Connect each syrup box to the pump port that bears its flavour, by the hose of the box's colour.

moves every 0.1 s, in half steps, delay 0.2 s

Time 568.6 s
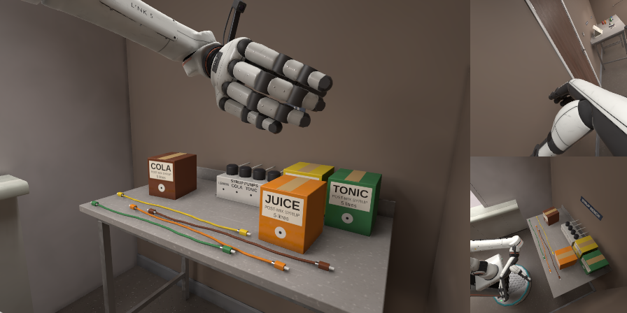C512 R527493347589536472468504405136t521485675i530648677m506649678r482650673l460647646e410459324

hold
Ri499500500m500498500
Ri497500500m500473498r500485502l500497502
Ri494500500m501437479r501441491l502469509
Ri493500499m502422446r502416458l509424494
Rm503444439r503429424l511413455
Rm502476456r501467433l506445432
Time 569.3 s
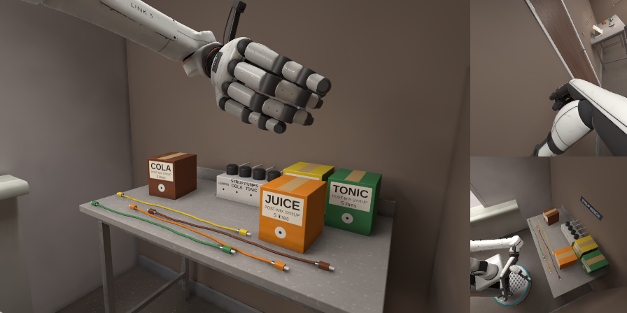C512 R527493347589536472468504405119t521485675i525648677m506601667r483609671l461627653e410459324

Rm501495483r501494464l502484451
Rm500498491l499502478
Rm500500493r501500498l501501495
Rl501501496 B503502500
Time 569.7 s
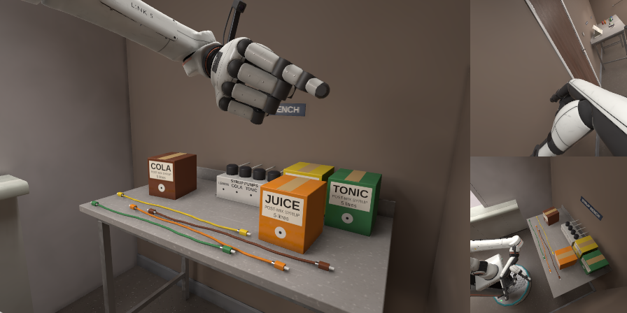C512 R527493347589536472468504405097t521484675i522643678m509562612r485557595l469554590e410459324

Rl501500497 B511507500
R499500502 B523514500
R498500506 B533520500
B541525500
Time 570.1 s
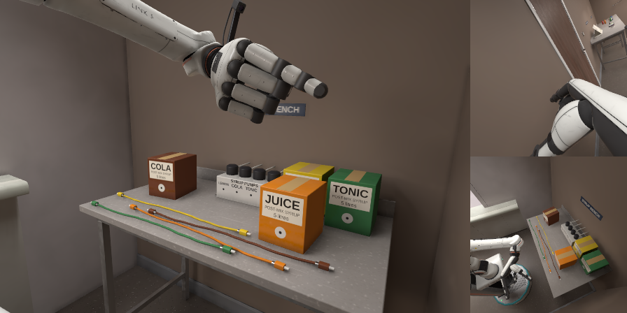C512 R527493350589536472468505405097t521484675i522643678m509562605r486557594l470555585e410459326

B548529500
B553531500
B554532500
B553532500
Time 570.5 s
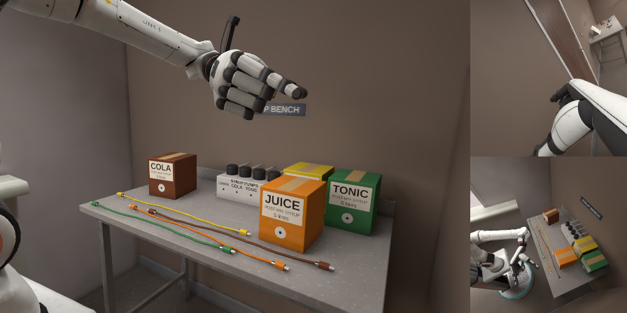C512 R525493372589536472468504405097t521484675i522643678m509562605r486557594l470555584e408459346

B550531500
B544527501
B536522501
B526515500
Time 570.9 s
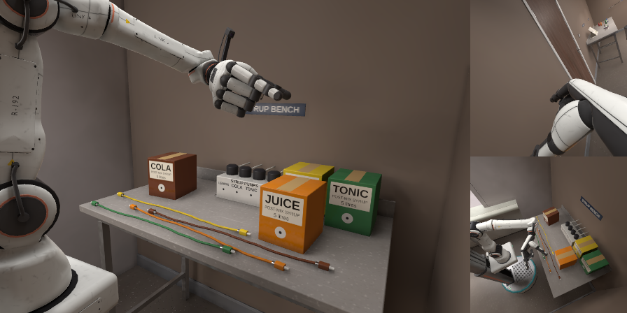C512 R522493399589536471468504405097t521484675i522643678m509562605r486557594l470555584e406459372

B515509500
hold
hold
hold
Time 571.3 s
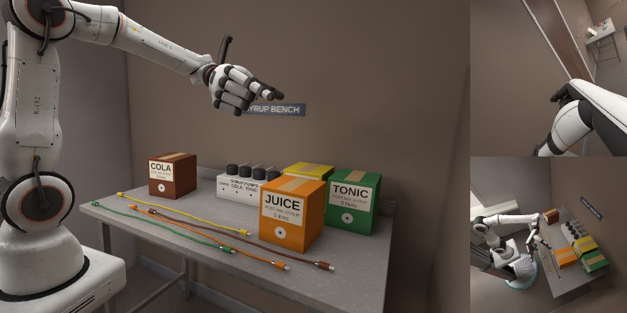C512 R521493410589536471468504405097t521484675i522643678m509562605r486557594l470555584e404459387

hold
hold
hold
hold
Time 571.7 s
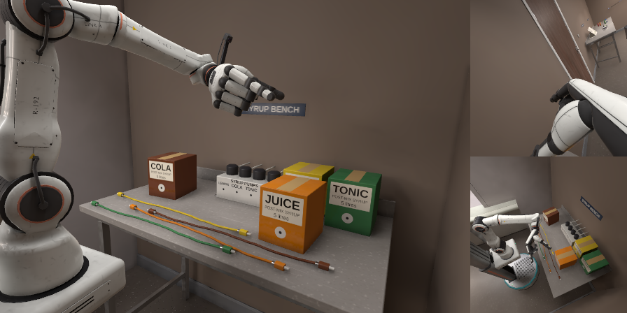C512 R521493410589536472468504405097t521484675i522643678m509562605r486557594l470555584e404459386

R499506508502500501500t500504501i499497500
R499516523503502503500t500510501i499492500
R500532542506504506500t500513501i500492500
R501542558508504509500t500513500i500493498
R501554570509504510500t500512500i500492499
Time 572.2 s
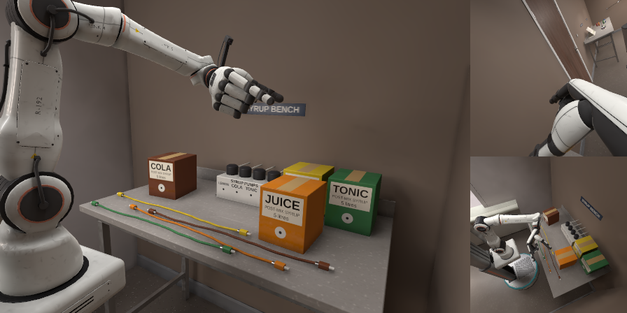C512 R521496413588538471467505406086t522492677i521636679m509562605r486557594l470555584e406460388

R500562580511504512500t500513500i500489500
R500566587513506513500t500513500i500487500
R500564585514506513500t500512500i500489500
R501564583514504513500t500508500i500492500m500500499r500500498l501501499
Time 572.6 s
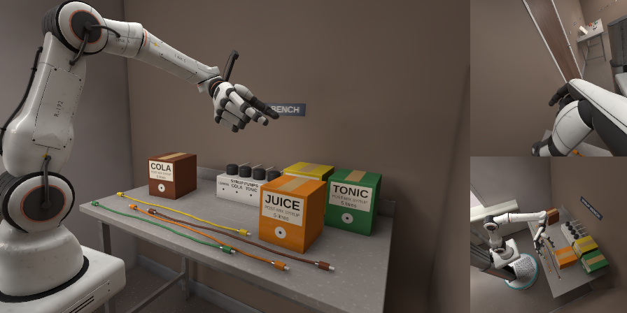C512 R521511432582549470461510408061t522510677i521622678m509562605r486557594l470555584e417465404

R501564583513502513500t500499500i500499500m501500500r500500499l501500500
R500564585513502513500t500499500i500499500m500500501
R500564585514502513500t500512499i501487499m500500498r500501498l500500499
R500564585514504513500t500502500i500499500m499500500r500500501l500500501
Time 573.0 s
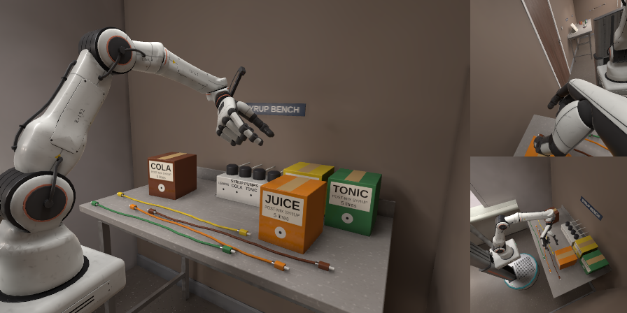C512 R521524449576558471456514411052t522515677i521615678m509562605r486557593l470555584e424471415

R501564583515504512500t500501500r500500501l500500501
R501564583515502512500m500500501
R502564581513502513500t500498500i500503500
R501568570511502510500
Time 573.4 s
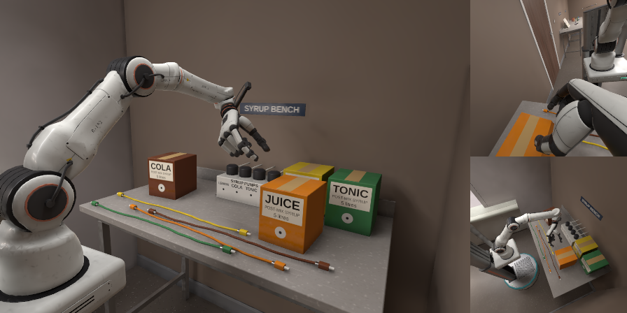C512 R521539467569567473450518415048t522519676i521614678m508562605r486557594l470555585e432483429

R501574558510502508500
R502576539509500505500
R502580524
R501584509
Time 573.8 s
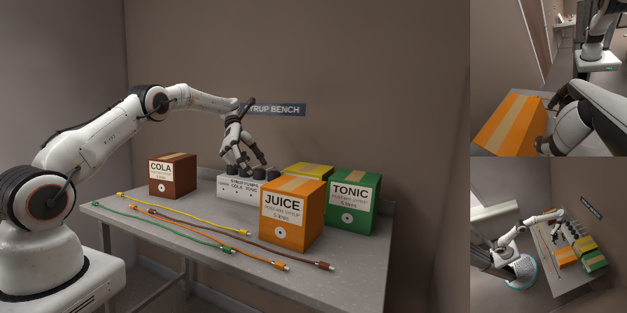C512 R521557483563574476445520419050t522518676i521615678m509562605r486557594l470555585e439502443

R499586502
R503580497
R506574494
R510566489
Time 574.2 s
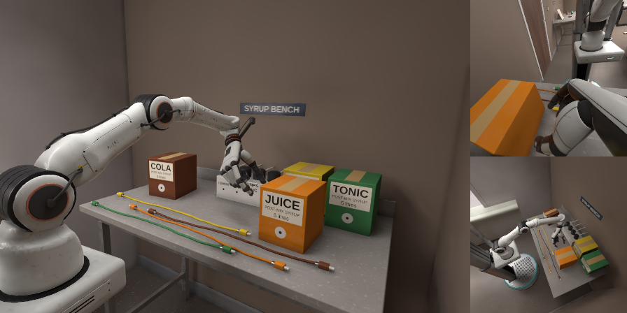C512 R521574484563574476446520418050t522518676i521615678m509562605r486557594l470555585e440506444

R515558486
R517546487
R515538486
R510526489
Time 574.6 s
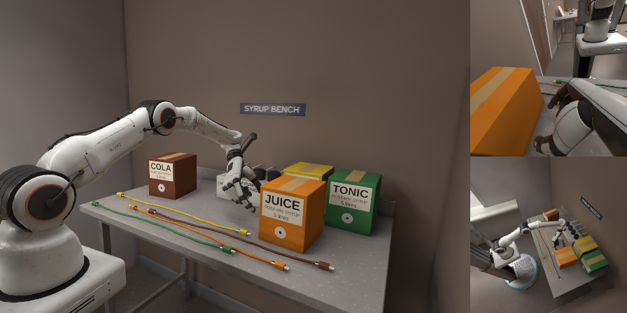C512 R524588482563574477446520418050t522518676i521615678m509562605r486557594l470555585e442510445

R506514494
R501506496
hold
hold
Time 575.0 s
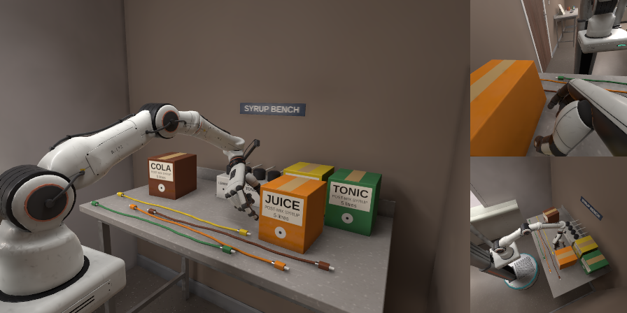C512 R527594481563574478446521418050t522518676i521615678m509562605r486557594l470555585e444512445

hold
hold
hold
R499496497
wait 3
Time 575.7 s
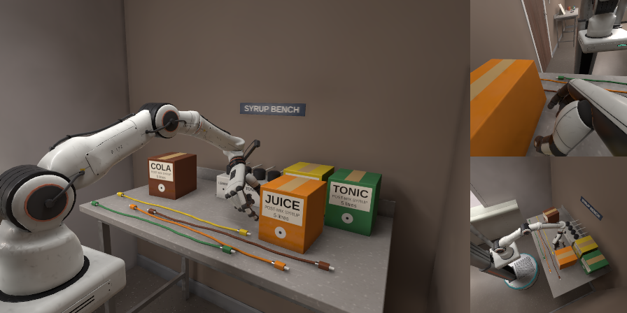C512 R526594481563575478446521418050t522518676i521615678m509562605r486557594l470555585e444512445

R503498497
R506498494
R514498490501502503500
R518498485501504503500
R523498483500506500500
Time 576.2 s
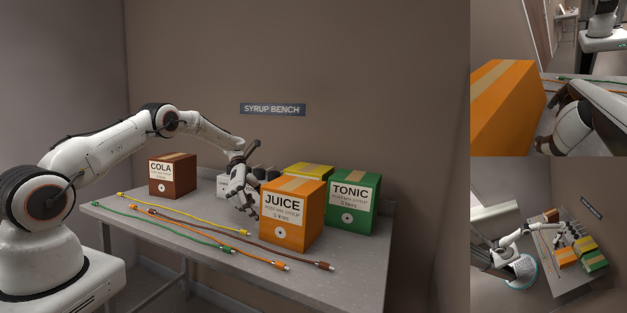C512 R528593480563575478446521418050t522518676i521615678m509562605r486557594l470555585e445513445

R524496485500508500500
R522494486500510500500
R522496484501510498500
R526496479501510498500
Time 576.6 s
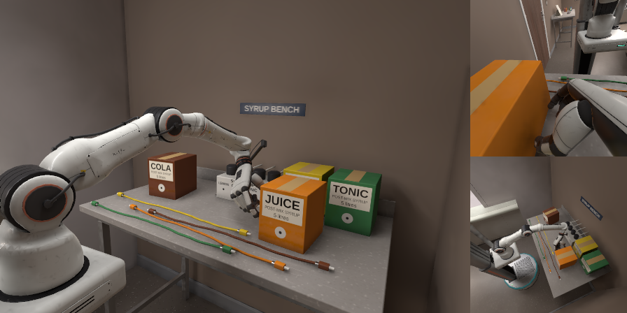C512 R533593477560576475442520421050t522518676i521615678m509562605r486557594l470555585e449517444

R535498472498508499500
R547500461498506499500t509499501
R560504449t514498502
R575504437t517498502i504498501
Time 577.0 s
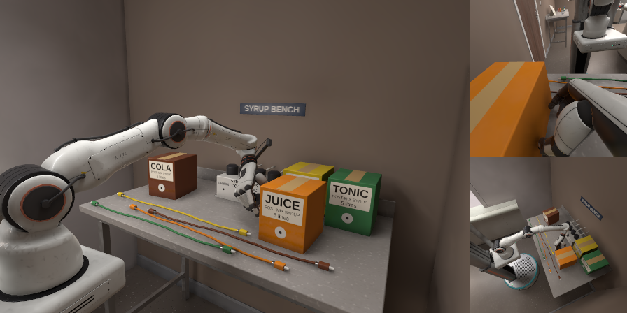C512 R534592476559576473438521424049t511519675i519616678m509562605r486557594l470555585e451520444

R585506430t521497502i505497501
R589506427494500494500t524497502
R581504431t526498502i506495501
R573502436t528500502i506495501
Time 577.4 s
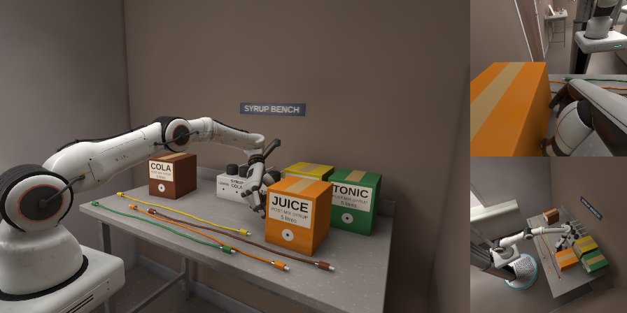C512 R544592469557578473436521426051t508518675i518618678m509562605r486557594l470555585e457523440

R570502437t521501502i505496501
R567500441t512506501i504494500m500500499r500500498l501500499
R562500443t508512500i503491500m500500496r500500496l501500496
R556502449t509517499i504485499m500500495r500500496
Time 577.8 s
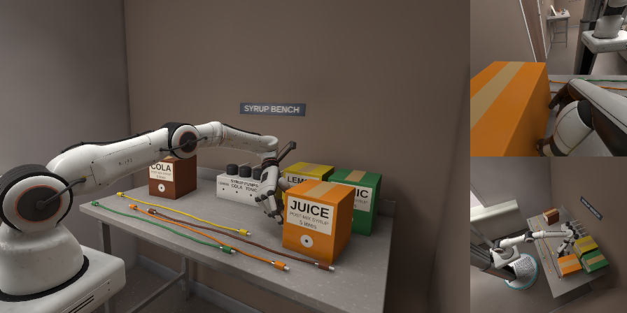C512 R554592460557578472436520426053t514515676i519616678m509562605r486557594l470555585e461527437

R549504456m500500495r500500496l501501496
R540504463t513511500i504485500m500500496r500500496l501501496
Rt514504501i504489500m500500496r500500496
Rt514500502i504492501m500500496r500501496l500501497
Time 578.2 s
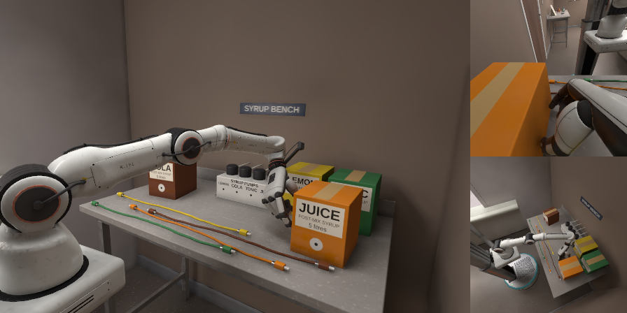C512 R558592456557577471435520427044t508524675i518617677m509562599r486557589l470556580e463530435

R529500476t514498502i503494501m500500496r500501496l500501497
Rt514497502i503496501m500501497
Rt514496501i503497500m500501500r499502500l500501500
Rt514495502i503498500m500500503r499501502l500500502
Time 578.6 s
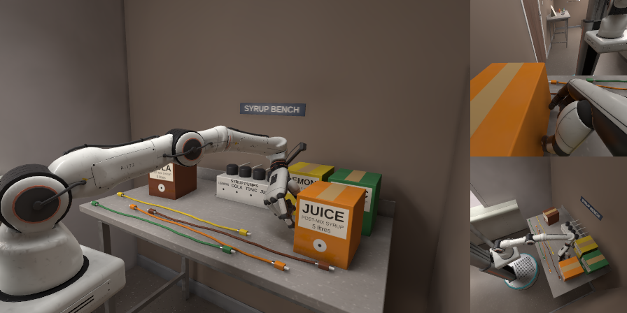C512 R559592455557577471435520426042t507525675i518615678m509562595r486557585l470557576e464530435

R524500479m500499505r500500504l501499504
R524500479t513495502i503499501m500499505r500499504l501499504
R525500477m500500504r500500504l501499503
R526500475m500500503r500500503l500499502
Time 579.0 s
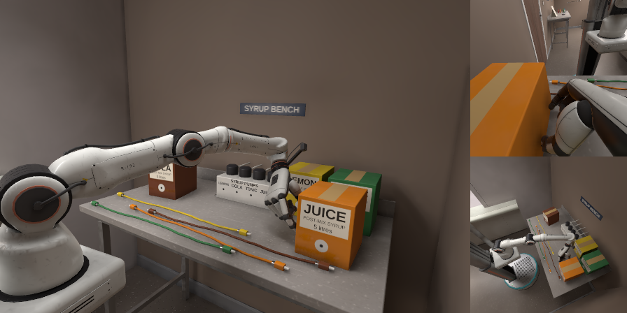C512 R560593455557577471436520426043t508524675i518615677m509562597r486558586l469557578e464530435

R526500473t513495501m500500502l500499502
R529500472m500500502
R529500472r500500501
Rl501500501
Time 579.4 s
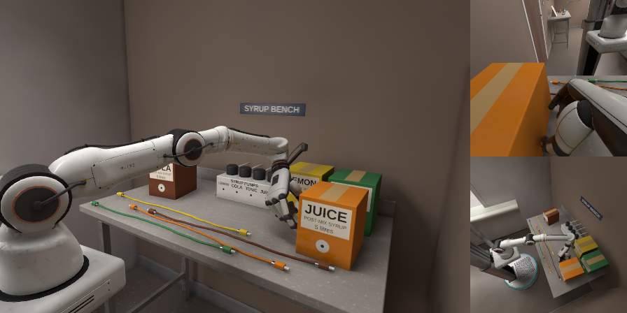C512 R560593454557577471436520426043t508523675i519614678m509562601r486558590l469556581e464530435

R526498475t513496502m500500501r500500501
hold
hold
hold
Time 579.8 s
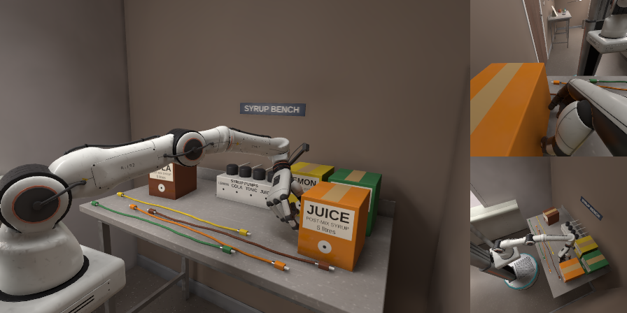C512 R561593453557577471436520426044t508522675i519614678m509562602r486558591l470556583e464530434

R510496489t510496501i503501500
R499494496499500497500m500500501r500500501l500500501
R482488509t510495501i503503500m500500502r500500502
R468484519500502500500t509494501i501503500m500500502l500500502
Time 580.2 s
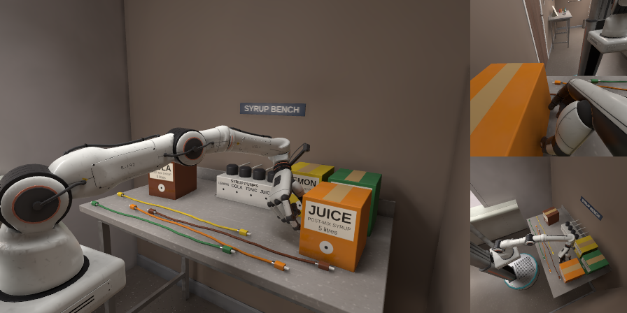C512 R562593452557577471436520426044t509522675i519614678m509562603r486558592l470556583e464529434

R465488522t509495501
R471494517501500503500t504498501
R483496507
hold
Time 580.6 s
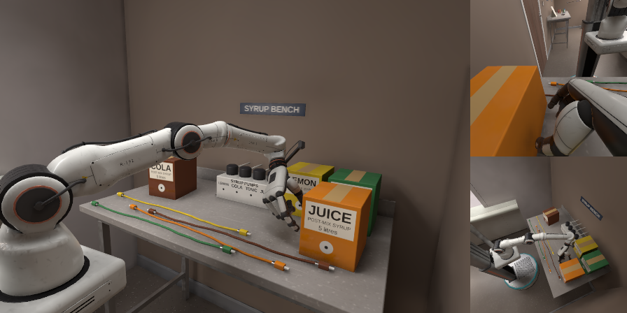C512 R557591455557577471436520426052t519516676i521617678m509562605r486558593l470555585e462525435

hold
hold
R494490500t500503500i500497500
R489480502t500506496i500491491
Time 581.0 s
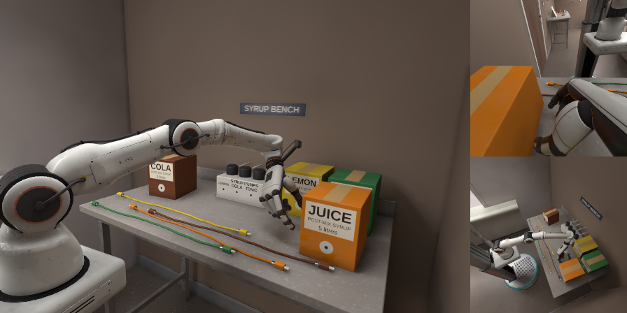C512 R555590457557577472436520426052t522516677i521617678m509562605r486558593l470555585e461523436

R474474508499498502500t500511488i501488484
R456476510499498504500t501511481i502488480
R436482514496496505500t501507486i501497491
R418492516496494507500t501503491i501497494
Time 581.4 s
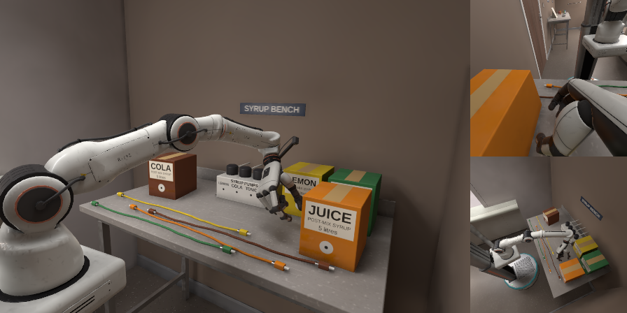C512 R551587458556578472436519425036t522526669i522605665m509562605r486558593l470555585e459519436

R405502518495494509500t501505495i500501501
R397510517494494511500i501497498
R397514517496494511500t501503498
R397516517495492513500t500501499
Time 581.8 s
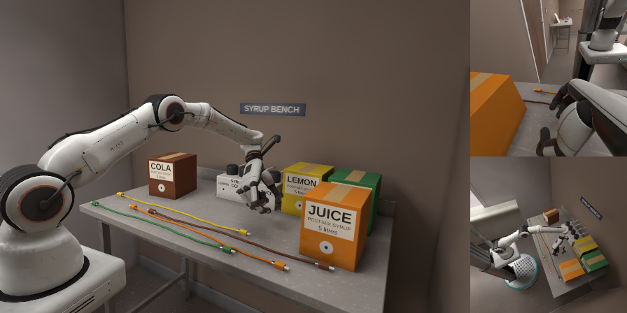C512 R533586462554580472440513421028t523532656i523602658m509562605r486558593l470555585e451506436

R401518517494494513500
R408520515494494511500
R427528509496494511500
R450534504497496509500
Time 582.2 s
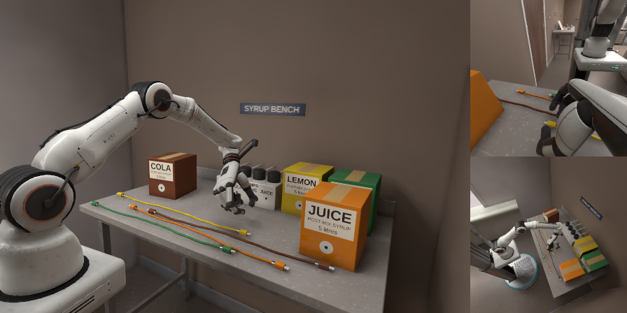C512 R509591467549583472444505417025t523534654i524599657m509562605r486558593l470555585e439497438

R475538498
R493536496499498504500
R503526492
R504518493501500503500
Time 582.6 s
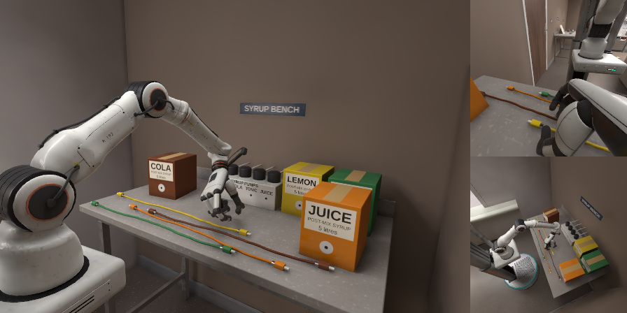C512 R502598467547584472446502416025t523534654i524599657m509562605r486558593l470555585e437497440

R503506497501500503500
R501500498
hold
hold
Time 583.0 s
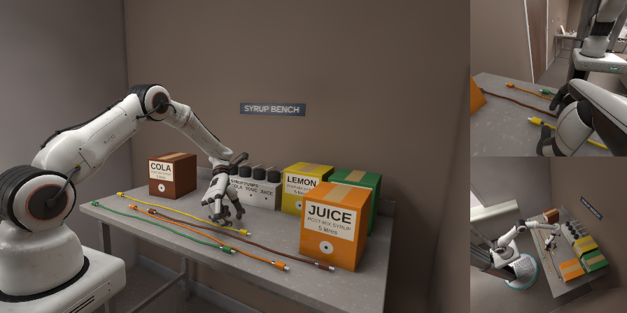C512 R503602466545584472447501415025t523534654i524599657m509562605r486558593l470555585e438499441

R506502496
R511506493
R518512489
R526514486
R526516486
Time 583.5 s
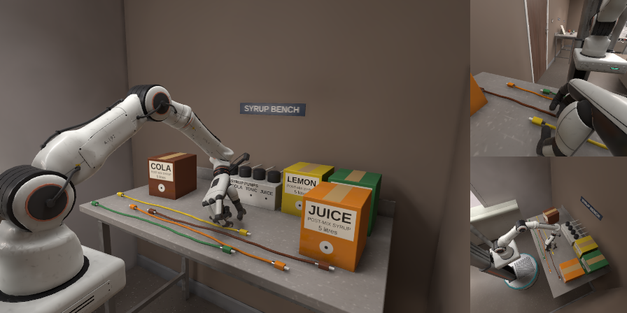C512 R504603466545585472447501415025t523534654i524599657m509562605r486558593l470555585e440501441

R522514486
R514512490
R509508492
hold
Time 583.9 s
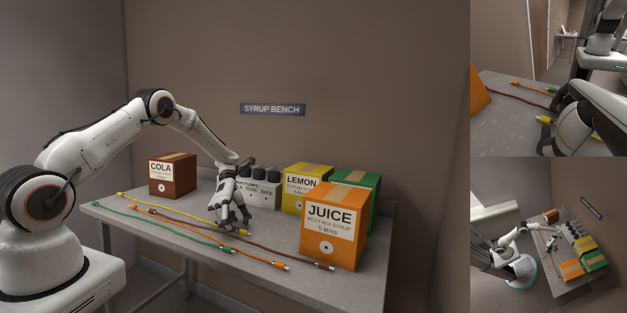C512 R509606463545585472447500416025t523534654i524599657m509562605r486558593l470555585e442503441

hold
hold
R498500499
R500506500
R501508498
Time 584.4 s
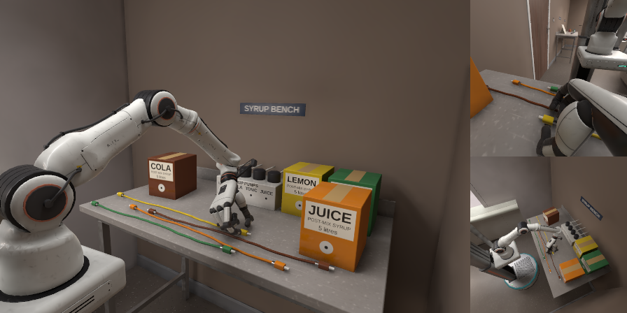C512 R511607463545585472447501415025t523534654i524599657m509562605r486558593l470555585e443503441

R499508497
R499508497
R499510497
R499498497
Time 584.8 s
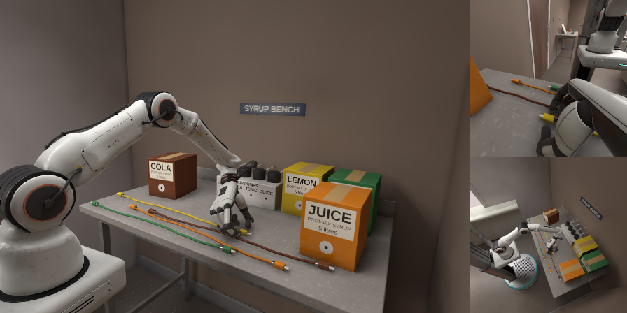C512 R511609463546584472447501415025t523534654i524599657m509562605r486558593l470555585e443505441

hold
hold
hold
hold
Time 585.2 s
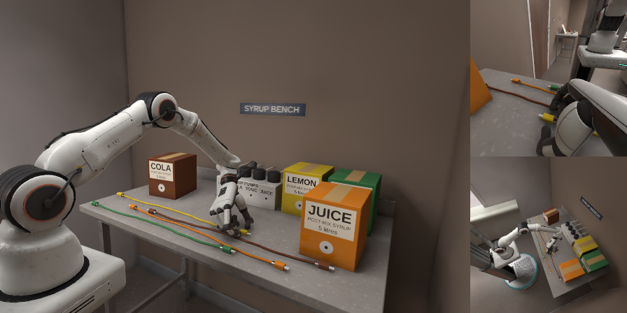C512 R511609462545585472447500415025t523534654i524599657m509562605r486558593l470555585e443504441

Ri499500500
R500500500
R501498503
R506498508
R508496513
R511498517
R508498513
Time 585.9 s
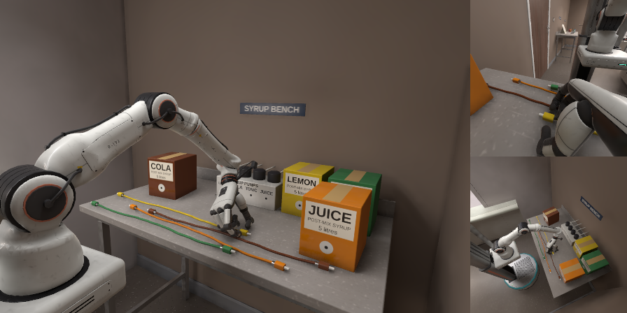C512 R511609464545585472447501415025t523535654i523599656m509562605r486558593l470555585e444505442

hold
hold
hold
hold
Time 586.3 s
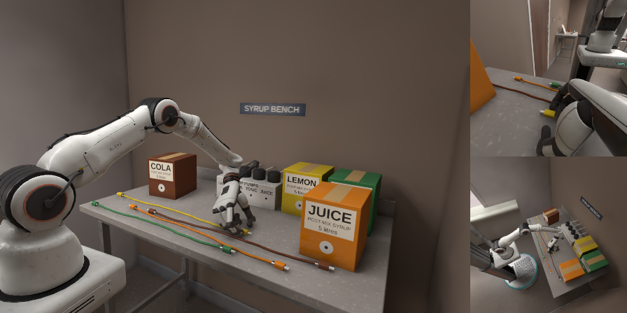C512 R513609466545585472447500415025t523535654i523599657m509562605r486558593l470555585e444508443

hold
R501500498
R501504498
R499508497
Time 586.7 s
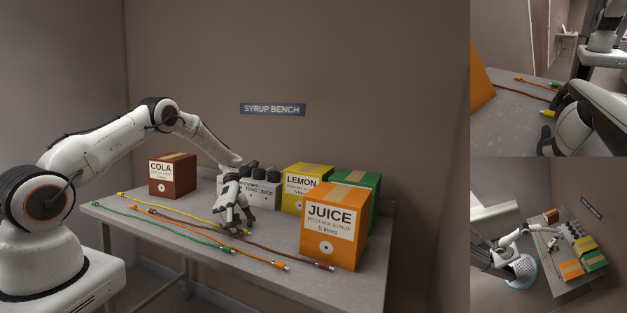C512 R513609466545585472447501415025t523535654i523599657m509562605r486558593l470555585e444508443

R499508497
R499508497
R499498497
hold
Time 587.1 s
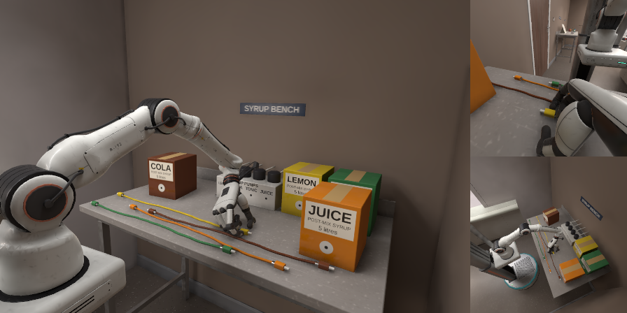C512 R513611466545585472447501416025t523535654i524599656m509562605r486558593l470555585e445509443

hold
hold
hold
hold
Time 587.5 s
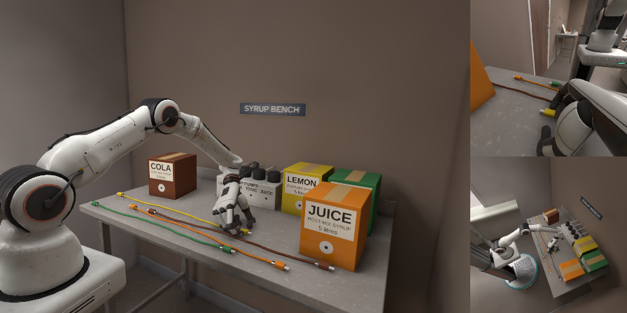C512 R513610466545585472447500415025t523535654i523599656m509562605r486558593l470555585e445509443

R501496496506500508500l501500500
R502496494511500517500
R502496494510500514500
R499498497
hold
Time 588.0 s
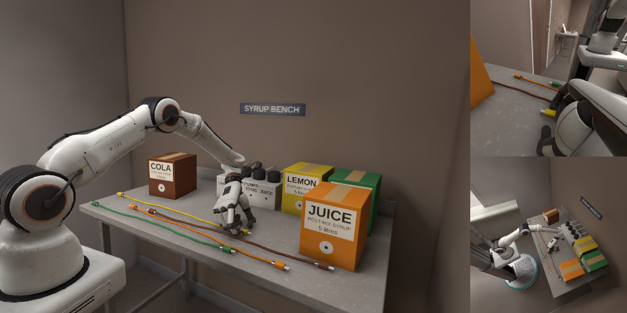C512 R513610466540588475446501416025t523535654i523599656m509562605r486558593l470555585e446507441

hold
hold
R499502497
R499506497
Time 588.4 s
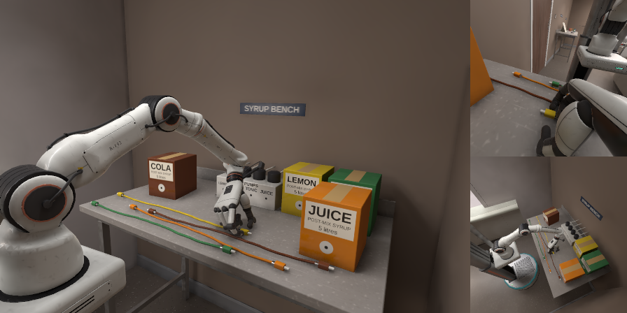C512 R513610466538590477446501416025t523535654i523599656m509562605r486558593l470555585e446507441

R499508497
R498498499
Ri500500501
hold
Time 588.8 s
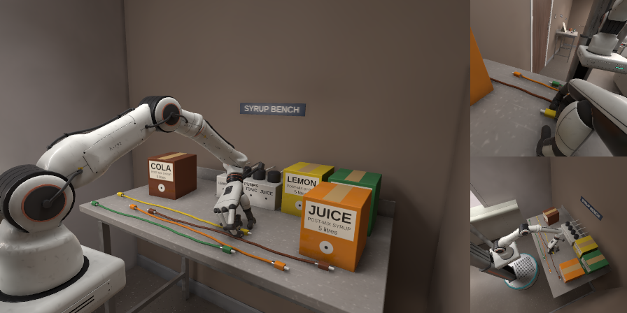C512 R513611466538590477446500416024t524535654i524599656m509562605r486558593l470555585e446507441

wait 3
R499498496t500505500i500496500
R498498493t501506500i501495500
Ri501495500
R499498496i501495500
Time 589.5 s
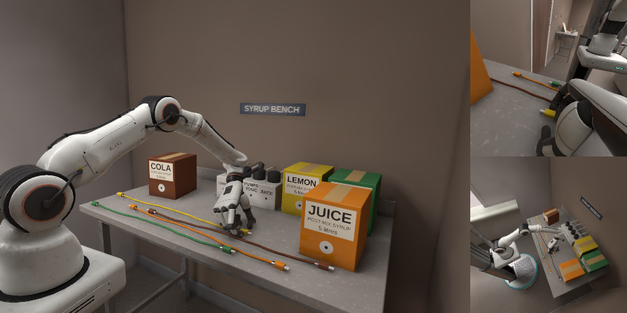C512 R513611466538590477446500416023t524535654i524598657m509562605r486558593l470555585e446507441

Ri500495500
R499498497t500501500i500495500
R499500497t500502501i500495500
Rt500503500i501494499
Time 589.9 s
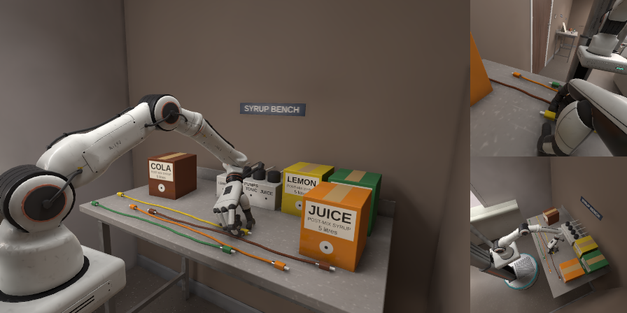C512 R512611465538590477446501416015t524541654i525592657m509562605r486558593l470555585e446506440

Rt500504500i501494499
Rt500504500i501494500
Rt500503500i500495500
Rt500503500i500495500
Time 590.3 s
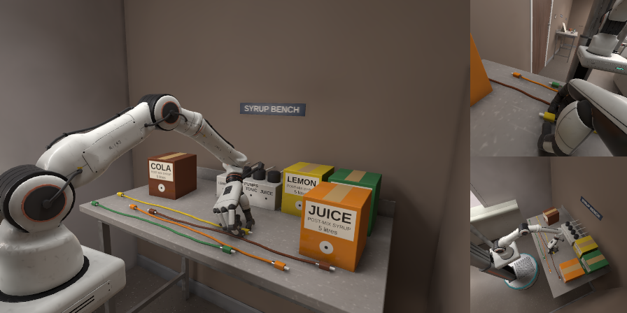C512 R512611465538590477446500416010t525543655i525587657m509562605r486558593l470555585e446506440

Rt500503500i501494500
Rt500504500i500497499
R500502500t500504498i501494497m500500499r500500499l500500499
Rt501510495i502488494m500500496r500500496l500500496
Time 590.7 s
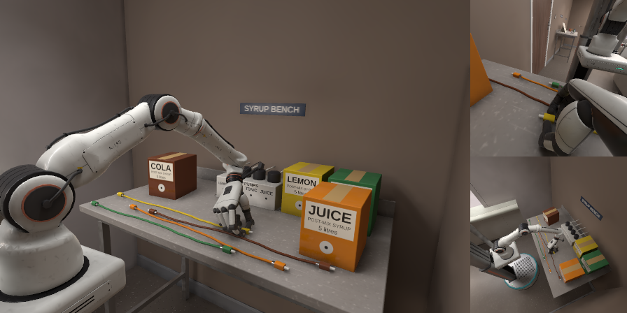C512 R512611465537590477446500416005t525547655i525584658m509562605r486558593l470555585e446506440

Rt502514493i503484492m500500495
Rt502516493i503482491m500500495r500500496l501501496
R501496498t502520491i504479488m500500495r499500496l501501496
R501488498501496498500t502521490i504479487m500500496r499500496
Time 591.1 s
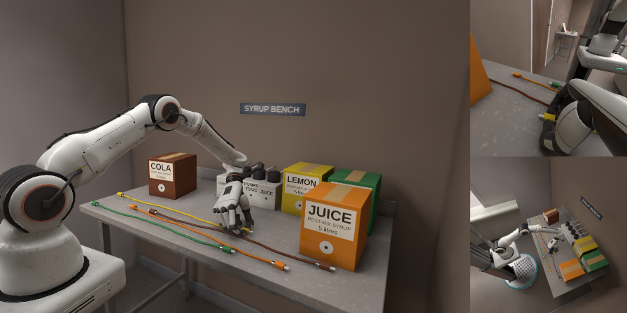C512 R512611465537590477446500416002t525549654i526582657m509562601r486557590l470556581e446506440

R500476500501492498500m500500496r500501496l500501497
R500462500500488500500i505479488m500500496r500501496l500501497
R506458500499480502500m500500496r500501496l500501497
R515460501500472500500m500500496r500501496l500501497
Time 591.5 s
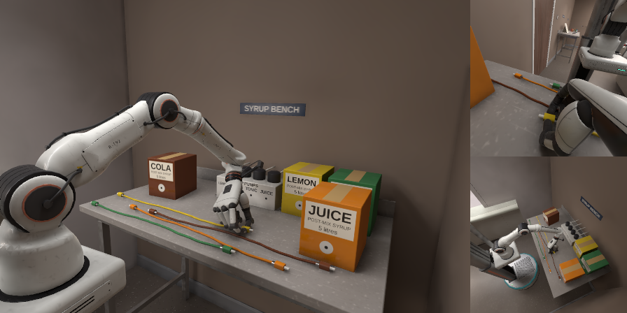C512 R513607465539589478450501413001t525549654i526581657m509562595r486558585l470557577e444502439

R523470506500468500500m500501497l500501497
R530482510500466500500m500501497r499502498l500501498
R537492510500464500500
R538496511500464500500
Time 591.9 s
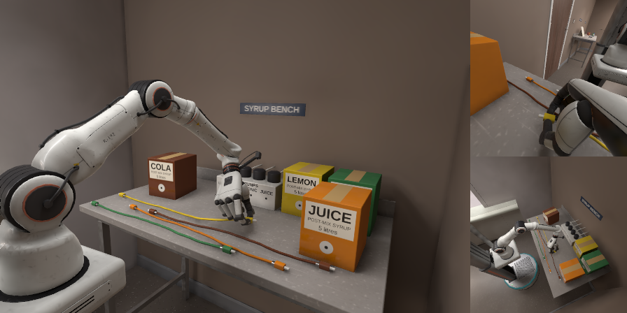C512 R517600467542590487470501405002t525549654i526581657m509562591r486559581l469559573e440496436

R538496511500464500500m500501499r500502499
R540496512500464500500
R541496510500462500500
R541496510500464500500
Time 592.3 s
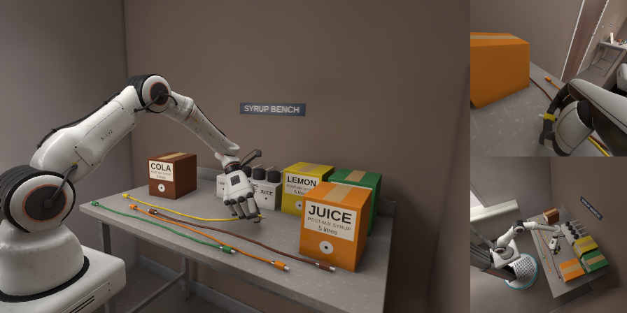C512 R524600470543590497494500400002t525549654i526581657m509563589r486560580l469559573e440493435

R541496510500464500500
R540498512500464500500
R540498512503462499500
R543496511503462499500
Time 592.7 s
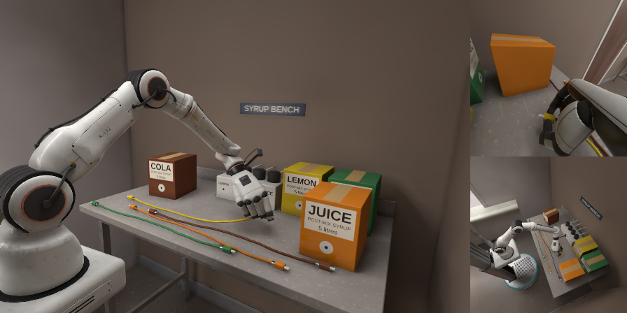C512 R535600473541591510525499403002t525549654i526581657m509564589r486561580l469559572e440490431

R543496511500464500500
R540496512500464500500
R542496512503464499500
R542496512503464499500
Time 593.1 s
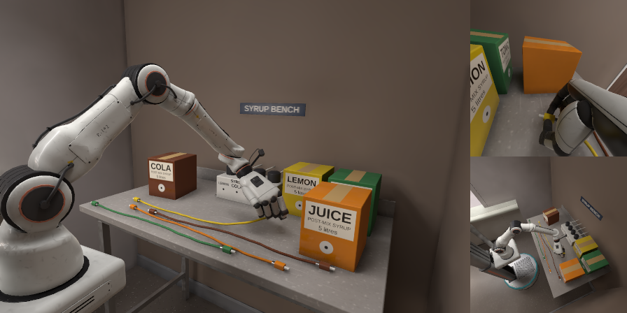C512 R542600477537591520547500412002t525549654i526581657m509564589r486561580l469559572e441488428

R542498512502466501500
R541498516500468500500
R536500523501472498500
R535502529503478499500
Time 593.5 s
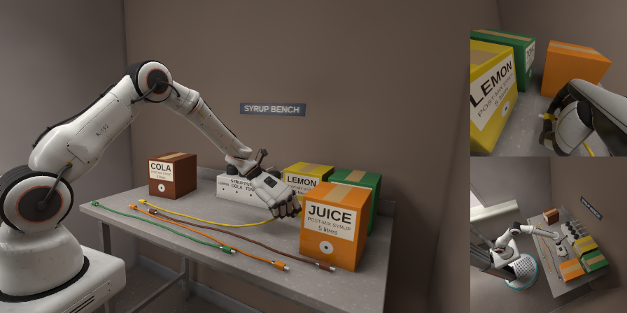C512 R551600480530591529569500428002t525549654i526581657m509564589r486561580l469559572e444487424

R528502529503486499500
R521502526500490500500
R514500520500494500500
R509500511503496499500
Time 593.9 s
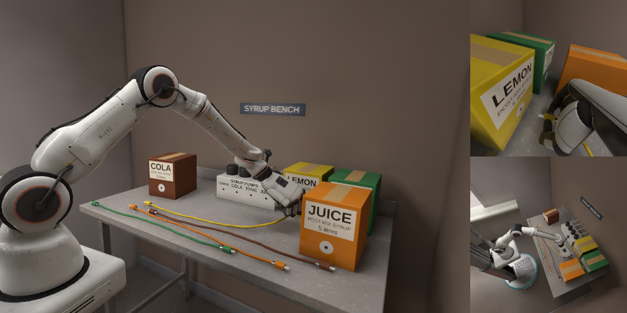C512 R559600487524591534581500441002t525549654i526581657m509564589r486561580l469559572e448490424

R505500504
R500498500
hold
hold
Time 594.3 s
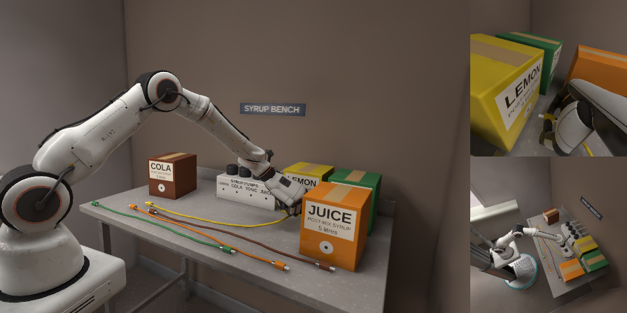C512 R561601490523591535583501444002t525549654i526581657m509564589r486561580l469559572e449493425

R501496503500502500500
R502494507501504498500
R504494512503508499500
R506494515503512499500
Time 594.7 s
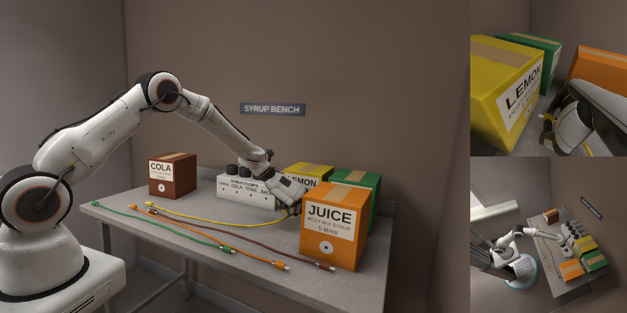C512 R561601491524591535582501443002t525549654i526581657m509564589r486561580l469559572e450493425

R504494514503510499500
R502494511501508498500
R501496504501504498500
hold
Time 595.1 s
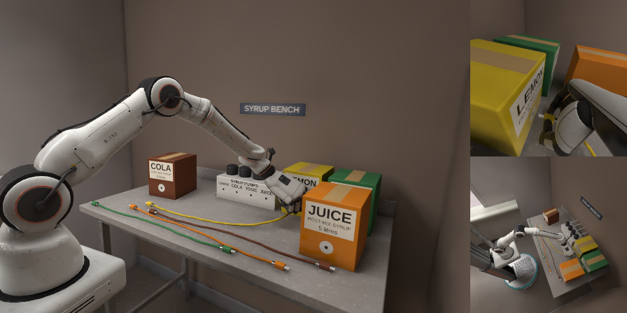C512 R563600494527590535578501437002t525549654i526581657m509564589r486561580l469559572e450496427

hold
hold
hold
R500498500
R503498503497502501500
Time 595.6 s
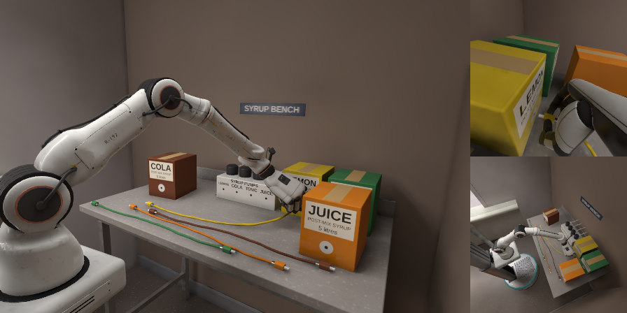C512 R563600494528590534577501436002t525549654i526581657m509564589r486561580l469559572e450496428

R504498508
R503498510497502501500
R504498506
R504498506
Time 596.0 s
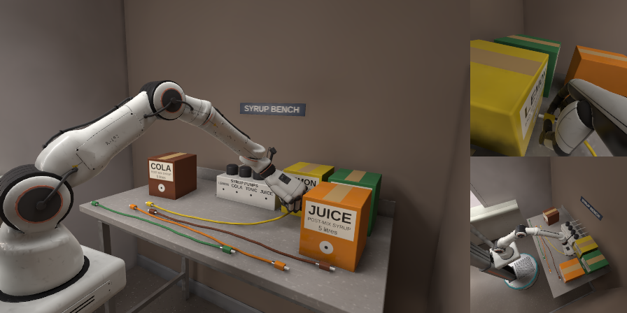C512 R564600496527590533576500435002t525549654i526581657m509564589r486561580l469559572e451498429

R504498508
R504498508
R504498508
R505496510
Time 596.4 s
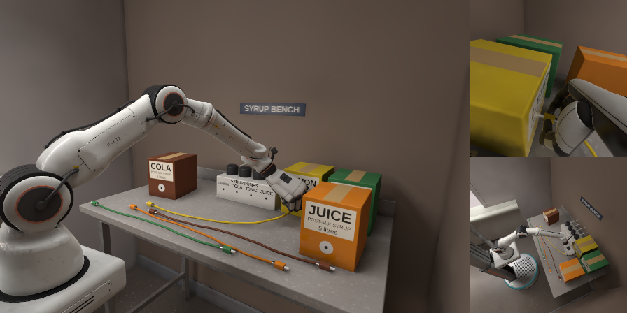C512 R565600497527591532576500435002t524549654i526581657m509564589r486561580l469559572e452501431

R498498499
hold
hold
hold
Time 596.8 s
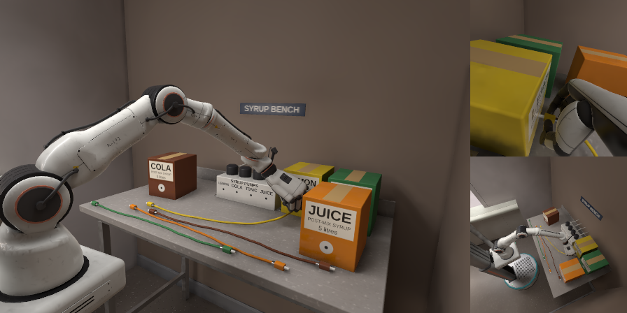C512 R565600497528590532576500435002t524549654i526581657m509564589r486561580l469559572e452500431

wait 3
R499496502
hold
R502496505
R504496508
R504496508
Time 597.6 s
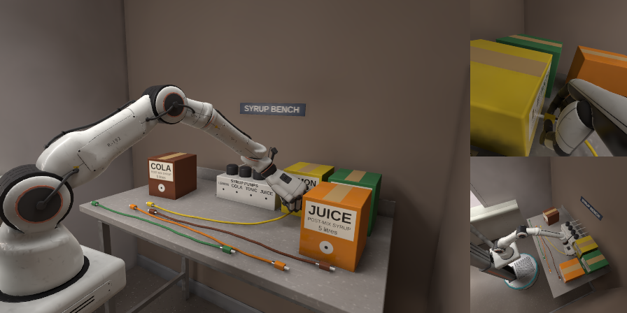C512 R565600497528591532576500435002t524549654i526581657m509564589r486561580l469559572e452501431

R505496510
R498498499
hold
hold
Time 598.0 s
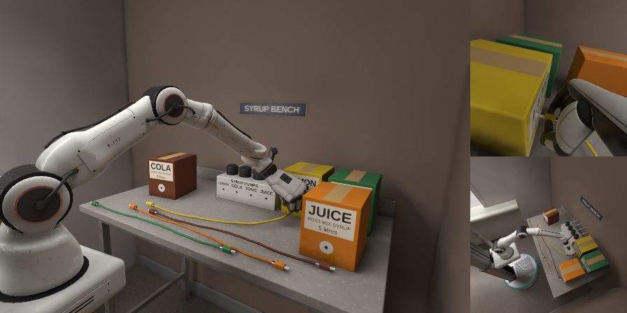C512 R566600497528591532576500434002t522549654i526582657m509564589r486561580l469559572e452501431

R500496500
hold
hold
hold
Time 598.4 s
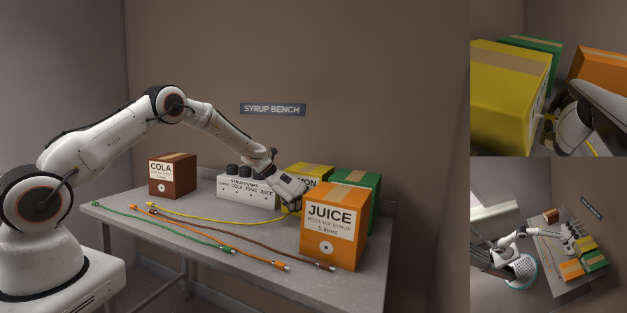C512 R565600497528590532576500435002t523549654i526581657m509564589r486561580l469559572e452501431

R497496497
R494496494t505521490
R491496489
R490496486
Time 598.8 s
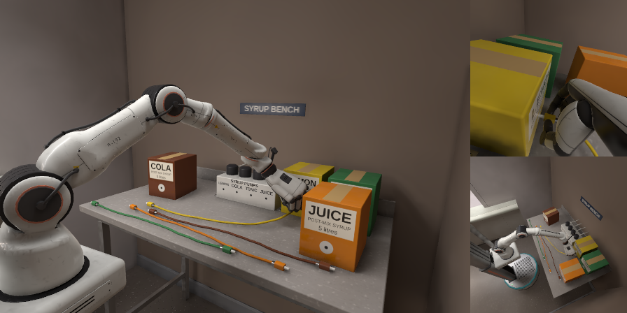C512 R565600497528590532576500435002t524549654i526581657m509564589r486561580l469559572e452500431

hold
hold
hold
hold
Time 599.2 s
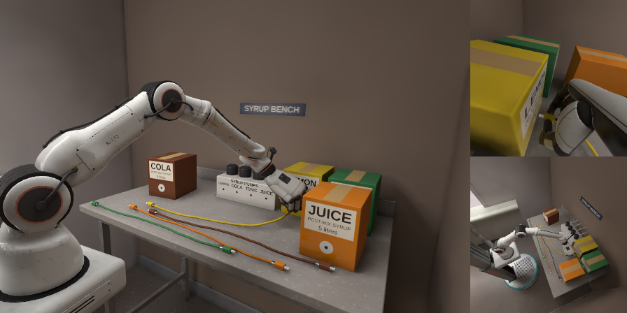C512 R564599495528590532576500435002t525549654i526581657m509564589r486561580l469559572e451498429

R500502500499498502500
R502504501
R503504503500498500500
R502500505
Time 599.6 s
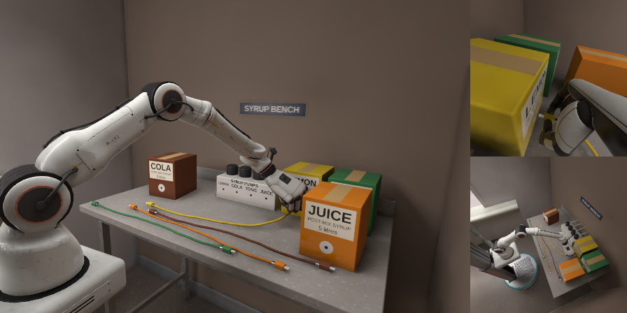C512 R564600495526591532576501435002t525549654i526581657m509564589r486561580l469559572e451499430

R502498505
R504498506
R504498508
R504498508
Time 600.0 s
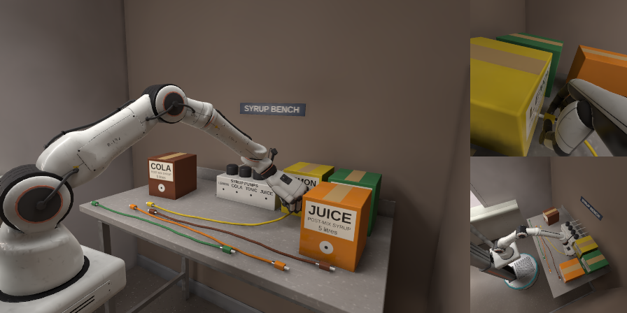C512 R565601496526591532577500436002t525549654i526581657m509564589r486561580l469559572e452500430

R504496508
R504498508
R502498505
hold
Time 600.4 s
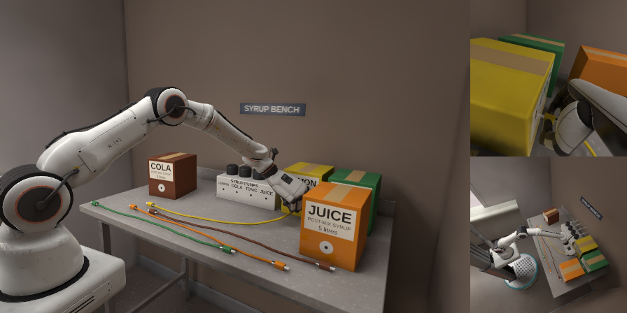C512 R566601498526591532577501436002t524549654i526581657m509564589r486561580l469559572e452502431

hold
R501498504
R502498507500504500500
R503498510500506500500
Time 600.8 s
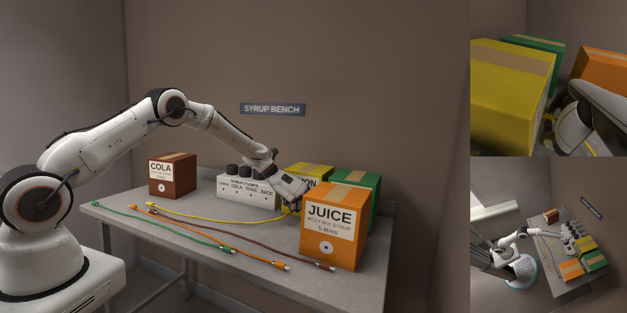C512 R566601498527591533577501436002t524549654i526581657m509564589r486561580l469559572e453502431

R502498511500506500500
R502498511500504500500
R504498512500504500500
hold
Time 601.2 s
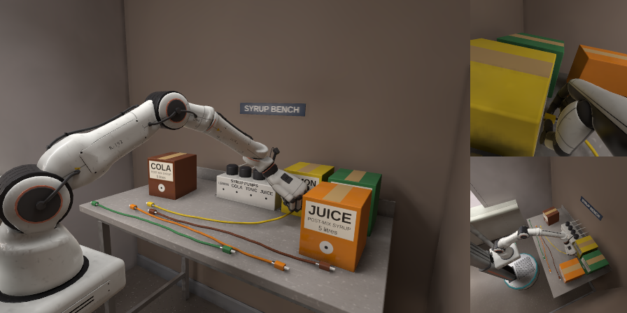C512 R567601499528591532574501432002t523550653i526582657m509564589r486561580l469559572e453504433

hold
R502498507
hold
hold
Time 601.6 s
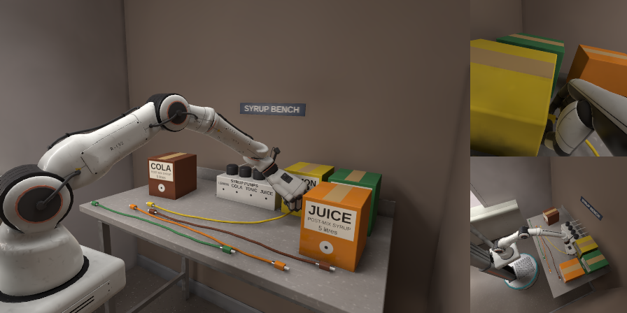C512 R567600500528591531573501431002t523549653i526582657m509564589r486561580l469559572e453506433

R499498502498496499500
R496498499498492499500
R496498494500492500500
R496498492500492500500
hold
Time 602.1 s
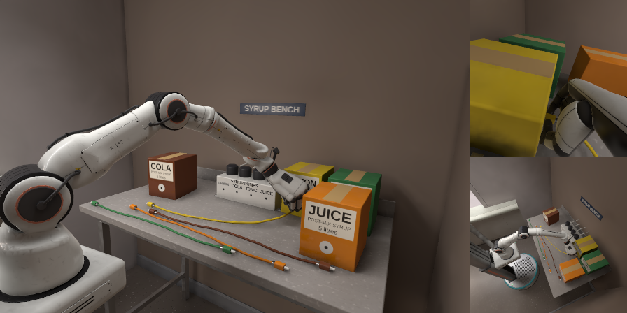C512 R567601500527591532575500434002t524549654i526581657m509564589r486561580l469559572e453505433

R496498494
hold
hold
R499498497t501511495i502489494
R501498498t499500500i500499500
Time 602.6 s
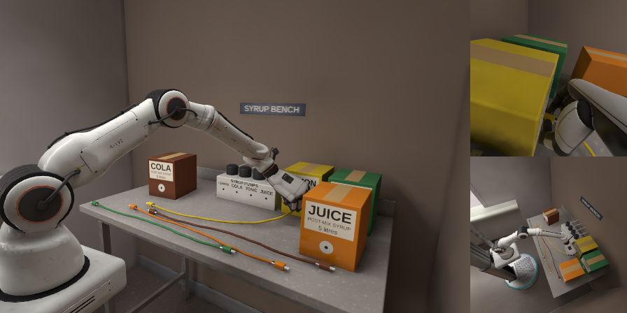C512 R567601500526591532577500436002t525549654i526581657m509564589r486561580l469559572e453503432

Rt500499500i500501500
Rt501499500i500502500
R497494497t501499500
R496488494t500498500i499502500
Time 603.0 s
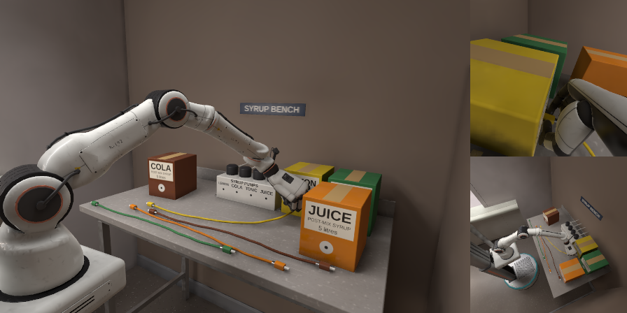C512 R567600499526591532577500436005t525547654i525583657m509564589r486561580l469559572e453503432

R493478489500498500500t499492500i499510499m500499506r500497504l501498504
R488472481500496500500t499492500i499509499m500499508r500498504l500498504
R476466473502490501500t499496500m500501510r500497509l501498508
R464466469501484503500t500501500i500501500m500500509r500500506l501499506
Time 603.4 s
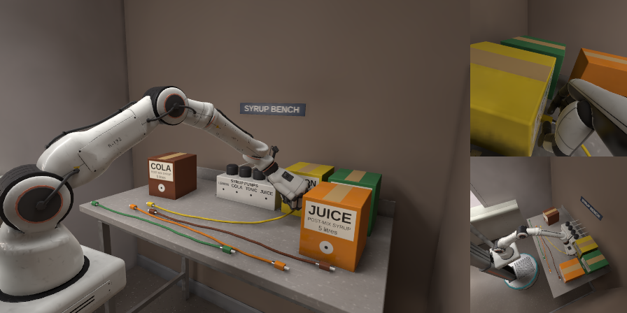C512 R566598498526591533578500437013t525542654i525589657m509563592r486560582l469558574e452501431

R448468472501480504500m500499508r500499504
R433476481501476504500m500500503r500500503l500500502
R417484495500474506500m500500502r500500503l500500503
R408492509499472508500m500500502r500500503
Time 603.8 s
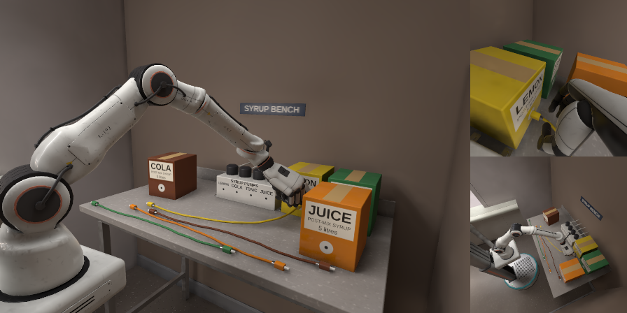C512 R557591492521591536585502447015t525541654i525593656m509562603r486558589l470556581e446489423

R401496519499470508500r500500503
R399498522500470506500r500499502l501499501
R397498524502470507500
R397498524502470507500
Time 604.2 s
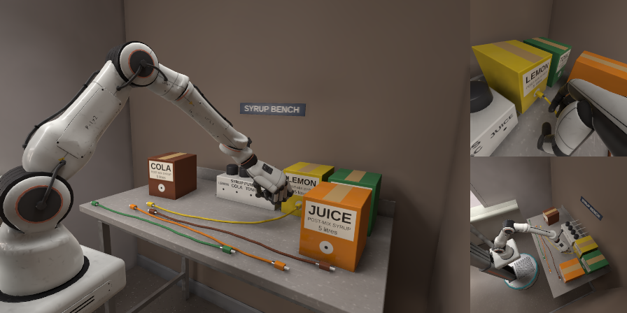C512 R536590495509592539594505466015t525541654i525593656m509562605r486558593l469556584e437478417

R395500523502468507500
R397502524502468505500
R397502524504468506500
R395502523504468506500
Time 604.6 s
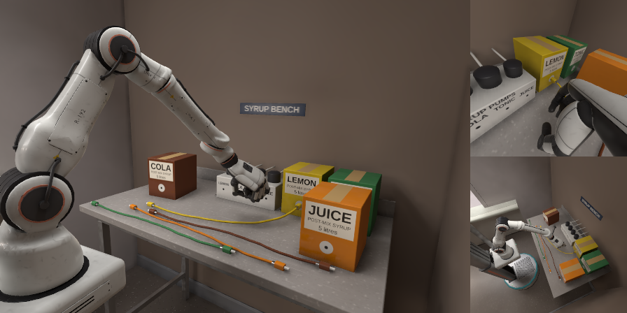C512 R513590500497591541599508488015t525541654i525593656m509562605r486557594l470555584e427471412

R395502523505468504500
R395504523505468504500
R394504525505468504500
R399506522505470504500
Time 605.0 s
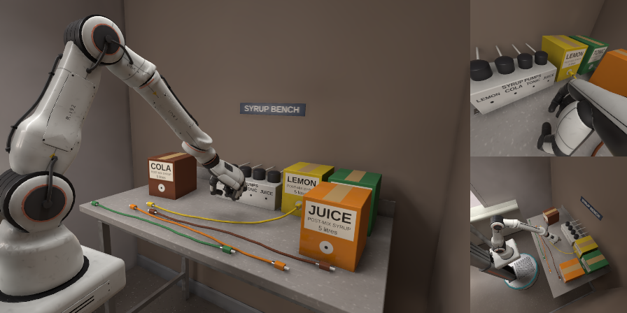C512 R490591505486590542599510511015t525541654i525593656m509562605r486557594l470555584e420467408

R427506515503478503500
R459506509503488503500
R475508506503492503500
R477506505502492501500
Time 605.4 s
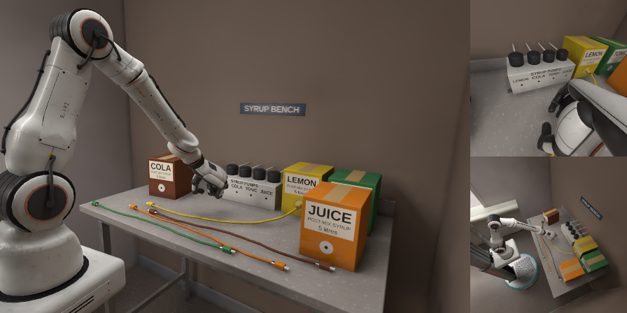C512 R473591509478589541595510530015t525541654i525593656m509562605r486557593l470555584e414465405

R477502505502494501500
R477502505502494501500
R480502504502494501500
R480500502502494501500
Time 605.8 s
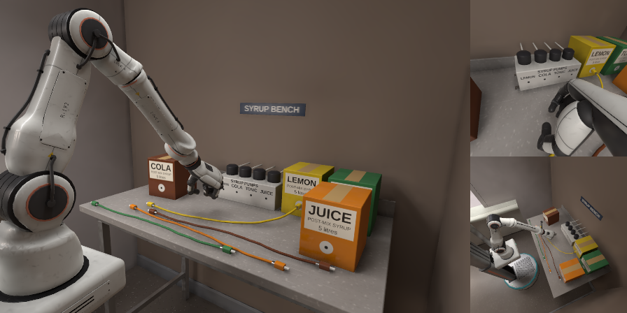C512 R468592510475588540593510534015t525541654i525593656m509562605r486557593l470555584e414465405

R482500502503494499500
R480502504503494499500
R477502505502494501500
R464500507502490501500
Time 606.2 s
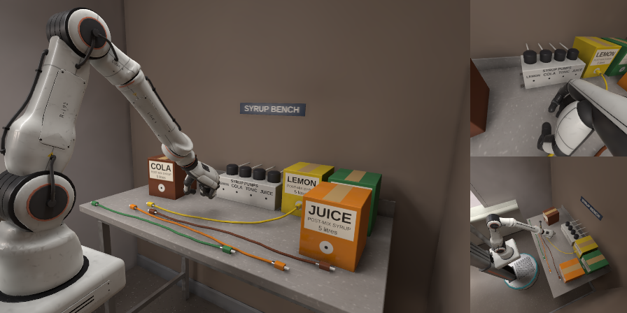C512 R465592511474588541592509538015t525541654i525593656m509562605r486557593l470555584e413464405

R451500508502486501500
R446502511504484501500
R433504515504480501500
R416506518506474502500
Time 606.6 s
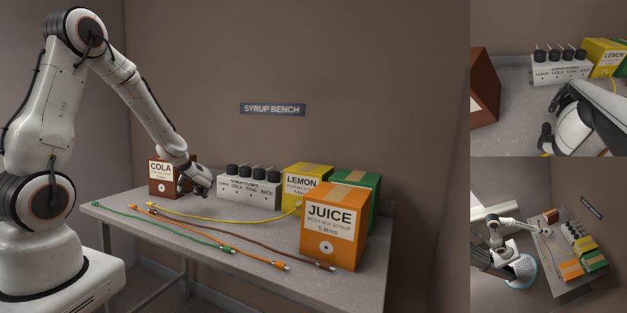C512 R455592514471587540588508547015t525541654i525593656m509562605r486557593l470555584e411464405

R406506521508472503500
R407508519508472501500
R411512520508472501500
R418516518508474501500
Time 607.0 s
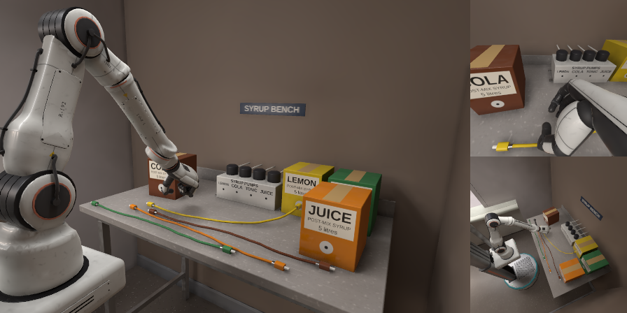C512 R435593518463585537577506564015t525541654i525593656m509562605r486557594l470555584e409464406

R431520516506476500500
R442524516506478500500
R457530515506480502500
R471532509503484503500
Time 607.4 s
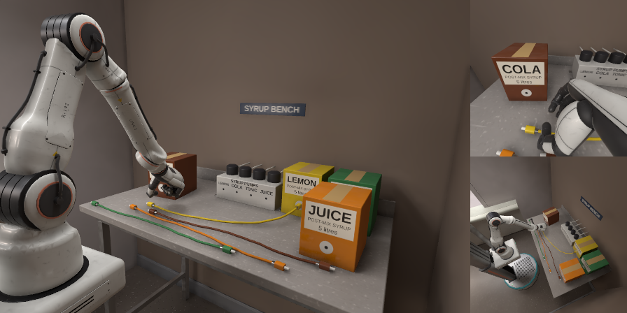C512 R421596522459584534566502575015t525541654i525593656m509562605r486557593l470555584e408465410

R484526505503488503500
R492518504502494501500
R497510501502498501500
hold
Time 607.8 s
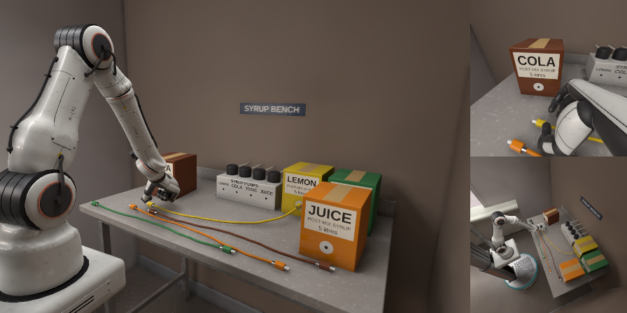C512 R415602524454583531557501582015t525541654i525593656m509562605r486557594l470555584e410468417

hold
R503498499500500500500
hold
R501500498
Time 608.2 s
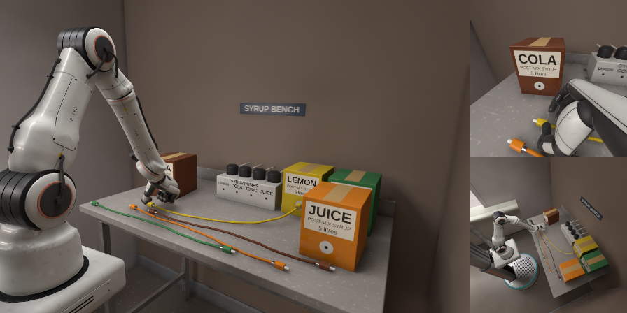C512 R414603524454583531557501582015t525541654i525593656m509562605r486557594l470555584e410469419

R497502497
R494506498
R492506497500498500500
R492506497
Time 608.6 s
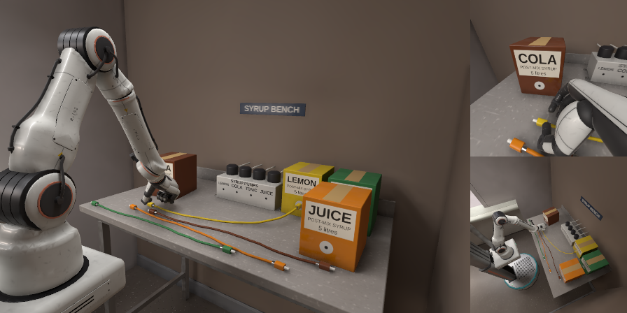C512 R414604524454583531557501582015t525541654i525593656m509562605r486557593l470555584e410470419

R494506498
R494508498
R494506500501500498500
R494506500
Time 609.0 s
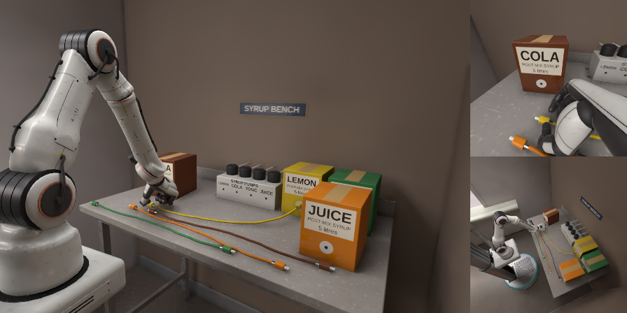C512 R412606524453583530556501583015t525541654i525593656m509562605r486557594l470555584e410470421

R494506500
R495506502
R495506502
R496506501
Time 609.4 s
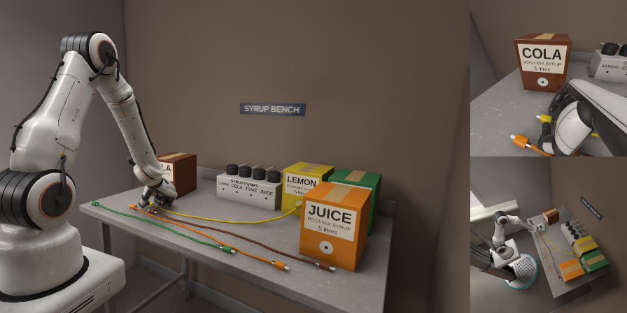C512 R411608525454584530556500583015t525541654i525593656m509562605r486557593l470555584e410471422

R496506499
R498508499
R500508500
R501508498
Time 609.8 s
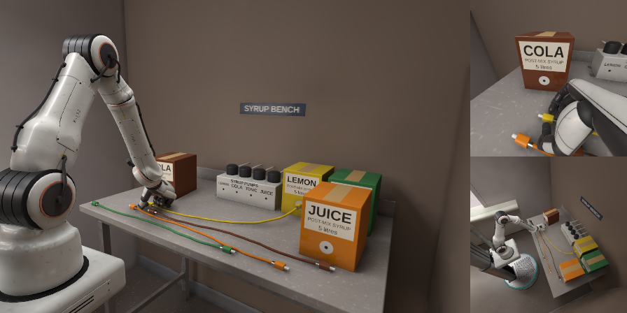C512 R410610525454584530556500583015t525541654i525593656m509562605r486557594l470555584e410472423

R499508497
R499508497
R501498498t499500500
hold
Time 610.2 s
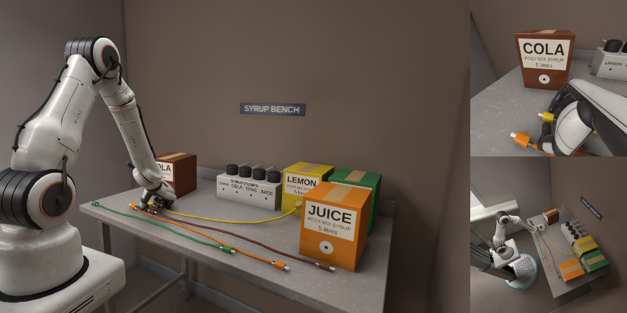C512 R410611526454583530556500583015t525541654i525592656m509562605r486557593l470555584e410473425

R499498497t499500501
hold
hold
Rt499500500
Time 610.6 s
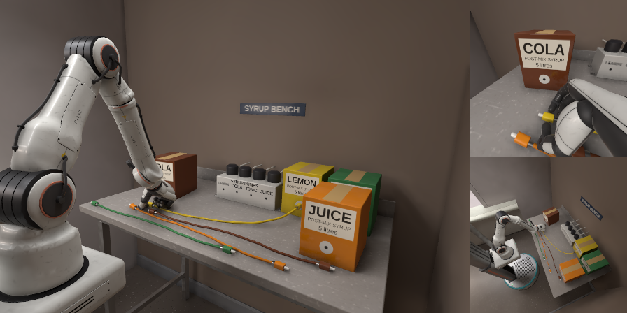C512 R410611526454584530556501583015t525541655i525593656m509562605r486557593l470555584e410473425

Rt499505499i500495500
Rt500505499
Ri500495500
Rt500503500i501495500
Ri501495500
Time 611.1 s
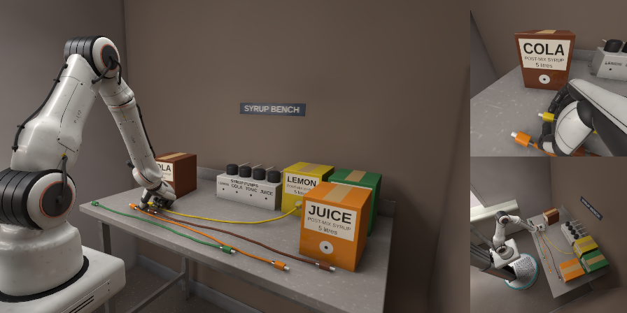C512 R410611525454584530556501583011t524543655i525589656m509562605r486557593l470555584e410473425

Rt500503500i501495500
Rt499504500i500495500
Rt499505499i500495500
Rt500502499i500498499
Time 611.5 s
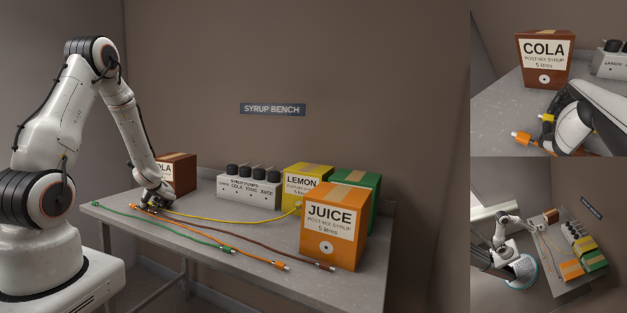C512 R410611525454584530556501583006t525545655i526583657m509562605r486557593l470555584e410473425

Rt500508496i501492496m500500497r500500497l500501498
Rt501513494i503487493m500499495r500500496l501500496
Rt501516493i503486492r500500496l501501496
Rm500500495r500500496l501501496
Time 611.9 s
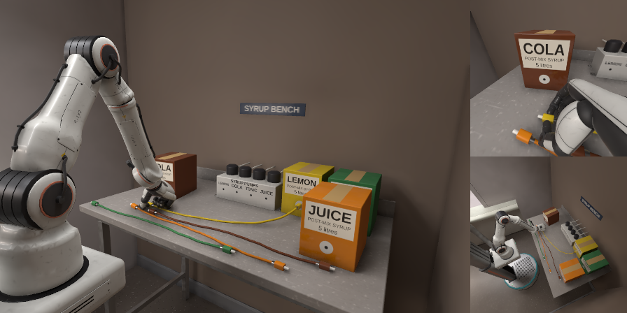C512 R410611525454584530556501583004t525546655i526582657m509562605r486557593l470555584e410473425

Ri502487493m500500495r500500496l501501496
Rr500501496
Rm500500496r500501496l500501497
R501500498m500500496r499501496l500501497
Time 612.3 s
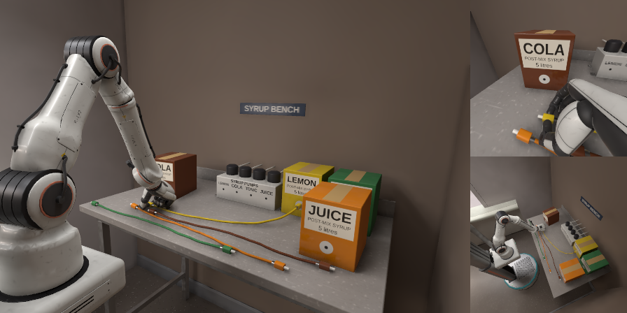C512 R410611525454584530556501583002t525548654i526581656m509562598r486557587l470557579e410473425

hold
Rm500501496r499501497l500501497
hold
hold
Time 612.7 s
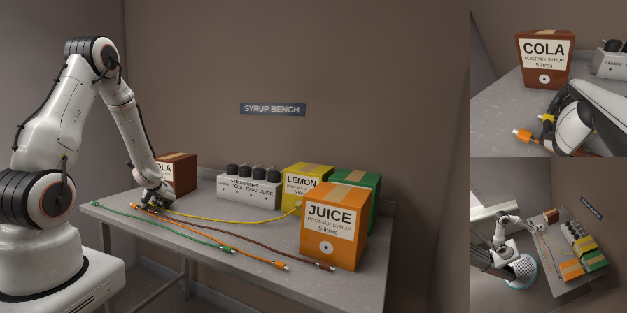C512 R410611525454584530556501583002t525548654i526581656m509562593r486558583l470558575e410473425

R500496500t502517493i503484492m500501499r500502498l500501499
R501490498t502521490i504480489
R501478498500504500500t503522490i504479488m500501499r500502499
R503468497499510502500
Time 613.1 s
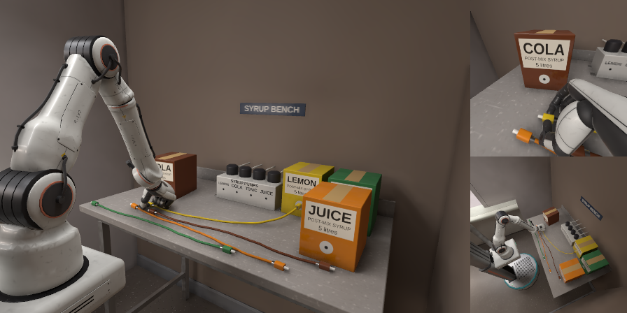C512 R410611526454584530556501583003t525548654i526581656m509563590r486559581l469559573e410473425

R509464499499514502500t503522490
R515464499497518503500
R525468502492522506500
R535472503489524509500
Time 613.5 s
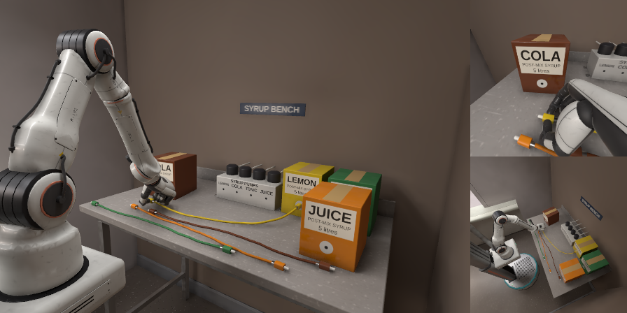C512 R411605526455583533561502579003t525548654i526580656m509564589r486561580l469559572e408470420

R545482505489524509500
R551488505489526507500
R551492505489528507500
R556492504487528506500
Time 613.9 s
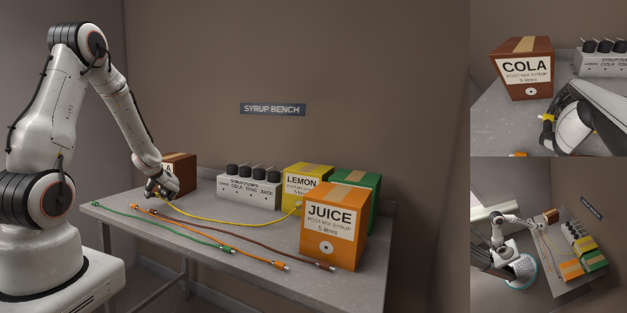C512 R418600527456583535574511567003t525548654i526581657m509564589r486561580l469559572e407467415

R559494506488530504500
R563492507489532502500
R565492508489534501500
R563492507491536497500
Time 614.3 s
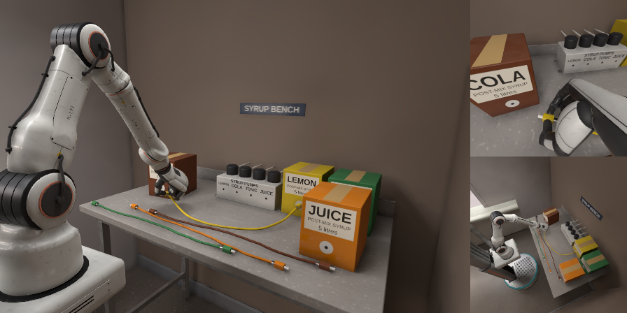C512 R430599528459584537585520548003t525548654i526581657m509564589r486561580l469559572e408468416

R559494506493536496500
R559494508494536494500
R557496507494536494500
R553498506496534492500
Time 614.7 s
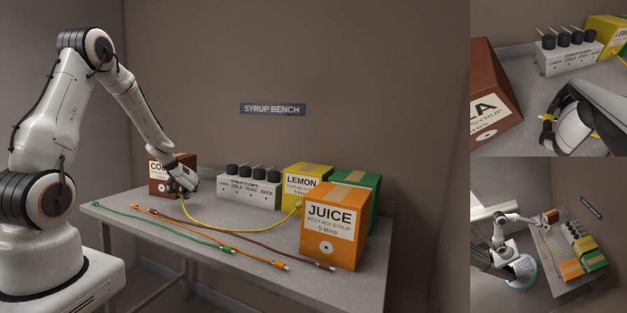C512 R443599530469586540594523523003t525548654i526581657m509564589r486561580l469559572e410470419

R553498506498534489500
R551500505500534487500
R551502507501534485500
R549502506501534485500
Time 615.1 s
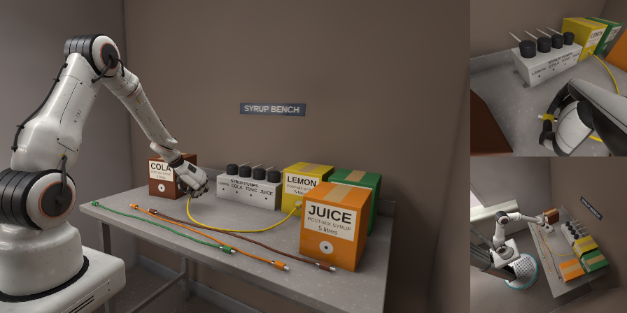C512 R458598532486589544598518494003t525548654i526581657m509564589r486561580l469559572e411474426

R547502506503534484500
R546502507506532483500
R543504511506530483500
R542506514505526485500
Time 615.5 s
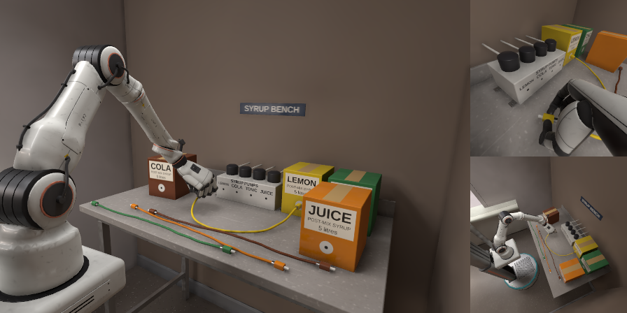C512 R469599533504589546596510473003t525548654i526581657m509564589r486561580l469559572e411477431

R535508521506522489500
R531506526505520491500
R526506528502516494500
R520504528501512498500
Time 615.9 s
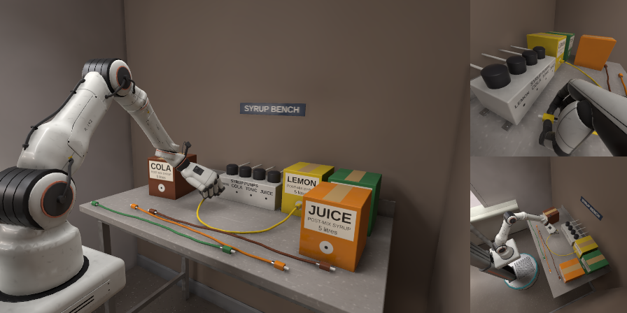C512 R479600537521586547589503455003t525548654i526581657m509564589r486561580l469559572e413484439

R514502520
R509500511501504498500
R505500504
hold
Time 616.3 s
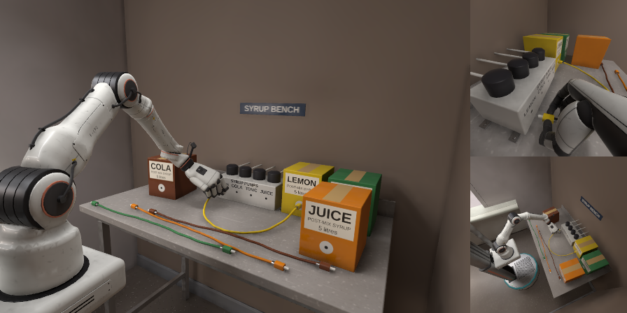C512 R484601543527585545585501447003t525548654i526581657m509564589r486561580l469559572e414492445

hold
hold
hold
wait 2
R503498499
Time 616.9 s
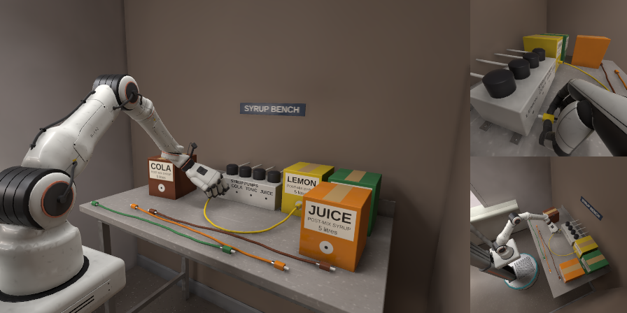C512 R484601543528585545584501446003t525548654i526581657m509564589r486561580l469559572e414493446

hold
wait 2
R501496498500504500500
R504494501500508500500
R504494506502512501500
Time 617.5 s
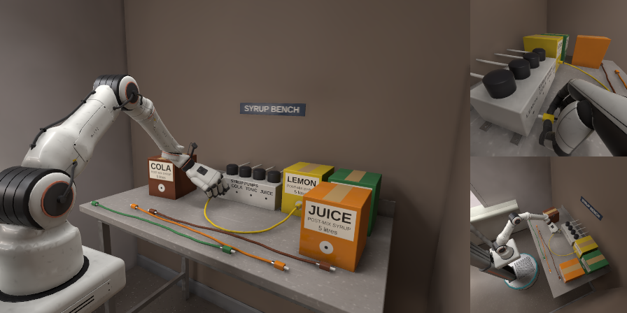C512 R485601544528585545584501446003t525548654i526581657m509564589r486561580l469559572e414493446

R504494506503514499500
R504494506501510498500
R504496506
R506498506
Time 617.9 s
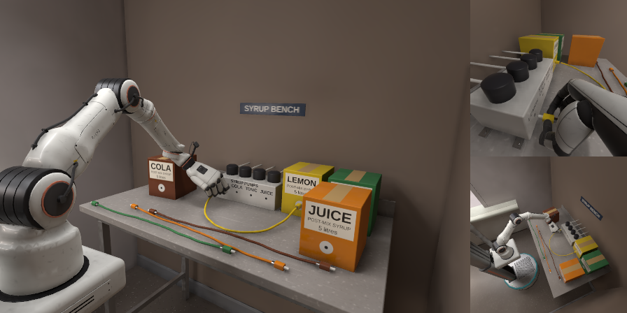C512 R486600545533584543579501438003t525548654i526581657m509564589r486561580l469559572e414497449

R506498506
R506498506
R504498506
R506496508
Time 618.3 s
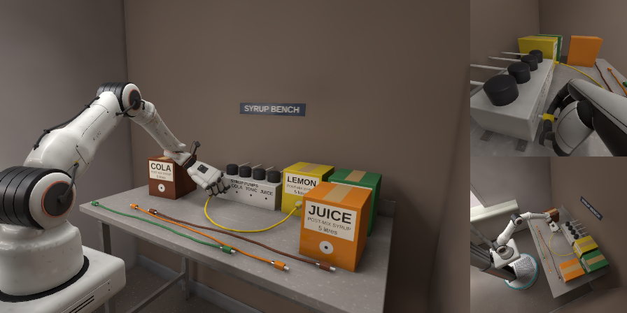C512 R487600547533584543578501438003t525548654i526581657m509564589r486561580l469559572e415498450

R508496509
R506496508
hold
hold
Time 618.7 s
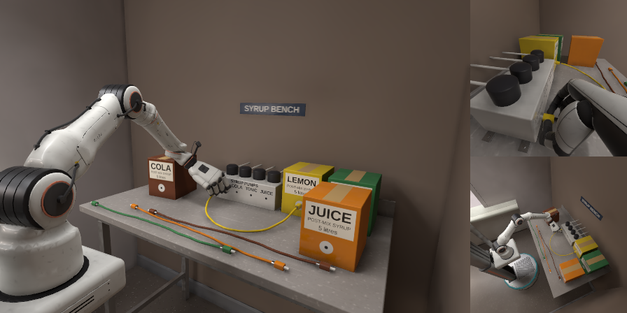C512 R488600548533584542578501438002t524549654i526581657m509564589r486561580l469559572e415500451

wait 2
R502496505502502501500
R504496508502504501500
R506496508500506500500
R505498510500506500500
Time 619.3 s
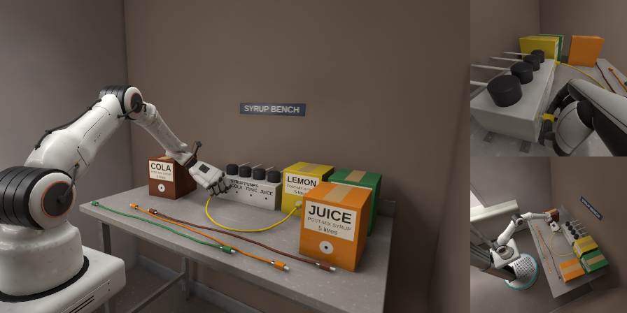C512 R488600548533584542578501437002t524549654i526581657m509564589r486561580l469559572e416500452

R507498511500504500500
R507496511500504500500
R507496511
hold
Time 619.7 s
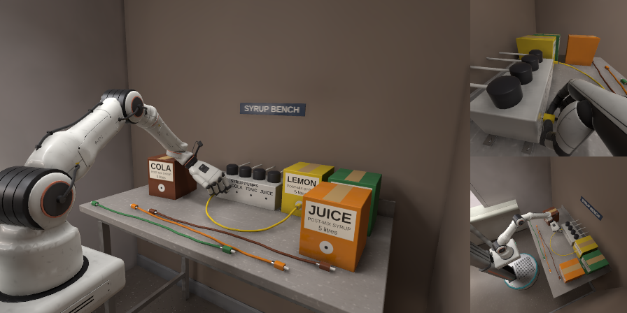C512 R489600549535584541574501433002t523549654i526581657m509564589r486561580l469559572e416504454

hold
R504496501501496498500
R501496496500492500500
R500496494500492500500
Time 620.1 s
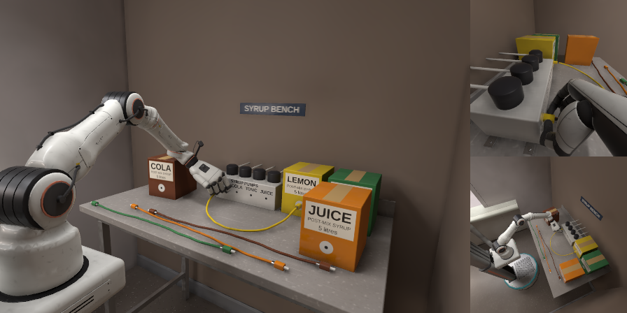C512 R489600550536584540574501433002t523549654i526581657m509564589r486561580l469559572e416504454

R499496491500492500500
hold
R498496493
hold
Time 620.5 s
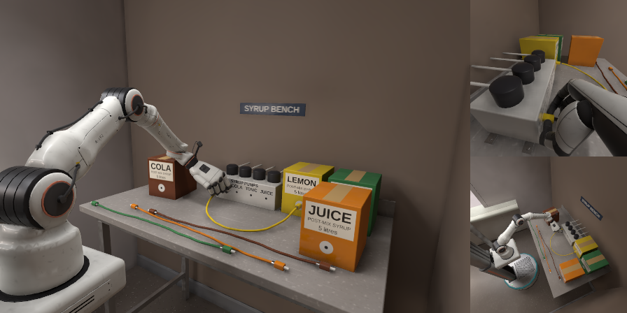C512 R489600549534584542578500437003t524549654i526581657m509564589r486561580l469559572e416501452

hold
R499498496t501511495i502489494
R501498498t500500499i500499500
Rt500499500i500501500
Rt500499500i500501500
R499494496t500499500i500502500
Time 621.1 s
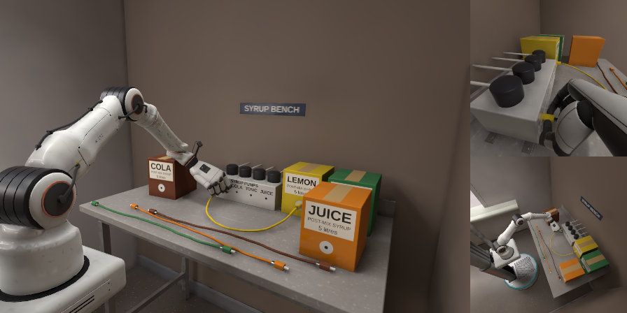C512 R489600549534584542578501437004t524548654i526581657m509564589r486561580l469559572e416501452

R498490493t500498500i500502500
R494482487500498500500t500492500i499511499m500499506r500499502l501497503
R488476479500496500500t500492500i499509499m500499508r500497509l501497505
R483468471500490500500t500496500m500499508r500499507l501497508
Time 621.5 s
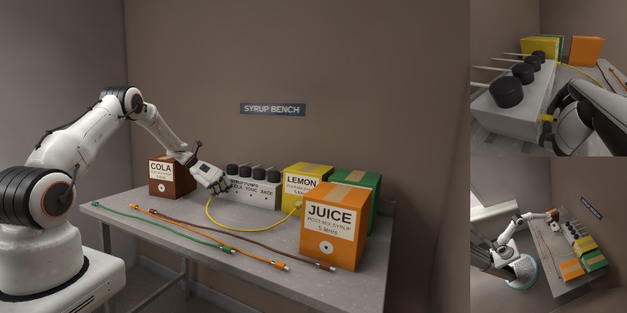C512 R489599549534584543578501437007t524545655i525584658m509564589r486561580l469559572e416500451

R478466465499486502500t500501500m500500508r500499504l501499506
R474468459499480504500m499499508r500500503l501499504
R470474458496476505500l500500503
R469480462494472506500m500500503r500500503
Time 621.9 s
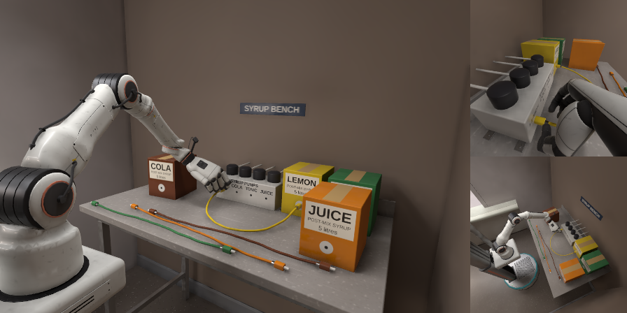C512 R485594544530584545582501443017t524539655i524593657m509563599r486559587l470556580e414490445

R467488466493470508500i500499500m500500502r500500503l500500503
R466494469493468508500r500500503
R465496471493468508500
R465496471493468508500r500499502
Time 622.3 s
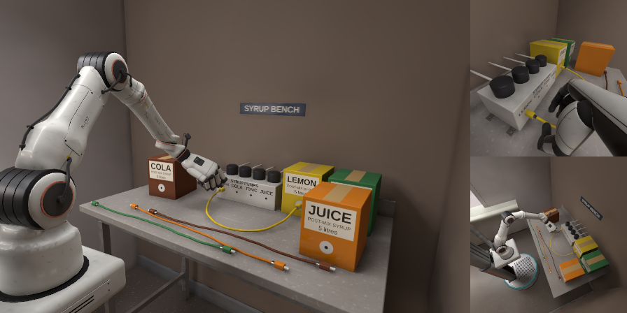C512 R477590536517587547592502461015t524541655i524593657m509562605r486558591l469555583e411479433

R464498471496466507500
R464498471496466507500
R464498471496466507500
R461498472498466506500
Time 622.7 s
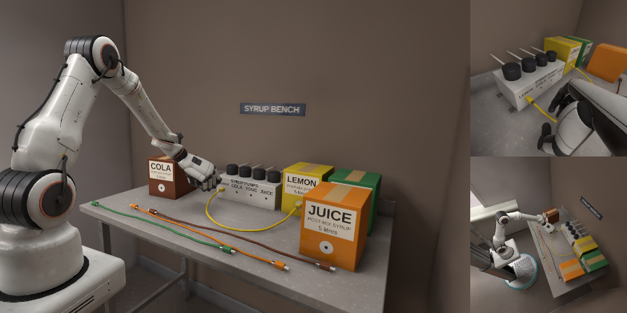C512 R468590530501589545599506485015t524541655i525592657m509561605r486557593l469555585e410472423

R460500469500466506500
R460502469500466506500
R460502469501464504500
R458502469502464505500
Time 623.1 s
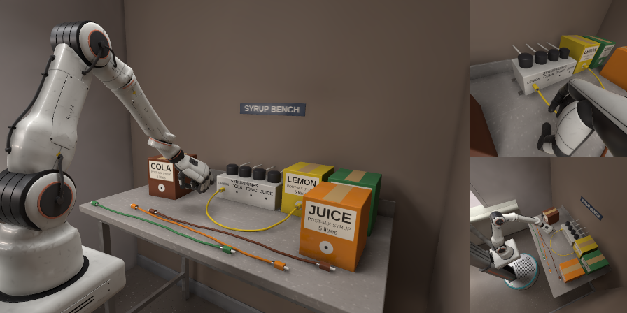C512 R459590524487590542599509511015t524541655i525592657m509561605r486557594l469555585e409467414

R458502469505466504500
R458504469506466502500
R456506468506466502500
R454508467508466503500
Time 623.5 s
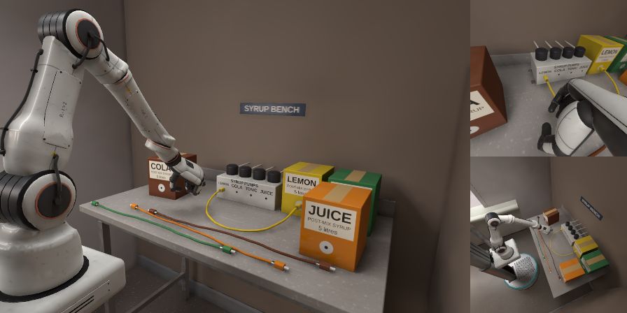C512 R449591517474589538592511537015t524541655i525592657m509561605r486557594l469555585e408464406

R454510467508468503500
R454510467508468501500
R453512469510468501500
R455514472510470501500
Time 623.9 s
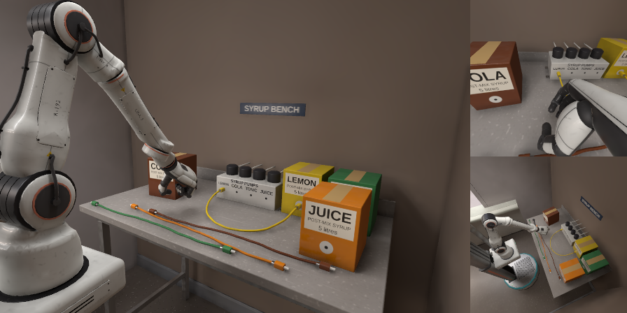C512 R438592510465587534580509559015t524541655i525592657m509561605r486557594l469555585e407462400

R458518475510472501500
R464522481508474501500
R468530487506476500500
R474534495504480501500
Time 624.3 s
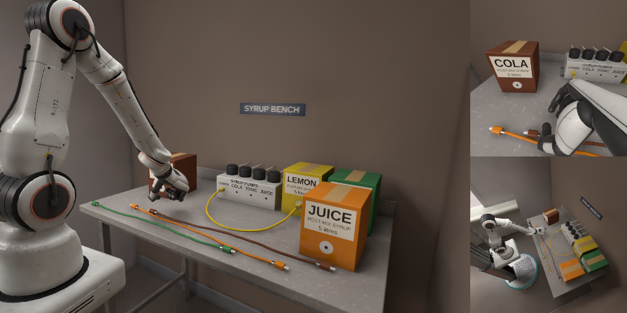C512 R427595504457585532563503578015t524541655i525592657m509561605r486557594l469555585e408462400

R481534500503486503500
R490524503501490503500
R495516502500494500500
R497508501
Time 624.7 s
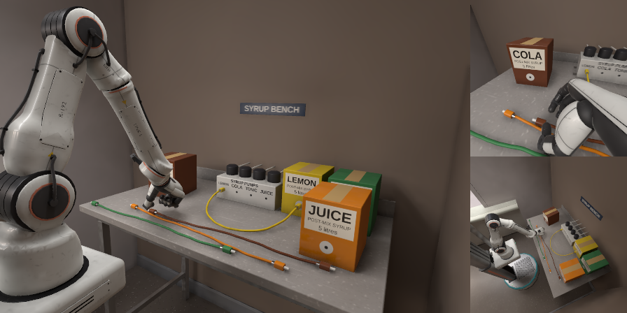C512 R422602503453584528552501586015t524541655i525592657m509561605r486557594l469555585e413465407

hold
hold
hold
R495506502502502501500
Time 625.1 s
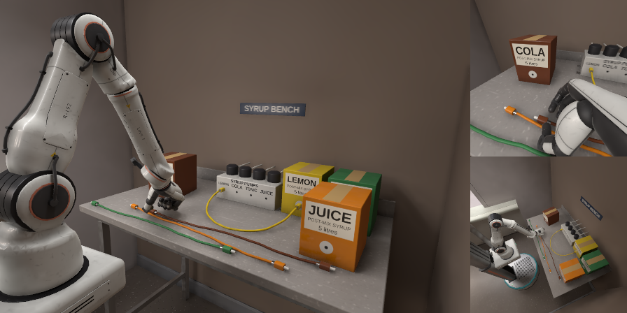C512 R421604503452584527550501587015t524541655i525592657m509561605r486557594l469555585e413466409

R489512507502506501500
R484518509
R486516510
R495512513500502500500
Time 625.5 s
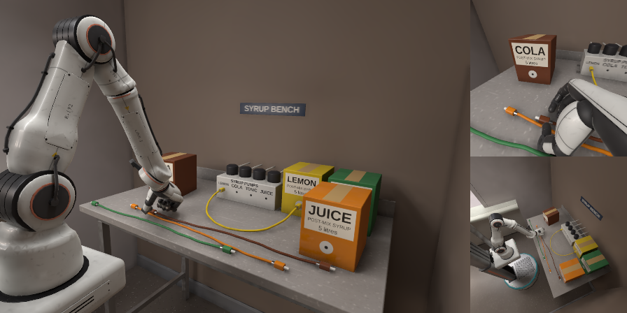C512 R419606505453583529552500585015t524541655i525592657m509561605r486557594l469555585e413467411

R504504518
R511502518
R514500520
R513498517
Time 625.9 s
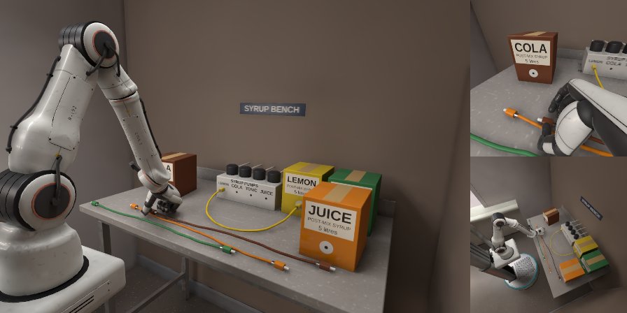C512 R419608509453583529553501585015t524541655i525592657m509561605r486557594l469555585e414468415

R510498514
R506498508
R502498501
hold
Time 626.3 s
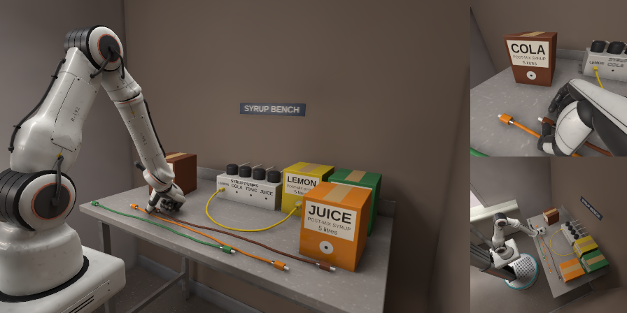C512 R422609512453583529553501585015t524541655i525592657m509561605r486557594l469555585e415470417

hold
hold
hold
R501504498
R501508498
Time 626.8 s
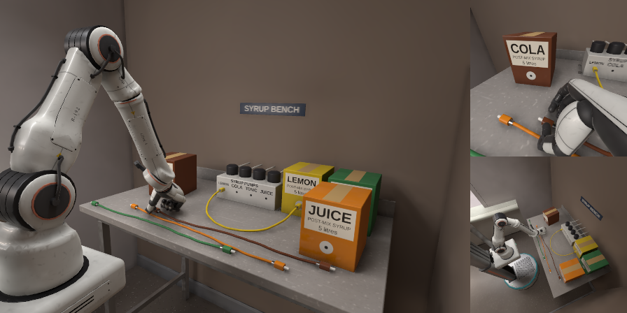C512 R422608512453584529553500585015t524541655i525592657m509561605r486557594l469555585e415469417

R501510498
R501510498499500497500
R500510500
R501498498500500500500
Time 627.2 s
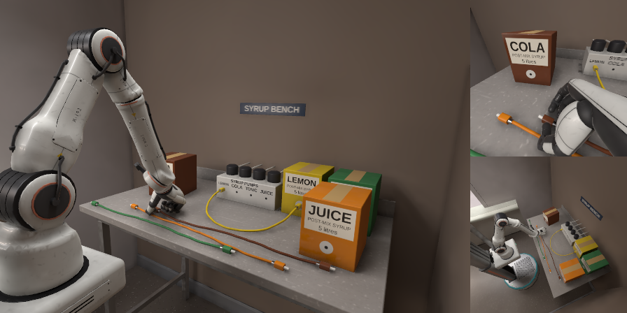C512 R422611512454584528553501585015t525541655i525592657m509561605r486557594l469555585e416470418

R499496497
Rt499501500
hold
hold
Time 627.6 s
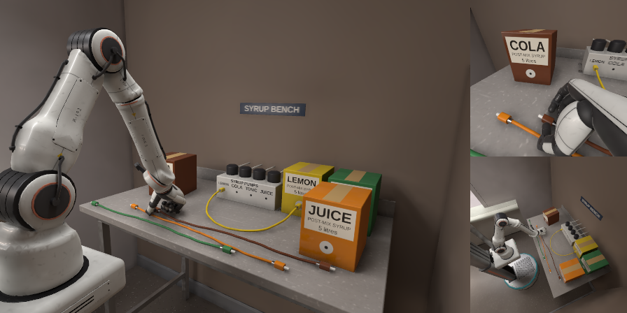C512 R422611512454584528553501585015t524541655i525592657m509561605r486557594l469555585e416470418

hold
R499500497t500502500i500498500
R497500497t500505500i500495500
R497500497t500504500
R497502497i501495500
Rt500503500i501494500
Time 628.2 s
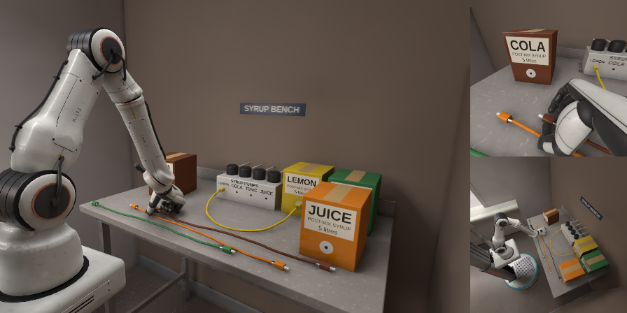C512 R421611512454584528553501585012t524543654i525591657m509561605r486557594l469555585e416470418

hold
Rt500503500i500494499
Rt500504500i501494500
Rt500500499i500499499
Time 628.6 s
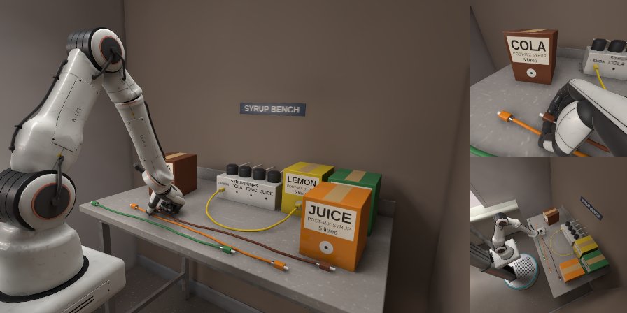C512 R421611512454584528553501585006t525545655i526584657m509561605r486557594l469555585e416470418

Rt500506498i501494497m500500498r500500498l501500498
Rt501512495i502488494m500499495r500500496l501501496
Rt501516494i502485493r500500496
Rt502518493i503484492m500500495r500500496l501501496
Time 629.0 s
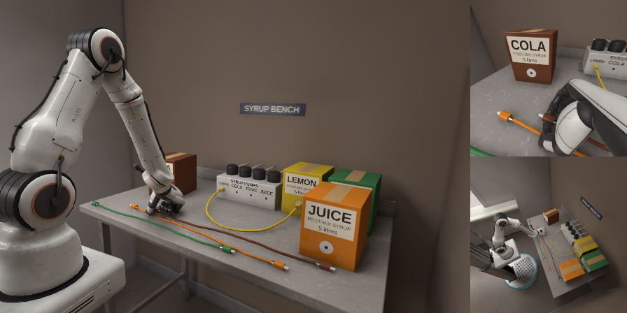C512 R421611512454584528553501585005t525545654i526582657m509562605r486557593l470555584e416470418

R501496498t502522490i504481489m500500495r500500496l501501496
R501488498502502501500t502523490i504480488r500500496
R499476497500508500500t503523490m500500496r500501496l500501497
R497464497497512501500m500500496r500501496l500501497
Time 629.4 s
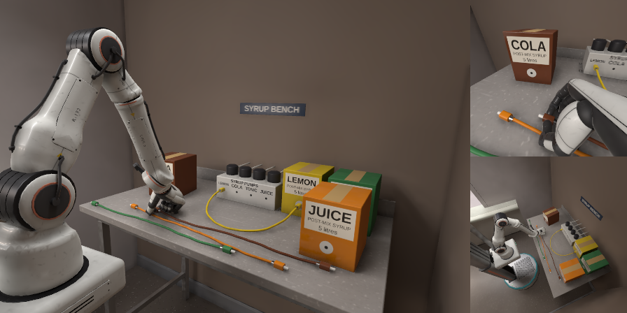C512 R421610512454584528553501585002t524547654i526580657m509561598r486557588l470557579e415470418

R493456496494516504500i503479487m500500496r499501496l500501497
R487458495492520506500m500501496r499501496l500501497
R481466493487524506500
R477476494483526507500m500502498r500502498l500501498
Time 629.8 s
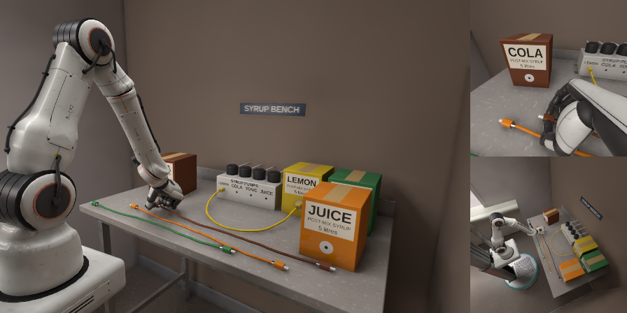C512 R420604511455584530560504580001t523548654i527580657m509561593r486558583l470558575e411466411

R482486496486520504500
R488492498491512501500m500502498r500502499
R488496498493508502500
R484498497490508503500
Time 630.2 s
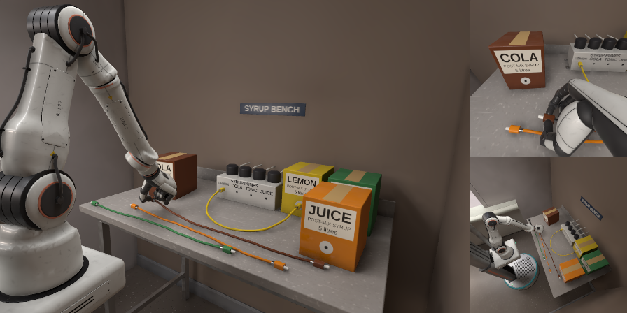C512 R416599510457585530574514566002t523548654i528580657m509563590r486560580l469559572e404463403

R487498495490508503500
R491494501492512499500
R486494504492520499500
R478496507490528499500
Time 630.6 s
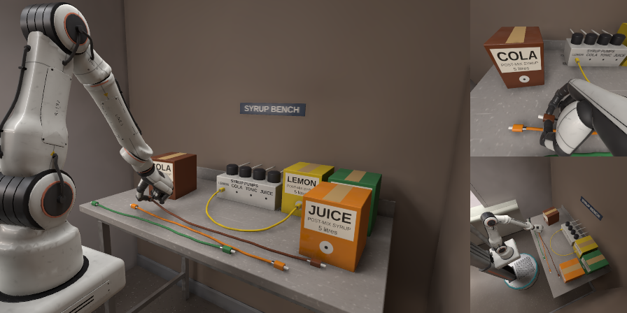C512 R414598510457586528577519561003t523548654i528580657m509564589r486560580l469559572e403462402

R476496509491530495500
R478496514491532495500
R481498517493534496500
R484500522494532494500
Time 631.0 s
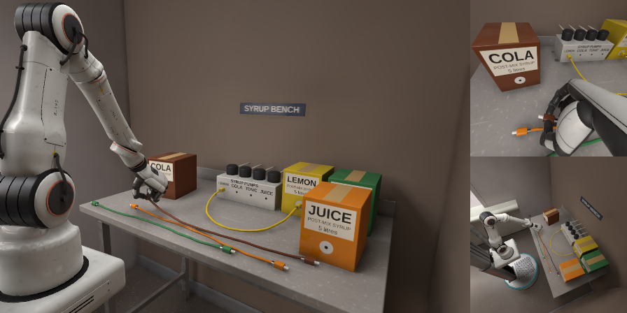C512 R410597512465589530589521541003t523549654i528580657m509564589r486560580l469559572e398462404

R485502525497532490500
R488504528499532489500
R490502530503532491500
R491502533506532489500
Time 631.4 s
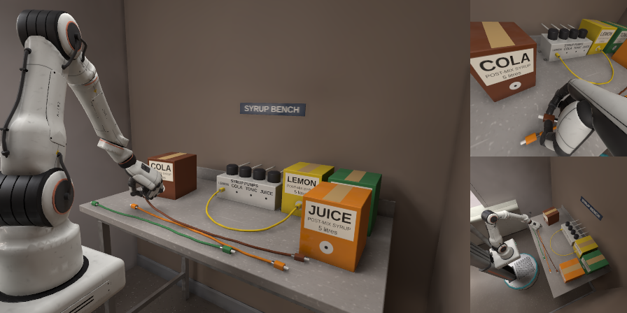C512 R408597517478591535597517516003t523549654i528580657m509564589r486560580l469559572e394465412

R493504533506532487500
R495506534508532488500
R497508535510530489500
R498508535510528489500
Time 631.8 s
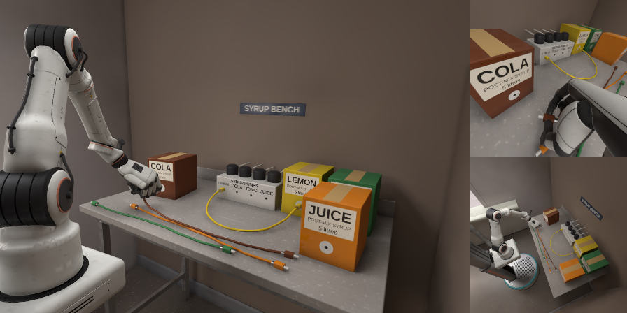C512 R407598525495591542599509492003t523549654i528580657m509564589r486560580l469559572e389471423

R500506536510526489500
R504506537511524491500
R508506539509520492500
R512506538506518496500
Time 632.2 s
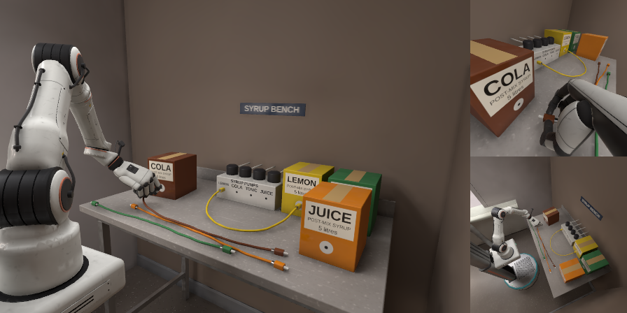C512 R408599534512587547596502472003t523549654i528580657m509564589r486560580l469559572e384480434

R514504534503514499500
R514502528503508499500
R511502518503504499500
R507500511502502501500
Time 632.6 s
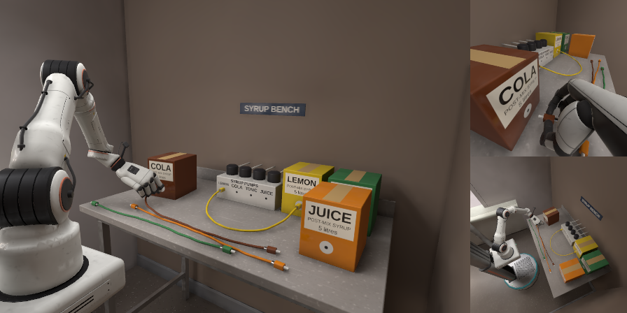C512 R410601542520585548592500461003t523549654i528580657m509564589r486560580l469559572e383486441

hold
hold
hold
hold
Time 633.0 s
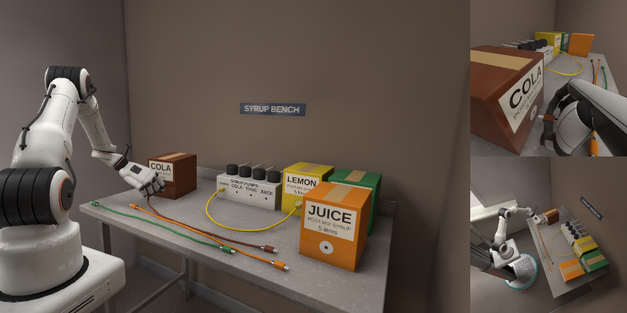C512 R412601545521585548591501458003t523549654i528580657m509564589r486560580l469559572e383488443

R501498498500502500500
R504496501500508500500
R507494504500514500500
R506494506500516500500
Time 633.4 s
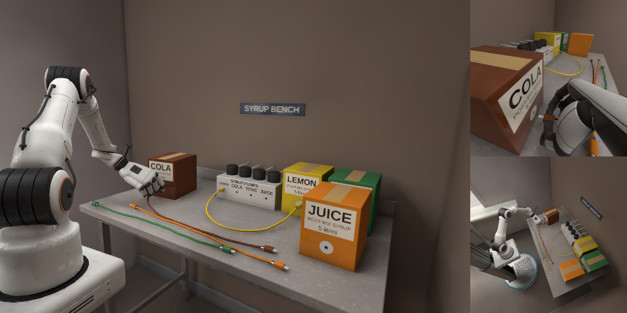C512 R412601545522585548590501457003t523549654i528580657m509564589r486560580l469559572e383488443

R506496506500512500500
R506498506500506500500
R506498506
R504496506
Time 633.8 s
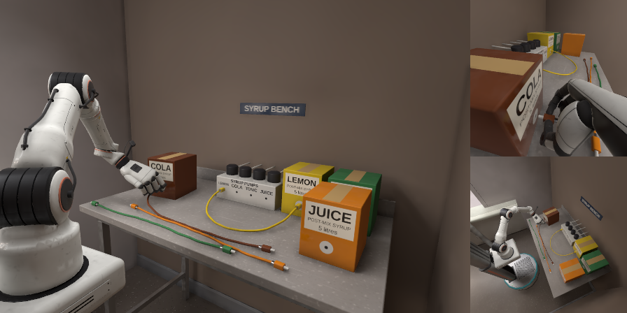C512 R413600547527585545586501449003t523549654i528580657m509564589r486560580l469559572e383492447

R504498506
R506498508
R506498508
R506496508
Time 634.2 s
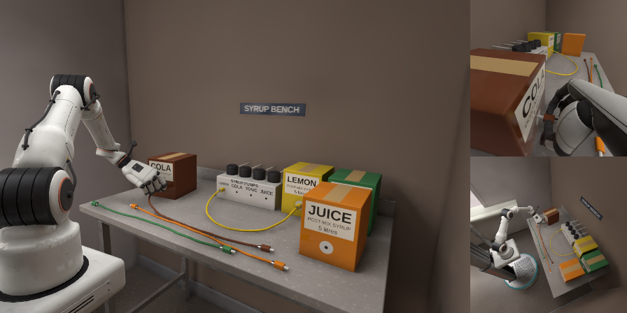C512 R414600549527585545586501449003t522549654i528580657m509564589r486560580l469559572e383493448

R506496508
Rt507522490
hold
hold
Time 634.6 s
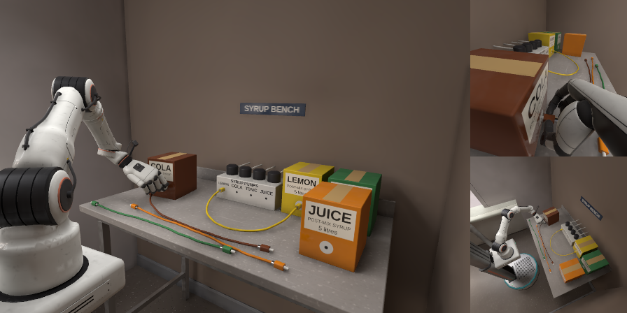C512 R415600550527585545586500448002t522549654i528580657m509564589r486560580l469559572e383495449

hold
hold
R504496506500502500500
R504498508500504500500
R505498510500506500500
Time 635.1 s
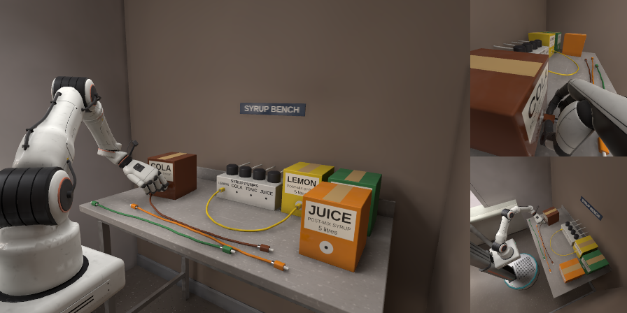C512 R415600550527585545586500448002t522549654i528580657m509564589r486560580l469559572e383495449

R505498510500506500500
R506498513502506501500
R506498513502504501500
hold
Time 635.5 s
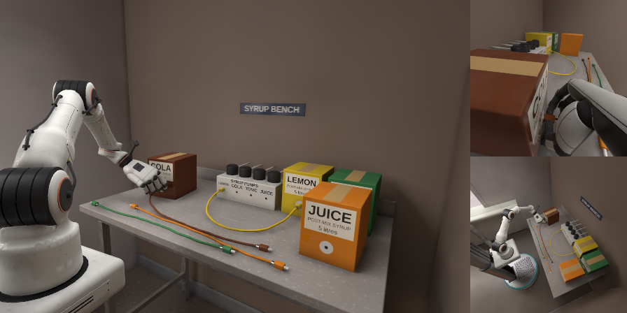C512 R415600551529585544583500444002t522549654i528581657m509564589r486560580l469559572e383497451

R506498508
hold
hold
R504498501500496500500
R503498497500494500500
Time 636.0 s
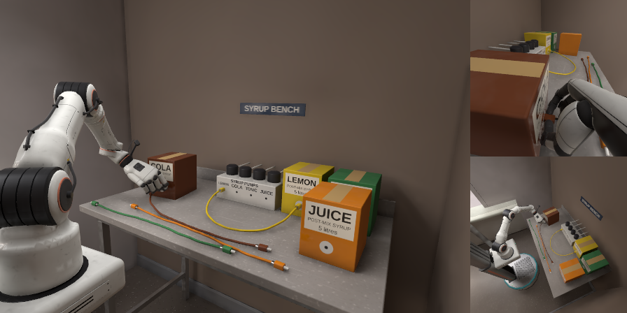C512 R415600552529585544582501443002t522549654i528581657m509564589r486560580l469559572e383498451

R502498494500492500500
R501498492499492502500
R501496492
hold
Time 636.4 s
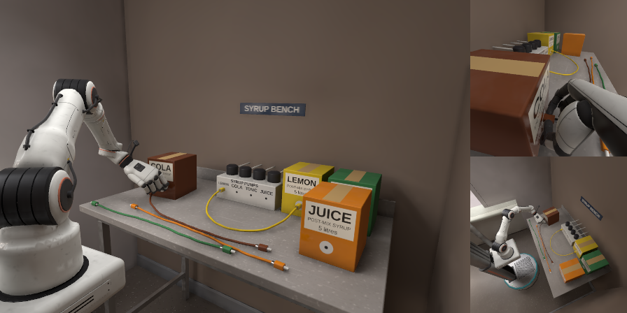C512 R415600552527585545585501448002t523549654i528580657m509564589r486560580l469559572e383496450

hold
hold
R499498491
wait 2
R499498496t505517492i502483490
R501498498t502506498i500494497
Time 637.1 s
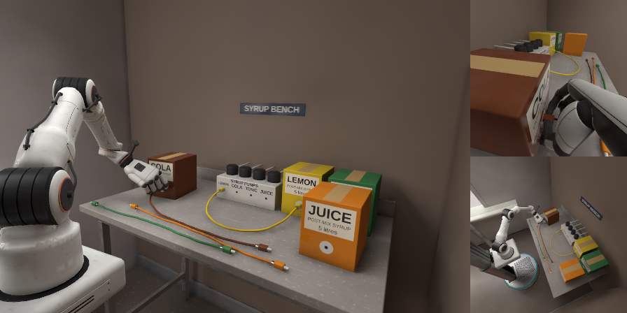C512 R415600551526585545586501449003t523549654i528580657m509564589r486560580l469559572e384495449

R503496499t500499500i498500500
R502494501t499498500i495501500
R499494496t500498500i499502500
R497488490t500498499i500502499
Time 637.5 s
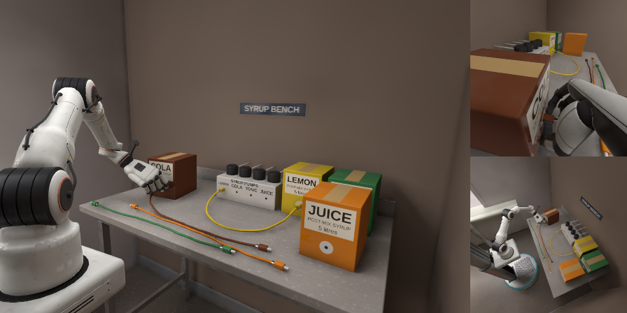C512 R415600551526585545586501448005t523547655i528582658m509564589r486560580l469559572e384495449

R493480485501502498500t500495500i499507499m500499503r500499502l500499502
R489472475501504498500t501493500i498510499m500499508r500496504
R489466464500510500500t501496500i497508499m500499508r500498508l501497507
R494464451500514500500t501499500m500500509r500499506l501499504
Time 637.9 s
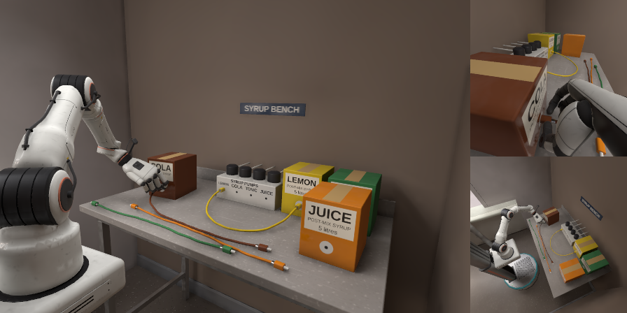C512 R414597548528585545585501447013t523542654i527589657m509563592r486559582l469558574e383492447

R508470439500520500500m500499508r500500504l501498508
R526478431498526499500m500499507r500500503
R550488428498528499500r500500503l501499505
R565496427500530500500m500500502r500500503
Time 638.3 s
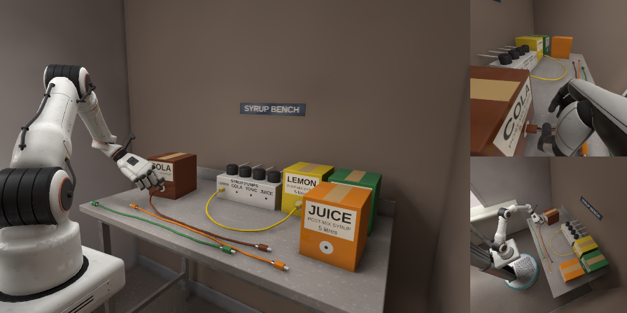C512 R415591538532585542578501438016t524541654i525593656m509562602r486557588l469556581e383488443

R577500425500530500500r500500503l501500502
R578502425498530499500i500499500m500500501r500500503l500500501
R581502424499530497500
R580500426499530497500
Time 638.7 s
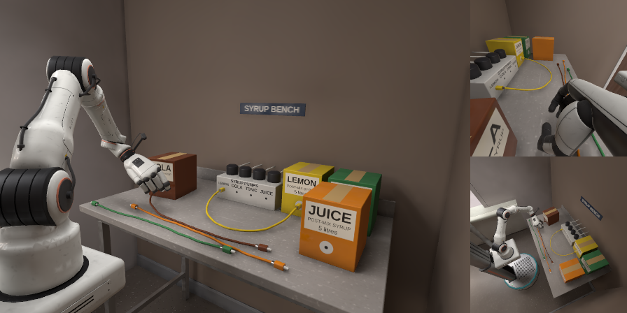C512 R429590522540585535564501423015t524541654i525593656m509562605r486557592l470555584e388483439

R580500426498530499500
R580502426498530499500
R578502427499530497500
R580502426499530497500
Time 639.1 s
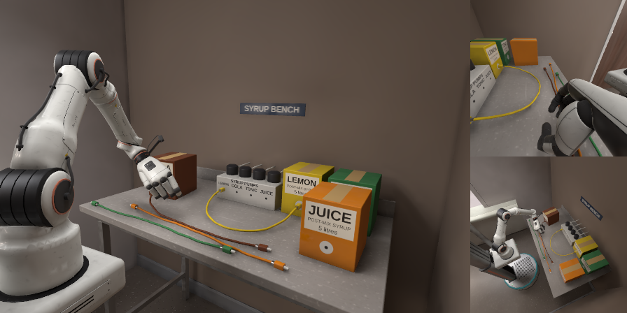C512 R447591506547585525546501411015t524541654i525592656m509562605r486557593l470555585e396479435

R582500427499530497500
R583502425498530499500
R580502426498530499500
R580502426501530498500
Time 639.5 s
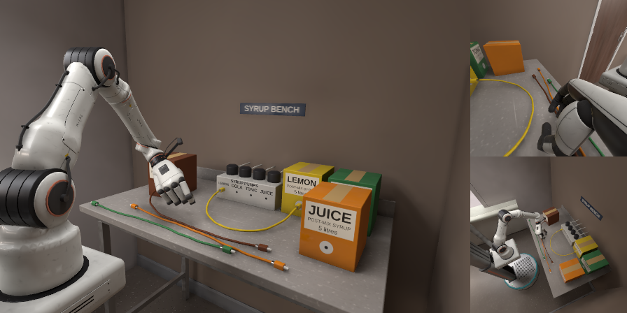C512 R466592488552584512523500403015t524541654i525592656m509562605r486557593l470555585e407477432

R580502426501530498500
R581502424499528497500
R580500426499528497500
R580500426499530497500
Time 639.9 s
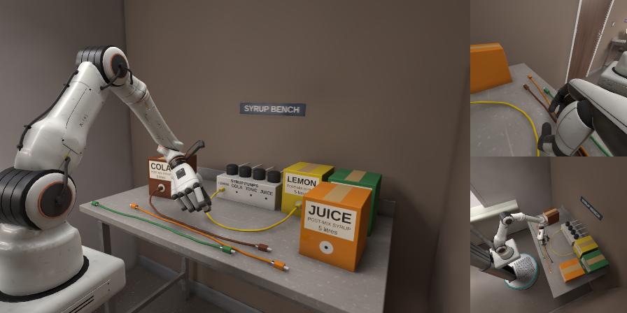C512 R482593473554584503504501400015t524541654i525592656m509562605r486557593l470555585e414477430

R580502428499530497500
R580504426499528497500
R580504428499528497500
R576506433500528500500
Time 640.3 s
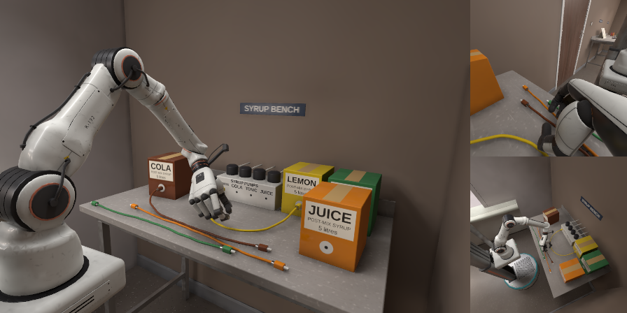C512 R499593457554584491482500402015t524541654i525592656m509562605r486557593l470555585e424479428

R566514442501526498500
R555524451499522497500
R539532467499518497500
R528534480499514497500
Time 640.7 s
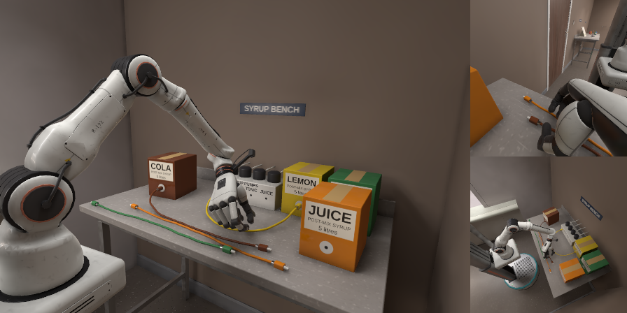C512 R516597442550584479461500408015t524541654i525592656m509562605r486557593l470555585e438485426

R514526490501510498500
R506516494
R501506496501502498500
hold
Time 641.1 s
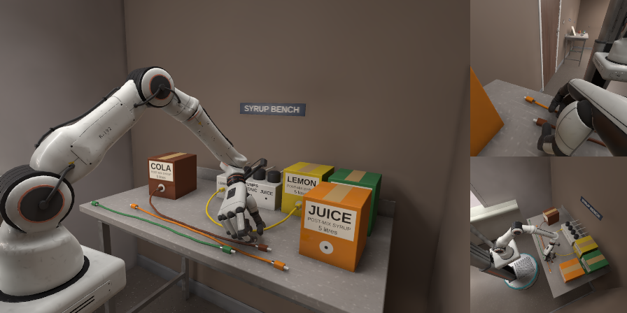C512 R520603439549583475453500412015t524541654i525592656m509562605r486557593l470555585e444490428

hold
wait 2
R498500499
hold
hold
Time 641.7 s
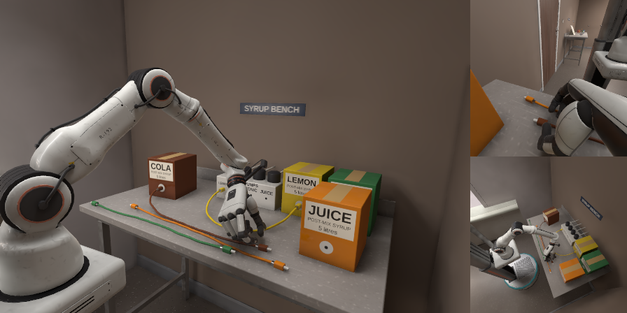C512 R520603439549583474453501412015t524541654i525592656m509562605r486557593l470555585e444491428

R498498499
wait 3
R501502498
R503506499
R505508498499500502500
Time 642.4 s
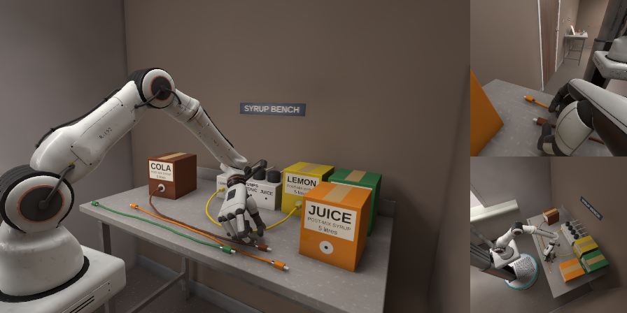C512 R520603439549583474453501412015t524541654i525592656m509562605r486557593l470555585e444491428

R505508498
R505508498502502501500
R505506498
R505506498
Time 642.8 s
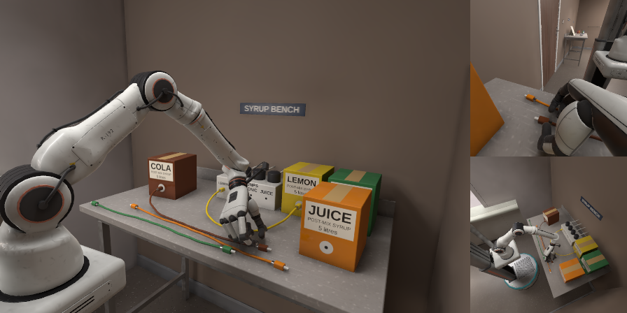C512 R521606439548584474452500412015t524541654i525592656m509562605r486557593l470555585e446493429

R503508497500500500500
R503508497
R504506495
R504506495
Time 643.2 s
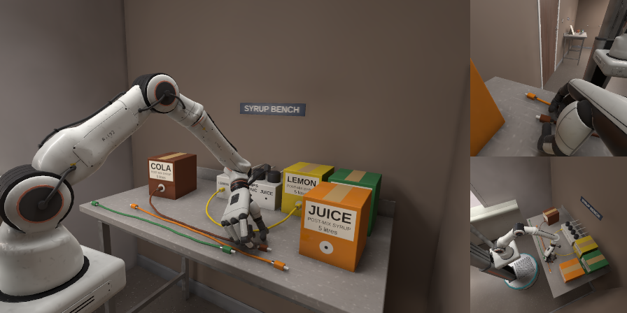C512 R523607438548584474452500412015t524541654i525592656m509562605r486557593l470555585e447494429

R504506495
R503508497
R503508497
R501508498
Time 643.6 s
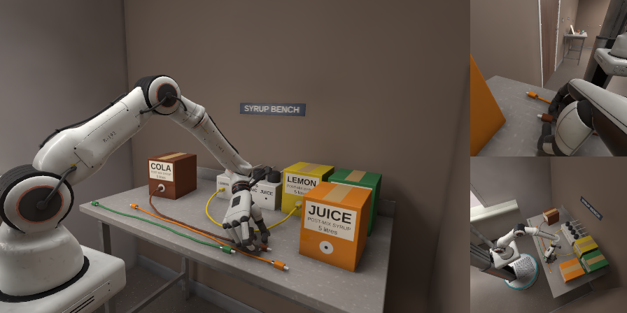C512 R524609438548584474452500412015t524541654i525592656m509562605r486557593l470555585e448495429

R499508497
R499508497
R499508497
R498498499
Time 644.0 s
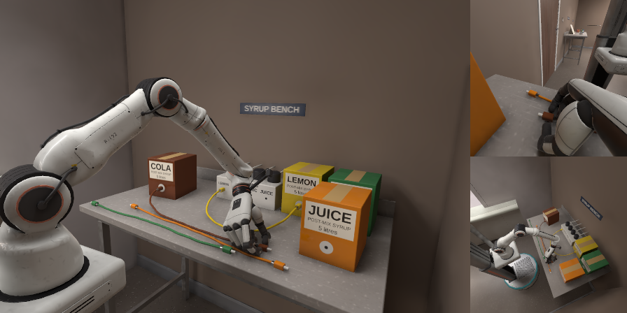C512 R524611438548584474452500412015t524541654i525592656m509562605r486557593l470555585e448496430

Rr500499501
hold
hold
hold
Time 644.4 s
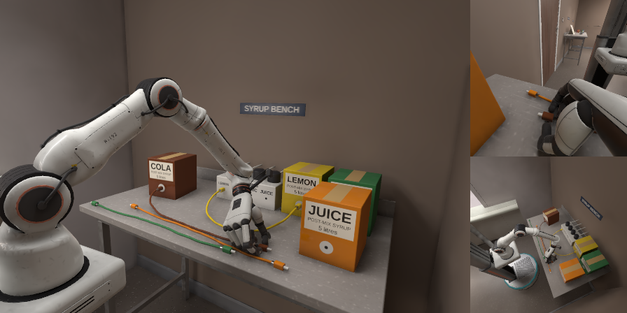C512 R524611438548584474452500412015t525541654i525592656m509562605r486557594l470555585e448496430

Rr499500500
Rt500504500i500496500
Rt500505500i500495500r500501500
hold
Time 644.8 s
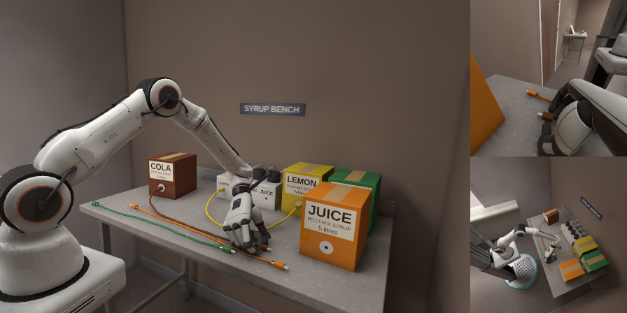C512 R524611438548584474452500412015t524541654i525592656m509562605r486556594l470555585e448496430

Ri501495500
Rt500502500i501495500
Ri501495500
Rt500503500i500495500
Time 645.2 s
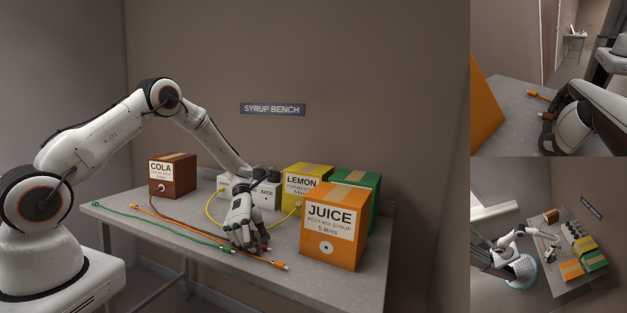C512 R524611438548584474452500412007t525546654i525586657m509562605r486557594l470556585e448496430

Rt500499500i499500500
Rt500504499i500495498m500500499r500500498l501500499
Rt501510496i502490495m500500496r500500496l501500496
Rt502515494i503485493m500499495r500500496
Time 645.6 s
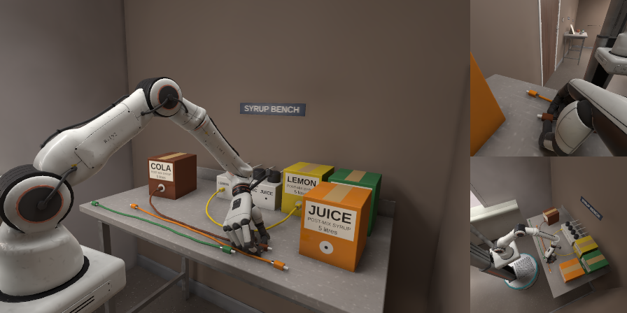C512 R524611438548584474452500412005t525547655i525584657m509562605r486557594l470556585e448496430

Rm500500495r500500496l501501496
Rt501514494m500500495r500500496l501501496
Rm500500496r500500496
Rm500500496r500501496l500501497
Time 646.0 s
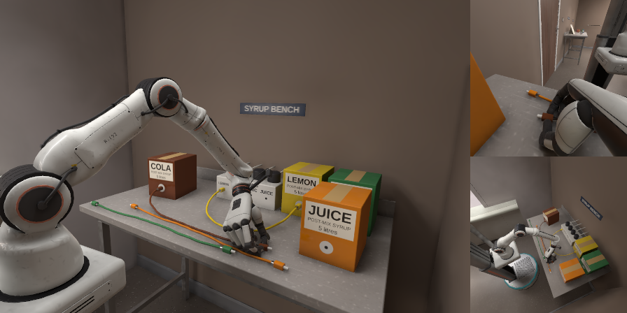C512 R524611438548584474452500412002t525548654i526581656m509561599r486557589l470556580e448496430

Rm500500496r500501496l500501497
hold
R499500497m500500496r499501496l500501497
hold
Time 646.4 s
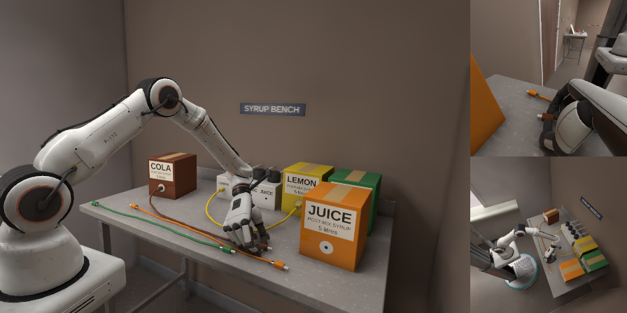C512 R524611438548584474452500412002t524549654i526582656m509562594r486558584l470558576e448496430

Rm500501497r499501497l500501498
hold
Rm500502498r500502499l500501499
hold
R501498498t502518492i503482490r500502499
R501492498t503521490i504480488
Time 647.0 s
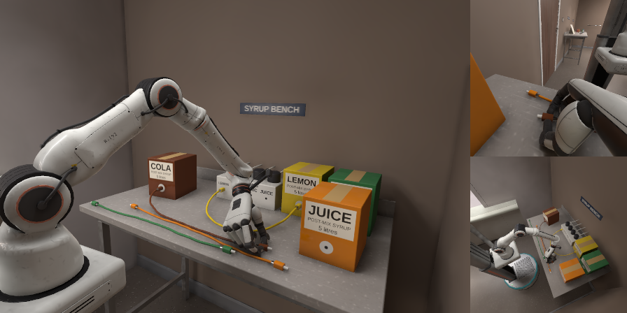C512 R524611438548584474452501412003t524549654i526582656m509564589r486560580l469560573e448496430

R498484499500496500500t503522490i504479488
R497470501500492500500
R494462506500486500500
R491458520500478500500
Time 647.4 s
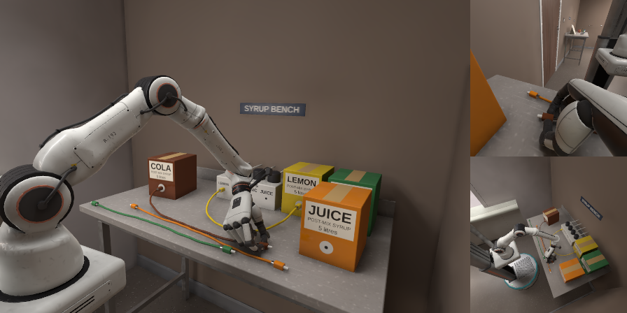C512 R524609438548584475454500411002t524549654i527581656m509564589r486561580l469560572e448495429

R484462535500472500500t503521489
R477472554500468500500
R473484565498466499500
R470492574498466499500
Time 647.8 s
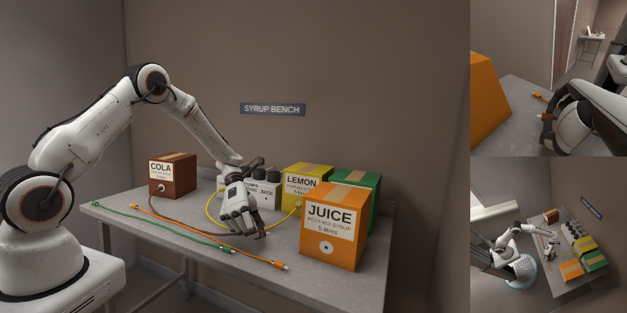C512 R522601444552584484470501404002t524549654i529581657m509564589r486561580l469560572e441488427

R470496576499466502500
R471498577501464503500
R471498577502464501500
R469498578502464501500
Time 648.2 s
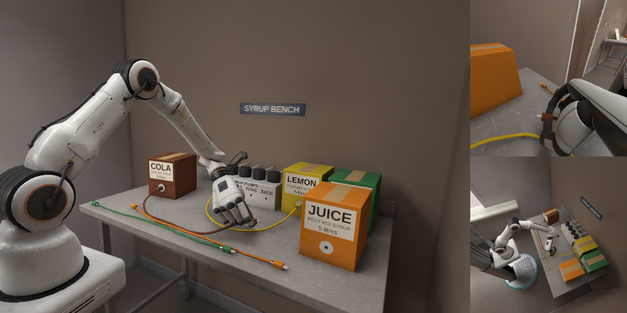C512 R516600461554584497497499400002t524549654i529581657m509564589r486561580l469560572e433485430

R471498579502464501500
R473496579502464501500
R471496579502464501500t504522489
R470496581502462501500
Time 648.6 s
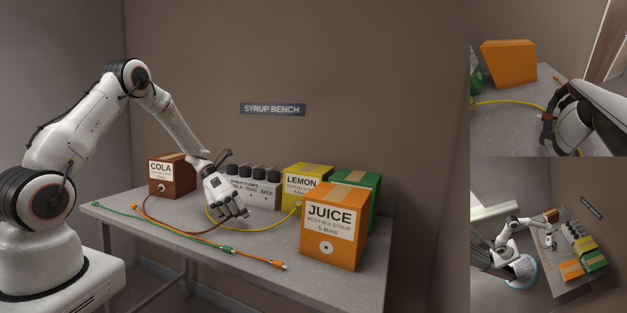C512 R510600480552584512523499403002t524549654i529581657m509564589r486561580l469560572e427484433

R473498578500462500500
R473498579501462503500
R473498579501464503500
R475496578502464501500
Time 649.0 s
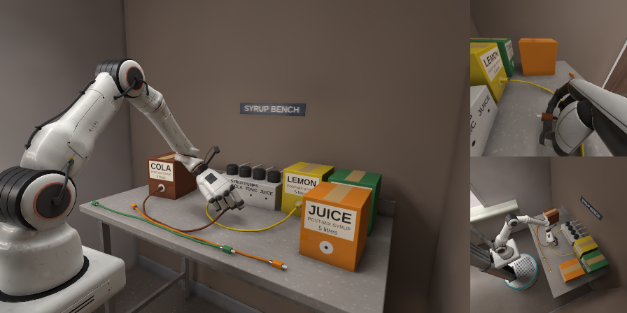C512 R503600498546585525549499413002t524549654i529581657m509564589r486561580l469560572e422484436

R477498579502464501500
R484498573502468501500
R492500567502470501500
R503502558502474501500
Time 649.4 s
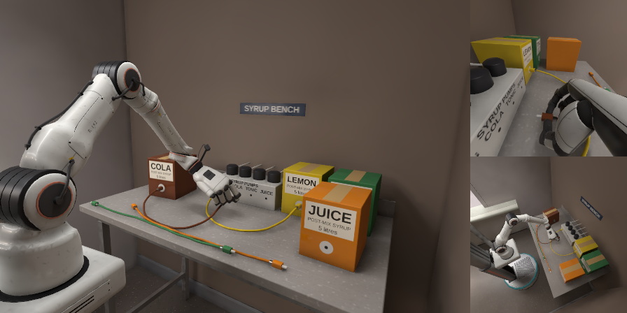C512 R497600516538585536570499429002t525549654i529581657m509564589r486561580l469560572e419485438

R512502546502480501500
R517502536502486501500t505522489
R519502525502490501500
R516500516
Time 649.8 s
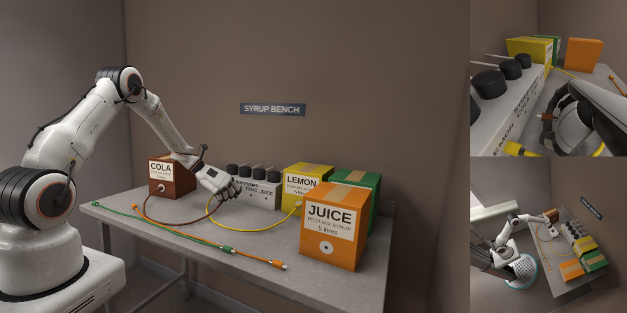C512 R498600529530585542581500442002t525549654i529581657m509564589r486561580l469560572e419488440

R510500508502498501500
hold
hold
R501496498
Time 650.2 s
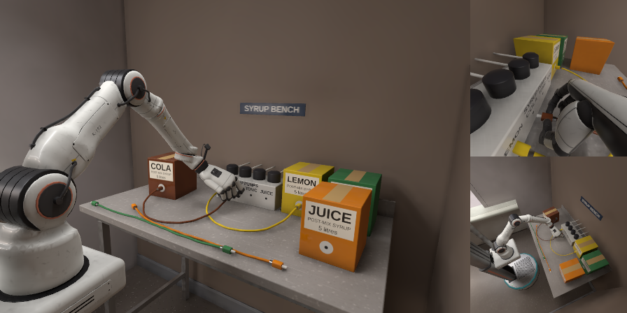C512 R500601533528585544584500445002t525549654i529581657m509564589r486561580l469560572e421490442

hold
R500498500500502500500
R501498503503512499500
R502496505503518499500
R504496506503514499500
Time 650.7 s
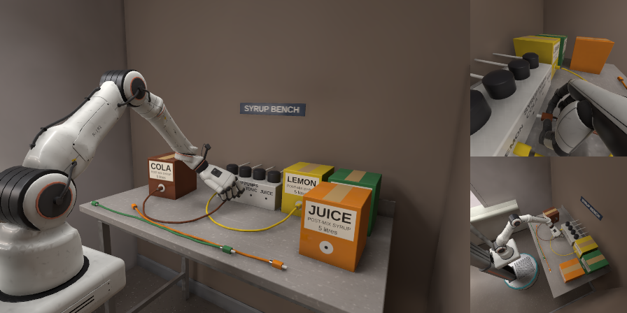C512 R500601533529585543583500444002t525549654i529581657m509564589r486561580l469560572e421490442

R506498506500508500500
R506498506500504500500
R506498508
R506498506
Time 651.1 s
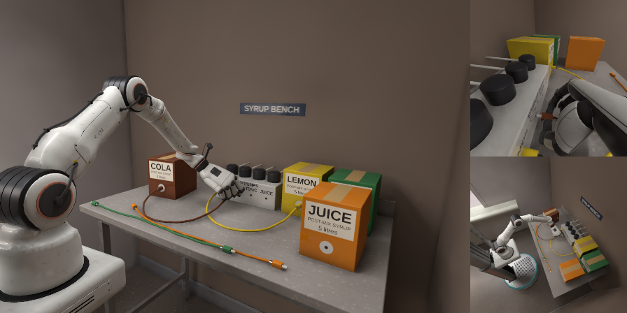C512 R502600535534585541577501436002t525549654i529581657m509564589r486561580l469560572e421494445

R506496508
R507496511
R506496508t506522489
hold
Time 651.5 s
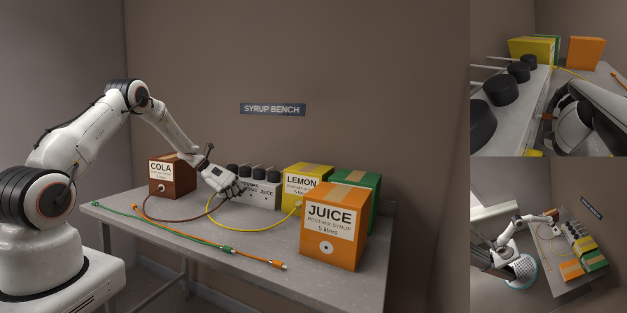C512 R503601537534585541577501436002t525549654i529582657m509564589r486561580l469560572e422496447

R503496503
hold
hold
R502496505500502500500
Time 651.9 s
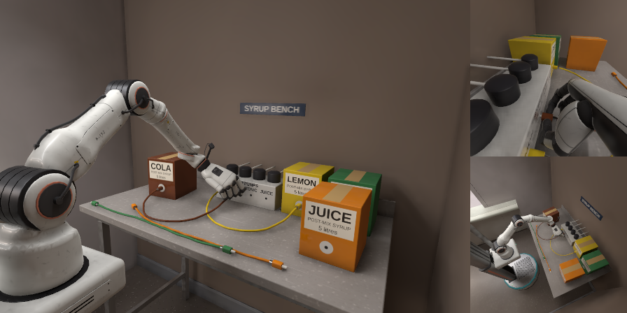C512 R503601537534585541577501436002t526549654i529581657m509564589r486561580l469560572e422496447

R504496508500504500500
R505496510500504500500
R507496511500506500500
R506496513
R507496511500504500500
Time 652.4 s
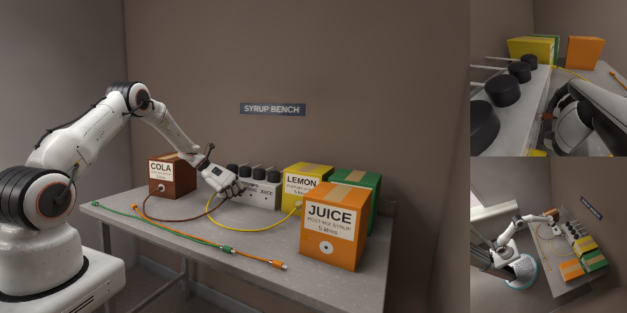C512 R503601538535585540574501433002t525549654i529582657m509564589r486561580l469560572e422499448

R506496508
hold
hold
R504496501500496500500
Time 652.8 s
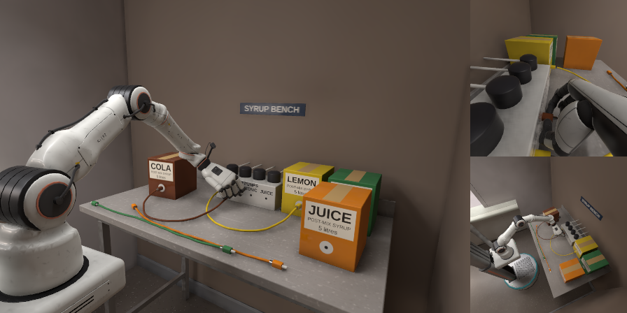C512 R504601539536585539573501431002t525550654i529582657m509564589r486561580l469560572e423500449

R501496496500492500500
R500496494500492500500
R499496491500492500500
hold
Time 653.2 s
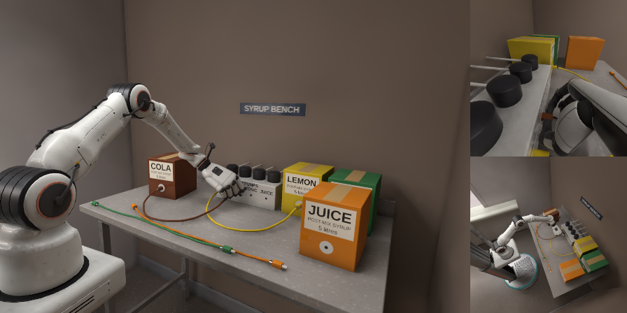C512 R504601539535585540575501434002t526549654i529581657m509564589r486561580l469560572e422499448

R498496493
hold
hold
R499496497t502512495i500488494
R501498498t499500500i500499500
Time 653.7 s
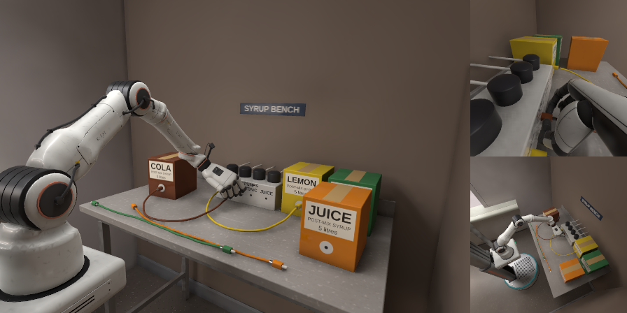C512 R504601538534585541577500436002t527549655i529581657m509564589r486561580l469560572e422497447

R501498498t500499500i500501500
Rt501499500i501501500
R499494497t501499499i500502499
R496490494t501498499i500502499
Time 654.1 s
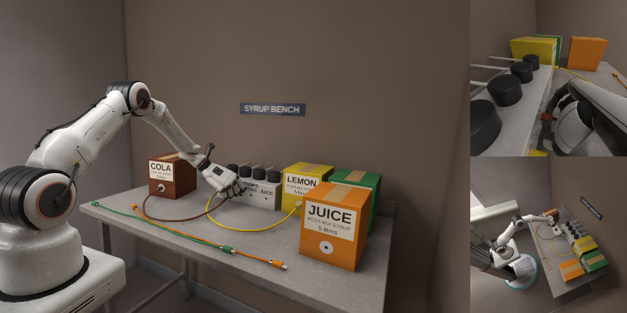C512 R504601538534585541577500436005t526547655i529583658m509564589r486561580l469560572e422497447

R493480489t499492500i498510499m500499506r500500504l501497503
R492472487t498493500i497509500m500499508r500498505l500498504
R489458482t498496500i497506500m500499508r500497510l501497508
R485446476t498500500m500500509l500500505
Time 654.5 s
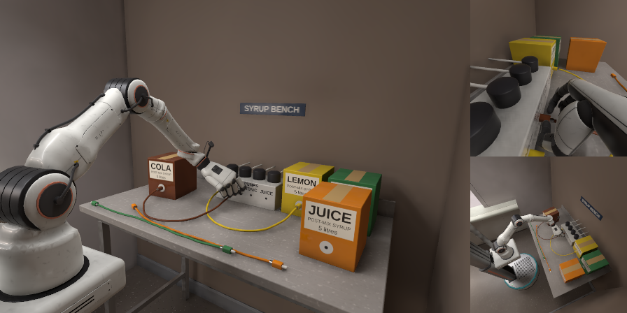C512 R503598537534584541577501436013t527542655i528589656m509563592r486560582l469558574e422495446

R483432471i499500500m500500508r500500505l501500503
R481424468i499500500m500499506r500500503l501500502
R481422468m500499503r500500503l500500502
R481420468l500500502
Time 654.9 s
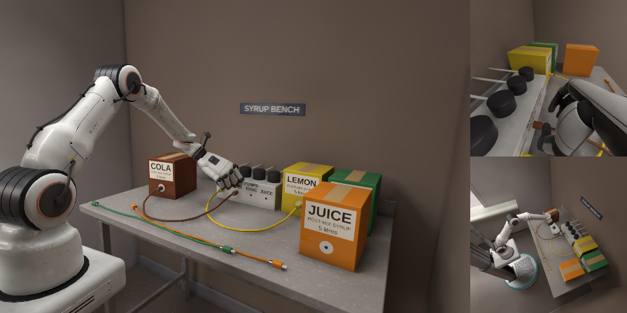C512 R499583531534584542577501436016t524540655i525593657m509562604r486558590l469557580e418484437

R480418466r500500502l500500502
R481420468
R484432473
R487446476l501499501
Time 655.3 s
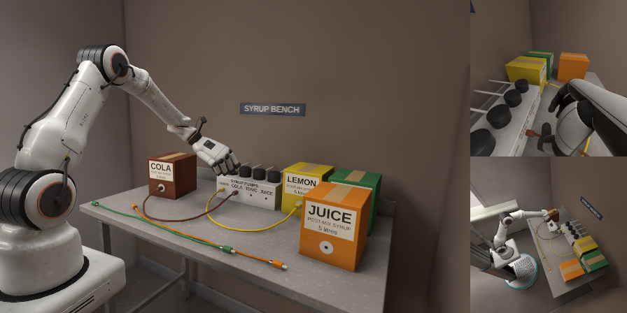C512 R495566524534584542577501436015t524541655i525593657m509561605r486558593l469556583e413474426

R491460482
R493472489l501499501
R496488494
hold
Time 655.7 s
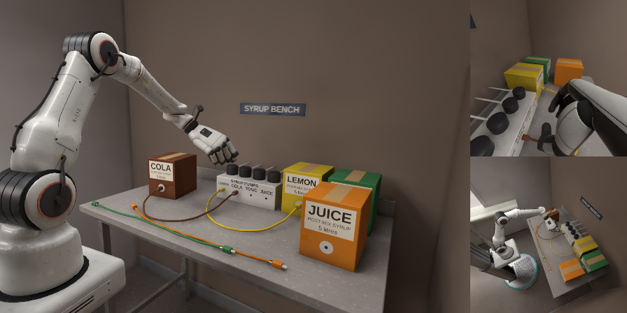C512 R492558521534584541577501436015t524541655i525593657m509561605r486557594l470556584e411471421

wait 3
R501498496
hold
R501496496
hold
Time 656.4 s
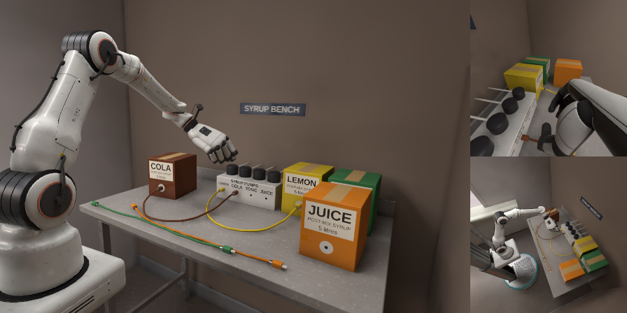C512 R492557520534585541577500436015t524541655i525593657m509561605r486557594l470555584e411471421

hold
hold
B500497500
B499489500
B497477500
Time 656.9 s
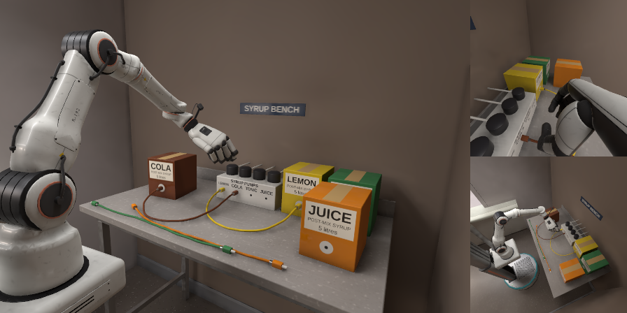C512 R492557520534585541577500436015t524541655i525593657m509561605r486557594l470555584e411471421

B495465500
B494455499
B494447499
B493440499
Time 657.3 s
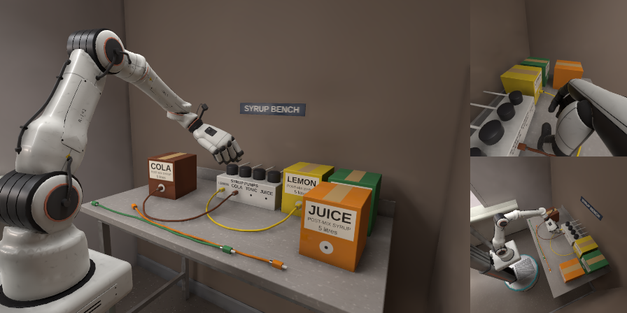C512 R502557514534585541577500436015t524541655i525593657m509561605r486557594l470555584e423471413

B492437500
B492437500
B492438499
B492440499
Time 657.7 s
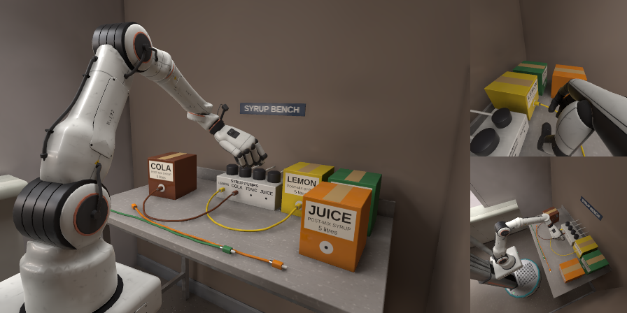C512 R525557499534585541577500436015t524541655i525593657m509561605r486557594l470555584e446471398

B493446499
B495454499
B496464500
B497476500
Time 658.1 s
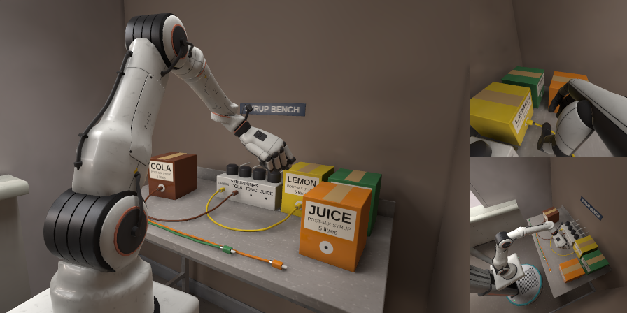C512 R544557486534585541577501436015t524541655i525593657m509561605r486557594l470555584e462471387

B498487500
hold
hold
hold
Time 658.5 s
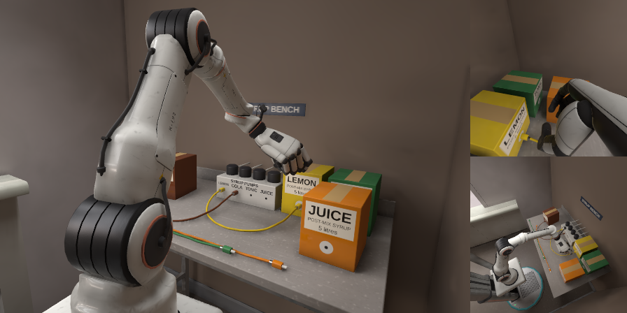C512 R554557480534585541577501436015t524541655i525593657m509561605r486557594l470555584e472471381

hold
Rt500499500
R499496496500496500500t499494500i499506500
R498494495498492499500t498489505i498511505
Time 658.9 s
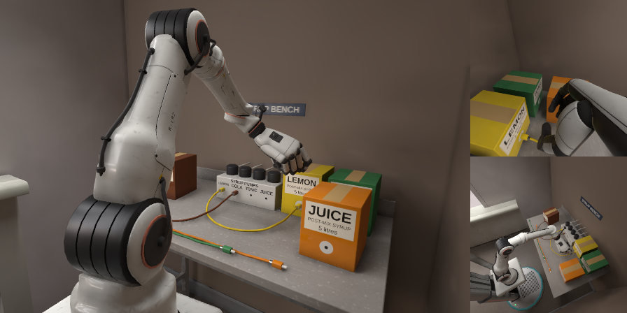C512 R554557480534585541576500436015t524541655i525593657m509561605r486557594l470555584e472471381

R499490491498486499500t495486513i497516515
R499488491496480499500t498485519i498516520
R496486486496474501500t500489515
R496484486496470501500t502494508i500505506
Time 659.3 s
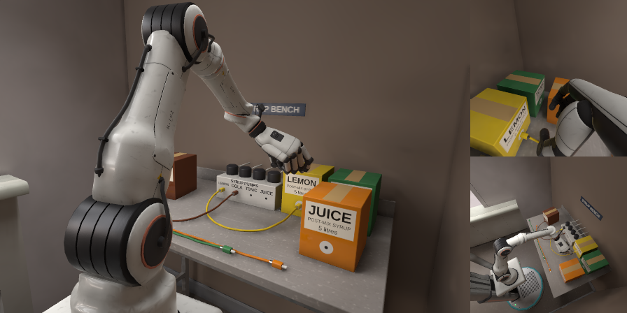C512 R553556479531585542581499442036t521528664i522607668m509561605r486557594l470555584e471469378

R500482483494468498500t501499502
R502482482495468496500t501500501
R512484477498468495500t500498501
R521486471501470492500
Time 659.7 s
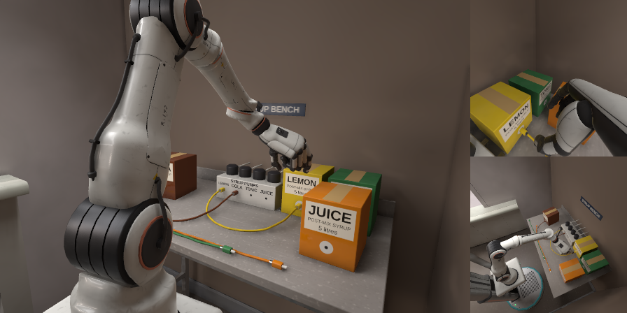C512 R552553477522587545593496462047t522520676i521615678m509561605r486557594l470555584e470465370

R529490464501470490500t499498500
R538492458502472488500t499500500
R543492455504474489500
R545494454506474487500
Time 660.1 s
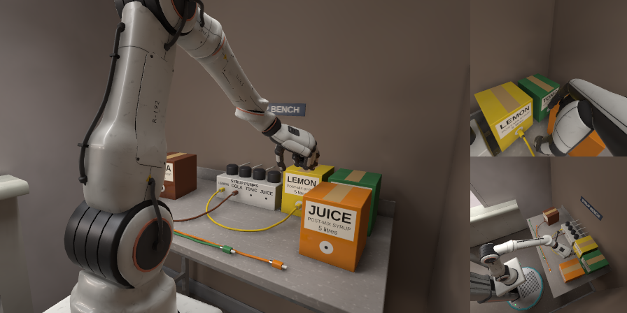C512 R557551471516586548598490485050t522517677i521615678m509561605r486557594l470555584e468462359

R548494453506474489500
R548496453503474491500
R550496454502476494500
R550494454502476494500
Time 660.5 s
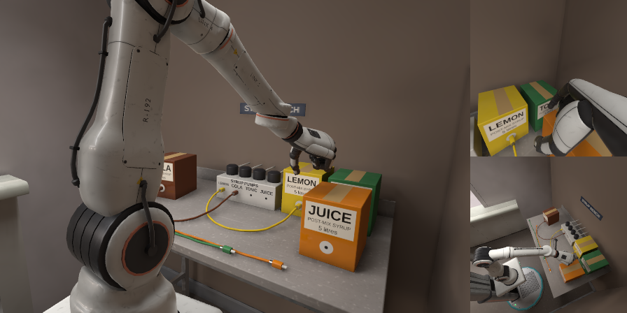C512 R567550461512583554598481508049t522518677i521615678m509561605r486557594l470555584e468460351

R552492454501476496500
R552492454499474497500
R551494456496474499500
R551496456496474501500
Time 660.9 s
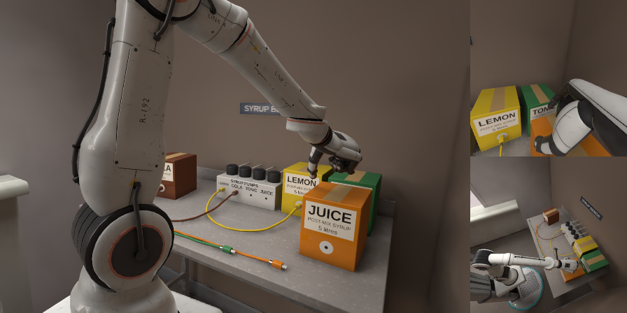C512 R578549452503583556594478527049t522518677i521616678m509561605r486557594l470555584e472461350

R550496458493472502500
R550496460491472501500
R547498461489472501500
R545498462489470501500
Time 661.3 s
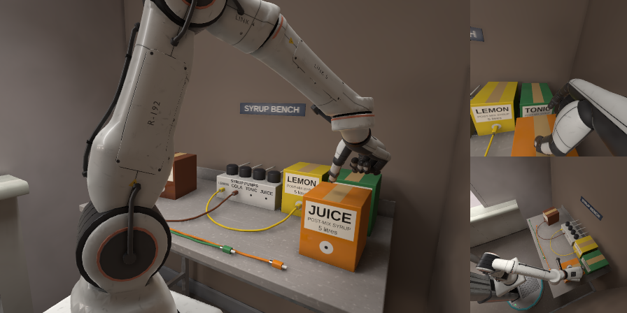C512 R586549444492586551587481545049t522518677i521615678m509561605r486557594l470555584e479462351

R542498464487470500500
R540500469485470499500
R538500471484472497500
R535500472484472497500
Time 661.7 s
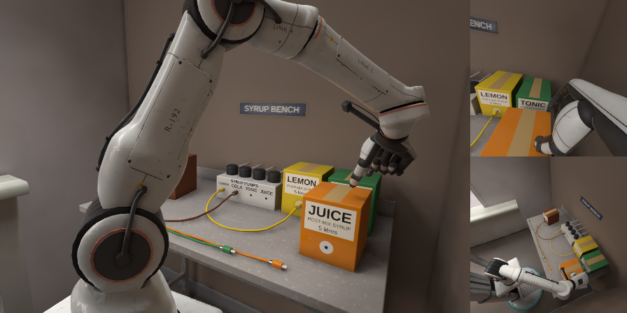C512 R597549435480591538572487568049t522518677i521616678m509561605r486557594l470555584e496469353

R529504476484474497500
R527512477484478497500
R521526482486482497500
R515538486490486499500
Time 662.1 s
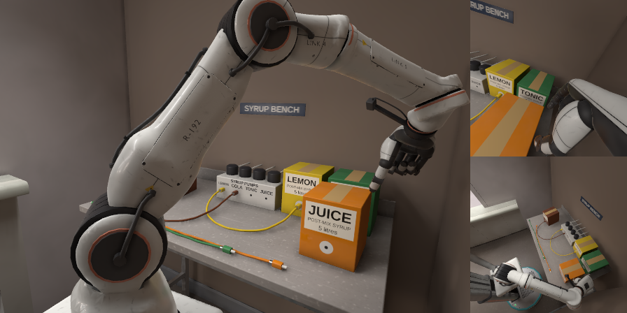C512 R604551428477595522557496582049t522518677i521616678m509561605r486557594l470555584e507476355

R507554492494492500500
R501564496496496499500
R498568499
R496568499
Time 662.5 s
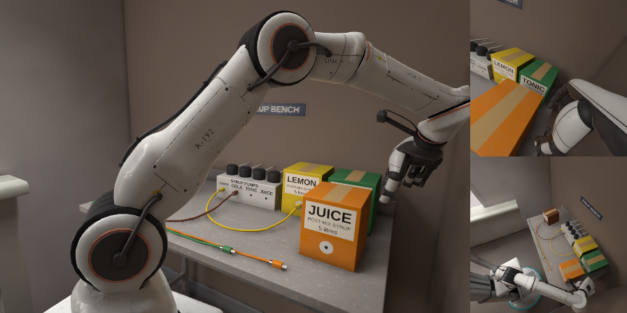C512 R607561426476596515551500586049t522518677i521616678m509561605r486557594l470555584e513480356

R496564499
R496558499
R496548501
R496536501
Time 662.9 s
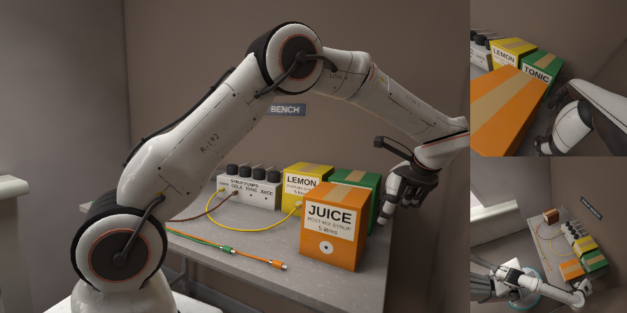C512 R607576426476596514551500586049t522518677i521616678m509561605r486557594l470555584e516483357

R496524499
R496514499
R496504499
hold
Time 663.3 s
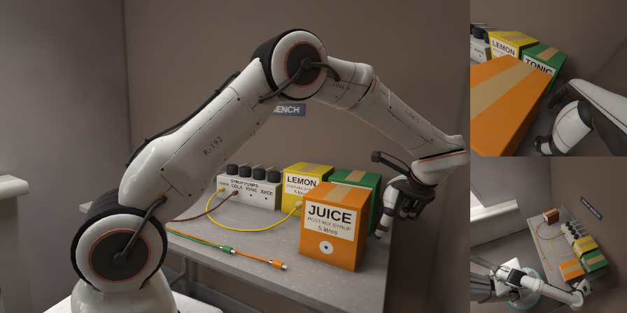C512 R606584426476596514551500586049t522518677i521616678m509561605r486557594l470555584e518485358

hold
hold
R498498499
hold
R496498501
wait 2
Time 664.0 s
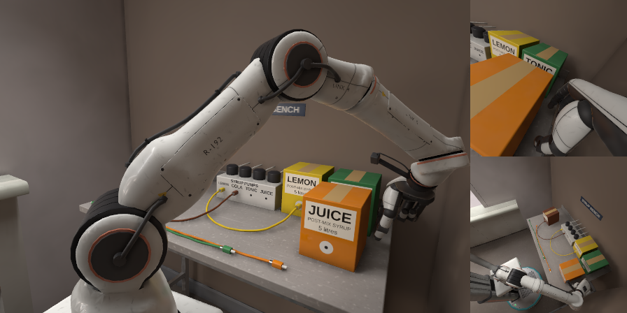C512 R606584426476596514551500586049t522518677i521616678m509561605r486557594l470555584e518485358

hold
R496498501
R490498503
R483498507
R478496509501502498500
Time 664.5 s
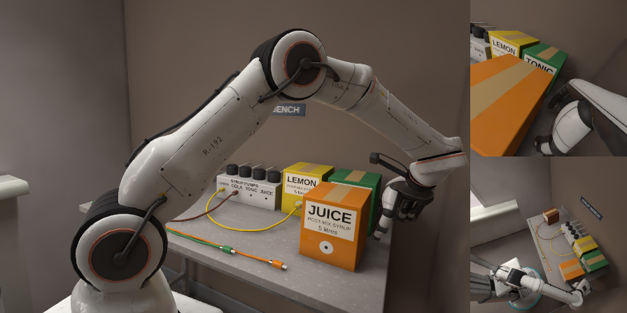C512 R605584427476596514551500586049t522518677i521616678m509561605r486557594l470555584e518485358

R475496511501504498500
R473496510500504500500
R473498510500504500500
R475498511500506500500
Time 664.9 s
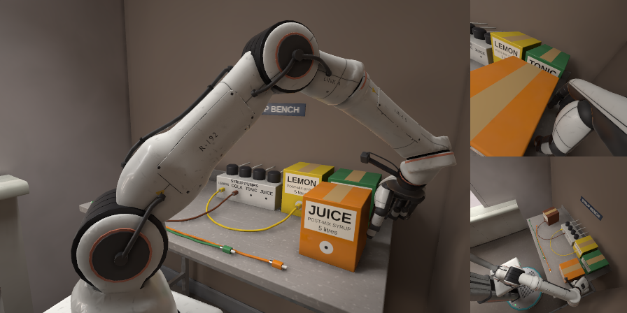C512 R601584429477596515553499585049t522518677i521616678m509561605r486557594l470555584e515483358

R468498514
R460498518500502500500i503499501
R447498524
R436500531t508497501i505496501
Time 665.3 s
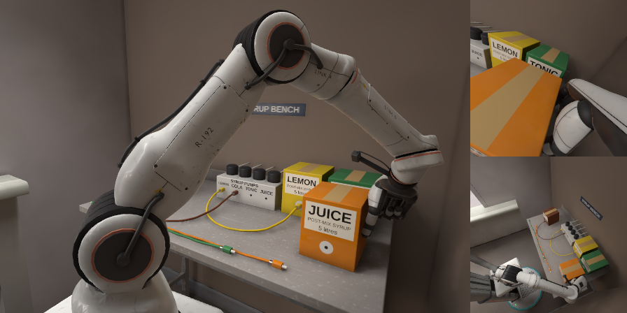C512 R598584430479596516558499581049t515520676i518618678m509561605r486557594l470555584e510478358

R426500536501494503500t511496501i505497500
R418502535t512501501i504490500m500500499r500500499l500500499
R416502535t514509500i505481499m500500496r500500496l500500497
R420502536t514517498i505472498m500500495l501501496
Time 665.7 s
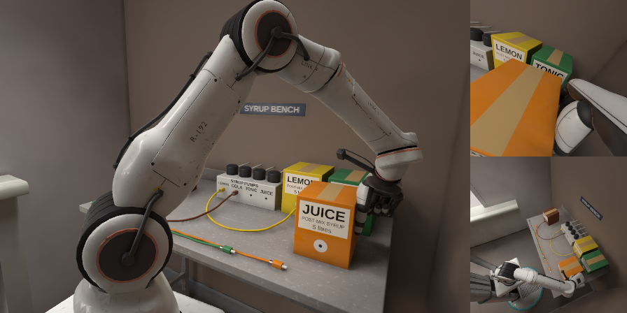C512 R591584434479597516560500580046t508525675i517623678m509561605r486557594l470555584e505475359

R432502532t513516499i505474499m500500495r500500496l501501496
R443504525t513508500i505481499m500500495r500500496l501501496
R453504520t511498502i503491500m500500496r500500496
R463504515t511493502i503496500m500500496r500501496l500501497
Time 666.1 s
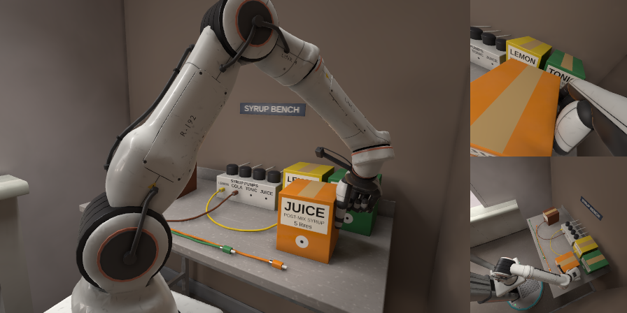C512 R579583439479597516559499581030t510535674i519610677m509562599r486557589l470556580e498471360

R469504510t511491502i503499500m500500496r500501496l500501497
Rt510490502i502502500m500500496r499501496l500501497
Rt509489502i502503501m500501498r499501498l500501498
Rt509488502i502503501m500501501r499501500l500500501
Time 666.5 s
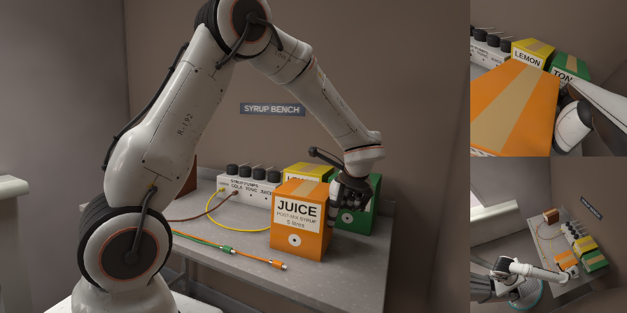C512 R576583441479596516558499581032t512533674i519610677m509562593r486558583l470558575e496470360

R481504506t509487502i502504501m500500504r500500503l501499503
R478504507m500500505r500500504l501499504
R473504510t510489502i502505500m500500505r500499504l501499504
R471504511m500500504r500499504l500499503
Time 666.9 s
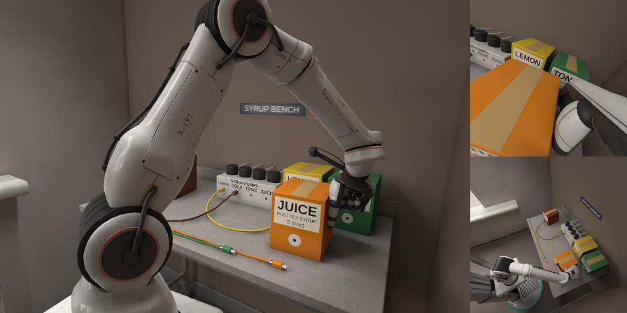C512 R576583441479596516558499581035t511530675i519610678m509562595r486558585l470557577e496470360

R468504512m500500504l500499503
R466504514r500500503
R465504515t511489502m500500502l501500502
R465504515m500500502
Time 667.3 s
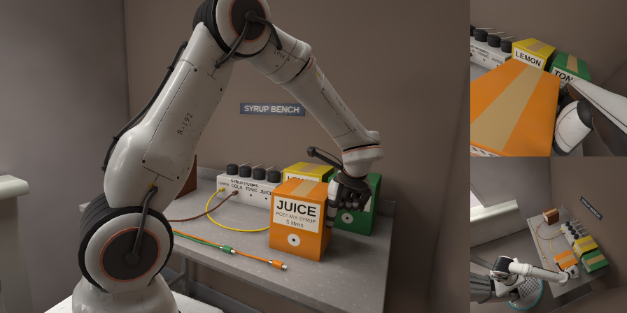C512 R574583441479596516559499581036t510530675i519612677m509562601r486557590l469556581e495470360

R465504515r500500501
R463504515
R463504517
R463504517
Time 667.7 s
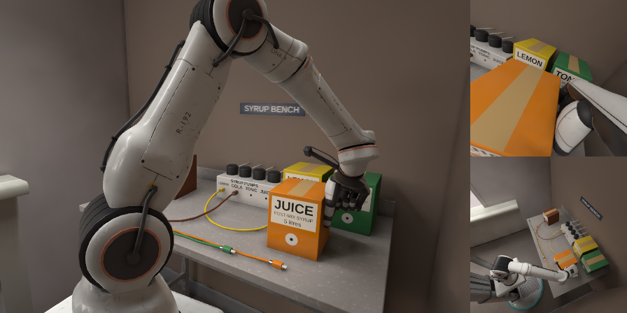C512 R573583442479597516559499581036t509530675i519612677m509562603r486558591l470556582e494469360

R462504519
R460504518l500500501
R499498497500500500500
R506498494
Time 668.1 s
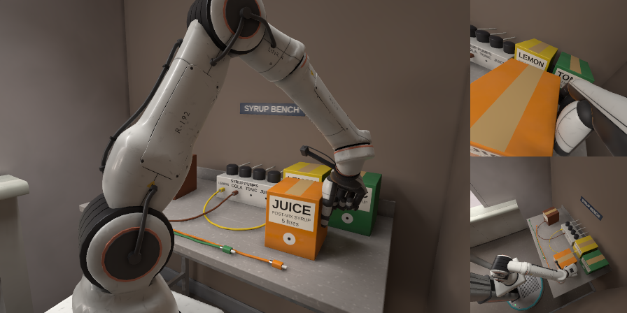C512 R571583443479597516559499581036t509530675i519613677m509562603r486558591l470556583e493469360

hold
hold
hold
hold
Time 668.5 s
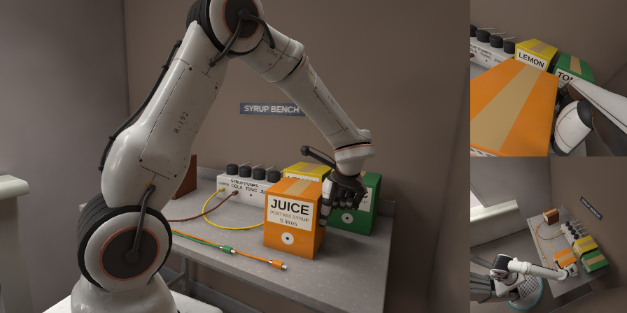C512 R572583443480597516559499581043t514524676i521615678m509562603r486558592l470556583e493469360

R492498499t507492501m500500503r500499502l500500501
R487498502t509491501
R482498502t510490501
R480500502t512490501
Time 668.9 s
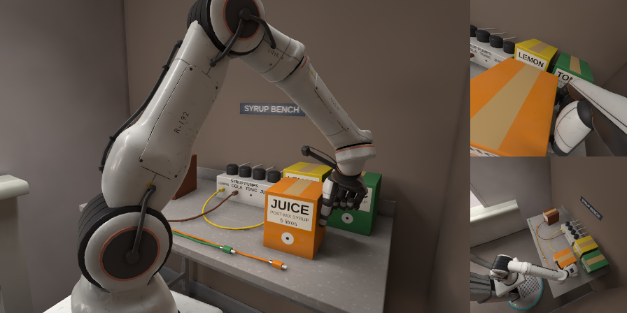C512 R572583442480597516559499581044t515523676i521615678m509562605r486557593l469556584e494469360

R478500503t514488501
R476500502t516487501
R473500504t519486501
R471500505t521485501i501500501
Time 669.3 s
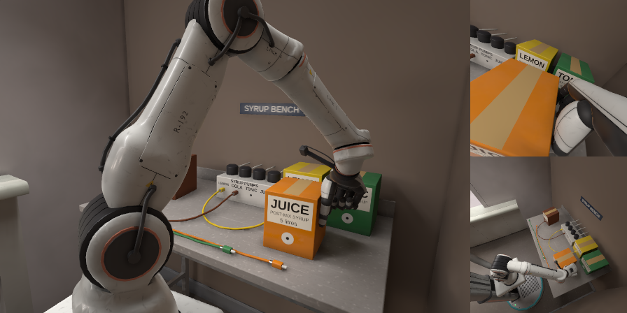C512 R571583443480597516558498581044t512524676i521615678m509562606r486557593l469556584e493469359

R468502506t523484501
R468502508t525483501i502500501
R466502507t525482500
R465502509i503501500
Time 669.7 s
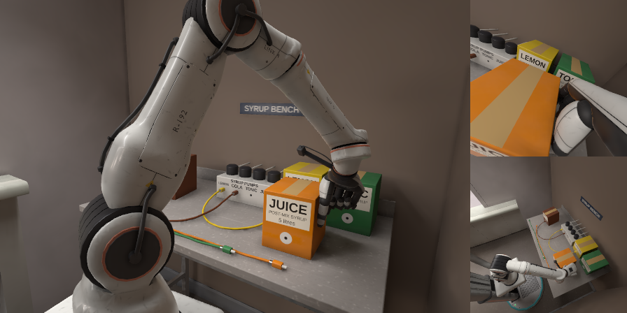C512 R570583443481597516559498581045t513523676i520615678m509562606r486557593l469556584e491468359

R465502509t524484499
R464502511t523486500i504503500
R466502512t522488500
R466502512i504505501
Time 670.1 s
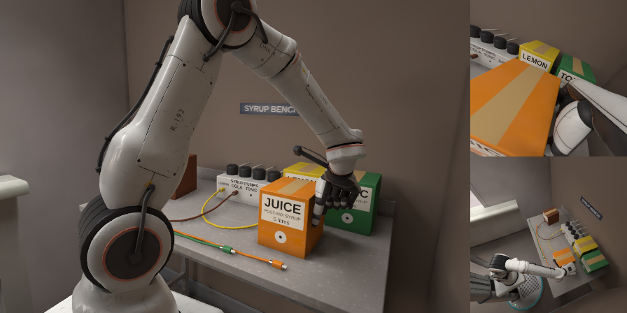C512 R567583443481597516559498581050t518515676i520612678m509562606r486557593l469556584e489467359

R466500512t521491500
R464500511i505506501
R466502514t520492500i505506500
R466502514t520492500i505506500
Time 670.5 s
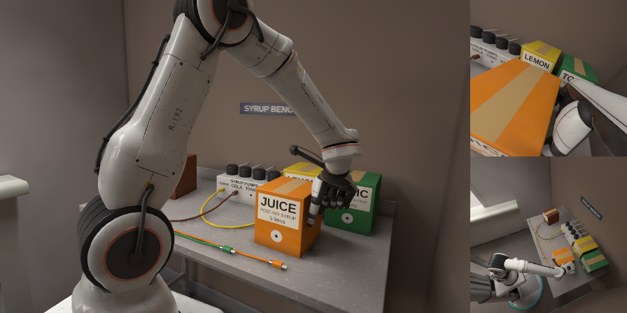C512 R565583443481597516559498581052t520515676i520613678m509562606r486557593l469556584e488467358

R466500514t520493500i505507500
R466500512t520493500
R466500512t519493500i505506501
R466500514t519493500
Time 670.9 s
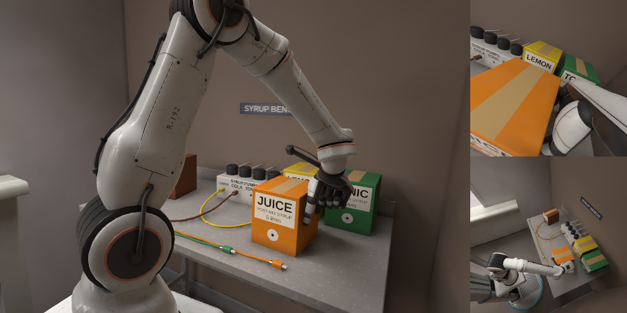C512 R562583444481597516560499580051t521516677i521615678m509562606r486557593l469556584e487466358

R468500514
R466500514t518492500
R468500512
hold
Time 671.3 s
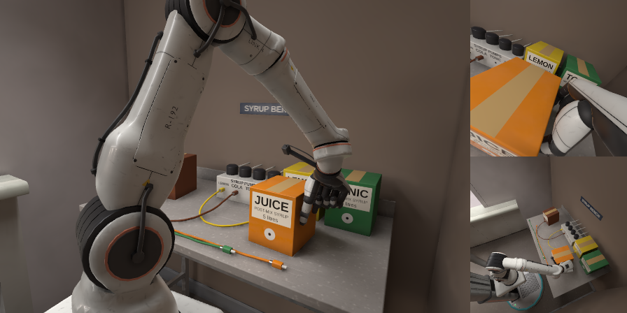C512 R560583445481597516560499580051t522517677i521616678m509562606r486557593l469556584e485465358

Ri504503500
Rt516493499
Rt514493499
Rt513494499i503503501
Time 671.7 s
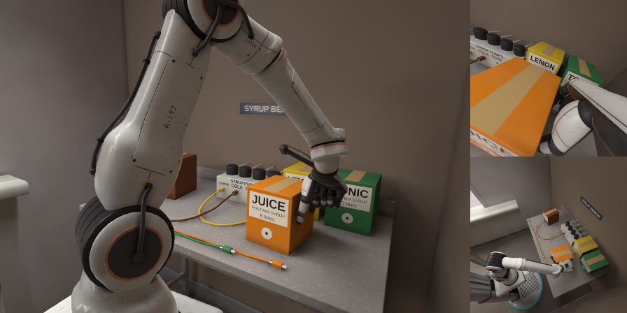C512 R558583445480597516560499580052t525516677i522616678m509562606r486557593l469556584e485465358

hold
R487498506t512492500i503505501
R494496500t511493500
R507492492499500502500t510493500i503506500
R522488484500502500500t508495500
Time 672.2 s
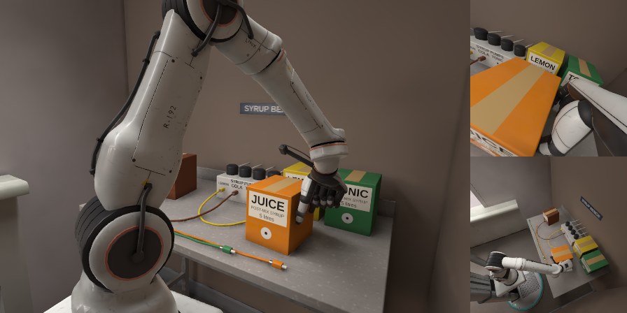C512 R558583445480597516560499580053t525515677i522616679m509562606r486557593l469556584e485465358

R531486479t497505500i499496499m500500499
R526490479t491521499i498481499m500500496r500501497l501500497
R517492487t491535496i499468496m500499495r500500496l501501496
R506496494t494499500i498503500m500500501r500500501l501500501
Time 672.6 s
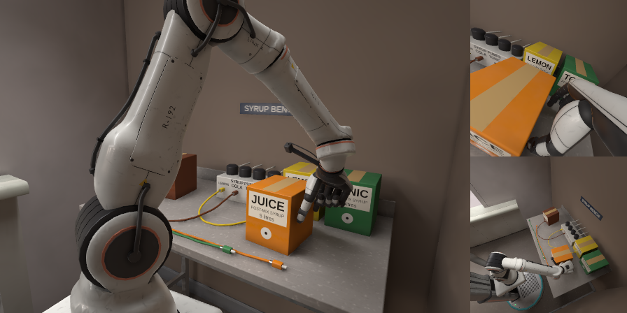C512 R562581443480597516560499580060t533510677i525621678m509562606r486557593l469556584e486465357

Rl500500502
Rr500500503
Rl500499501
hold
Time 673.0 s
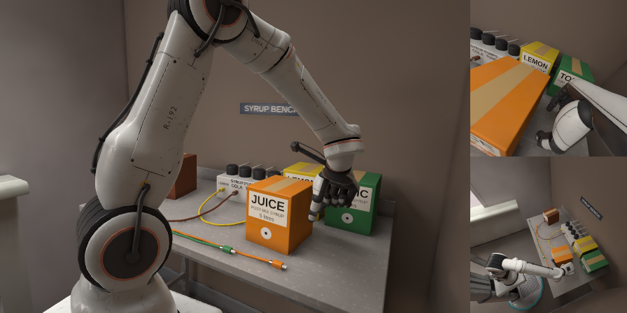C512 R565580441480597516560499580043t522522677i522611678m509562605r486557593l470556584e487466357

hold
R501498498
hold
hold
hold
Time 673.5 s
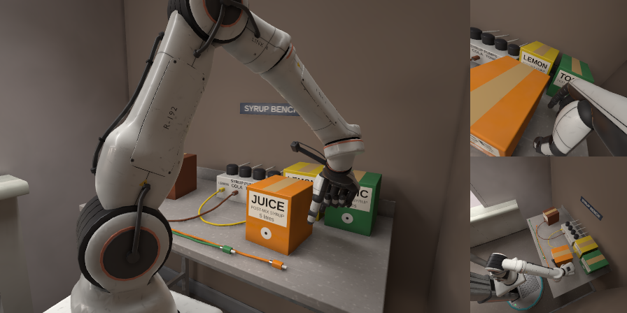C512 R565580441480597516560499580053t522515677i521617678m509562605r486557594l470555585e487466357

R499490497503506499500t500506496i500495498
R498480495505512498500t501512488i500489488
R494468492508520496500t502515478i501488483
R494460492508526494500t500507486i502489482
R494452492511530493500t500503491i502490489
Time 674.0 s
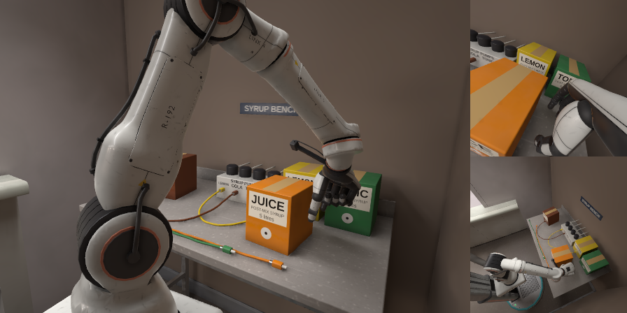C512 R565578440482596520565496576038t522525669i522607671m509562605r486557594l470555585e483464354

R492450491513530494500t501506497i502490496
R493450489515532494500t502510497i501496499
R493450489515534494500t501514496i500499498m500500498r500501499l500501499
R491452490516532497500t499497499i500498500m499500500r500501500l500501500
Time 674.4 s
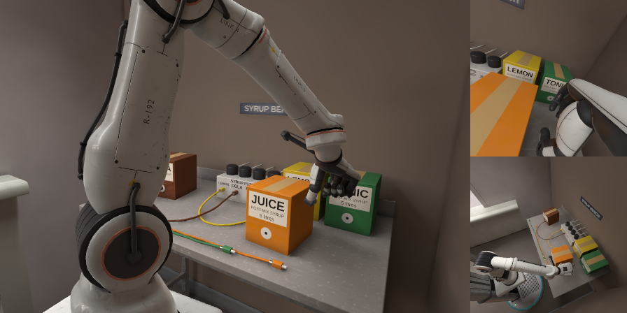C512 R565569439491595530578488561026t523532657i524596656m509562605r486557594l470555585e473461349

R490452492516530497500t500498500
R487458494516532497500t500498500i500498500m500500501l501500500
R482466498515532499500t502512497i502490496m500500497r500500497l501500497
R472478503515530501500t500503500i500499500m500500501r500499500l500499500
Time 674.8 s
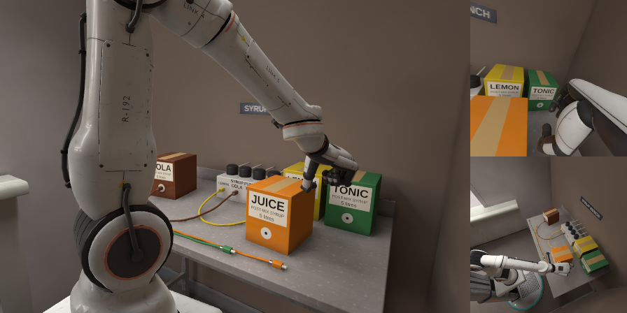C512 R564558438503590543591479537019t523537654i524593657m509562605r486558593l469556584e461459342

R466488507514530503500t501505499i501495499m500500499r500500499l500500499
R458496511514530503500t500496502i499505502m500500502r500500502l500500502
R453498513514528503500i499503501
R451498515513528505500
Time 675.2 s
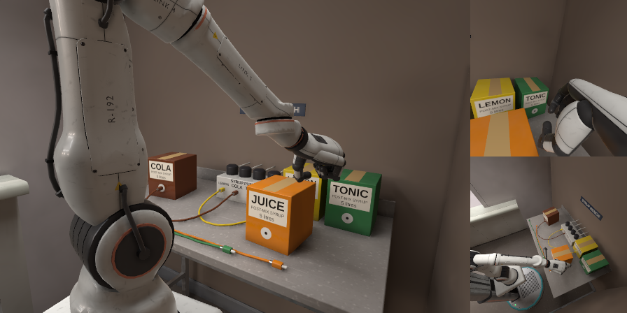C512 R558552439516584552597476508010t525544653i525589655m509562604r486557592l470556583e453459334

R451500515513530506500
R451502515513530506500
R451502515512530508500
R449502514511530510500
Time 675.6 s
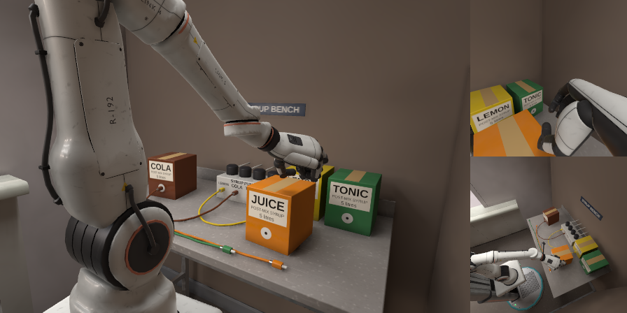C512 R549551441525579556597479486015t525541655i524592656m509562605r486557594l470556585e453459332

R445502513509532510500
R442504510509532510500
R437506506509532510500
R436508501508532509500
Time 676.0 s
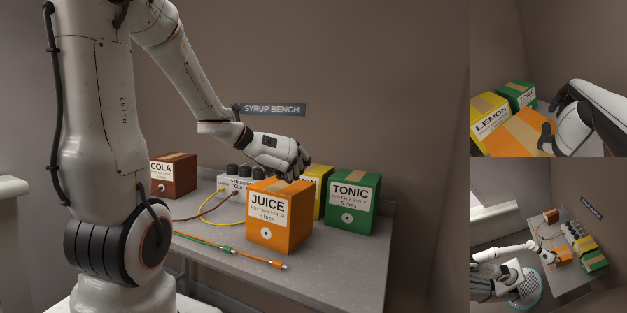C512 R539551443535575555591486460015t525541655i524592656m509562605r486557594l470556585e456459334

R437508499505534510500
R439508500505534510500
R441508501505534510500
R444508502503534510500
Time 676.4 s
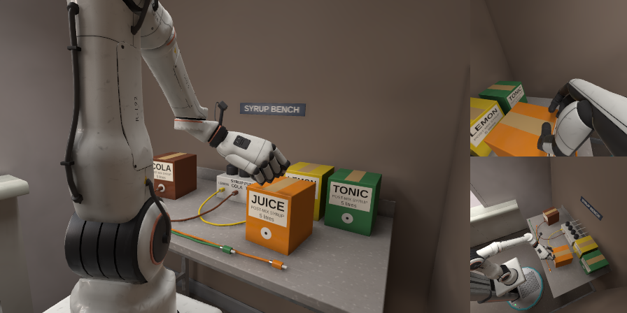C512 R526552443545574550578495437015t525541655i524592656m509562605r486557594l470556585e458459340

R449508501504534508500
R455508501504534508500
R460508501502534507500
R465508503502536507500
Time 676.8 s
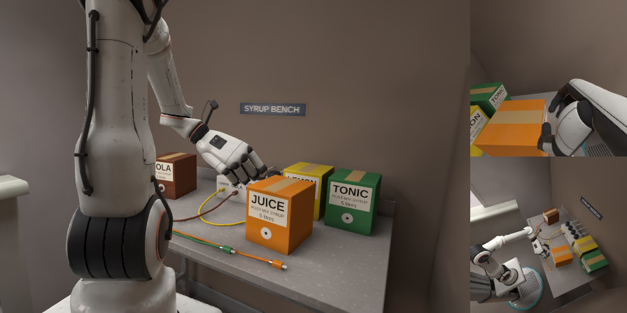C512 R514553442553575539558501419015t525541655i524592656m509562605r486557594l470556585e458460351

R470510502502536507500
R475510500500536506500
R479510499500536506500
R481510500500536506500
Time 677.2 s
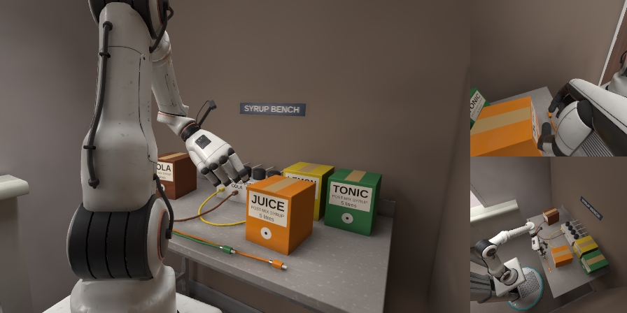C512 R505555441559578523531505405015t525541655i524592656m509562605r486557594l470556585e457463366

R484510499500536506500
R485510499501536504500
R485510499501536504500
R485510499500536506500
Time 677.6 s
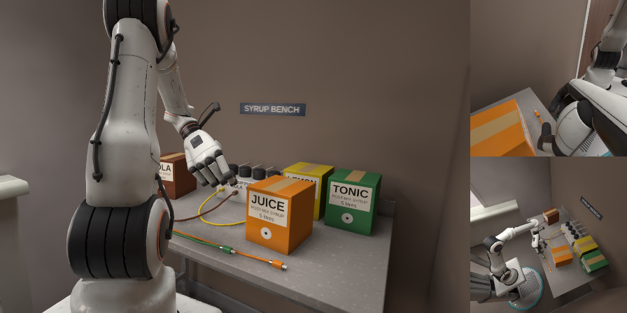C512 R501557440559580508507505400015t525541655i524592656m509562605r486557594l470556585e457466374

R488510498500534506500
R488510498500536506500
R488510498498536506500
R491508497498534506500
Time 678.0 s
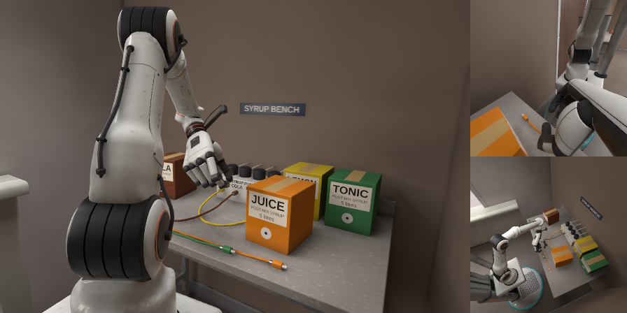C512 R497559439556582492479505402015t525541655i524592656m509562605r486557594l470556585e459470382

R491508497498532506500
R493506496499524504500
R497504497499516504500
R499500497499508502500
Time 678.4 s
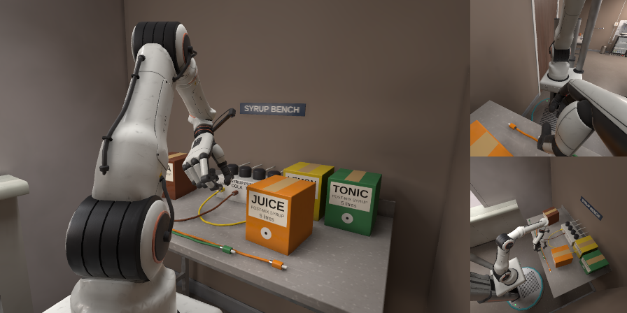C512 R493561438548584475452501412015t525541655i524592656m509562605r486557594l470556585e464475390

hold
hold
R501498496502500501500
hold
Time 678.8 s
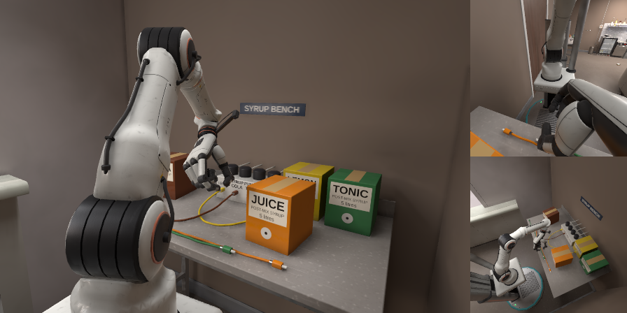C512 R492562437546584472447500415015t525541655i524592656m509562605r486557594l470556585e464476391

R501504496e500506500
R501516498e500518500
R501528498e500530500
R501538496e499538502
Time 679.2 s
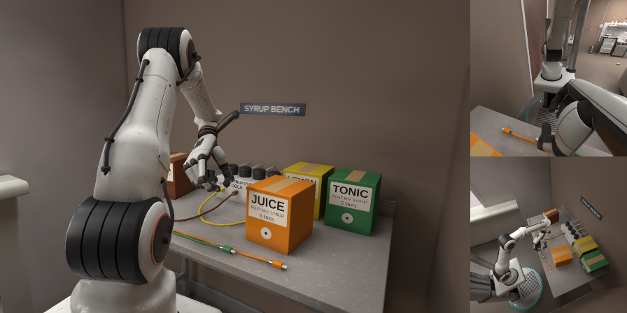C512 R492563437545585472447501415015t525541655i524592656m509562605r486557594l470556585e464476390

R499548496e499544502
R499550497e499546504
R501546498e499544502
R501544496e500542500
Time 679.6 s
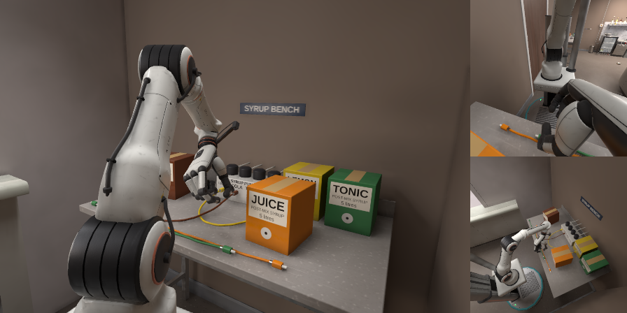C512 R492572437545585472447501415015t525541655i524592656m509562605r486557594l470556585e464484391

R501540496e500542500
R501540498e500542500
R501536498e500540500
R501538496e500540500
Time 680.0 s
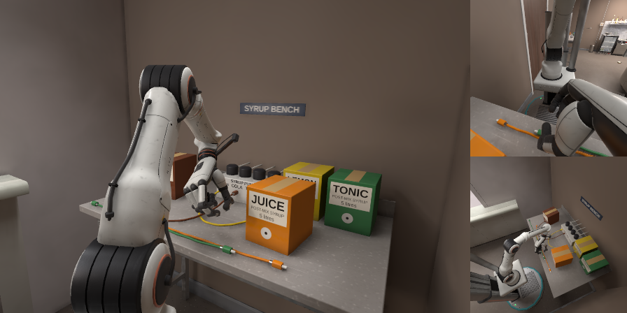C512 R492582437546585472447501415015t525541655i524592656m509562605r486557594l470556585e464493391

R501538496e500540500
R501538498e500540500
R501538498e500540500
R501538498e500540500
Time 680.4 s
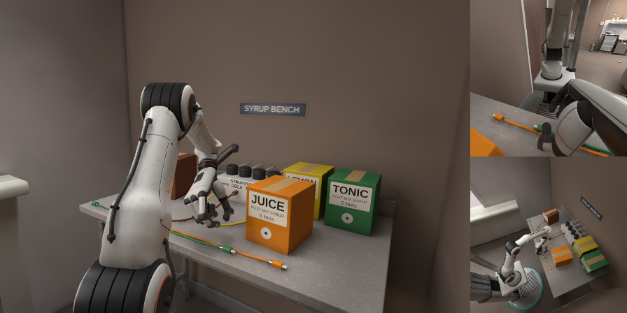C512 R492592437545585472447501415015t525541655i524592656m509562605r486557594l470556585e464504391

R501538496e500540500
R499538496e500540500
R499532497e499540497
R501522498e499536497
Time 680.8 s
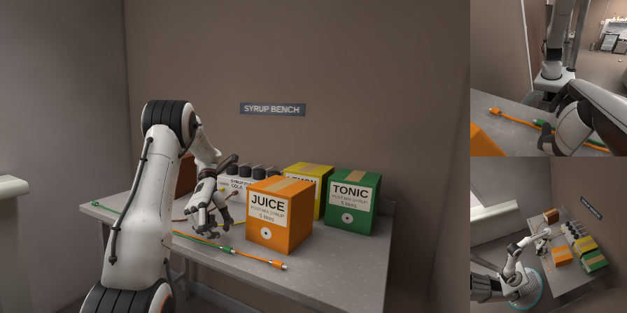C512 R492601437545585472447501415015t525541655i524592656m509562605r486557594l470556585e464513391

R501510498
hold
hold
hold
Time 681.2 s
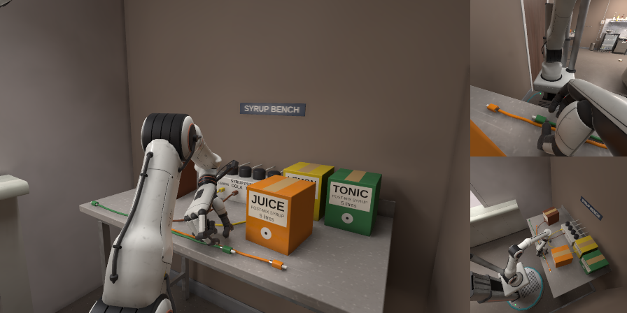C512 R492604437545585472447501415015t525541655i524592656m509562605r486557594l470556585e464518390

hold
R507506492
R513514486
R517518482500502500500
R516516484
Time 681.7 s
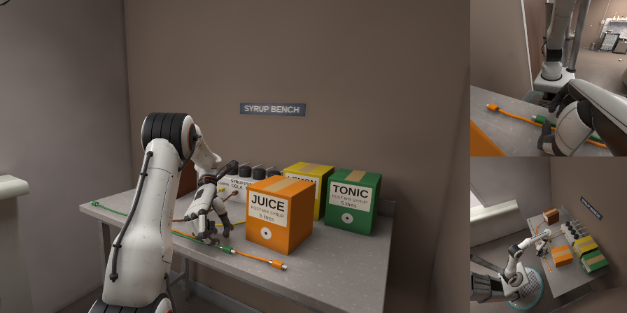C512 R493605437546585472447501415015t525541655i524592656m509562605r486557594l470556585e464517390

R510512482
R501506479
R493502477
R489500477
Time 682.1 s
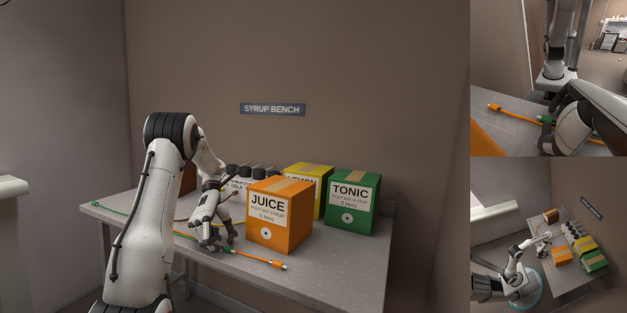C512 R496609433545584472446501416015t525541655i524592656m509562605r486557594l470556585e466516389

R488498479499500502500
R489498482
R494500487
hold
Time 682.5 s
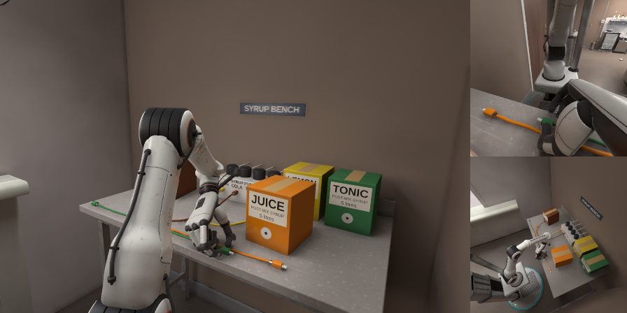C512 R494609429545585472447500415015t525541655i524592656m509562605r486557594l470556585e464514385

hold
hold
hold
hold
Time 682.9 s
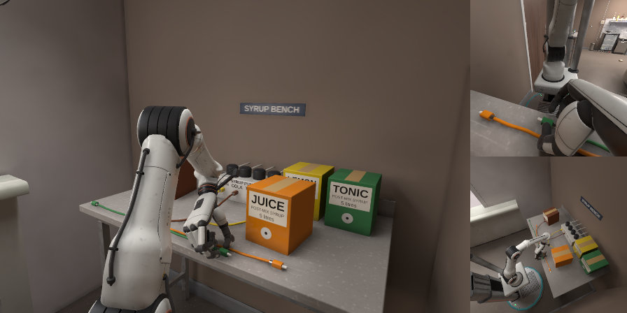C512 R493609428545585472446500416015t525541655i524592656m509562605r486557594l470556585e464514385

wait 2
R501502498
R501506498
R501508498
R501508498t499500500
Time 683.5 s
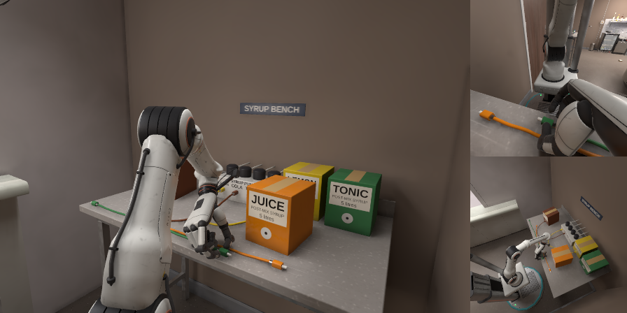C512 R493609428545585472446500416015t525541655i524592656m509562605r486557594l470556585e464514385

R501508498
R499510497
R501498496
hold
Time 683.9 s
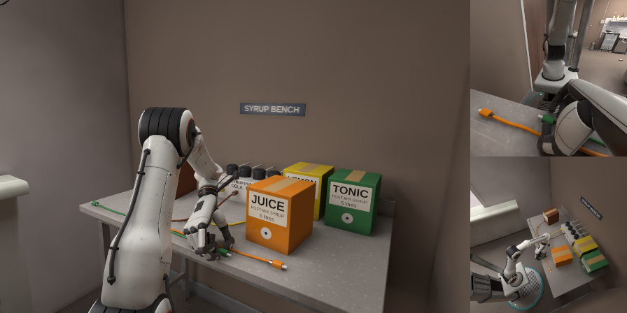C512 R493611428545585472446501416015t526541654i524592656m509562605r486557594l470556585e465515386

hold
hold
hold
hold
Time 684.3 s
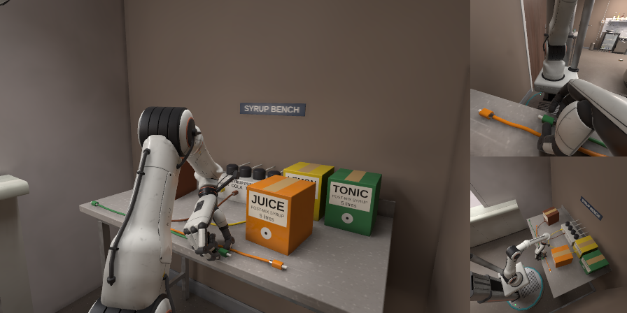C512 R493611428545585472446501416015t524541654i524592656m509562605r486557594l470556585e465514386

R501500498500500500500t499504500i500496500
R500500500t500505500i501495500
R502502501i501495500
R502502501i501495500
R500502500i500495500
Rt499502500i500495500
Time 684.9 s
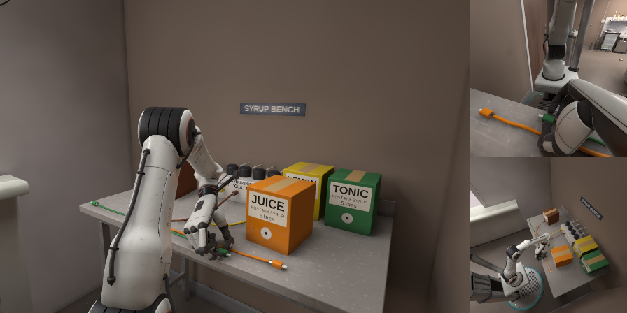C512 R493611428545585472446501416010t525544654i525588657m509562605r486557594l470556585e465514386

Rt499503500i500495500
Rt499504500i501495500
Rt499502499i500497498
Rt500508497i502492496m500500497r500500497l500500497
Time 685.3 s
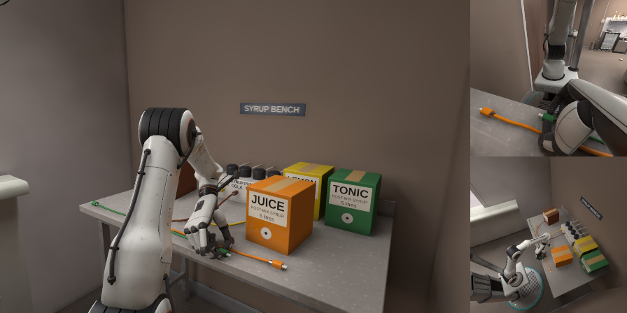C512 R493611429545585472446501416005t526546655i525583657m509562605r486557594l470556585e465515386

Rt500514494i502487493m500500495r500500496l501500496
Rt501515494i503486493r500500496
Rm500500495r500500496l501501496
Rm500500496r500500496
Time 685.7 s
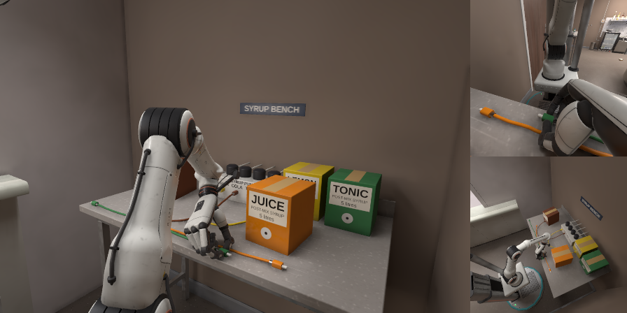C512 R493611429545585472446501416003t526547654i526580656m509562601r486557591l470556581e465515386

R499492496m500500496r500500496l501501497e499492502
R499478496t500515494m500500496r499501496l500501497e499478502
R501462498m500500496r499501496l500501497e500464500
R501448498i501486493m500500496r500501496l500501497e501458498
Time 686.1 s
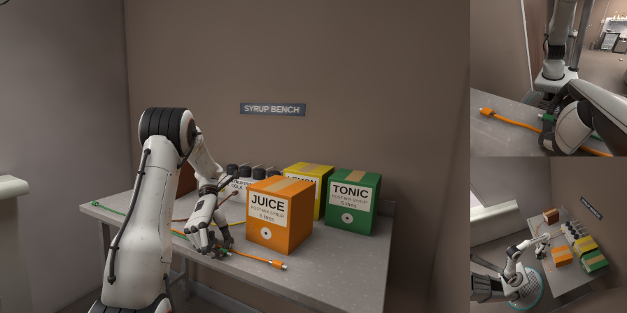C512 R493610429545585472446501416002t525548654i527581656m509562596r486557586l470557578e465512386

R501448498m500501496r500501496l500501497e499456497
R501454498e500458500
R501458498e499460502
R501458498m500501498r499502499l500501499e500460500
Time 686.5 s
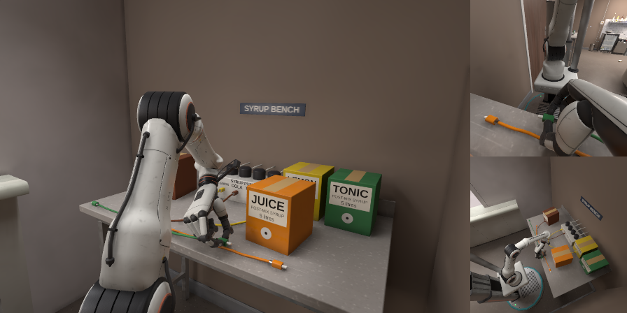C512 R493601429545585472446501416002t523548654i526581657m509562592r486558582l470558574e465505386

R501460498e500460500
R501464498e501460503
R501476496e500466506
hold
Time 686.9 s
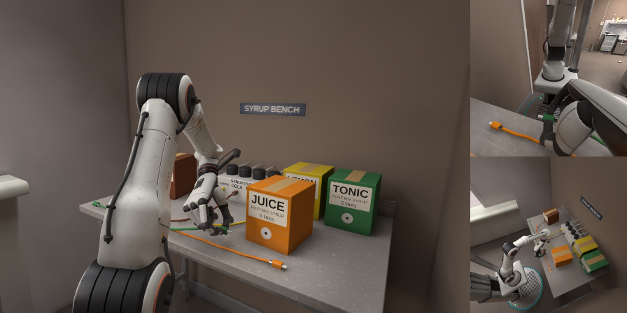C512 R493591429545585472446501416003t523548654i526581657m509564589r486560580l469560572e465494386

Ri503486492r500502499
hold
R501496498
hold
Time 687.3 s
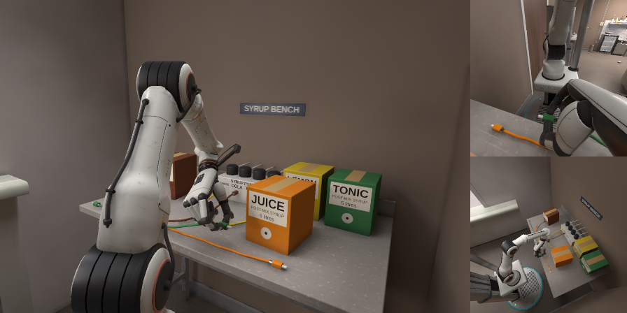C512 R493589429545585472446500416003t523548654i526581657m509564589r486560580l469560572e465492387

hold
R502494507500496500500t503516493i503484491m500500501
R502488520500490500500t503521490i504480487
R504478537501482498500i504479487
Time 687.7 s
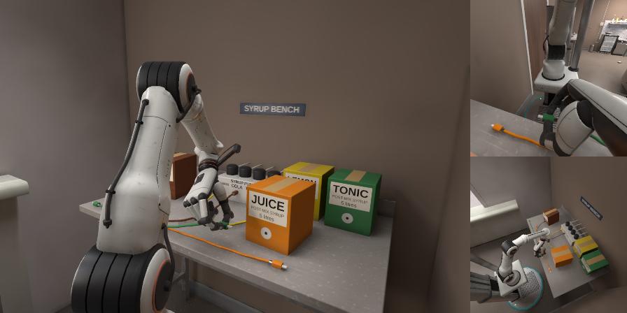C512 R493589429545585472447500415003t523548654i526581657m509564589r486561579l469560572e465492386

R508470551501476498500t504522490i504478487
R509464566501468498500t504522490
R510462575499462497500
R511458580499462497500m500500499
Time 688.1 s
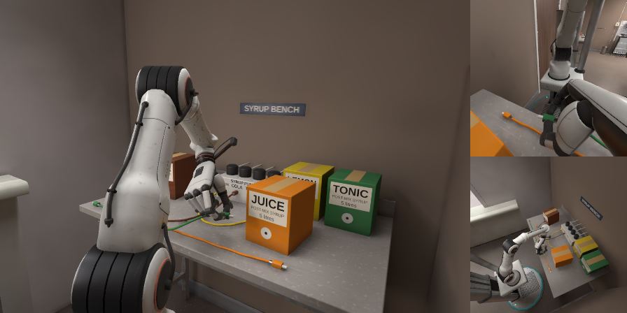C512 R495583439549585479460501408003t523548654i526581657m509564589r486561579l469560572e463494389

R511458580499462497500
R517458580501460496500
R526462579502460494500
R537466578502462494500
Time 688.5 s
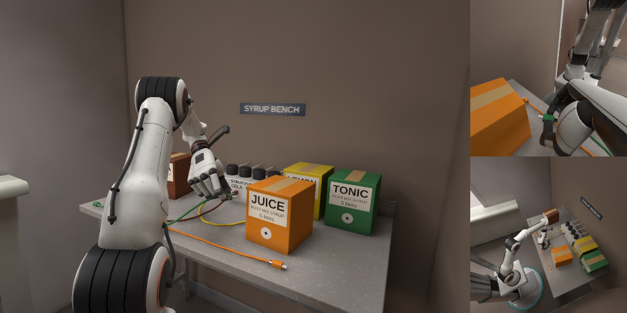C512 R497575458553584493488499401003t523548654i526581657m509564589r486561579l469560572e460499396

R547468580501460496500
R557470579504460495500
R564472579504460495500
R564474577504460495500
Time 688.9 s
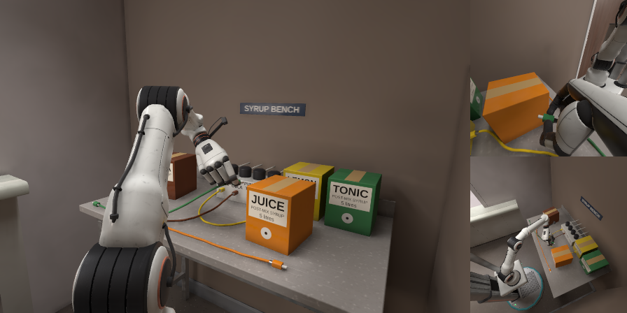C512 R508567478555583511519500402002t523548654i526581657m509564589r486561579l469560572e459504402

R566472578504458495500
R568470578506458496500
R568472578506460496500
R570474573506462496500
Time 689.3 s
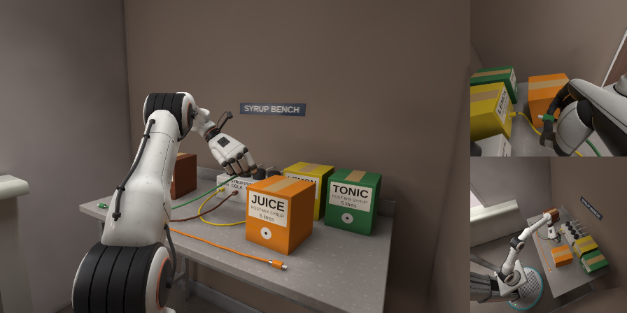C512 R519562494552582524543499410002t523548654i526581657m509564589r486561579l469560572e461507404

R573476563506462496500
R579480542505466498500
R585482523506472500500
R593486500508480503500
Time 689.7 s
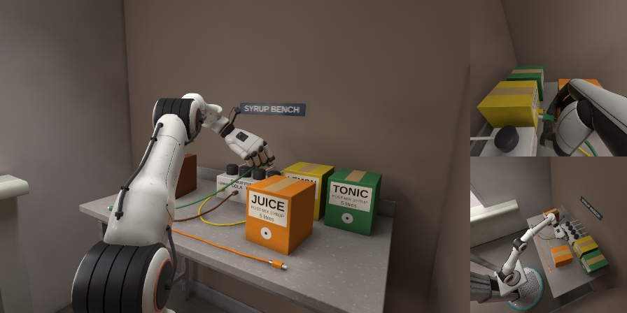C512 R536558511544581540568500426002t523548654i526581657m509564589r486561579l469560572e467509406

R599492483507484504500
R601494471505486504500
R598496466504488506500
R595496457506490506500
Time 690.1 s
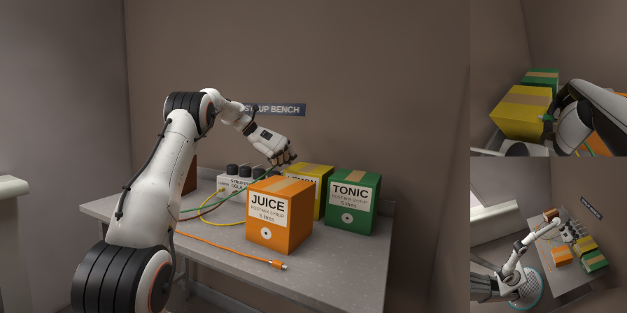C512 R556556510536581547576504435002t523548654i526581657m509564589r486561579l469560572e475505400

R590498446506490508500
R581496437504492508500
R578498427503494510500
R573500422503496510500
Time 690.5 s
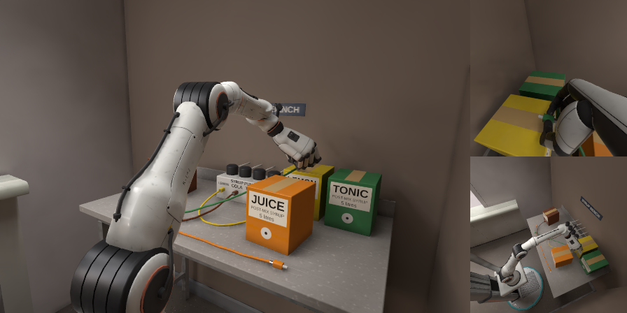C512 R573557502529581551580509441003t523548654i526581657m509564589r486561579l469560572e481501394

R572500419503496510500
R570500420502496511500
R569500422502496511500
R562500430503496510500
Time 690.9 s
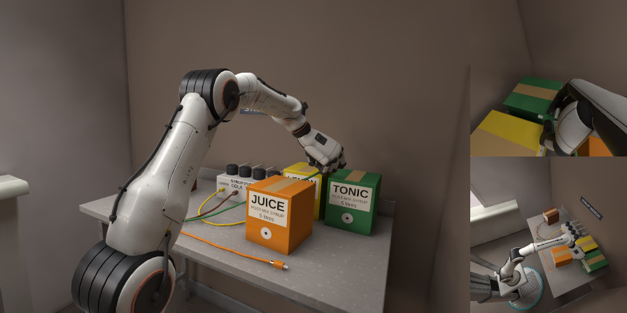C512 R588557486521582554581517444003t523548654i526581657m509564589r486561579l469560572e486496384

R552500442502496507500
R536498457501498504500
R522498472501500503500
R509498486
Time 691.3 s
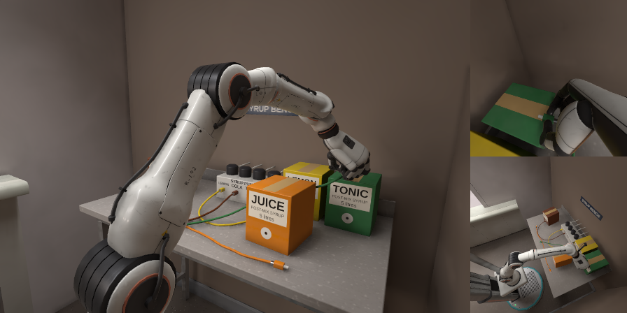C512 R600558472513582556582523447003t523548654i526581657m509564589r486561579l469560572e492494377

R502498494
R498498499498500499500
hold
hold
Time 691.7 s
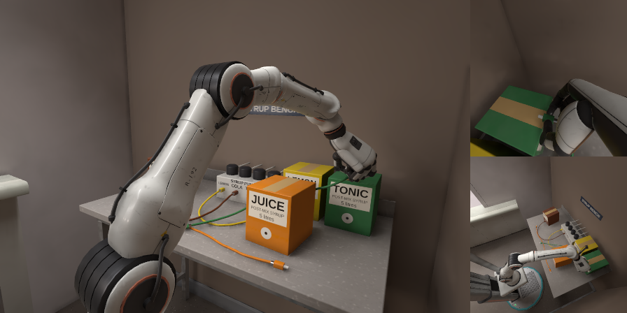C512 R602558470512582556581524447003t523548654i526581657m509564589r486561579l469560572e493494375

hold
Rt503522489i505478486
R497496497
R494496498
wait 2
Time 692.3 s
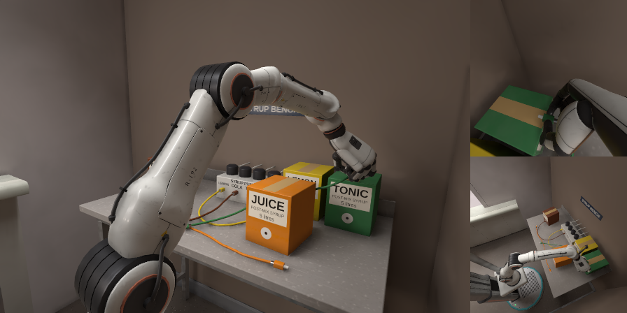C512 R602558470512582556581524447003t523548654i526581657m509564589r486561579l469560572e493494375

hold
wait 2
R495502490501500503500
R492508480501500504500
R487516470502500507500
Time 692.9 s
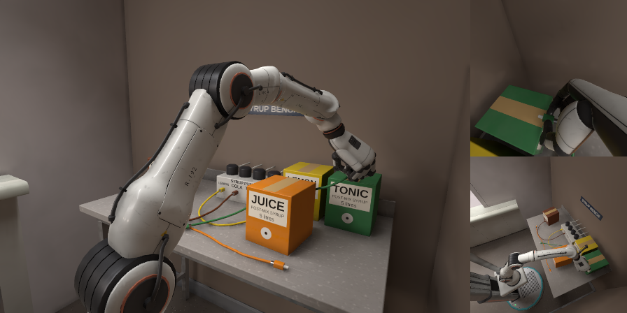C512 R602558470512582556581524447003t523548654i526581657m509564589r486561579l469560572e492494375

R481526464501500509500
R481542462501500509500
R483558469501500509500
R488572481
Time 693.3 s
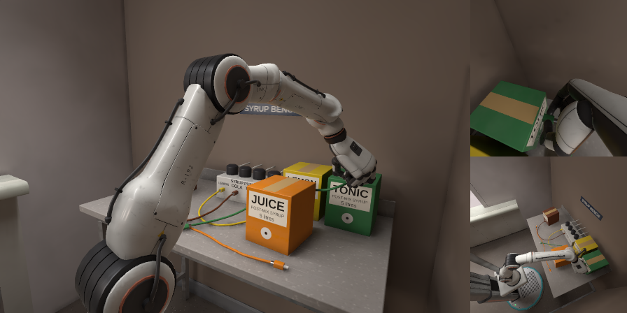C512 R598564463507582557579530447003t523548654i526581657m509564589r486561579l469560572e490491371

R492580491
R495586496
R497586497
R498576499500502500500t502522490
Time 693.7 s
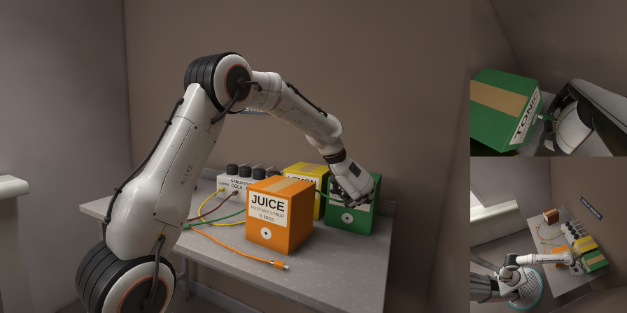C512 R596580461505582557579532447003t523548654i526581657m509564589r486561579l469560572e491491371

R499566502
R502552507
R504540508
R504522506
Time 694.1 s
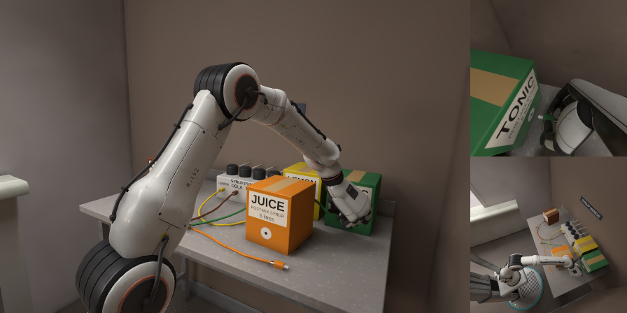C512 R597596461505582557578532447002t523549654i526581657m509564589r486561579l469560572e495494374

R502510505
hold
R498500499
hold
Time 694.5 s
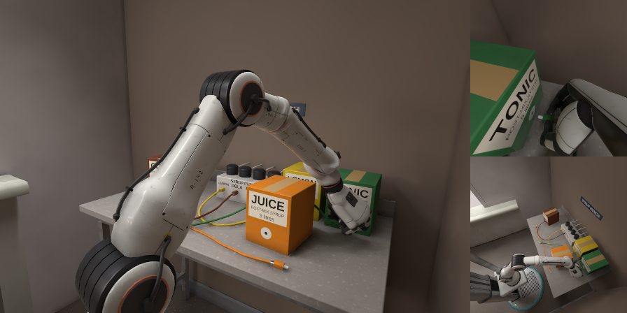C512 R598601463505582557578532447002t523549654i526581657m509564589r486561579l469560572e497497377

hold
hold
hold
hold
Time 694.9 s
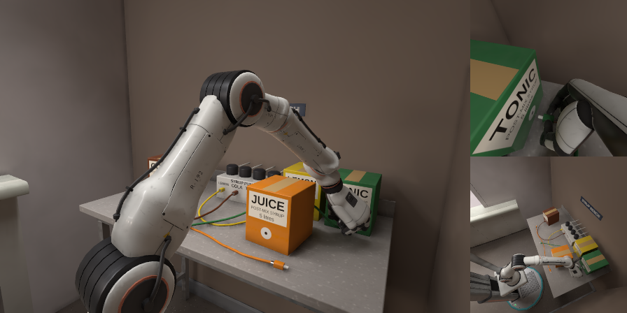C512 R598601463506582557578532447002t523549654i526581657m509564589r486561579l469560572e497497377

R502496501501506498500
R505494504501512498500
R504494508501512498500
R504494508501512498500
R504494506
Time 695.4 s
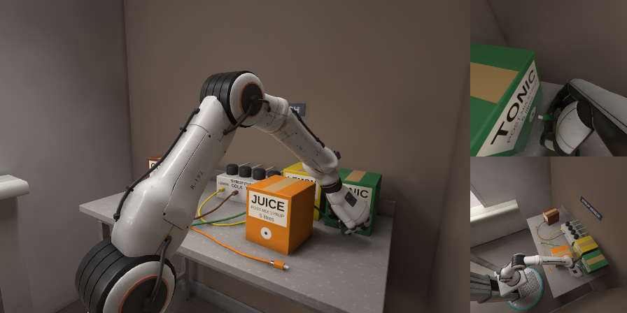C512 R598601463509582557576532443002t523549654i526581657m509564589r486561579l469560572e497498378

R504498506500504500500
R506500508
R505498510
R504496508
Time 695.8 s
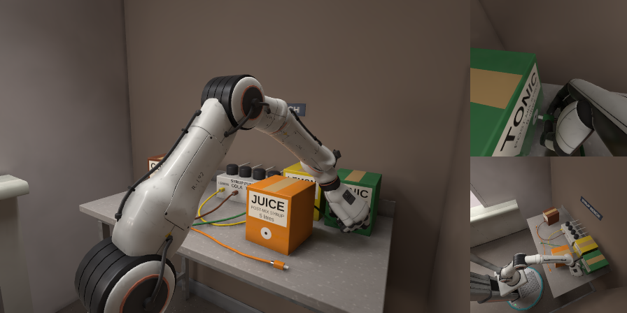C512 R600600465512582557572532439002t523549654i526581657m509564589r486561579l469560572e498499380

R504496508
R506498508
R506498508
R504498508
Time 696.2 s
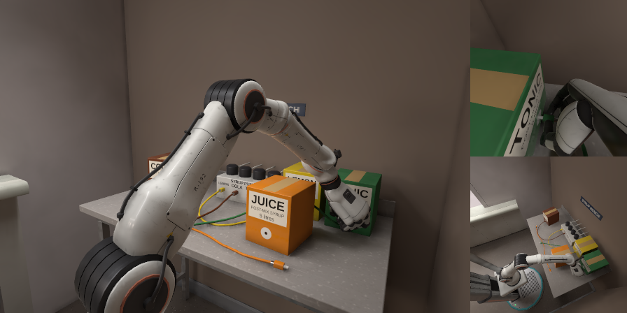C512 R601600467512582556572532438002t522549654i526581657m509564589r486561579l469560572e499501381

hold
hold
R502498505
R504496508500504500500
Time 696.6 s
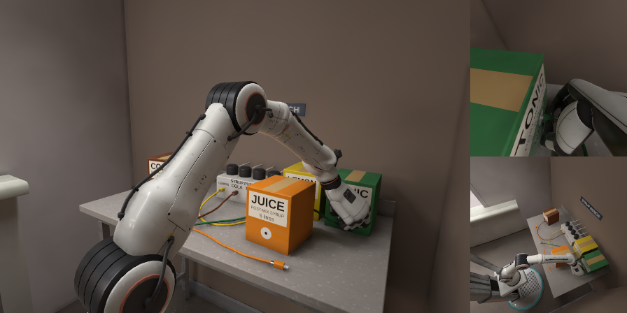C512 R602600468512582557572532438002t522549654i526581657m509564589r486561579l469560572e499502382

R503496510500506500500
R504498512501506498500
R504498512501504498500
R504496512500504500500
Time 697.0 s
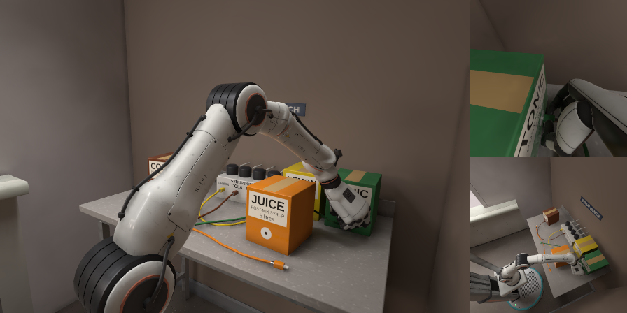C512 R602600469514582556570532437002t521549654i526581657m509564589r486561579l469560572e500502383

hold
hold
R502498505
hold
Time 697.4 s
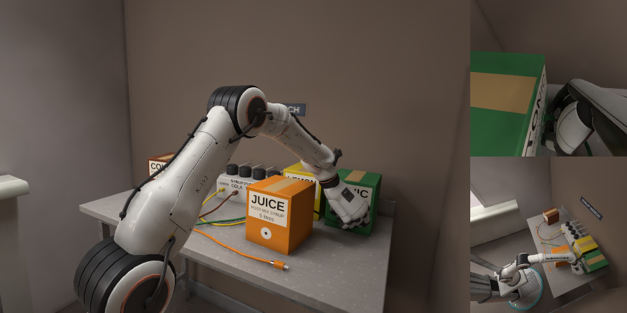C512 R603600470516582556568532434002t520549654i526581657m509564589r486561579l469560572e500503384

hold
R501498503500496500500
R501498498500492500500
R498498495501492498500
R496496492500492500500
R496496492
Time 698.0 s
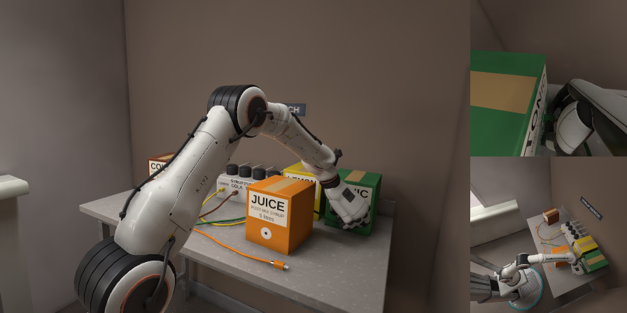C512 R603600470514581556570532436002t521549654i526581657m509564589r486561579l469560572e500503383

hold
hold
R499498497t502511495i502488493
Rt499500500i500499500
R501498498t500499500i500501500
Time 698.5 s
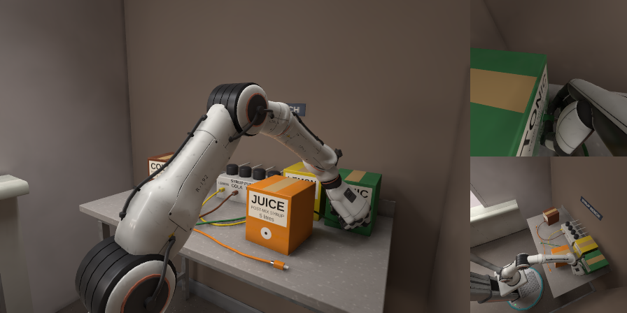C512 R603600469512581557572532439002t522549654i526581657m509564589r486561579l469560572e500502382

R499498497t500498500i500502500
R498494495i500502499
R498490493t500498500i499503500
R496480486500498500500t501491501i499510499m500499506r500498505l501497503
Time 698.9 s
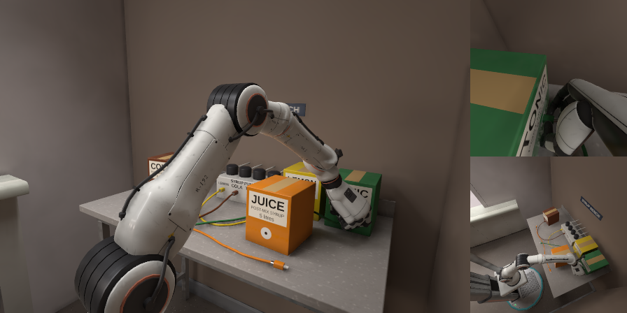C512 R602600469512582557572532439006t522546655i525583657m509564589r486561579l469560572e500502382

R491472476500496500500t501487501i498514499m500499508l500498504
R487462464500492500500t500484507i498517502m500501510r500497510l501497508
R482458454500490500500t496486514i497516513m500500509r500499506l501499505
R474458440498488499500t498486519i498513520m500499508r500500505
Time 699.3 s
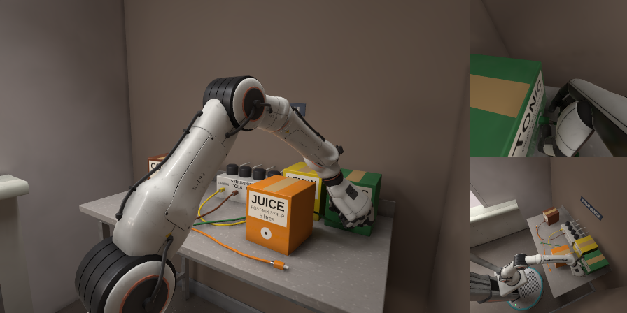C512 R601595465511581557574532440021t523536656i524595657m509562595r486559584l469557576e498499380

R464464433496488499500t502489514i499508516r500500503l500500502
R458472424494490498500t502496507i500503507m500499503r500500503l500500502
R452478418492492499500i500504502l500500502
R446484412490496499500t499501500m500500501r500499502l501500502
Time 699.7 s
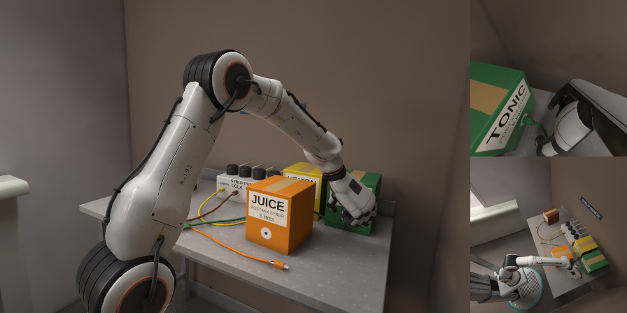C512 R595588452507582556579530446047t522519675i521612677m509562604r486558591l469556581e491490369

R444488411489498496500t500498500l501500502
R440492416487498495500r500499502
R434494420485500495500t500498500l500499502
R426494426482502492500
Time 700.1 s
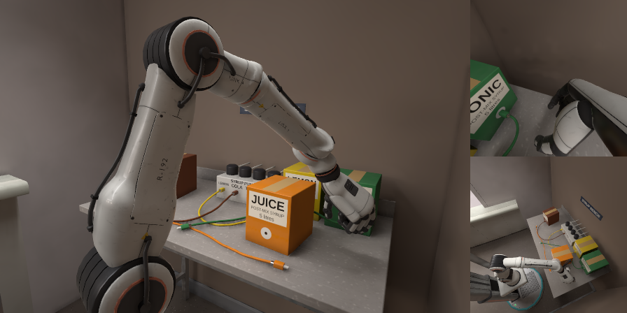C512 R583585433508586551582524447048t522519676i521615678m509562605r486557593l470556583e478483356

R421494435481504487500
R414496449480504485500
R408498466482504483500
R406500491485504482500
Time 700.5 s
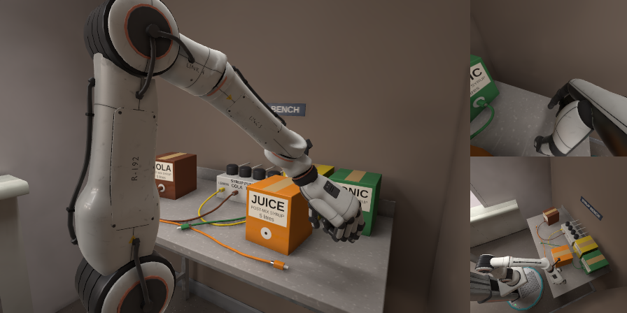C512 R567584417517590540582510444050t521518676i521615678m509562605r486557594l469555585e463479344

R403502511485502482500
R407504531489500483500
R407504544495500484500
R414504549499498485500
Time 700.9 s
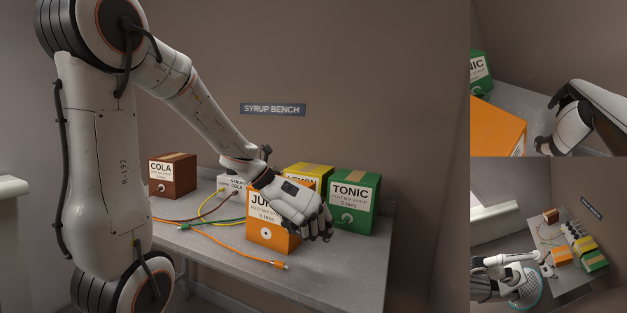C512 R547584415531590530581492442050t521518676i521615678m509562605r486557594l469555585e455479335

R422504549502494488500
R429506547505492491500
R436504546507492492500
R447502539509492492500
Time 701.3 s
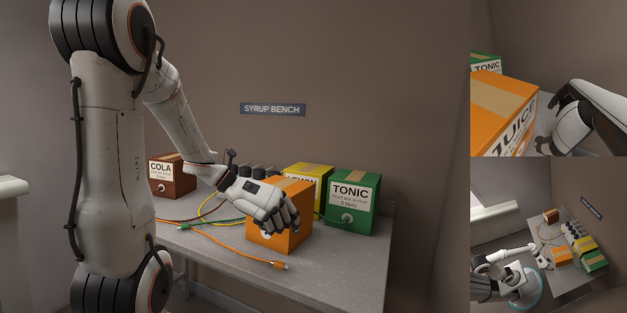C512 R530585425541586530580481443050t521518676i521615678m509562605r486557594l469555585e457478339

R457500534508494494500
R469502523505496498500
R480500516505496498500
hold
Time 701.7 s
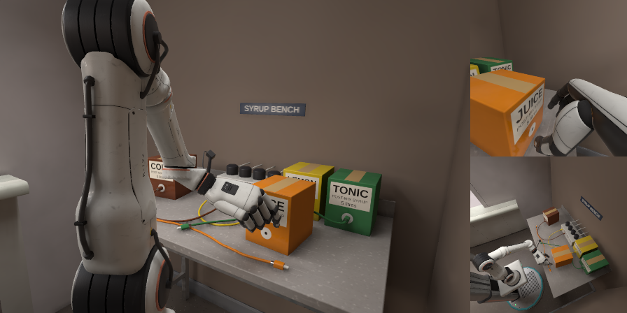C512 R520585432545582536581479445050t521518676i521615678m509562605r486557594l469555585e458479344

R497500501
hold
hold
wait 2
R502500501
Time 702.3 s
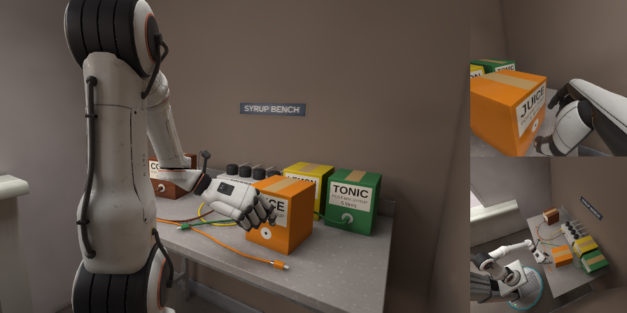C512 R518585434545581538582479446050t521518676i521615678m509562605r486557594l469555585e458479345

R504500501
hold
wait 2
R503500503
R506500508
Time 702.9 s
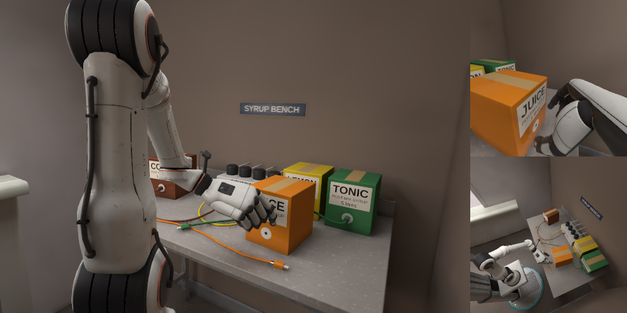C512 R518585434545581538582479446050t521518676i521615678m509562605r486557594l469555585e458479345

R508498513
R511498517500502500500
R514498520497504501500
R516500522497506501500
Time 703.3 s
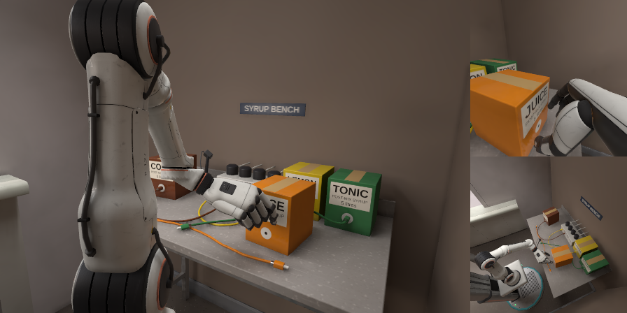C512 R519585437545581538582479446050t521518676i521615678m509562605r486557594l469555585e458479347

R516498522500508500500
R516498522503506499500
R521498526503504499500
R526500530503500499500i504501501
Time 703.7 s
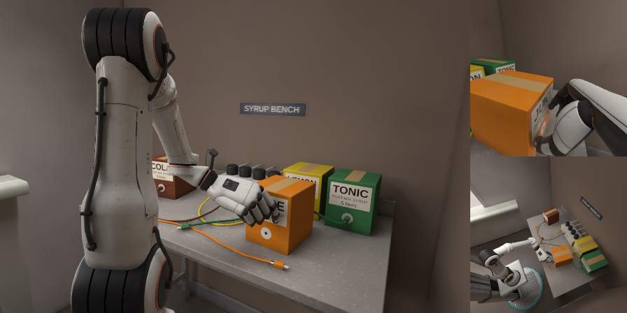C512 R522585440547582533578479441049t521517676i519614677m509562605r486557594l469555585e458480353

R531500534501498498500
R534500537t507500501i505502501
R535500540t510500502
R537500540t514499502i506501501
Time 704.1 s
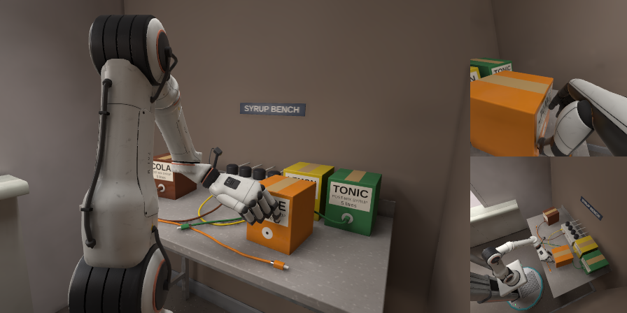C512 R524585442548582530575479437049t512518675i518616677m509562605r486557594l469555585e459481359

R537500540t517499502i507500501
R538500543504492495500t520498502i507499502
R535500540t523498502i508498502
R531500538t526498501i509498501
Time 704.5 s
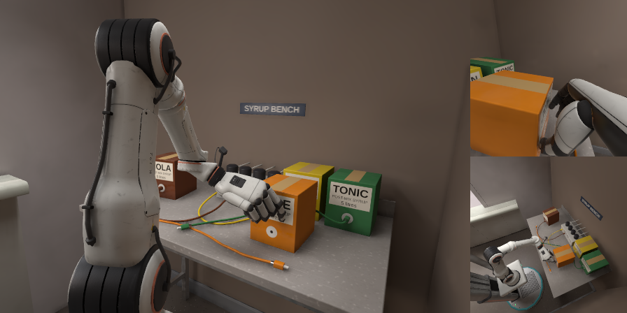C512 R528585445547583530576480438049t509519676i518617677m509562605r486557594l469555585e460481361

R528500535t528498501i509498501
R519496524t526499500i506498500
R512494515t523501500
Rt509502500i498499500
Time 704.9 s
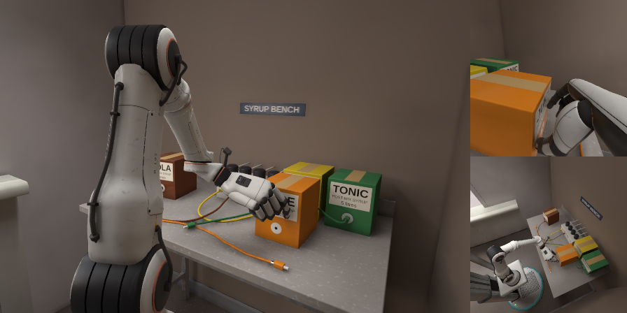C512 R531586449547583531577479439051t518516677i525615679m509562605r486557594l469555585e461482364

Rt504507500i497496500m500500498r500500498l501501498
Rt504511499i498492499m500499495r500500496l501501496
Rt506511500i500491499r500500497l501501497
R502496501t507508500i501494499m500500499l501500499
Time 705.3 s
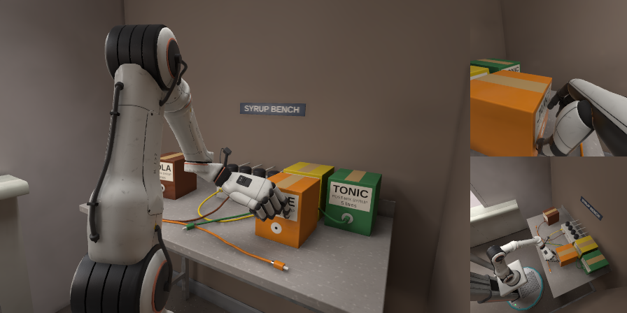C512 R532585449548582531577478440051t515516676i521614678m509562604r486557593l470556584e461482364

R494494492503500499500t507500501i501501500m500501503r500500502l500499502
R487490476500500500500t506495501i500508501m500501505r500500503l500500502
R480488466t504493500l500500502
R480490466497500501500i500505500
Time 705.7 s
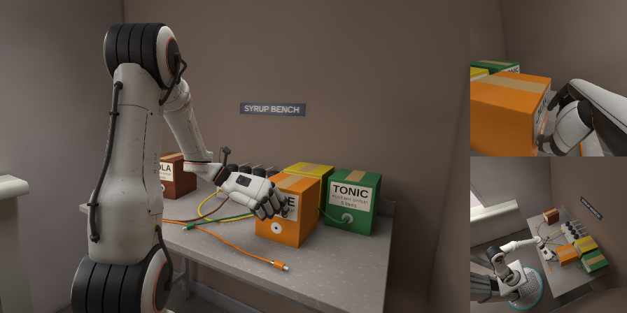C512 R531584448548582532577479440044t519521677i521610678m509562603r486557592l470556583e461482363

R487494476
R494498487
hold
hold
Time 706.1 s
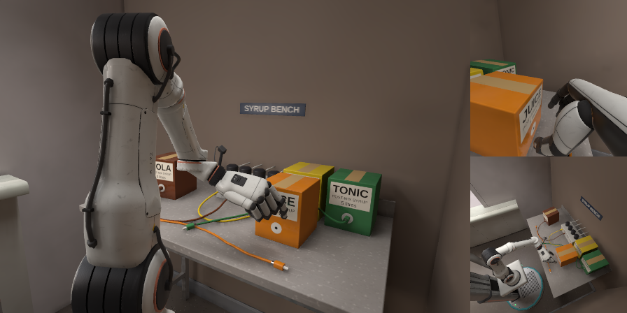C512 R527583442547582531577478440053t522515676i521617678m509562606r486557594l470556584e460480356

hold
R496498501500496500500t500506499i500494498
R490496505500488500500t500511491i500489487
R482494509499480502500t501514482i501488483
R475492512501472503500t500508485i502489482
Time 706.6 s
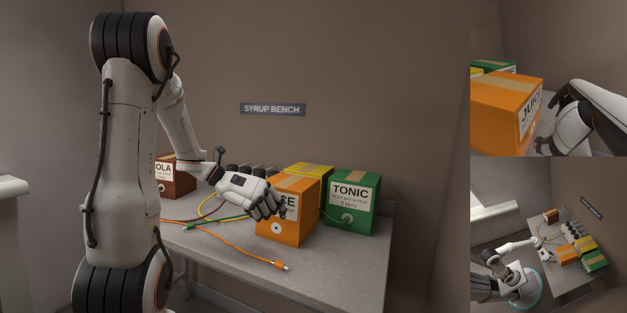C512 R527583443547583532579478442048t521518676i521614677m509562606r486557594l470556584e459480356

R469490517501466503500i502490490
R466490518501464504500t501505494i501491496
R463490521501462504500t502510495i500497499
R463490521501462503500t502506496i501497500
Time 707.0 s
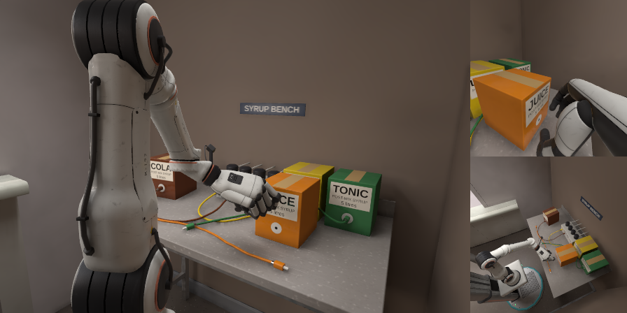C512 R520582447537583541590479461029t522530659i524598657m509562606r486557594l470556584e458479348

R462490523501462503500t499497502i500498499
R461490527501460503500t500502501i502491497m500500497r500500497l500500498
R461492529501460503500t500501499i500499500m500500499r499500500l500500501
R462492531501462503500t502511495i501493498m500500498r500500498l500500499
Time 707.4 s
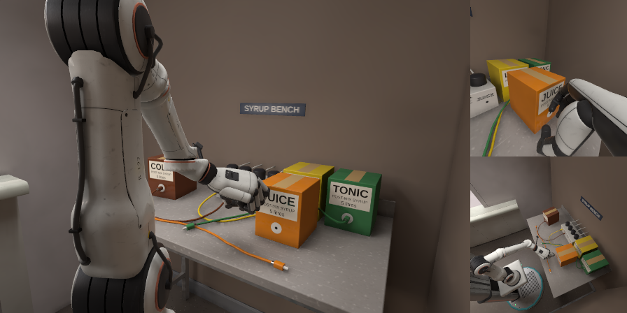C512 R510580454521584551598481491021t523534657i525592656m509562605r486557593l470556584e457479335

R461494533499462502500t501503499i499504502m500500502r500500502l500500502
R460494537499462502500r500500501
R460496537499462502500
R460494537498460499500l501500500
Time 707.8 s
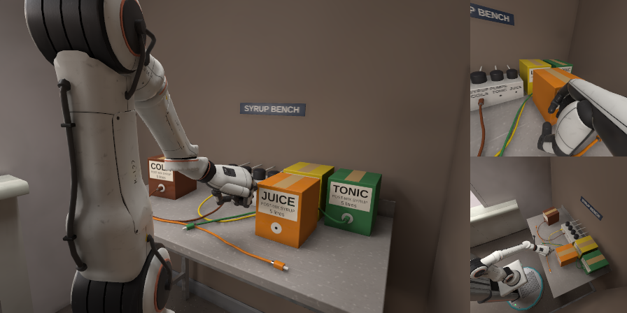C512 R501579460507584554597482516013t524542654i525590656m509562604r486557593l469556584e457479331

R460494537498460499500t500499500
R463498534497462501500
R464502530497462501500
R468504525497462501500
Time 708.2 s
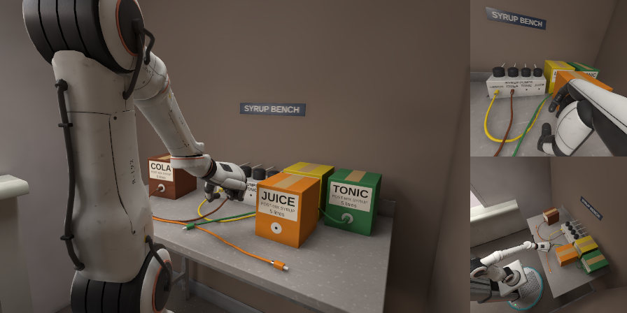C512 R491579468492585551588482544016t524540655i524593657m509562606r486557594l470556585e456479331

R471508517496462501500
R474512514496462501500
R477512511496466501500
R480512508495468502500
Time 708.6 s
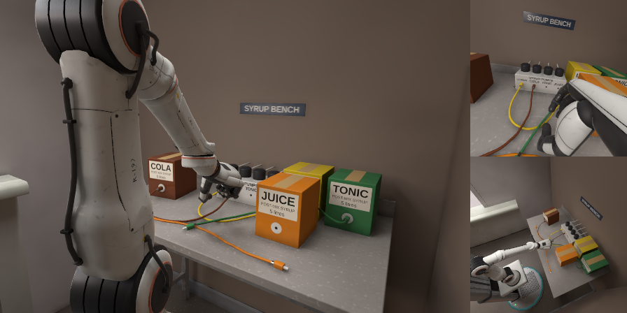C512 R483581473478587543571484568017t524540655i524593657m509562606r486557594l470556585e457479335

R481514506495468502500
R481514506495466502500
R480516508495466502500
R480516508495466502500
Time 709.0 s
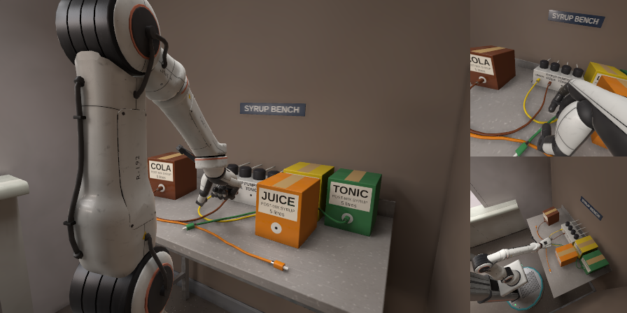C512 R477585475468589533552488585017t524540655i524593657m509562606r486557594l470556585e458478341

R480516508495466502500
R483516507494466504500
R484520505494466504500
R485522506496468505500
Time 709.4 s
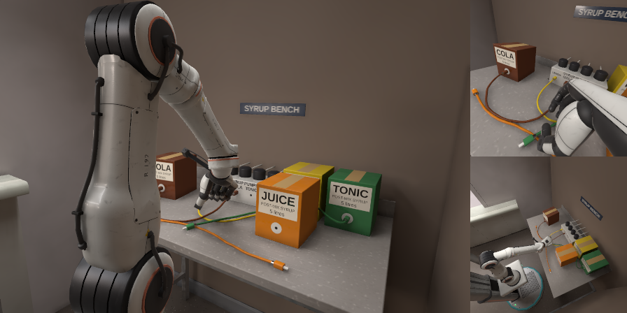C512 R472589476460590519528492596017t524540655i524593657m509562606r486557594l470556585e462479350

R486524504496468505500
R487526502496468505500
R487530502496466505500
R489530501496468505500
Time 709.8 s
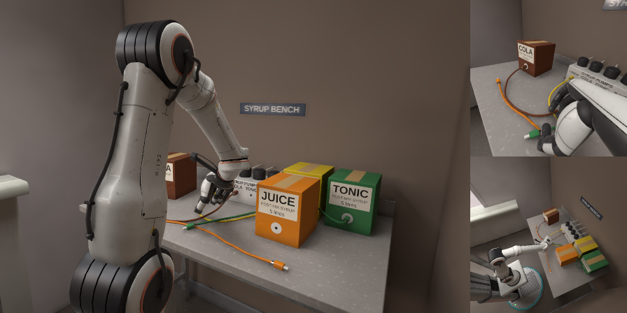C512 R468594476454589504504497600017t524540655i524594657m509562606r486557594l470556585e467482361

R492528499496472505500
R494524498496476505500
R494518498497482503500
R496512499499488504500
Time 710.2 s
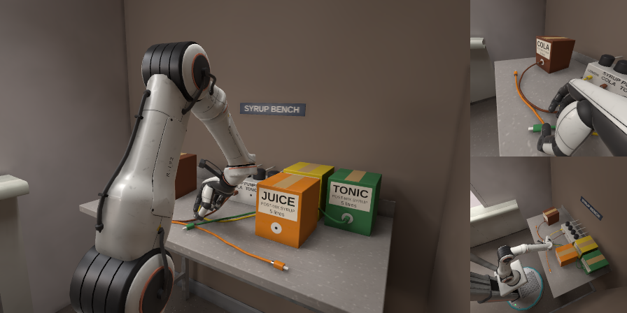C512 R466600475453587490480500598017t524540655i524593657m509562606r486557594l470556585e473486373

hold
R501500498
R499498497
hold
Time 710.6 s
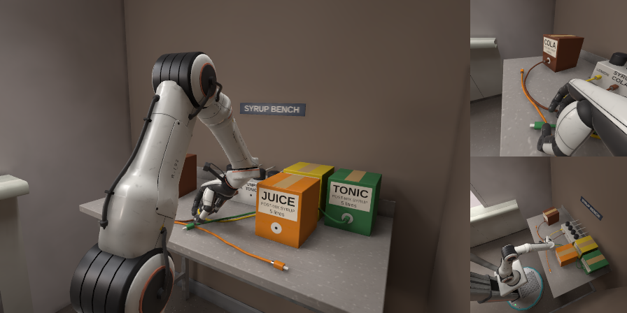C512 R465602475452586486472501596017t524540655i524594657m509562606r486557594l470556585e475489378

hold
hold
hold
R499496497
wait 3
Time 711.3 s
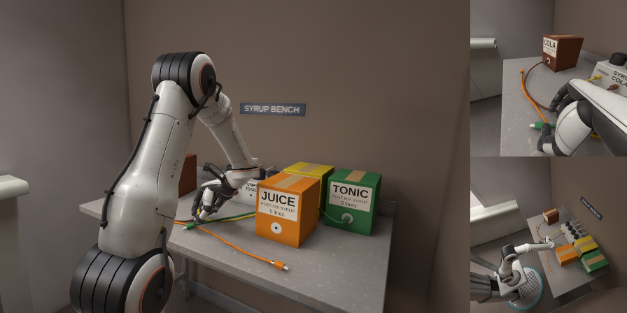C512 R465602475452586486473501596017t524540655i524594657m509562606r486557594l470556585e475489378

R496500494501498498500
R487502487501496498500
R477504480501494496500
R472506476501492496500
R468508476501492496500
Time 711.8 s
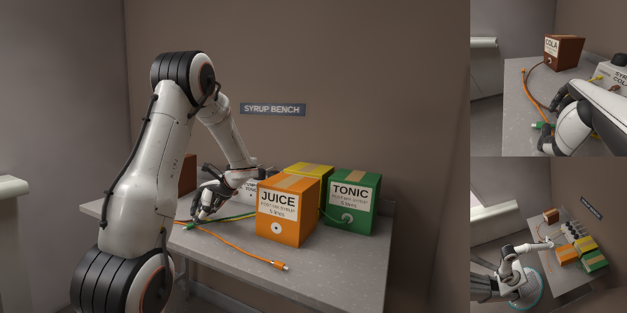C512 R463603474453587485471501596017t524540655i524594657m509562606r486557594l470556585e474489378

R472510478501492496500
R482514483
R491518490500498500500
R496516494
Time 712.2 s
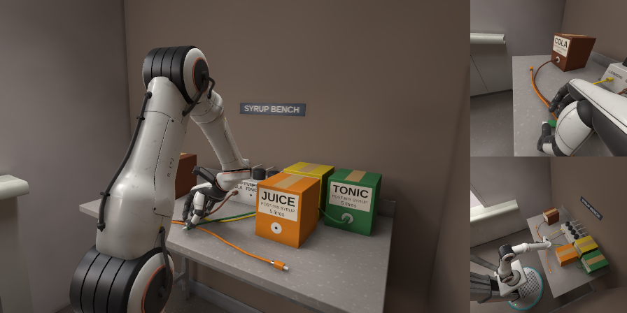C512 R457605470456588484466501594017t524540655i524594657m509562606r486557594l470556585e472487376

R499510497
R501504498
hold
hold
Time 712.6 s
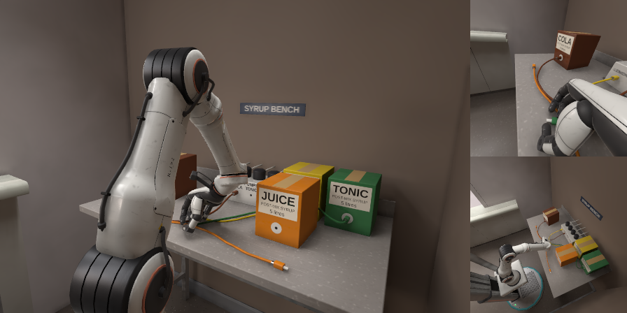C512 R456608468456588483465501594017t524540655i524594657m509562606r486557594l470556585e472488377

R501500498
R501502498
R501506498
R501508498
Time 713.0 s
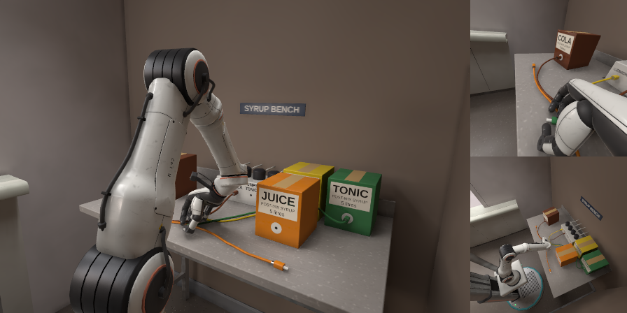C512 R456609469456588483465501594017t524540655i524594657m509562606r486557594l470556585e472488377

R499508497
R499506497
R501506498
R501498498
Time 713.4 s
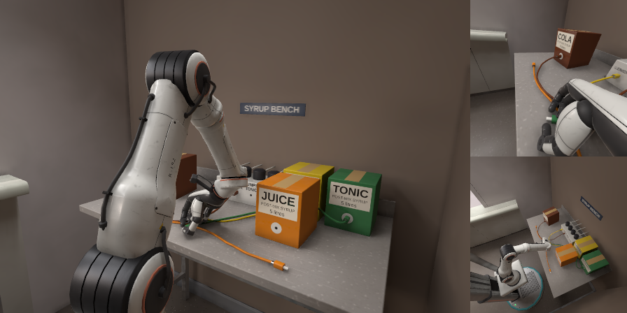C512 R456611469456588483465501594017t524540655i524594657m509562605r486557594l470556585e472489378

R501496496
Rm499500501
hold
hold
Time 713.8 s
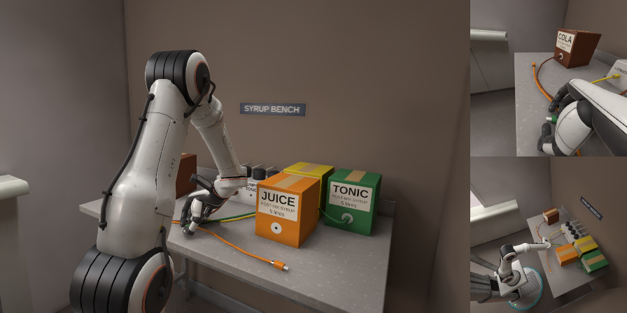C512 R456610469457589483465501594017t524540655i524594657m509562605r486557594l470556585e472489378

hold
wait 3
Rm501500500
hold
R503500499
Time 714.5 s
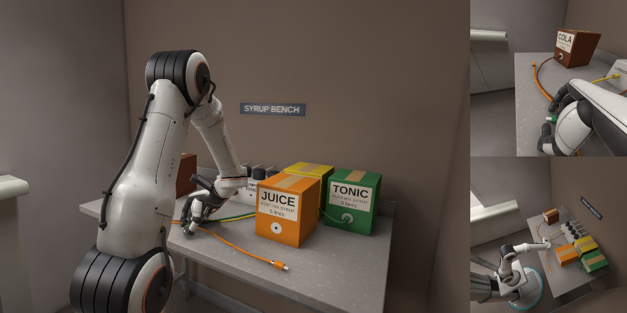C512 R456610469457588483465501594017t524539655i524594657m508562606r486557594l470556585e472489378

R508502501
R514502503m500501501
R519500507
R521500507m499501501
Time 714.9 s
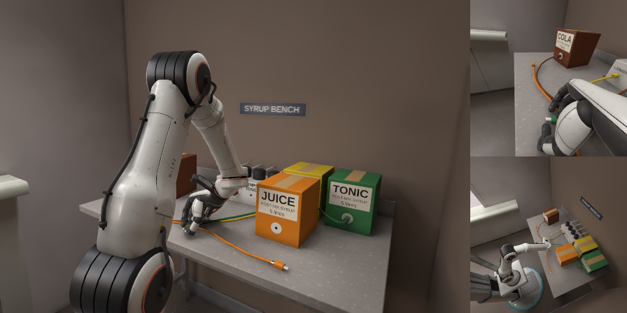C512 R457611469457589483465501594017t524539655i524594657m509562605r486557594l470556585e473489378

R518500508
R513500506
Rm500500501
Rm500499500
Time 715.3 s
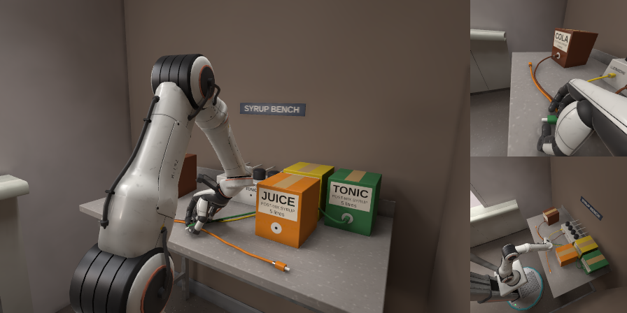C512 R461611471457589483465501594018t524539655i524594657m508563606r486557594l470556585e474490380

hold
hold
Ri499500499l500499500
hold
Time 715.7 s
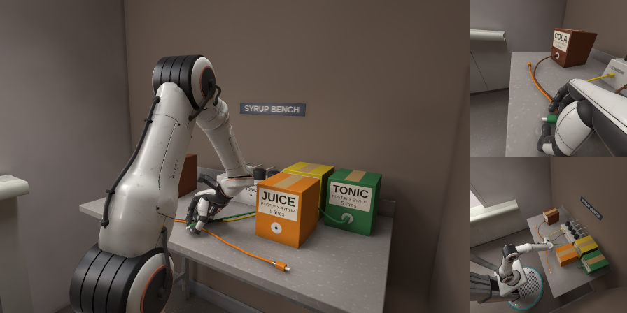C512 R461611471457588483465501594017t524539655i525594657m509562606r486557594l470556585e475490380

Rt500505500i500495500
R500500500
Rl501500500
R498502499t500502500i501495500
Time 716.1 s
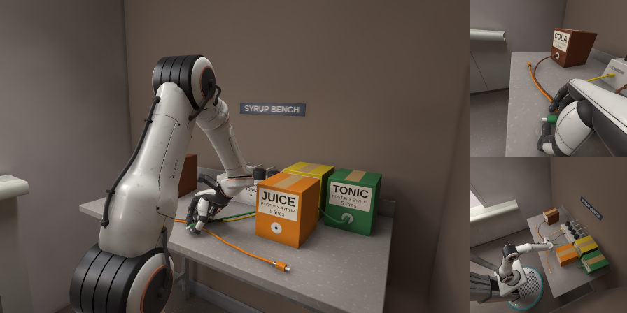C512 R461611471457589483465501594014t524542655i524592657m509561605r486557594l470555585e475490380

Rt500502500i501494500
hold
R499502497t500497500i500494500
Ri500494499
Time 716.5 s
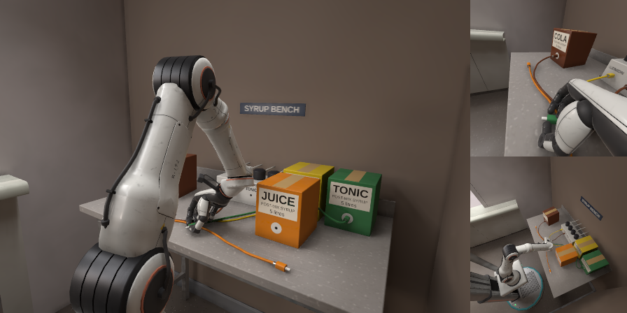C512 R461611472456589484465500594008t524545655i525587657m509561605r486557594l470555585e475491381

Ri500497499
Rt501505498i501496497m500501499r500500499l500501499
Rt501511497i502492496m500500496r500500496l500501497
Rt501515495i502487494m500500495r500500496l501500496
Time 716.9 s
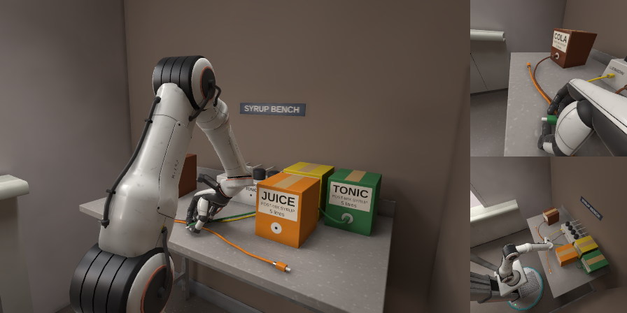C512 R461611472456589484465500594010t524542655i525585657m509561605r486557594l470555585e475491381

R501502496t501513495i502487494m500500495r500500496l501501496
Rt501513495m500500495r500500496l501501496
Ri502488495m500500496r500500496
Rt501513494m500500496r500501496l500501497
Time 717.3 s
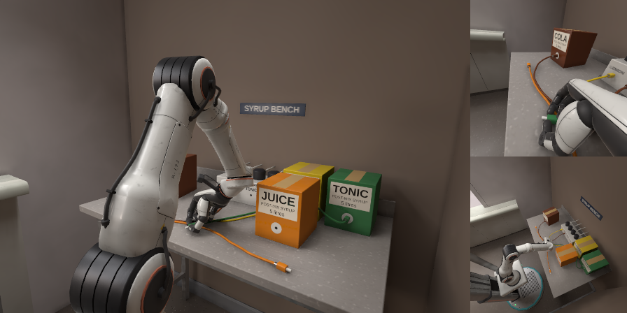C512 R461611472456588483465500594003t525548654i526581655m509562599r486557588l470557580e475491381

R501498498500500500500t501514494m500500496r500501496l500501497
Ri502487494m500500496r500501496l500501497
Rm500500496r500501496l500501497
hold
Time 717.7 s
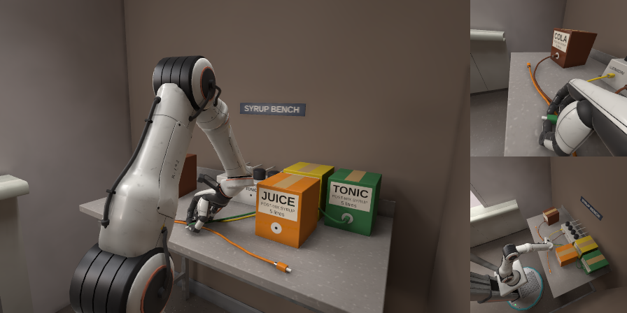C512 R461611472457589483465500594002t524548655i526581656m509562593r486558584l469558576e475491381

R501498498m500501497r499502498l500501498
hold
Rm500502498r499502498
hold
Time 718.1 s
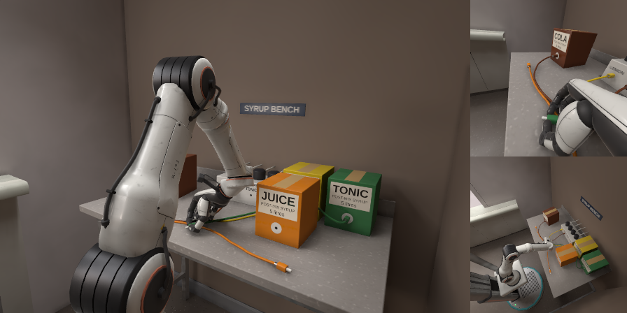C512 R461611472457589483465500594003t524548655i526581656m509562590r486559581l469559573e475491381

Rm500501500
R501500498t501510495i501492496m500499504r500500502l501499502
R499502496t501501498i500502499m500497510r500499505l502496505
Rt500495500i499509501m500500511r500497511l501497510
Rt500494501i499510502m500500510r500498507
Rt500494501i499510502m500500507l500500506
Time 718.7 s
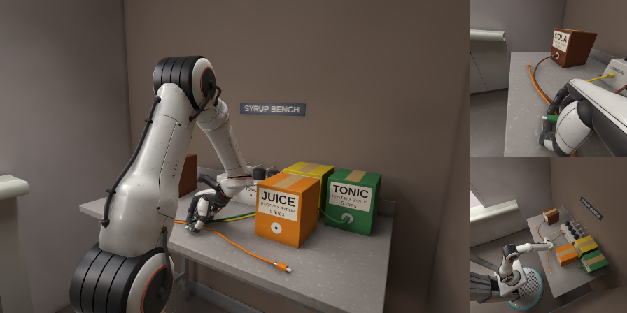C512 R461611472456589483465500594003t524548654i526582655m509562593r486560582l469558575e475491381

Rt500497500i499507501m500499505r500500503
Ri498506501m500500503l501500502
Rt500501500r500500503
Rt500501500r500500503
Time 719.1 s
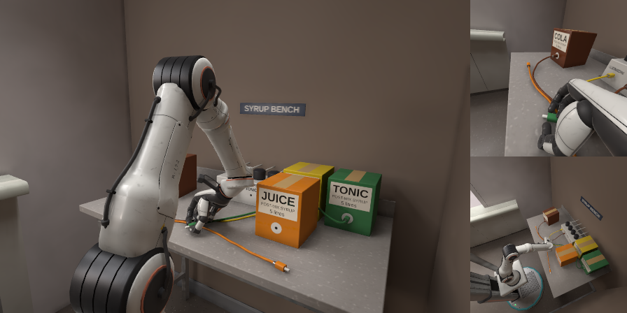C512 R461611472456589484465500594014t524541655i525592656m509561605r486557591l469556584e475491381

Ri499501501
Rr500500502
R501500498
R506500500i499500501r500500501
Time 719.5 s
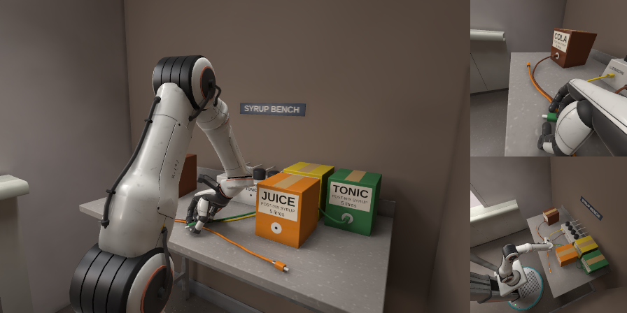C512 R461611472456589484465500594014t524542654i524593656m509562605r486557594l470556585e475491381

R511500504
R515500505i500499500
R516500503i500499500
R510502501i500498500
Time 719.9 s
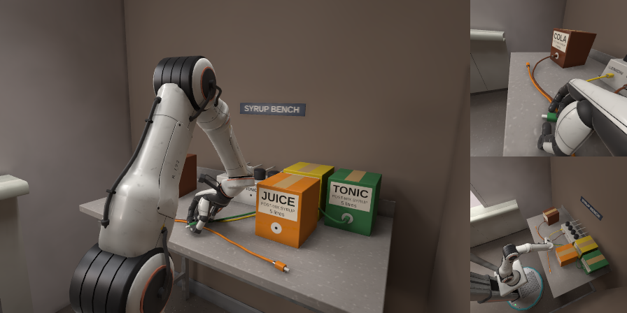C512 R462611472457589484465500594014t524542654i524593657m509562605r486557594l470556585e475491381

Rm499500501
R503500499i500498500
hold
Ri500498499
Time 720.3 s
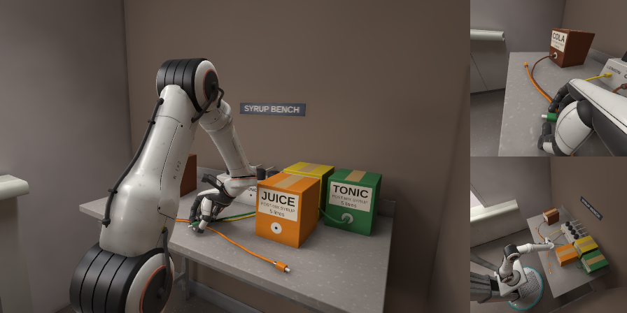C512 R464611473457589484465500594014t524542654i524592657m509562605r486557594l470556585e476492382

R501500496500500494500
R501498496505500487500r500500499
R501496496505502485500m501500501
R501496498505502487500m501500500
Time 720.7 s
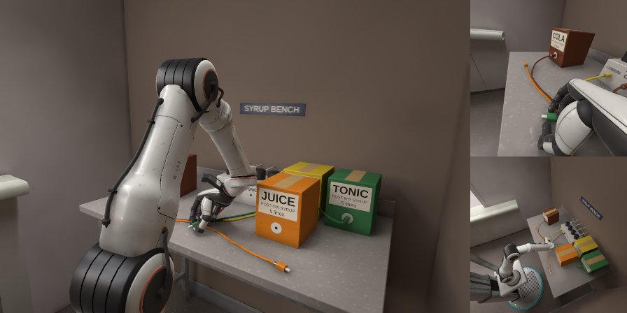C512 R464611473458589484465501594013t524542654i525592657m508562606r486557595l470556585e476491381

R506496502
R511498504
R515498505
R512500502
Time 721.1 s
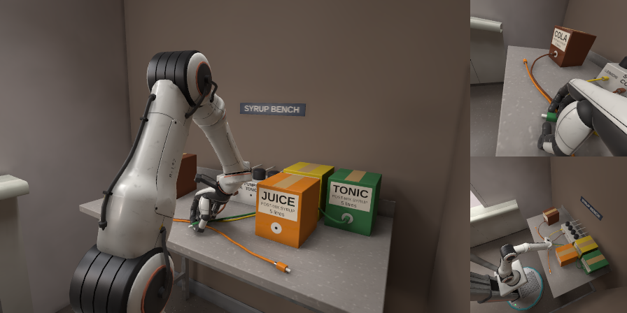C512 R465611474466593487466501594013t524542654i525591656m509561606r486557594l470556585e474489379

R506500500
Ri499500500
hold
hold
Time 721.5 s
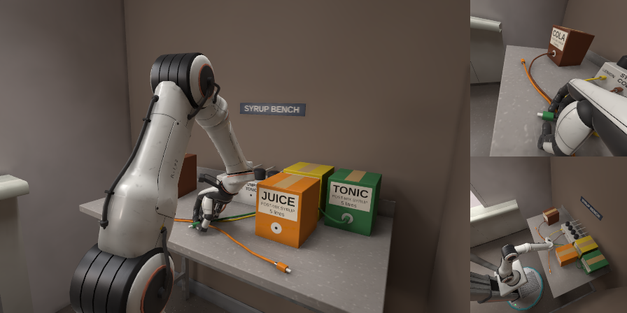C512 R467611475466593487466501594012t524542654i525590656m509561606r486557594l470556585e474490379

Ri499501500
Rt500505500i500495500
R500498500
R497498501
R496500501t500503500i501495500
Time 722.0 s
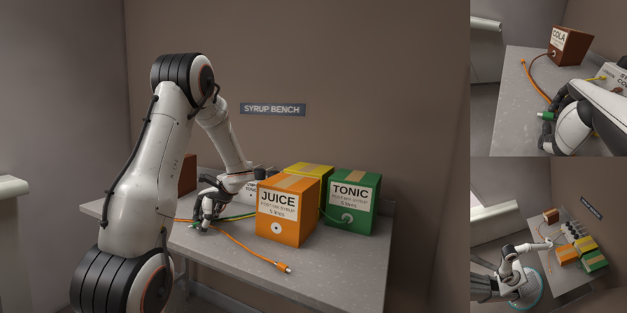C512 R467611475466593487466500594012t524543654i525590656m509561606r486557594l470556585e474490379

Ri501495500
R498500499t500498500
Rt500501499i500497499m500500499
Rt501508497i501492496m500500496r500501496l500500497
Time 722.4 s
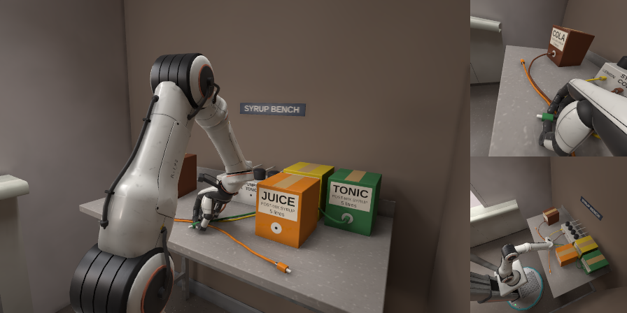C512 R467611475466593487466501594004t524548655i526584657m509561606r486557594l470556585e474490380

Rt501515494i502487493m500499495r500500496l501500496
Rt502515494i503487493m500500495r500500496
Rm500500495r500500496l501501496
Ri502487494m500500495r500500496
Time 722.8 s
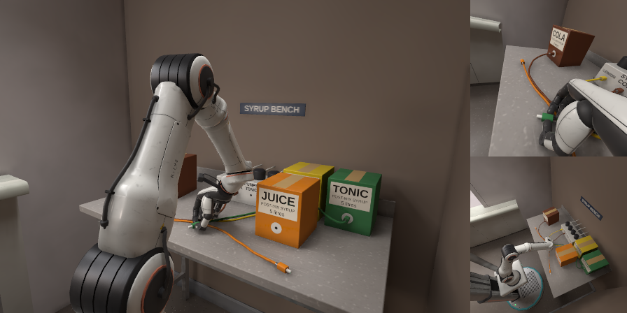C512 R467611476466593487466500594002t525548654i526582656m509561602r486557591l470556582e474490380

Rm500500496r500501496l501501497
Rt502519490i503481490m500500496r500501496l500501497
R501492498t502521489i504480489m500500496r500501496l500501497
R501484498500504500500m500500496r500501496l500501497
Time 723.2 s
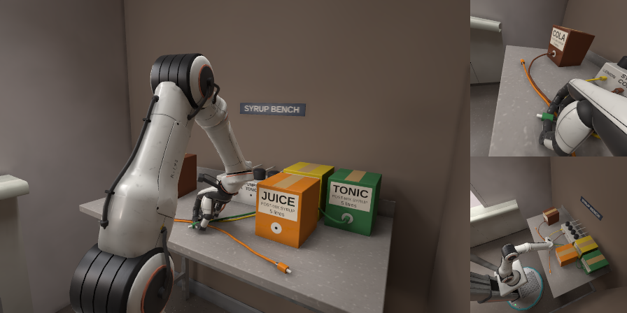C512 R467611475466593487466501594001t525549654i526582656m509561596r486557586l470557578e474490380

R501474496500510500500t502521490m500501497r499501497l500501497
R501466496501516498500m500501497r499501497
R503460499501524498500m500502498r499502498l500501498
R504460499501528498500m500502498
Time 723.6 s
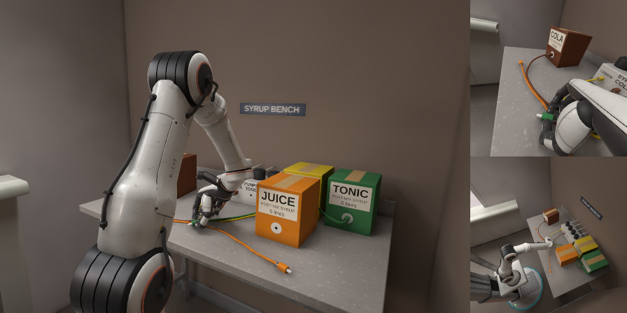C512 R467607475465593489470501596001t525549654i527582656m509562591r486559581l469559574e472487375

R510466501503532499500r500502499
R513474505504534499500
R516482508507534498500
R518486510507534498500
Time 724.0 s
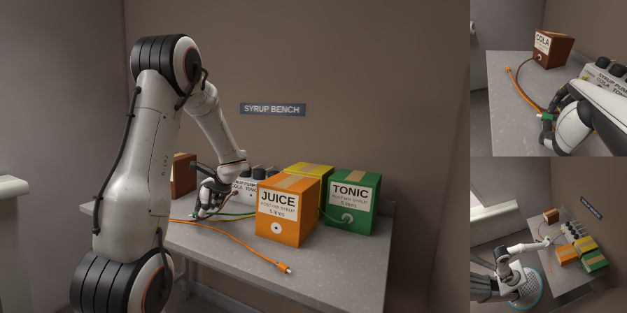C512 R468601476465593496490500599002t525549654i527582656m509564589r486560580l469559572e469484368

R520488511507534498500
R521488512508534496500
R521488512508534496500
R519490513506534496500
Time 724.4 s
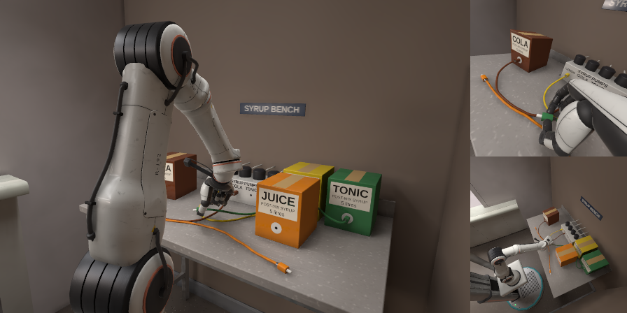C512 R472597479465593510516495599002t525549654i527582656m509564589r486561580l469559572e466482361

R521490513506536496500
R521492513506536496500
R521492513506536496500
R519492517503534497500
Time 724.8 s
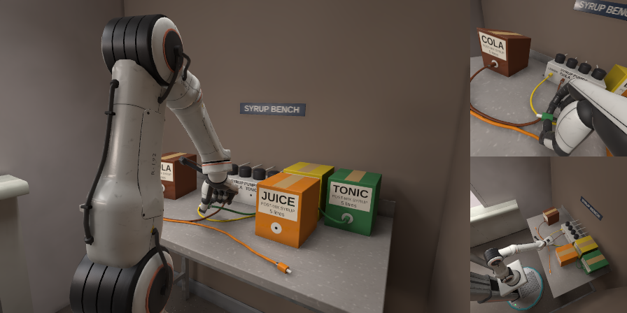C512 R477596483472593523541490591002t525549654i527582656m509564589r486561580l469559572e463480357

R520494515503534497500
R522496516501534496500
R519496517501534498500
R519498517501534498500
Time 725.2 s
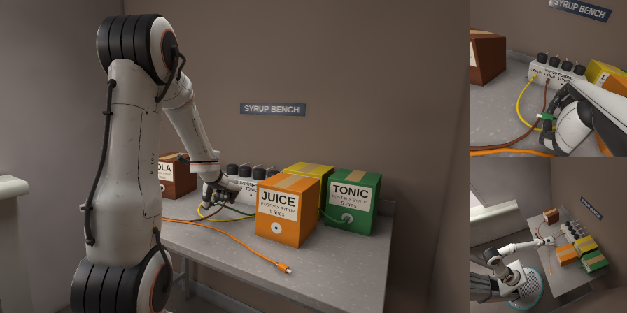C512 R483594488482593533565487575002t525549654i527582656m509564589r486561580l469559572e461481358

R520500515499534497500
R519500517499534497500
R519502517500534500500
R519502517500534500500
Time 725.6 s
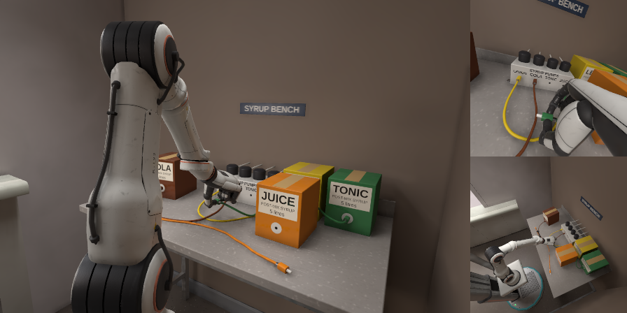C512 R487594491490593536580486558002t525549654i527582656m509564589r486561580l469559572e460482363

R519502517498534499500
R519502517498534499500
R518504515499532502500
R518506515499534502500
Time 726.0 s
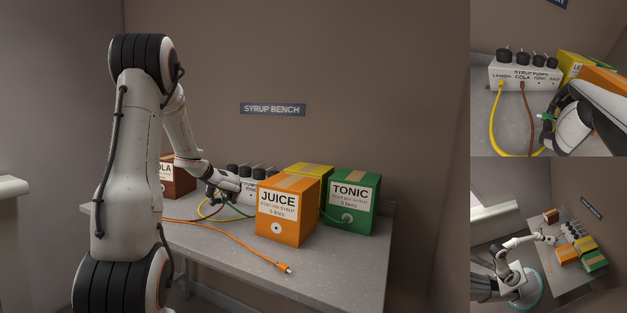C512 R492595495499593537593487535002t525549654i527582656m509564589r486561580l469559572e459484371

R518506515499534502500
R518506515499534502500
R518506515499534504500
R518506515500532506500
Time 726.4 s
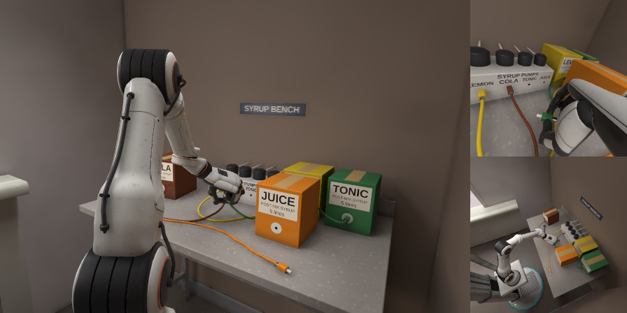C512 R496596499507593535599489510002t525549654i527582656m509564589r486561580l469559572e458489381

R517506512500532506500
R517506512500534506500
R516506514502532507500
R520506515502532505500
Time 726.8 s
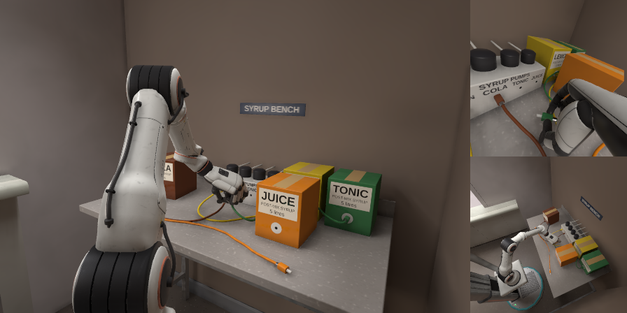C512 R500598502511594533599493485002t525549654i527582656m509564589r486561580l469559572e458495391

R519506517501530504500
R520506522501526504500
R523506527501524504500
R523506527501522503500
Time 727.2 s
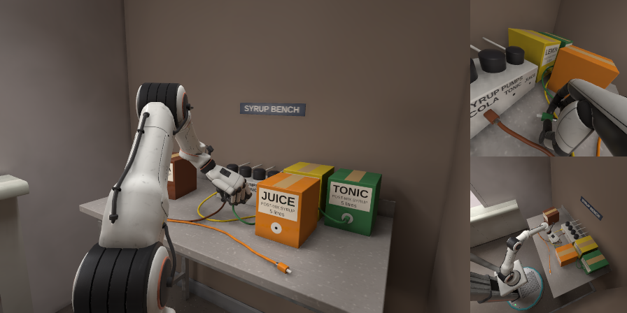C512 R504599506515594530592498461002t525549654i527582656m509564589r486561580l469559572e459503400

R521506526502518501500
R516502522502512501500
R512500515500508500500
R506500508
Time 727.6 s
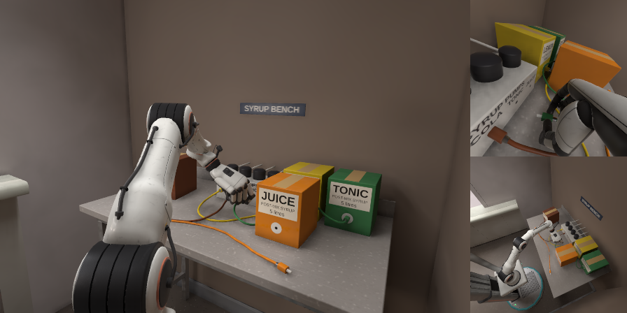C512 R509601513518594527584500445002t525549654i527582656m509564589r486561580l469559572e462515411

hold
R501498498503500499500
hold
hold
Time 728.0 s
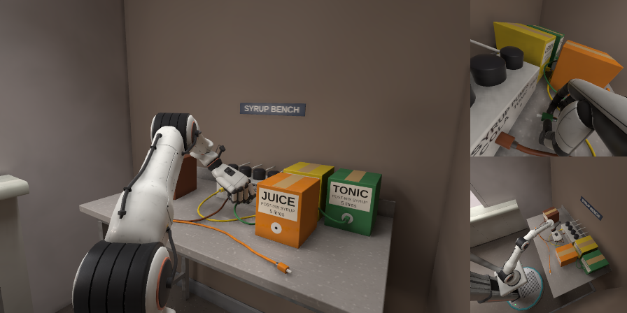C512 R510601515519595526582500443002t525549654i527582656m509564589r486561580l469559572e462518413

R506496502
R511496506
R515496512
R519494517
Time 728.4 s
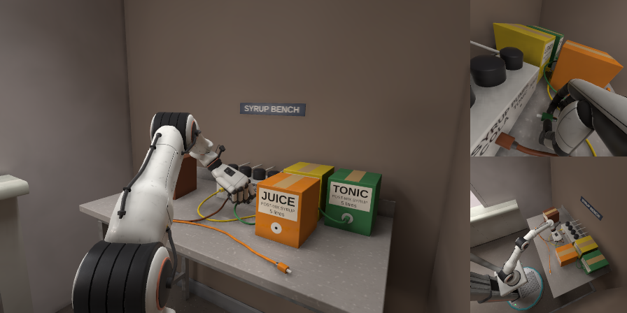C512 R511601515519594527582500443002t525549654i527582656m509564589r486561580l469559572e462518413

R521494518
R521494518
R517496512
R512496508
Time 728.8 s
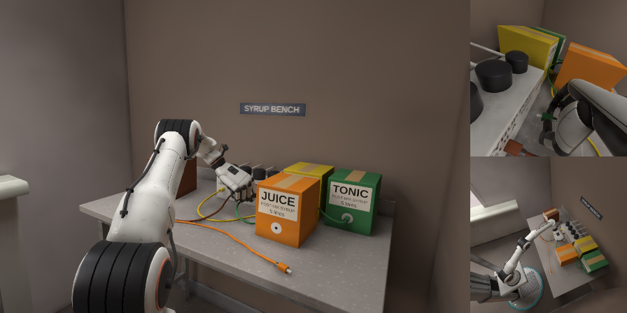C512 R515600519519594527582500443002t525549654i527582656m509564589r486561580l469559572e464523416

hold
hold
hold
R502498501
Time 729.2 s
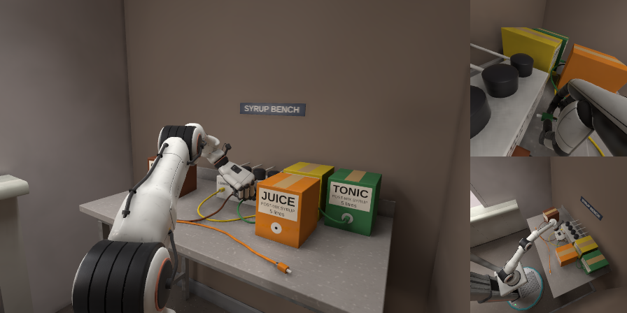C512 R517600522519594527582500443002t525549654i527582656m509564589r486561580l469559572e465526418

R505498504
R506498506
R506498506
R507498504
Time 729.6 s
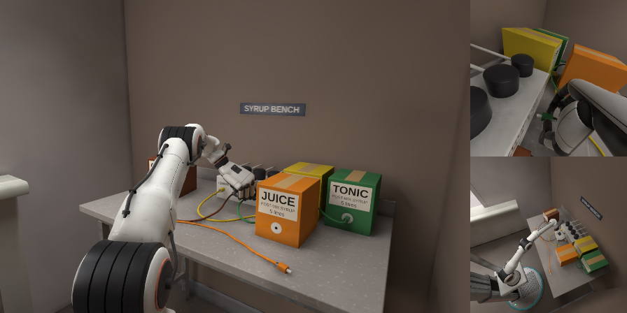C512 R517600522519594527582500443002t525549654i527582656m509564589r486561580l469559572e465527418

R507498504
R506498506
R506498506
R508498507
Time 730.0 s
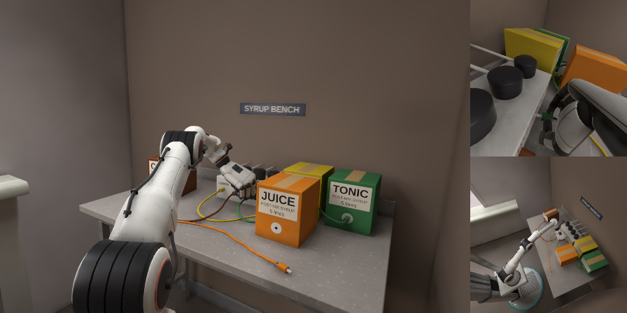C512 R519600524519594527582500443002t525549654i527582656m509564589r486561580l469559572e466530420

R511500506
R509500505
R501498496
hold
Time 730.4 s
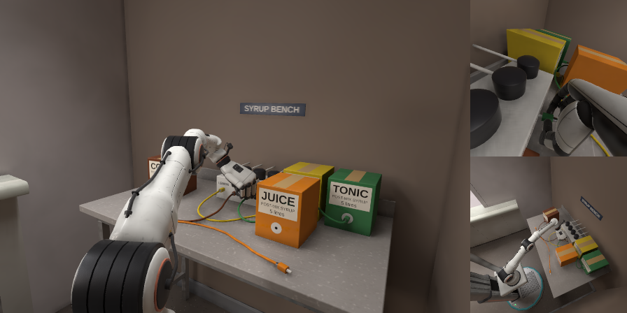C512 R519600526519594527582500443002t524549654i527582656m509564589r486561580l469559572e466534421

hold
hold
hold
hold
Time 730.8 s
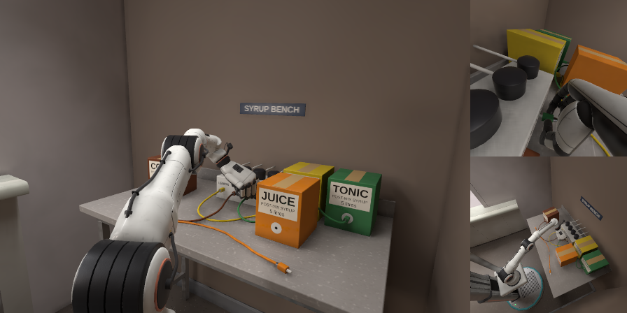C512 R519600526519594528582500443002t524549654i527582656m509564589r486561580l469559572e466533421

R507498498499502502500
R508498503499504502500
R508498507500506500500
R508500509500506500500
R510500508500506500500
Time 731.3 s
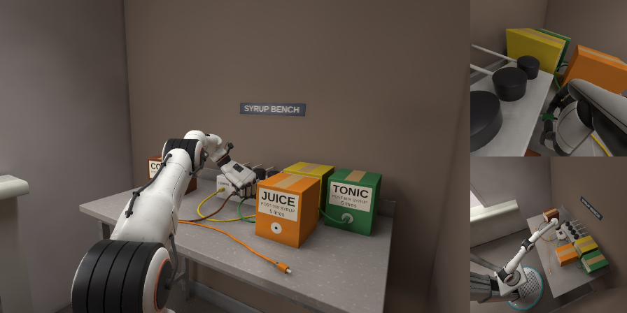C512 R519600526519594527581500442002t523550654i527582656m509564589r486561580l469559572e466535422

R509500505
R509500503501502498500
hold
R508498501500500500500
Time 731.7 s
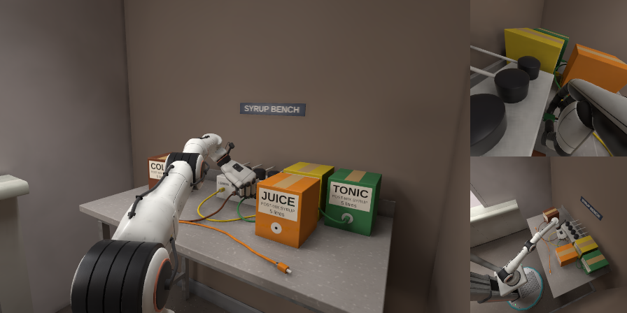C512 R520600528520594526579500438002t521550653i527582656m509564589r486561580l469559572e466545425

hold
hold
hold
R507500498500502500500e504546512
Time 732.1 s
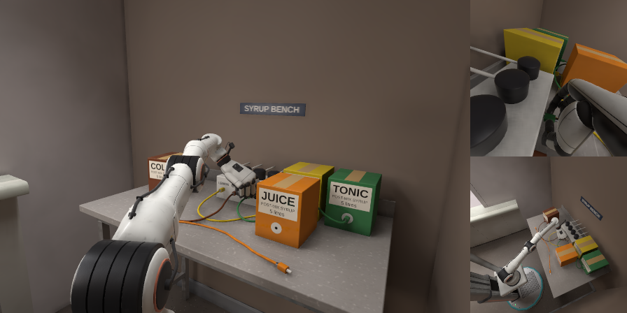C512 R520600528521594527578500438002t520550653i527582656m509564589r486561580l469559572e466547425

R508500496500504500500e506568515
Re503546510
hold
hold
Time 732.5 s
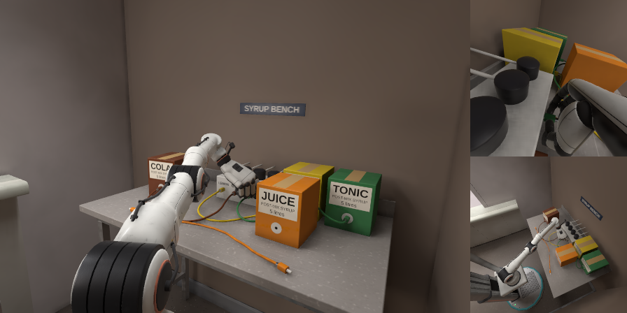C512 R520600528521594527577501436002t520550653i527582656m509564589r486561580l469559572e467554427

hold
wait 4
Re505516504
R506500494e504528506
Re502526505 B501501500
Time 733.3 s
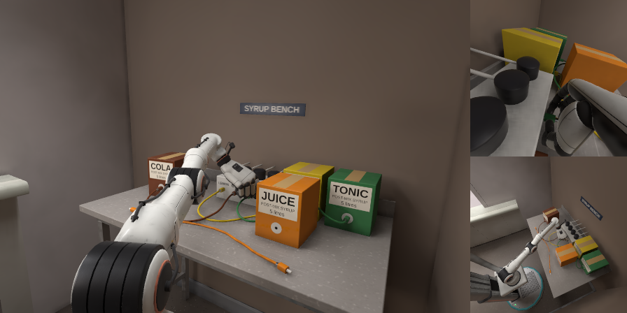C512 R520600528521594526577500436002t520550653i527582656m509564589r486561580l469559572e467558427

R507500492
hold
R509500492 B500501500
B501501500
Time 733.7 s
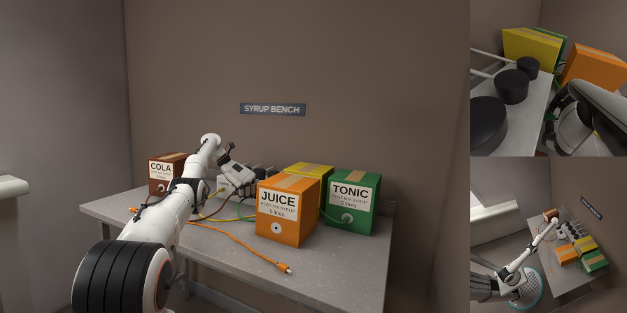C512 R520600528521594527577500436002t520550653i527582656m509564589r486561580l469559572e467564428

B501501500
hold
R508498494 B501501500
R508498494499500502500
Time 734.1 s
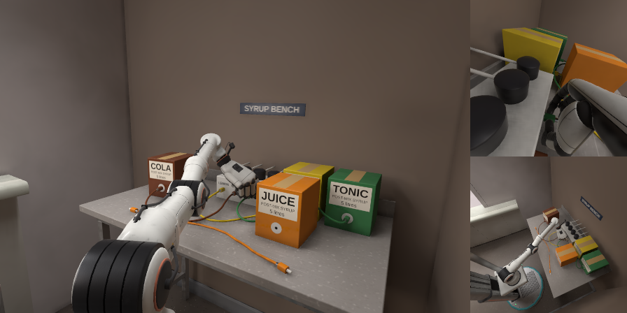C512 R520600528521594526577500437002t521550653i527582656m509564589r486561579l469559572e467566429

hold
hold
hold
hold
R502496501500502500500
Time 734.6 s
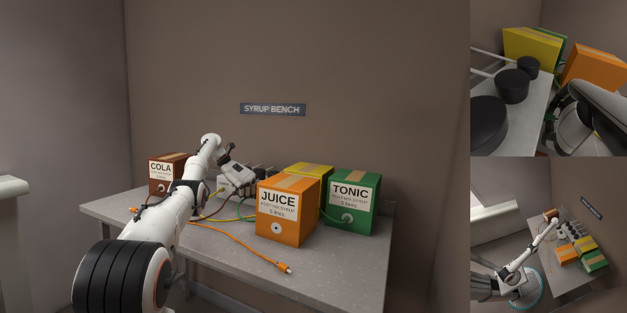C512 R520600528521594526577500437002t521550653i527582656m509564589r486561580l469559572e467566429

R502498501500504500500e498408489
R503498497e498418489
Re503466492
hold
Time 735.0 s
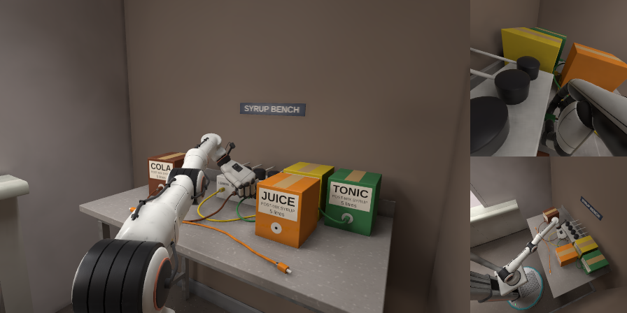C512 R520600528522594526576500435002t521550653i527582656m509564589r486561579l469559572e466557428

hold
hold
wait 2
R505498498504500506500e508466494
R505498498510500514500
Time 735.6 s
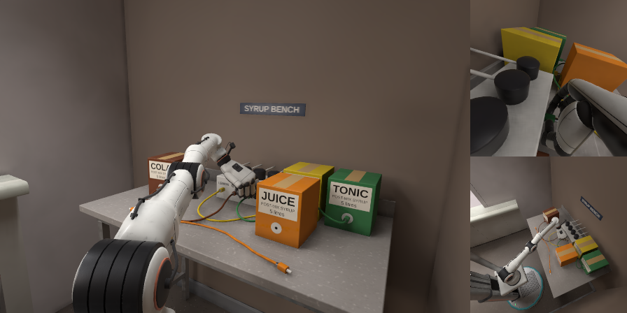C512 R520600528522594526576500435002t521550653i527582656m509564589r486561579l469559572e466552428

R505496498512500519500
R503496497512500521500
R504496499511500518500
R504496499509500516500
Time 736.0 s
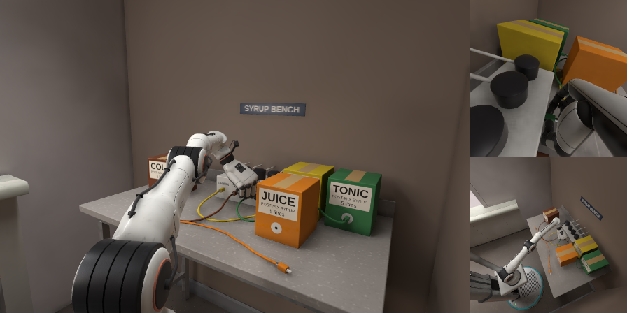C512 R520600529513594532575512435002t521550653i527582656m509564589r486561579l469559572e468541424

R504496501508502513500
R506498502506504508500
R505496504501504503500
hold
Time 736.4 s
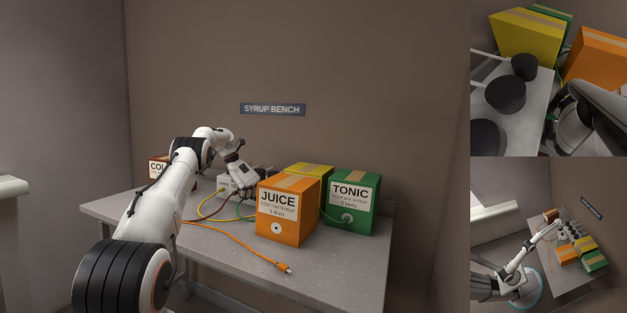C512 R519600529504592538572524435002t521550653i527582656m509564589r486561579l469559572e471534421

R503498503500500500500
hold
hold
R503496497500496500500
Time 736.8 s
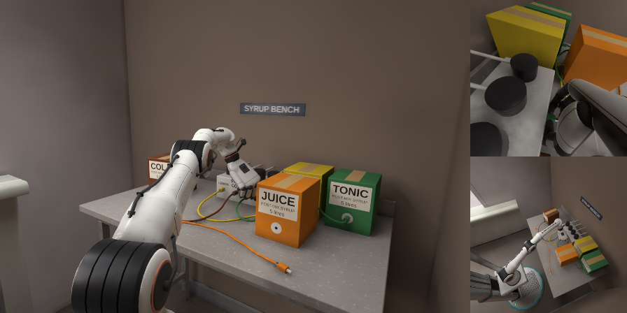C512 R520600530504592539571525434002t521550653i527582656m509564589r486561579l469559572e472536422

R501496492500494500500
R499496489500492500500
R498496487499492502500
R498496487
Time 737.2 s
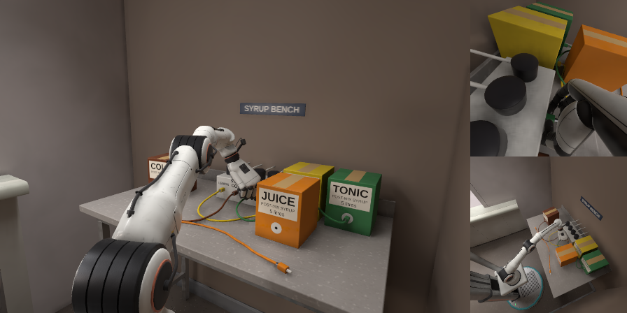C512 R520600529503592539573524436002t522550654i527582656m509564589r486561579l469559572e471533421

hold
R497496490500500500500t504521489i503480488
hold
hold
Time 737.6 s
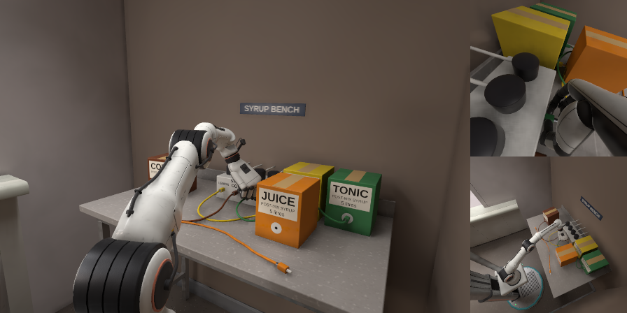C512 R519600529502592539575525438002t523549654i527581657m509564589r486561579l469559572e471529419

R499498496t502517492i503485491
R502498501t501506498i501495498
Rt500499500i500501500
R501496498t501498500i500501500
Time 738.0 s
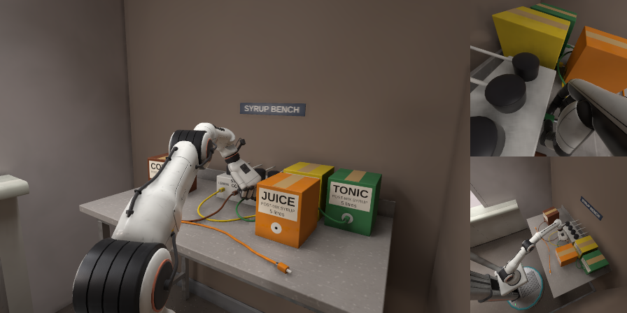C512 R520600529502592539575524438002t522549654i526582657m509564589r486561579l469559572e471530420

R501494496t501498500i500501500
R500488494t501498500i500502500
R496480488500502500500t501495500i499506499m500499503r500499502l500499502
R490472480500504500500t500490500i498512499m500499508r500496504
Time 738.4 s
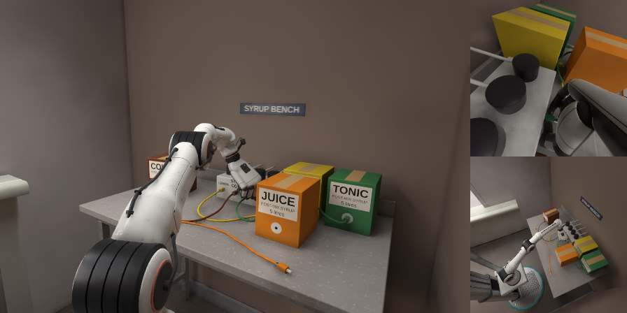C512 R520599529502592539575525438006t522546654i525584657m509564589r486561579l469559572e471530420

R483466469498506499500t501492500m500499508r500497508l501497507
R477464456498510499500i499506500m499500509r500499506l501499504
R470468439498518499500t501499500m499500508r500500504l501498508
R467474425497522497500m500499507r500500503l501499506
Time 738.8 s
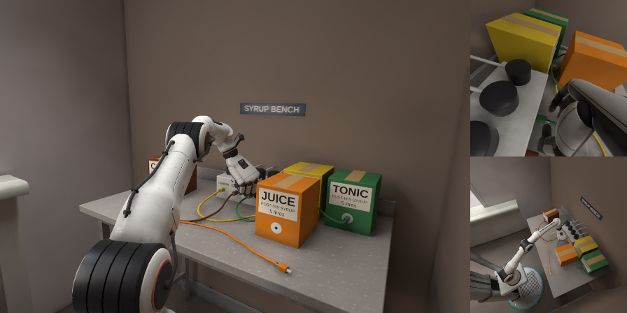C512 R517594524503592538573524436020t523538654i524595656m509563596r486557586l469557577e470524417

R469482413495526496500r500500503
R472486404494530498500r500500503
R478490399494530498500m500500501r500500503l500500501
R478492397492530497500r500500503
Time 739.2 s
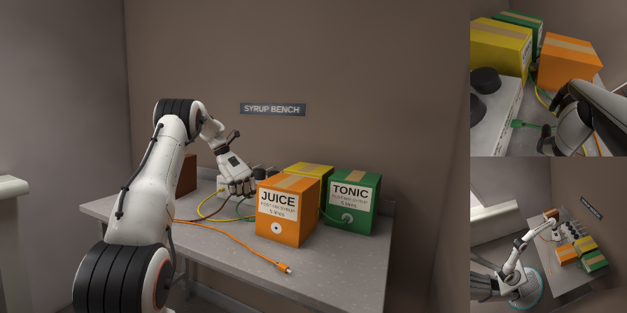C512 R510589507512592537561522424020t524537654i524596656m509562604r486557590l470556584e466510407

R479494395492532497500
R477494395492532497500
R479494395493532496500r500500501
R481494396493532496500
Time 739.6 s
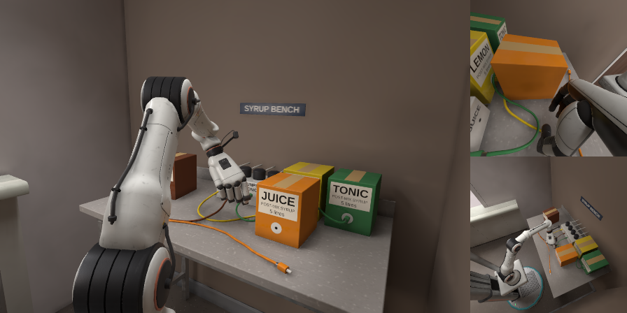C512 R505588482523593530541519411020t524537654i524596656m509562605r486557593l469556584e463496393

R491498397492532497500
R502500401492532497500
R518504405494532498500
R533506405494532498500
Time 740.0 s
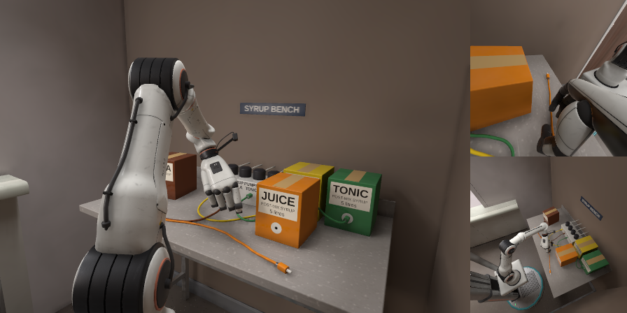C512 R503587463531593522523516404020t524537654i524596656m509562605r486557594l469556584e461491385

R544508409492532497500
R550512409492534497500
R555514409495534496500
R554512411495532496500
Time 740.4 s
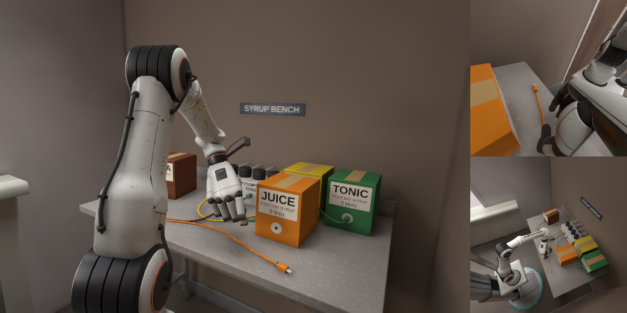C512 R511589443537592512500513401020t524537654i524596656m509562605r486557594l469556584e464487377

R553512414495530496500
R551516420495530496500
R544526433495528496500
R537534449494524498500
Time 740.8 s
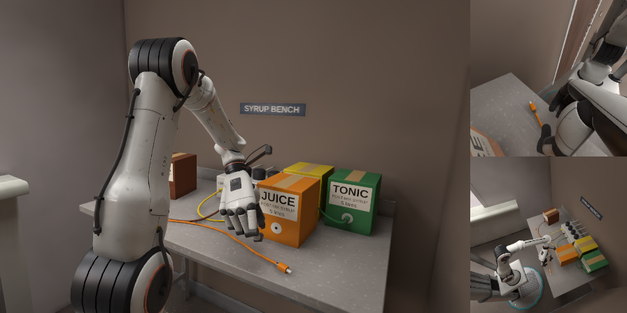C512 R524593421541591500475511404020t524537654i524596656m509562605r486557594l469556584e469485370

R528538467496518499500
R520536484497514497500
R511526493499508497500
R505518498500504500500
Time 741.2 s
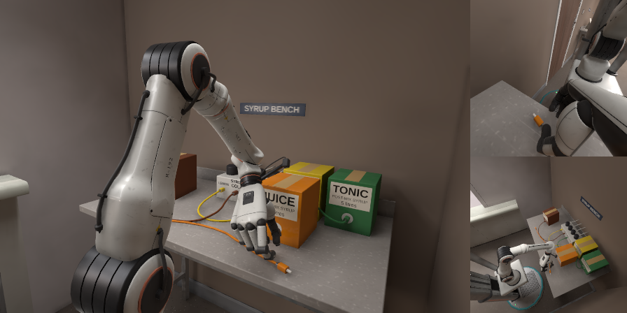C512 R530600414541591493463509408020t524537654i524596656m509562605r486557594l469556584e472486373

R501508496500502500500
hold
hold
hold
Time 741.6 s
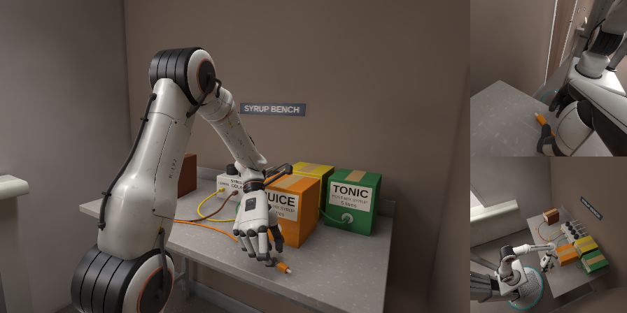C512 R531603413542590490460509409020t524537654i524596656m509562605r486557594l469556584e475488376

R502500501
R504504499
R506506500
R506508500
R506508500
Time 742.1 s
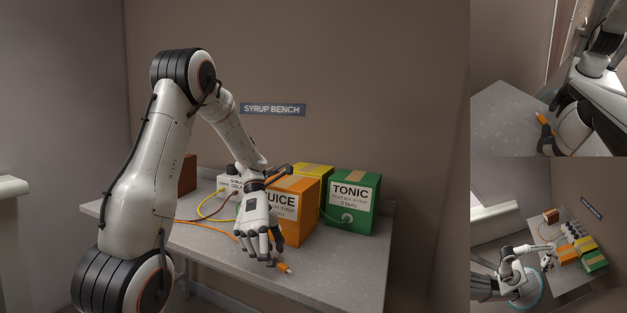C512 R531604413542590490460509409020t524537654i524596656m509562605r486557594l469556584e475488376

R507506498
R507506498501500498500
R507506498
R506508496
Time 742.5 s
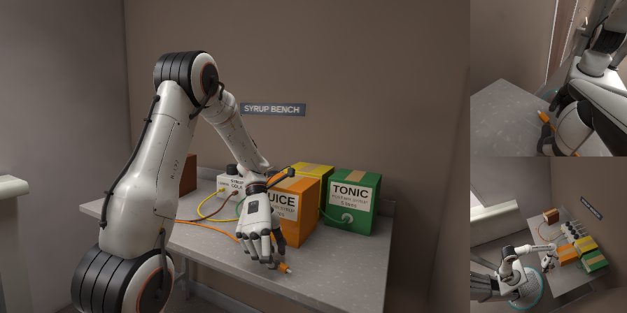C512 R533605414542590490460509409020t524537654i524596656m509562605r486557594l469556584e476489377

R504508495
R503508492
R504506493
R504506493
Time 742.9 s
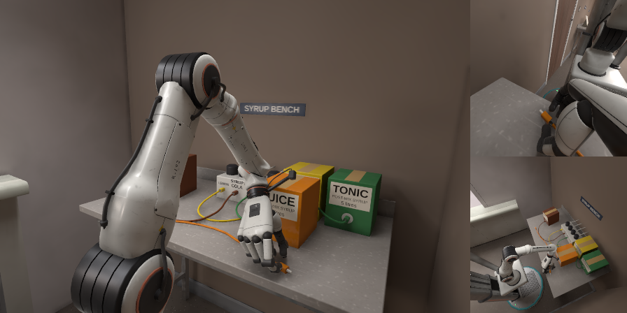C512 R534607413542590490460509409020t524537654i524596656m509562605r486557594l469556584e477490378

R502508494
R501508496
R501508498
R501510498
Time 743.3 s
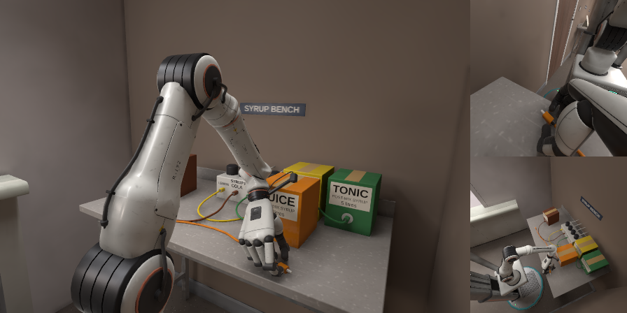C512 R535609412542590490460509409020t524537654i524596656m509562605r486557594l469556584e478490378

R499510497
R499506497
R500498500i500500501
hold
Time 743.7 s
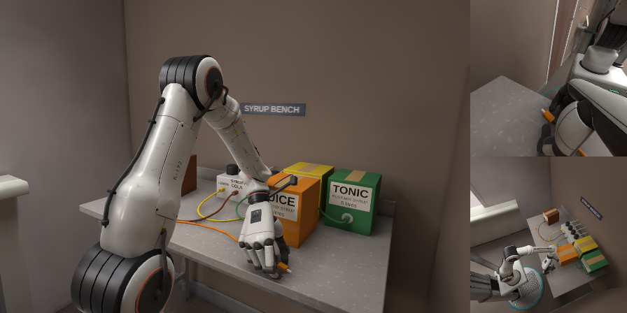C512 R535611412542590490460509409020t524537654i524595656m509562605r486557594l469556584e478491379

hold
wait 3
Rt500504500i500496500
Rt500505500i500495500
hold
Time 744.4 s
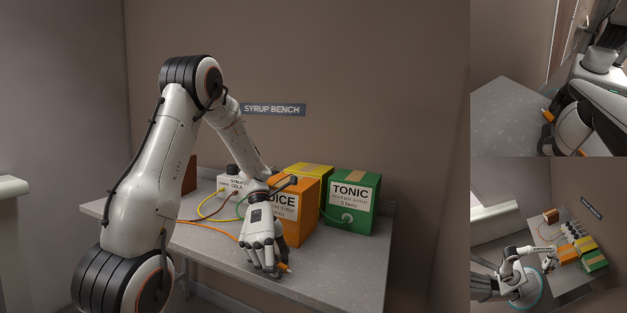C512 R535611412542590490460509409020t524537654i524595656m509562605r486557594l469556584e478491379

Ri500495500
Rt500502500i500495500
Ri500495500
Rt500503500i500495500
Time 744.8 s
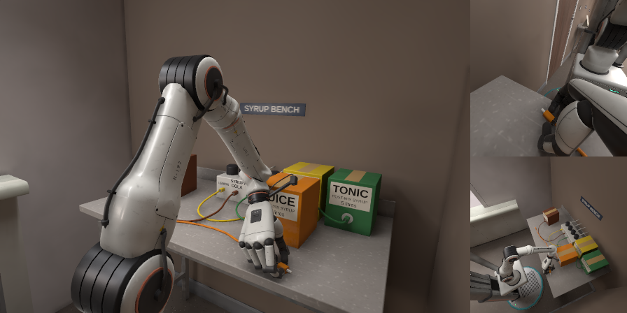C512 R535611412542590490460509409012t524542654i525590657m509562605r486557594l469556584e478491379

Rt500503500i500495500
Rt500504500i501495500
Rt501502499i501497498r500500499
Rt501507496i501492495m500500496r500500496l501501497
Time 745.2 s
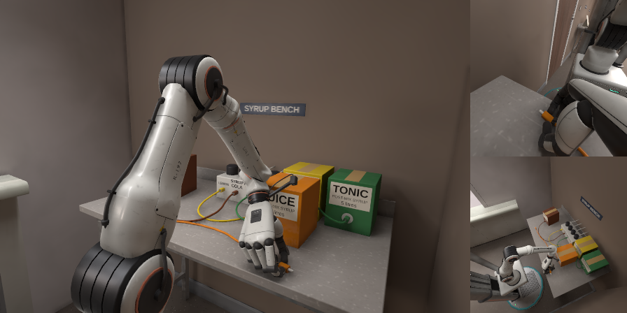C512 R535611412542590490460509409007t524545655i525585657m509562605r486557594l469556584e478491379

Rt502512494i502488492l501501496
Ri502489494m500500495r500500496
Rt501512496i502488495m500500495r500500496l501501497
Rr500500496l501501497
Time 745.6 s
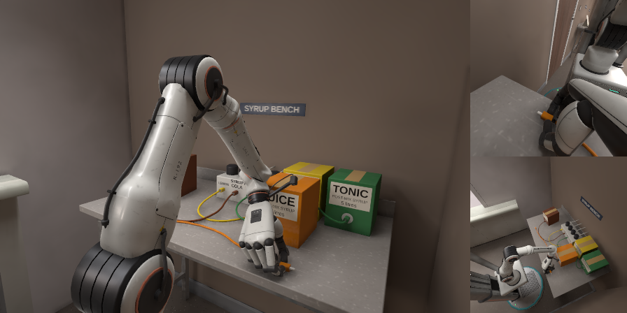C512 R535611412542590490460509409003t524548652i526582655m509562601r486557590l470557581e478491379

Rt501507498i501493497m500500496r500501496l501501497
Rt502504499i501496498m500500496r500501496l500501497
Rm500500496r499501496l500501497
Ri501495498m500500496r499501496l500501497
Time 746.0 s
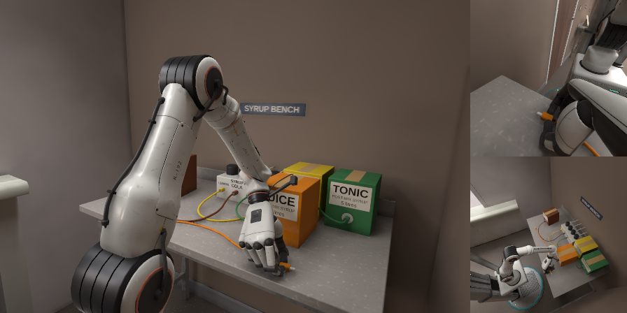C512 R535611412542590490460509409003t524548653i526582656m509562595r486558585l470558577e478491379

Rt501504499m500501496r499501496l500501497
hold
Rm500502498r500502498l500500498
Rt501506498i501493497
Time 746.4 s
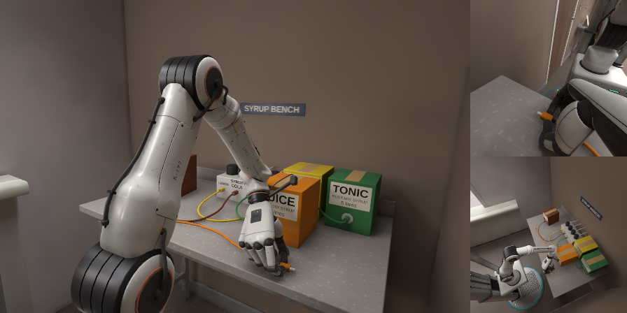C512 R535611412542590490460509409004t525547654i526582656m509563590r486559580l469559573e478491379

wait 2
R499494497t501507498r499501500
R499486497502498501500t501509497i502491496
R499474497502492501500t501510497i502490496
R498462499500486500500i502490495
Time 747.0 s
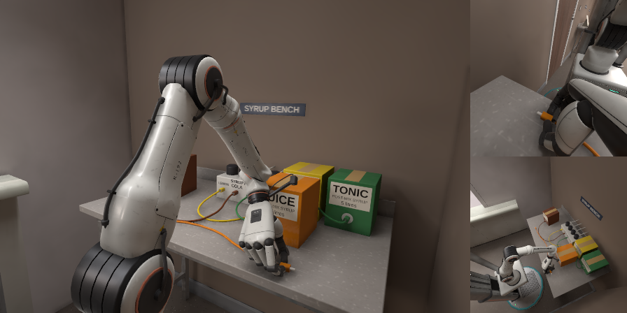C512 R535611412542590490460509409004t525548654i526582656m509564589r486560579l469559572e478490379

R496458501498478499500
R492462504498472499500t502512495i502488493
R491472508500468500500t502514494i502486492
R488484511499464502500t503516493i503484491
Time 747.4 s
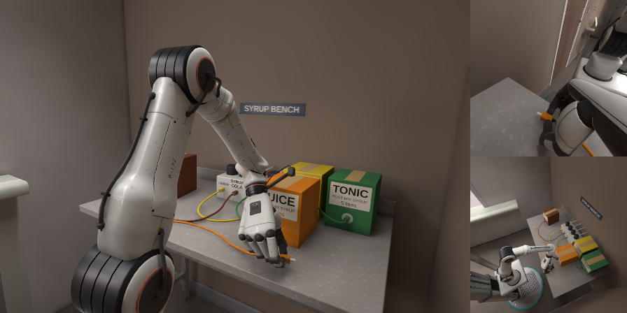C512 R534604412543590496470510405004t524548654i526582657m509564589r485561580l469559572e474487374

R487494513500462500500t503518492i504482490
R485498514500462500500t503520491i504480489
R485498512500464500500t504521490i503479487
R487498514500464500500
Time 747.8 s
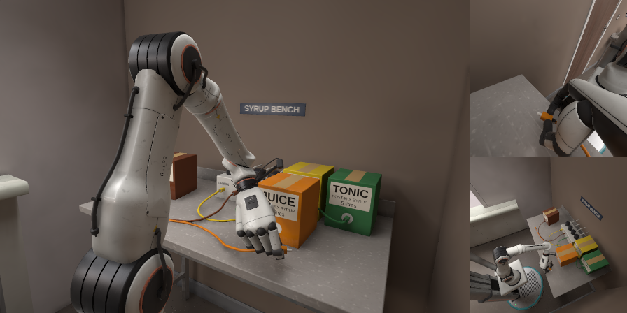C512 R532600416542591507496509401003t524549654i527581657m509564589r485561580l469559572e468484367

R487498514500462500500
R487498513499462502500t505519491i504481488m500500499r500501499
R487496513499464502500t505520491i504480488
R489496513500464500500t505521490i504479487
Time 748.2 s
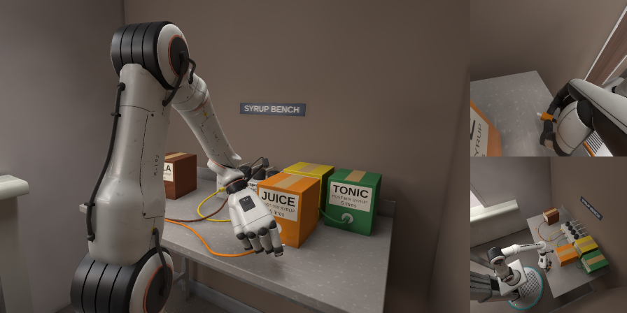C512 R529600420538591518525509404003t523549654i526581657m509564589r485561580l469559572e464482361

R487498514502462501500
R487498514501462503500i502479487
R489498513499462502500
R490498516500462500500
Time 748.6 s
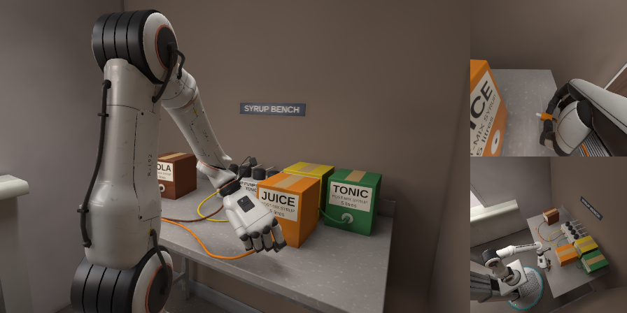C512 R526600423531591528551509414002t524549654i528581657m509564588r485561579l469559572e461480353

R492498516502466501500
R495500520502468501500
R506502525500472500500
R514502528500478500500
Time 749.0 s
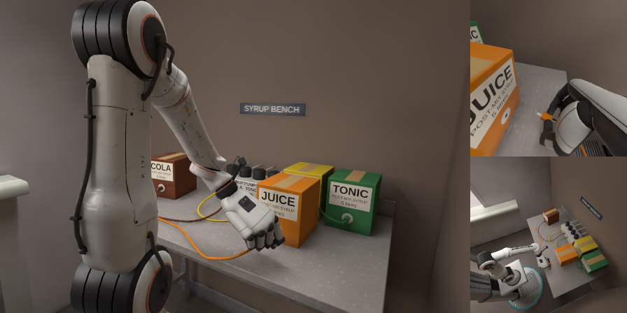C512 R523600428521591535573509432002t523549654i526581657m509564588r485561579l469559572e459479346

R519502530500484500500
R520504528500488500500
R516504520502494501500
R510500514502496501500
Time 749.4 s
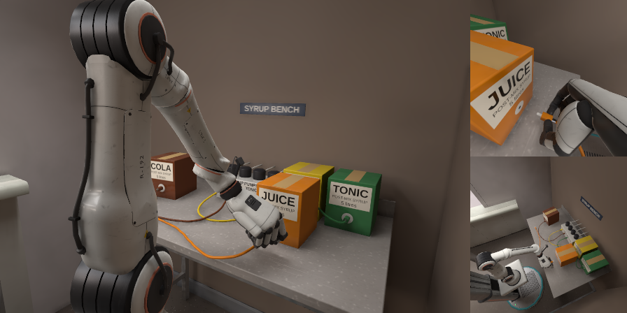C512 R525601435514592538584509447003t523549654i526581657m509564588r485561579l469559572e460479348

R504500506
R502498501t505517493i504483490l500501500
Rt505513495i503487493m500501498r500501498l500501499
Rt504509497i501490495m500501499
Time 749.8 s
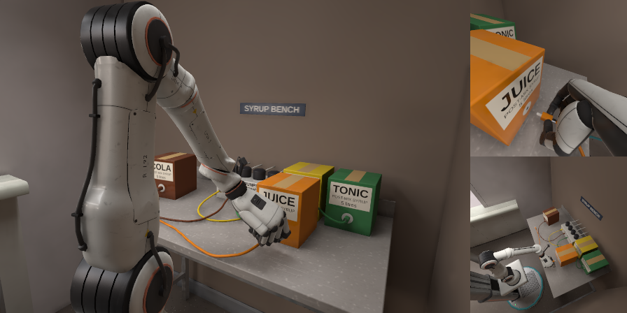C512 R527601438512591538586510449003t523549654i526581657m509564588r485561579l469559572e460479350

Ri499489494r500500499
Ri500490494m500499501l501500501
hold
hold
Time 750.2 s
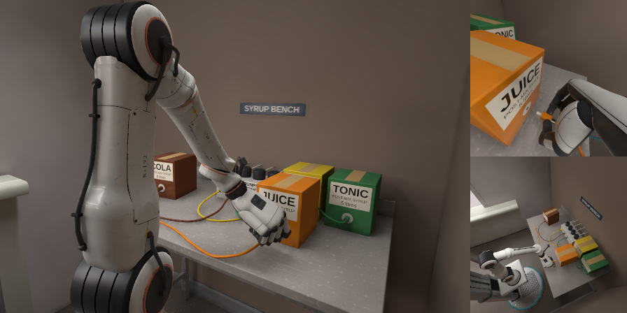C512 R527601438513591539585510449004t525548655i526581657m509565587r486562578l468560571e460479349

R503498503500498500500
R506496506
R508496509500498500500
R506496508501496498500
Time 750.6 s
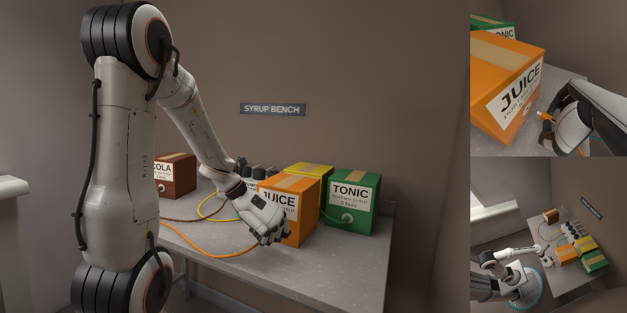C512 R527601438512591539586510450003t526548655i526582657m509564588r486561578l468560572e460479350

R506498506
R506498506500498500500
R506498508
R506498508
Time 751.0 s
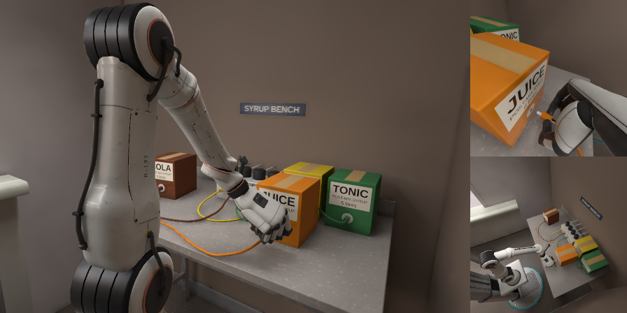C512 R529601440512591539587509451003t526548655i526582657m509564588r486561578l468560572e461480351

R506498508
R506498508
R506498508
R508498509
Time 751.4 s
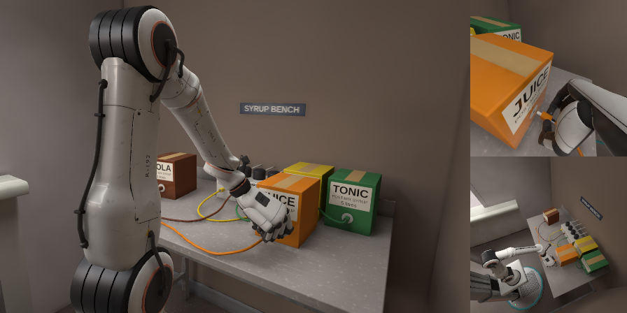C512 R530601442512591539587509452003t526548655i526582657m509564588r486561578l468560572e462480352

R508498509
R506498508
R507498511t502512495i502488493m500500501r500500501l501499501
R500500500t503515494i503485492
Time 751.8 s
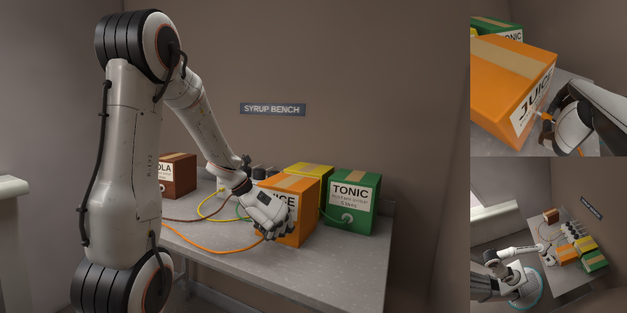C512 R531601444512591539587509452003t525548654i526581657m509564588r486561578l468560572e463480354

R499498497t502516493i503484491
R499498497t502517493i503483491
hold
hold
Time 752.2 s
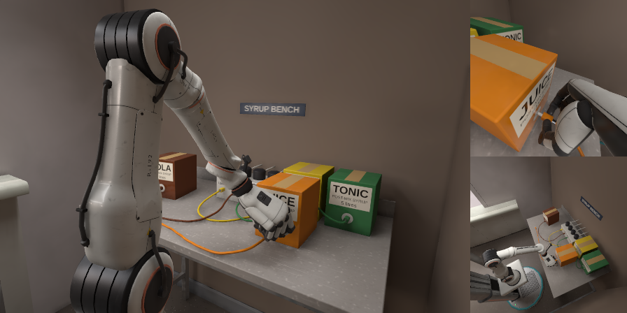C512 R532600444512591539587509452003t526548654i526581657m509564589r486561579l469559572e463480354

hold
R503498503
R506498508500504500500
R507498511500506500500t502518492i504482490
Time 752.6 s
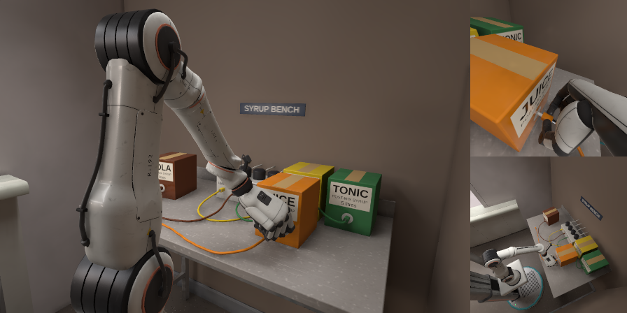C512 R532600444512591539587509452003t526549655i526581657m509564589r486561579l469559572e463480354

R506498513500506500500t503520490i504480488
R506498513502506501500t503522489i504478487
R504496514i501477486
R504496514501500498500t504520490
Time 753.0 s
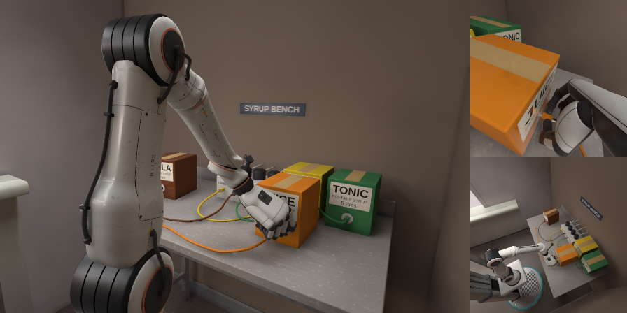C512 R533601445513591538585509448002t525550654i529582657m509564589r486561579l469559572e464481357

hold
hold
hold
R503498510500502500500
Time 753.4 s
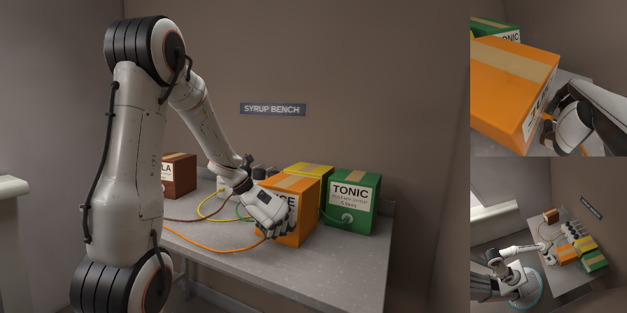C512 R533601446514591538584509447002t524550654i527582658m509564589r486561579l469559572e464481358

R504498512500504500500
R504498512500504500500
R504498512500504500500
hold
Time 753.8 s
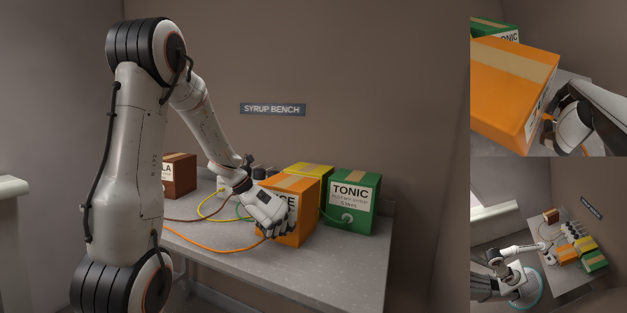C512 R533601446515591538583509444002t524550654i527582658m509564589r486561579l469559572e464481359

hold
hold
R504498508
hold
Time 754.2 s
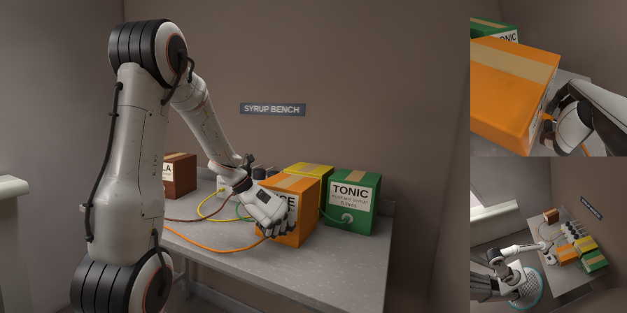C512 R533601447516591537582509443002t524550654i527582658m509564589r486561579l469559572e464482361

Rt506521490
hold
R501500503502496501500
R501500498502492501500
R499498496500492500500
R500498494498492499500
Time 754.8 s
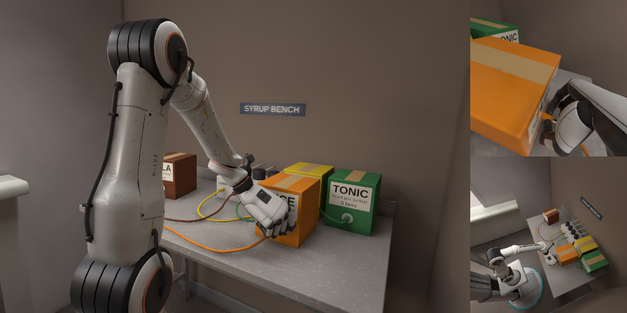C512 R533601447515591539583510445002t525549655i527582658m509564589r486561579l469559572e464481359

hold
R498500495500498500500
hold
hold
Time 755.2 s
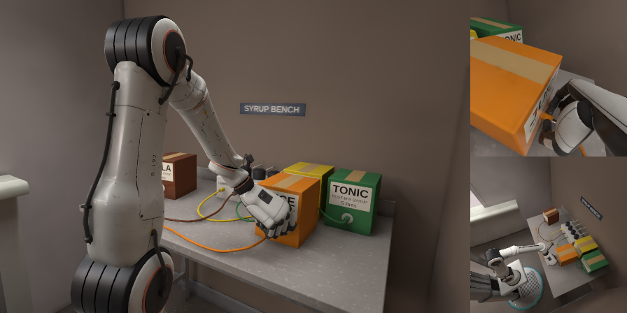C512 R533601447514591539585509448002t526549655i527582657m509564589r486561579l469559572e464481358

R501498498t502511495i501488494
R503498499t499500500i500499500
Rt500499500i500501500
R501498498t500498500i500502500
R499494496t501498500i500502500
R498490493t501498500i500503500
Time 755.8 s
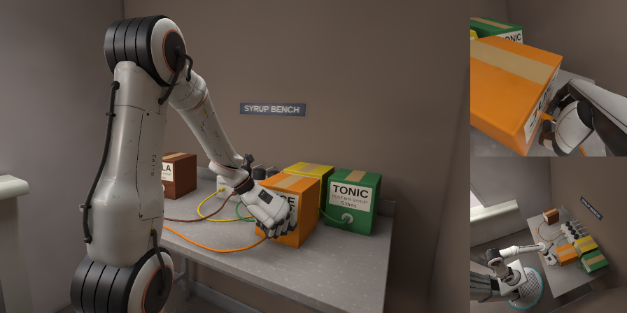C512 R534600447514591539585509448005t525547655i527583658m509564589r486561579l469559572e464481358

R496480488t500493499i499509499m500498506r500497504l501498504
R489472482500496500500t499494499i498508499m500499508r500496505l500498504
R477468473500492500500t499497499m500499508r500497510l501497508
R467468472502488501500t499500500m499500509
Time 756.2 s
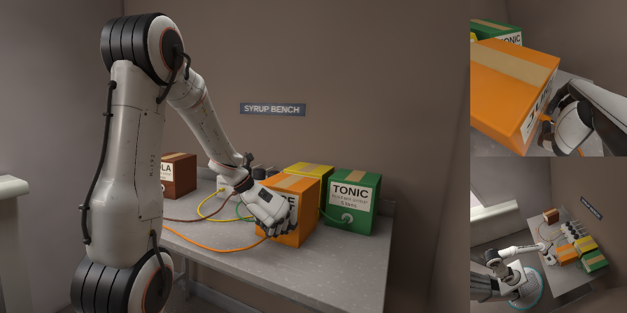C512 R533597445514591539585509449012t526542655i526589657m509563592r486559582l469558574e462480353

R452472479503482499500m499500508r500499505l501500505
R439480494501478498500m500500506r500500503l501500502
R425488514500476500500m500500503r500500503l500500503
R416496535502474501500r500500503
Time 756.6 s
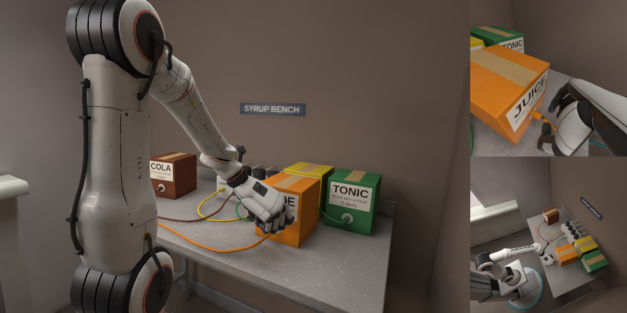C512 R526592441511591541590509457015t525541655i525592657m509562602r486557590l469556581e458479343

R410500545502474501500l500500502
R408502551502472501500
R408504553502472501500
R408504553502472501500
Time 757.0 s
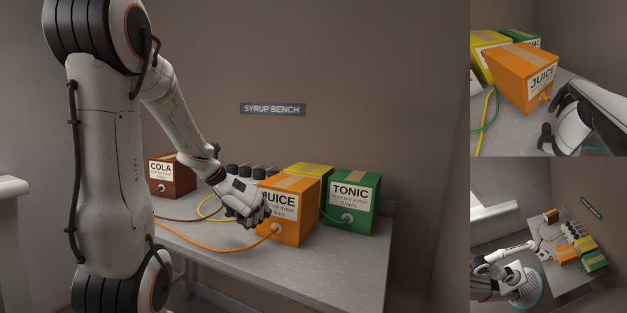C512 R505590448504590543597507476015t525541655i525592657m509562605r486557593l469556584e457479338

R408504553502472501500
R408502553504472501500
R408504551503472503500
R408502553502470501500
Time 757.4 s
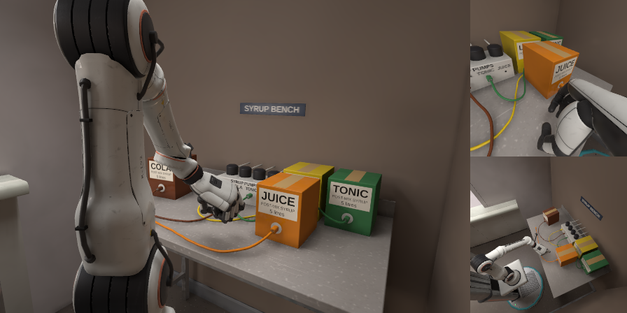C512 R487591458497590544600506494015t525541655i525592657m509562605r486557594l469556584e457479341

R408502553502472501500
R408504553504472501500
R410504552504472501500
R410502552502472501500
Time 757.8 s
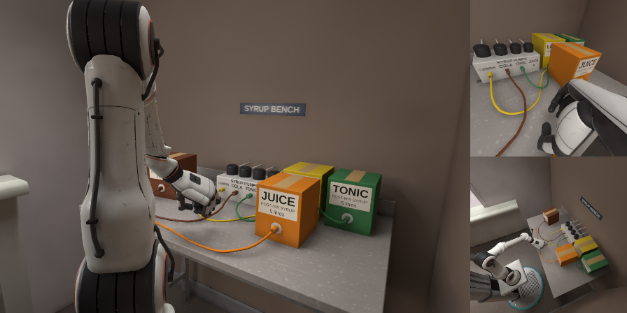C512 R467592469489589543599505514015t525541655i525592657m509562605r486557594l469556584e456479348

R408502553502472501500
R408502553504472501500
R408502553504472501500
R410502554502472501500
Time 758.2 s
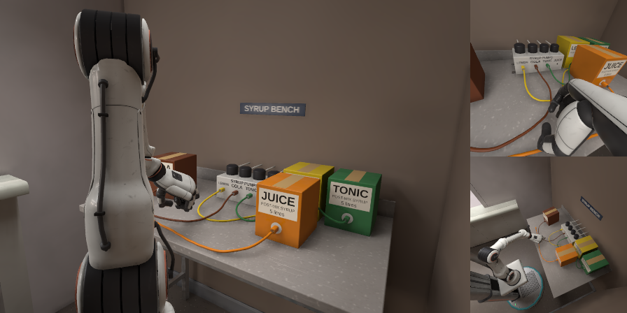C512 R447592481482589541594504533015t525541655i525592657m509562605r486557594l469556584e452480356

R408502553502472501500
R410502552504472501500
R410504552504472501500
R417508550504474501500
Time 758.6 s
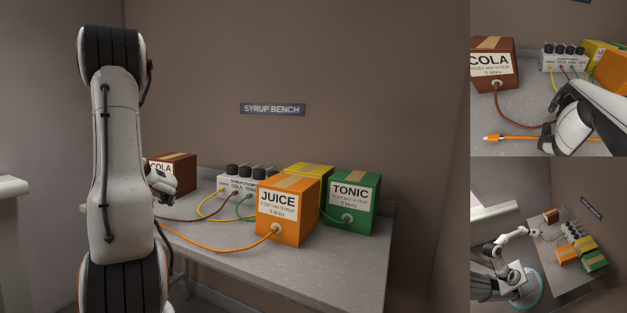C512 R424593494473589537584503554015t525541655i525592657m509562605r486557594l469556584e446484368

R428516543504476501500
R443526536504478501500
R461532527504482501500
R477534517504486501500
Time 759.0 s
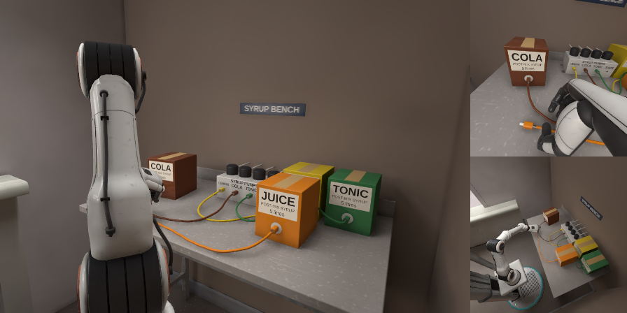C512 R406596503467589533573502569015t525541655i525592657m509562605r486557594l469556584e441489377

R489526509502490501500
R496518505502494501500
R499508502
hold
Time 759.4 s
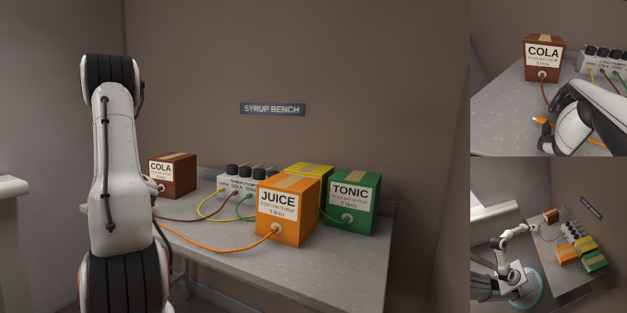C512 R401602507465589530566501575015t525541655i525592657m509562605r486557594l469556584e439491381

hold
hold
R499502502
R499506504
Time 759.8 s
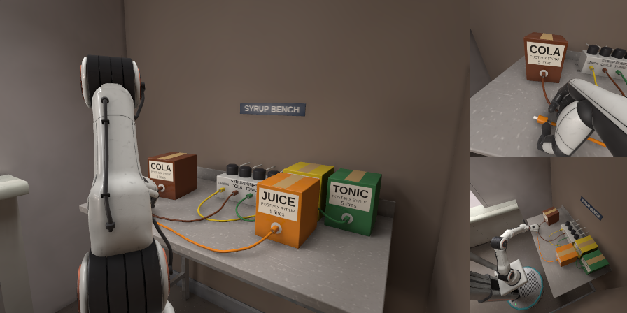C512 R401604507464588530565500576015t525541655i525592657m509562605r486557594l469556584e439491382

R499508504500498500500
R499508502
R499506502
R497508503
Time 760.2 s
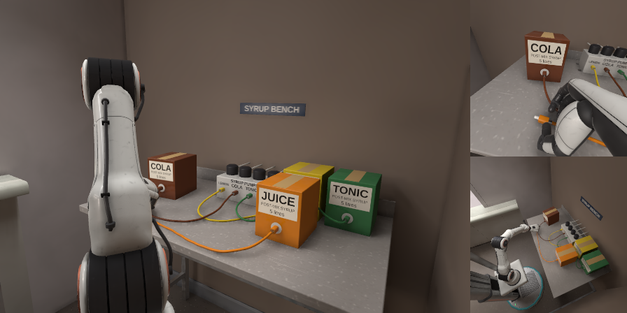C512 R401606508464588530565501576015t525541655i525592657m509562605r486557594l469556584e439492384

R497508503
R497508503
R495506502
R495506502
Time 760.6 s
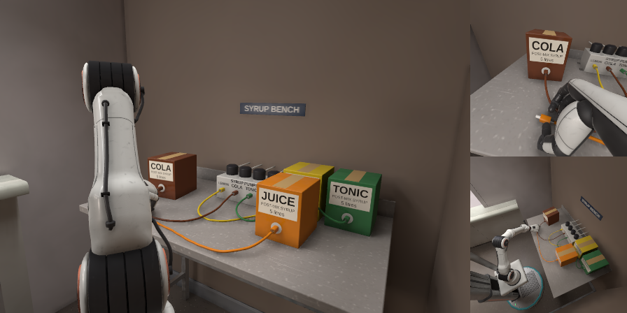C512 R400608509464588530565501576015t525541655i525592657m509562605r486557594l469556584e438493385

R496506501
R497506501
R498508499
R501510498
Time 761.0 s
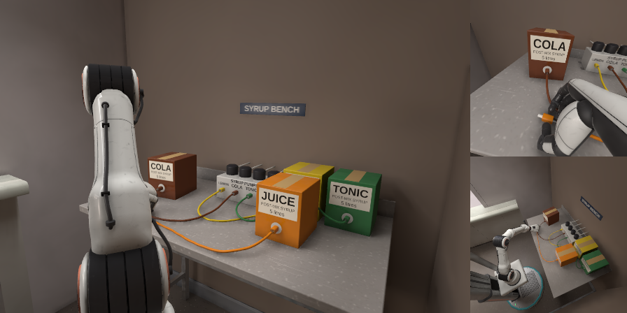C512 R399609510464588530565501576015t525541655i525592657m509562605r486557594l469556584e437494386

R501510498
R501510498
R501496498i499499499
hold
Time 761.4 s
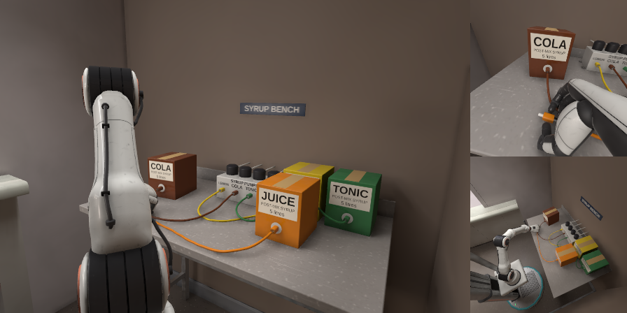C512 R399611510464588530565500576015t525541655i525592657m509562605r486557594l469556584e436495388

hold
R501500496
hold
hold
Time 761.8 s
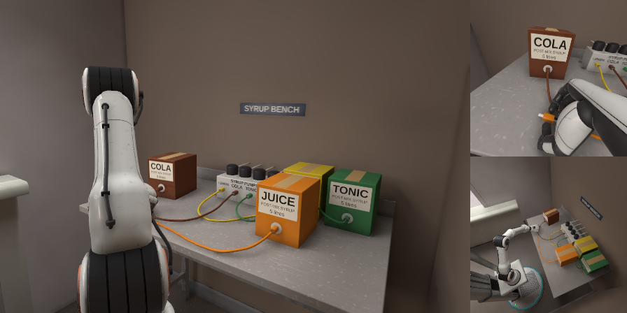C512 R399611510464588530565500576015t525541655i524592656m509562605r486557594l469556584e436495387

Ri500499500
Rt500505500i500496501
hold
Ri501495500
Rt500502500i501494499
R499500497t500502500i501494499
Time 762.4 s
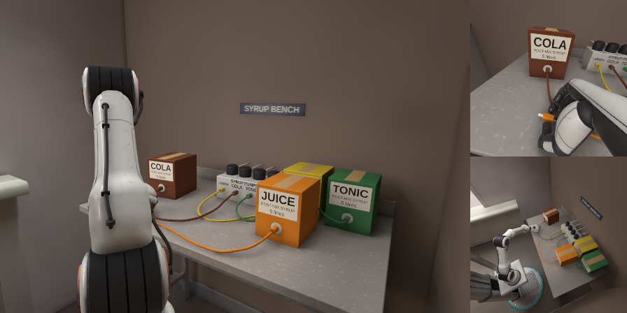C512 R399611510464588530565500576011t525544655i524592657m509562605r486557594l469556584e437495387

Ri501494499
Rt500502500i500499499
Rt500503500
Rt500503500
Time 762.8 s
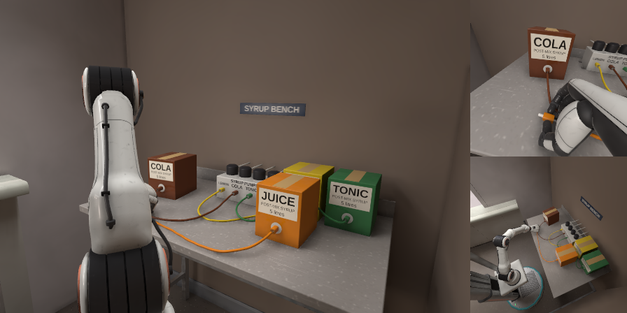C512 R399611510464588530565500576006t525547655i525587657m509562605r486557594l469556584e436495387

Rt500503500
Rt500503500
Rt500503500
Rt500500499i500498499
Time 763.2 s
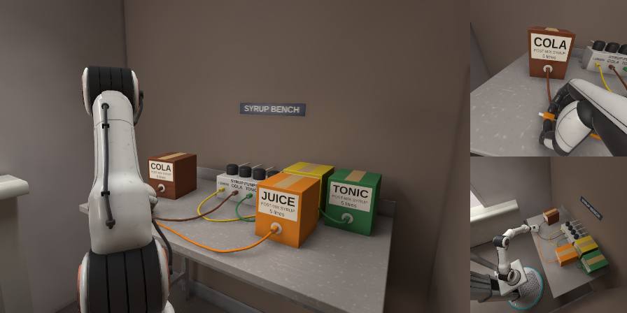C512 R398611510464588530565500576004t525550655i525588657m509562605r486557594l469556584e436495387

Rt501505497i501493497m500500497r500501498l501500498
Rt501510495i502488495m500500495r500500496l501501496
Rt501512494i502486494r500500496
Rm500500495r500500496l501501496
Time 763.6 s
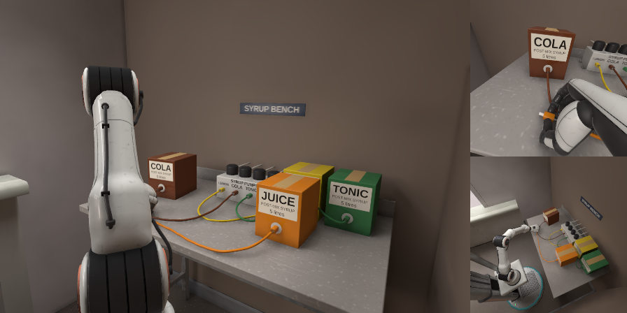C512 R398611510464588530565500576002t525551654i525588656m509562604r486557593l470556584e436495387

Rm500500496r500500496l501501497
R501500496m500500496r500500496l501501497
Rt501511495m500500496r500501496l500501497
Rm500500496r500501496l500500497
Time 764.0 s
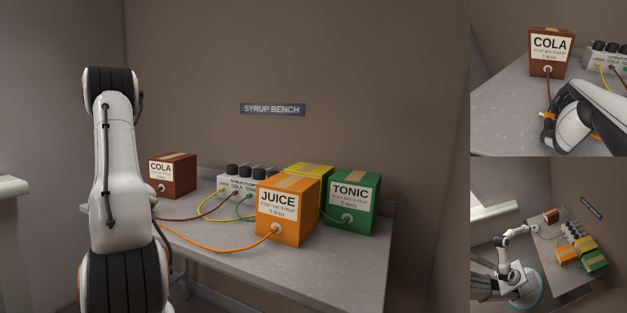C512 R399611510464588530565500576000t525553653i525586656m509562598r486557588l470557579e436495387

R501502498i502487494m500500496r499501496l500500497
Rm500500496r499501496l500501497
hold
Rm500501497r500502498l500501498
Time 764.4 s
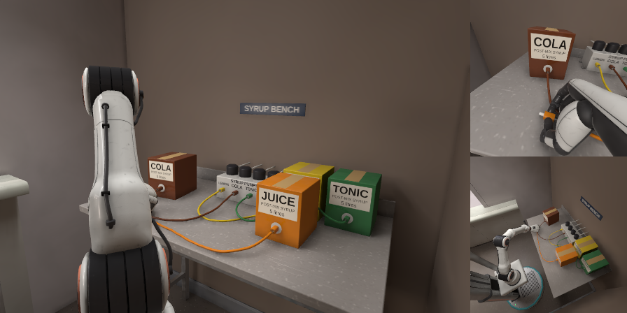C512 R399611510464588530565500576000t524553654i525586656m509562593r486558583l470558575e436495387

hold
hold
R501496496t502514493i503485493m500501500r499502499
R501488496t503518490i504481490
R505472498499504502500t503519490i504480490
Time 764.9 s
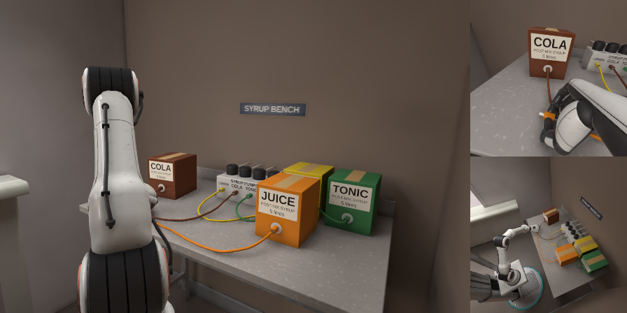C512 R399611510464588530565500576000t524553654i525586656m509563589r486560580l469559572e436495388

R511456498500508500500
R525442500501514498500i503480490
R540438501501520498500
R558438503499524497500
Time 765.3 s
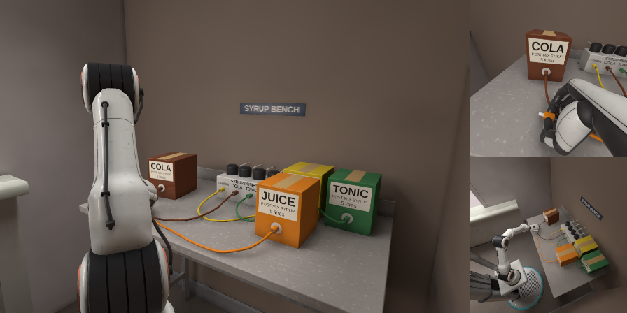C512 R400606510465588531567500574000t525553654i526586656m509564589r485561579l469559572e437493385

R577440503499526497500
R590446503499526497500
R596452503499528497500
R598462504499528496500
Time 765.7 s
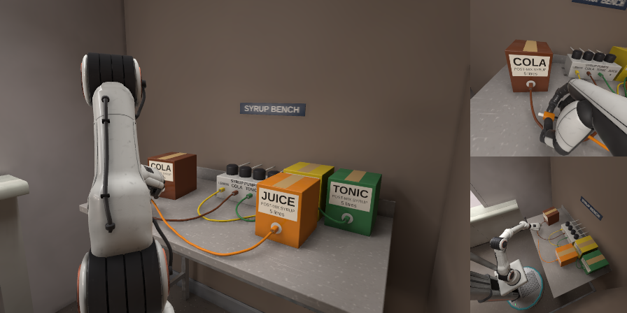C512 R412593511472589537579499562000t525553654i528585656m509564589r485561579l469559572e441490380

R601470503499528496500
R603476502499530496500
R607480503499530496500
R606486498499530496500
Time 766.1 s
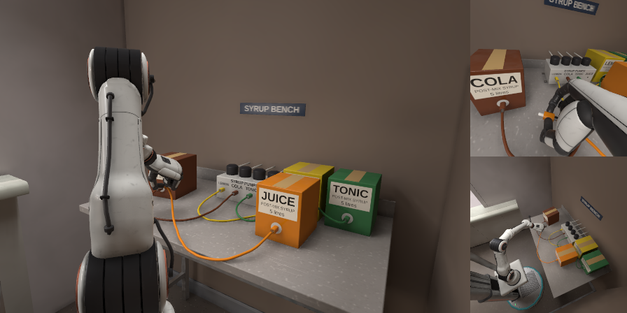C512 R433585512481589541589499545000t525553654i528585656m509564589r485561579l469559572e445488378

R608490495499530496500
R604492491501532496500
R606496486500534494500
R606502481500534494500
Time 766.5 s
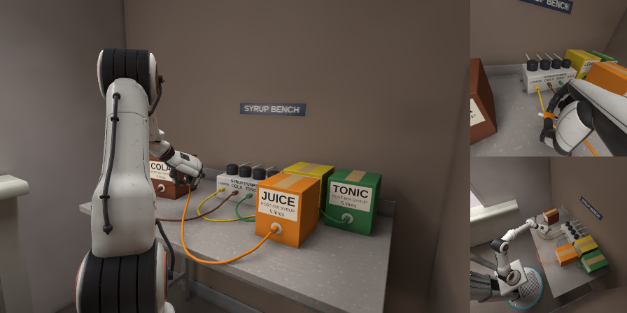C512 R457582512492590543597497524000t525553654i528585656m509564589r485561579l469559572e449488379

R605506479499534496500
R603510476499534496500
R600516475500534494500
R601524476500536494500
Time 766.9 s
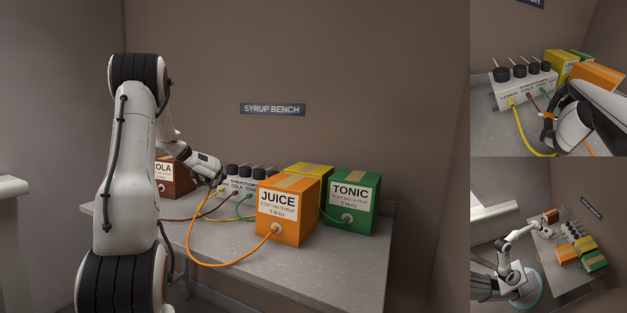C512 R483583508506590543600495497000t525553654i528585656m509564589r485561579l469559572e454490383

R598528479499536496500
R595536482499534496500
R589540488500532494500
R581540498499528496500
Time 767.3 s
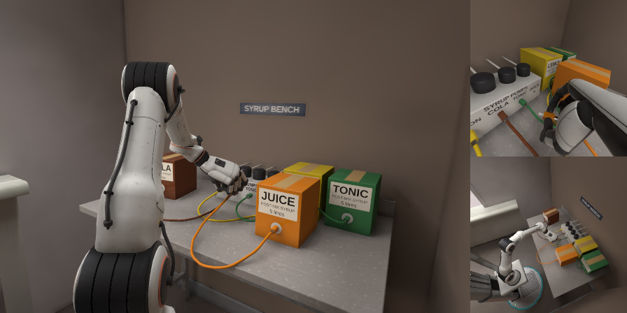C512 R505588504519590539596492471000t525553654i528585656m509564589r485561579l469559572e459495391

R573538508499524496500
R561534519499520496500
R548528525499516496500
R538522526501510498500
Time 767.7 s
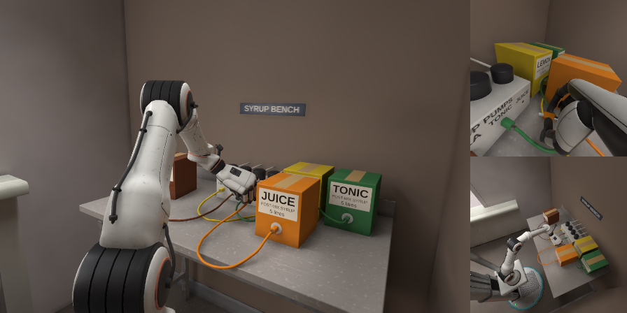C512 R520596504528590535589490455000t525553654i528585656m509564589r485561579l469559572e462502400

R528516524501506498500
R517506519501504498500
R509502511
R505500504503500499500
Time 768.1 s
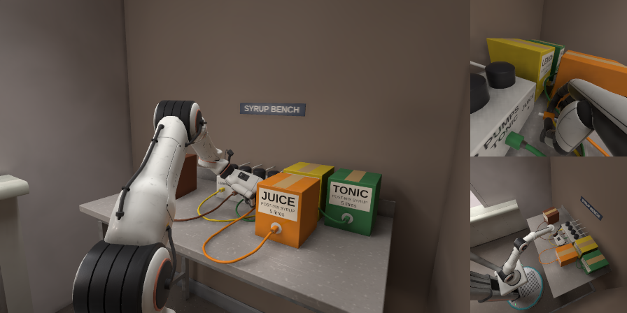C512 R529601510532590531584489447000t525553654i528585656m509564589r485561579l469559572e466512409

hold
hold
hold
R502496501500502500500
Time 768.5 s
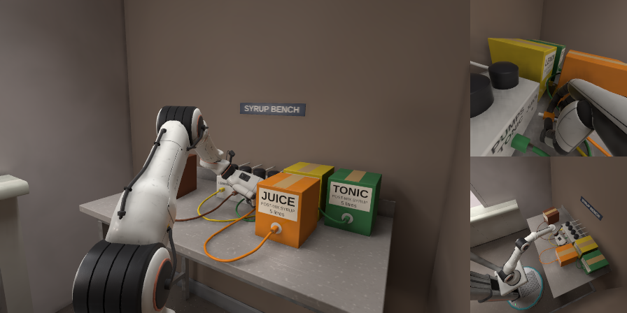C512 R530602512533589532583488446000t525553654i528585656m509564589r485561579l469559572e466514410

R503494503500508500500
R504492506500512500500
R504492506500512500500
R506494506500510500500
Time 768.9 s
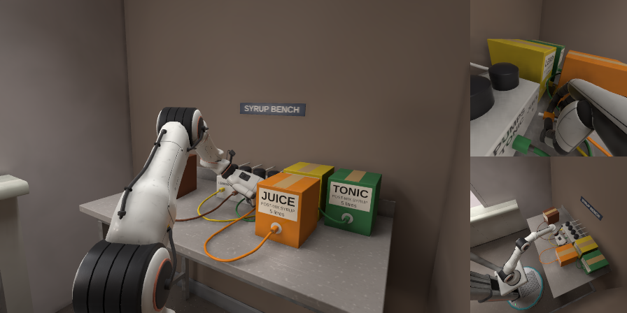C512 R531601512534589531582488444000t525553654i528585656m509564589r485561579l469559572e467515412

R506496506500510500500
R506496506
R506498506502502501500
R506496506
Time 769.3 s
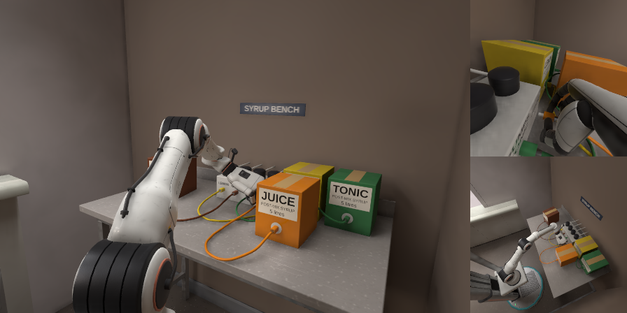C512 R532600514536589527577488437000t525553654i528585656m509564589r485561579l469559572e467521415

R506498506500500500500
R506498506
R506498506
R508496507
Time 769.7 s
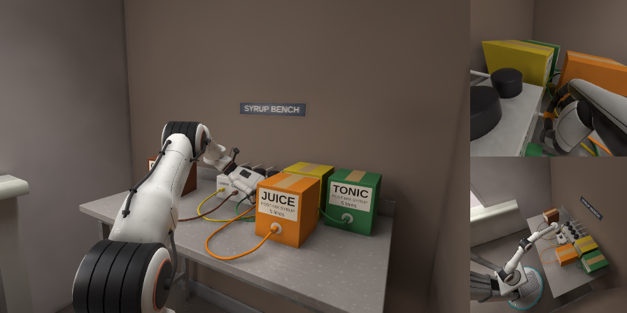C512 R533600516536589527576489436000t525553654i528585656m509564589r485561579l469559572e468525417

R508496509
R506496506
hold
hold
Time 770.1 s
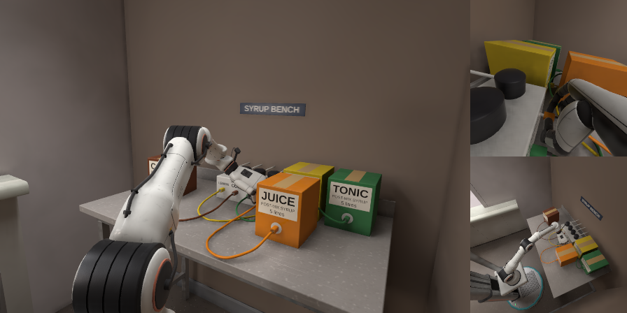C512 R534600517536589527576489436000t524553654i528585656m509564589r485561579l469559572e468527418

hold
R503496503500502500500
R504498506500504500500
R506498508500504500500
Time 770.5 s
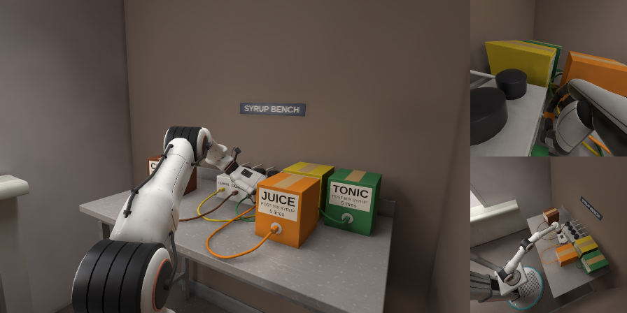C512 R534600518536589527576489436000t524553654i528585656m509564589r485561579l469559572e468527419

R507498511502504501500
R508498509500504500500
R508498509500504500500
hold
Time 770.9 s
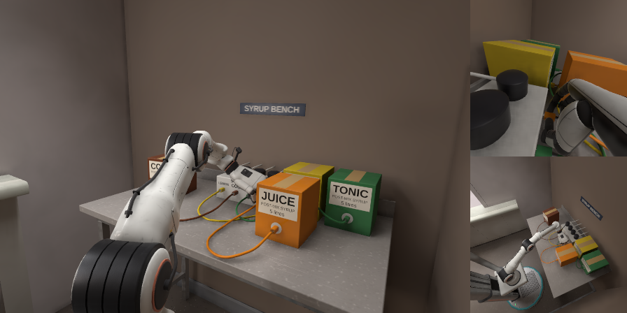C512 R535600519537589526573489433000t522554653i528586656m509564589r485561579l469559572e469533421

hold
hold
R503496499500496500500
R501496496500492500500
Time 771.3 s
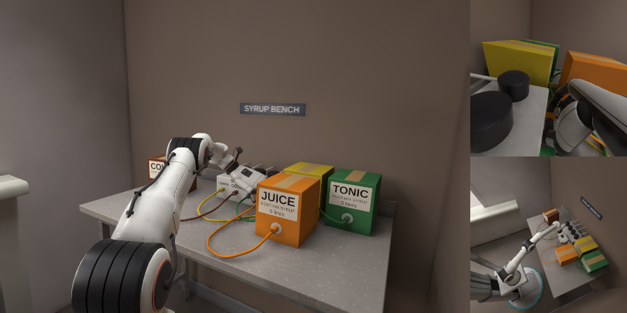C512 R535600520538589525572489432000t522554653i528586656m509564589r485561579l469559572e469534422

R501496492500492500500
R499496491500492500500
R499498491
hold
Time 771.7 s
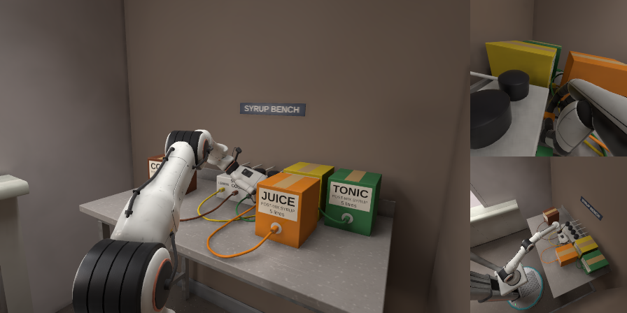C512 R535600519537589527575489435000t523553654i528585656m509564589r485561579l469559572e469530420

hold
R499496497t504515493i501484492
R500496500t501505498i500494498
R500496500500500500500t500499500i500501500
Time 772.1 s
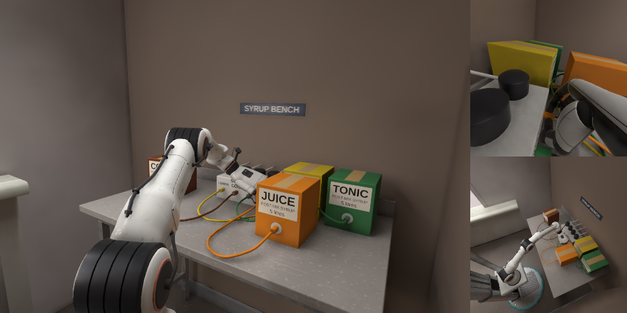C512 R535600519536589528576489436000t524553654i528585656m509564589r485561579l469559572e469528419

Rt500498500
R499494497t500498500i500502500
R496490494t500498500
R491480490t500493500i499505500m500499503r500499502l500499502
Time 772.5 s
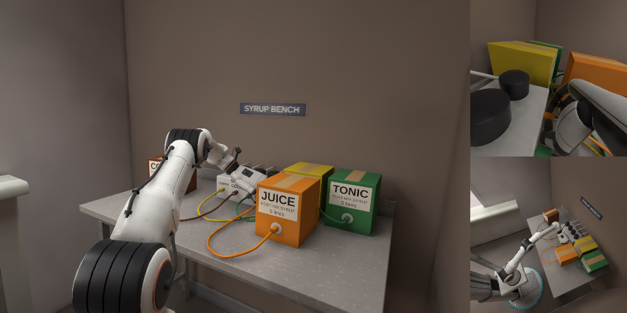C512 R535600519536589527576489436003t524551654i528587657m509564589r485561579l469559572e469528419

R484474486t500489501i497509499m500499508
R476464479t500489502i497507499m500497511r500497508l501497507
R467456472t500494500i497502499m500498510r500498505l501499504
R455446465i499499500m500500508r501496506l501498508
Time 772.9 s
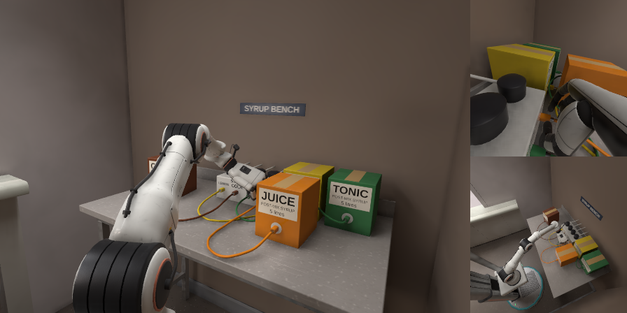C512 R532596517536589528576489436015t524543655i526594657m509563594r486560581l468558574e468525418

R445442464m500501505r501498505l501499506
R438440464r500498504
R436438465r500500503
R435436469m500500501r500501502l500500501
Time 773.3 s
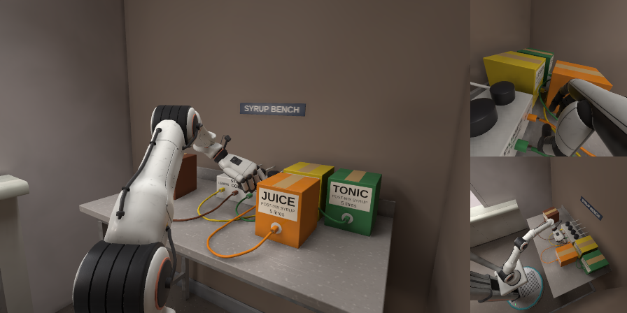C512 R522585510536589528576489436018t523539654i525595656m509562604r486556590l470556583e463513411

R434434471r500501502
R443444474
R455456478r499501502
R467468485
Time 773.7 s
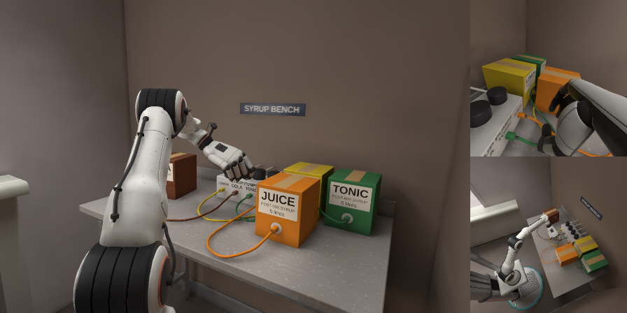C512 R508571504536589528576489436018t523539654i525595656m509562605r486556592l469556584e457504403

R480478489
R491488495l501500500
hold
hold
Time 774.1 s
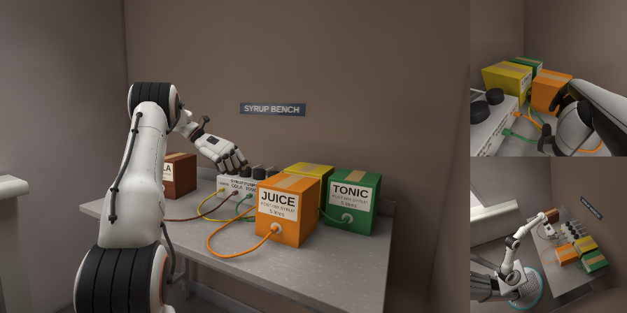C512 R501565501536589528576489436018t523539654i525595656m509562605r486557594l469556584e454501399

hold
hold
hold
hold
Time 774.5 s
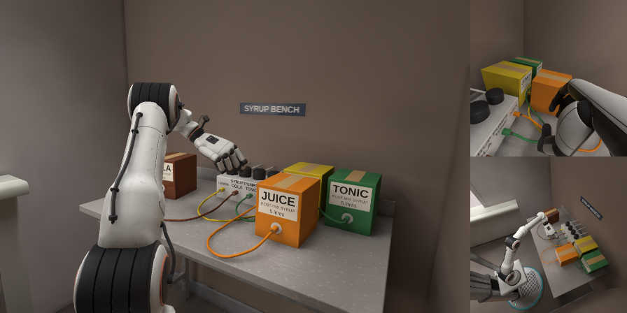C512 R501565501536589527576489436018t523539654i525595656m509562605r486557594l470556585e454501399

hold
hold
hold
hold
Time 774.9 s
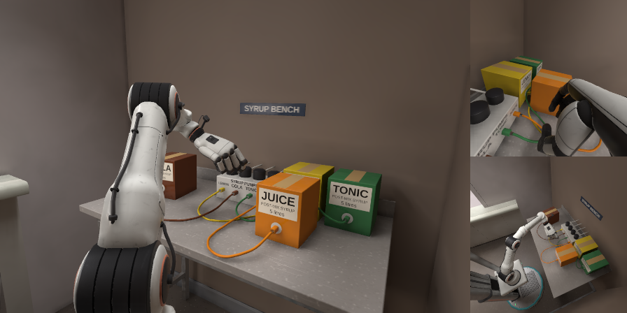C512 R501565501536589527576489436018t523539654i525595656m509562605r486557594l470556585e454501399

hold
hold
hold
hold
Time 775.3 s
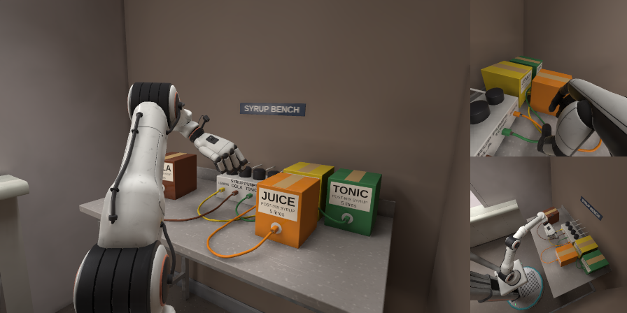C512 R501565501536589527576489436018t523539654i525595656m509562605r486557594l470556585e454501399

done
